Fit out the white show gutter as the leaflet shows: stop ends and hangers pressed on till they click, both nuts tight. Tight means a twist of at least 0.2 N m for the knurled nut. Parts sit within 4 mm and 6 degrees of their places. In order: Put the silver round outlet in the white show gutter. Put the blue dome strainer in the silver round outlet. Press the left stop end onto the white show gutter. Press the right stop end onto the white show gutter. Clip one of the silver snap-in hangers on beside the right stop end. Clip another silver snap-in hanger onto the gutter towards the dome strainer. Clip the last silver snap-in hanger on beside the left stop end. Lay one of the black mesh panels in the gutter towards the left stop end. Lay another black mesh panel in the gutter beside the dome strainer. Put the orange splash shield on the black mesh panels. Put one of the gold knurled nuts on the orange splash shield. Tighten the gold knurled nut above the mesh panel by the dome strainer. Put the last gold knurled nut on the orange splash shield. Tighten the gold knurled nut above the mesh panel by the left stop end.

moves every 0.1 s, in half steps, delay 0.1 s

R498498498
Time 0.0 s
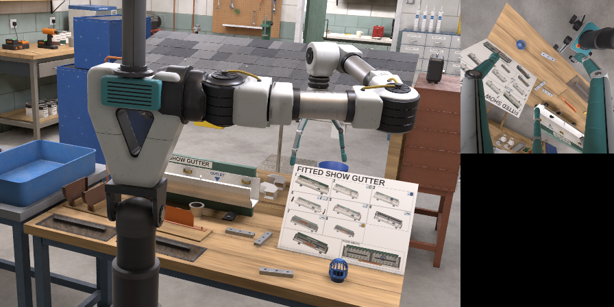C517 R564618633500600500402500518175t500404700i583548700m417548700e592562551

B502503501
B505510503
R494496501 B511520507
B516530510
B521540513
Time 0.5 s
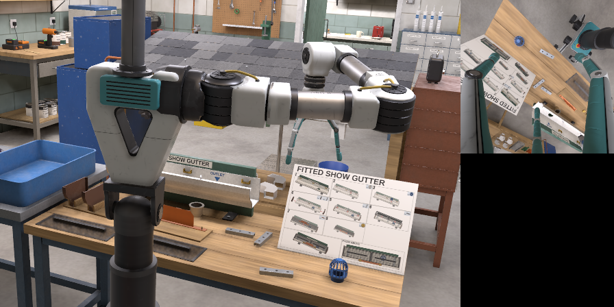C517 R561619637499600500401499517175t500404700i583548700m417548700e589562556

B524547515
B527552517
B529554519
B530556520
B530556519
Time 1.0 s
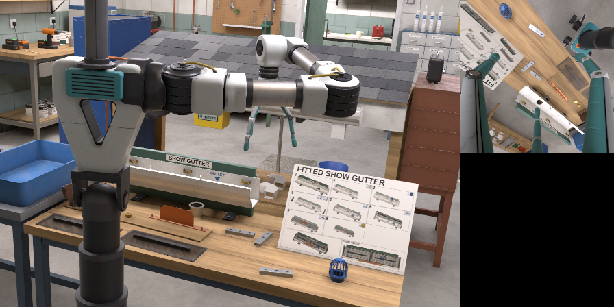C517 R527618665500600500401500510175t500404700i583548700m417548700e565562583

B529555518
B528552518
B525547516
B521540514
B517531511
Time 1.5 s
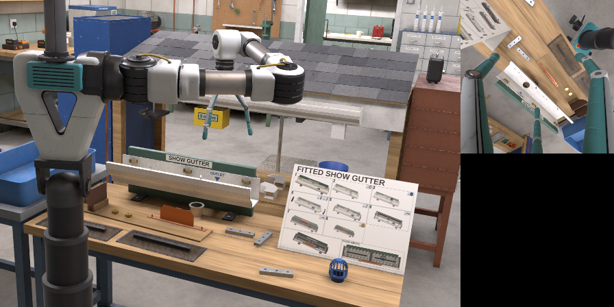C517 R497618688500600500400500504175t500404700i583548700m417548700e537562611

B513522508
B507513505
hold
hold
R502498496 B500500500
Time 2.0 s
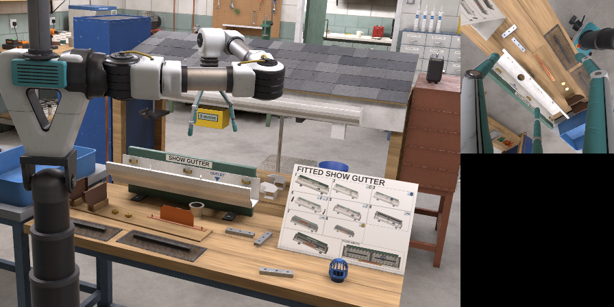C517 R484618697500600500400500501175t500404700i583548700m417548700e526562619

Rt500517507i492496504m508495504
R490496501t500566515i475489510m523486510
Rt500609506i437469514m560464514
Rt500629477i426464508m571458508
Rt500600461i444472501m554468501
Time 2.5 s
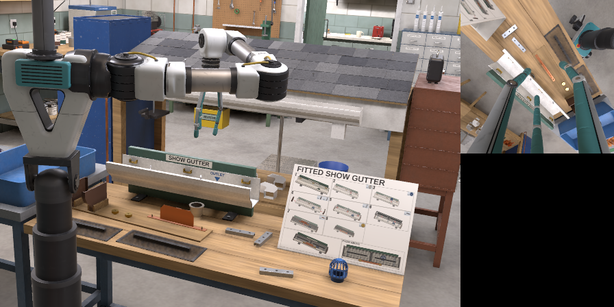C517 R485618697500600500400500501048t500500712i537526714m460522714e526562620

Rt500550472i476488498m523487498
Rt500513490i491495499m509495499
Rt500507494i497498500m503500500
Ri495497499m504499499
R494508500500494496500
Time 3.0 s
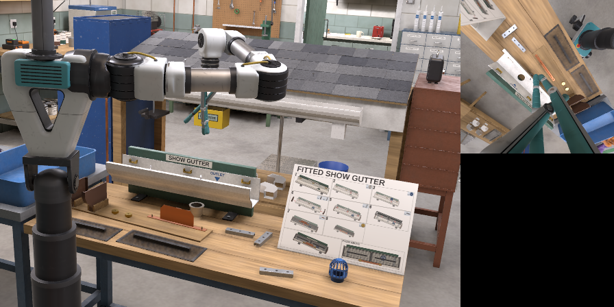C517 R485618697500600500400500501046t500576676i500509714m498498713e526562621

R490524501502484494500i497497499m502501500
R482548505505468486500i497497499
R475570508507454483500
R471590512508442477500
R467602513510436475500
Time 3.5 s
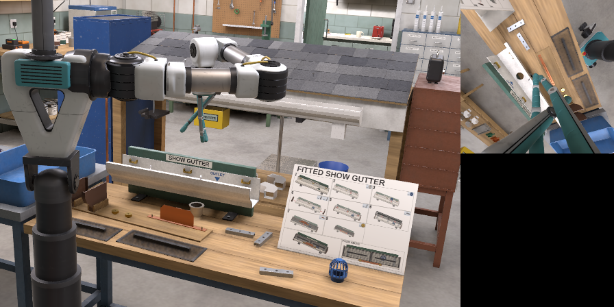C517 R483628699508600503402508482048t500579673i498508713m499497713e526563622

R467606513510432473500
R467608513510432473500
R467608511510430473500
R467608511510430473500
R467608513510430473500
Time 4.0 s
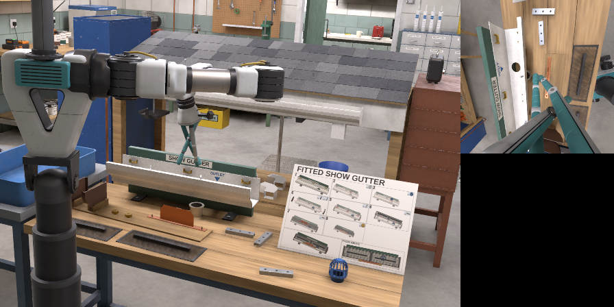C517 R478649703522596516423527442048t500579673i498508713m499497713e525565630

R467606513510432473500e491522539
R470600520510432473500e489524539
R474592528510432473500e487524541
R475582538508436471500
R476568548507442466500
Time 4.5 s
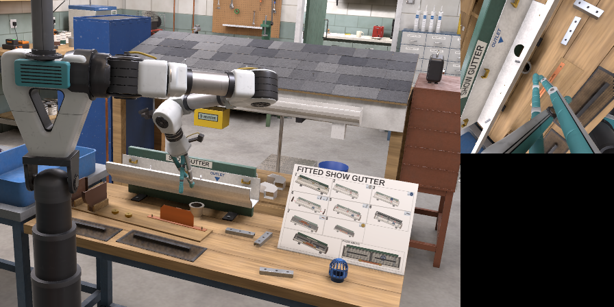C517 R472673709528588538473545415048t500579673i498508713m499497713e522571640

R480550549504456470500
R484532543502468476500
R492516525501482486500
hold
hold
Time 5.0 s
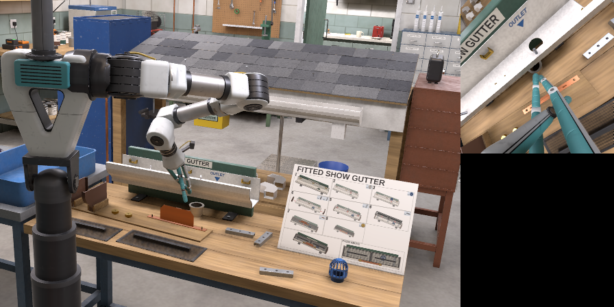C517 R469682719531583547505548413048t500579673i498508713m499497713e517577653

hold
hold
hold
R496496498
R496494498
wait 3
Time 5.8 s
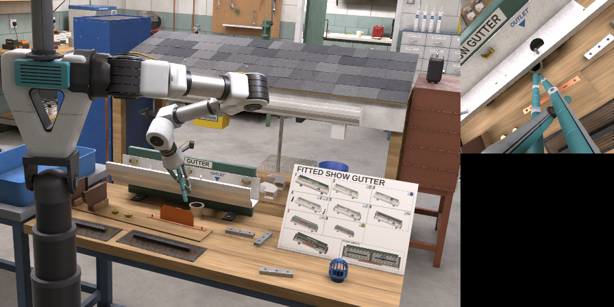C517 R469682719531582548506548413048t500579673i498508713m499497713e517577653

R501512508498496498500
R507526519496492496500
R510542529493486493500
R513550535493484491500
R515554537491482491500e484510527
R515554537491484493500e484510527
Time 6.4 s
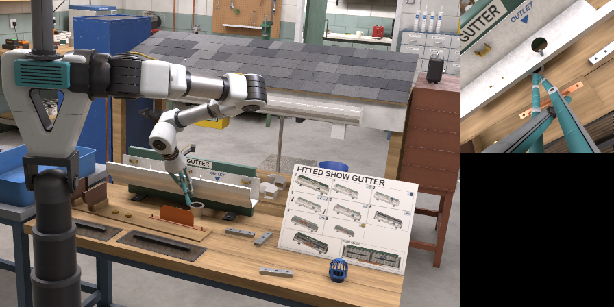C517 R471687723531583547512546412048t500579673i498508713m499497713e515578656

R513548533494488496500e486508523
R512540527496492498500
R511534519
R511530517
R509530517
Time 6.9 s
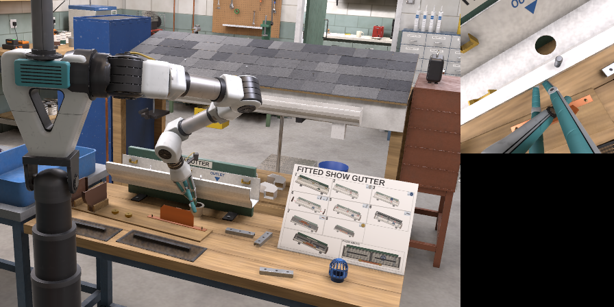C517 R474699730530584546522540411048t500579673i498508713m499497713e511581661

R511530515
R514524503496500500500
R519514489492500501500
R520506478486502505500
R522500472483502507500
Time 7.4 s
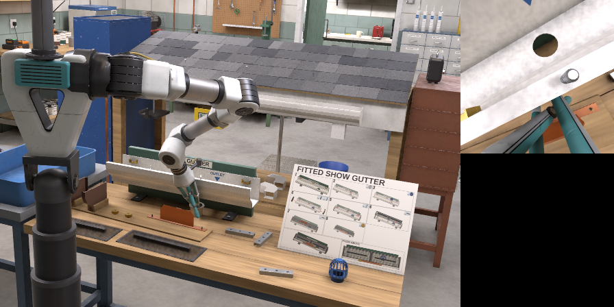C517 R477705732530585544522538410048t500579673i498508713m499496713e510583663

R525498468483502507500
R523498468483502507500
R523500466483502507500
R523498466483500507500
R525498466485500507500
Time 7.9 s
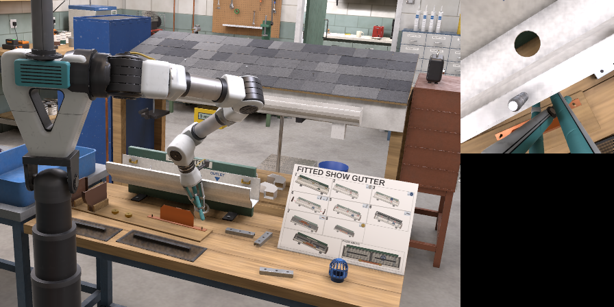C517 R482706725526591533519528406048t500579673i498508713m499496713e514580658

R525498466487500507500
R523498466487500507500
R523496466487500507500
R525496464489500509500
R525496464489500509500
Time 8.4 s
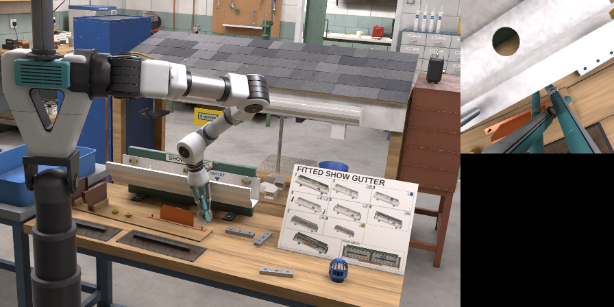C517 R487706719521595524518520404048t500579673i498508713m499496713e517578652

R525496464489500509500
R523498466489500507500
R523498468489500507500
R521498470489500507500e508492481
R514496479
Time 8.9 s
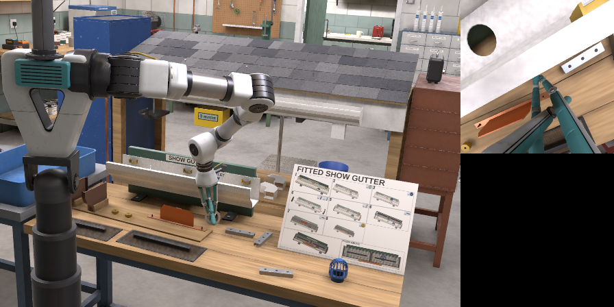C517 R493707710515598515517513402048t500579673i498508713m499496713e520576644

R505496488
hold
hold
R498498498
hold
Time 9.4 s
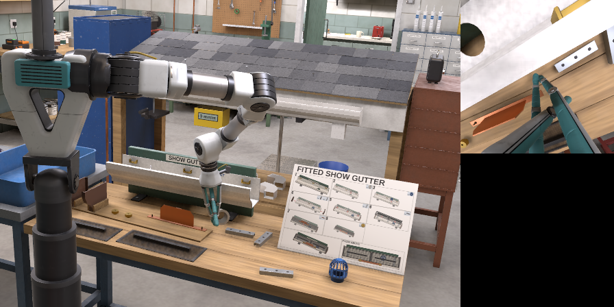C517 R495706708513598512517510402048t500579673i498508713m499496713e521575643

hold
hold
hold
hold
hold
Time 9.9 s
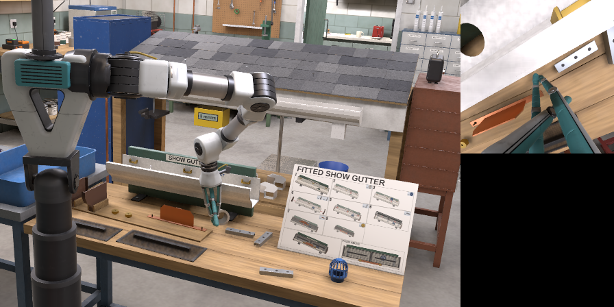C517 R495707708513598512517510402048t500579673i498508713m499496713e521575643

hold
R499484492
R499472484502500500500
R501458468507494507500
R502454448513488513500
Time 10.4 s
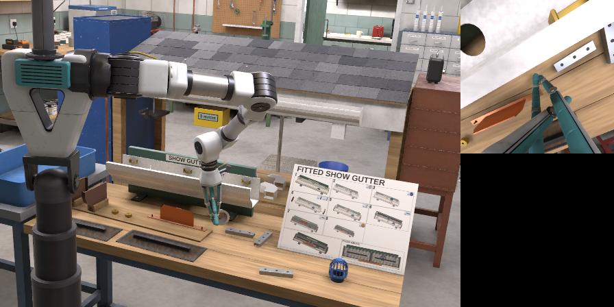C517 R495705707513598512517510402048t500579673i498508713m499496713e522574641

R506448430516484519500
R506446420520480522500
R504450422520480522500
R504456432521482518500
R502466450517486513500
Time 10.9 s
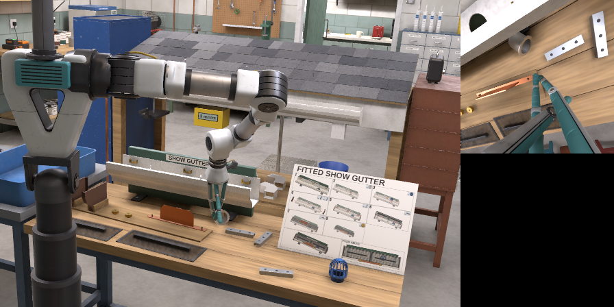C517 R495695694498597525526524406048t500579673i498508713m499496713e526568613

R501474464513490511500
Re492494455
R499492490
hold
R496498498
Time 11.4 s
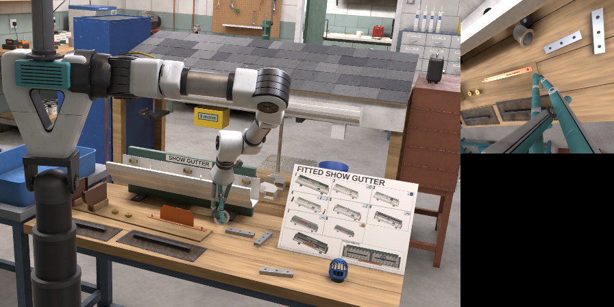C517 R496690687489594533530534411048t500579673i498508713m499496713e525565598

hold
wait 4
R494498500
hold
hold
hold
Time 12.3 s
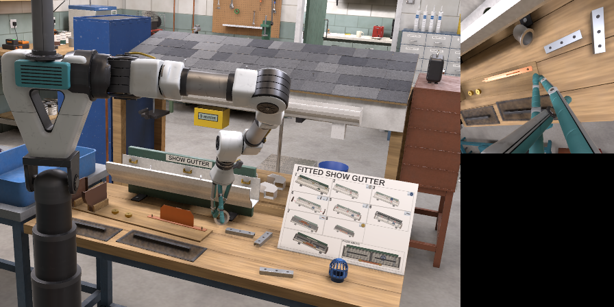C517 R495690687489594532530534411048t500579673i498508713m499496713e525565598

Rt500499501i499498500m500503500
Rt500477517i512504501m488510502
Rt500432536i540518501m460526502
Rt500390535i564530494m438539495
Rt500368508i560529489m443534489
Rt500402490i546522486m457526486
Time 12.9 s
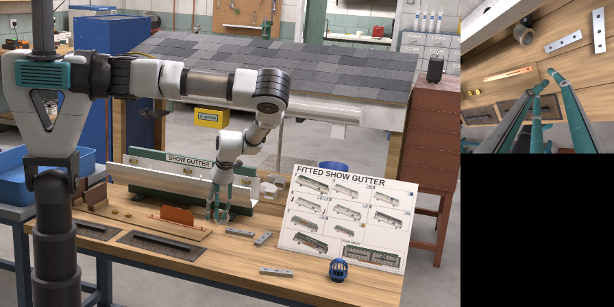C517 R495690687489594532530534411051t500504711i538526714m460522714e525565598

Rt500450487m477514490
Rt500483494i511506495
hold
Rt500501499i498499500m501499500
R498498498502500500500t500508499i493496500m507496500
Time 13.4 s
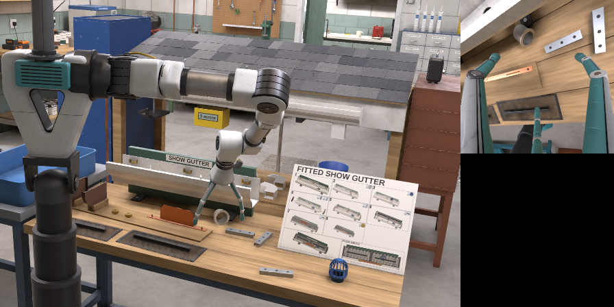C517 R495690687489594532530534411175t500404700i584548700m417548700e525565598

R498498498504502500500t500511500i490494500m510494500
R498500498506504500500t500511500i491495500m509495500
R496498498508506501500t500511500i491495500m509495500
R498500498510508501500t500511500i491495500m509495500
R498500498512508501500t500511500i491495500m509495500
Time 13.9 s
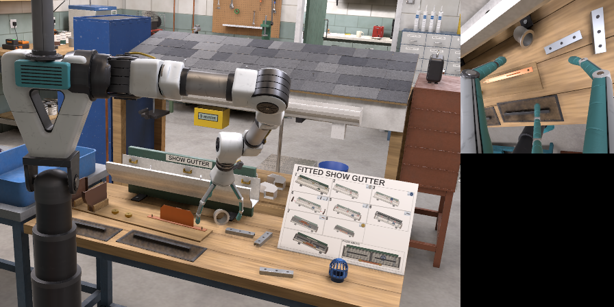C517 R496690687489593535528537411148t500421700i570540700m430540700e525565597

R500502500514508503500t500511500i491495500m509495500
R500502500514506503500t500511500i491495500m509494500
R502502502514506503500t500511500i491495500m509494500
R502502502514506503500t500511500i491495500m510494500
R502506504514506503500t500511500i491494500m510495500
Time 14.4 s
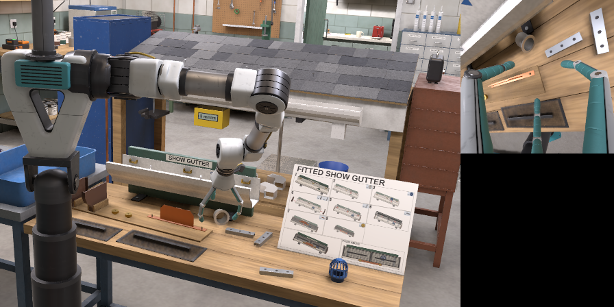C517 R497690688490589545522546414112t500440700i555532700m445531700e525564594

R502506506514504503500t500511500i490494500m510495500
R503508508514504503500t500512500i490494500m510494500
R503508510514504503500t500510500i490494500m510494500
R501508510516504503500t500505500i496498500m504497500
R501510510516502501500t500502500i495498500m505497500
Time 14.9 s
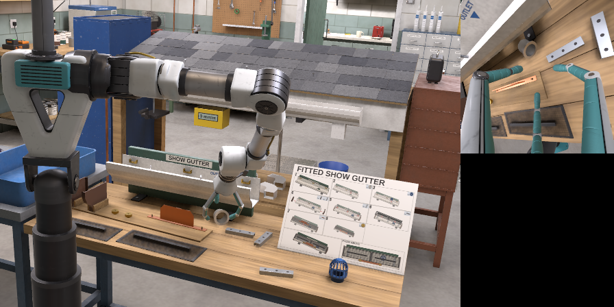C517 R499692690489584554518555418074t500459700i539522700m462522700e525565594

R503510510514502501500t500504499i496498499m504498499
R501510512514502503500t500510498i489493498m511494498
R499512514514502503500t500501500i498498500m503499500e510494555
R497512514516502503500t500496501i502501501m497502501e510500555
R499514514516502503500m495503501e506506545
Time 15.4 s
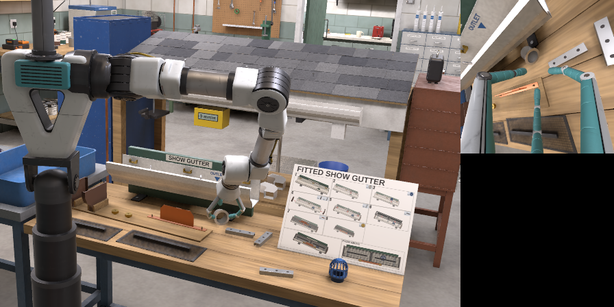C517 R501694694488577563516564425054t500467699i530517699m471517699e525564599

R501514514516500503500
R501512514514500503500
R503512514514500503500
R503512514514500503500
R503512512516500503500
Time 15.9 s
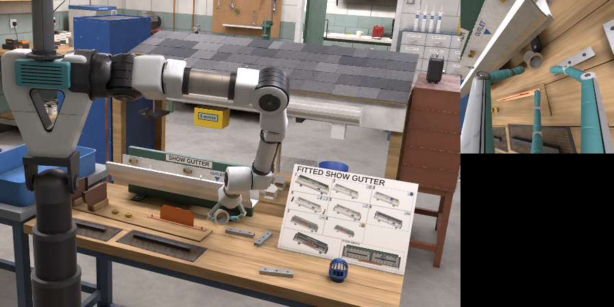C517 R502696698487569571513572432065t500462700i534519700m467520700e526567607

R503512514516498503500
R503512514516498503500
R503512512514498503500
R503512512514498503500
R503512512514498501500
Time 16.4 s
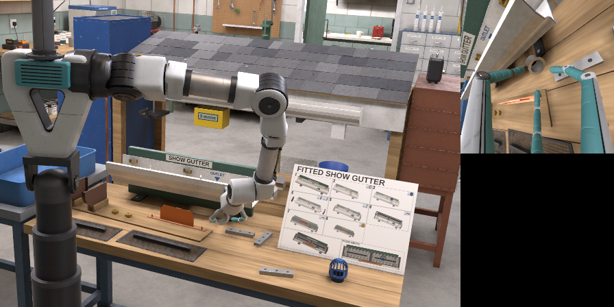C517 R503699701484561578512579440065t500461700i534519700m467520700e526571614

R501512512514498501500
R501512512514498503500
R501510512514496503500e494534530
R499510510516496503500e492538529
R499510510516496503500
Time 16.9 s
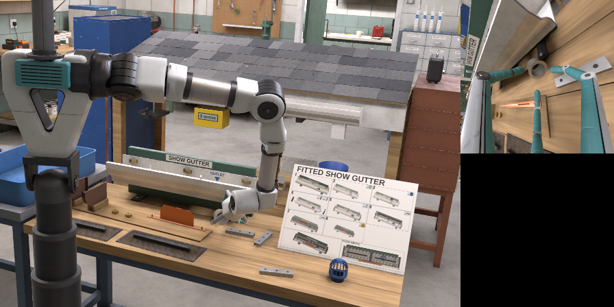C517 R504702705481552583511585449065t500461700i534519700m467520700e525577621

R499510510514496503500
R497510508512496503500
R498506506510498501500
R498504504508498501500
R498500502
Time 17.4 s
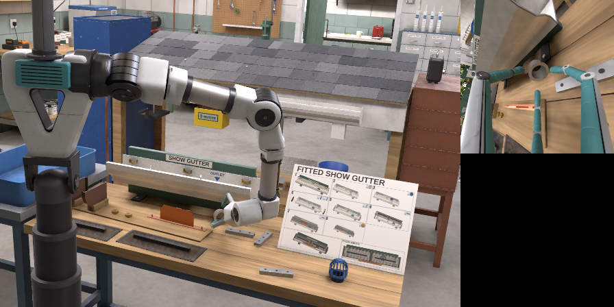C517 R504704707477544587511590457065t500461700i534519700m467520700e523584626

hold
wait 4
R500496498
hold
hold
R498496498
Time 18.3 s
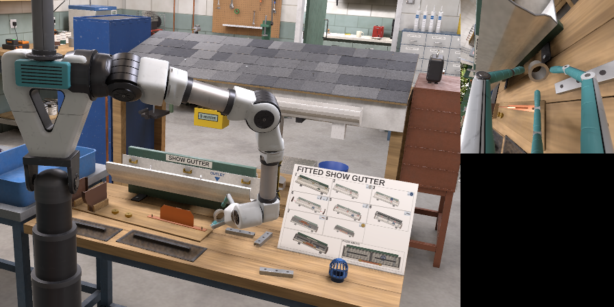C517 R504704707477542588511591460065t500461700i534519700m467520700e523585627

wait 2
R495502510
R492508519
R489514531
R489516533
R489516531
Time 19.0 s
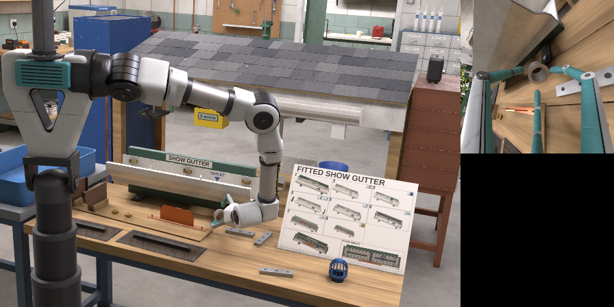C517 R503705710477541588511591460065t500461700i534519700m467520700e522587629

R490516525
R490512523
R492508523
R492502523
R492500521
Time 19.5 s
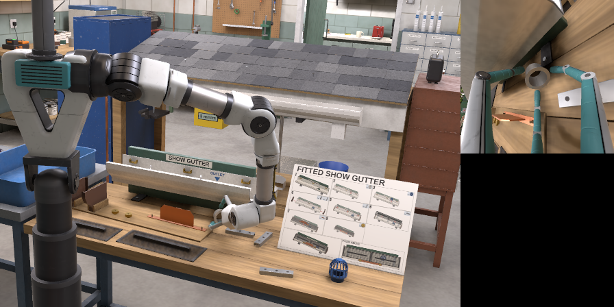C517 R502709717477541588511591460065t500461700i534519700m467520700e520591633

hold
hold
R496496500
hold
hold
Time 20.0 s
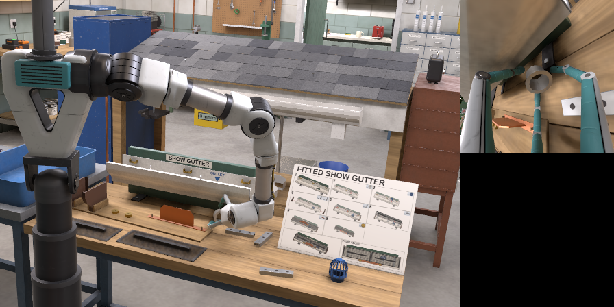C517 R501709720477541588511591460065t500461700i534519700m467520700e520592634

hold
Rt500505500i495497500m504497500
hold
Rt500505500i495497500m505497500
Rt500506500i495497500m505498500
Rt500506500i495497500m505497500
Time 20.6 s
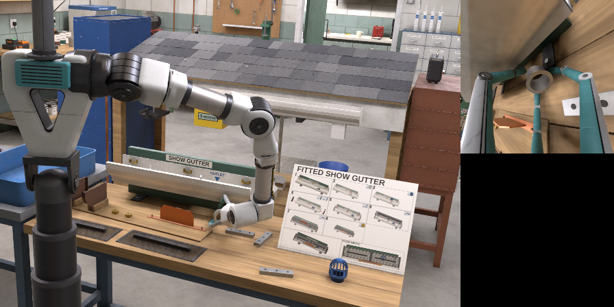C517 R501709720477541588511591460056t500466700i529517700m470517700e520592634

Rt500506500i495497500m505497500
Rt500501500i499500500m505497500
Rt500506498i493496498m506496498
Rt500511497i486492496m512493496
Rt500516495i480489493m518490494
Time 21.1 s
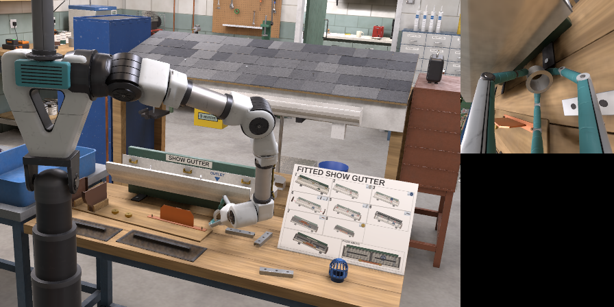C517 R501709720477541588511591460046t500471700i526515700m475514700e520591634

Rt500515496i481489494
hold
R498498498i482488494
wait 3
R501494492
R504486480
R505474462498502502500
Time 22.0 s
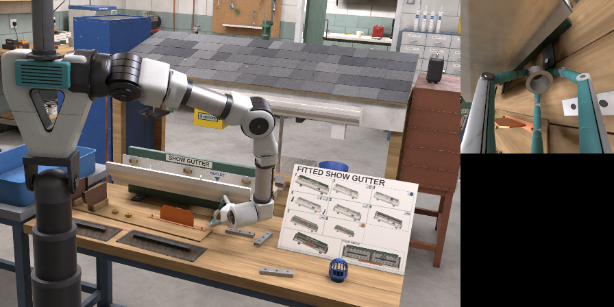C517 R501709719477541588511591460043t500473699i524515699m476514699e520591634

R506462446494506505500
R501454438483514511500
R493448437468524520500
R487450439456530525500
R485456441448534526500
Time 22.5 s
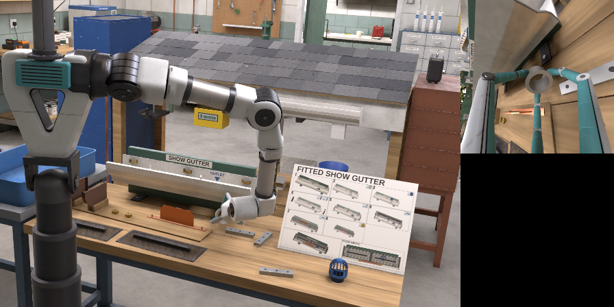C517 R502703709481549585502587451043t500473699i524515699m476514699e524581624

R489468441444534522500
R495478443440532519500
R498490446436530517500t500513497i482487494m518491495
R504498452437528515500
R505506458435526511500
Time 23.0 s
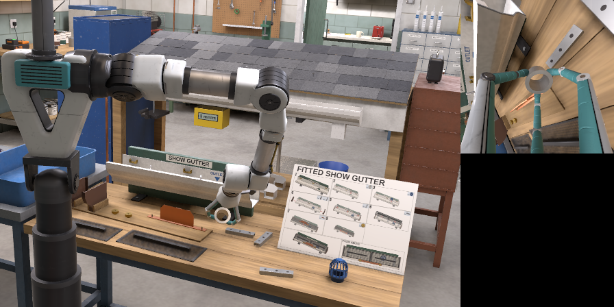C517 R502699695489578562474558423043t500473699i525514699m476514699e526565607

R505514466433526509500
R502516472431524508500
R506518478431524508500
R507514487433524507500
R506510495437524505500
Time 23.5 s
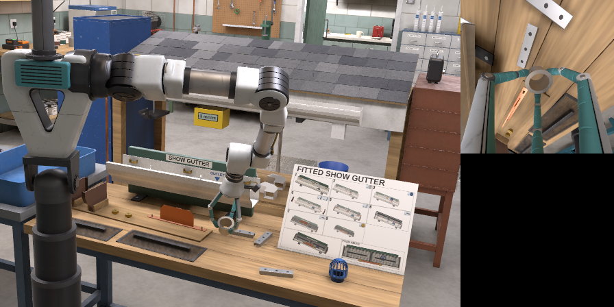C517 R505703685491597520455514412043t500473699i525514700m477515699e526567611

R504506498446520504500
R502502498458516503500
R500498500474510502500
R498496498
hold
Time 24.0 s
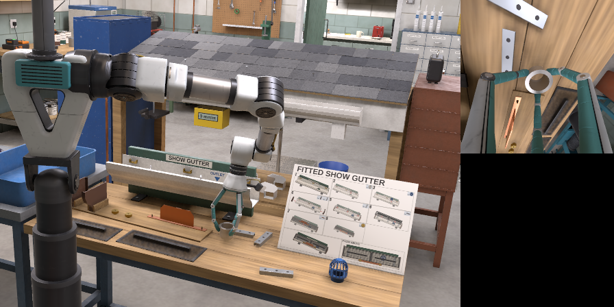C517 R507705683488598487443482420043t500473699i525514700m477514699e525575626

hold
Ri482489494m516490495
hold
R498500498
R498508498500500498500
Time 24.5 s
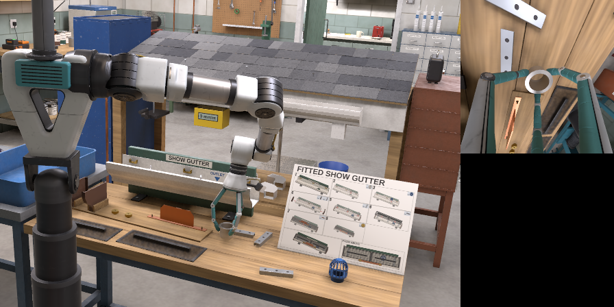C517 R506705683487598484442479421043t500473699i525514699m476514699e525575627

R498518498
R496524498
R496522498500500498500
hold
R498504498
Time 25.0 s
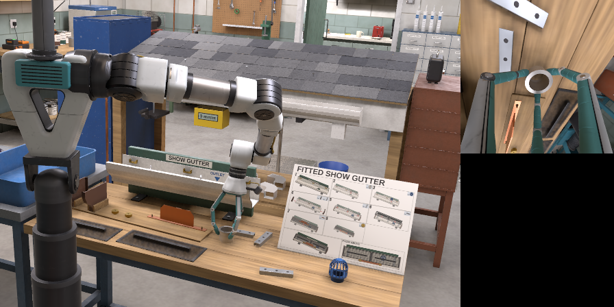C517 R506709683488598484442480421043t500473699i525514699m476514699e524577629

hold
hold
Rt500506499i491494498m509495498
Rt500499500i500500501m500500501
Ri501500500m499500500
Rt500498500i501501500m499500500
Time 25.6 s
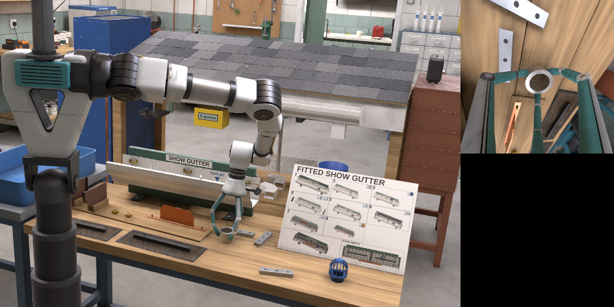C517 R507710683489598484442480421044t500472699i526515700m476515700e524578629

Rt500498500i501501499m498501499
Rt500498500i502501500m498501500
Rt500492500i506504500m492504500
Rt500491500i507504500m492504500
hold
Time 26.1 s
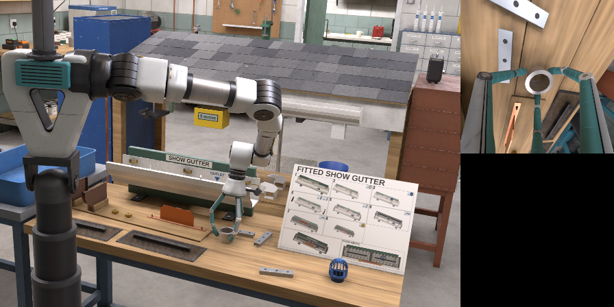C517 R507710683489598484442480421058t500465699i531518700m470518699e524578629

hold
hold
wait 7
R498490498
R500476500
R500466500500502498500
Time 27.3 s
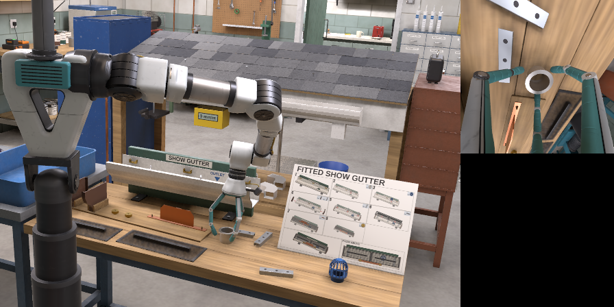C517 R507710683489598484442480421066t500461699i534520700m466520699e524578629

R500462498502506496500
R496466496504514494500
R494470496509522491500
R493476493511528489500
R493480491513530487500
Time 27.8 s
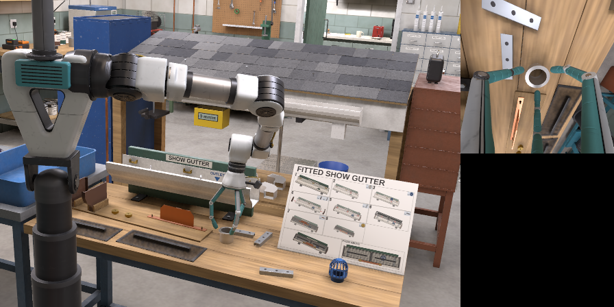C517 R507703683492599488434485426066t500461699i534520700m466520699e525574625

R493484491511526489500
R495488494509520493500
R496492494504512494500
hold
R496496498
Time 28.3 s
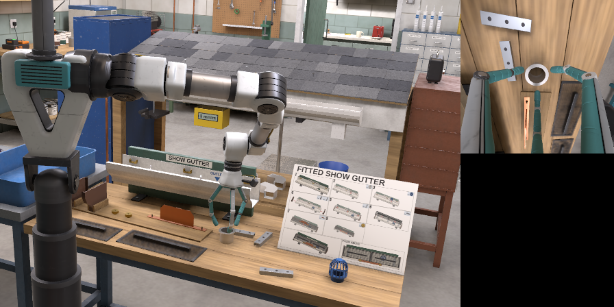C517 R506701682497600495423495437066t500461699i534520700m466520699e526570619

hold
hold
R498498498500504500500t500502501i497498500m502499500
R498498498500506500500t500504501i496497500m504497500
R498498498502510500500t500505500i496497500
R496496498502514498500t500506500i495497500m504497500
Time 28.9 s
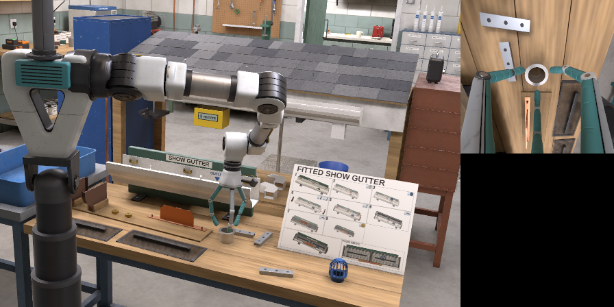C517 R506701682497600495421495438062t500463700i532518700m468519699e526570619

R496496498502516498500t500505500i495498500m504498500
R496496498500518498500t500505500i495498500m504498500
R498496498500518498500t500505500i495497500m504498500
R498496498502518498500t500505500i495497500m504498500
R498496498502518498500t500505500i495497500m504498500
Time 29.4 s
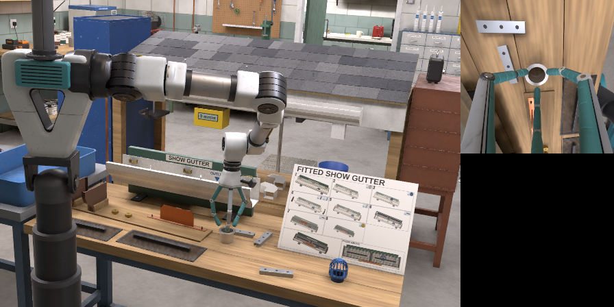C517 R506701682498600496415496448045t500472700i525514700m474515699e526570619

R496496498502518498500t500505500i495497500m504498500
R496498498502518498500t500505500i495497500m504498500
R496498498502518498500t500505500i495497500m504498500
R498498498500518498500t500505500i495497500m504498500
R498496498500518500500t500505500i495497500m504498500
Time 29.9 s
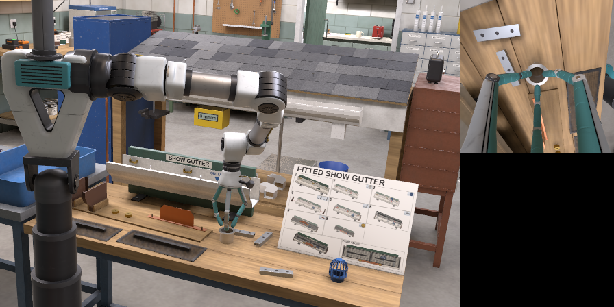C517 R506701682498600498408498460028t500480700i516510700m480512699e526570618

R496496498502518500500t500505500i495497500m504498500
R496496498502518498500t500505500i495497500m504497500
R496498498502518498500t500505500i496497500m504497500
R498498498500518498500t500504500m504498500
R498498498500518498500m504498500
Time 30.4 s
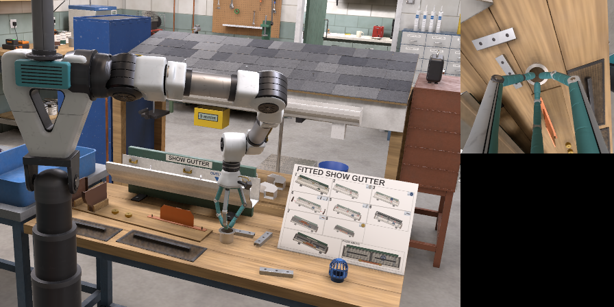C517 R506700682499600499404499473012t500489700i509505700m487508699e526569617

R496496498502518498500m504498500
R496496498502514498500t500501500i498500500m500499500
R496496498502510500500i499500500m502498500
Rm502499500
R498498498500502500500i501500500
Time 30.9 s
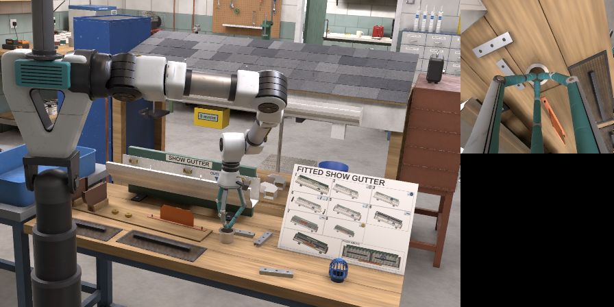C517 R506700682500600500401500484005t500492700i507504700m491505699e526569617

hold
hold
hold
R496510498
R496524498
R496532498
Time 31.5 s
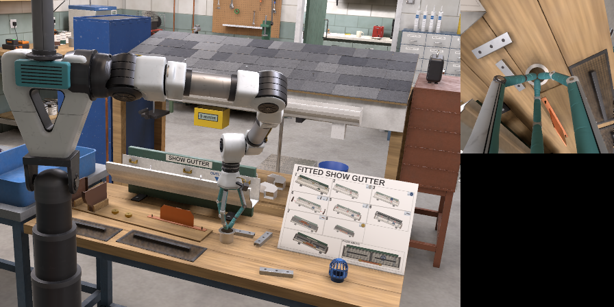C517 R506702682500600500401500485004t500492700i507504700m493504699e526569617

R498528500500498500500
R498516498
hold
hold
hold
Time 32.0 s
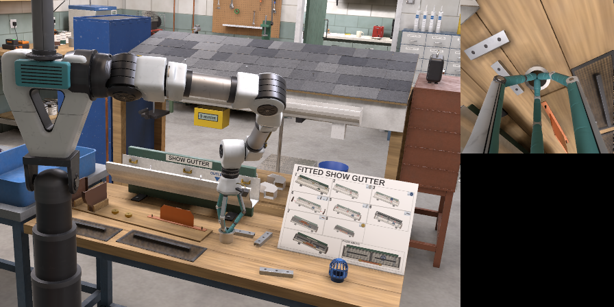C517 R506706682500600500401500484003t500492700i506504699m494504699e526572620

R498500498t500494500i506504500m494504501
Rt500489500i513508500m487507501
Rt500490500i515508501m485508501
Rt500489501i516509502m484509502
Rt500488502i516509504m483509503
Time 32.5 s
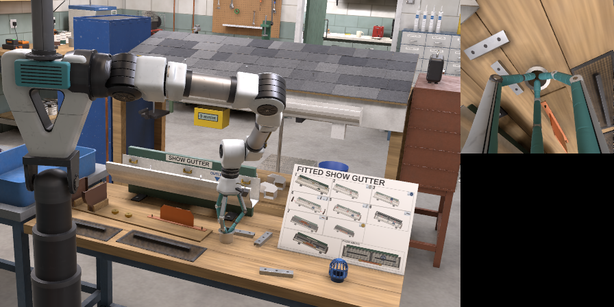C517 R506706682500600500401500484008t500489698i509505696m492505697e526572620

Rt500487502i517510504m482510504
Rt500486503i519511505m481511505
Rt500484503i520512506m480512506
Rt500483503i522513506m478513506
Rt500482504i523514507m477514507
Rt500480504i525516507m475516507
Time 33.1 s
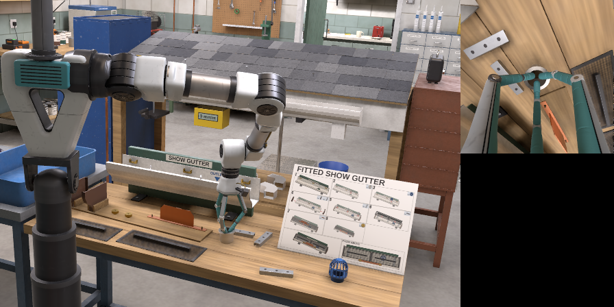C517 R506706682499600500401499484010t500488697i510505696m490505696e526572620

Rt500479504i526517507m474517507
R498492500t500478505i528518508m472518508
R498476504t500476505i530519508m470519508
R495448514t500475505i531520507m469520507
R490416529500500498500t500473505i533521506m467521506
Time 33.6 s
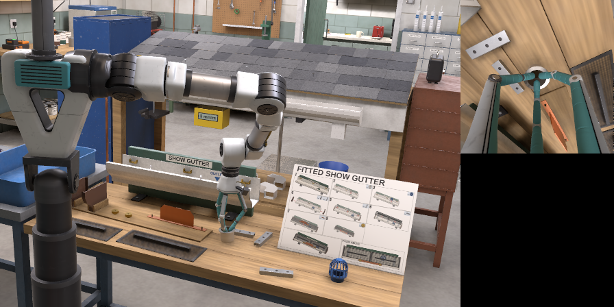C517 R506704683500600500401500484010t500487697i510505698m490504698e526571620

R485392541i534522506m466522506
R484376551t500472505i536523506m464524506
R484372553i537525506m463525506
R482370555t500472506i538525506m461526506
R481372561i539526506m460526506
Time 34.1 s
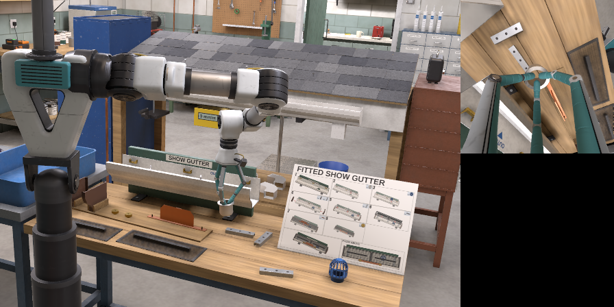C517 R504681692500600500401500484010t500488697i510505698m490505698e526567616

R478378568i540527506m459527506
R473398584i542527505m458528505
R469426604i543528505m457528505e491514588
R466458620t500471505e481518615
R463486629i543527505e472520626
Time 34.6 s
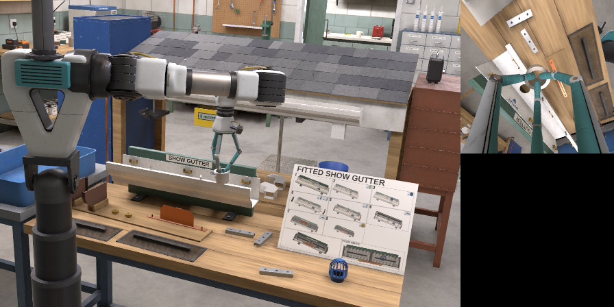C517 R499659710500600500401500484010t500489698i510506698m490506698e526568625

R463508629500502498500e464522627
R464526625
R471550604
R481580567m457527505
R489598531
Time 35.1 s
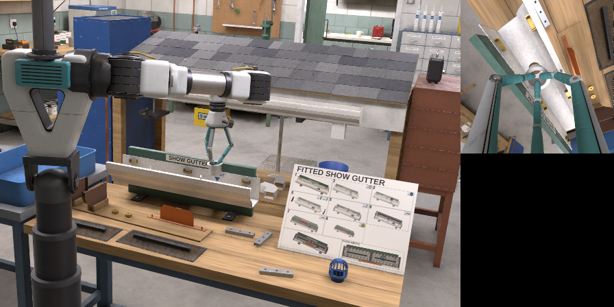C517 R492664737500600499401500485010t500489698i510506698m490506698e518573652

R497598508
R498584500
R500564498
R498542498i543526505
R498520498
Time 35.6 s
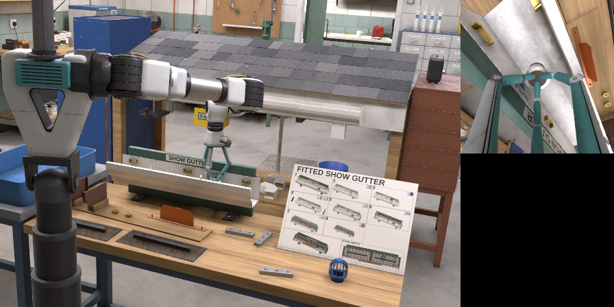C517 R492683740500600499401500485010t500489698i510506698m490506698e513580658

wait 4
R498496498
hold
hold
hold
Ri544526505
hold
Rm457526505
hold
hold
R498498498500500504500i544525505
R500500498499500510500
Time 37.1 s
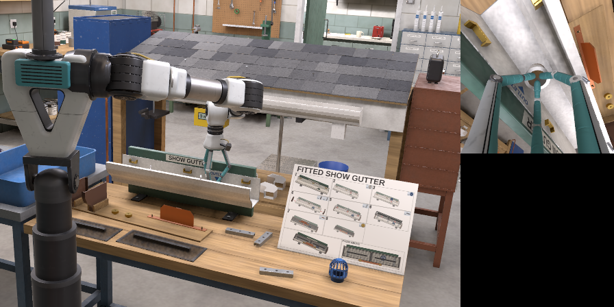C517 R492685739501600500401501485010t500489698i510506698m490506698e513581658

R502504498499500512500
R502506498499500510500
R500510498
R498510498
R498510498
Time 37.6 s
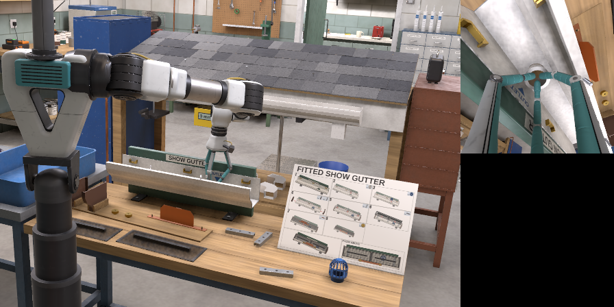C517 R492686740494600499401494485010t500489698i510506698m490506698e513583658

R496510498
R496512498
R498512498
R498512498
R498512498
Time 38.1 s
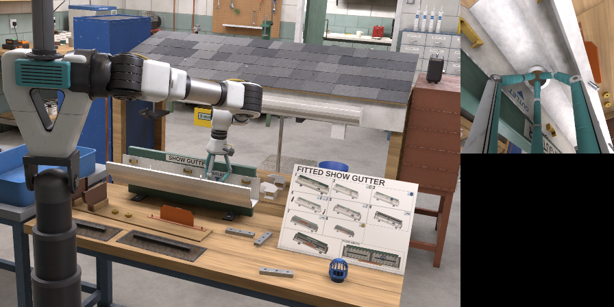C517 R492689740494600499401494485010t500489698i510506698m490506698e512584658

R498512498
R498510498
R498510498m456526505
R498510498
R498510498
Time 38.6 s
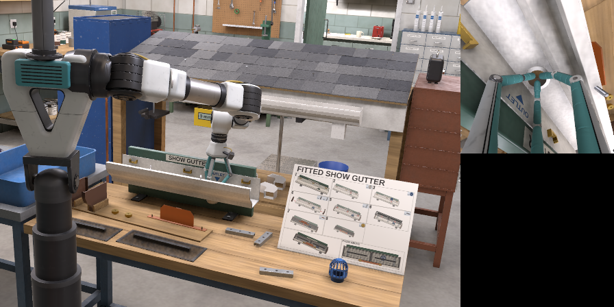C517 R492693740494600499401494485010t500489698i510506698m490506698e512585659

R498512498
R496512498
R496510498
hold
R498500498
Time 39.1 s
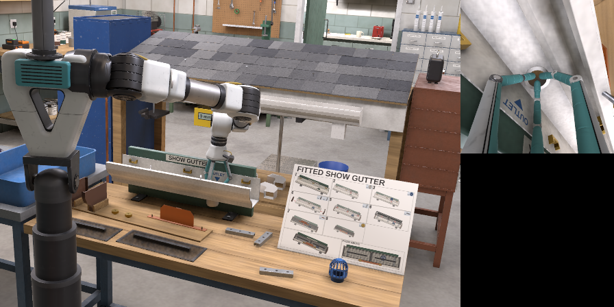C517 R492696740494600499401494485010t500489698i510506698m490506698e511587660

hold
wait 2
Rt500488504i521511506m480512506
Rt500498502i505502503m496503503
Rt500500502i501500502m499500502
Rt500503501i498499501m502499501
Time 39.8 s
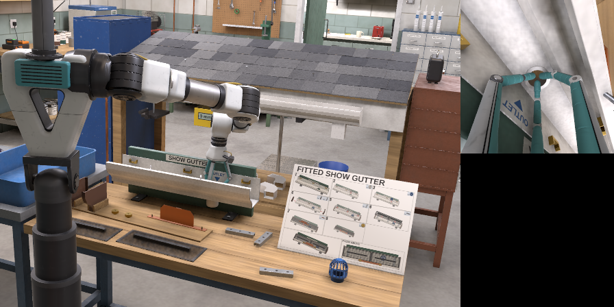C517 R492696740494600499401494485010t500489699i510506698m491506699e511587660

Rt500506498i492495497m508495497
Rt500521491i475485488m525485488
Rt500499501i501500501m499500501
Rt500497502
hold
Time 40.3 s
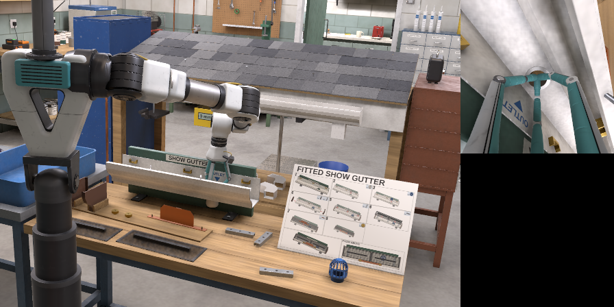C517 R492697740494600499401494485000t500494698i505502698m495503698e511587660

hold
hold
R496484498
R496472498
R498464498
R498466498
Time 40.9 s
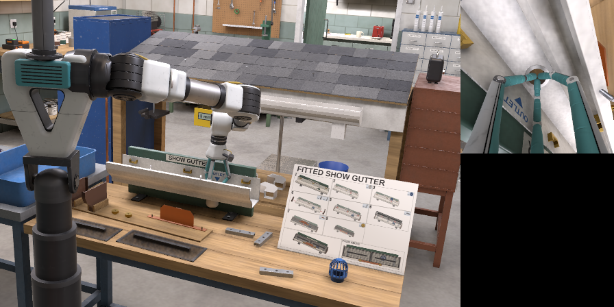C517 R492694740494600499401494485004t500492700i507504699m493504700e511586659

R498476498
R498486498
R498492498
hold
hold
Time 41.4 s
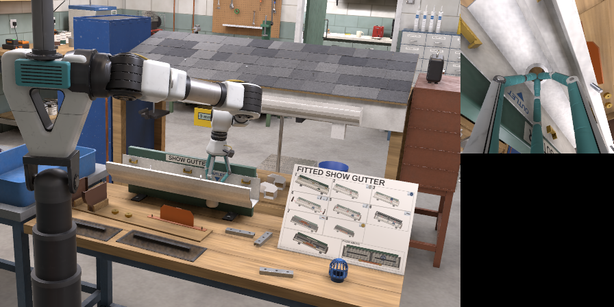C517 R492691740494600499401494485004t500492700i507504699m493504700e512585658

hold
R498480498t500495500i505503500m495503500
R496460498t500489500i509506500m490506500
R496426498t500485500i513508500m487508500e511470493
R496402494t500484500i514509500m486508500e515462487
R507388483t500484500i515509500m485508500e522454474
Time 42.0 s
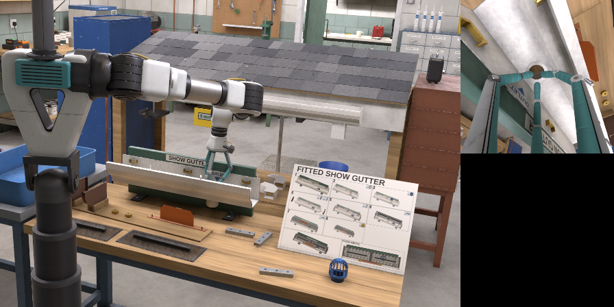C517 R492685740494600499401494485026t500480700i516509699m483510700e513582657

R521392466t500484500i515508500m485508500
R547422440
R569456417
R582482404500500498500i501501500
R586492399
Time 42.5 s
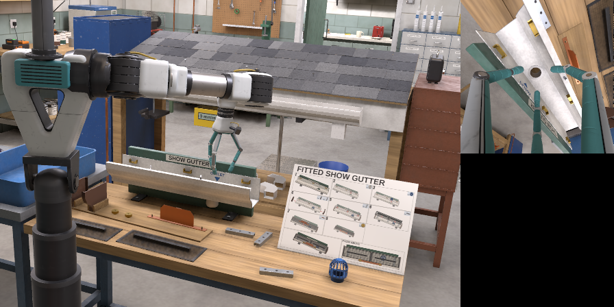C517 R499666731494600499401494485069t500459700i536520700m464520700e520573646

R586496399
R586496399498498498500
R587496399
R587496399
R587496397500500498500
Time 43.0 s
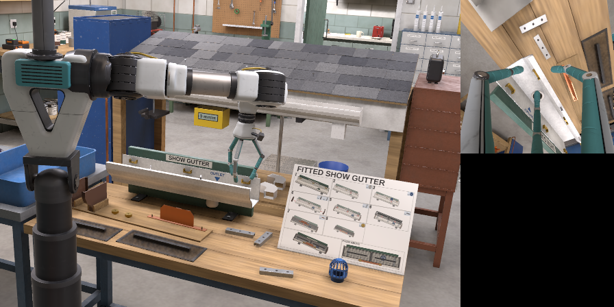C517 R518666710496600499401495484070t500459700i536521700m464520700e526568624

R587498397
R587496397
R588498399500500498500e496476423
R588498399e494482429
R586500399
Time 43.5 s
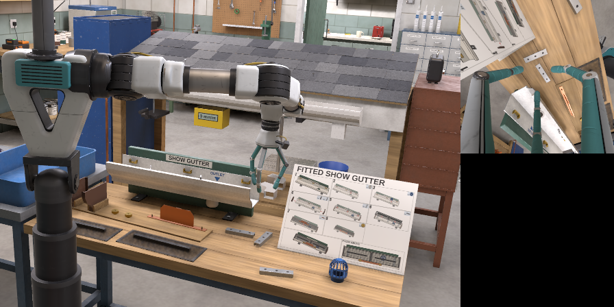C517 R538666688496600500401496484070t500459700i536521700m464520700e526561605

R586506399500500498500
R586514399
R586522399
R584528401500500498500
R582536402e496506480
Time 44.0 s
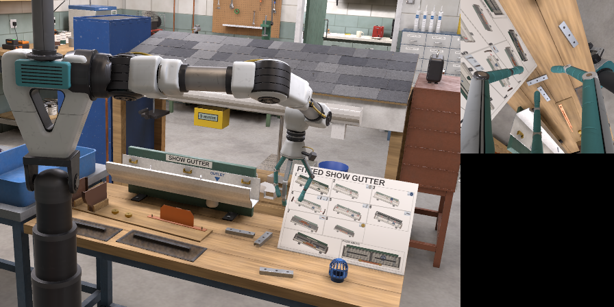C517 R557668667497600500401497484070t500459700i536521700m464520700e524557592

R582542404500500496500e499514490
R580548408e502522500
R578554408e503526508
R578554410e507532519
R578556410500500496500e508536525
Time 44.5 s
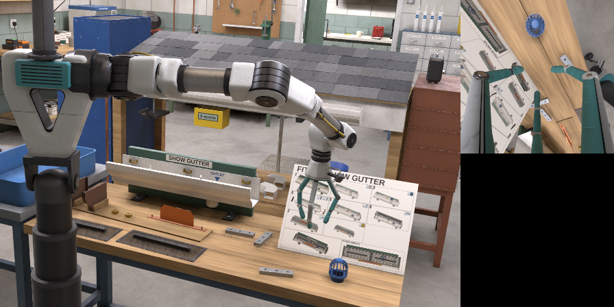C517 R575678646498600500401498484070t500459700i536521700m464520700e523559589

R573552414e509544533
R567548419
R551534438
R536522457e507526541
R518508477e503512534
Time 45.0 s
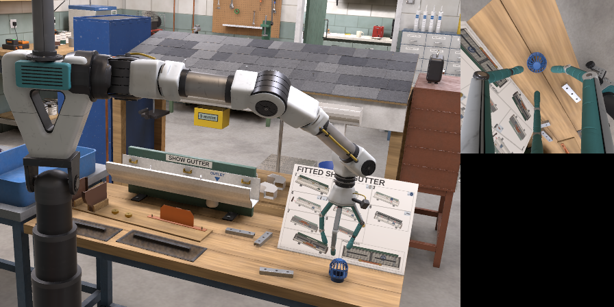C517 R591690628499600500401499484070t500459700i536521700m464520700e524566593

hold
hold
hold
hold
R486510499
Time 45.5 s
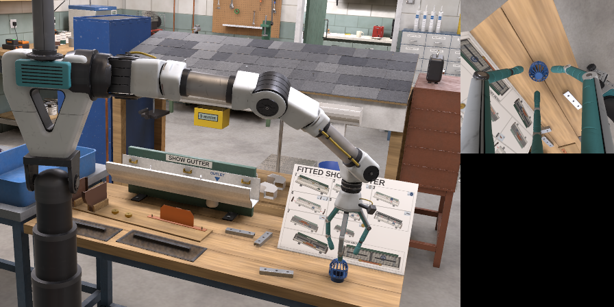C517 R595692626500600500401500484070t500459700i536521700m464520700e525567596

R484526501
R482542503
R484552503498500498500
R486548499498502498500
R488538497
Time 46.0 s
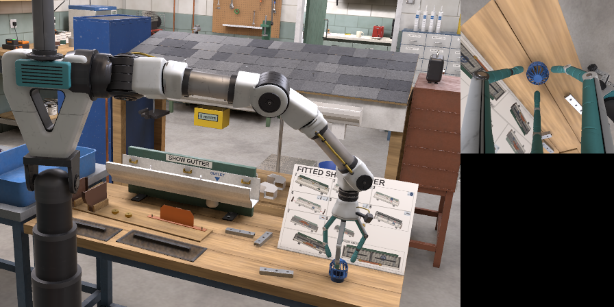C517 R593699626500600500401500484070t500459700i536521700m464520700e526568603

R492520497
hold
R492496499
hold
hold
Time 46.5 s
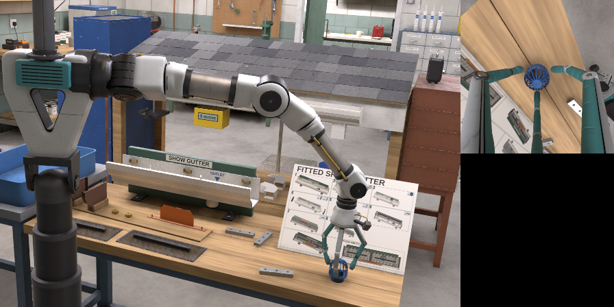C517 R593705626500600500401500485070t500459700i536521700m464520700e526570608

hold
Rt500505500i496497500m505498500
hold
Rt500505500i496498500m505498500
Rt500505500i495498500m504497500
Rt500505500i495498500m504497500
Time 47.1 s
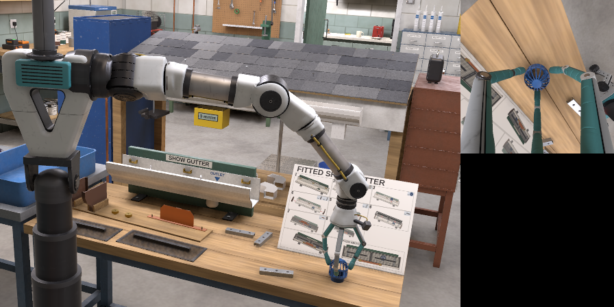C517 R593705626500600500401500485060t500464700i532518700m469518700e526570608

Rt500505500i496497500m505497500
Rt500502499i497498499m503498499
Rt500507498i490494497m510494497
Rt500513496i484491495m516491495
Rt500515497i482490495m518490495
Rm518490495
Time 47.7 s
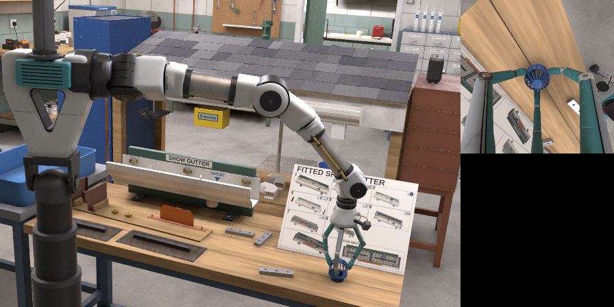C517 R593705626500600500401500485052t500468699i528516699m472516699e526570608

Rt500513497
Ri482489495m518489495
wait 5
R490484501
R488468505
R476452518
R457436537
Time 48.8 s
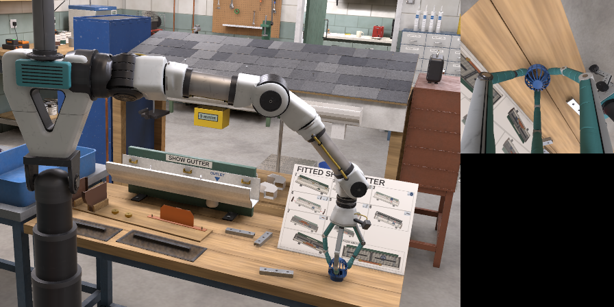C517 R593704626501600500401500485051t500469699i528516699m472516699e526569607

R441424555
R430414569e494442475
R428410576
R425408580
R425408582
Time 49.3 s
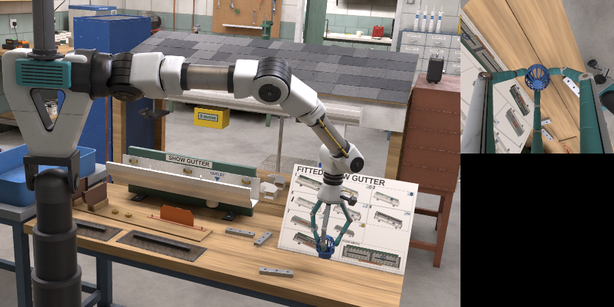C517 R582689637501600499401501485051t500469699i528516699m472516699e525556597

R425410580
R425412580
R423416584
R421424588
R416434590
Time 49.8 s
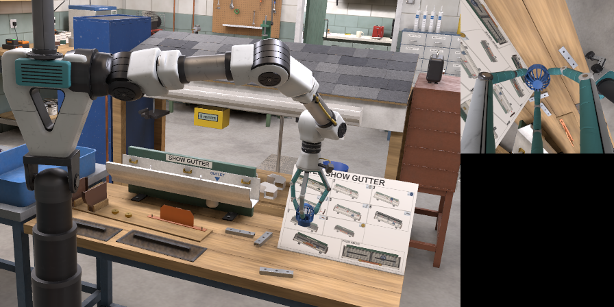C517 R566670655501600500401501485051t500469699i528516699m472516699e523546594

R414446593
R410458597
R408470599
R406482601i482490495m519490495
R406490601e514558553
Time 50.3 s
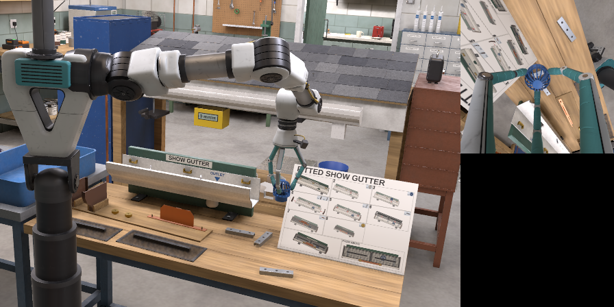C517 R550660673501600500401501485051t500469699i528516699m472516699e524545599

R406494601502498502500
R406496601
R406496601
R404498601500500500500
R406498601
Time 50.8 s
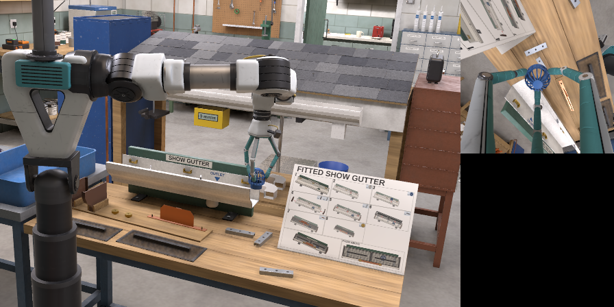C517 R528659698500600500401500484051t500469699i528517699m472517699e526559612

R406496601
R406496601e482572597
R406496599e474566602
R406496601
R406500599
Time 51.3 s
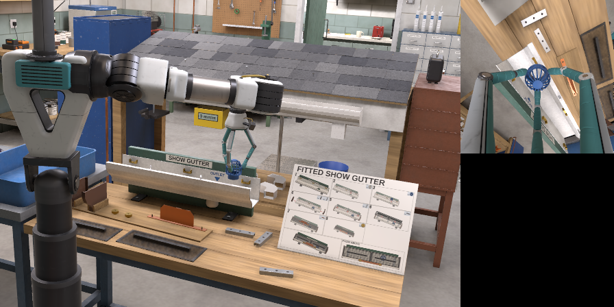C517 R508659720500600500401499484051t500469699i528517699m472517699e524576632

R408508597
R426532576502500498500
R452568548
R478592520
R494596504
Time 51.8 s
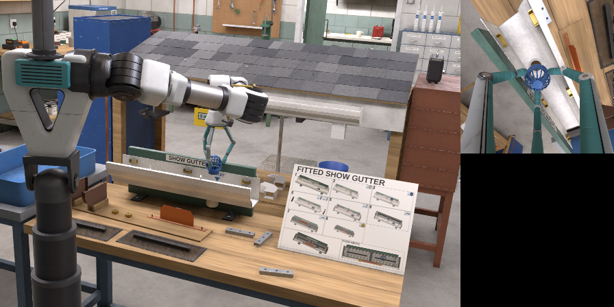C517 R491664739500600500401500484051t500469699i528517699m472517699e515587652

R498582498t500512498i481491495
R498564498
R496542498
hold
hold
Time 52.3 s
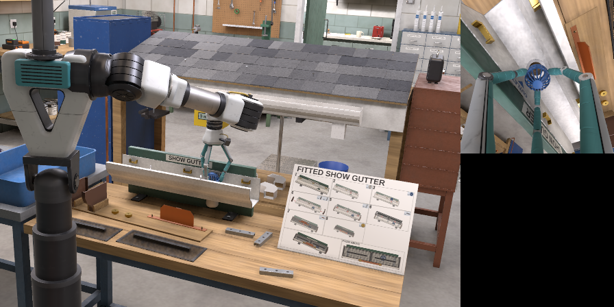C517 R491681740500600500401500484051t500469699i528517699m472516699e512594654

hold
hold
hold
R502500498500500502500
R504504498
R508508499502500502500
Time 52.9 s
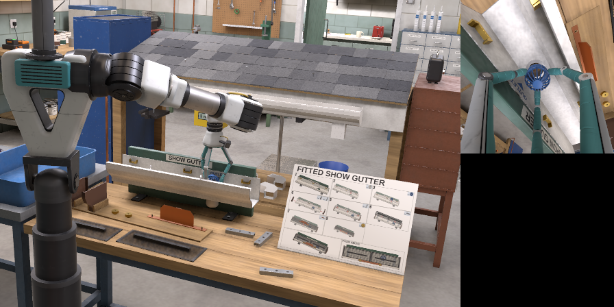C517 R491682739500600500401500484051t500469699i528517699m472516699e512594654

R506508498502500502500
R504510498
R500510498
R498512498
R496512498
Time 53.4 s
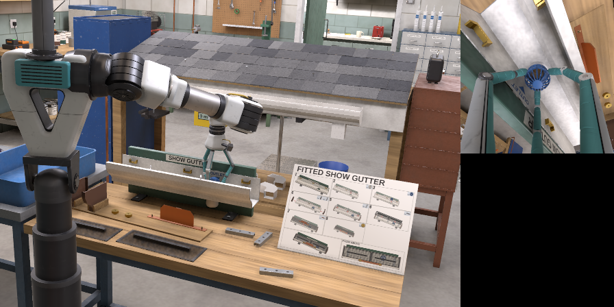C517 R492685740498600501401499484051t500469699i528517699m472516699e512595653

R496512498
R496510498
R498510498
R498510498
R498508498
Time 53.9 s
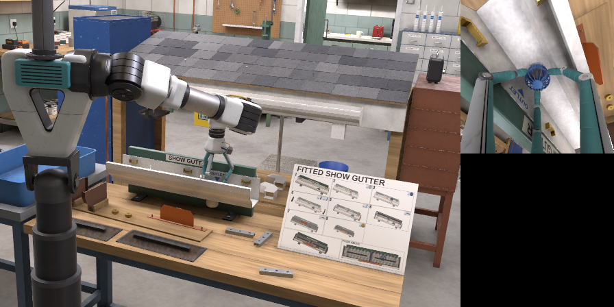C517 R492688740498600501401498484051t500469699i527517699m472516699e511596653

hold
Ri482490495m520491494
hold
hold
R496500496t500508498i488494497m513494497
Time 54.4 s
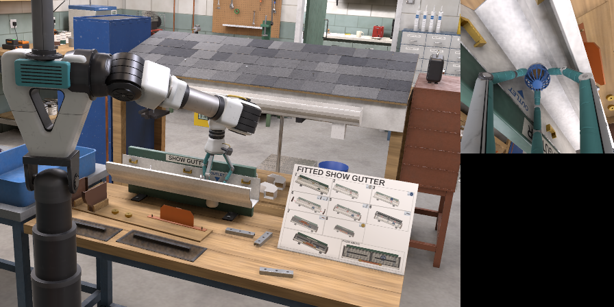C517 R492689740498600500401498485051t500469699i528516699m472516699e511597654

Rt500502500i497499500m503499500
Rt500499500i500501500m499500500
Rt500499500i501501500m499500500
Rt500498500i502501500m499501500
hold
Ri503502500
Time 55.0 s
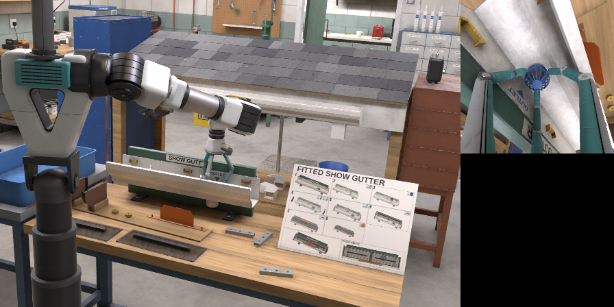C517 R492689740498600500401498484054t500467699i528517700m470517700e511597654

Rt500499499i503503499
Ri504503499
Ri505504499
Rt500498500
Ri506505500
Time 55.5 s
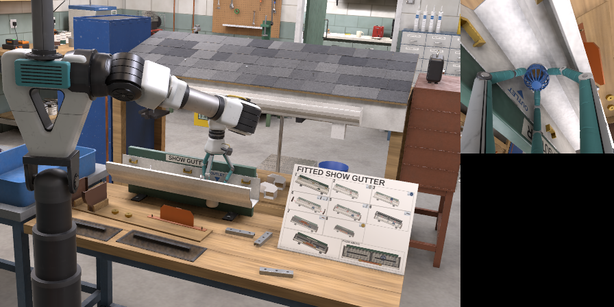C517 R492689740498600500401498485054t500466699i527516699m469518700e511597654

Ri507506500
Ri508507500
hold
Ri509508500
Rt500499500m501499500
R498488496
R498470496
R496438496t500500499i509508500m501499499
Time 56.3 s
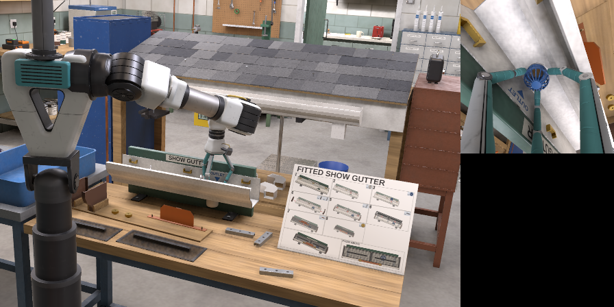C517 R492689740498600500401498485055t500466699i527516699m469518700e511597654

R494404496i510507501
R478390496500490500500
R458394499500480500500i503501500
R426420502500462500500t500500501i495495500m500500501
R396448502500444498500i493494500
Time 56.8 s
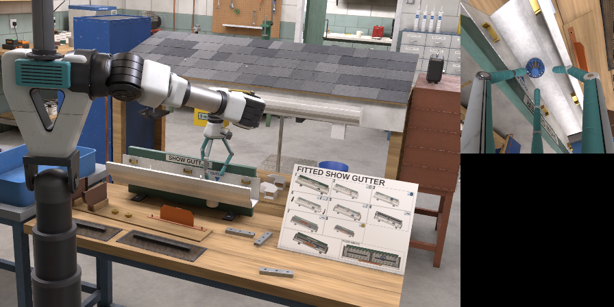C517 R489672739498600501402498480062t500466698i537524699m471517699e513591653

R373472502500434498500i495495500
R365482501500428498500t500499500
R363486501500428500500i499499500
R363488501500426500500
R363490501500426500500
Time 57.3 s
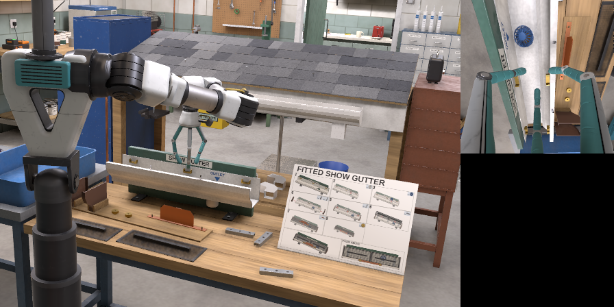C517 R464665740499600501422500438057t500465699i530518699m470517700e508592662

R361490503500426500500
R361492501500428500500
R361492501502430500500
R363496501502430500500
R363498501502428500500
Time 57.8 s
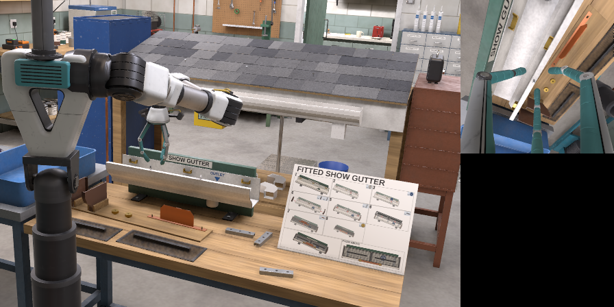C517 R435663741499600500466500406056t500465699i530517699m470517700e496596676

R363506501500428500500
R365512503500428500500
R365520501500428500500
R367526501502428500500
R369534501502426500500
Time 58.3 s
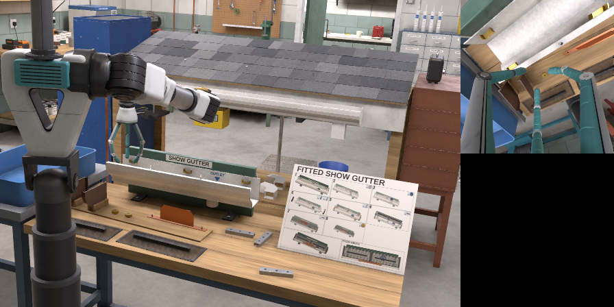C517 R409665742499600500514500401056t500465699i530517699m470517700e477598689

R371542502502426500500
R373546502502426500500
R374548500502428500500
R378548500502430500500
R386546501500434500500
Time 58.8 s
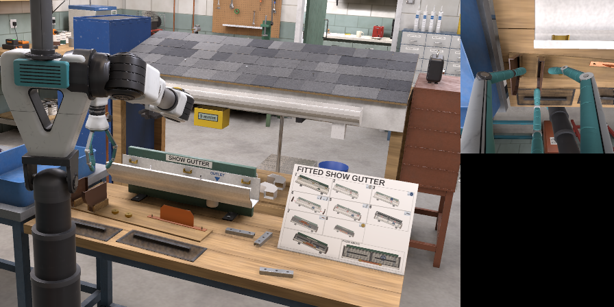C517 R378675743500600500568500426056t500465699i530517699m470517700e455601698

R406538500500444500500
R430528498502458500500
R458516499502476500500
R480506498
hold
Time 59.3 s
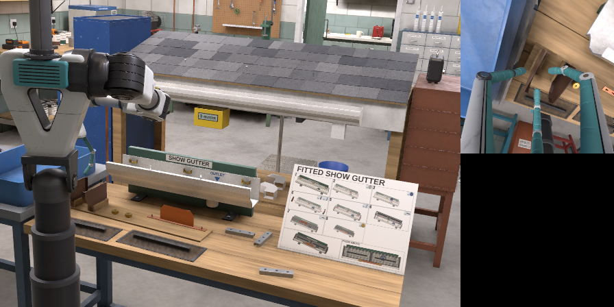C517 R360683743500600500590500457056t500465699i530517699m470517700e438602701

hold
hold
R498514498t500504500i497498500m504498500
R498530498t500505500i496498500m505497500
R498550496500498500500t500505500i496498500m505497500
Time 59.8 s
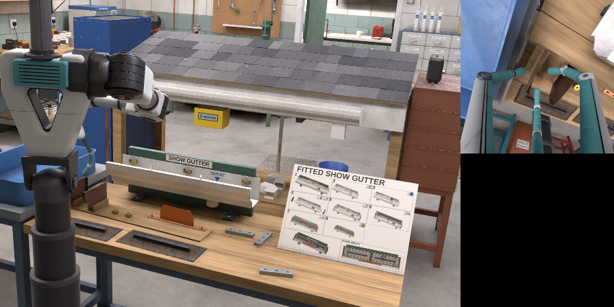C517 R359684743500600500591500458052t500468699i528516699m473516700e437602701

R498560498t500505500i496498500m504498500
R498568498t500505500i496497500
R498566498502500500500t500507498i490494497m511494497
R498556498t500501500i499499500m501500500
R498540498i501501501
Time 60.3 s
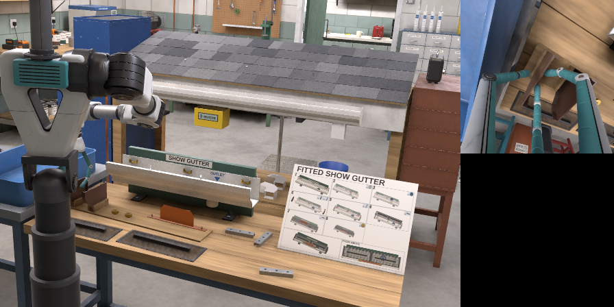C517 R359698743500600500591500459030t500477698i519511698m483510698e434608699

R498522498
hold
R498502498m499500500
hold
hold
hold
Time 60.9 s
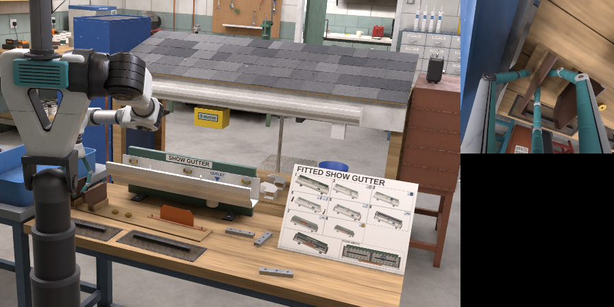C517 R359702743500600500591500458038t500475699i522513700m478513700e433610697

Rt500502500i498498500m503498500
Rt500504500i496497500m505497500
Rt500504500i496497500
Rt500504500i495498500m505497500
Rt500504500i495498500m505497500
Rt500504500i496498500m505497500
Rt500504500i496497500m505497500
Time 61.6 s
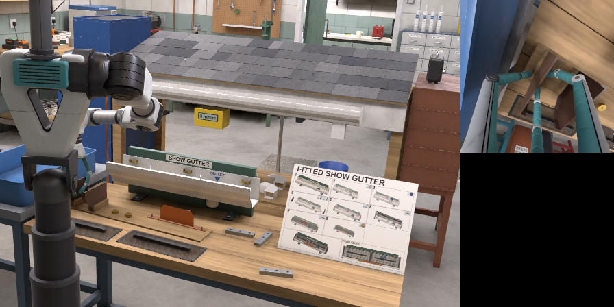C517 R359702743500600500591500458023t500481699i515509700m485508700e433610697

Rt500504500i496497500m505497500
Rt500504500i496497500m505497500
Rt500504500i496498500m505497500
Rt500504500i495498500m505497500
Rt500504500i495498500m505497500
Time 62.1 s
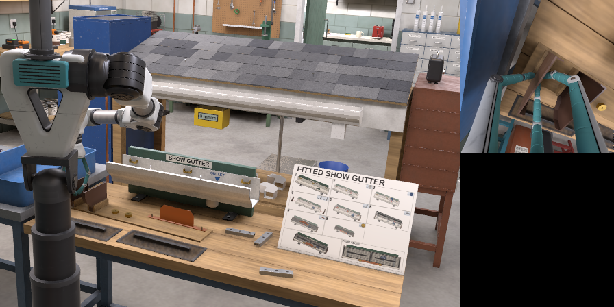C517 R359702743500600500591500458007t500488699i509505700m493504700e433610697

Rt500501500i496497500
Rt500506498i492495497m509494496
Rt500521491i474485486m527484485
Rt500534483i459477472m542476471
Rt500536481i455475468m546474467
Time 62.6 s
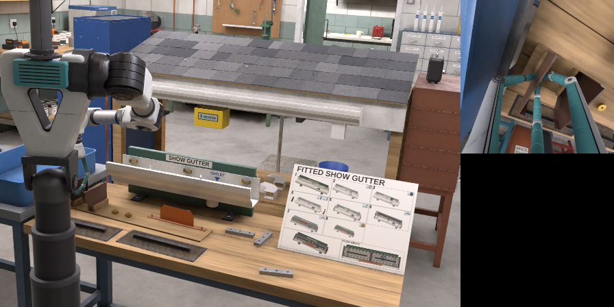C517 R359702743500600500591500458000t500491699i505502699m496502700e433610697

hold
hold
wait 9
R498494498
R498482498
R500464500
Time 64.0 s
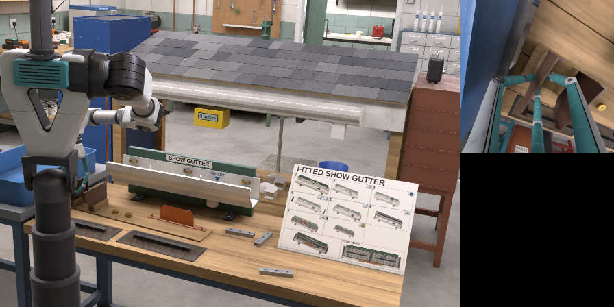C517 R359702743500600500591500458000t500493697i503503699m497503699e433610697

R507448509
R516438523500498498500
R532434547498496496500
R549436568496496494500
R561440585496496494500
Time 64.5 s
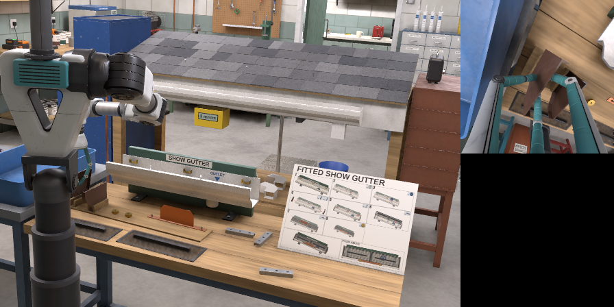C517 R362692747501600500591499459000t500494697i503503699m497503699e436605700

R567440592497496492500
R567440594497496492500
R565440592497494492500
R561456583499494492500
R556478573499496492500
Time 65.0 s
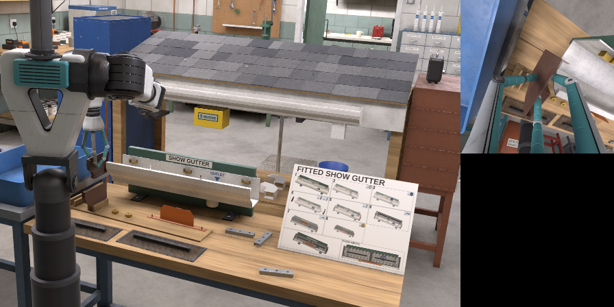C517 R376680766506600497592493463000t500494697i504503699m497503699e433594704

R540516545
R524544522
R516552501
R515540493
R511522493
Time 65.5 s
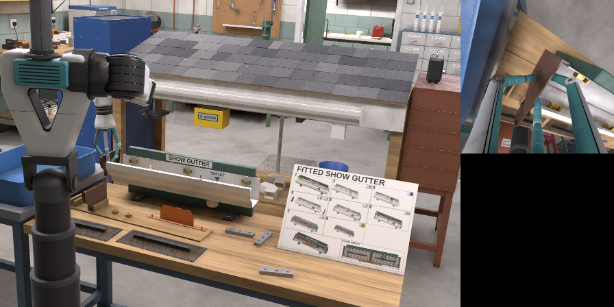C517 R385683776509599496593490464000t500494697i504503699m497503699e425591705

hold
R500500496
hold
hold
R498498496498500496500
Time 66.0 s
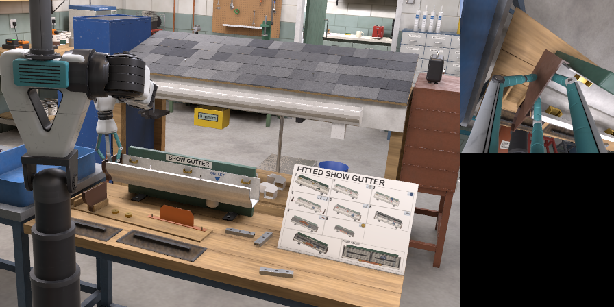C517 R387686776510599496593490464000t500494697i504503699m497503699e427593704

R498498496497500490500
R496498496495502486500
R498498494495502484500
R505498490
R515496489
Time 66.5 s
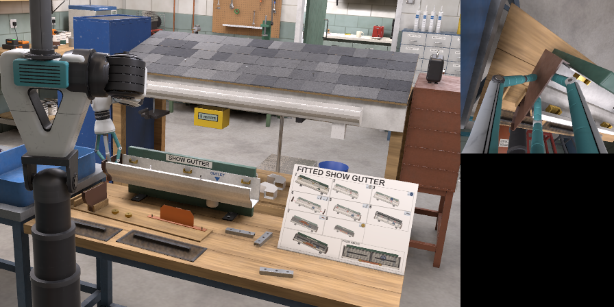C517 R387687775517598493591482464000t500494697i504503699m497503699e418591704

R523496488
R529498484
R532498482
R534498483
R538498483
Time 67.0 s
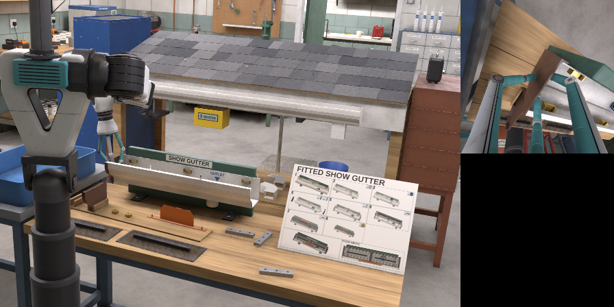C517 R391686773518598494591481464000t500492697i504501698m497501699e425592705

R542498481
R538498483t500538482i456478470
R533500485498502496500
hold
Rt500542481
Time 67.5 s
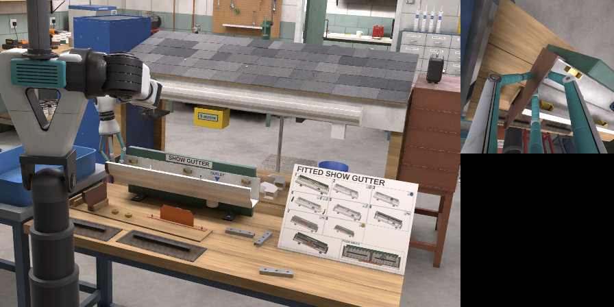C517 R393686773517598494592482464004t500486698i504496698m498495698e432593705

hold
hold
R519500491t500539483i461484475m540483473
R506502497t500523492i481495489m520495488
R496500502t500503500i504508500m495509499
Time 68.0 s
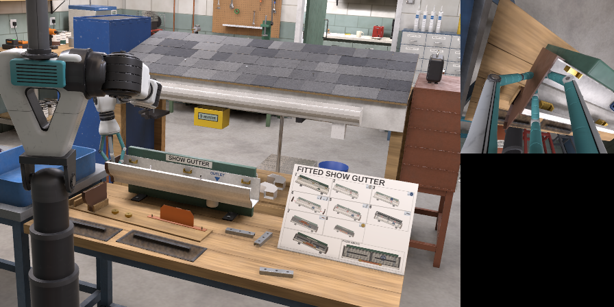C517 R393686773518598494591482464005t500485698i504495698m497495698e432593705

R488500503t500495501i513513502m486514501
R488500503t500494501i512511502
Rt500494502
Rt500498501
Rt500501500
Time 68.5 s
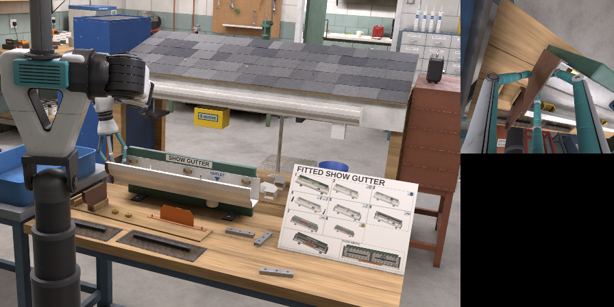C517 R392686773519598493591480464026t500479700i516509699m484509699e424592705

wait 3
Rm498500501
hold
hold
R498498494
hold
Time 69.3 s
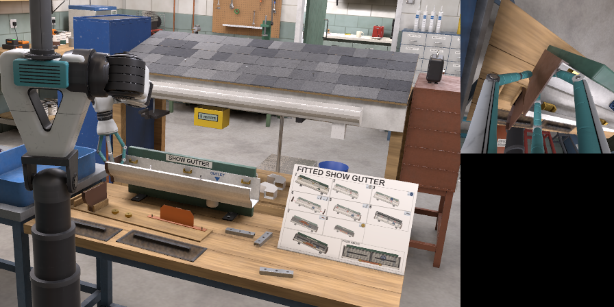C517 R391686774519598493591480464026t500481700i517509699m484510700e423592705

Rm498499500
hold
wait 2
R498480496t500495500i505503501m491503500
R498458496t500494500m489504500
R497424492i504503500m488504500
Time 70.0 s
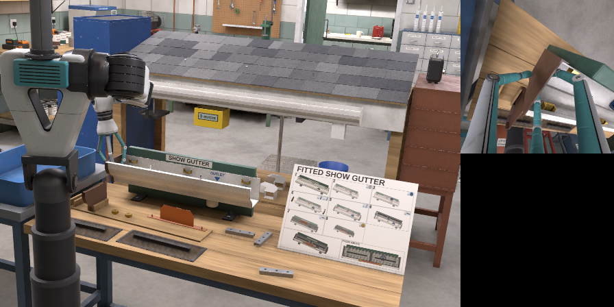C517 R391686773519598493591480464025t500480700i517509699m485509700e424592705

R495402482m490503500
R490402453504502504500m496502500
R486418423503502508500m503500500e605498492
R483446390505504512500m505499500
R478472374505504514500m504499500
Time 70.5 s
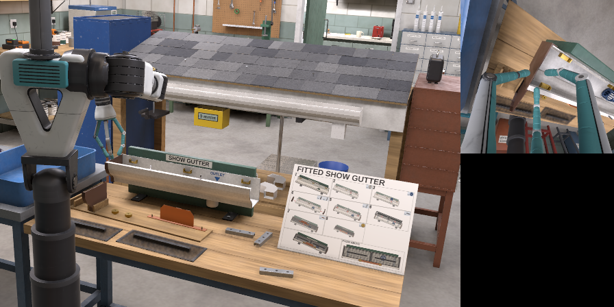C517 R390670769518598494591482463041t500475700i522513699m473514699e438587706

R476510372503504514500
R476546380503502514500
R479572394503502514500
R481582408503504514500
R486572429503504512500
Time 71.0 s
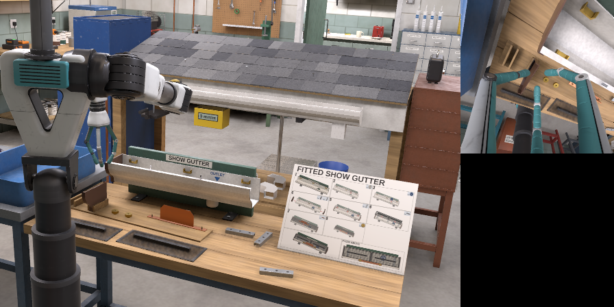C517 R385672742506600499592494461038t500475700i522513699m478513699e457596699

R488554451501502510500
R492530471
R495514486
hold
hold
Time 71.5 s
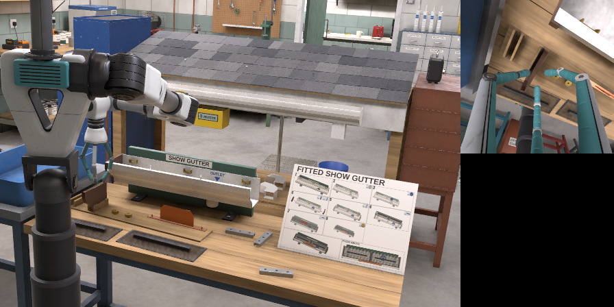C517 R382683732500600500591500459038t500475700i522513699m478513699e462604694

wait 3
R498498500
hold
R498498500
R498498500
hold
hold
R498514498
R498530498502502500500
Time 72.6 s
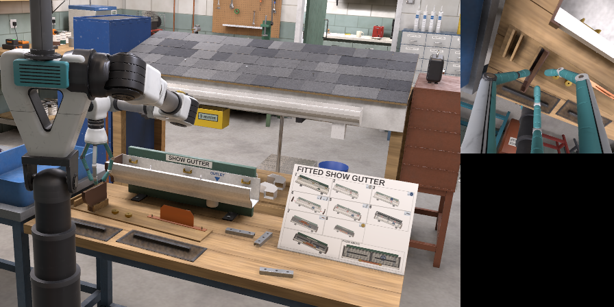C517 R382684733500600500591500459038t500475700i522513699m478513699e462604694

R498550498
R498560498
R498564498
R498564500
R498554498
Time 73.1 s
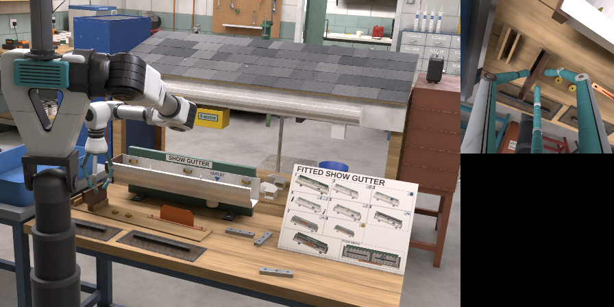C517 R382694733500600500591500459038t500475700i522513699m478513699e461608693

R498540498
R498524498
hold
hold
hold
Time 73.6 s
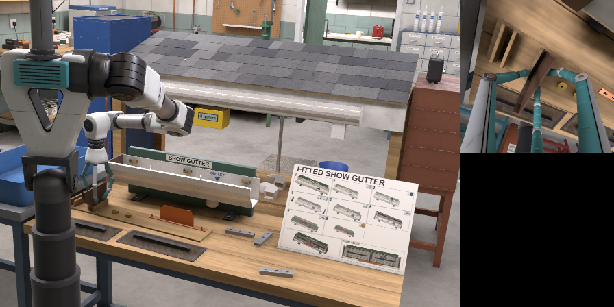C517 R382702733500600500591500458038t500475700i522513699m478513699e459611691

hold
Rt500505500i496498500m504498500
hold
Rt500505500i496498500m504498500
Rt500505500i496498500m504498500
Rt500505500i496498500m503498500
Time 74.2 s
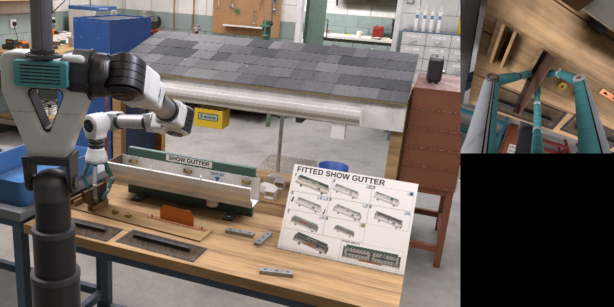C517 R382702733500600501591501458028t500481700i517510699m482511699e459611691

Rt500505500i496497500m503498500
Rt500505500i496497500m503498500
Rt500505500i496497500m503498500
Rt500505500i496498500m503498500
Rt500505500i496498500m503498500
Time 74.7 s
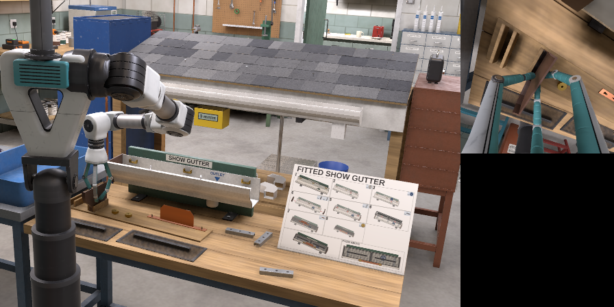C517 R382702733500600501591501458013t500489700i511506699m487508699e459611691

Rt500505500i496498500m503498500
Rt500501500i500499500m504498501
Rm504498500
Ri501500500m505497500
Rm505496500
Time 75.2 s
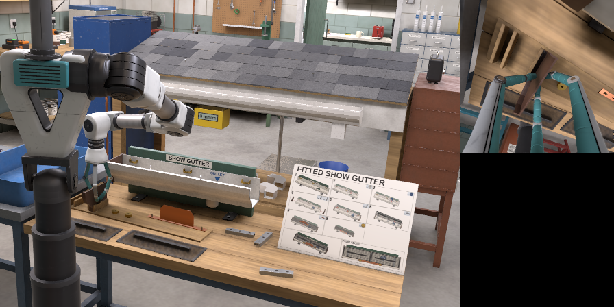C517 R382702733500600501591501458007t500491700i509506700m492505700e459611691

Rm505496500
Rt500508497i491495497m509494496
Rt500523490i473484487m526484485
Rt500536482i460476475m539476473
Rt500539479i458475471m543473468
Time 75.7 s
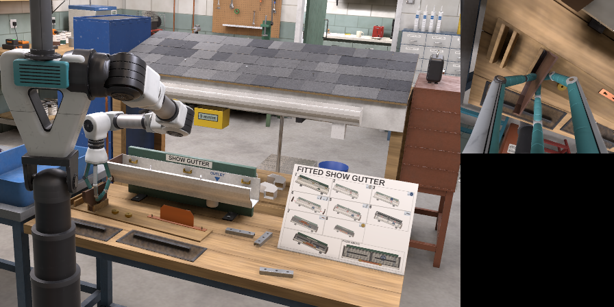C517 R382702733500600501591500458000t500493699i505504699m496504699e459611691

Ri458474471m542472469
Rt500536481m543473469
Rt500536481
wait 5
R498480498
R500458498
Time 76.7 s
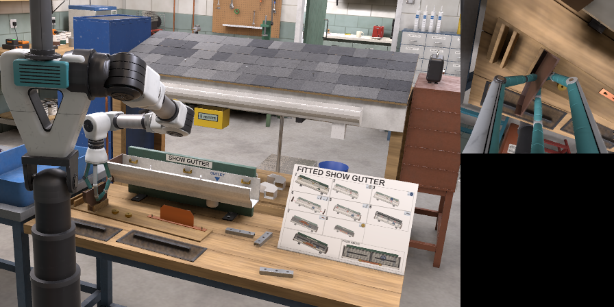C517 R382702733500600501591501458000t500495698i504504698m497504699e459611691

R506434496
R516418495
R533400493498500498500
R547384492
R557376491
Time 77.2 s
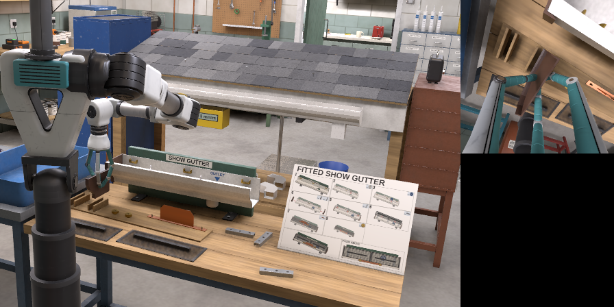C517 R386687732500600501591500458000t500495698i504504698m497504699e464606693

R561374489498498498500
R563374489
R567376489498498496500
R579384488
R591396487
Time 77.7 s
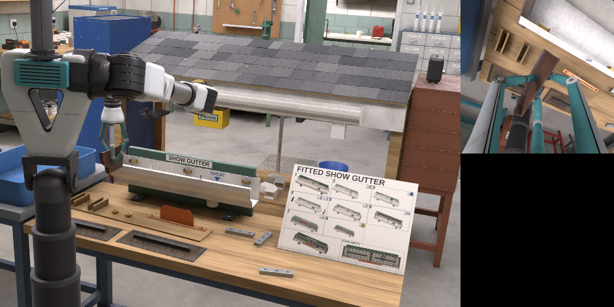C517 R400660730501600500591499459000t500495698i504504698m497504699e478593691

R608416485498500496500
R620434482
R628458482498498496500
R632474481
R636488481498498498500
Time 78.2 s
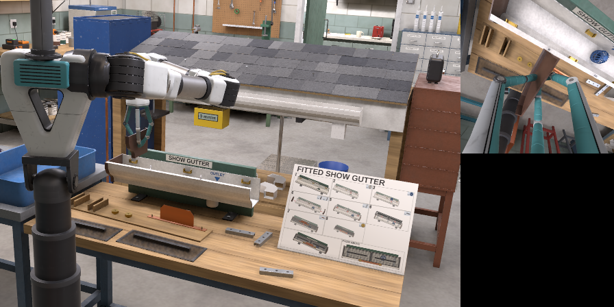C517 R425645727503600500592497460000t500495698i504504698m497504699e495583681

R636494481
R638496481498498498500
R636498481498498496500
R636498481
R636496481
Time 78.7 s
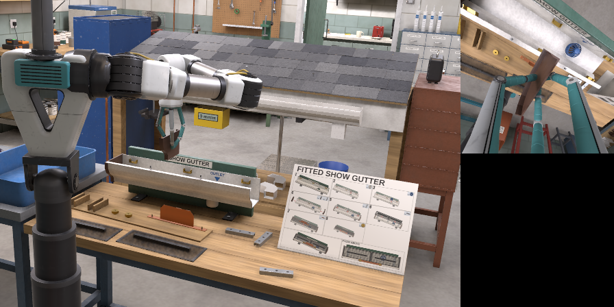C517 R456645724504600499592496461000t500495698i504504698m497504699e512578662

R638496481498500496500
R638496481
R636496481
R638496481500498498500
R638496481500498496500
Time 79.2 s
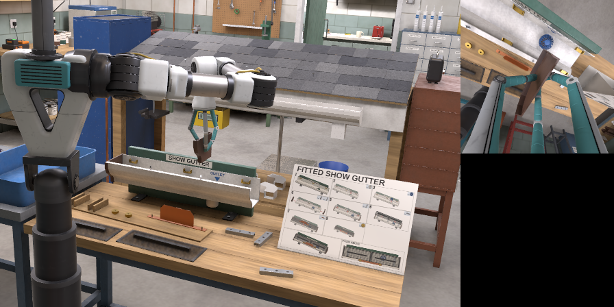C517 R486644720506600498592494462000t500495698i504504698m497504699e521573644

R638498481
R636504481
R634514481500498498500
R632528481500498496500
R628542480
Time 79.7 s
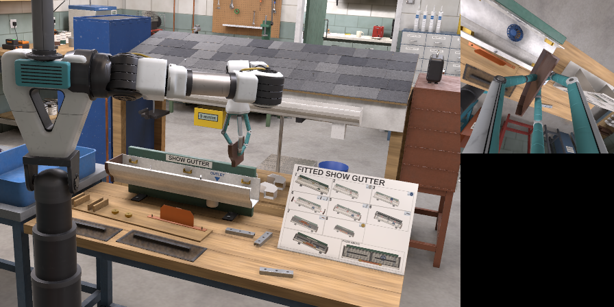C517 R516646716507600498593493463000t500495698i504504698m497504699e525569631

R620558482498498496500
R610574485
R595592490
R575602496500498496500
R526596506
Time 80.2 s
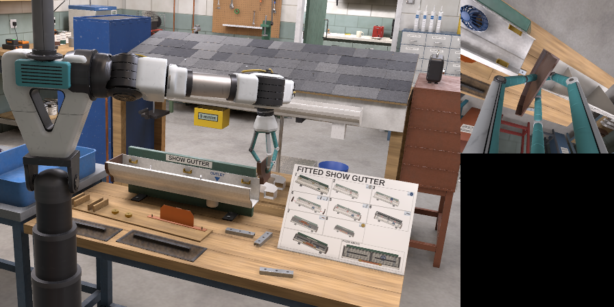C517 R539659714508600497593492464000t500495698i504504698m497504699e525570628

R477586516
R459580517e489530535
R463578511e489528535
R475564508500500498500
R479546506
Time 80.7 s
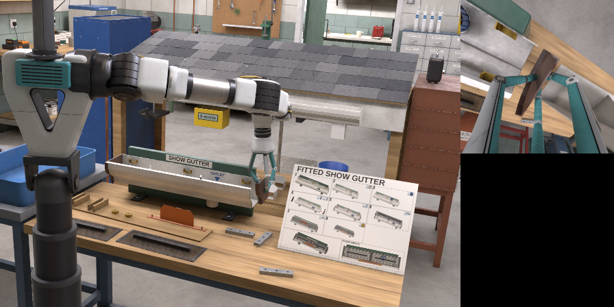C517 R539680716509599497593490464000t500495698i504504698m497504699e523577634

R486524503
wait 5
R496494498
hold
hold
hold
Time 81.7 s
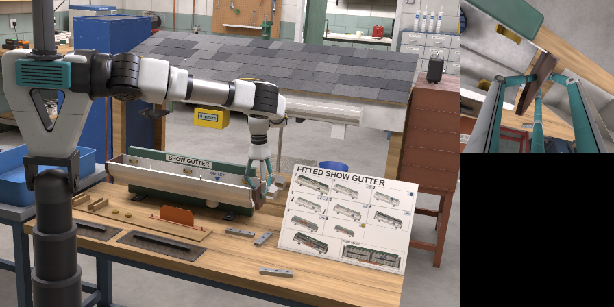C517 R536686717510599497593490464000t500495698i504504698m497504699e522579637

R494498500502502506500
R492500501503504510500
R488500503503504510500
R484500505504504506500
R475498508
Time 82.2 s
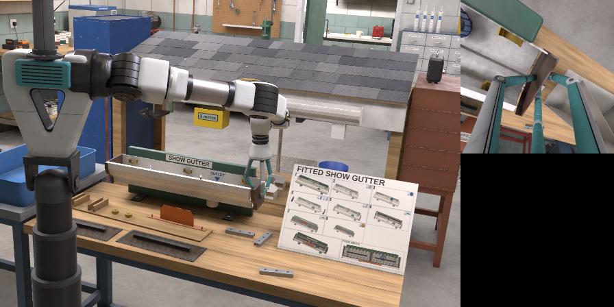C517 R535686718505600498593495463000t500495698i504504698m497504699e522579637

R471496510
R467496511
R461496513
R459494513t500535482
R453494514
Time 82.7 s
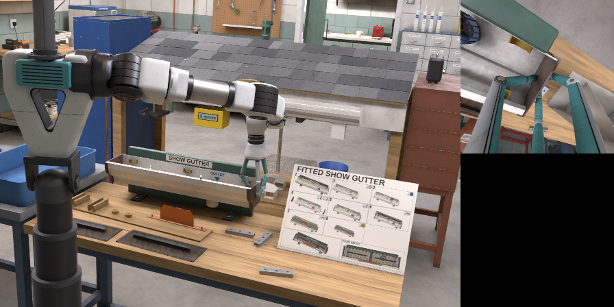C517 R531687720505600498592495461000t500498697i504507698m498507699e522580638

R457494515t500531484
Rt500530483
R463492511
hold
hold
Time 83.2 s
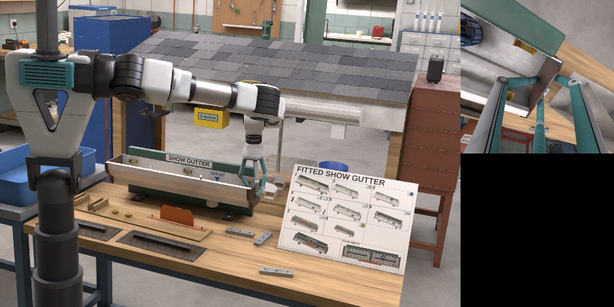C517 R530687720506600498592494461006t500503695i504512698m498512699e521580639

hold
R477492506t500514493i477481488m523480487
R490492501t500499500i500499500m500499500
R502494496t500498500i500499500m499499500
R513496491t500497501i501498500m499498500
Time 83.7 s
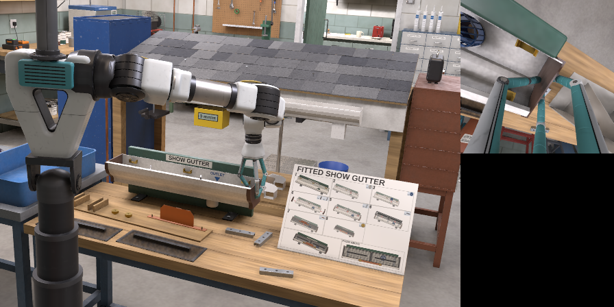C517 R529687721505600498592494461012t500504695i506516699m496516700e521580639

R515496491t500497500i501497499m499498499
R511498493t500497500i502499499m499499499
Rt500487502i508500500m492500500
Rt500481503i509499501m490498500
Rt500483503i507497501m491497500
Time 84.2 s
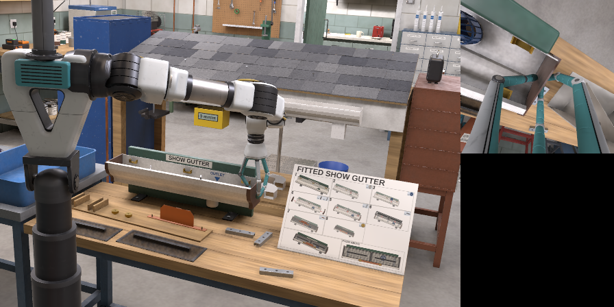C517 R531686720504600498592495462017t500491697i512514699m490514700e522580638

Rt500494502i503497500m495497500
Ri501498500m498498500
Ri500499500
R496488498t500494500i506502500m494503500
R498474498t500490500i509504500m491504500
R498448498
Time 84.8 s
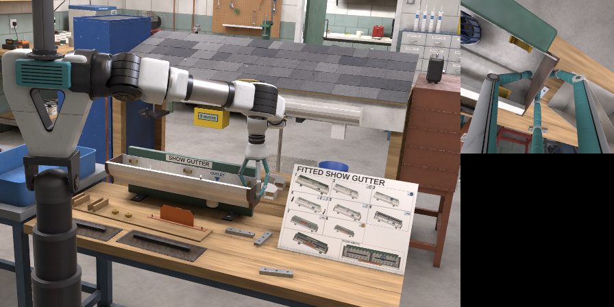C517 R531687720504600498592495462027t500480700i517510700m483510700e522580638

R498420498
R507400493
R523392486
R533410459500504502500
R534446427
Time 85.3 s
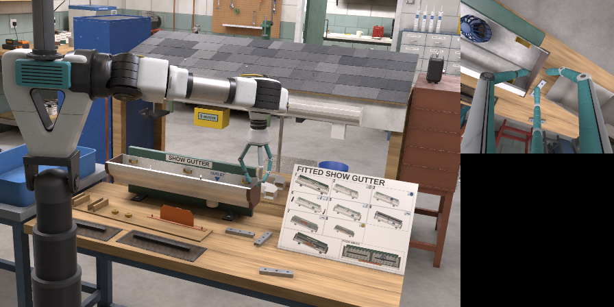C517 R533671719504600499592495462046t500471700i525514700m475514700e524574633

R526486398500506504500
R519516387
R512544397502506502500
R507576416502506502500
R503598436502508504500
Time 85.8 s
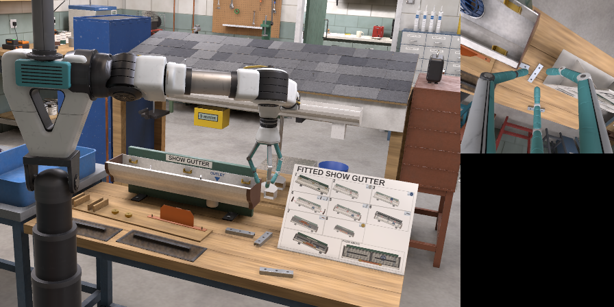C517 R539668700503600499591497459046t500471700i525514700m475514700e526565617

R502612450
R503612458500506502500
R501608462502506502500
R501590468
R498566476
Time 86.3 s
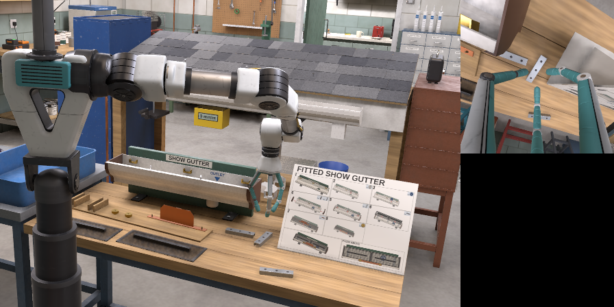C517 R540691689500600499589499454046t500471700i525514700m475514700e526567616

R499540486500502500500
R497518492
hold
hold
hold
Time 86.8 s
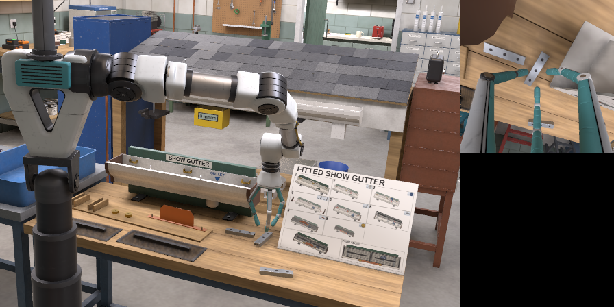C517 R540701686500600500588500453046t500471700i525514700m475514700e526570618

R498512498
R500530498502500500500
R500548498
R498554498
R498550496
R498538498
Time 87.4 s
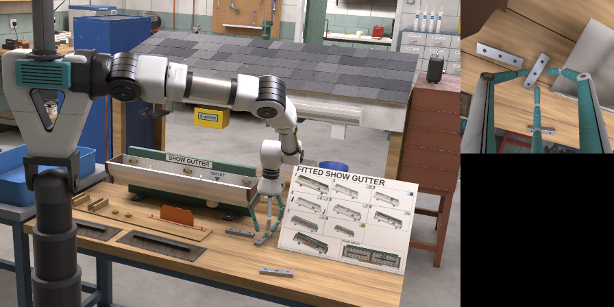C517 R541708686500600500588501453046t500471700i525514700m475514700e525574621

R498522498
hold
hold
hold
Rt500503500i497499500m503498500
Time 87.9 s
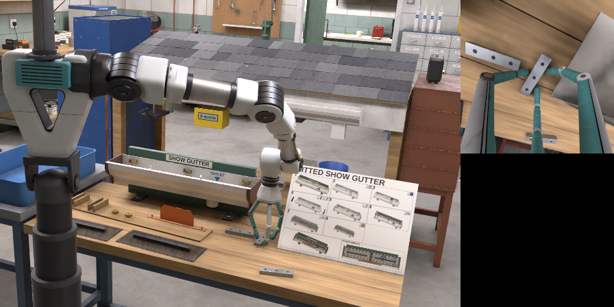C517 R541713686500600500588500453046t500471700i525514700m475514700e525577623

Rt500505500i495498500m505497500
Rt500505500i496498500m505497500
Rt500505500i496497500m505497500
Rt500505500i496497500m505497500
Rt500501500i496497500m501500500
Ri495497500
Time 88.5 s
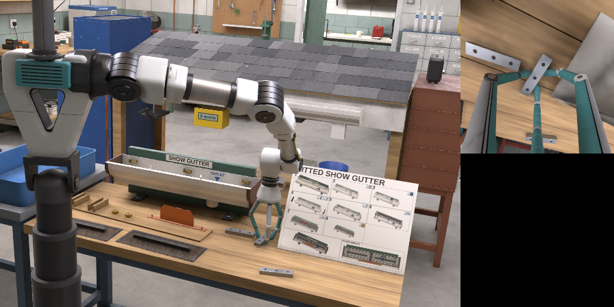C517 R541713686500600500588500453033t500477700i520512700m481511700e525577623

hold
Rt500502499i498499499m502498499
Rt500507498i495496498m508495498
Rt500511497i490492496m513492496
Rt500513496i486491494m513491495
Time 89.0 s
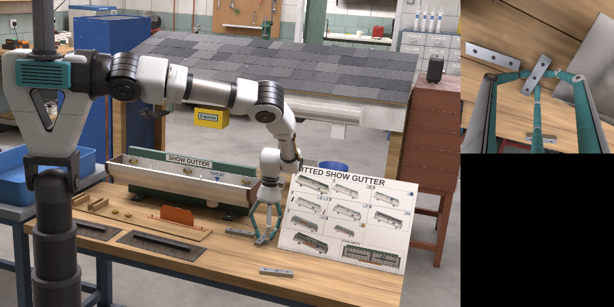C517 R541713686500600500588500453029t500477699i516511700m483511699e525577623

Ri488491495m509492496
Ri493491497m505492498
Rt500512497i492492497m508492497
hold
R496494498
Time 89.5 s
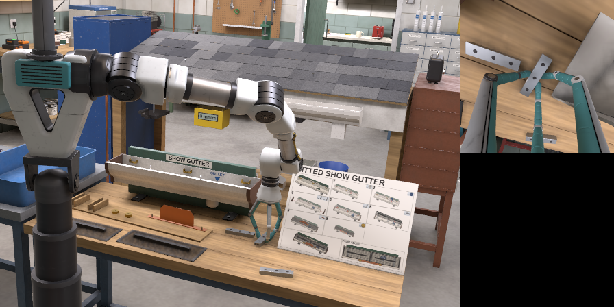C517 R541713686500600500588500453022t500478699i511510698m489510698e525577623

R496480500
R496462502
R491436507
R487414515500498500500
R482392523500496500500
R480380528500494500500
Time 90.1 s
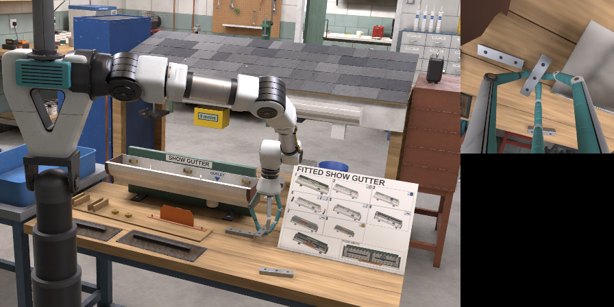C517 R540705687500600501588500453021t500478699i510510698m489510698e526573620

R480374528500494500500i494491497
R480372528498494500500
R477370530498494500500
R475372534498494500500
R470378544500494500500i493492497
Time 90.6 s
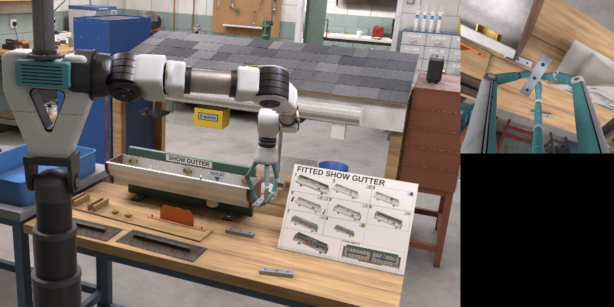C517 R536678694500600500590500457021t500478699i510510698m489510698e526564614

R463392557500492500500
R452426576
R442464596500494500500
R439500603500494500500
R442520600500494500500e484546599
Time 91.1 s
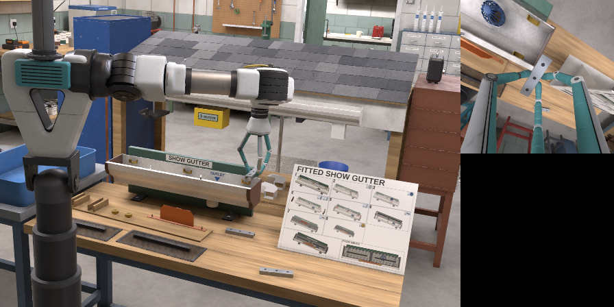C517 R528659708500600501592500461021t500478699i510510698m489510698e526567620

R456536575
R474546550
R488548523
R495540508
R498524500
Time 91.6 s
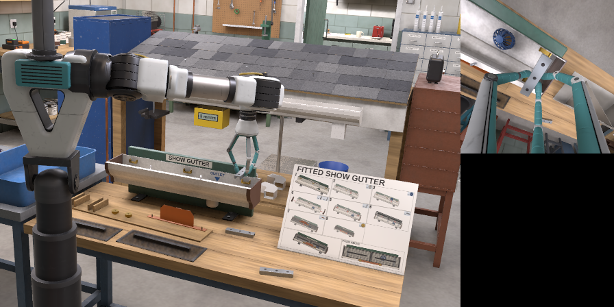C517 R520667723500600500593500464021t500478699i510510698m489510698e523574636

hold
hold
hold
hold
R498500500502498504500
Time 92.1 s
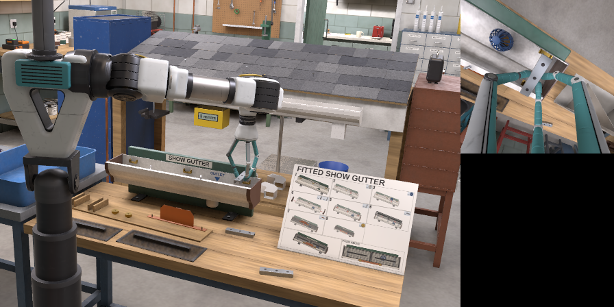C517 R520671724500600500593500464021t500478699i510510698m489510698e523575637

R500504502501498508500
R502508504503498510500
R502514504503500510500
R500518502
R498522500
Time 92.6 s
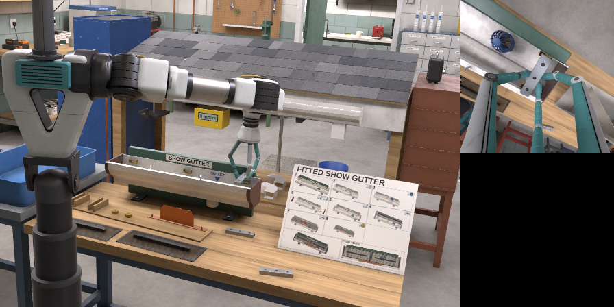C517 R520672725495600502593506465021t500478699i510510698m489510698e523576637

R496524500
R496520498
R496512500
R498504498
hold
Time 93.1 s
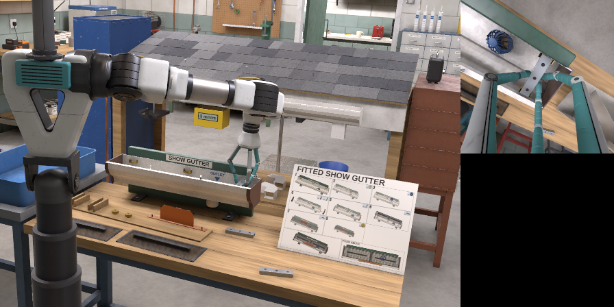C517 R520677725493600502593507465021t500478699i510510698m489510698e522578638

hold
Rt500509498i495493498m506494498
Rt500503499i498498499m502498499
Rt500499500i501500500m499500500
Rt500499500i501501500m498501500
Rt500499500i502501500m498501500
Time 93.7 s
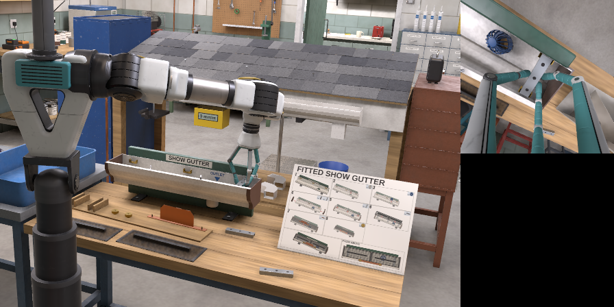C517 R520678725493600502593507465024t500476699i511511698m489511698e522578638

Rt500498500i502501500m497501500
Rt500495500i507503501m493503501
Ri509502501m491503501
Rt500499500i509501501m492502501
Rt500502500
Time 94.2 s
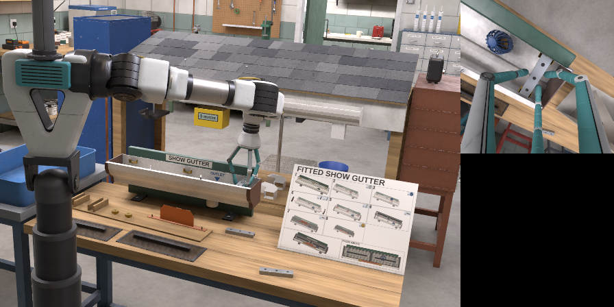C517 R520678725493600502593507465037t500471699i517514699m482514699e522578638

Rm498500500
Ri502500500
R496494498
R496482498
R496466500
R486460503498500496500
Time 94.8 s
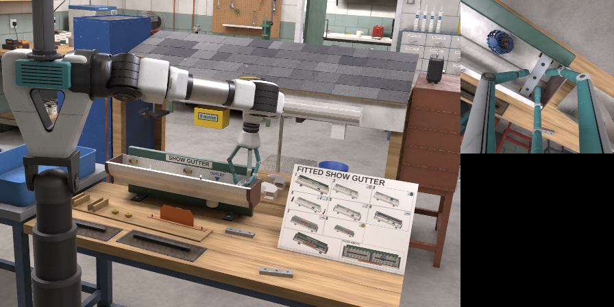C517 R520676725493600502593507465041t500473699i524513699m477514699e522578638

R473464506497500490500
R469482508495500488500
R471502508497500490500m499499500
R482518503
R490526499
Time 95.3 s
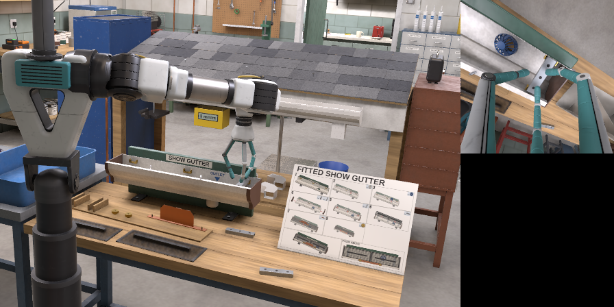C517 R516672727499600500593501464041t500473699i524513699m477514699e522577639

R496528498
R498528498i500500501
R498528498
Ri501500502m501500502
hold
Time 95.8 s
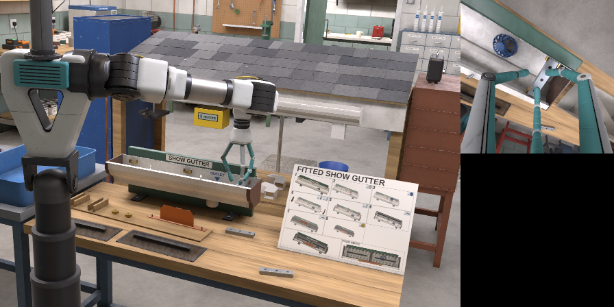C517 R515675727501600500593499464042t500473699i523514698m475514698e521579641

R498526496
Ri501500503m502500503
Ri502500503
R498518498t500495500i506502503m498502503
R498502498i507503503m497503503
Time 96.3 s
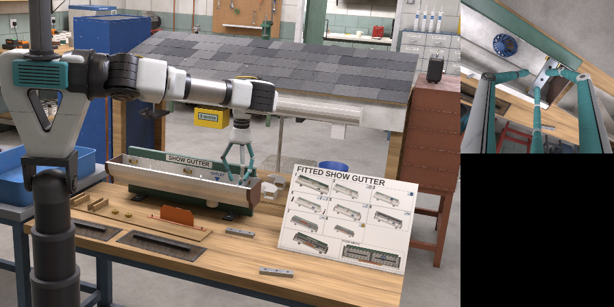C517 R515675727501600500593499464042t500473699i523514699m476514698e521579641

R499478492500496502500t500497500m496503503
R498450480500488500500i508503502
R496438455502476500500m496502501
R492450425502462498500i499500498m500500498
R490474401502448496500i497499498m501499498
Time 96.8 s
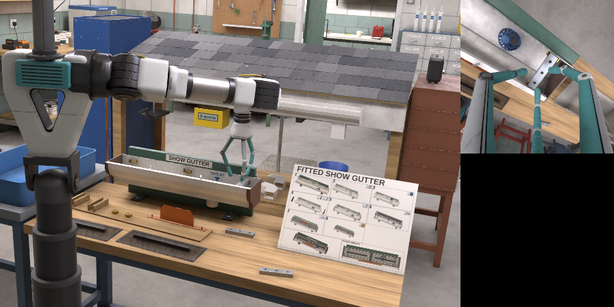C517 R516669724501600500595499470054t500469699i531517701m472517702e523576637

R491490391500436494500i497499499
R491502393500428494500
R490514395500426496500
R490532405500426496500
R491550419500426494500
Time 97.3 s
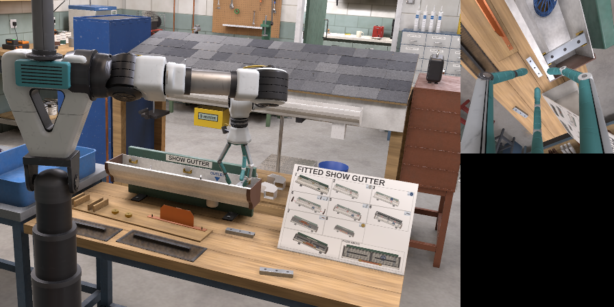C517 R514668701504600503598495521050t500469699i528516700m473516700e526566618

R493570437499426492500
R496588454499426492500
R498596472499426492500
R501596488499426492500
R505588506499428492500
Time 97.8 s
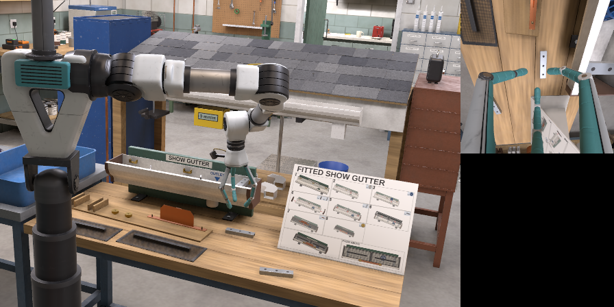C517 R514683690507600506575491566050t500469699i528516700m473516700e526563612

R512578527499432492500
R515560537499442492500
R513540537499456492500
R510520527500470494500
R503508514
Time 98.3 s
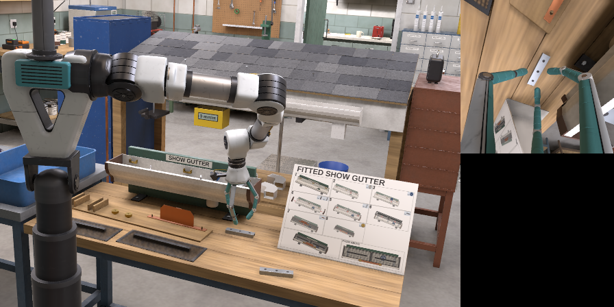C517 R517700696510599508534489593050t500469699i528516700m473516700e526572620

hold
hold
hold
R500512500
R502528502500502500500
R504546502
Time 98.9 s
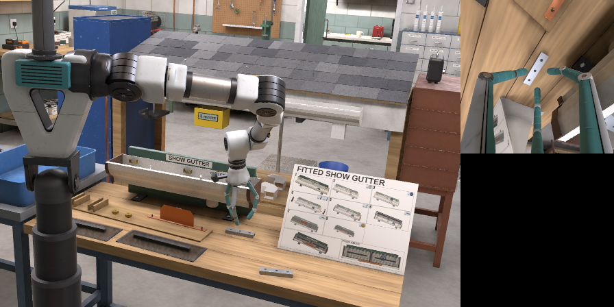C517 R518701698510599509530488595050t500469699i528516700m473516700e525573622

R504554504
R504550502
R502538502e494518522
R500522500
hold
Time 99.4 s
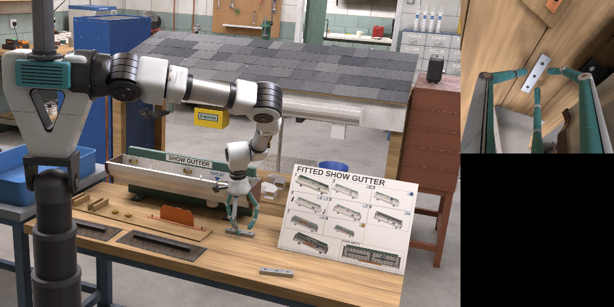C517 R519711699510599509531488594050t500469699i528516700m473516700e524579627

hold
hold
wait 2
Rt500502500i497498500m502498500
Rt500504500i495497500m504497500
Rt500504500m504497500
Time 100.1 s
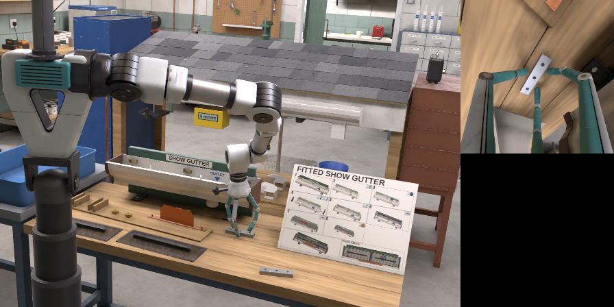C517 R519713699510599509531488594047t500470699i526515700m474515700e524579628

Rt500504500i495497500m505498500
Rt500504500i495497500m505498500
Rt500504500i495497500m505497500
Rt500504500i495497500m504497500
Rt500499500i499500500m504497500
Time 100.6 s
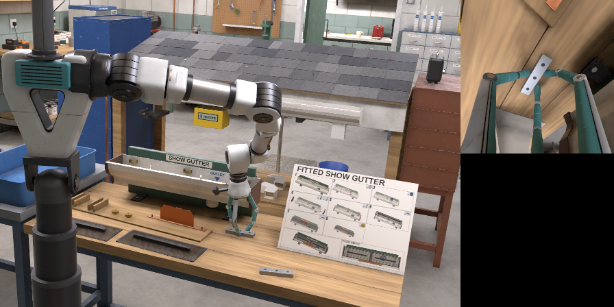C517 R519713699510599509531488594032t500476699i519511700m481511700e524579628

Rm505497500
Rm505497500
Rm505496499
Rm506496499
Rm506496499
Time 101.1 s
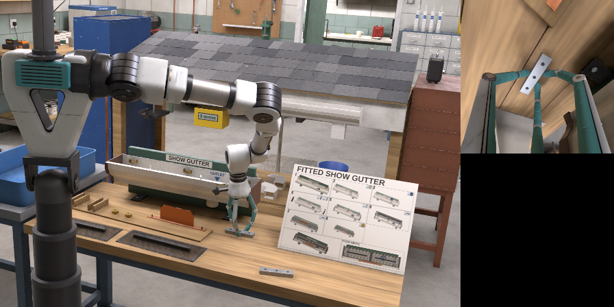C517 R519713699510599509531488594030t500474699i518511700m486509700e524579628

hold
Rm505495499
Rm505495499
Rm506495499
Rt500501500m506495499
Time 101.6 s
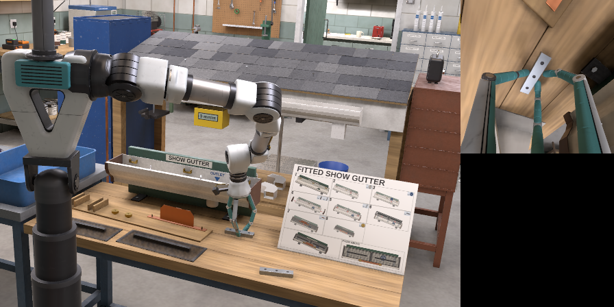C517 R519713699510599509531488594028t500473700i518511700m490508701e524579628

Rm506495499
Rm507494499
Rt500504499i496497499m506495497
Rt500508498i490494497m510492495
Rt500512497i486492495m514489492
Rt500512497i490494496
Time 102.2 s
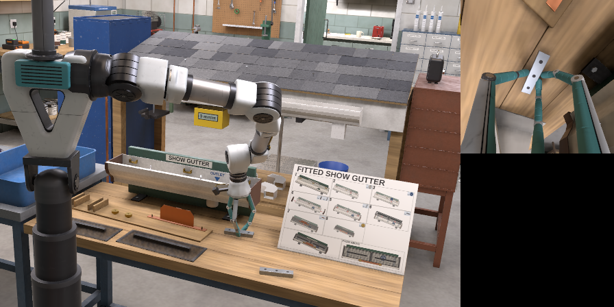C517 R519713699510599509531488594019t500474699i511507698m496507700e524579628

Rt500513497m511488494
Ri493496498m509488495
hold
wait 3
R496494498
R496482494
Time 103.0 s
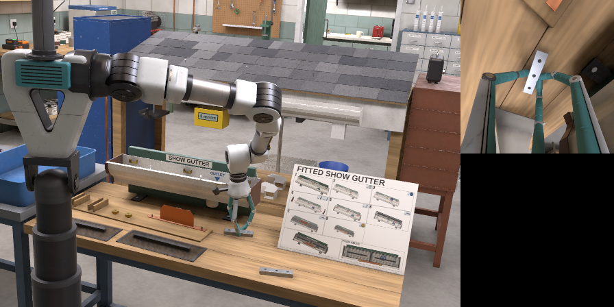C517 R519713699510599509531488594016t500474699i508506697m498507699e524579628

R493466487
R481450466
R466438453500502500500m508487495
R453416466500512502500
R446396496498524502500
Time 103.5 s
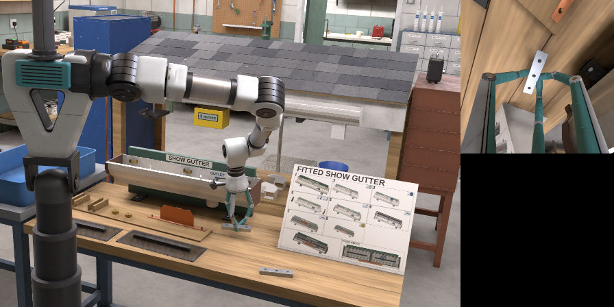C517 R516704693511599509531488594016t500474699i508506697m498507699e525574623

R444384524498532502500
R444382542498534502500
R446384548498534502500
R445386554500534504500
R441390559500538504500
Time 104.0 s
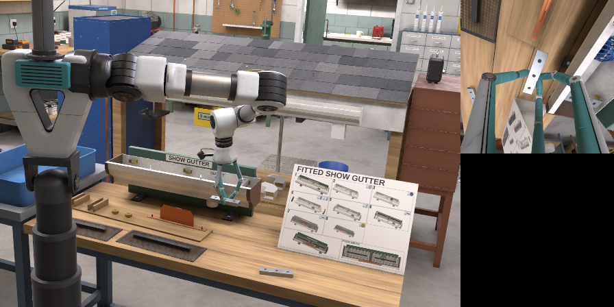C517 R504680700511599506552489585016t500474699i508506697m498507699e526569620

R437398565500544504500m507486495
R430418573498556502500
R425440578498566502500
R421464584498574500500
R421482584498576500500e461534613
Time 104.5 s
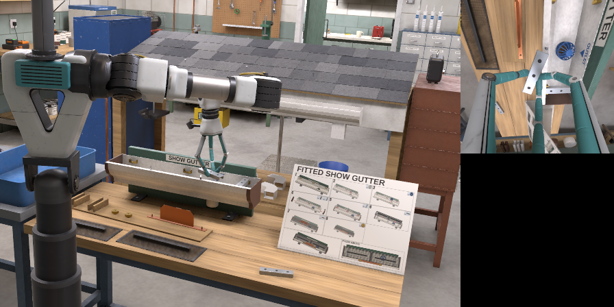C517 R490663715510600501581491558016t500474699i508506697m498506699e524574634

R421492584498576498500e453534613
R423496582500576498500
R423498580500576496500
R423498580500578496500
R426498576498576494500
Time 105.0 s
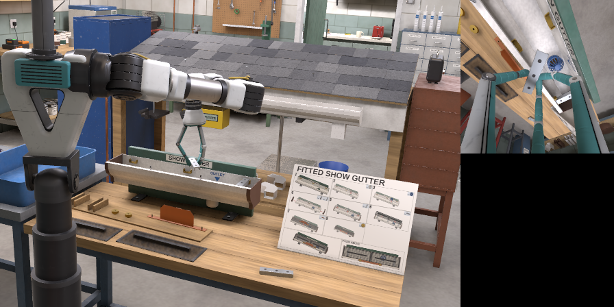C517 R476662731510599495599491511016t500474699i508506697m498506699e513582658

R432504569498570494500
R449518554500552496500
R467534535502532498500
R484542519
R493538507
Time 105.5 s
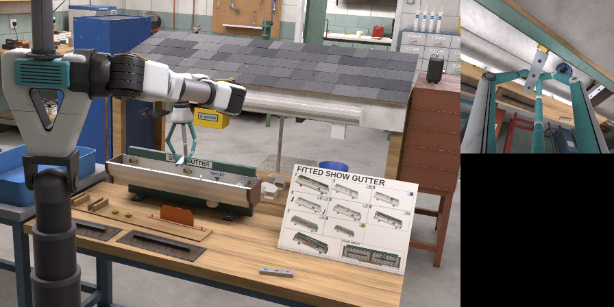C517 R463666745509599489593488465016t500474699i508506697m498506699e500587675

R498524502t500514496
Rm506486495
hold
hold
hold
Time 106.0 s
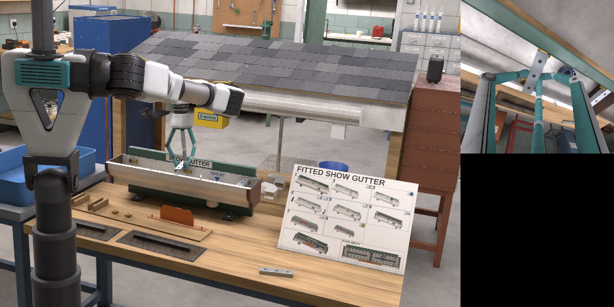C517 R463670746509599489593488464016t500474699i508506697m497507699e499589675

R500498498502504504500
R502500496501508508500
R504502494505514514500
R505504492507520519500
R505506492507520519500i495495498m507485496
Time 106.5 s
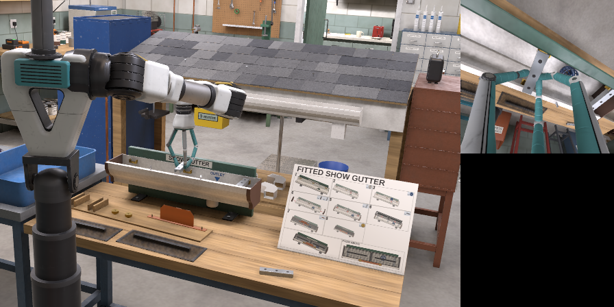C517 R463671746504599490592492461016t500474699i507506697m497507699e500590674

R504508494505516514500
R500516496
R498524498
R498526500
R498524498
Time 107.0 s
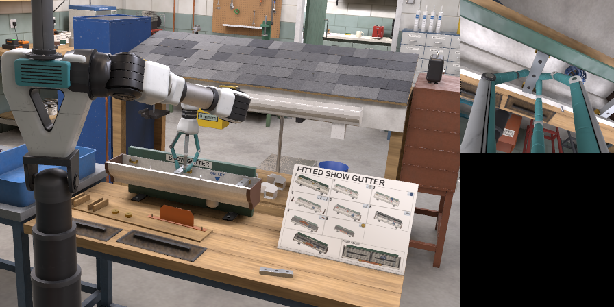C517 R463674745494600493587502452016t500474699i508506697m497506700e503591669

R498514498
hold
hold
Rt500510498i496496498m506490497
Rt500503499i499499499m502496499
Rt500499500i501500500m499500500
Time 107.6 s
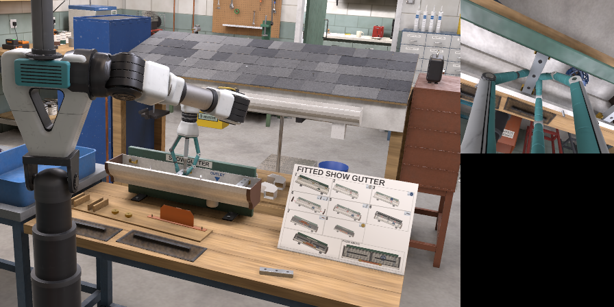C517 R463677746494600493587502452016t500474699i508506697m497507700e503593669

Rt500499500i501501500m499500500
Rt500499500i502501500m498501500
Rt500498500i502501500m497501500
Rt500494500i507503501m492502500
Rt500491500i513507502m484505500
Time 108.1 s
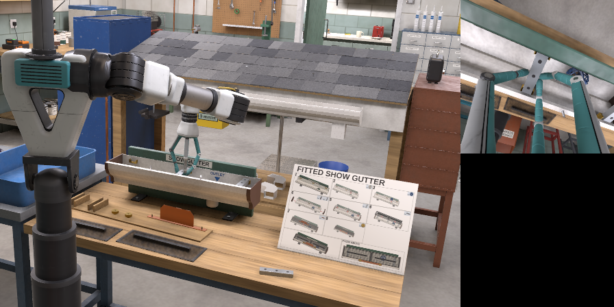C517 R463677746494600493587502452020t500472699i509507697m496508700e503593669

Rt500495500i513506502m482507500
Rt500499500m487505500
Rt500503500m494502500
R498496500502496498500t500504500i502501500
R498496500504492496500t500504500
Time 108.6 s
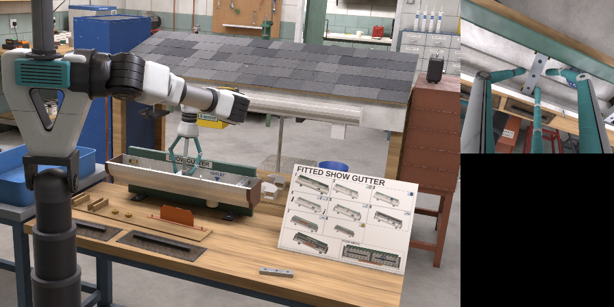C517 R463677746494600493587502452049t500464699i524514699m475515700e503593669

R496496500504490496500t500504500
R496496500506490496500
R496496500506488495500
R496498502506488495500
R496496500504488494500
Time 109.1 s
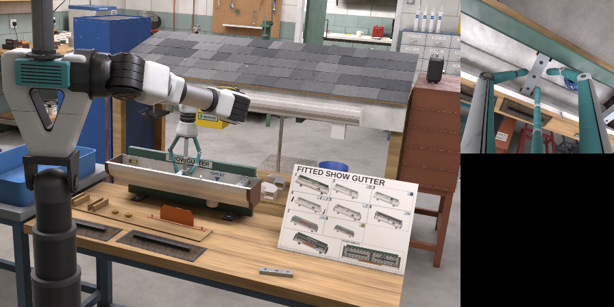C517 R463677746497600497591501458046t500470699i525515699m475515700e503592668

R496496500504490496500
R498496500504492496500
hold
R498498498
hold
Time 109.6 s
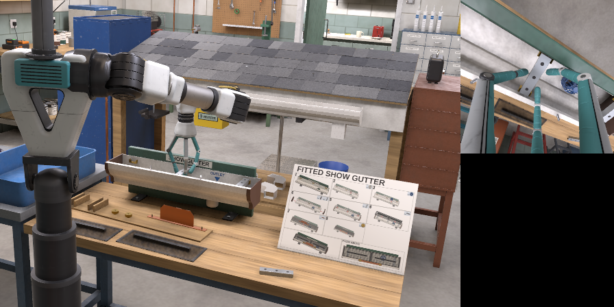C517 R463677747500600500593500464046t500470699i525515699m475515700e503592668

hold
hold
Ri501500500
Ri502500500
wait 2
Rt500501500i498498500m503498499
Rt500508498i490494498m511493497
R498498498t500515496i481489494m520488494
Rt500499501i502501501m497501501
R498498498i509504503m490504503
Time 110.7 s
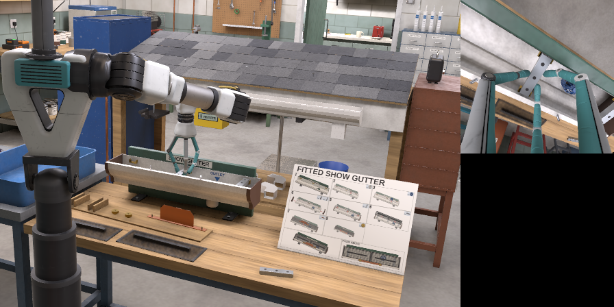C517 R463677747500600500593500464032t500476698i519511698m482511698e504592668

Rt500496502i512505503m487505503
R498490498i504502501m496502501
R496474498t500500499i500500499m500500499
R492464501t500501499m502499499
R480462504i499500500
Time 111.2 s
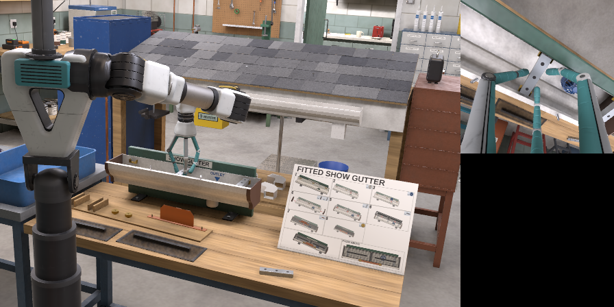C517 R463676747500600500593500464044t500472700i525514700m475514700e504591668

R473476508
R471496508
R478514504
R486524501
R492526499
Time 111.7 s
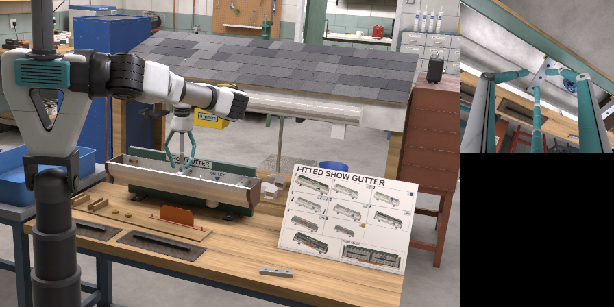C517 R459673749500600500593500464042t500473699i524514700m476513699e502591671

R496526500
R498530498i500499500m501500501
Ri500498501
R500528498m501499502
hold
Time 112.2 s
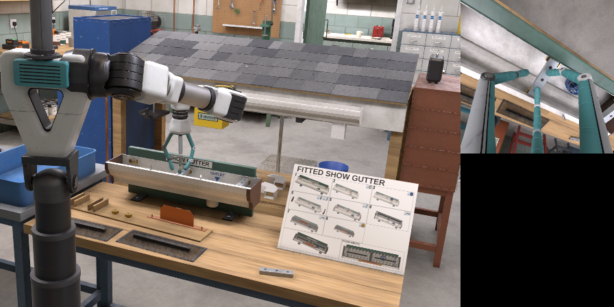C517 R458675749501600500593499464043t500473699i524515698m476514698e501592672

Rm501499503
Ri500497502
R498524498t500496500i504499502m498501503
R498510498500500502500i505500502m497502503
R500492496i506500502
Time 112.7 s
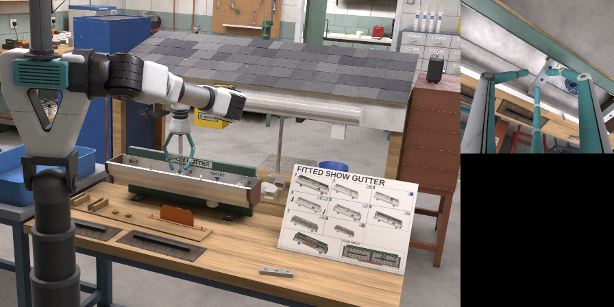C517 R458675749501600500593499464043t500472699i524514698m476514698e500592672

R509462483500504502500i506500502m496503503
R523438464502510502500i506501502m495503502
R544436433502518500500i500501500m498501499
R560458407502526500500i498501499m500499498
R573478392500530500500
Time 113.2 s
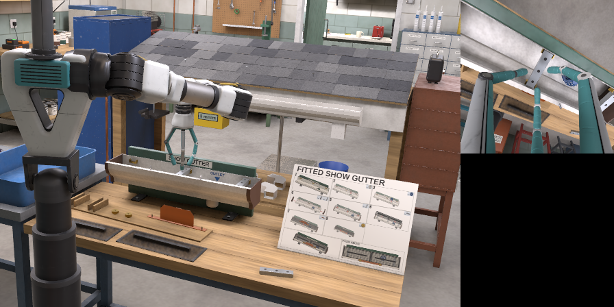C517 R462667744500600500591500459052t500469699i530515701m472517701e506588667

R575484388500532502500
R577486388498532500500
R575486388498532500500
R575488388498532500500
R575490388498532500500
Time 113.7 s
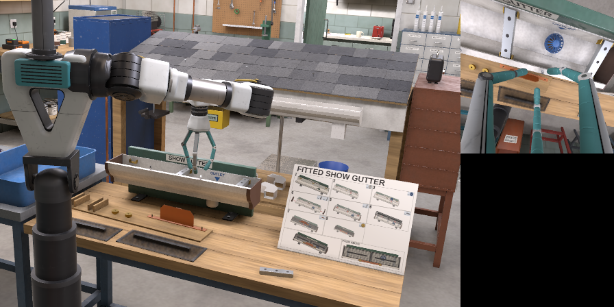C517 R478664721500600500580500439050t500469699i528516700m472515699e520580643

R577492388500532500500
R577492388500534500500
R578494386500534500500
R575496386498532500500
R575500388498532502500e495424391
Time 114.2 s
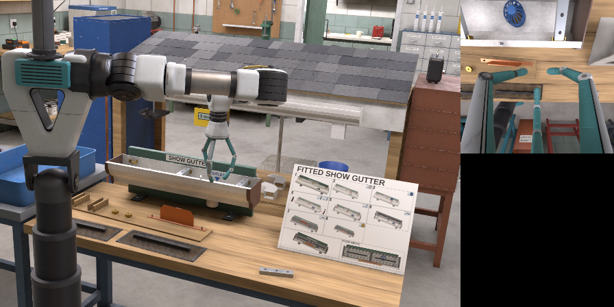C517 R496663697500600501562500422050t500469699i528516700m472515699e526564617

R575506390498532502500
R575516390500534500500
R575526390500534500500
R573538392500534500500
R571548395500534500500
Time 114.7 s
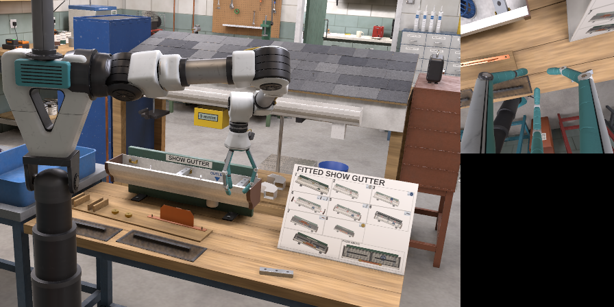C517 R512665673500600500541500409050t500469699i528516700m472515699e524549596

R568560401500534500500
R566568405500534500500
R566574407500532498500e497506486
R564576407498532498500e501514492
R562576409500532498500e502522494
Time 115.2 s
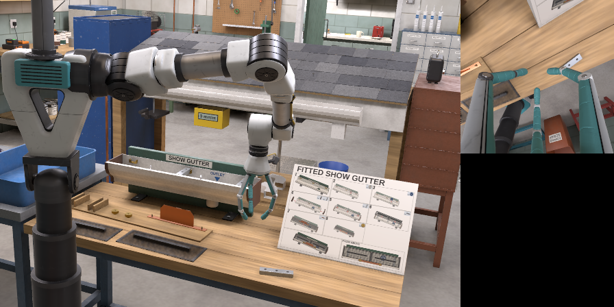C517 R528679652499600500517500401050t500469699i528516700m472515699e521543588

R559576411500532500500
R557574414500532498500
R555568420500528498500
R543554435500522498500
R530536454500516498500
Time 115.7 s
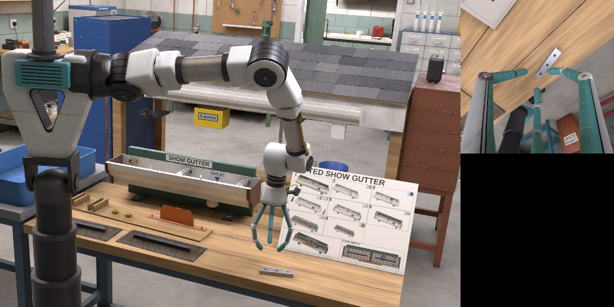C517 R541696633499600500493500400050t500469699i528516700m472515699e522547587

R514518475
hold
hold
R498498502
hold
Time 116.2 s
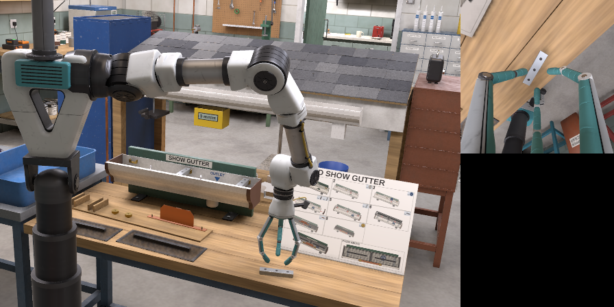C517 R546701627500600500486500401050t500469699i528516700m472515699e522550587

hold
hold
hold
R496496504
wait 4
R496512500
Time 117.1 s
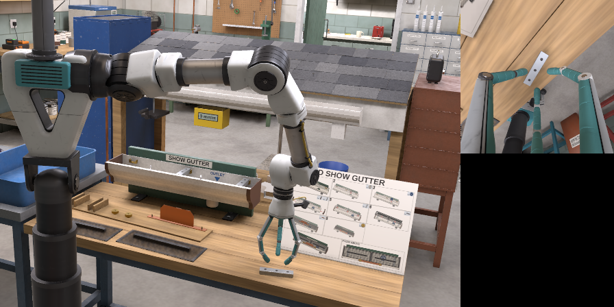C517 R546701627500600500486500401050t500469699i528516700m472515699e522550588

R496528500
R498546502
R498554502
R498550502
R496538502500500500500
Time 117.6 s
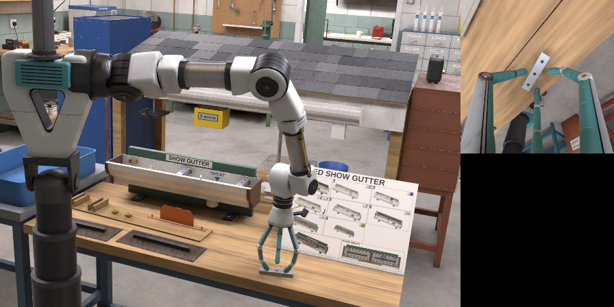C517 R546708627500600500486500401050t500469699i528516700m472515699e524555591

R496520500
hold
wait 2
Rt500502500i497499500m503499500
Rt500504500i495497500m504498500
Rt500504500m504498500
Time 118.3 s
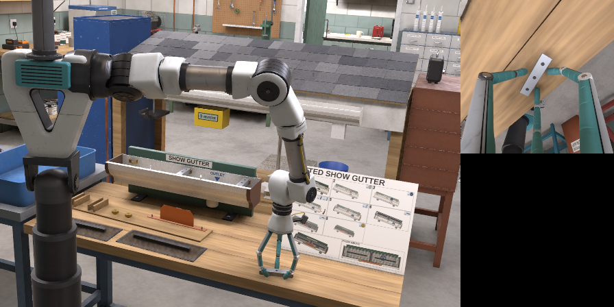C517 R546713627500600500486500401049t500469699i527516700m473515699e525558594

Rt500504500i495497500m504498500
Rt500504500i495497500m504498500
Rt500504500i495497500m504498500
Rt500504500i495497500m504498500
Rt500499500i499500500m504498500
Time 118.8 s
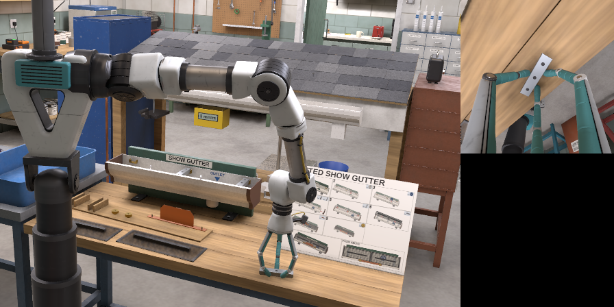C517 R546713627500600500486500401035t500476699i519511700m479512699e525558594

Rm504497500
Rm504497500
Rm504497500
Rt500501500i498498499m501499499
Rt500506499i492495498m506496498
Rt500510497i488492496m510493496
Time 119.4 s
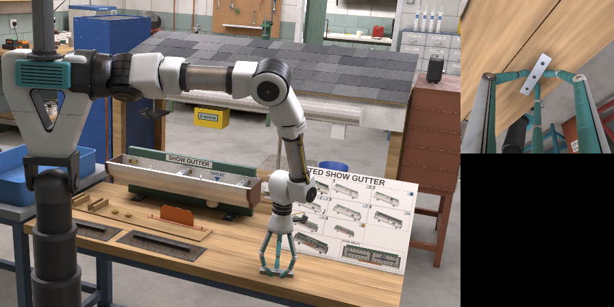C517 R546713627500600500486500401030t500474699i517510700m485509700e525558594

Rt500512496i488492495m512492495
Ri492493497
Rt500512497i494492497m507491497
Rt500511498
Ri494491498m505490498
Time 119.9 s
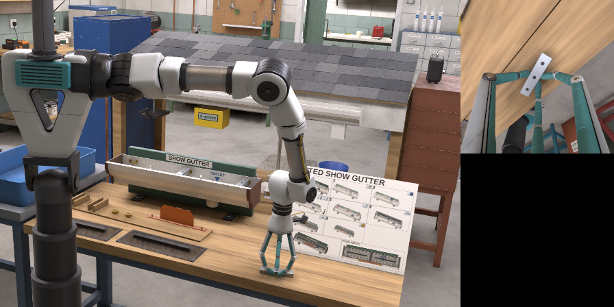C517 R546713627500600500486500401021t500476698i511508698m490509698e525558594

hold
Rt500512497i495491498m505490497
R496488502i491493496m510493496
R494474505
R481456516500496500500
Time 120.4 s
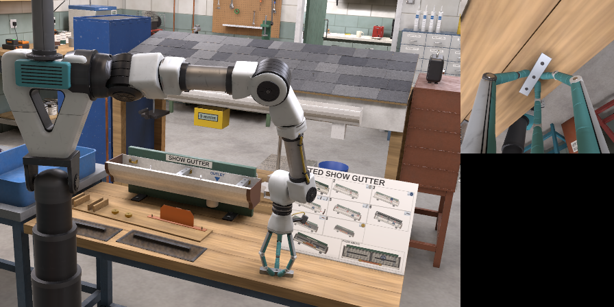C517 R546713627500600500486500401021t500475699i510508698m490508698e524558594

R459442537500490500500i494493497m506492497e495474488
R439432555500484500500e495470490
R428426570500478500500e495470492
R424422576500476500500i495492497m505491497e496474498
R419422580498476500500e496480496
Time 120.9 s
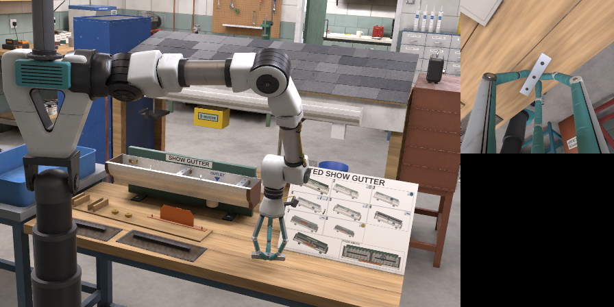C517 R537702636500600500495500400019t500476699i508508698m492508698e523551591

R419420578498476500500e498486502
R417422580500476500500e500492506
R419420580500476502500e501494508
R419420580500476502500i496491497m505490497e503504510
R419422578500476502500e505512514
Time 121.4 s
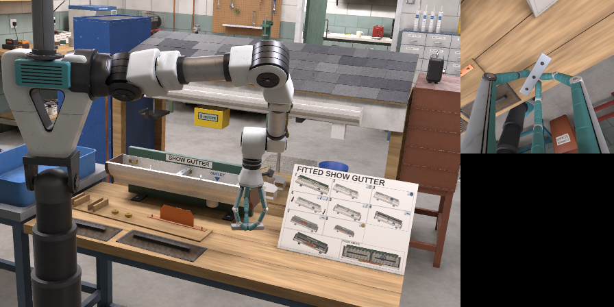C517 R522687651500600500511500401018t500476699i508508697m492508698e522547591

R417424580500474500500
R415428579500474500500
R413432583500474500500
R411442585500476500500
R408452589500476500500
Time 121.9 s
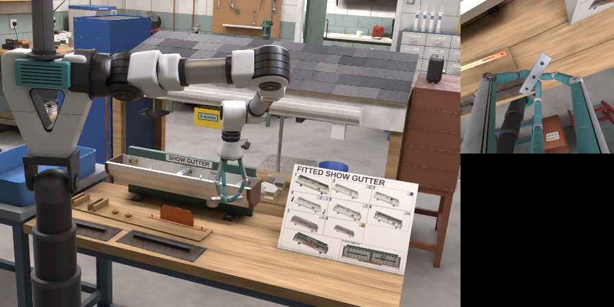C517 R503669670500600500531500405018t500475699i508507697m492507698e524551597

R406464591500474500500i497491498m504490497
R404474593500474500500
R402482594500476500500
R402490594500476500500
R402494594500476500500
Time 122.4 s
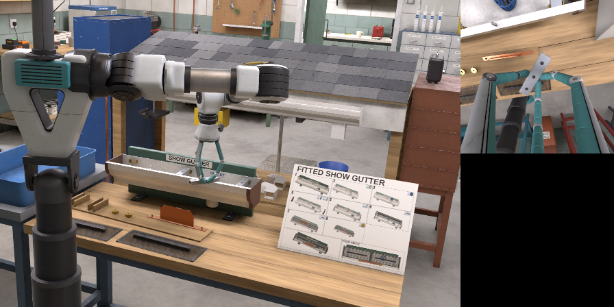C517 R483662690500600499549500413019t500475699i509507698m492507698e526565617

R402496594502476500500
R400496592502476500500e464560618
R400498592502476500500m503490498e456552617
R402498592502476500500e446546618
R402498594502476500500e441540614
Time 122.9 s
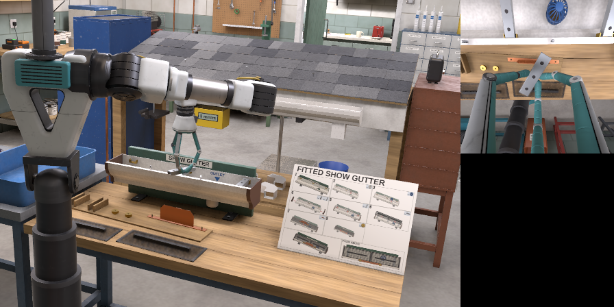C517 R463662711499600499564500423019t500475699i509507698m492507698e520580644

R402496592502474498500
R402496592502474498500i498491498m503490497
R402496592502476500500
R402496592500476500500
R402498592500476500500
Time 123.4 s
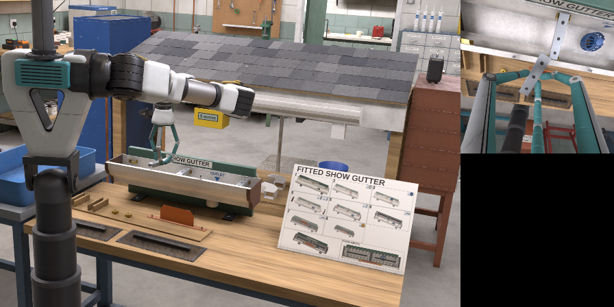C517 R442662732500600500577500436019t500475699i509507698m492507698e505588669

R402496592502476500500
R402498592502474500500
R402496592502472500500
R402498592502472500500i498492498m501490497
R404498591502476500500
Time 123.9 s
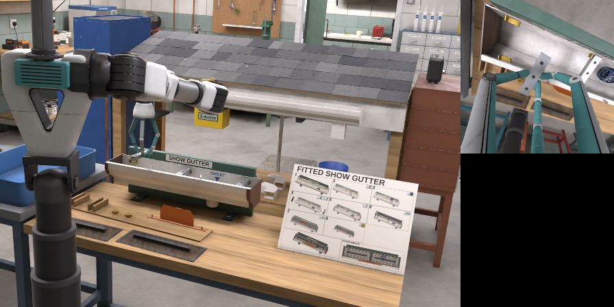C517 R421662752500600499588500452019t500475699i509507698m492507698e483590689

R419510578504482500500
R443528556504488500500i493494497m508494497
R469540534
R487542515
R496530506
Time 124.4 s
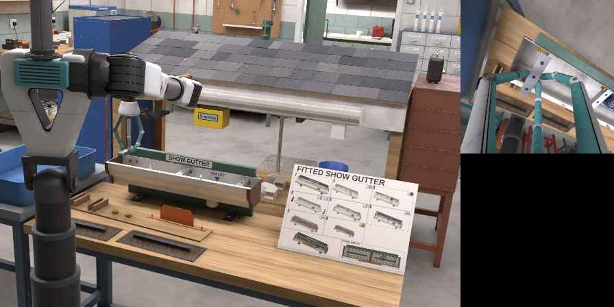C517 R406666768500600499593500463018t500475699i508507698m493508697e463590699

R498518500
hold
hold
hold
hold
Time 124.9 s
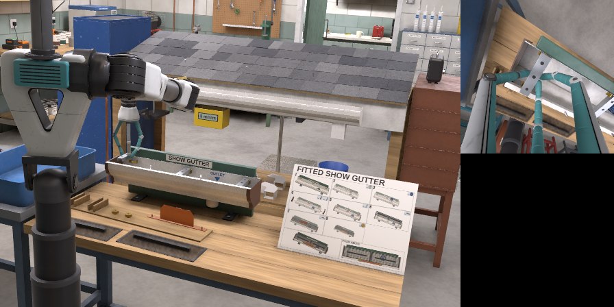C517 R406670769499600500593501464018t500476699i508508698m493508697e462592699

Rm506491497
R498496496
R500496494
hold
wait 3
R498502496500500504500
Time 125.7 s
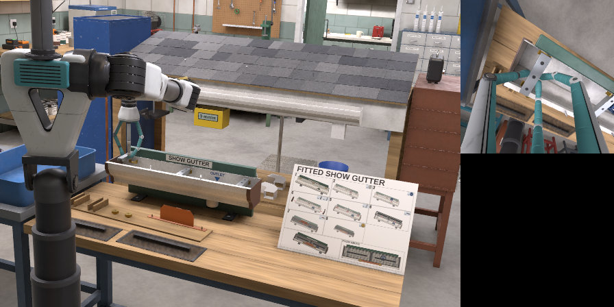C517 R406670768499600500593501464018t500476699i508508698m493508697e463592699

R500506496502500506500
R500512496503500508500
R500518496505500508500
R500522496504500506500
R498524498
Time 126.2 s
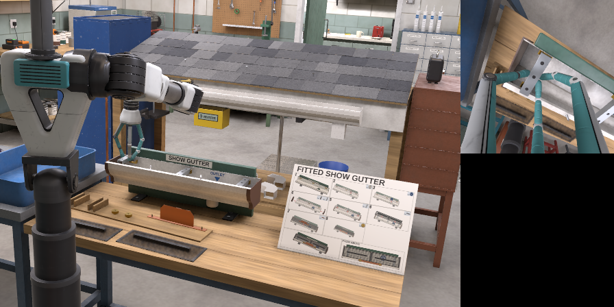C517 R406673768495600502593506464018t500476699i508508698m493508697e465594697

R498524498
R498522498
R498512498
hold
Ri495492497m505490497
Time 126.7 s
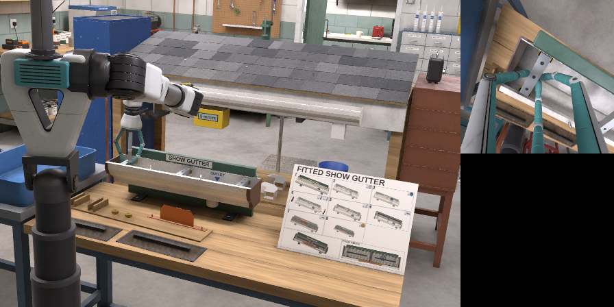C517 R406678768494600502593507464018t500475699i508508697m493508697e465596696

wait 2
Rt500506499i498496499m503495499
Rt500501500i500500501m500501500
Rt500499500i501501500m499501500
Rt500499500i501501500m498501500
R498500498t500498500i502501500m498500500
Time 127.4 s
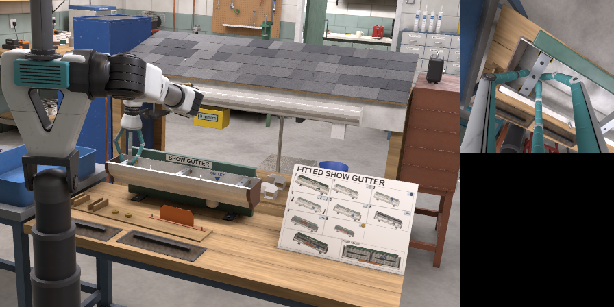C517 R406678768494600502593507464021t500474700i508509698m492509698e465596696

Rt500498500i503501500m497501500
Rt500495500i511504501m490504501
Rt500496500i512504501m488505501
Rt500499500i509503501m490503501
Rt500503500i505501501
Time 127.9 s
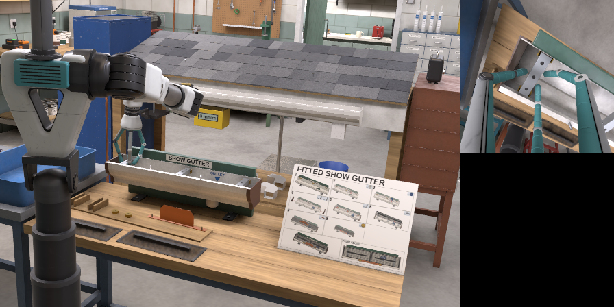C517 R406678768494600502593507464040t500468700i520513699m480513699e465596696

Rt500504500m497500501
hold
R498488498
R498474498
R490462501498500498500
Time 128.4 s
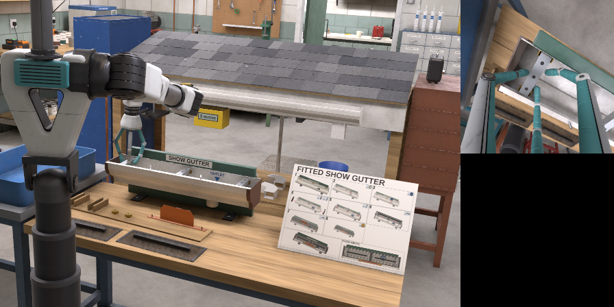C517 R406677768494600502593507464042t500472700i523513699m476513700e465596696

R479460506498500494500
R469472510497498490500
R467492511497498490500
R475510508497500490500
R486524503
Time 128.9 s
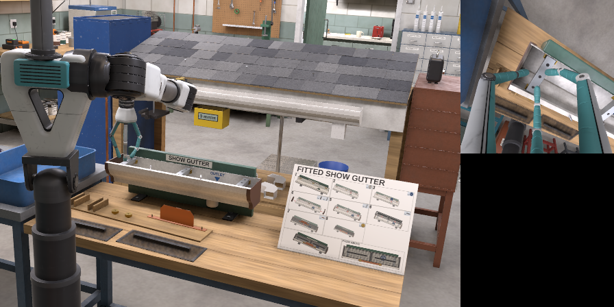C517 R402672770499600500593501464042t500472700i523513699m476513700e460592700

R494526500
R496528498
R498530498i501500501
R498528498
hold
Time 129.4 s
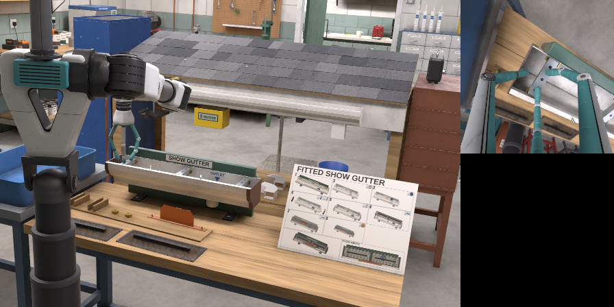C517 R401675771501600500593499464042t500472700i523514698m476514698e455593701

Rm500499502
hold
hold
R500508496t500499500i502500502m498499503
R498488494i503500503
R492462479500508502500i503501502
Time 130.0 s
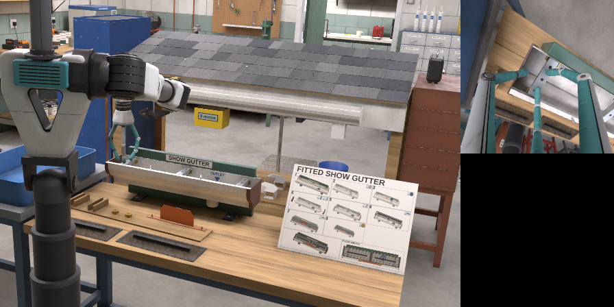C517 R401675771501600500593499464042t500472700i524514699m477514699e454593701

R484440455500520502500m497500502
R470442419502540502500i500500499m500500499
R461466388500554500500i499500499
R454488372500564500500i499500499m501501499
R453496368500568500500
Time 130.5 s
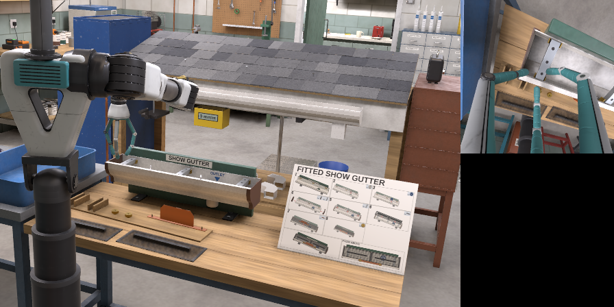C517 R397667759500600500585500447045t500471700i526514700m475513700e462592699

R451498366498570500500
R451500366498568500500
R453514368498564500500
R454530372498564500500
R458552380498568500500e492566471
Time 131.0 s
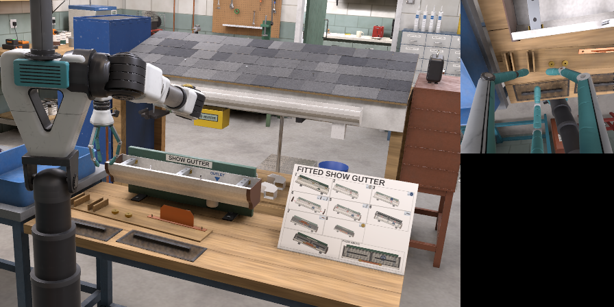C517 R387667731500600500549500413045t500471700i525514700m476515700e467598695

R459566390498572500500
R462580399500574500500
R466590405500572500500
R467594409500568500500
R469588417500562500500
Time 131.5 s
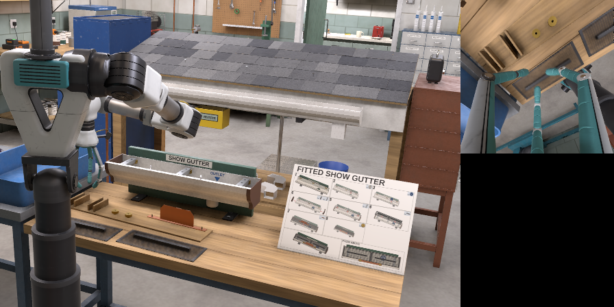C517 R379682708501600500499500400045t500471700i525514700m476515700e465614688

R475570434500550500500
R482550452500536500500
R490528473500520500500
hold
hold
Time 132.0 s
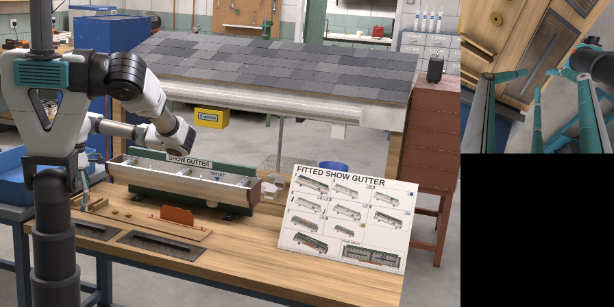C517 R374696695500600499465500406045t500471700i525514700m476515700e461625680

hold
R498498498
hold
R498504498t500505500i496498500m504497500
R498516498
R496532498t500501500i499500500m501499500
R496546500t500506498i492496498m508495497
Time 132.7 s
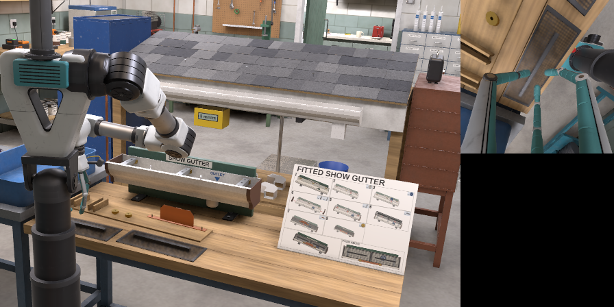C517 R374698694500600499464500407036t500476700i522513699m479512700e461626680

R498552500502500500500t500501500i498499500m501500500
R498554500
R498548498m497502501
R498538498
R500526498i501500500
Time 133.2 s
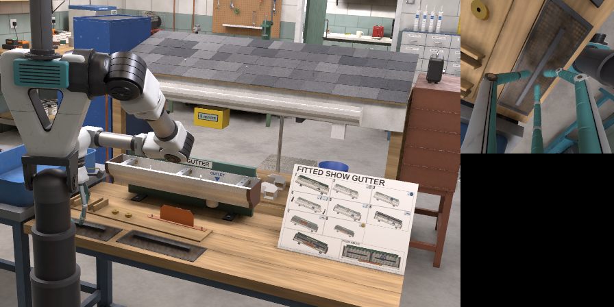C517 R374709695500600500464500407033t500477700i520512699m480512700e460629677

hold
hold
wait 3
Rt500503500i498499500m502498500
Rt500505500i496498500m504497500
Rt500505500i496498500m504497500
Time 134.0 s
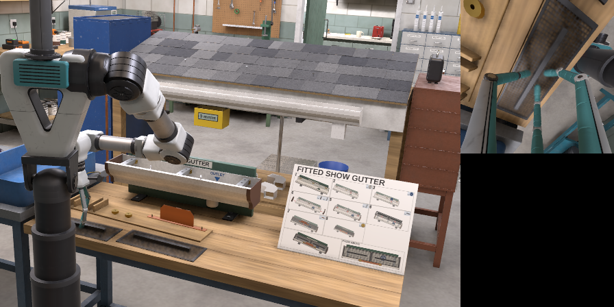C517 R374712695500600500464500407033t500478700i520511699m481511700e460630676

Rt500505500i496498500m504498500
Rt500505500i496498500m504498500
Rt500505500i496498500m504498500
Rt500500499i496497500m500499500
Ri496497500
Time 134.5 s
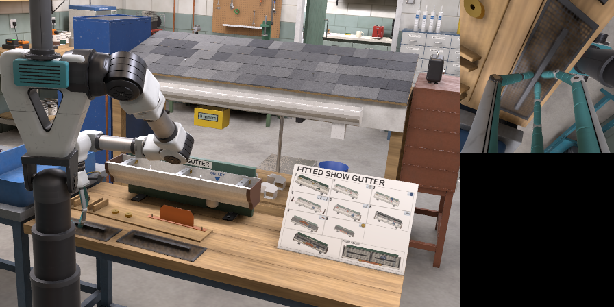C517 R374712695500600500464500407020t500485700i514509700m486509700e460630676

Ri495496500
Rt500500501i495496499
Ri494496499
Ri494496499
Rt500506498i496497498m505497498
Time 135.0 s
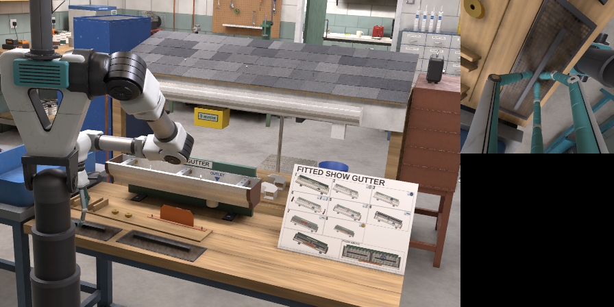C517 R374712695500600500464500407018t500482701i509506700m485508700e460630676

Rt500511496i492494496m511494496
Rt500514495i486490493m516491494
Ri486489493m512492495
Rt500513496i489488494m507493497
Rt500512496m506493497
hold
Ri491488495
hold
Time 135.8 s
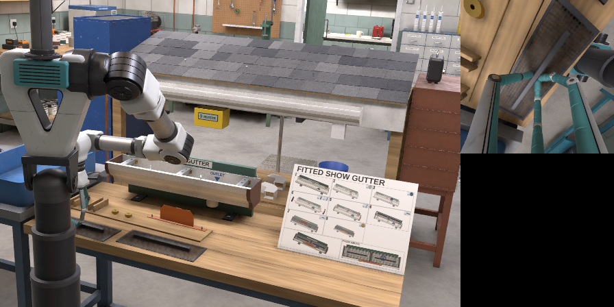C517 R374712695500600500464500407009t500484699i504506698m493506697e460630676

Ri492487495m506492497
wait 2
R498496500
R498482500i492487495m505493498
R500466502
R505444508
R514428519t500514495i493486495m504493497
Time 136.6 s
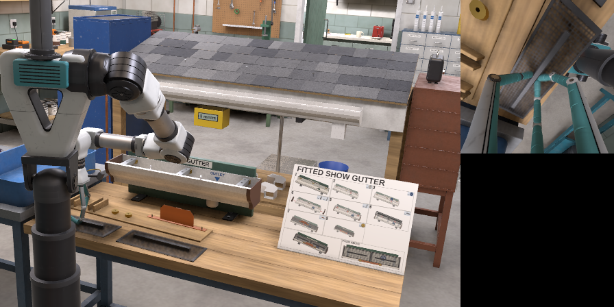C517 R374709695500600500464500407009t500483699i504505698m493505698e461629676

R525408532
R533394541
R538386545502500498500
R540382547
R540382549502500498500i494486495m503493498
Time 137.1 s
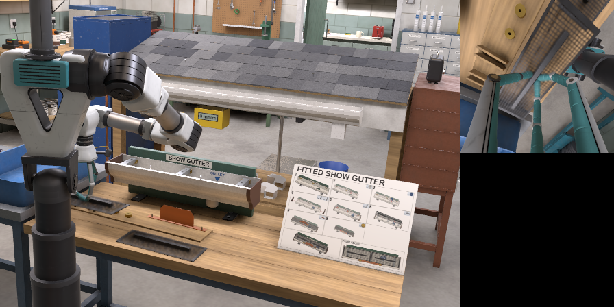C517 R381688703500600501464501407009t500483699i504505698m493504697e466621681

R542384552
R546388556502500498500
R551394560e542416527
R558410571502500498500e546412522
R568428582e547426510
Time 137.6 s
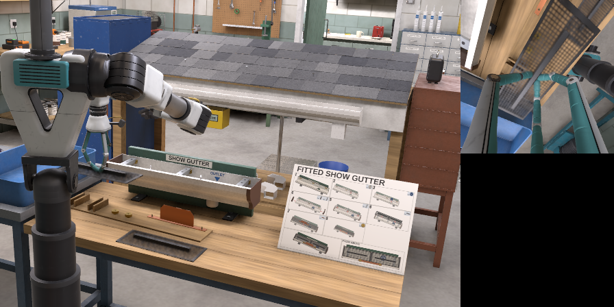C517 R391664715501600502464502407009t500482699i504504698m492504697e473608687

R575456590
R579478595502500498500m502493498
R582490599
R582496599504500498500
R582498599
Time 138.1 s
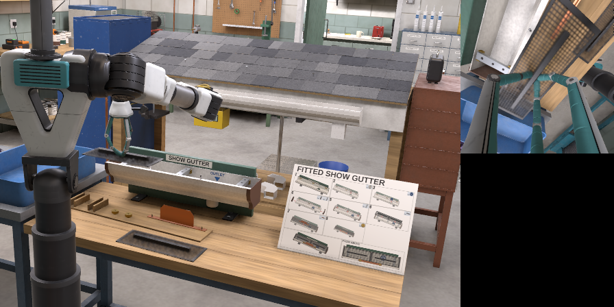C517 R408657736502600503464503407009t500482699i504504698m492504697e481596688

R580498597
R571504588
R558514573i494487495m501492498
R538524549504500498500
R522526530
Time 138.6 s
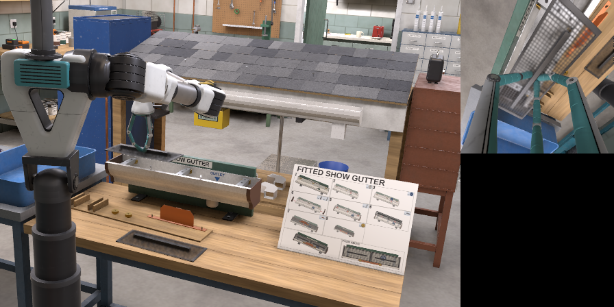C517 R424659755502600503464504407009t500482699i504504698m492503697e483592688

R509520513
hold
hold
hold
hold
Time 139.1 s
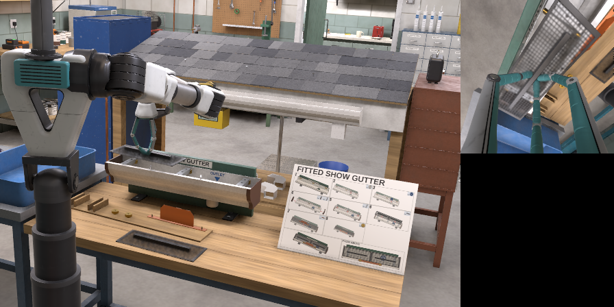C517 R426663758502600505464506407009t500482699i503504698m491503697e483593688

R498504494508488495500
R499512492517478491500
R499518492517480491500i495487496
R500522496512488495500
R500524502
R500524504
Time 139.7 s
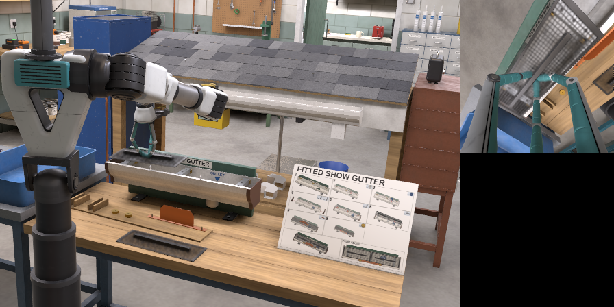C517 R426666758505599514474515404009t500482699i503504698m491503697e486594685

R498522502
R498518500
R498514496
R496508494
R496502494498500500500
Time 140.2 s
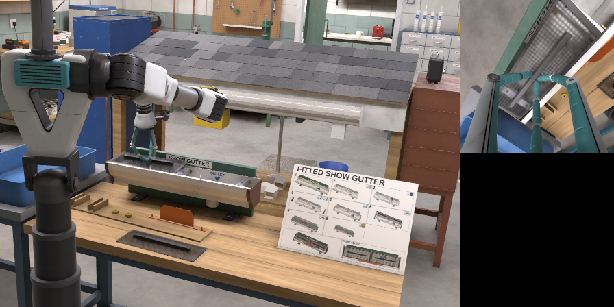C517 R427671759505599515475516404009t500482699i503504698m491503697e485596685

R496500494494500502500
R496500498492500503500
R498502500488500505500
R498504500488500505500
R498504500488500505500
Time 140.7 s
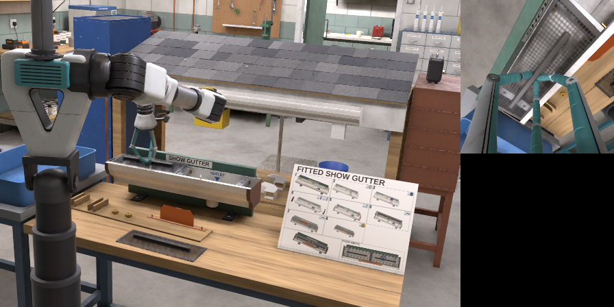C517 R426672758504599510475511404009t500482699i503504698m491503697e484597685

R498502502492500503500t501517495i496489497m502494499
R500502502494500502500
hold
hold
hold
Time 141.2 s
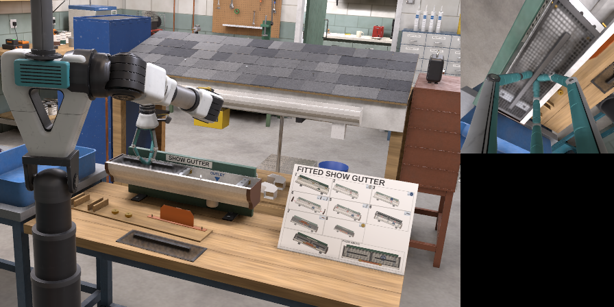C517 R427673759501600504475504403009t500482699i503504698m491503698e482597687

Rt500512496i496492497m501495499
Rt500504499i499497499m500498500
Rt500499500i501500500m499500500
Rt500499500i501500500m499500500
Rt500498500i502500500m498501500
Rt500498500i503501500m497501500
Rt500497500i504501500m497501500
Rt500499500
Rt500501500i505502501m497502501
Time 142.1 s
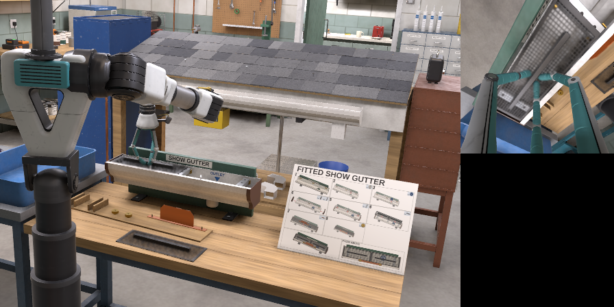C517 R427673759502600504474504403018t500477700i507506698m488505698e482597687

Rt500503500i508503501m497503501
Rt500503500m497503501
Ri505502501m498502501
Ri502501500
hold
hold
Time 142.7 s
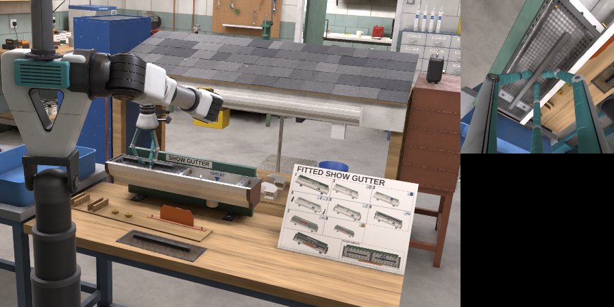C517 R427673759502600504474504403025t500480700i516510699m484508699e482597687

R496480498t500496500i504502500m496503500
R499462492m495504500
R505448466
R513450435500502500500m499501500
R524464402498504502500
R530480380498506502500
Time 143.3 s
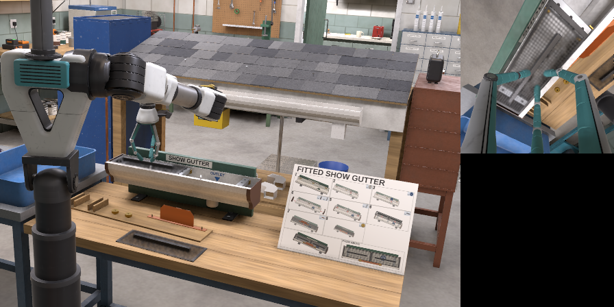C517 R427666754501600504474504403035t500476700i520512699m479512699e486595685

R533492368498506502500
R533496366498506500500
R533498366496506500500
R533500366
R533504366496504502500
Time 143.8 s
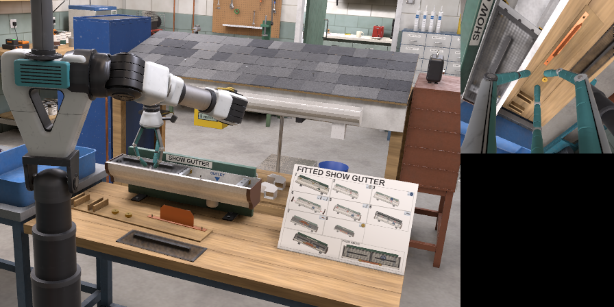C517 R435664728501600504470504405034t500476700i520512699m479512699e503594669

R533510366496504502500
R531526370496506500500
R528544376498506500500
R528564384498506500500
R527576390496506502500
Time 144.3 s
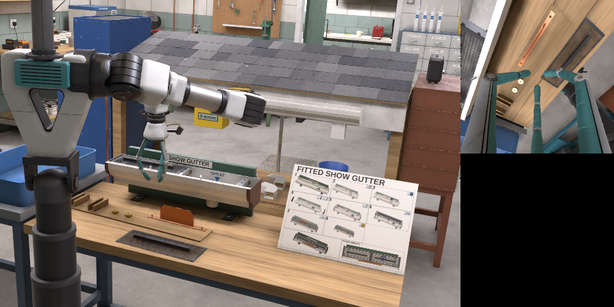C517 R442668700501600502467502406034t500476700i520512699m479512699e515590649

R525584396496506502500
R524588402498506500500
R522588407498506500500
R521582413
R514566431
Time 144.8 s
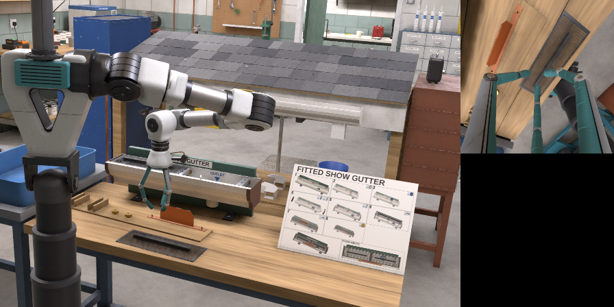C517 R448687677500600501462501407035t500476700i520512699m479512699e521588635

R510546451500502500500
R504524472
R501510486
hold
hold
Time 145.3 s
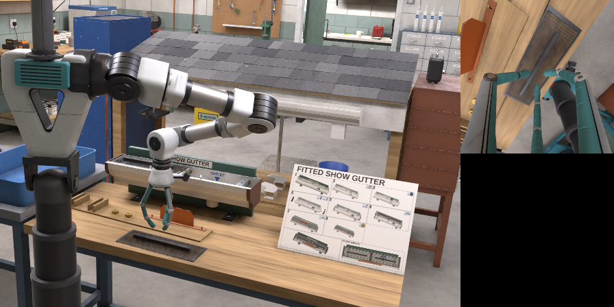C517 R451697668500600500461500408035t500476700i520512699m479512699e522587630

hold
hold
hold
R498498500
R498498502
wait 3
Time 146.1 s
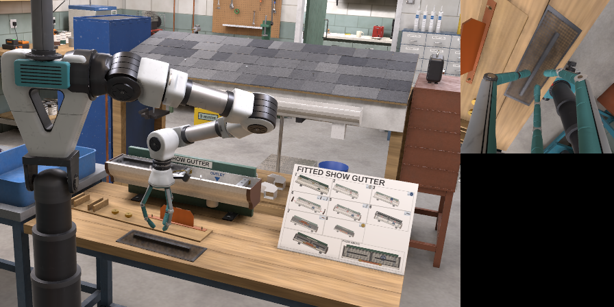C517 R451697668500600500461500408035t500476700i520512699m479512699e522588630

R496510498
R496524498
R496538496
R498548498e495514508
R498552498500502500500
R498552498
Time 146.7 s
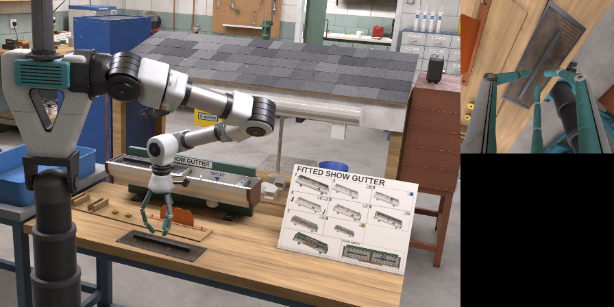C517 R450703668500600500461500408035t500476700i520512699m479512699e521591631

R498542498
R498530498500500500500
R498516498
hold
hold
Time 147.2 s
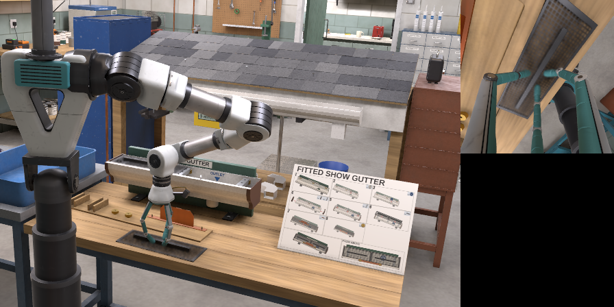C517 R451711668500600500460500408035t500476700i520512699m479512699e519595633

hold
Rt500503500i498498500m502499500
Rt500505500i496497500m504498500
Rt500505500m504498500
Rt500505500i496498500m504497500
Rt500505500i496498500m504497500
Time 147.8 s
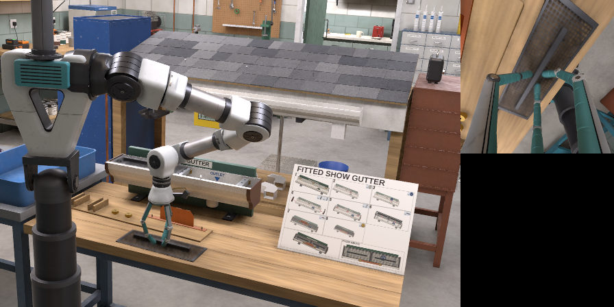C517 R451712668500600500460500408025t500482700i516509699m483510699e519595633

R498498498t500505500i496498500m504498500
Rt500500499i500499500m504497500
Ri501500500m505497500
hold
Rt500499500m505496499
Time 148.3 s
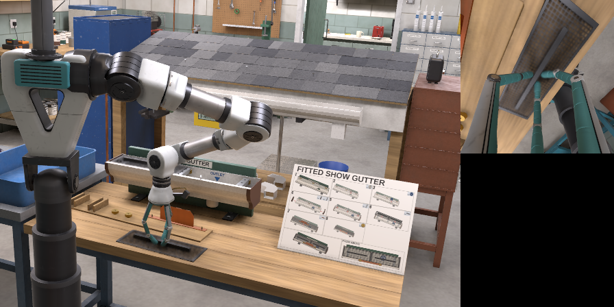C517 R451712668500600500460500408019t500483699i515508700m488507700e519595633

Rm505496499
Rt500503499i496498498m504497498
Rt500509497i490494496m507495496
Rt500514496i485491495m512492495
Rt500513496m512490495
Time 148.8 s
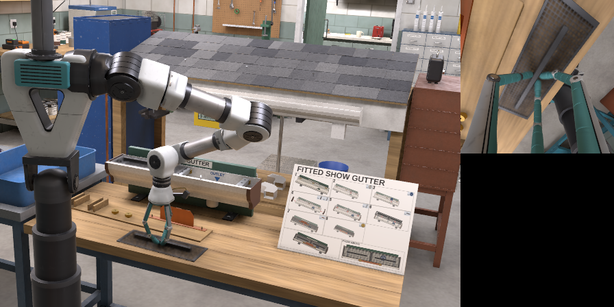C517 R451712668500600500460500408012t500483699i509506697m493506699e519595633

Ri493493497m510489495
Ri495493497m508489495
Ri495492497
Rm507488495
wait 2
Ri496491497m506487496
R498496498
R498482498
R500466500
R505446508i497492497m505488496
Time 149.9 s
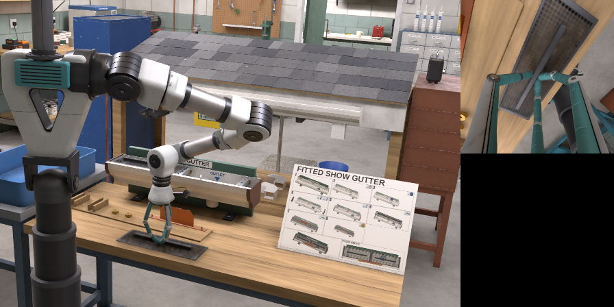C517 R451710668500600500460500408009t500483699i507504697m495505698e519594633

R513430517
R521410532502498500500i497492498m504487496
R529396540
R532386547
R532384547500498498500
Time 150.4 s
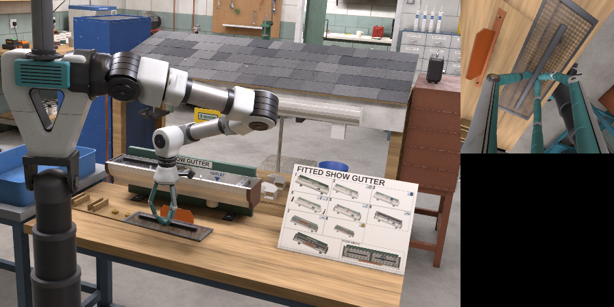C517 R455693674500600501461501408009t500482699i507504697m494504698e522585630

R532384549502498498500i498491498m504488497
R534384551
R538388555
R541394562502498498500
R548408570
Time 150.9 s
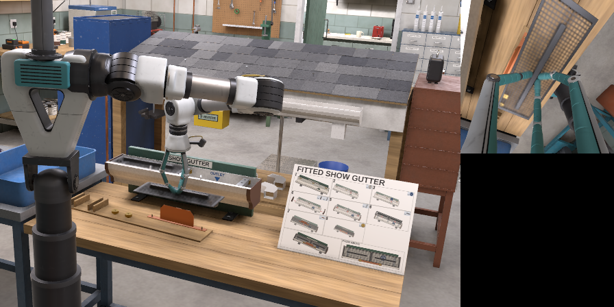C517 R462671684500600502462502408009t500482699i507504697m495504699e525574626

R556424581
R565452592502498500500
R568474600
R572490602502498498500
R572496604
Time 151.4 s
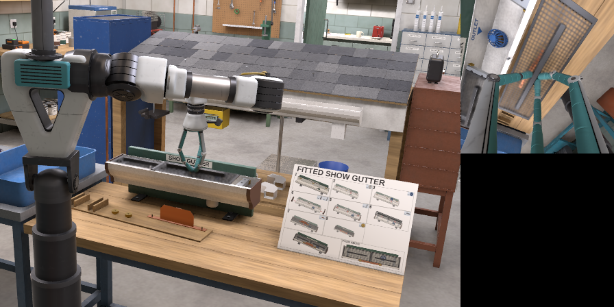C517 R476657704500600502463502407009t500482699i507504697m495504699e525573628

R572498604504498498500e488518545
R568498600
R561504587
R548514572502500496500
R532524549502500496500
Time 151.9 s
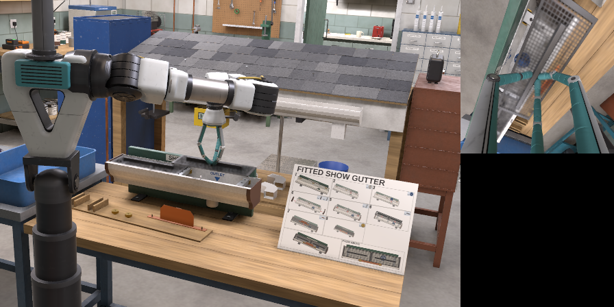C517 R490658724500600503464503407009t500482699i507504697m495504699e522578639

R518526532
R507518515
hold
hold
hold
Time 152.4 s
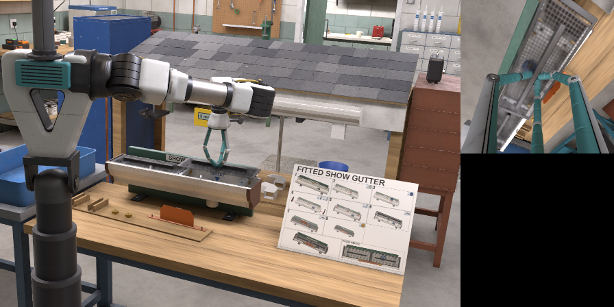C517 R495662732502600504464504407009t500482699i507504697m495504699e520581644

hold
R492504495510504497500
R491510493519508493500t500515495i499492498m503489497
R491516493519506493500
R494520498512504495500
R496524502
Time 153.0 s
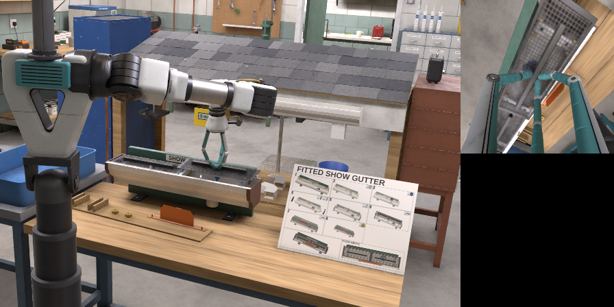C517 R495664732505599512461513409009t500482699i508504697m495504699e521580640

R500526504
R500522502
R498516500
R496512496
R495506494
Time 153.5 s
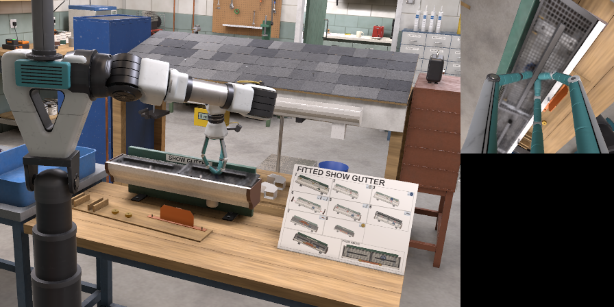C517 R495670733506599514461515409009t500482699i508504697m495504699e521582640

R495504494498500500500
R496500494496500502500
R498502498492500503500
R498502500488500505500
R498504502486500505500
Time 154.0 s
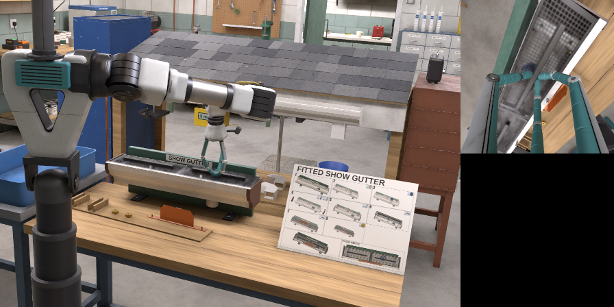C517 R495671732505599512461513409009t500482699i508503697m495504699e520582641

R498502502488500505500
R498502502492500503500
R500500500494500502500
R498500500
hold
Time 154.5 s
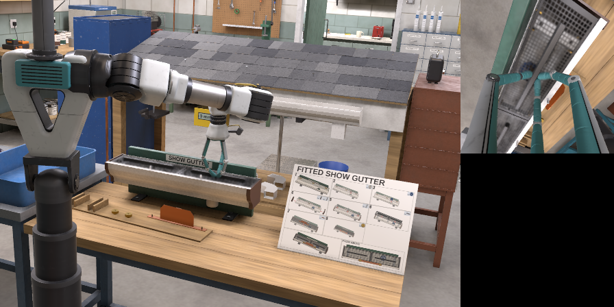C517 R495673732502600504460504408009t500482699i508503697m495503699e518585645

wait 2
Rt500508497i499496499m502495498
Rt500500501i500500501m501500500
Rt500499500i501500500m499500500
Rt500499500i502500500m498500500
Rt500498499i503501499m497500500
Ri503501500m497501500
Rm497501500
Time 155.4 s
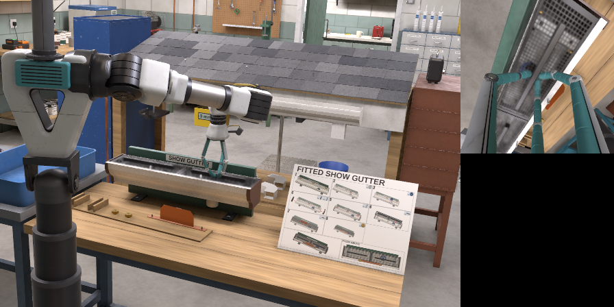C517 R495673732502600503460503408015t500479699i510505697m493505698e518585646

hold
Rt500501501i504503501m494503501
Rt500502501i505503502m493503501
Rt500503501i504503502m494503501
Rt500502500i502502501
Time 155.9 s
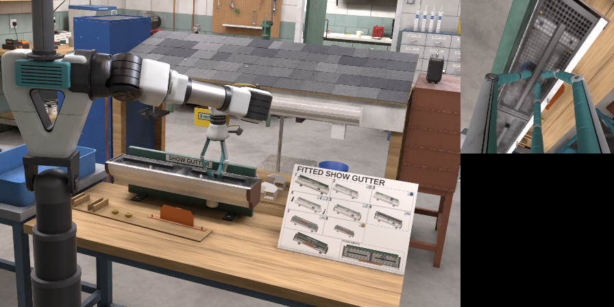C517 R495673733502600503460503408024t500479700i515508699m486509699e518585646

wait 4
R498496496
hold
Rt500502499
hold
hold
R496482498t500496500i505503500m495503500
R494466496t500495500
R477450482t500496500
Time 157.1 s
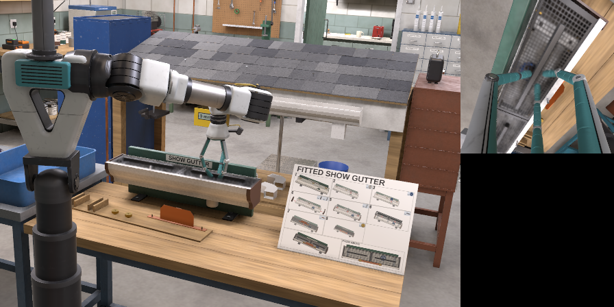C517 R495672732502600503460503408031t500478699i519511700m481511700e518585646

R457446466
R432458446
R415478433498500502500
R404496424
R402510422498502502500
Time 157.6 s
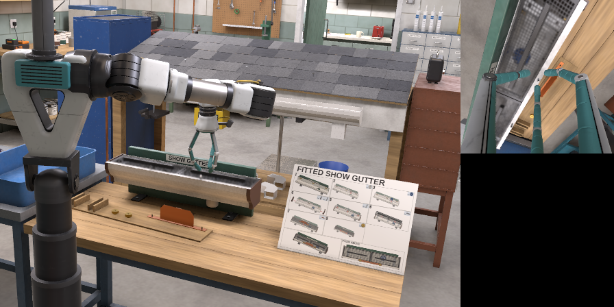C517 R483664723502600503460503408036t500475699i521512700m479512700e520581642

R406532426498502502500
R415556433
R426580444496502502500
R437594455
R452600472
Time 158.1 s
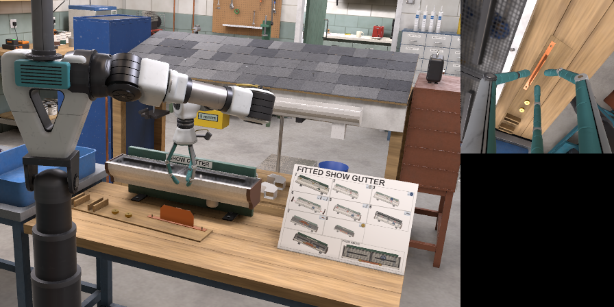C517 R465675709501600501459502409036t500475699i521512700m479512700e520584641

R465596491498500502500
R483576507e485530517
R495550516
R499526512
hold
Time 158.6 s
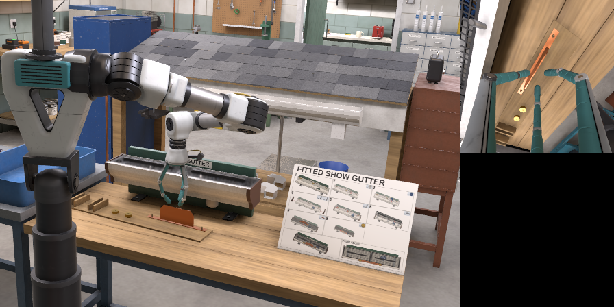C517 R460692709500600500459500409036t500475699i521512700m479512700e516593645

hold
hold
R498510498
R500522498
R500538498500502500500
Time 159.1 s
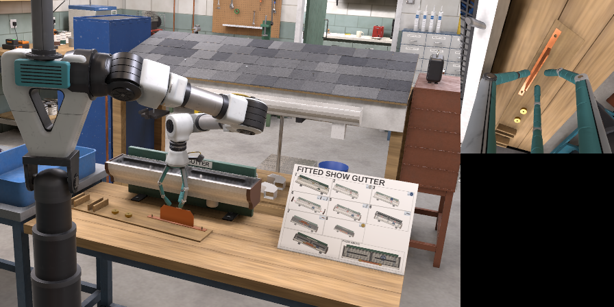C517 R460694709500600500459500409036t500475699i521512700m479512700e516594645

R498548500
R498552500
R498550500502500500500
R498542498
R498530498
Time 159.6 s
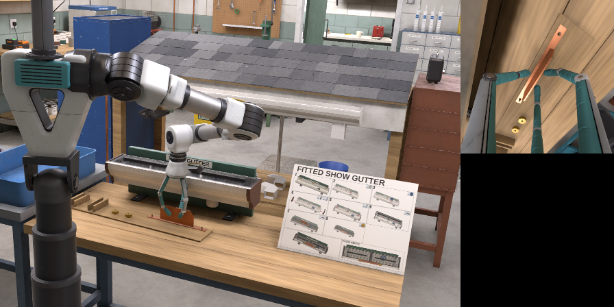C517 R460705709500600500458500409036t500475699i521512700m479512700e514598646

R498516498
hold
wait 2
Rt500502500i497498500m503498500
Rt500505500i495497500m505497500
hold
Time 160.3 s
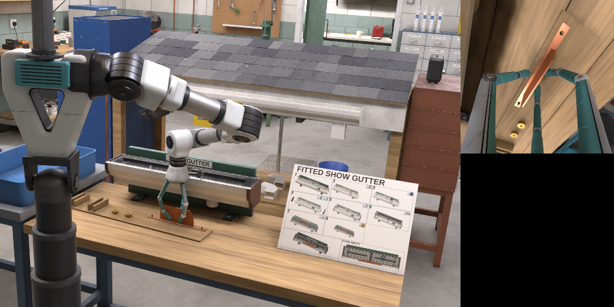C517 R460708709500600500458500409035t500476699i520512700m480512700e513600646

Rt500505500i495497500m505497500
Rt500505500i496497500m505497500
Rt500505500i495497500m505497500
Rt500504500i495498500m505497500
Rt500504500i495498500m505497500
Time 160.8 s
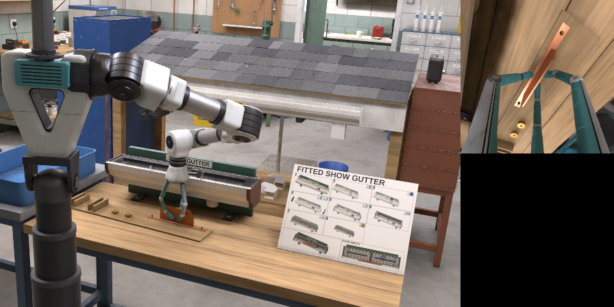C517 R460708709500600500458500409017t500485699i513507700m488507700e513600646

Rt500504500i495497500m505497500
Rt500504500i496497500m505497500
Rt500504500i496497500m505497500
Rt500501500i499499499m502499499
Rt500505498i492496496m507495496
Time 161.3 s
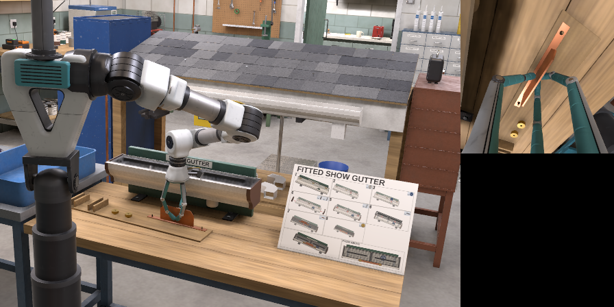C517 R460708709500600500458500409003t500490700i506504700m495504700e513600646

Rt500510495i486492493m513492493
Rt500513494i483490492m517490491
Rt500512495m516490492
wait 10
R498496498
R498482498
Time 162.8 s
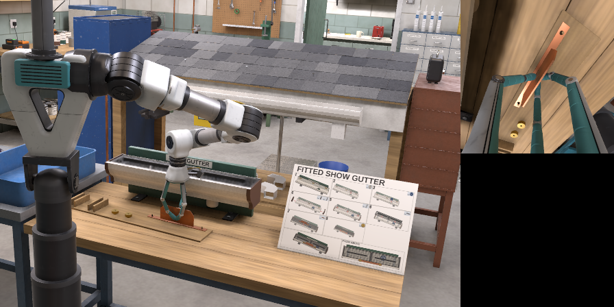C517 R460708709500600500458500409000t500492698i504503699m496503699e513600646

R498464498
R498444500
R498426498
R498402498500498500500
R496382498500496500500
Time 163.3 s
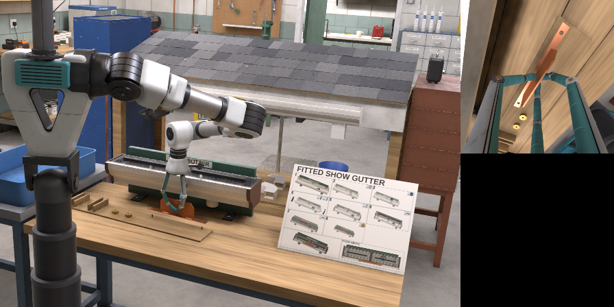C517 R460698709500600501458501409000t500492698i504503699m496503699e514597646

R498366498
R496360502498496500500
R492366519498494500500
R485380541
R476414570500494500500e477494558
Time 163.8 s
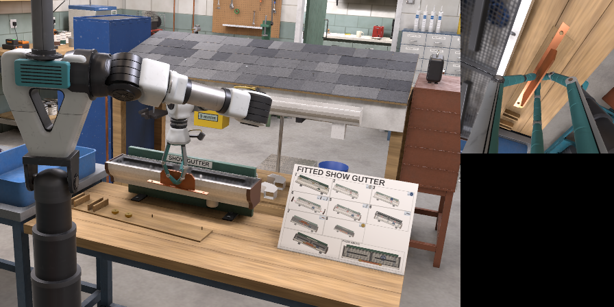C517 R460673710500600501461500408000t500492698i504503699m496503699e518587644

R470448592
R471478586
R477490566500498498500
R487496535
hold
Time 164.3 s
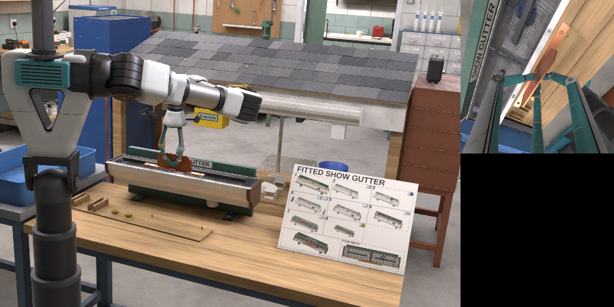C517 R454662728500600500464500407000t500492698i504503699m496503699e511589658

hold
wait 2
R498498500
R500498506498500502500
R501498510
R501500512498500502500
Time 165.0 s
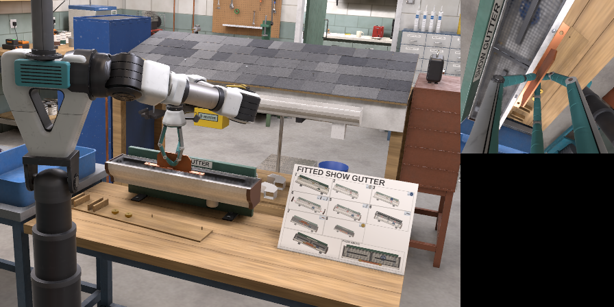C517 R454662729500600500464500407000t500492698i504503699m496503699e510589660

R501500512498500502500
R501500512496500502500
R501500510
R500502506
R500504502
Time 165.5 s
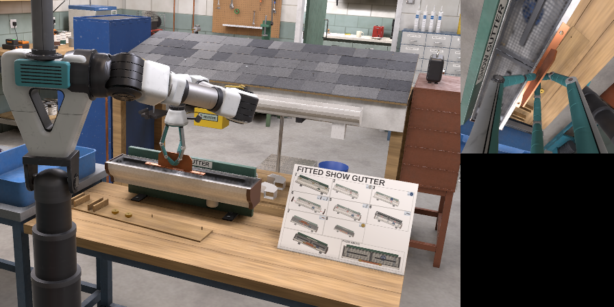C517 R455663732498600497464497407000t500492698i504503699m496503699e509590662

R498506500
R498510498
R498512498
R498512498
R498510498
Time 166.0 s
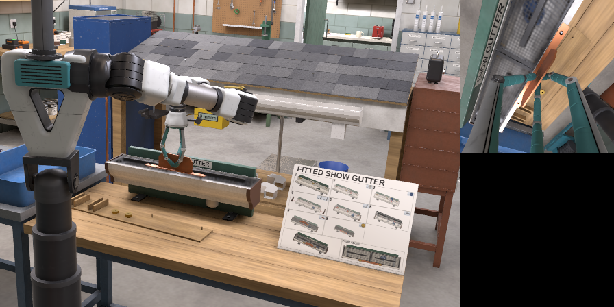C517 R455665733498600497464497407000t500492698i504503699m496503699e508591662

R498510498
R498512498
R498512498
R496508498
R496504498
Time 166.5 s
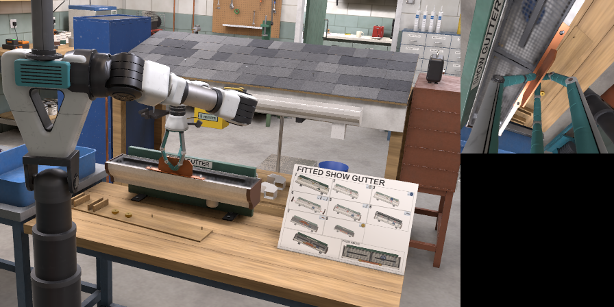C517 R455668733498600497464497407000t500492698i504503699m496503699e508592662

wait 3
Rt500507497i491494495m509494495
Rt500498500i502501499m498501499
Rt500492501i510505501m490505501
Rt500491502i510506502m490506502
Rm492504501
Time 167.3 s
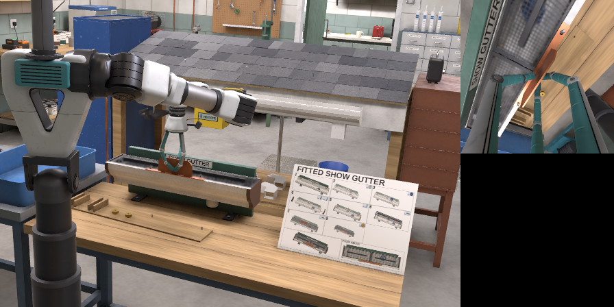C517 R455669733498600497464497407003t500490698i506504698m495504698e508592662

Rt500498500
Ri501500500
Rt500501500
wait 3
R498480498t500497500i502501500m498501500
R498458498t500492500i507504500m493504500
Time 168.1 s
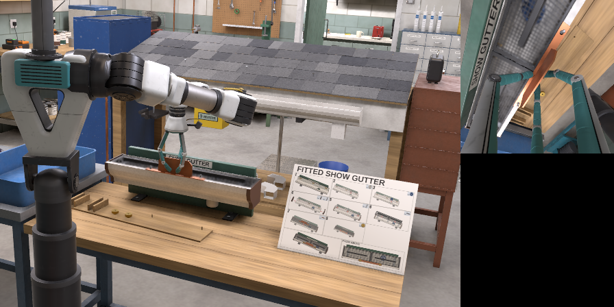C517 R455669733498600497464497407022t500483700i515508700m485509699e508592662

R496424498t500492500i507504500m493504500
R486402495m495503500
R453408484
R416436469500500498500
R387474459
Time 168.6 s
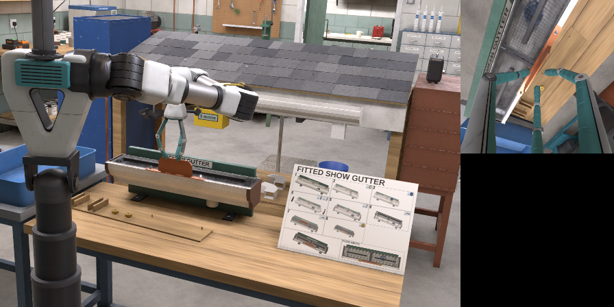C517 R453655732498600498464497407039t500474700i522513700m477513699e508588663

R377506456
R387544459
R403576464502500500500
R422602470
R438618475502500500500
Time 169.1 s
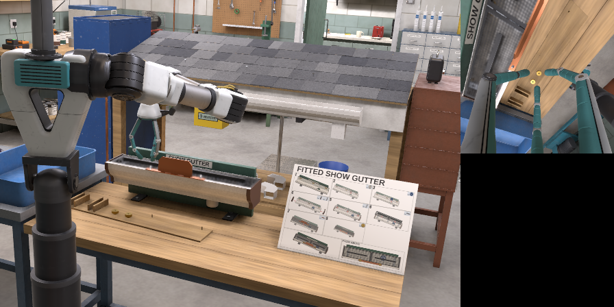C517 R432656725499600498464498407039t500474700i522513700m477513699e500593672

R449626480e472552500
R455630482502500500500
R459626483
R463616483502498498500
R469592487
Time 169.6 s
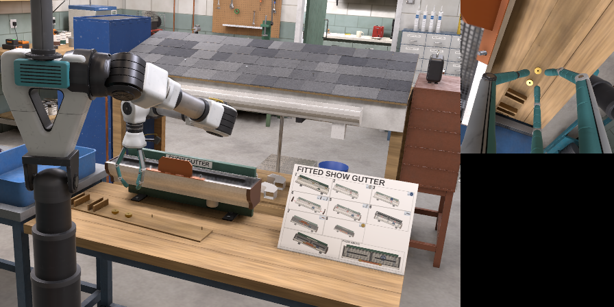C517 R420682720500600499464499407039t500474700i522513700m477513699e493605672

R479566490
R486534495502500500500
R494514496
hold
hold
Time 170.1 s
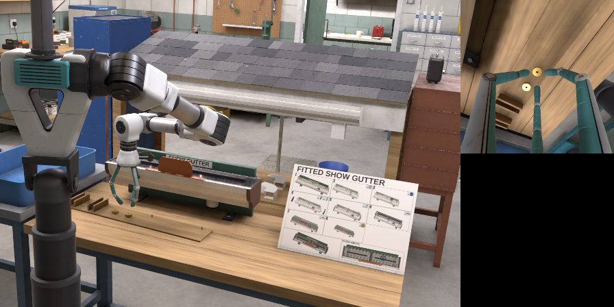C517 R415699718501600499464500407039t500474700i522513700m477513699e489612672

hold
R498514498
R498530498
R496548498
R496554500502502502500
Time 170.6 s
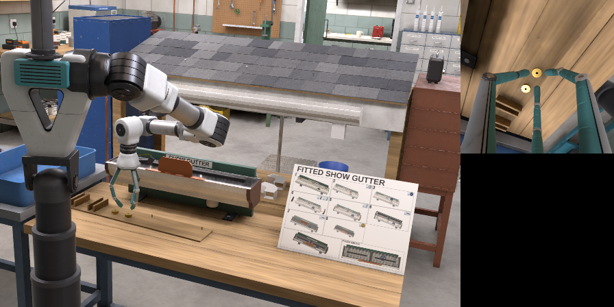C517 R415702718500600500464500407039t500474700i522513700m477513699e488613672

R498550498
R498538498
R498522498
hold
hold
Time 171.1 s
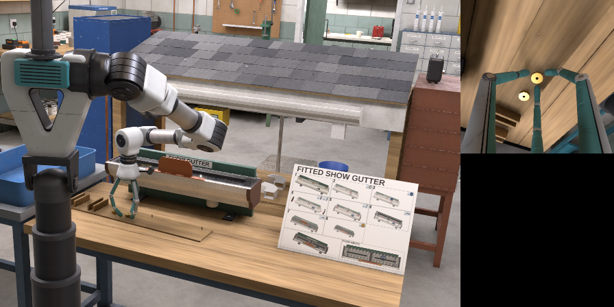C517 R414711718499600500464500407039t500474700i522513700m477513699e487616670

hold
hold
Rt500506500i495497500m504498500
hold
Rt500506500i495497500m504498500
Rt500506500i495497500m504498500
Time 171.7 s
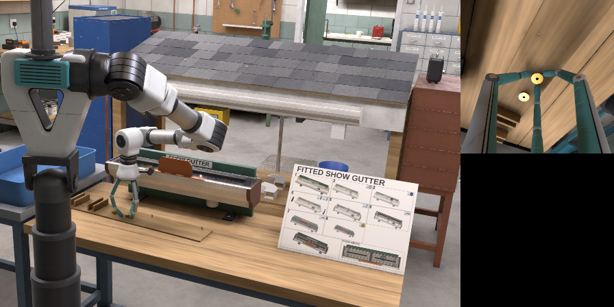C517 R414711718499600500464500407031t500479700i519511700m480511699e487617670

Rt500506500i495497500m504498500
Rt500501500i499499500m504498500
Rm504497500
Rt500507498i493495497m505497498
Rt500512496i486492495m509495496
Rt500512496m509495496
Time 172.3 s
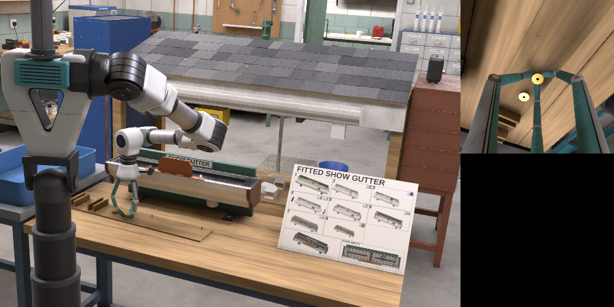C517 R414711718499600500464500407022t500484700i516509700m485509699e487617670

Rt500510497i487491495m510494496
hold
hold
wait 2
Rm510495497
R500490498
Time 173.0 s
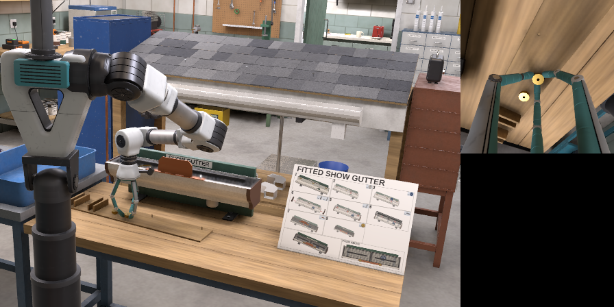C517 R414711718499600500464500407021t500485699i515510700m485508699e487617670

R502474498
R510452499500496498500
R524430498500492498500
R536408497500488500500
R548392498500486500500
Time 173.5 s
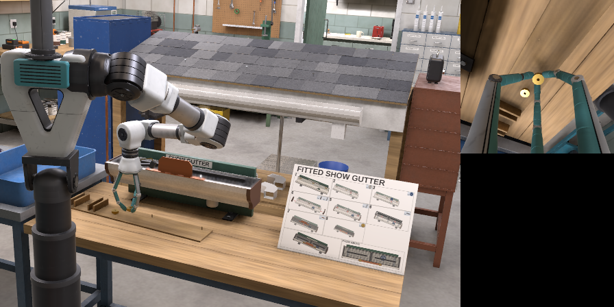C517 R417703718500600500466500406021t500485699i515510700m485509699e489614670

R552384496500484500500t500509498i487490495m511496497
R554380498498482500500
R556380497498482498500t500510497i486489494m512495496
R558380497498482498500t500511496i484488493m513493495
R564384497500482498500t500513496i482488493m515492495
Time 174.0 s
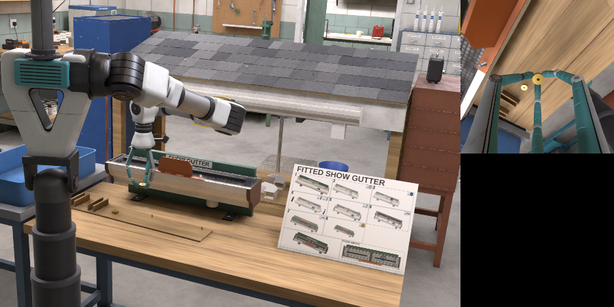C517 R429678718500600501478500402021t500485700i516509700m486509699e500601667

R571390496500480500500
R585406497500480500500t500512496
R599426496498480500500
R613450497498482498500
R623472496500484498500
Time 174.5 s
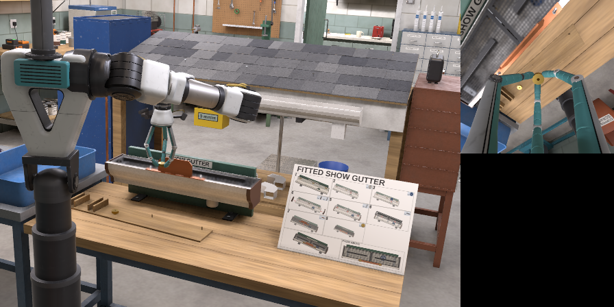C517 R447658718500600500492500400020t500485699i516509700m486509699e511588659

R627486496500484500500t500508497i487491495m510495496
R629492494500484500500
R622498500500480498500
R604506508500478498500i486491495
R565518515500478498500
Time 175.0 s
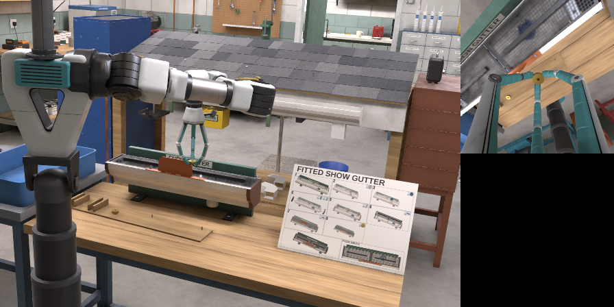C517 R475656718500600500506500400021t500485699i516509700m486509699e520580643

R514532519500482498500
R481540516500488498500e490514523
R475540512
R483530507
Rm509495497
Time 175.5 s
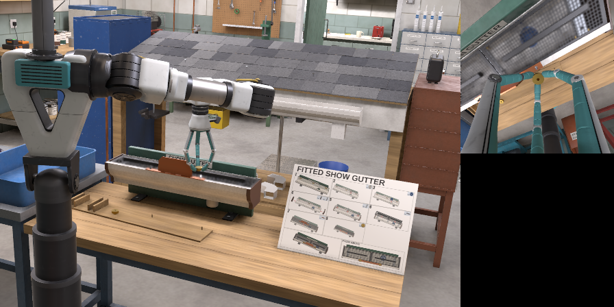C517 R478664721501600500516500401021t500485699i516509700m486509699e520581644

R496506498
hold
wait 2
R500498500
R502500502
R504502504i485491494
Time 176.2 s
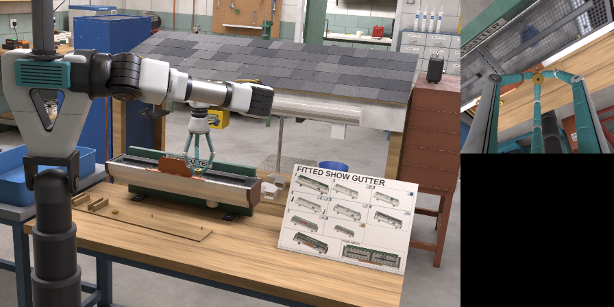C517 R477665722501600500516500401021t500485699i515509700m486509699e519581644

R505502506502500500500
R507502507
R507502507
R507502507
R505506506
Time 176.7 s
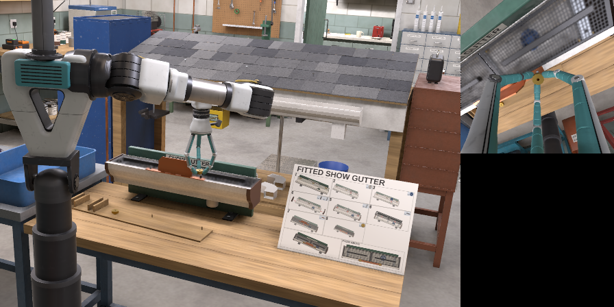C517 R479666723501600501516500401021t500485699i515509700m485509699e519582644

R502508502
R498510500
R498510498
R498510498
R498510498
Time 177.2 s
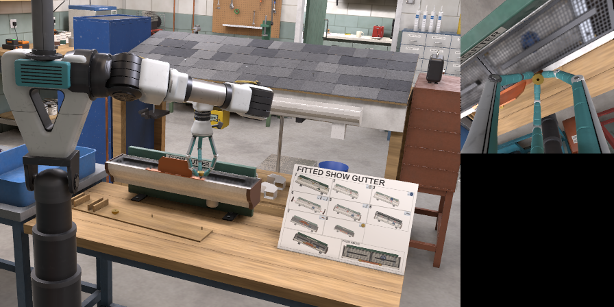C517 R480669724501600501516501401021t500485699i515509700m485509699e519582645

R496508498
Rt501508498i487491495m510497497
Rt501509498i486490495m511496497
Rt501510497i484488494m512495496
Rt501511496i483488493m514494495
R498496498t501512496m515494495
hold
Rt501511497
Rt501511497
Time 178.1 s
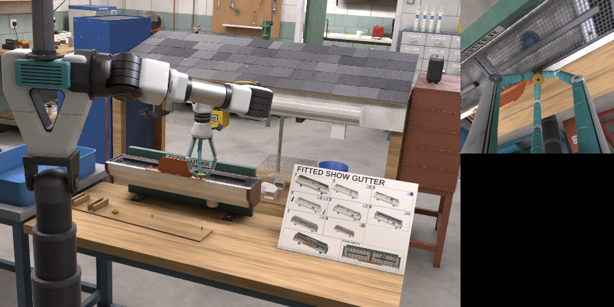C517 R480670724501600501516501401021t500485699i516510700m485509699e519583645

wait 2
R496498498t500507498i490493496m508497497
Rt500501500i499499500m501500500
Rt500499500i501500500m499500500
Rt500498500i501500500m499501500
Rt500498500i501501500m498501500
Rt500498500i502501500m498501500
Rt500492500i506503499m493504500
Rt500490499i507504499m492504500
Rt500492500i505503500m495503501
Rt500497500i502501500m498501500
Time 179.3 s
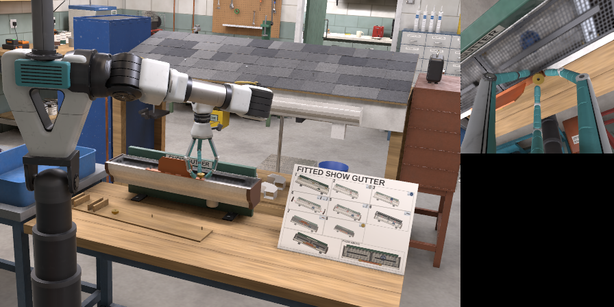C517 R480671724501600501516501401039t500475699i523513699m478513699e519583645

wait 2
R498498498
R500500496
R495502492
R485502483
R482500476
R488498471
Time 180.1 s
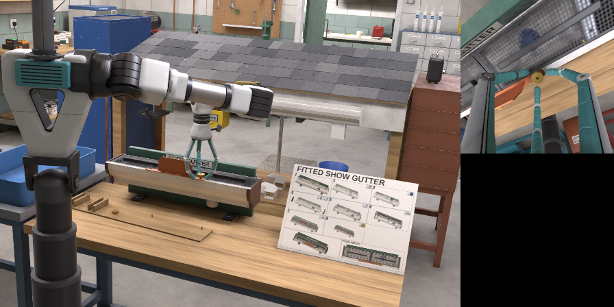C517 R479671723501600501516501401044t500472699i524514699m476514699e519583645

R502496476
R513496487
R520496498
R526498498498500500500
R529498492
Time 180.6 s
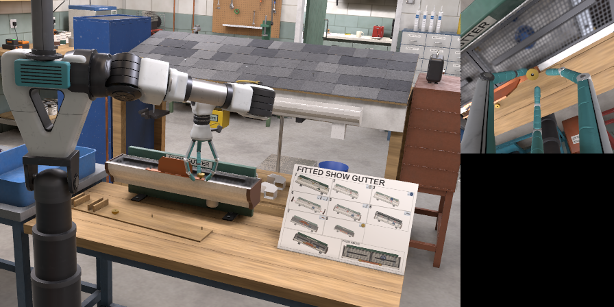C517 R480671720500600501516501401046t500469700i524514699m476514699e520582642

R530498482t500504499
R522498472t500506499
R513498463t500508499
R497498458t500509499
R479498458t500509498
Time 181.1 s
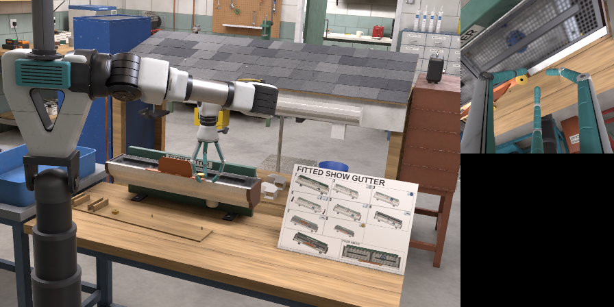C517 R486671716501600501516500401046t500469700i525514699m476514699e522580637

R464496469t500505499
R453496488
R457496509t500498500
R468498525t500496501
R483498533t500496501
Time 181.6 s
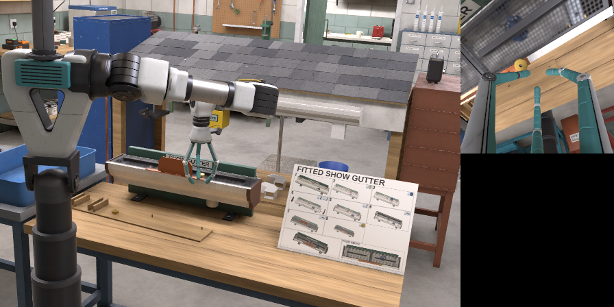C517 R479671713501600500516500401041t500476698i525514699m476514699e522579637

R495498536t500494501
R509498533t500493501
R520498526t500493501
R529496516t500494501
R534496505t500497501
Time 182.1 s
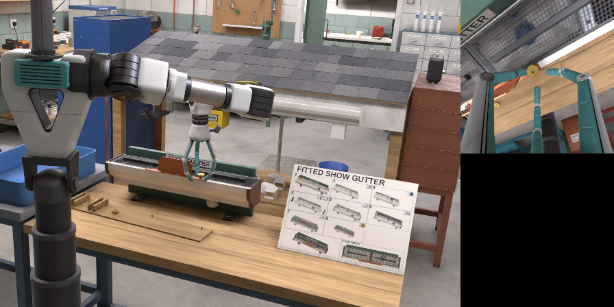C517 R478671719500600500516500401045t500470699i525514699m476514699e520582642

R533496493t500500501
R528498482t500502500
R518498473t500504499
R509498465t500506499
R497496460t500507499
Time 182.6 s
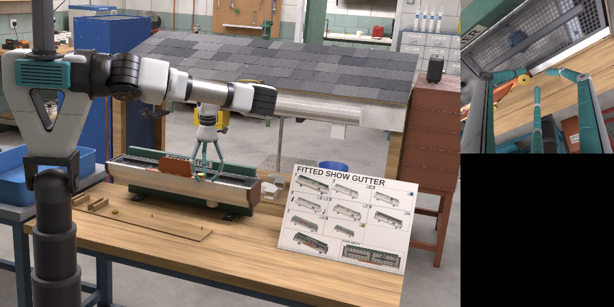C517 R485671718501600500516500401048t500466701i525514699m476514699e521581639

R479496458t500509498
R463496467t500509498
R449496486
R453496510
R466498525t500498500
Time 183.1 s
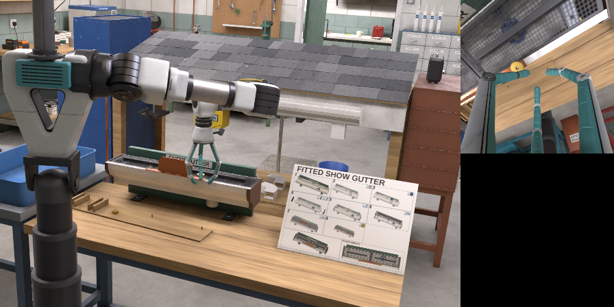C517 R481671712501600500516500401041t500475699i525514699m476514699e522579635

R481498533t500496501
R497498534t500494501
R506498529t500493502
R507498519t500493502
hold
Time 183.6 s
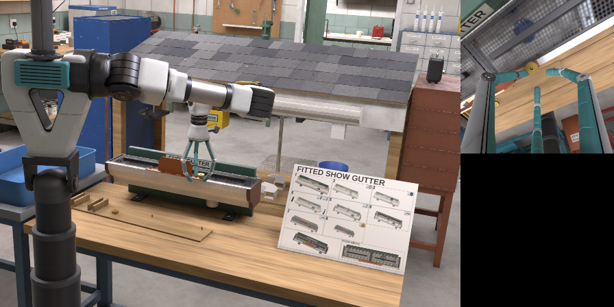C517 R477671718500600500516500401042t500474699i525514699m476514699e520583641

hold
hold
hold
hold
R510498503t500501499
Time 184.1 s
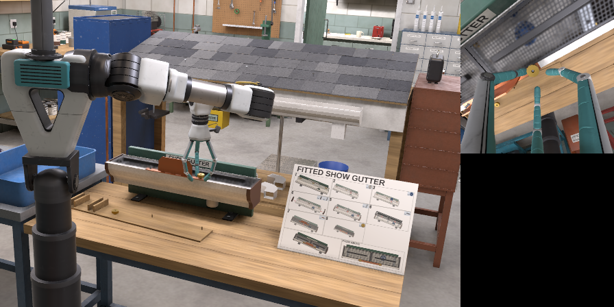C517 R478671719500600500516500401046t500469700i525514699m476514699e520583642

R520498506
R528498504t500502499
R530496498
R529496486t500504499
R526496476t500505499
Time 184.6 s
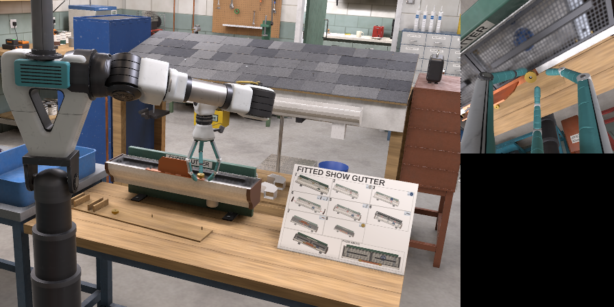C517 R482671720500600500516500401047t500467700i525514699m476514699e520582641

R517498465t500506499
R505498458t500508499
R487498457t500509499
R469498459
R456496478
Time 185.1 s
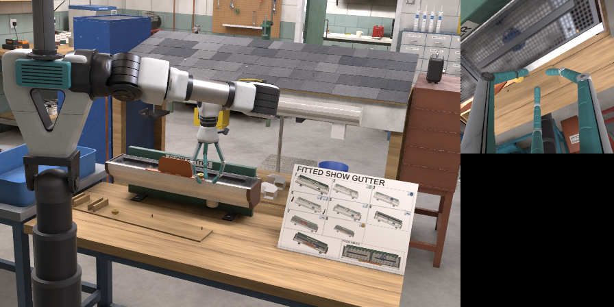C517 R485671714501600501515500401043t500473699i525514699m476514699e522579635

R452496498
R462496519t500497500
R475498530t500496501
R491498533t500495501
R503496532t500493501
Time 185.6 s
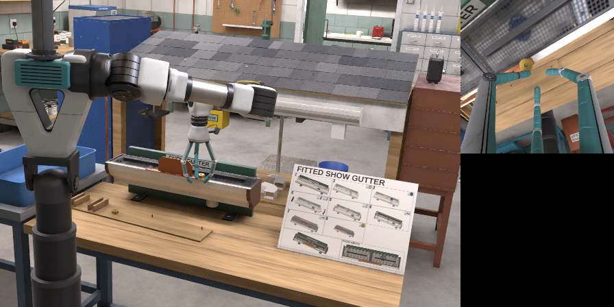C517 R477671715501600500516500401041t500477698i525514699m476514699e521581639

R516498527t500493501
R526498520t500493501
R533498511t500496501
R532498499
R529498486t500502500
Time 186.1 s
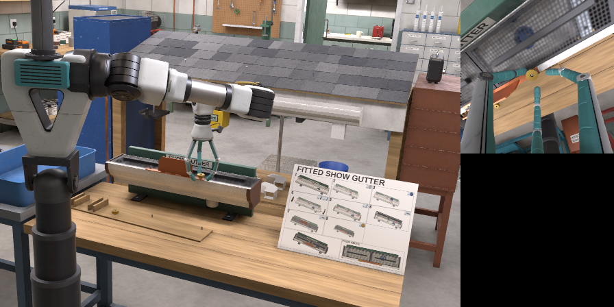C517 R480671720500600500516500401047t500467700i525514699m476514699e520583642

R524496478t500503500
R515496467t500505499
R503496460t500506499
R487498459t500508499
R469498461t500509499
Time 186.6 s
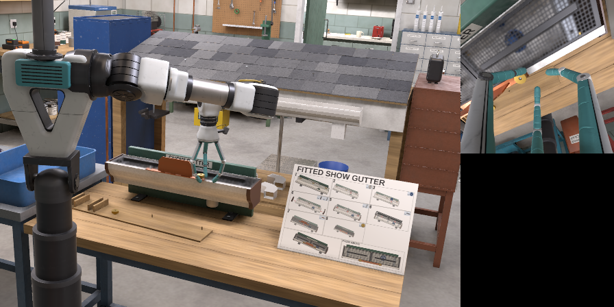C517 R486671715501600501515500401047t500467700i525514699m476514699e522580637

R454498478t500508499
R446496498e495506518
R460496519t500499500
R473498530t500496500
R491498533
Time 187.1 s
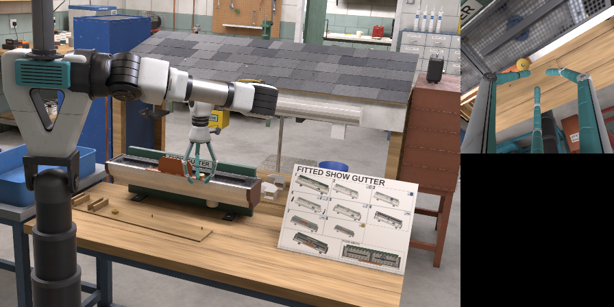C517 R478671714501600500516500401040t500477699i525514699m476514699e522580638

R503498532t500493501
R516496527t500493501
R524498520t500494501
R533496511t500496501
R534498499
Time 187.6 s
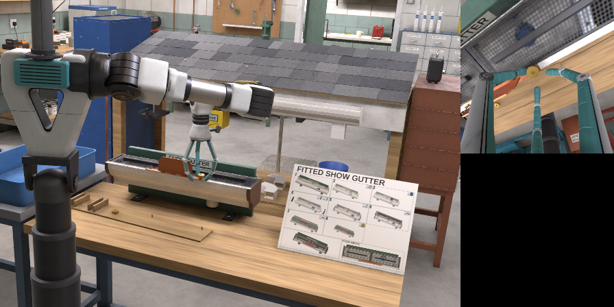C517 R479671720500600500517500401046t500468700i525514699m476514699e520582642

R531498486t500502500
R524498478
R515498467t500505499
R505496460t500507499
R487498457t500508499
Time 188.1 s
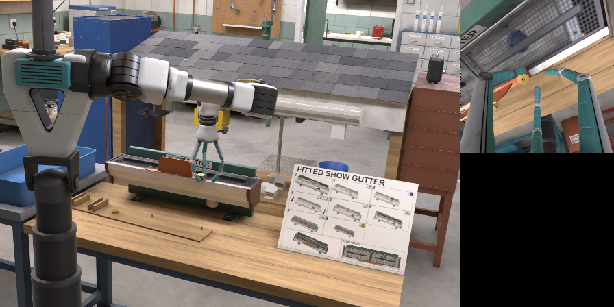C517 R485671717501600501516500401048t500465700i525514699m476514699e522580638

R471498462t500509498
R454498478t500508498
R444496497t500504499
R458496519t500499500
R473496530t500496501
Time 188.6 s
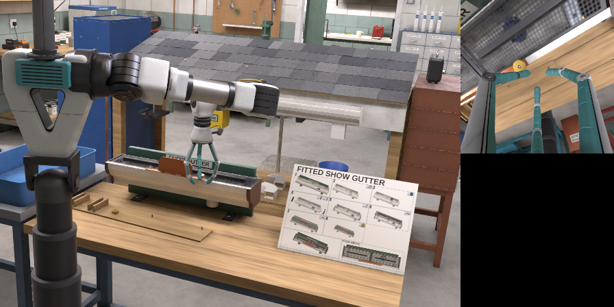C517 R480671712501600500516500401041t500476698i525514699m476514699e522579636

R491498533
R504498530t500495501
R508498521t500494501
Rt500494501
R504498502t500496501
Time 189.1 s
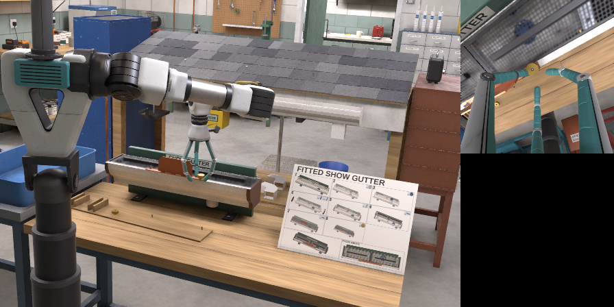C517 R478671719500600500516500401044t500471699i525514699m476514699e520583642

Rt500498501
Rt500500501
hold
R506498500t500501500
R514498505t500502499
R524498506
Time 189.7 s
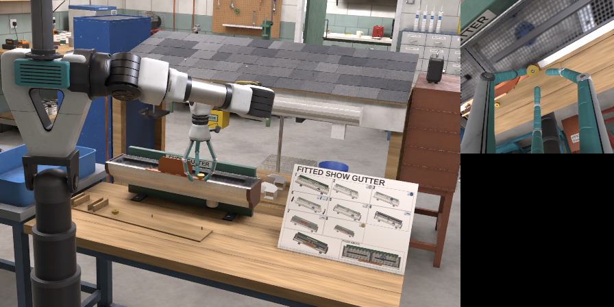C517 R478671719500600500516500401046t500469700i525514699m476514699e520583642

R528498500t500503499
R529498490
R528496480t500505499
R520498472t500506499
R511498461t500507499
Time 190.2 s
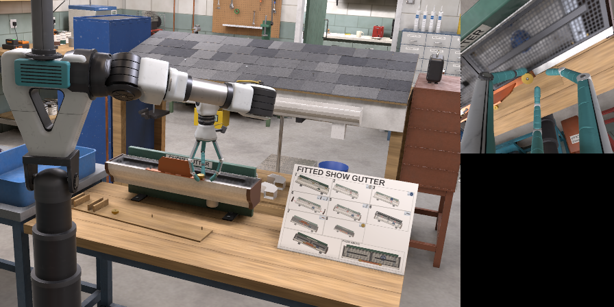C517 R484671719500600501516500401047t500467700i525514699m476514699e521581640

R496498455t500508499
R477498456t500509499
R462496469
R451496490
R457498511t500497500
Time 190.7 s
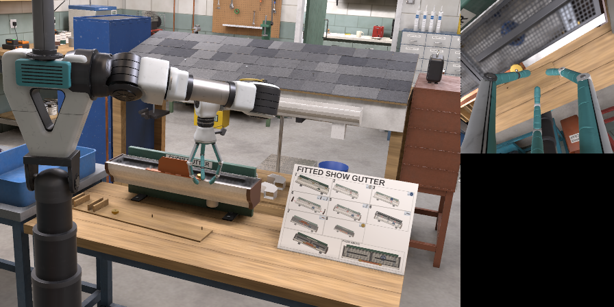C517 R482671712501600501516500401041t500476699i525514699m476514699e523579635

R468498525t500496500
R483498533t500496500
R497496534t500493501
R510496529
R518496520t500493501
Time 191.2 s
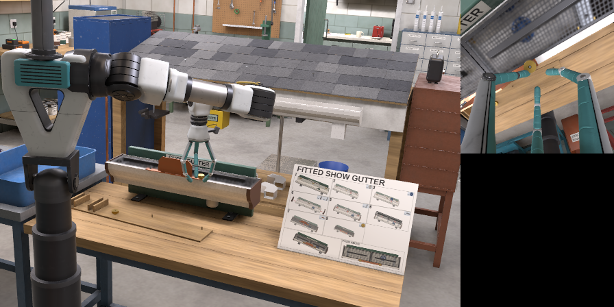C517 R477671716501600500516500401041t500476698i525514699m476514699e520582641

R525496510t500493502
R528498502
R530498496t500496501
R529500494
R522498500t500504499
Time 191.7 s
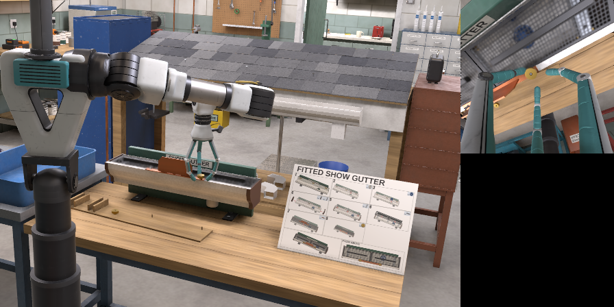C517 R481671719500600500517500401049t500464701i525514699m476514699e520582641

R513498511t500507499
R496498522500492500500t500508499
R480498524500478500500t500506499
R472496520500456500500
R479496510500434500500t500499500e495500516
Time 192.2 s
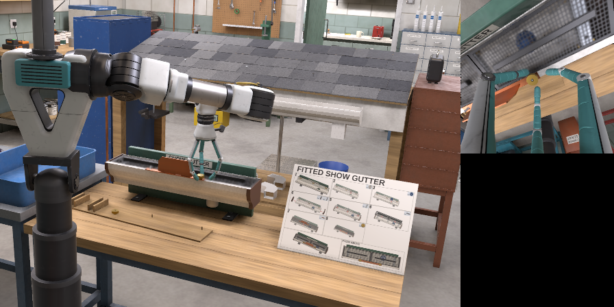C517 R482671723500600500524500403043t500472699i525514699m476514699e520583643

R490496503500416498500t500499500e499492508
R496496500500406498500
R498496498500420500500
R498498498500452500500
hold
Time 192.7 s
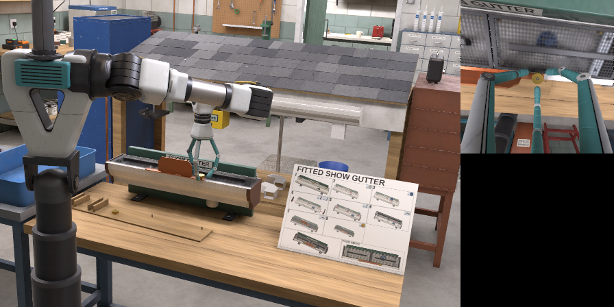C517 R480671724500600500573500432044t500472699i525514699m476514699e519583645

R498498498500494500500
hold
hold
Rt500502500i498499500m502499500
Rt500505500i496498500m503498500
Ri496498500m503498500
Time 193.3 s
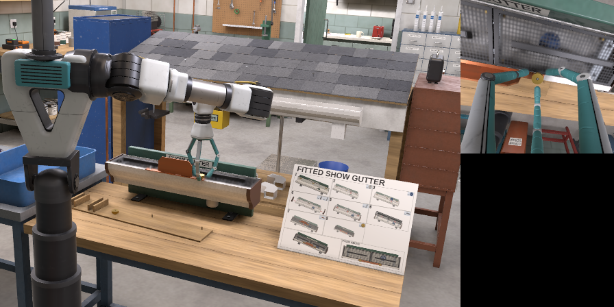C517 R480671724500600500577500436041t500473699i523514699m477514699e519583645

Rt500505500i496497500m503498500
Rt500505500i496497500m503498500
Rt500504500i496498500m503498500
Rt500504500i496498500m503498500
Rt500504500i496498500m503498500
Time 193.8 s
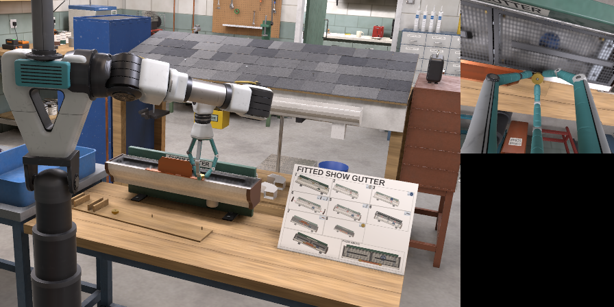C517 R480671724500600500577500436027t500481699i517510699m482511699e519583645

Rt500499500i496498500m503498500
Rt500499500i501500500m503498501
Ri501500500m503498501
Rt500506498i492496497m506497498
Rt500516495i479488492m518490492
Rt500521492i473485488m524486488
Rt500523491i470483486m529484486
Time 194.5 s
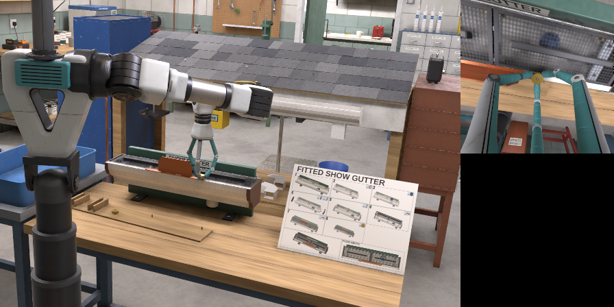C517 R480671724500600500577500436020t500483699i515508699m486508699e519583645

Rt500526490i465480483m533482483
R498496498502502500500
R498496498502510500500
R498496498500518500500
R498496498500526500500
R496496498500532500500i465482483m532481483
R496496498500536500500
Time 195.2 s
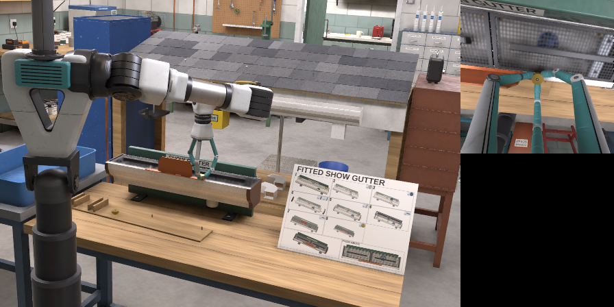C517 R480671724500600500571500429019t500484698i515507699m487508699e519583645

R498496498500536500500i463485482m531479483
R498496498500536500500
R498496498500536500500i462487483m530477484
R498494498500538500500t500526490i460486481m532475482
R496496498500536500500t500530487i455484477m536473478
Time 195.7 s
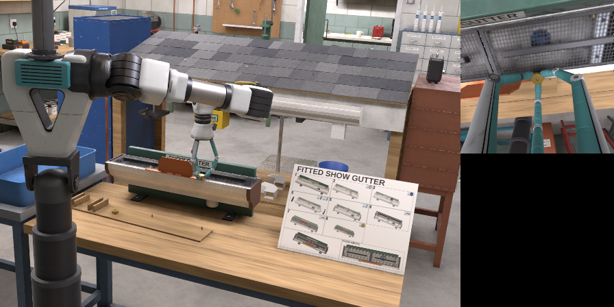C517 R480671724500600500550500413019t500484698i515505699m488510699e519583645

R496496498502534500500t500534485i451482474m541471475
R496494498502530500500t500535484i449481472m542469473
R496494496500526500500i449481471
R496494496500526500500i448482471
R496494496500526500500
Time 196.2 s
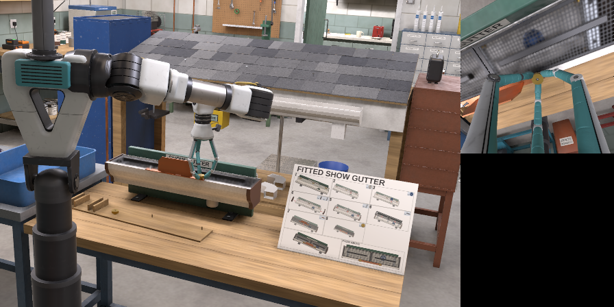C517 R480671724500600500528500404018t500485698i515505699m488509699e519583645

R496494496500524500500
R496494496500520500500i447483471m541467472
R496494496500514500500
R496494496500510500500
R496494496500508500500i447485471m541467472
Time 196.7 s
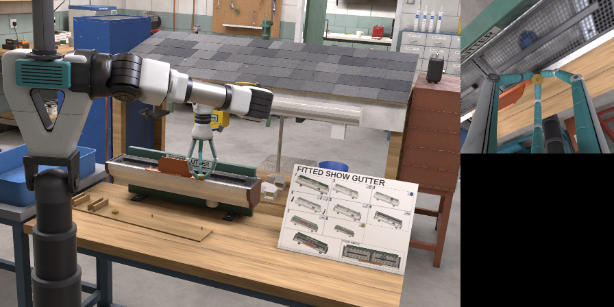C517 R480671724500600500512500401018t500485698i515506699m488509699e519584645

R496494496500510500500
R496494496500510500500
R496494496500510500500t500534485i447485471m540467473
R496494496500508500500
R496494496502508500500
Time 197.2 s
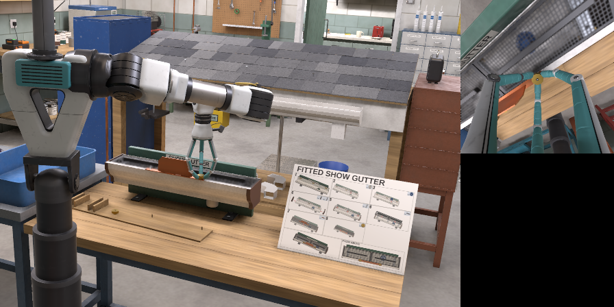C517 R480671724500600500505500400018t500485698i514506699m487509699e519584645

R496494496502508500500
R496494496500508500500
R496494496500510500500i447486471m540466473
R496494498500510500500
R496494496500510500500
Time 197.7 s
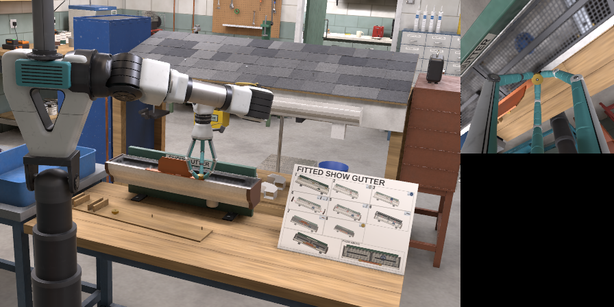C517 R480671724500600500500500400018t500485698i514507699m487509699e519584645

R494494496500508500500
R494494496500508500500i447487471
R494494496500510500500
R494494496500510500500
R494494496500510500500
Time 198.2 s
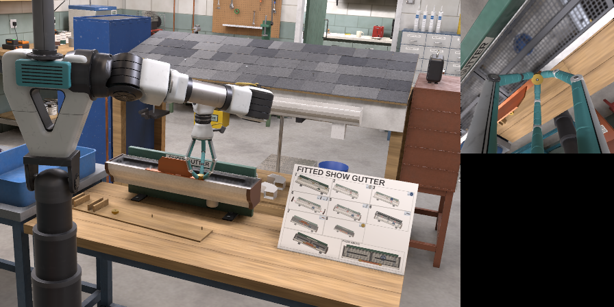C517 R480671724500600500493500400018t500485698i514507699m486508699e519584645

R494494496500510500500
R494494496500508500500
R494494496500508500500t500533486i446488471m540466473
R494494496500510500500
R494494496500510500500
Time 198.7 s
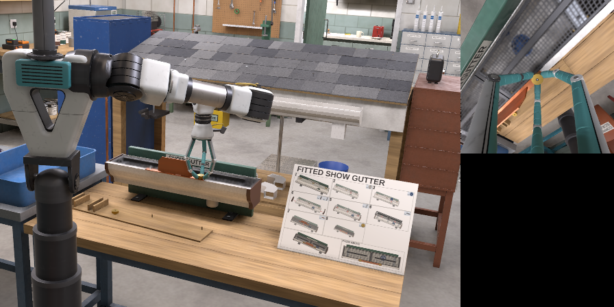C517 R480671724500600500487500401018t500485698i514507699m486509699e519584645

R494494496502510500500
R496496498500500500500
R496496498500496500500
Ri446489471m540465472
hold
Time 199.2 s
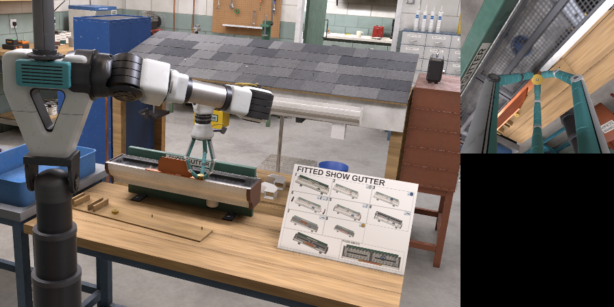C517 R481672724500600500485500401018t500485698i514507699m486509699e519584645

hold
Rt500526490i456487478m535474480
Rt500510496i483496494m514488494
Rt500499500i501500500m500500501
Rt500499500i501501500m499500500
Rt500499500i500502500m498500500
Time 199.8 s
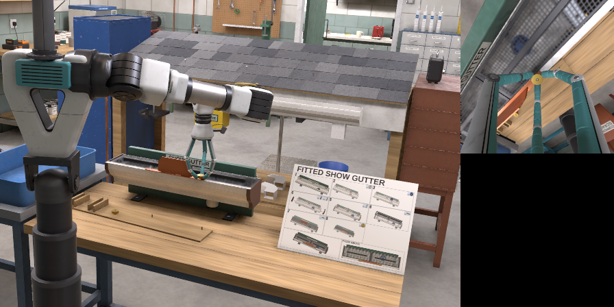C517 R480671724500600500485500401021t500483698i515507699m486509699e519584645

Rt500499500i500502500m498500500
Rt500497500i501503500m496502500
Ri502503500m497502500
Rt500499500
Rt500499500i502501500m499501500
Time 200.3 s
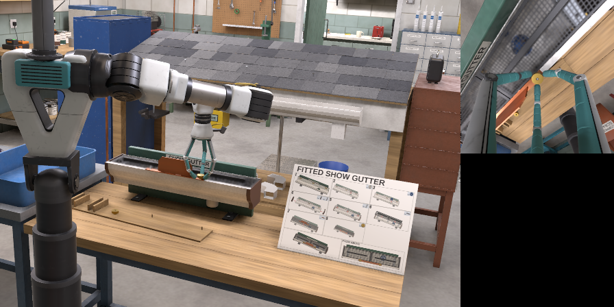C517 R480671724500600500485500401030t500480698i518511699m481511699e519584645

Rt500498501i502501500m499501500
Rt500497501m499500500
Rm499500500
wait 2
R500480498t500497500i502501500m498501500
R498460498
R496428498
R488406499500502500500
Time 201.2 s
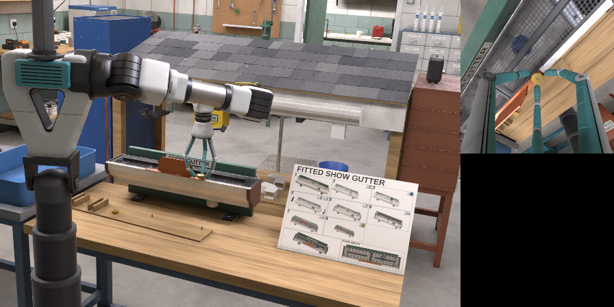C517 R480670724500600500485500401038t500475699i522513699m478513699e519583645

R460402499500506500500
R426416498500510500500
R394442499500514500500
R378466500500518500500
R368484499500520500500
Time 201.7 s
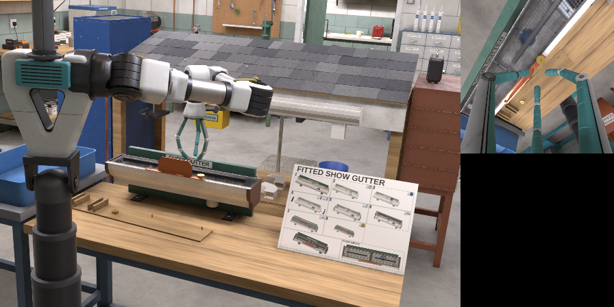C517 R470652724500600501480501402040t500474699i522513699m478513700e518581649

R366494499500518500500
R366506499500518500500
R366518499500518500500
R372536498500518500500e440536567
R380554498500518500500
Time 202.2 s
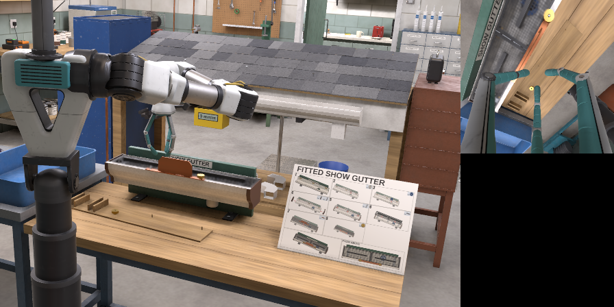C517 R442651724501600500466501406040t500474699i522513699m478513700e507588665

R392572499500518500500
R402588498500518502500
R416600497500518502500
R426608498500516500500
R430612498502516500500
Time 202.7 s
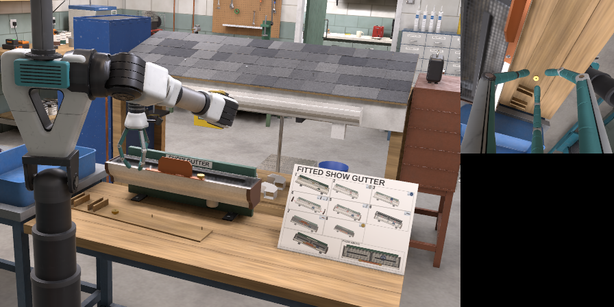C517 R421665725501600500455500411040t500474699i522513699m478513700e493599676

R432612498502516500500
R436608499502516500500
R440600497502514500500
R452578498502510500500
R466556497502508500500
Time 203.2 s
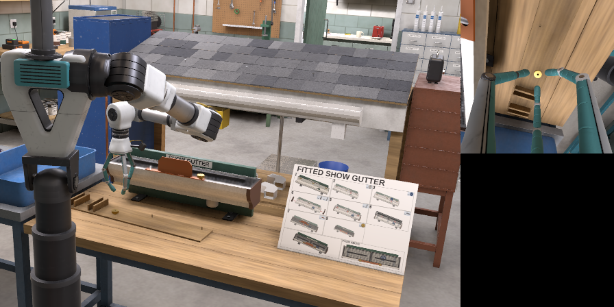C517 R405691725501600499444500417040t500474699i522513699m478513700e481612679

R480530498
hold
hold
hold
hold
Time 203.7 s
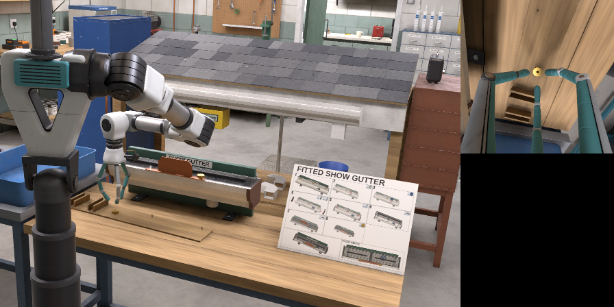C517 R401699725501600500441500419040t500474699i522513699m478513700e476616679

R498512498500500502500
R498528496
R498546496
R498554496
R498550498
R498538498
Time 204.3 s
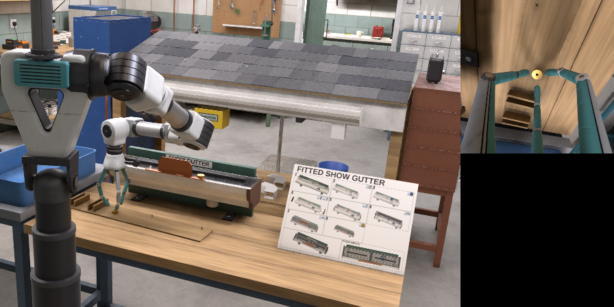C517 R401706724500600500441500419040t500474699i522513699m478513700e476618678

R498522498
hold
hold
hold
hold
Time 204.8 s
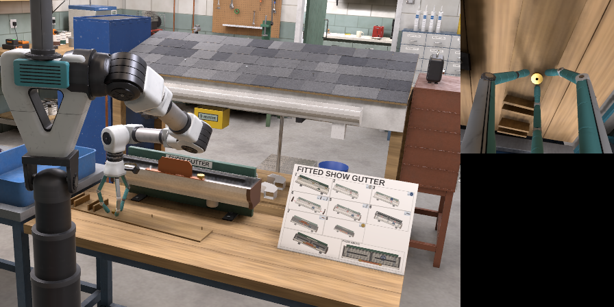C517 R401711724500600500441500419040t500474699i522513699m478513700e474620677

hold
hold
R500498500
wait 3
R498498498t500502500i498499500m502499500
Rt500504500i496498500m504497500
Ri496498500m504497500
Rt500504500i496498500m504498500
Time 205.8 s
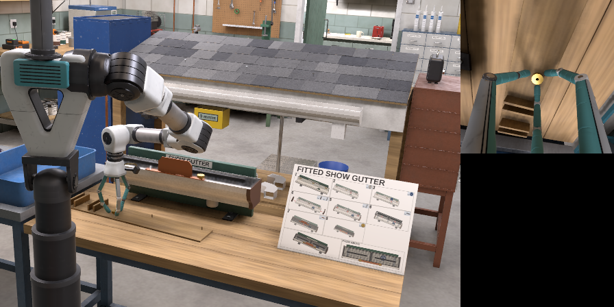C517 R401711725500600500441500419033t500477699i520512699m480511699e474620677

Rt500504500i496497500m504498500
Rt500504500i496497500m504498500
Rt500504500i496498500m504498500
Rt500504501i500501500m501500500
Rt500503499i494497498m506497498
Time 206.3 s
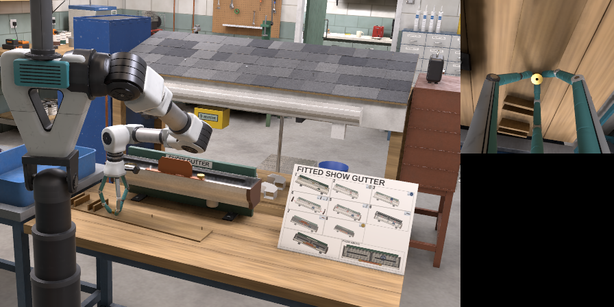C517 R401711725500600500441500419024t500482699i516509700m484509700e474620677

Rt500507497i488493495m512493495
Rt500510495i483489493m517489493
Ri484491494m516491494
Rt500510497i485492495
Ri485493495
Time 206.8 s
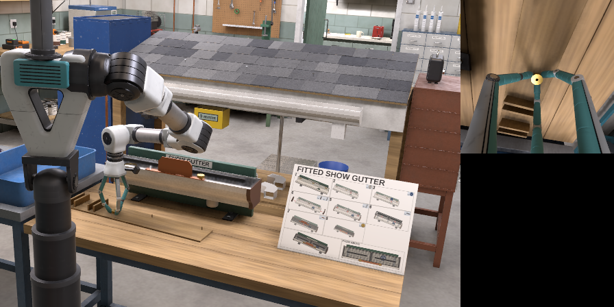C517 R401711725500600500441500419021t500483698i514508699m485508699e474620677

hold
hold
R498494498
R498480498
R500460500
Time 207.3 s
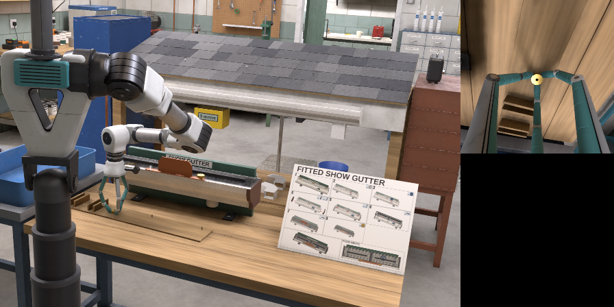C517 R401711724500600500441500419021t500483698i514508699m485508699e474620677

R506430504500504500500
R513404511500508500500
R519382514500512500500
R523370518500514500500
R525364516498516500500
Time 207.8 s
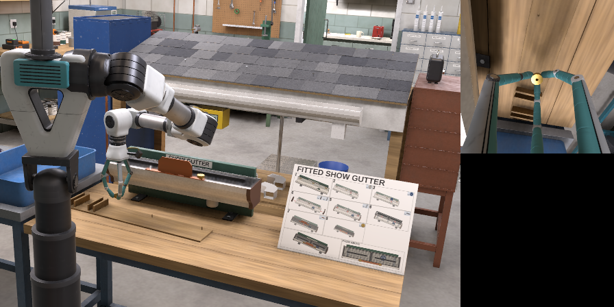C517 R404694727499600500437500422021t500483698i514508699m485508699e478615679

R527362518498516500500
R530364523498516498500
R540372529500516498500
R561404545500516498500
R580440559500516500500
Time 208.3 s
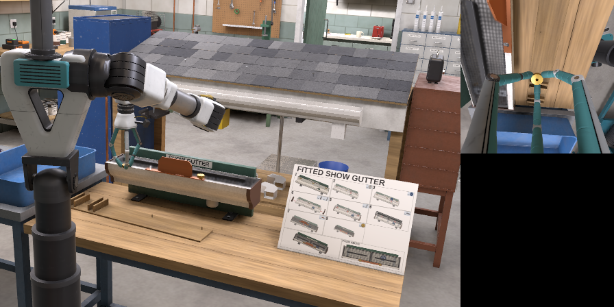C517 R411665732500600500428500430021t500483698i514508699m485508699e484603682

R585480561498514500500
R578502554500512500500
R553522534
R531530519
R511524507
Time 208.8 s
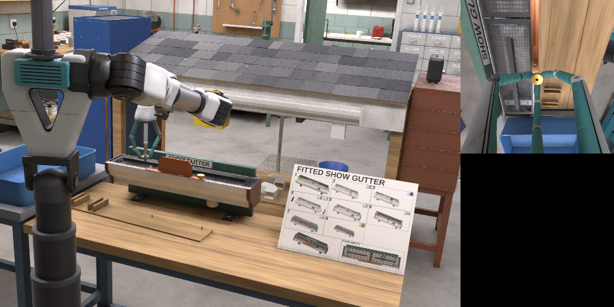C517 R426662743499600500422499437021t500483698i514508699m485508699e489598681

hold
Ri485494495m517491494
hold
hold
R500498496
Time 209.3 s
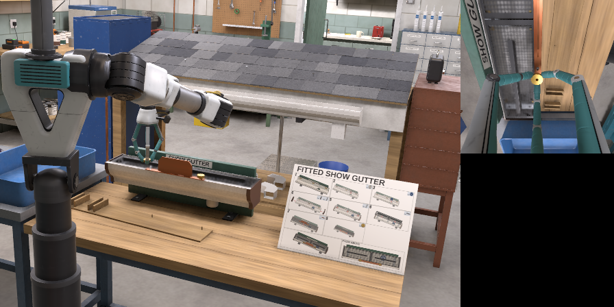C517 R428666744500600500422500437021t500483698i514508699m485508699e489599680

R504500494500500498500
R507502493
R509502493
R511502493
R511502491
R511502491
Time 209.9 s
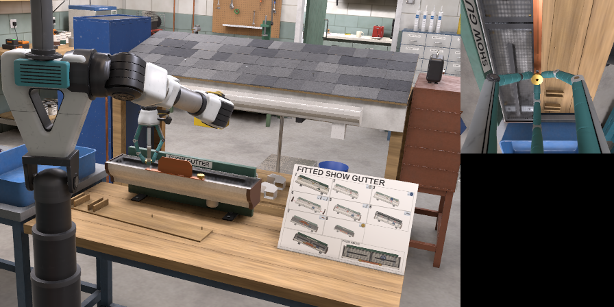C517 R430667743500600500422500437021t500483698i514508699m485508699e491599679

R507504493498500500500
R502508496
R498510498
R498512498
R498512498
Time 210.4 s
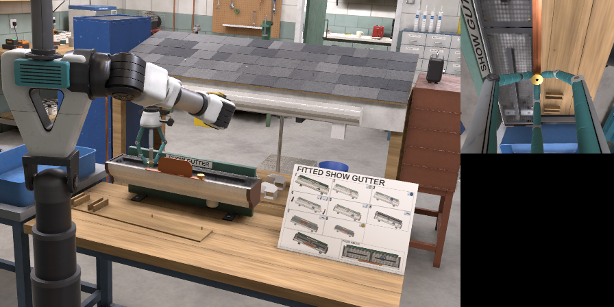C517 R431668742500600499422500437021t500483698i514508699m485508699e492599678

R498510498
hold
Rt500506499i489495497m514494495
Rt500505499i490496497m513495496
Rm514494495
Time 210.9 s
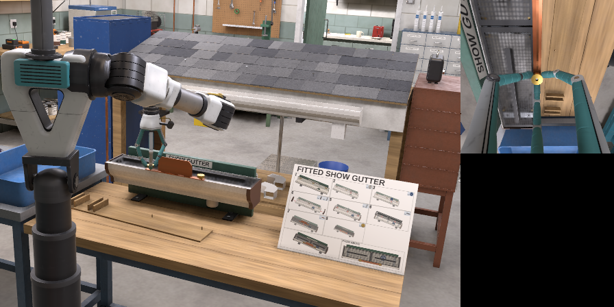C517 R431670742500600499422500437021t500483699i514508699m485508699e491600677

hold
Ri491496497m512495496
Rt500502500i496498499m505498499
Rt500499500i500501500m499500500
Ri501501500m499501500
Rt500498500i501501500m499501500
Rt500498500i502501500m499501500
Rt500496500i503502500m497502500
Rt500492500i508504500m493504500
Ri507504500m494504500
hold
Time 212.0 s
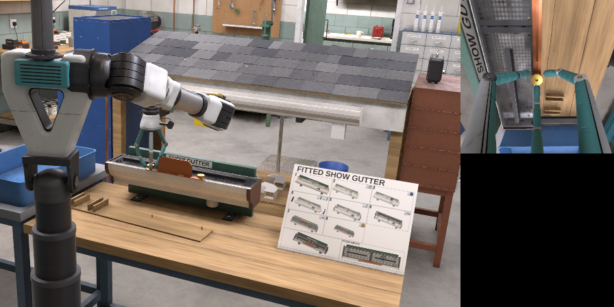C517 R431671742500600499422500437034t500476699i520512699m479511700e491600677

hold
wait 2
R496500498502500500500
R496502500
R488502503
R475500506
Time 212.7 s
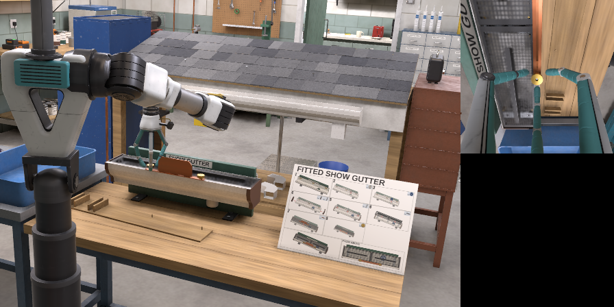C517 R431671743500600500422500437043t500472699i524514699m476514700e491600677

R470500500
R471498490
R486498481
R502498478
R512498477t500501500
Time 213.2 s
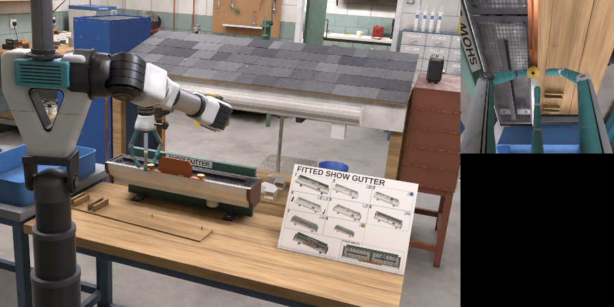C517 R427671742500600500422500437045t500470699i524514699m476514700e489601679

R514498471t500503500
R507498466t500505500
R497496464
R483496466t500507499
R473498468500500500500t500510498
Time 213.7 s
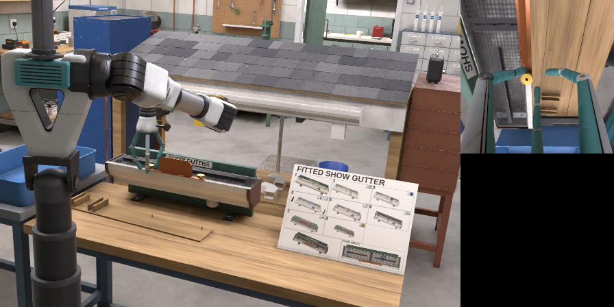C517 R429671737500600500422500437047t500466701i524514699m476514700e493601675

R459498481t500510498
R450498496t500510498
R456496519
R471498536t500501500
R495498538t500496501
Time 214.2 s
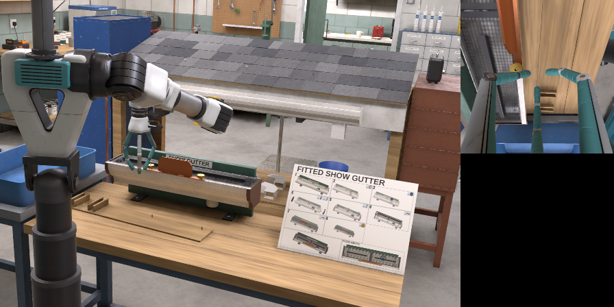C517 R421671735500600500422500437040t500477699i524514699m476514700e490603677

R511496533t500495501
R524496522
R533498515t500495501
R534498501t500496501
R533498491t500494501
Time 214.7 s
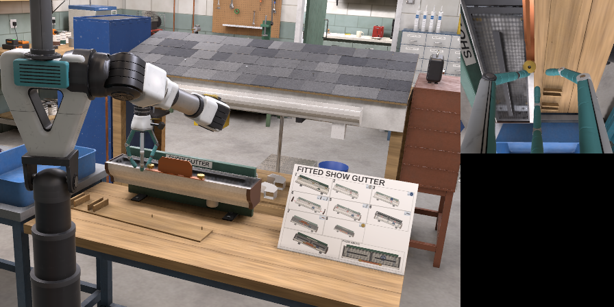C517 R423671741500600500423500437041t500475699i524514699m476514700e488602680

R530500476t500494501
R523500468
R509498465t500502499
R495498465t500504499
R482496468t500504499
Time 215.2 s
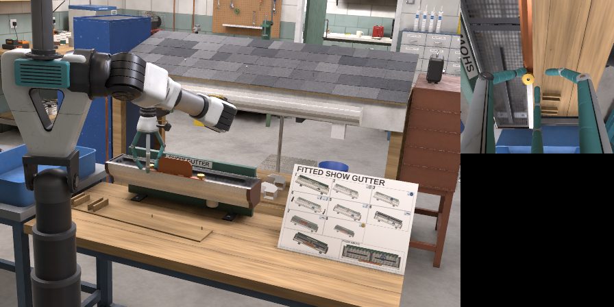C517 R429671738500600501422500437047t500467700i524514699m476514700e493601676

R470498471t500506499
R459498483t500507499
R452496498t500508499
R456496519t500507499
R463496537
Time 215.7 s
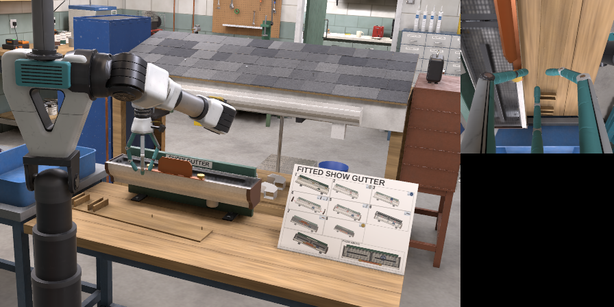C517 R424671733500600500422500438042t500474699i524514699m476514700e492602676

R489498541
R509498535t500497500
R524496524t500496501
R531498513
R530498506t500495501
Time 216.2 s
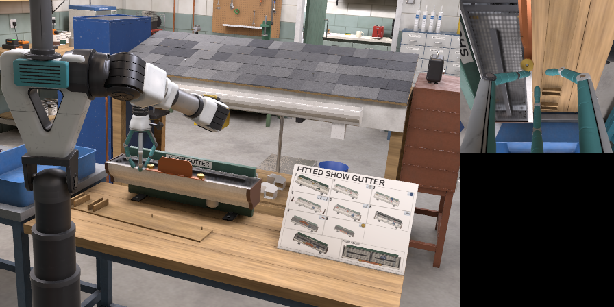C517 R422671741500600500423500437041t500476699i524514699m476514700e487602680

Rt500495501
Rt500494501
hold
hold
hold
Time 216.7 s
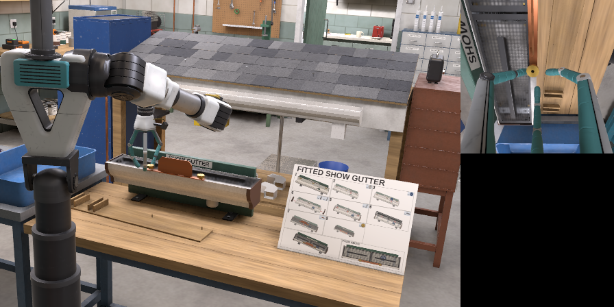C517 R426671742500600500423500437045t500469700i524514699m476514700e489602679

Rt500501500
R500498494
R507498489t500502500
R514498481
R516498473t500503499
R513498467t500504499
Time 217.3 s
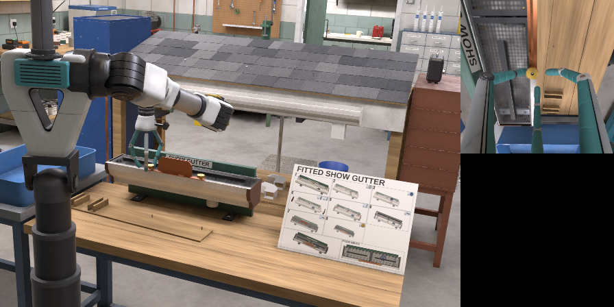C517 R428671741500600501423501437046t500468700i524514699m476514700e490601678

R501498464t500505499
R489498465t500506499
R475498468t500507499
R464498475t500508499
R453498488t500509498
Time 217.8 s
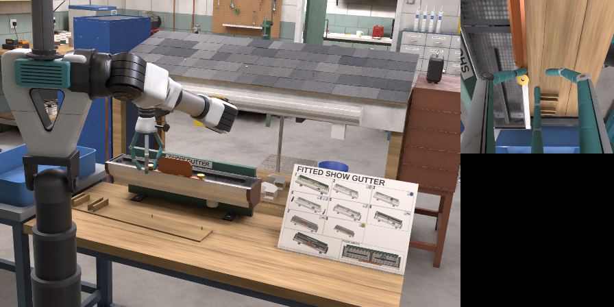C517 R428671735501600500422501437046t500468700i524514699m476514700e493602675

R451498506
R458496527
R479498538t500499500
R501496536t500496501
R518496528t500496501
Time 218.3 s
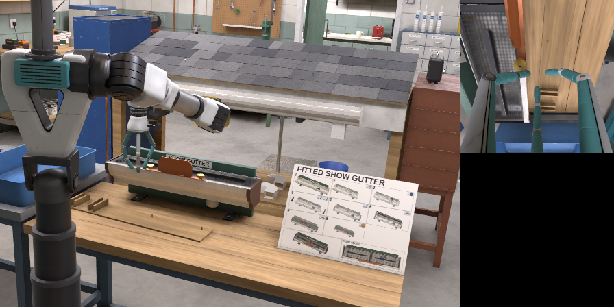C517 R421671738500600500422500437041t500476698i524514699m476514700e488603679

R529498518t500496501
R533498509
R535498495t500494501
R532500483t500494501
R526500472t500496501
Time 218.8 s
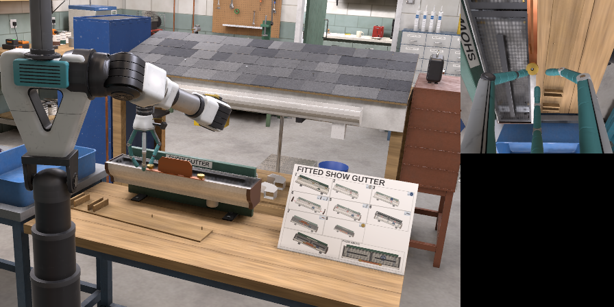C517 R426671742500600501423500437045t500470700i524514699m476514700e489602679

R517498467
R501498464t500503500
R489498465t500504499
R476498470t500505499e504498498
R466498475t500507499
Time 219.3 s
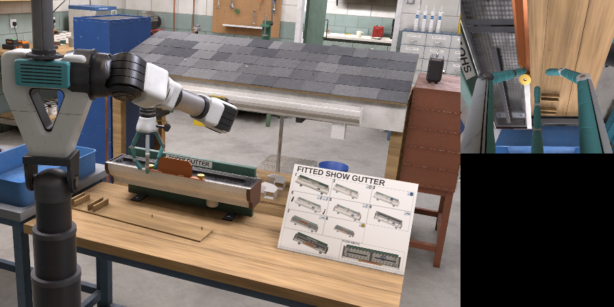C517 R429671736500600501422501437047t500466700i524514699m476514700e493601675

R455498490t500508499
R451496506t500507499
R458496529t500506499
R475496542
R501498538t500499500
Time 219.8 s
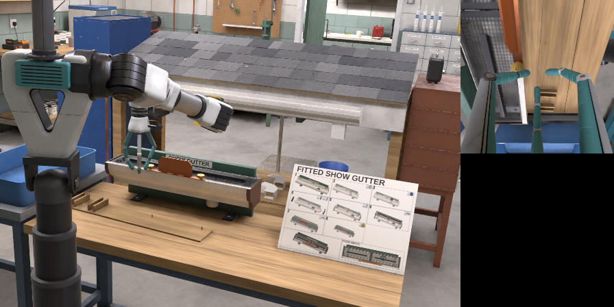C517 R421671736500600500422500437041t500475699i524514699m476514700e489602678

R518498530t500497500
R529496518
R533498509t500496501
R534498497t500494501
R531498484t500494501
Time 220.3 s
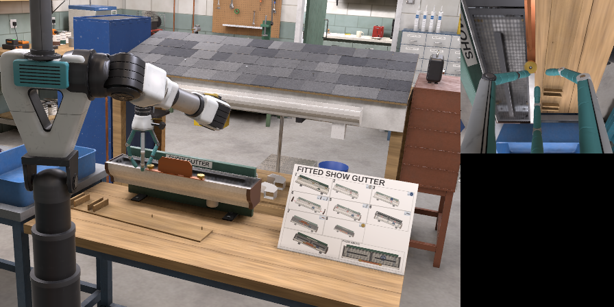C517 R424671742500600500423500437041t500476698i524514699m476514700e488601680

R527500470t500495501
R517498465
R503498464t500503500
R491498465
R476498470t500505499
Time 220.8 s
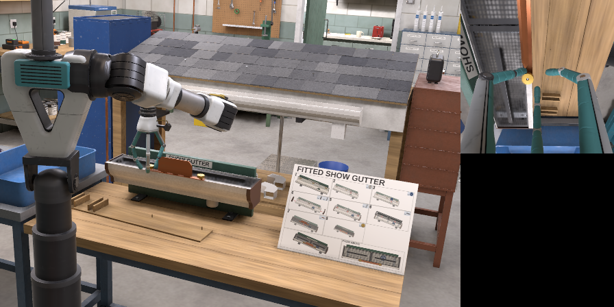C517 R429671737500600501422500437047t500467700i524514699m476514700e493601676

R464498477t500506499
R455498490t500507499
R451498506t500507499
R458496529t500507499
R472496544t500503499
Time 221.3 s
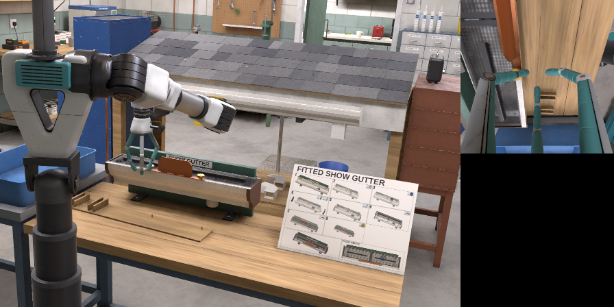C517 R425672733501600500422500438043t500473700i524514699m476514700e491602677

R499498540t500500499
R518498530t500498500
R529496518t500497501
R531496511t500495501
Rt500494502
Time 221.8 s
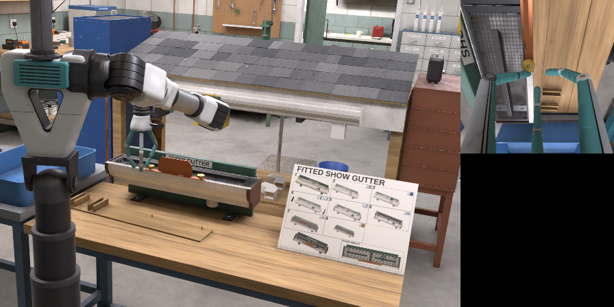C517 R423671741500600500423500437040t500477698i524514699m476514700e488602680

Rt500493502
R509498493t500494501
Rt500497500
hold
hold
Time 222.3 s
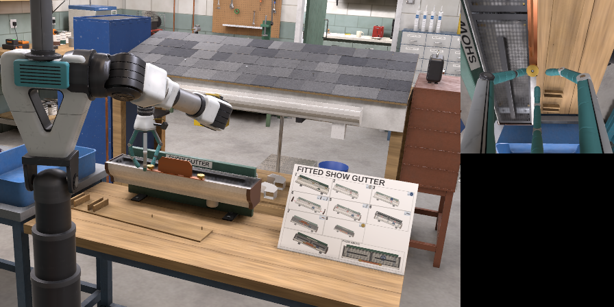C517 R426671742500600501423500437046t500469700i524514699m476514700e490601679

R507498491t500501500
R515498485t500502500
R518498475t500503499
R515498469t500504499
R503498464t500505499
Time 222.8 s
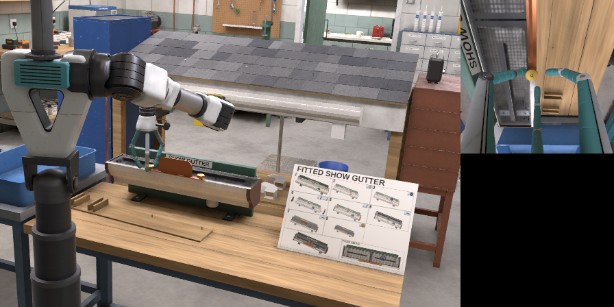C517 R429671740500600501422501437046t500468700i524514699m476514700e491601677

R491498463
R477498466t500506499
R466498471t500507499
R455498486t500508499
R450498502t500507499
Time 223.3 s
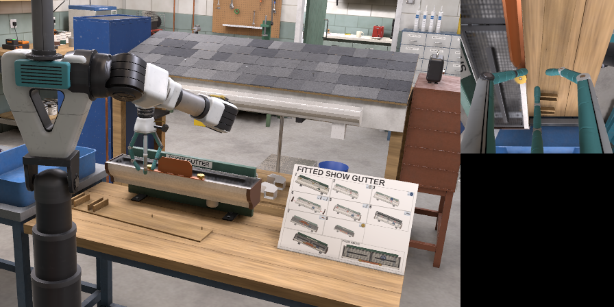C517 R428671734501600500422501437045t500469700i524514699m476514700e493601675

R456496523t500505499
R473496538
R499498538t500497500
R516498531t500496501
R526498520t500496501
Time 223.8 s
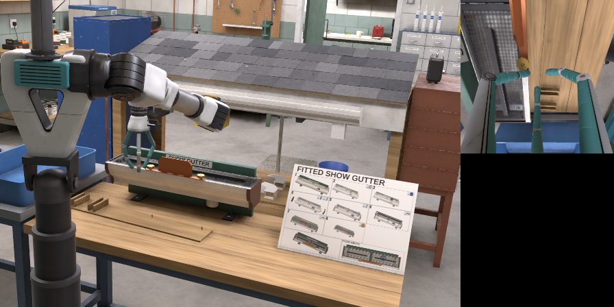C517 R421671739500600500422500437041t500476699i524514699m476514700e487602680

R533496511
R530498496t500494501
R525498486t500493501
R520500476
R512498473
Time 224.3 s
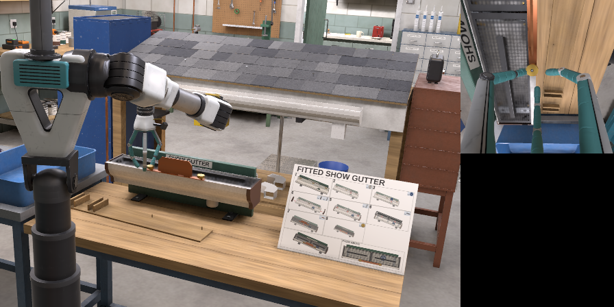C517 R426671741500600501423500436046t500468700i524514699m476514700e490601679

R508498473t500503500
R504498476t500506499
R511498489t500507499
R516498501498498500500t500508499
R515498517498486500500t500509499
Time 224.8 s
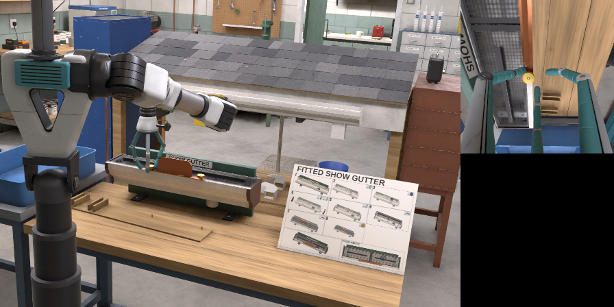C517 R430671738500600501422501437046t500468700i524514699m476514700e493601676

R506498529500468500500t500506499
R500498524500444500500t500501500
R499498514500424498500t500498500
R500496502500410498500t500497500
R498496498502410500500
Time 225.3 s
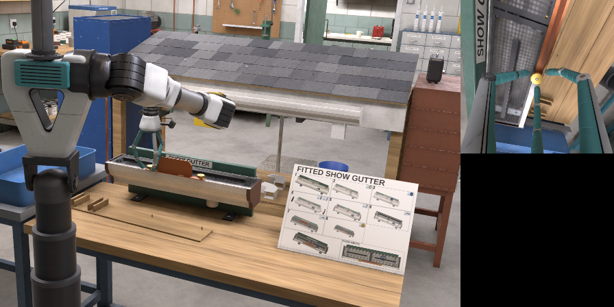C517 R431671743500600500449500414043t500473699i524514699m476514700e492599678

R498498498500434500500
hold
R498498498500488500500
hold
hold
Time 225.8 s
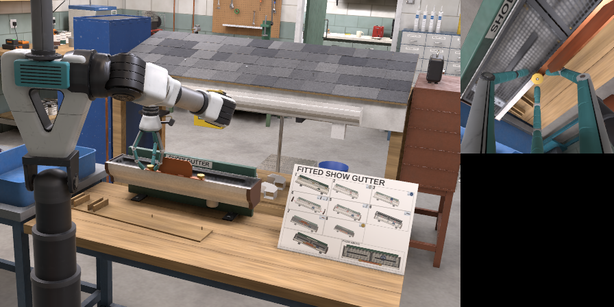C517 R431671743500600500482500402044t500472699i524514699m476514700e492597678

R498496498
Rt500504500i496497500m505497500
hold
Rt500504500i496498500m505497500
Rt500504500i496498500m505497500
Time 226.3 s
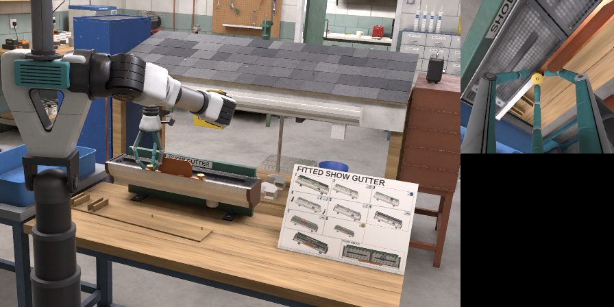C517 R431671743500600500483500402035t500475699i521512699m480511700e492597678

Rt500504500i496498500m505497500
Rt500504500i496498500m505497500
Rt500504500i496498500m505497500
Rt500504500i500499500m501500500
Rt500500501m500500499
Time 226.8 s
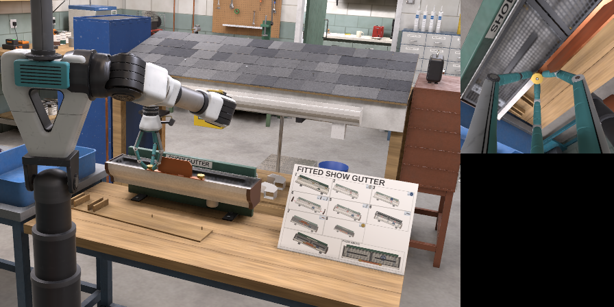C517 R431671743500600500483500402024t500482700i517510700m485509700e492597678

Rt500513495i482490493m519489492
Rt500527488i464480482m537478481
Rt500529487i462478480m539477479
Rt500525490i467480484m535479482
Ri468479484
R498496498500504500500
R498496498500512500500i469479484
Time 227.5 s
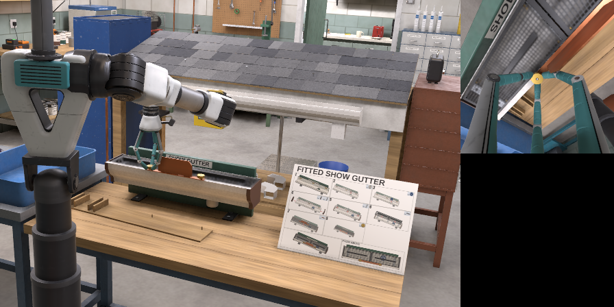C517 R431671743500600500482500402019t500484698i513509699m487508699e492598678

R498496498502524500500
R498496498502532498500
R498496498500540498500
R498496498500546500500t500527489i464480482m534475481
R500496498500552500500t500531487i459479479m537472478
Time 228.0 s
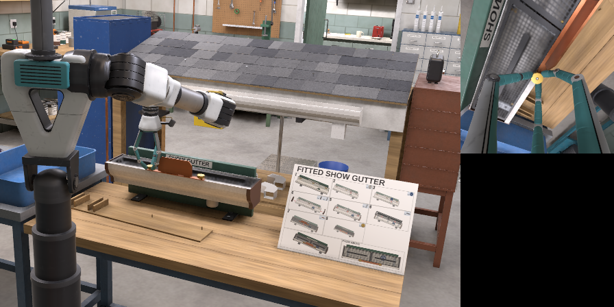C517 R431671743500600500463500407019t500484698i516507699m490510699e492598678

R500496498502556500500t500535485i453478474m539469474
R500496498500556500500t500536483i451477472m541467472
R500496498500550500500
R500496496500544500500i451478472m540466472
R500496496500538498500
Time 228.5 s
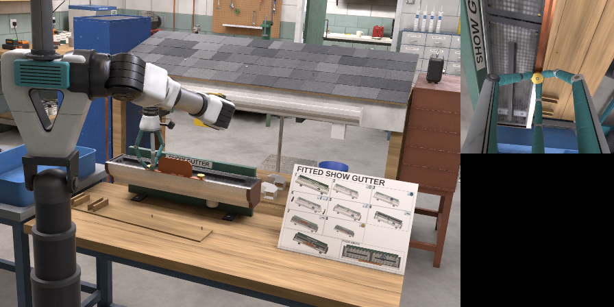C517 R431672743500600500431500428018t500484698i515507699m490510699e492600677

R498496496500538498500
R498496496500538500500
R498496496500538500500t500536484i452477473m540465472
R498496496500536500500
R498496496500536498500m540464472
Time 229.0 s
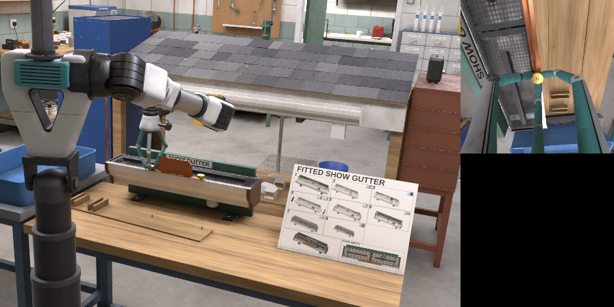C517 R431672743500600500413500450018t500484698i515507699m490510699e491601677

R498496496500538500500
R498496496500532500500i451479472m539463471
R498496496500524500500
R498496494500516498500m538462472
R498496494500512498500
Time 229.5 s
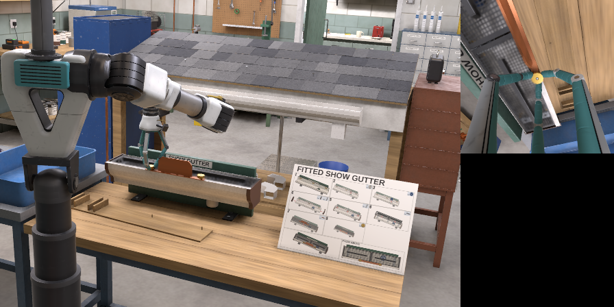C517 R431672743500600500405500470018t500484698i515507698m490510699e491602677

R498496494500510500500
R498496496500510500500i450480472m538461471
R498496496500510500500
R498496496500510498500
R498496494500508498500t501536484i450481472m537460471
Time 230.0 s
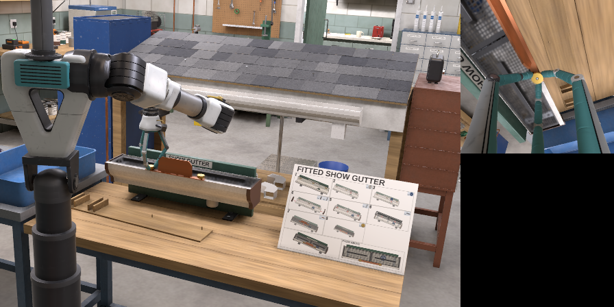C517 R431672743500600500403500477018t500484698i515507698m490509699e491602677

R498496494500508500500
R498498498500498500500
hold
hold
Rt501536484i452479473m537460471
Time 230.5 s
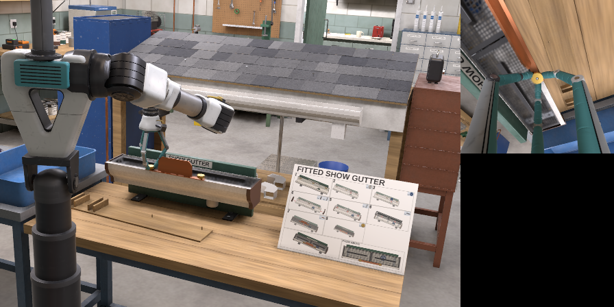C517 R431672743500600500403500477018t500484698i513509698m489509699e491602677

hold
Rt500519494i475489490m522482489
Rt500501500i500500501m501500500
Rt500499500i501500500m499500500
Rt500499500i501501500m498500500
Rt500498499i500501499
Rt500498500i501501500m498500500
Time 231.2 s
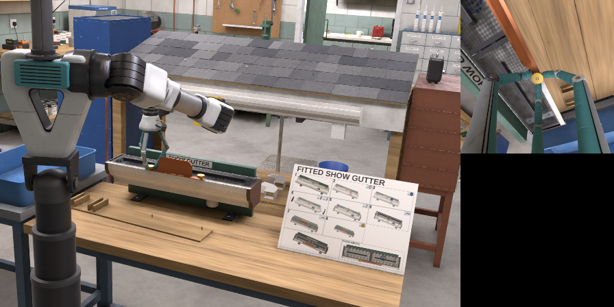C517 R431672743500600500403500478024t500481698i516511699m487511699e491602677

Rt500497500i503502500m497501500
Rt500499500i502501500m496501500
Rt500501500
Rt500500501i501500500m496501500
Rt500498501i502500500m496501500
Rt500497501
Ri502500500m498500500
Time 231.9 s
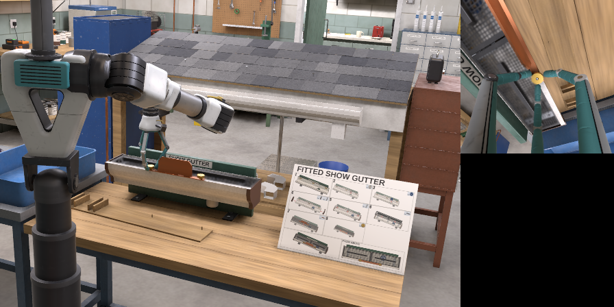C517 R431672743500600500403500478032t500478699i519512699m481512699e491602677

R498496498
Rt500499500
hold
R498494498t500497500i503502500m497501500
R498480498t500491500i508504500m493504500
R498462498t500487500i512507500m489507500
R496430498t500487500i512507500m488507500
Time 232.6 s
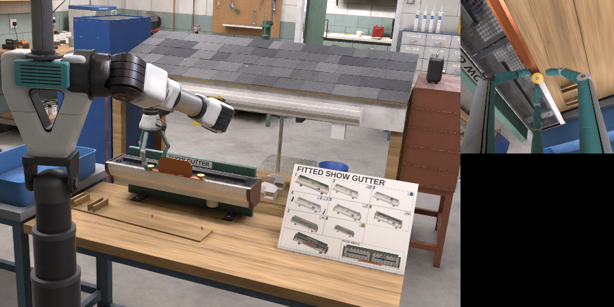C517 R431670743500600500403500478048t500469699i526515699m474515700e491602677

R496404496
R503388484500502500500
R511388469m499500500
R525414436500504500500e553448470
R540442407500504500500e571454444
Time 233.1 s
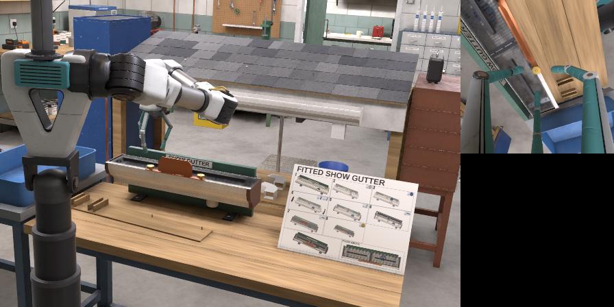C517 R432650740500600501402500479070t500459699i536521699m464521699e493595678

R547470385498506500500e581464420
R550486376
R552494376498504500500
R552498378498504500500
R548498381498504500500
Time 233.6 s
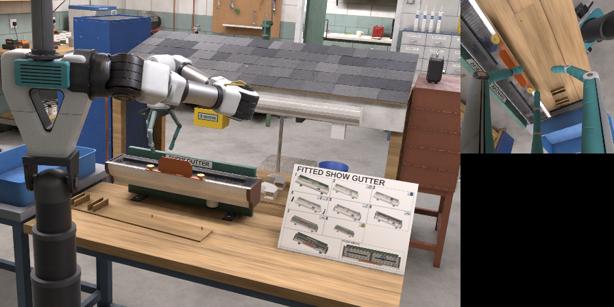C517 R442645719500600501402500482070t500459699i536521699m464521699e509588662

R543498391498504500500
R533498414
R523498438498502500500
R511496465
hold
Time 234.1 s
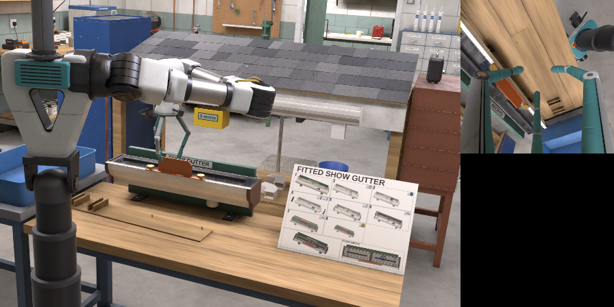C517 R451645697500600501401500484070t500459699i536521699m464521699e520581643

hold
hold
hold
hold
hold
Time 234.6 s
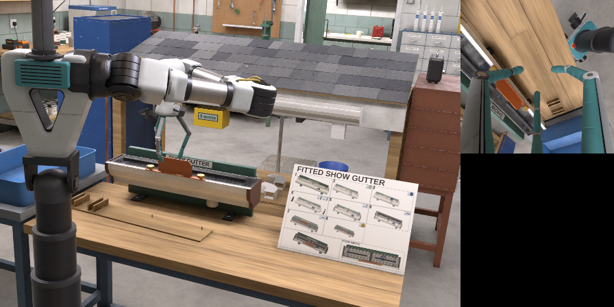C517 R452645696500600500401500484070t500459699i536521699m464521699e521580641

hold
hold
hold
hold
hold
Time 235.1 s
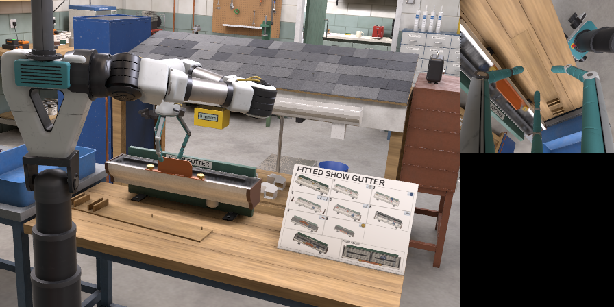C517 R452645696500600500401500484070t500459699i536521699m464521699e521580641

done
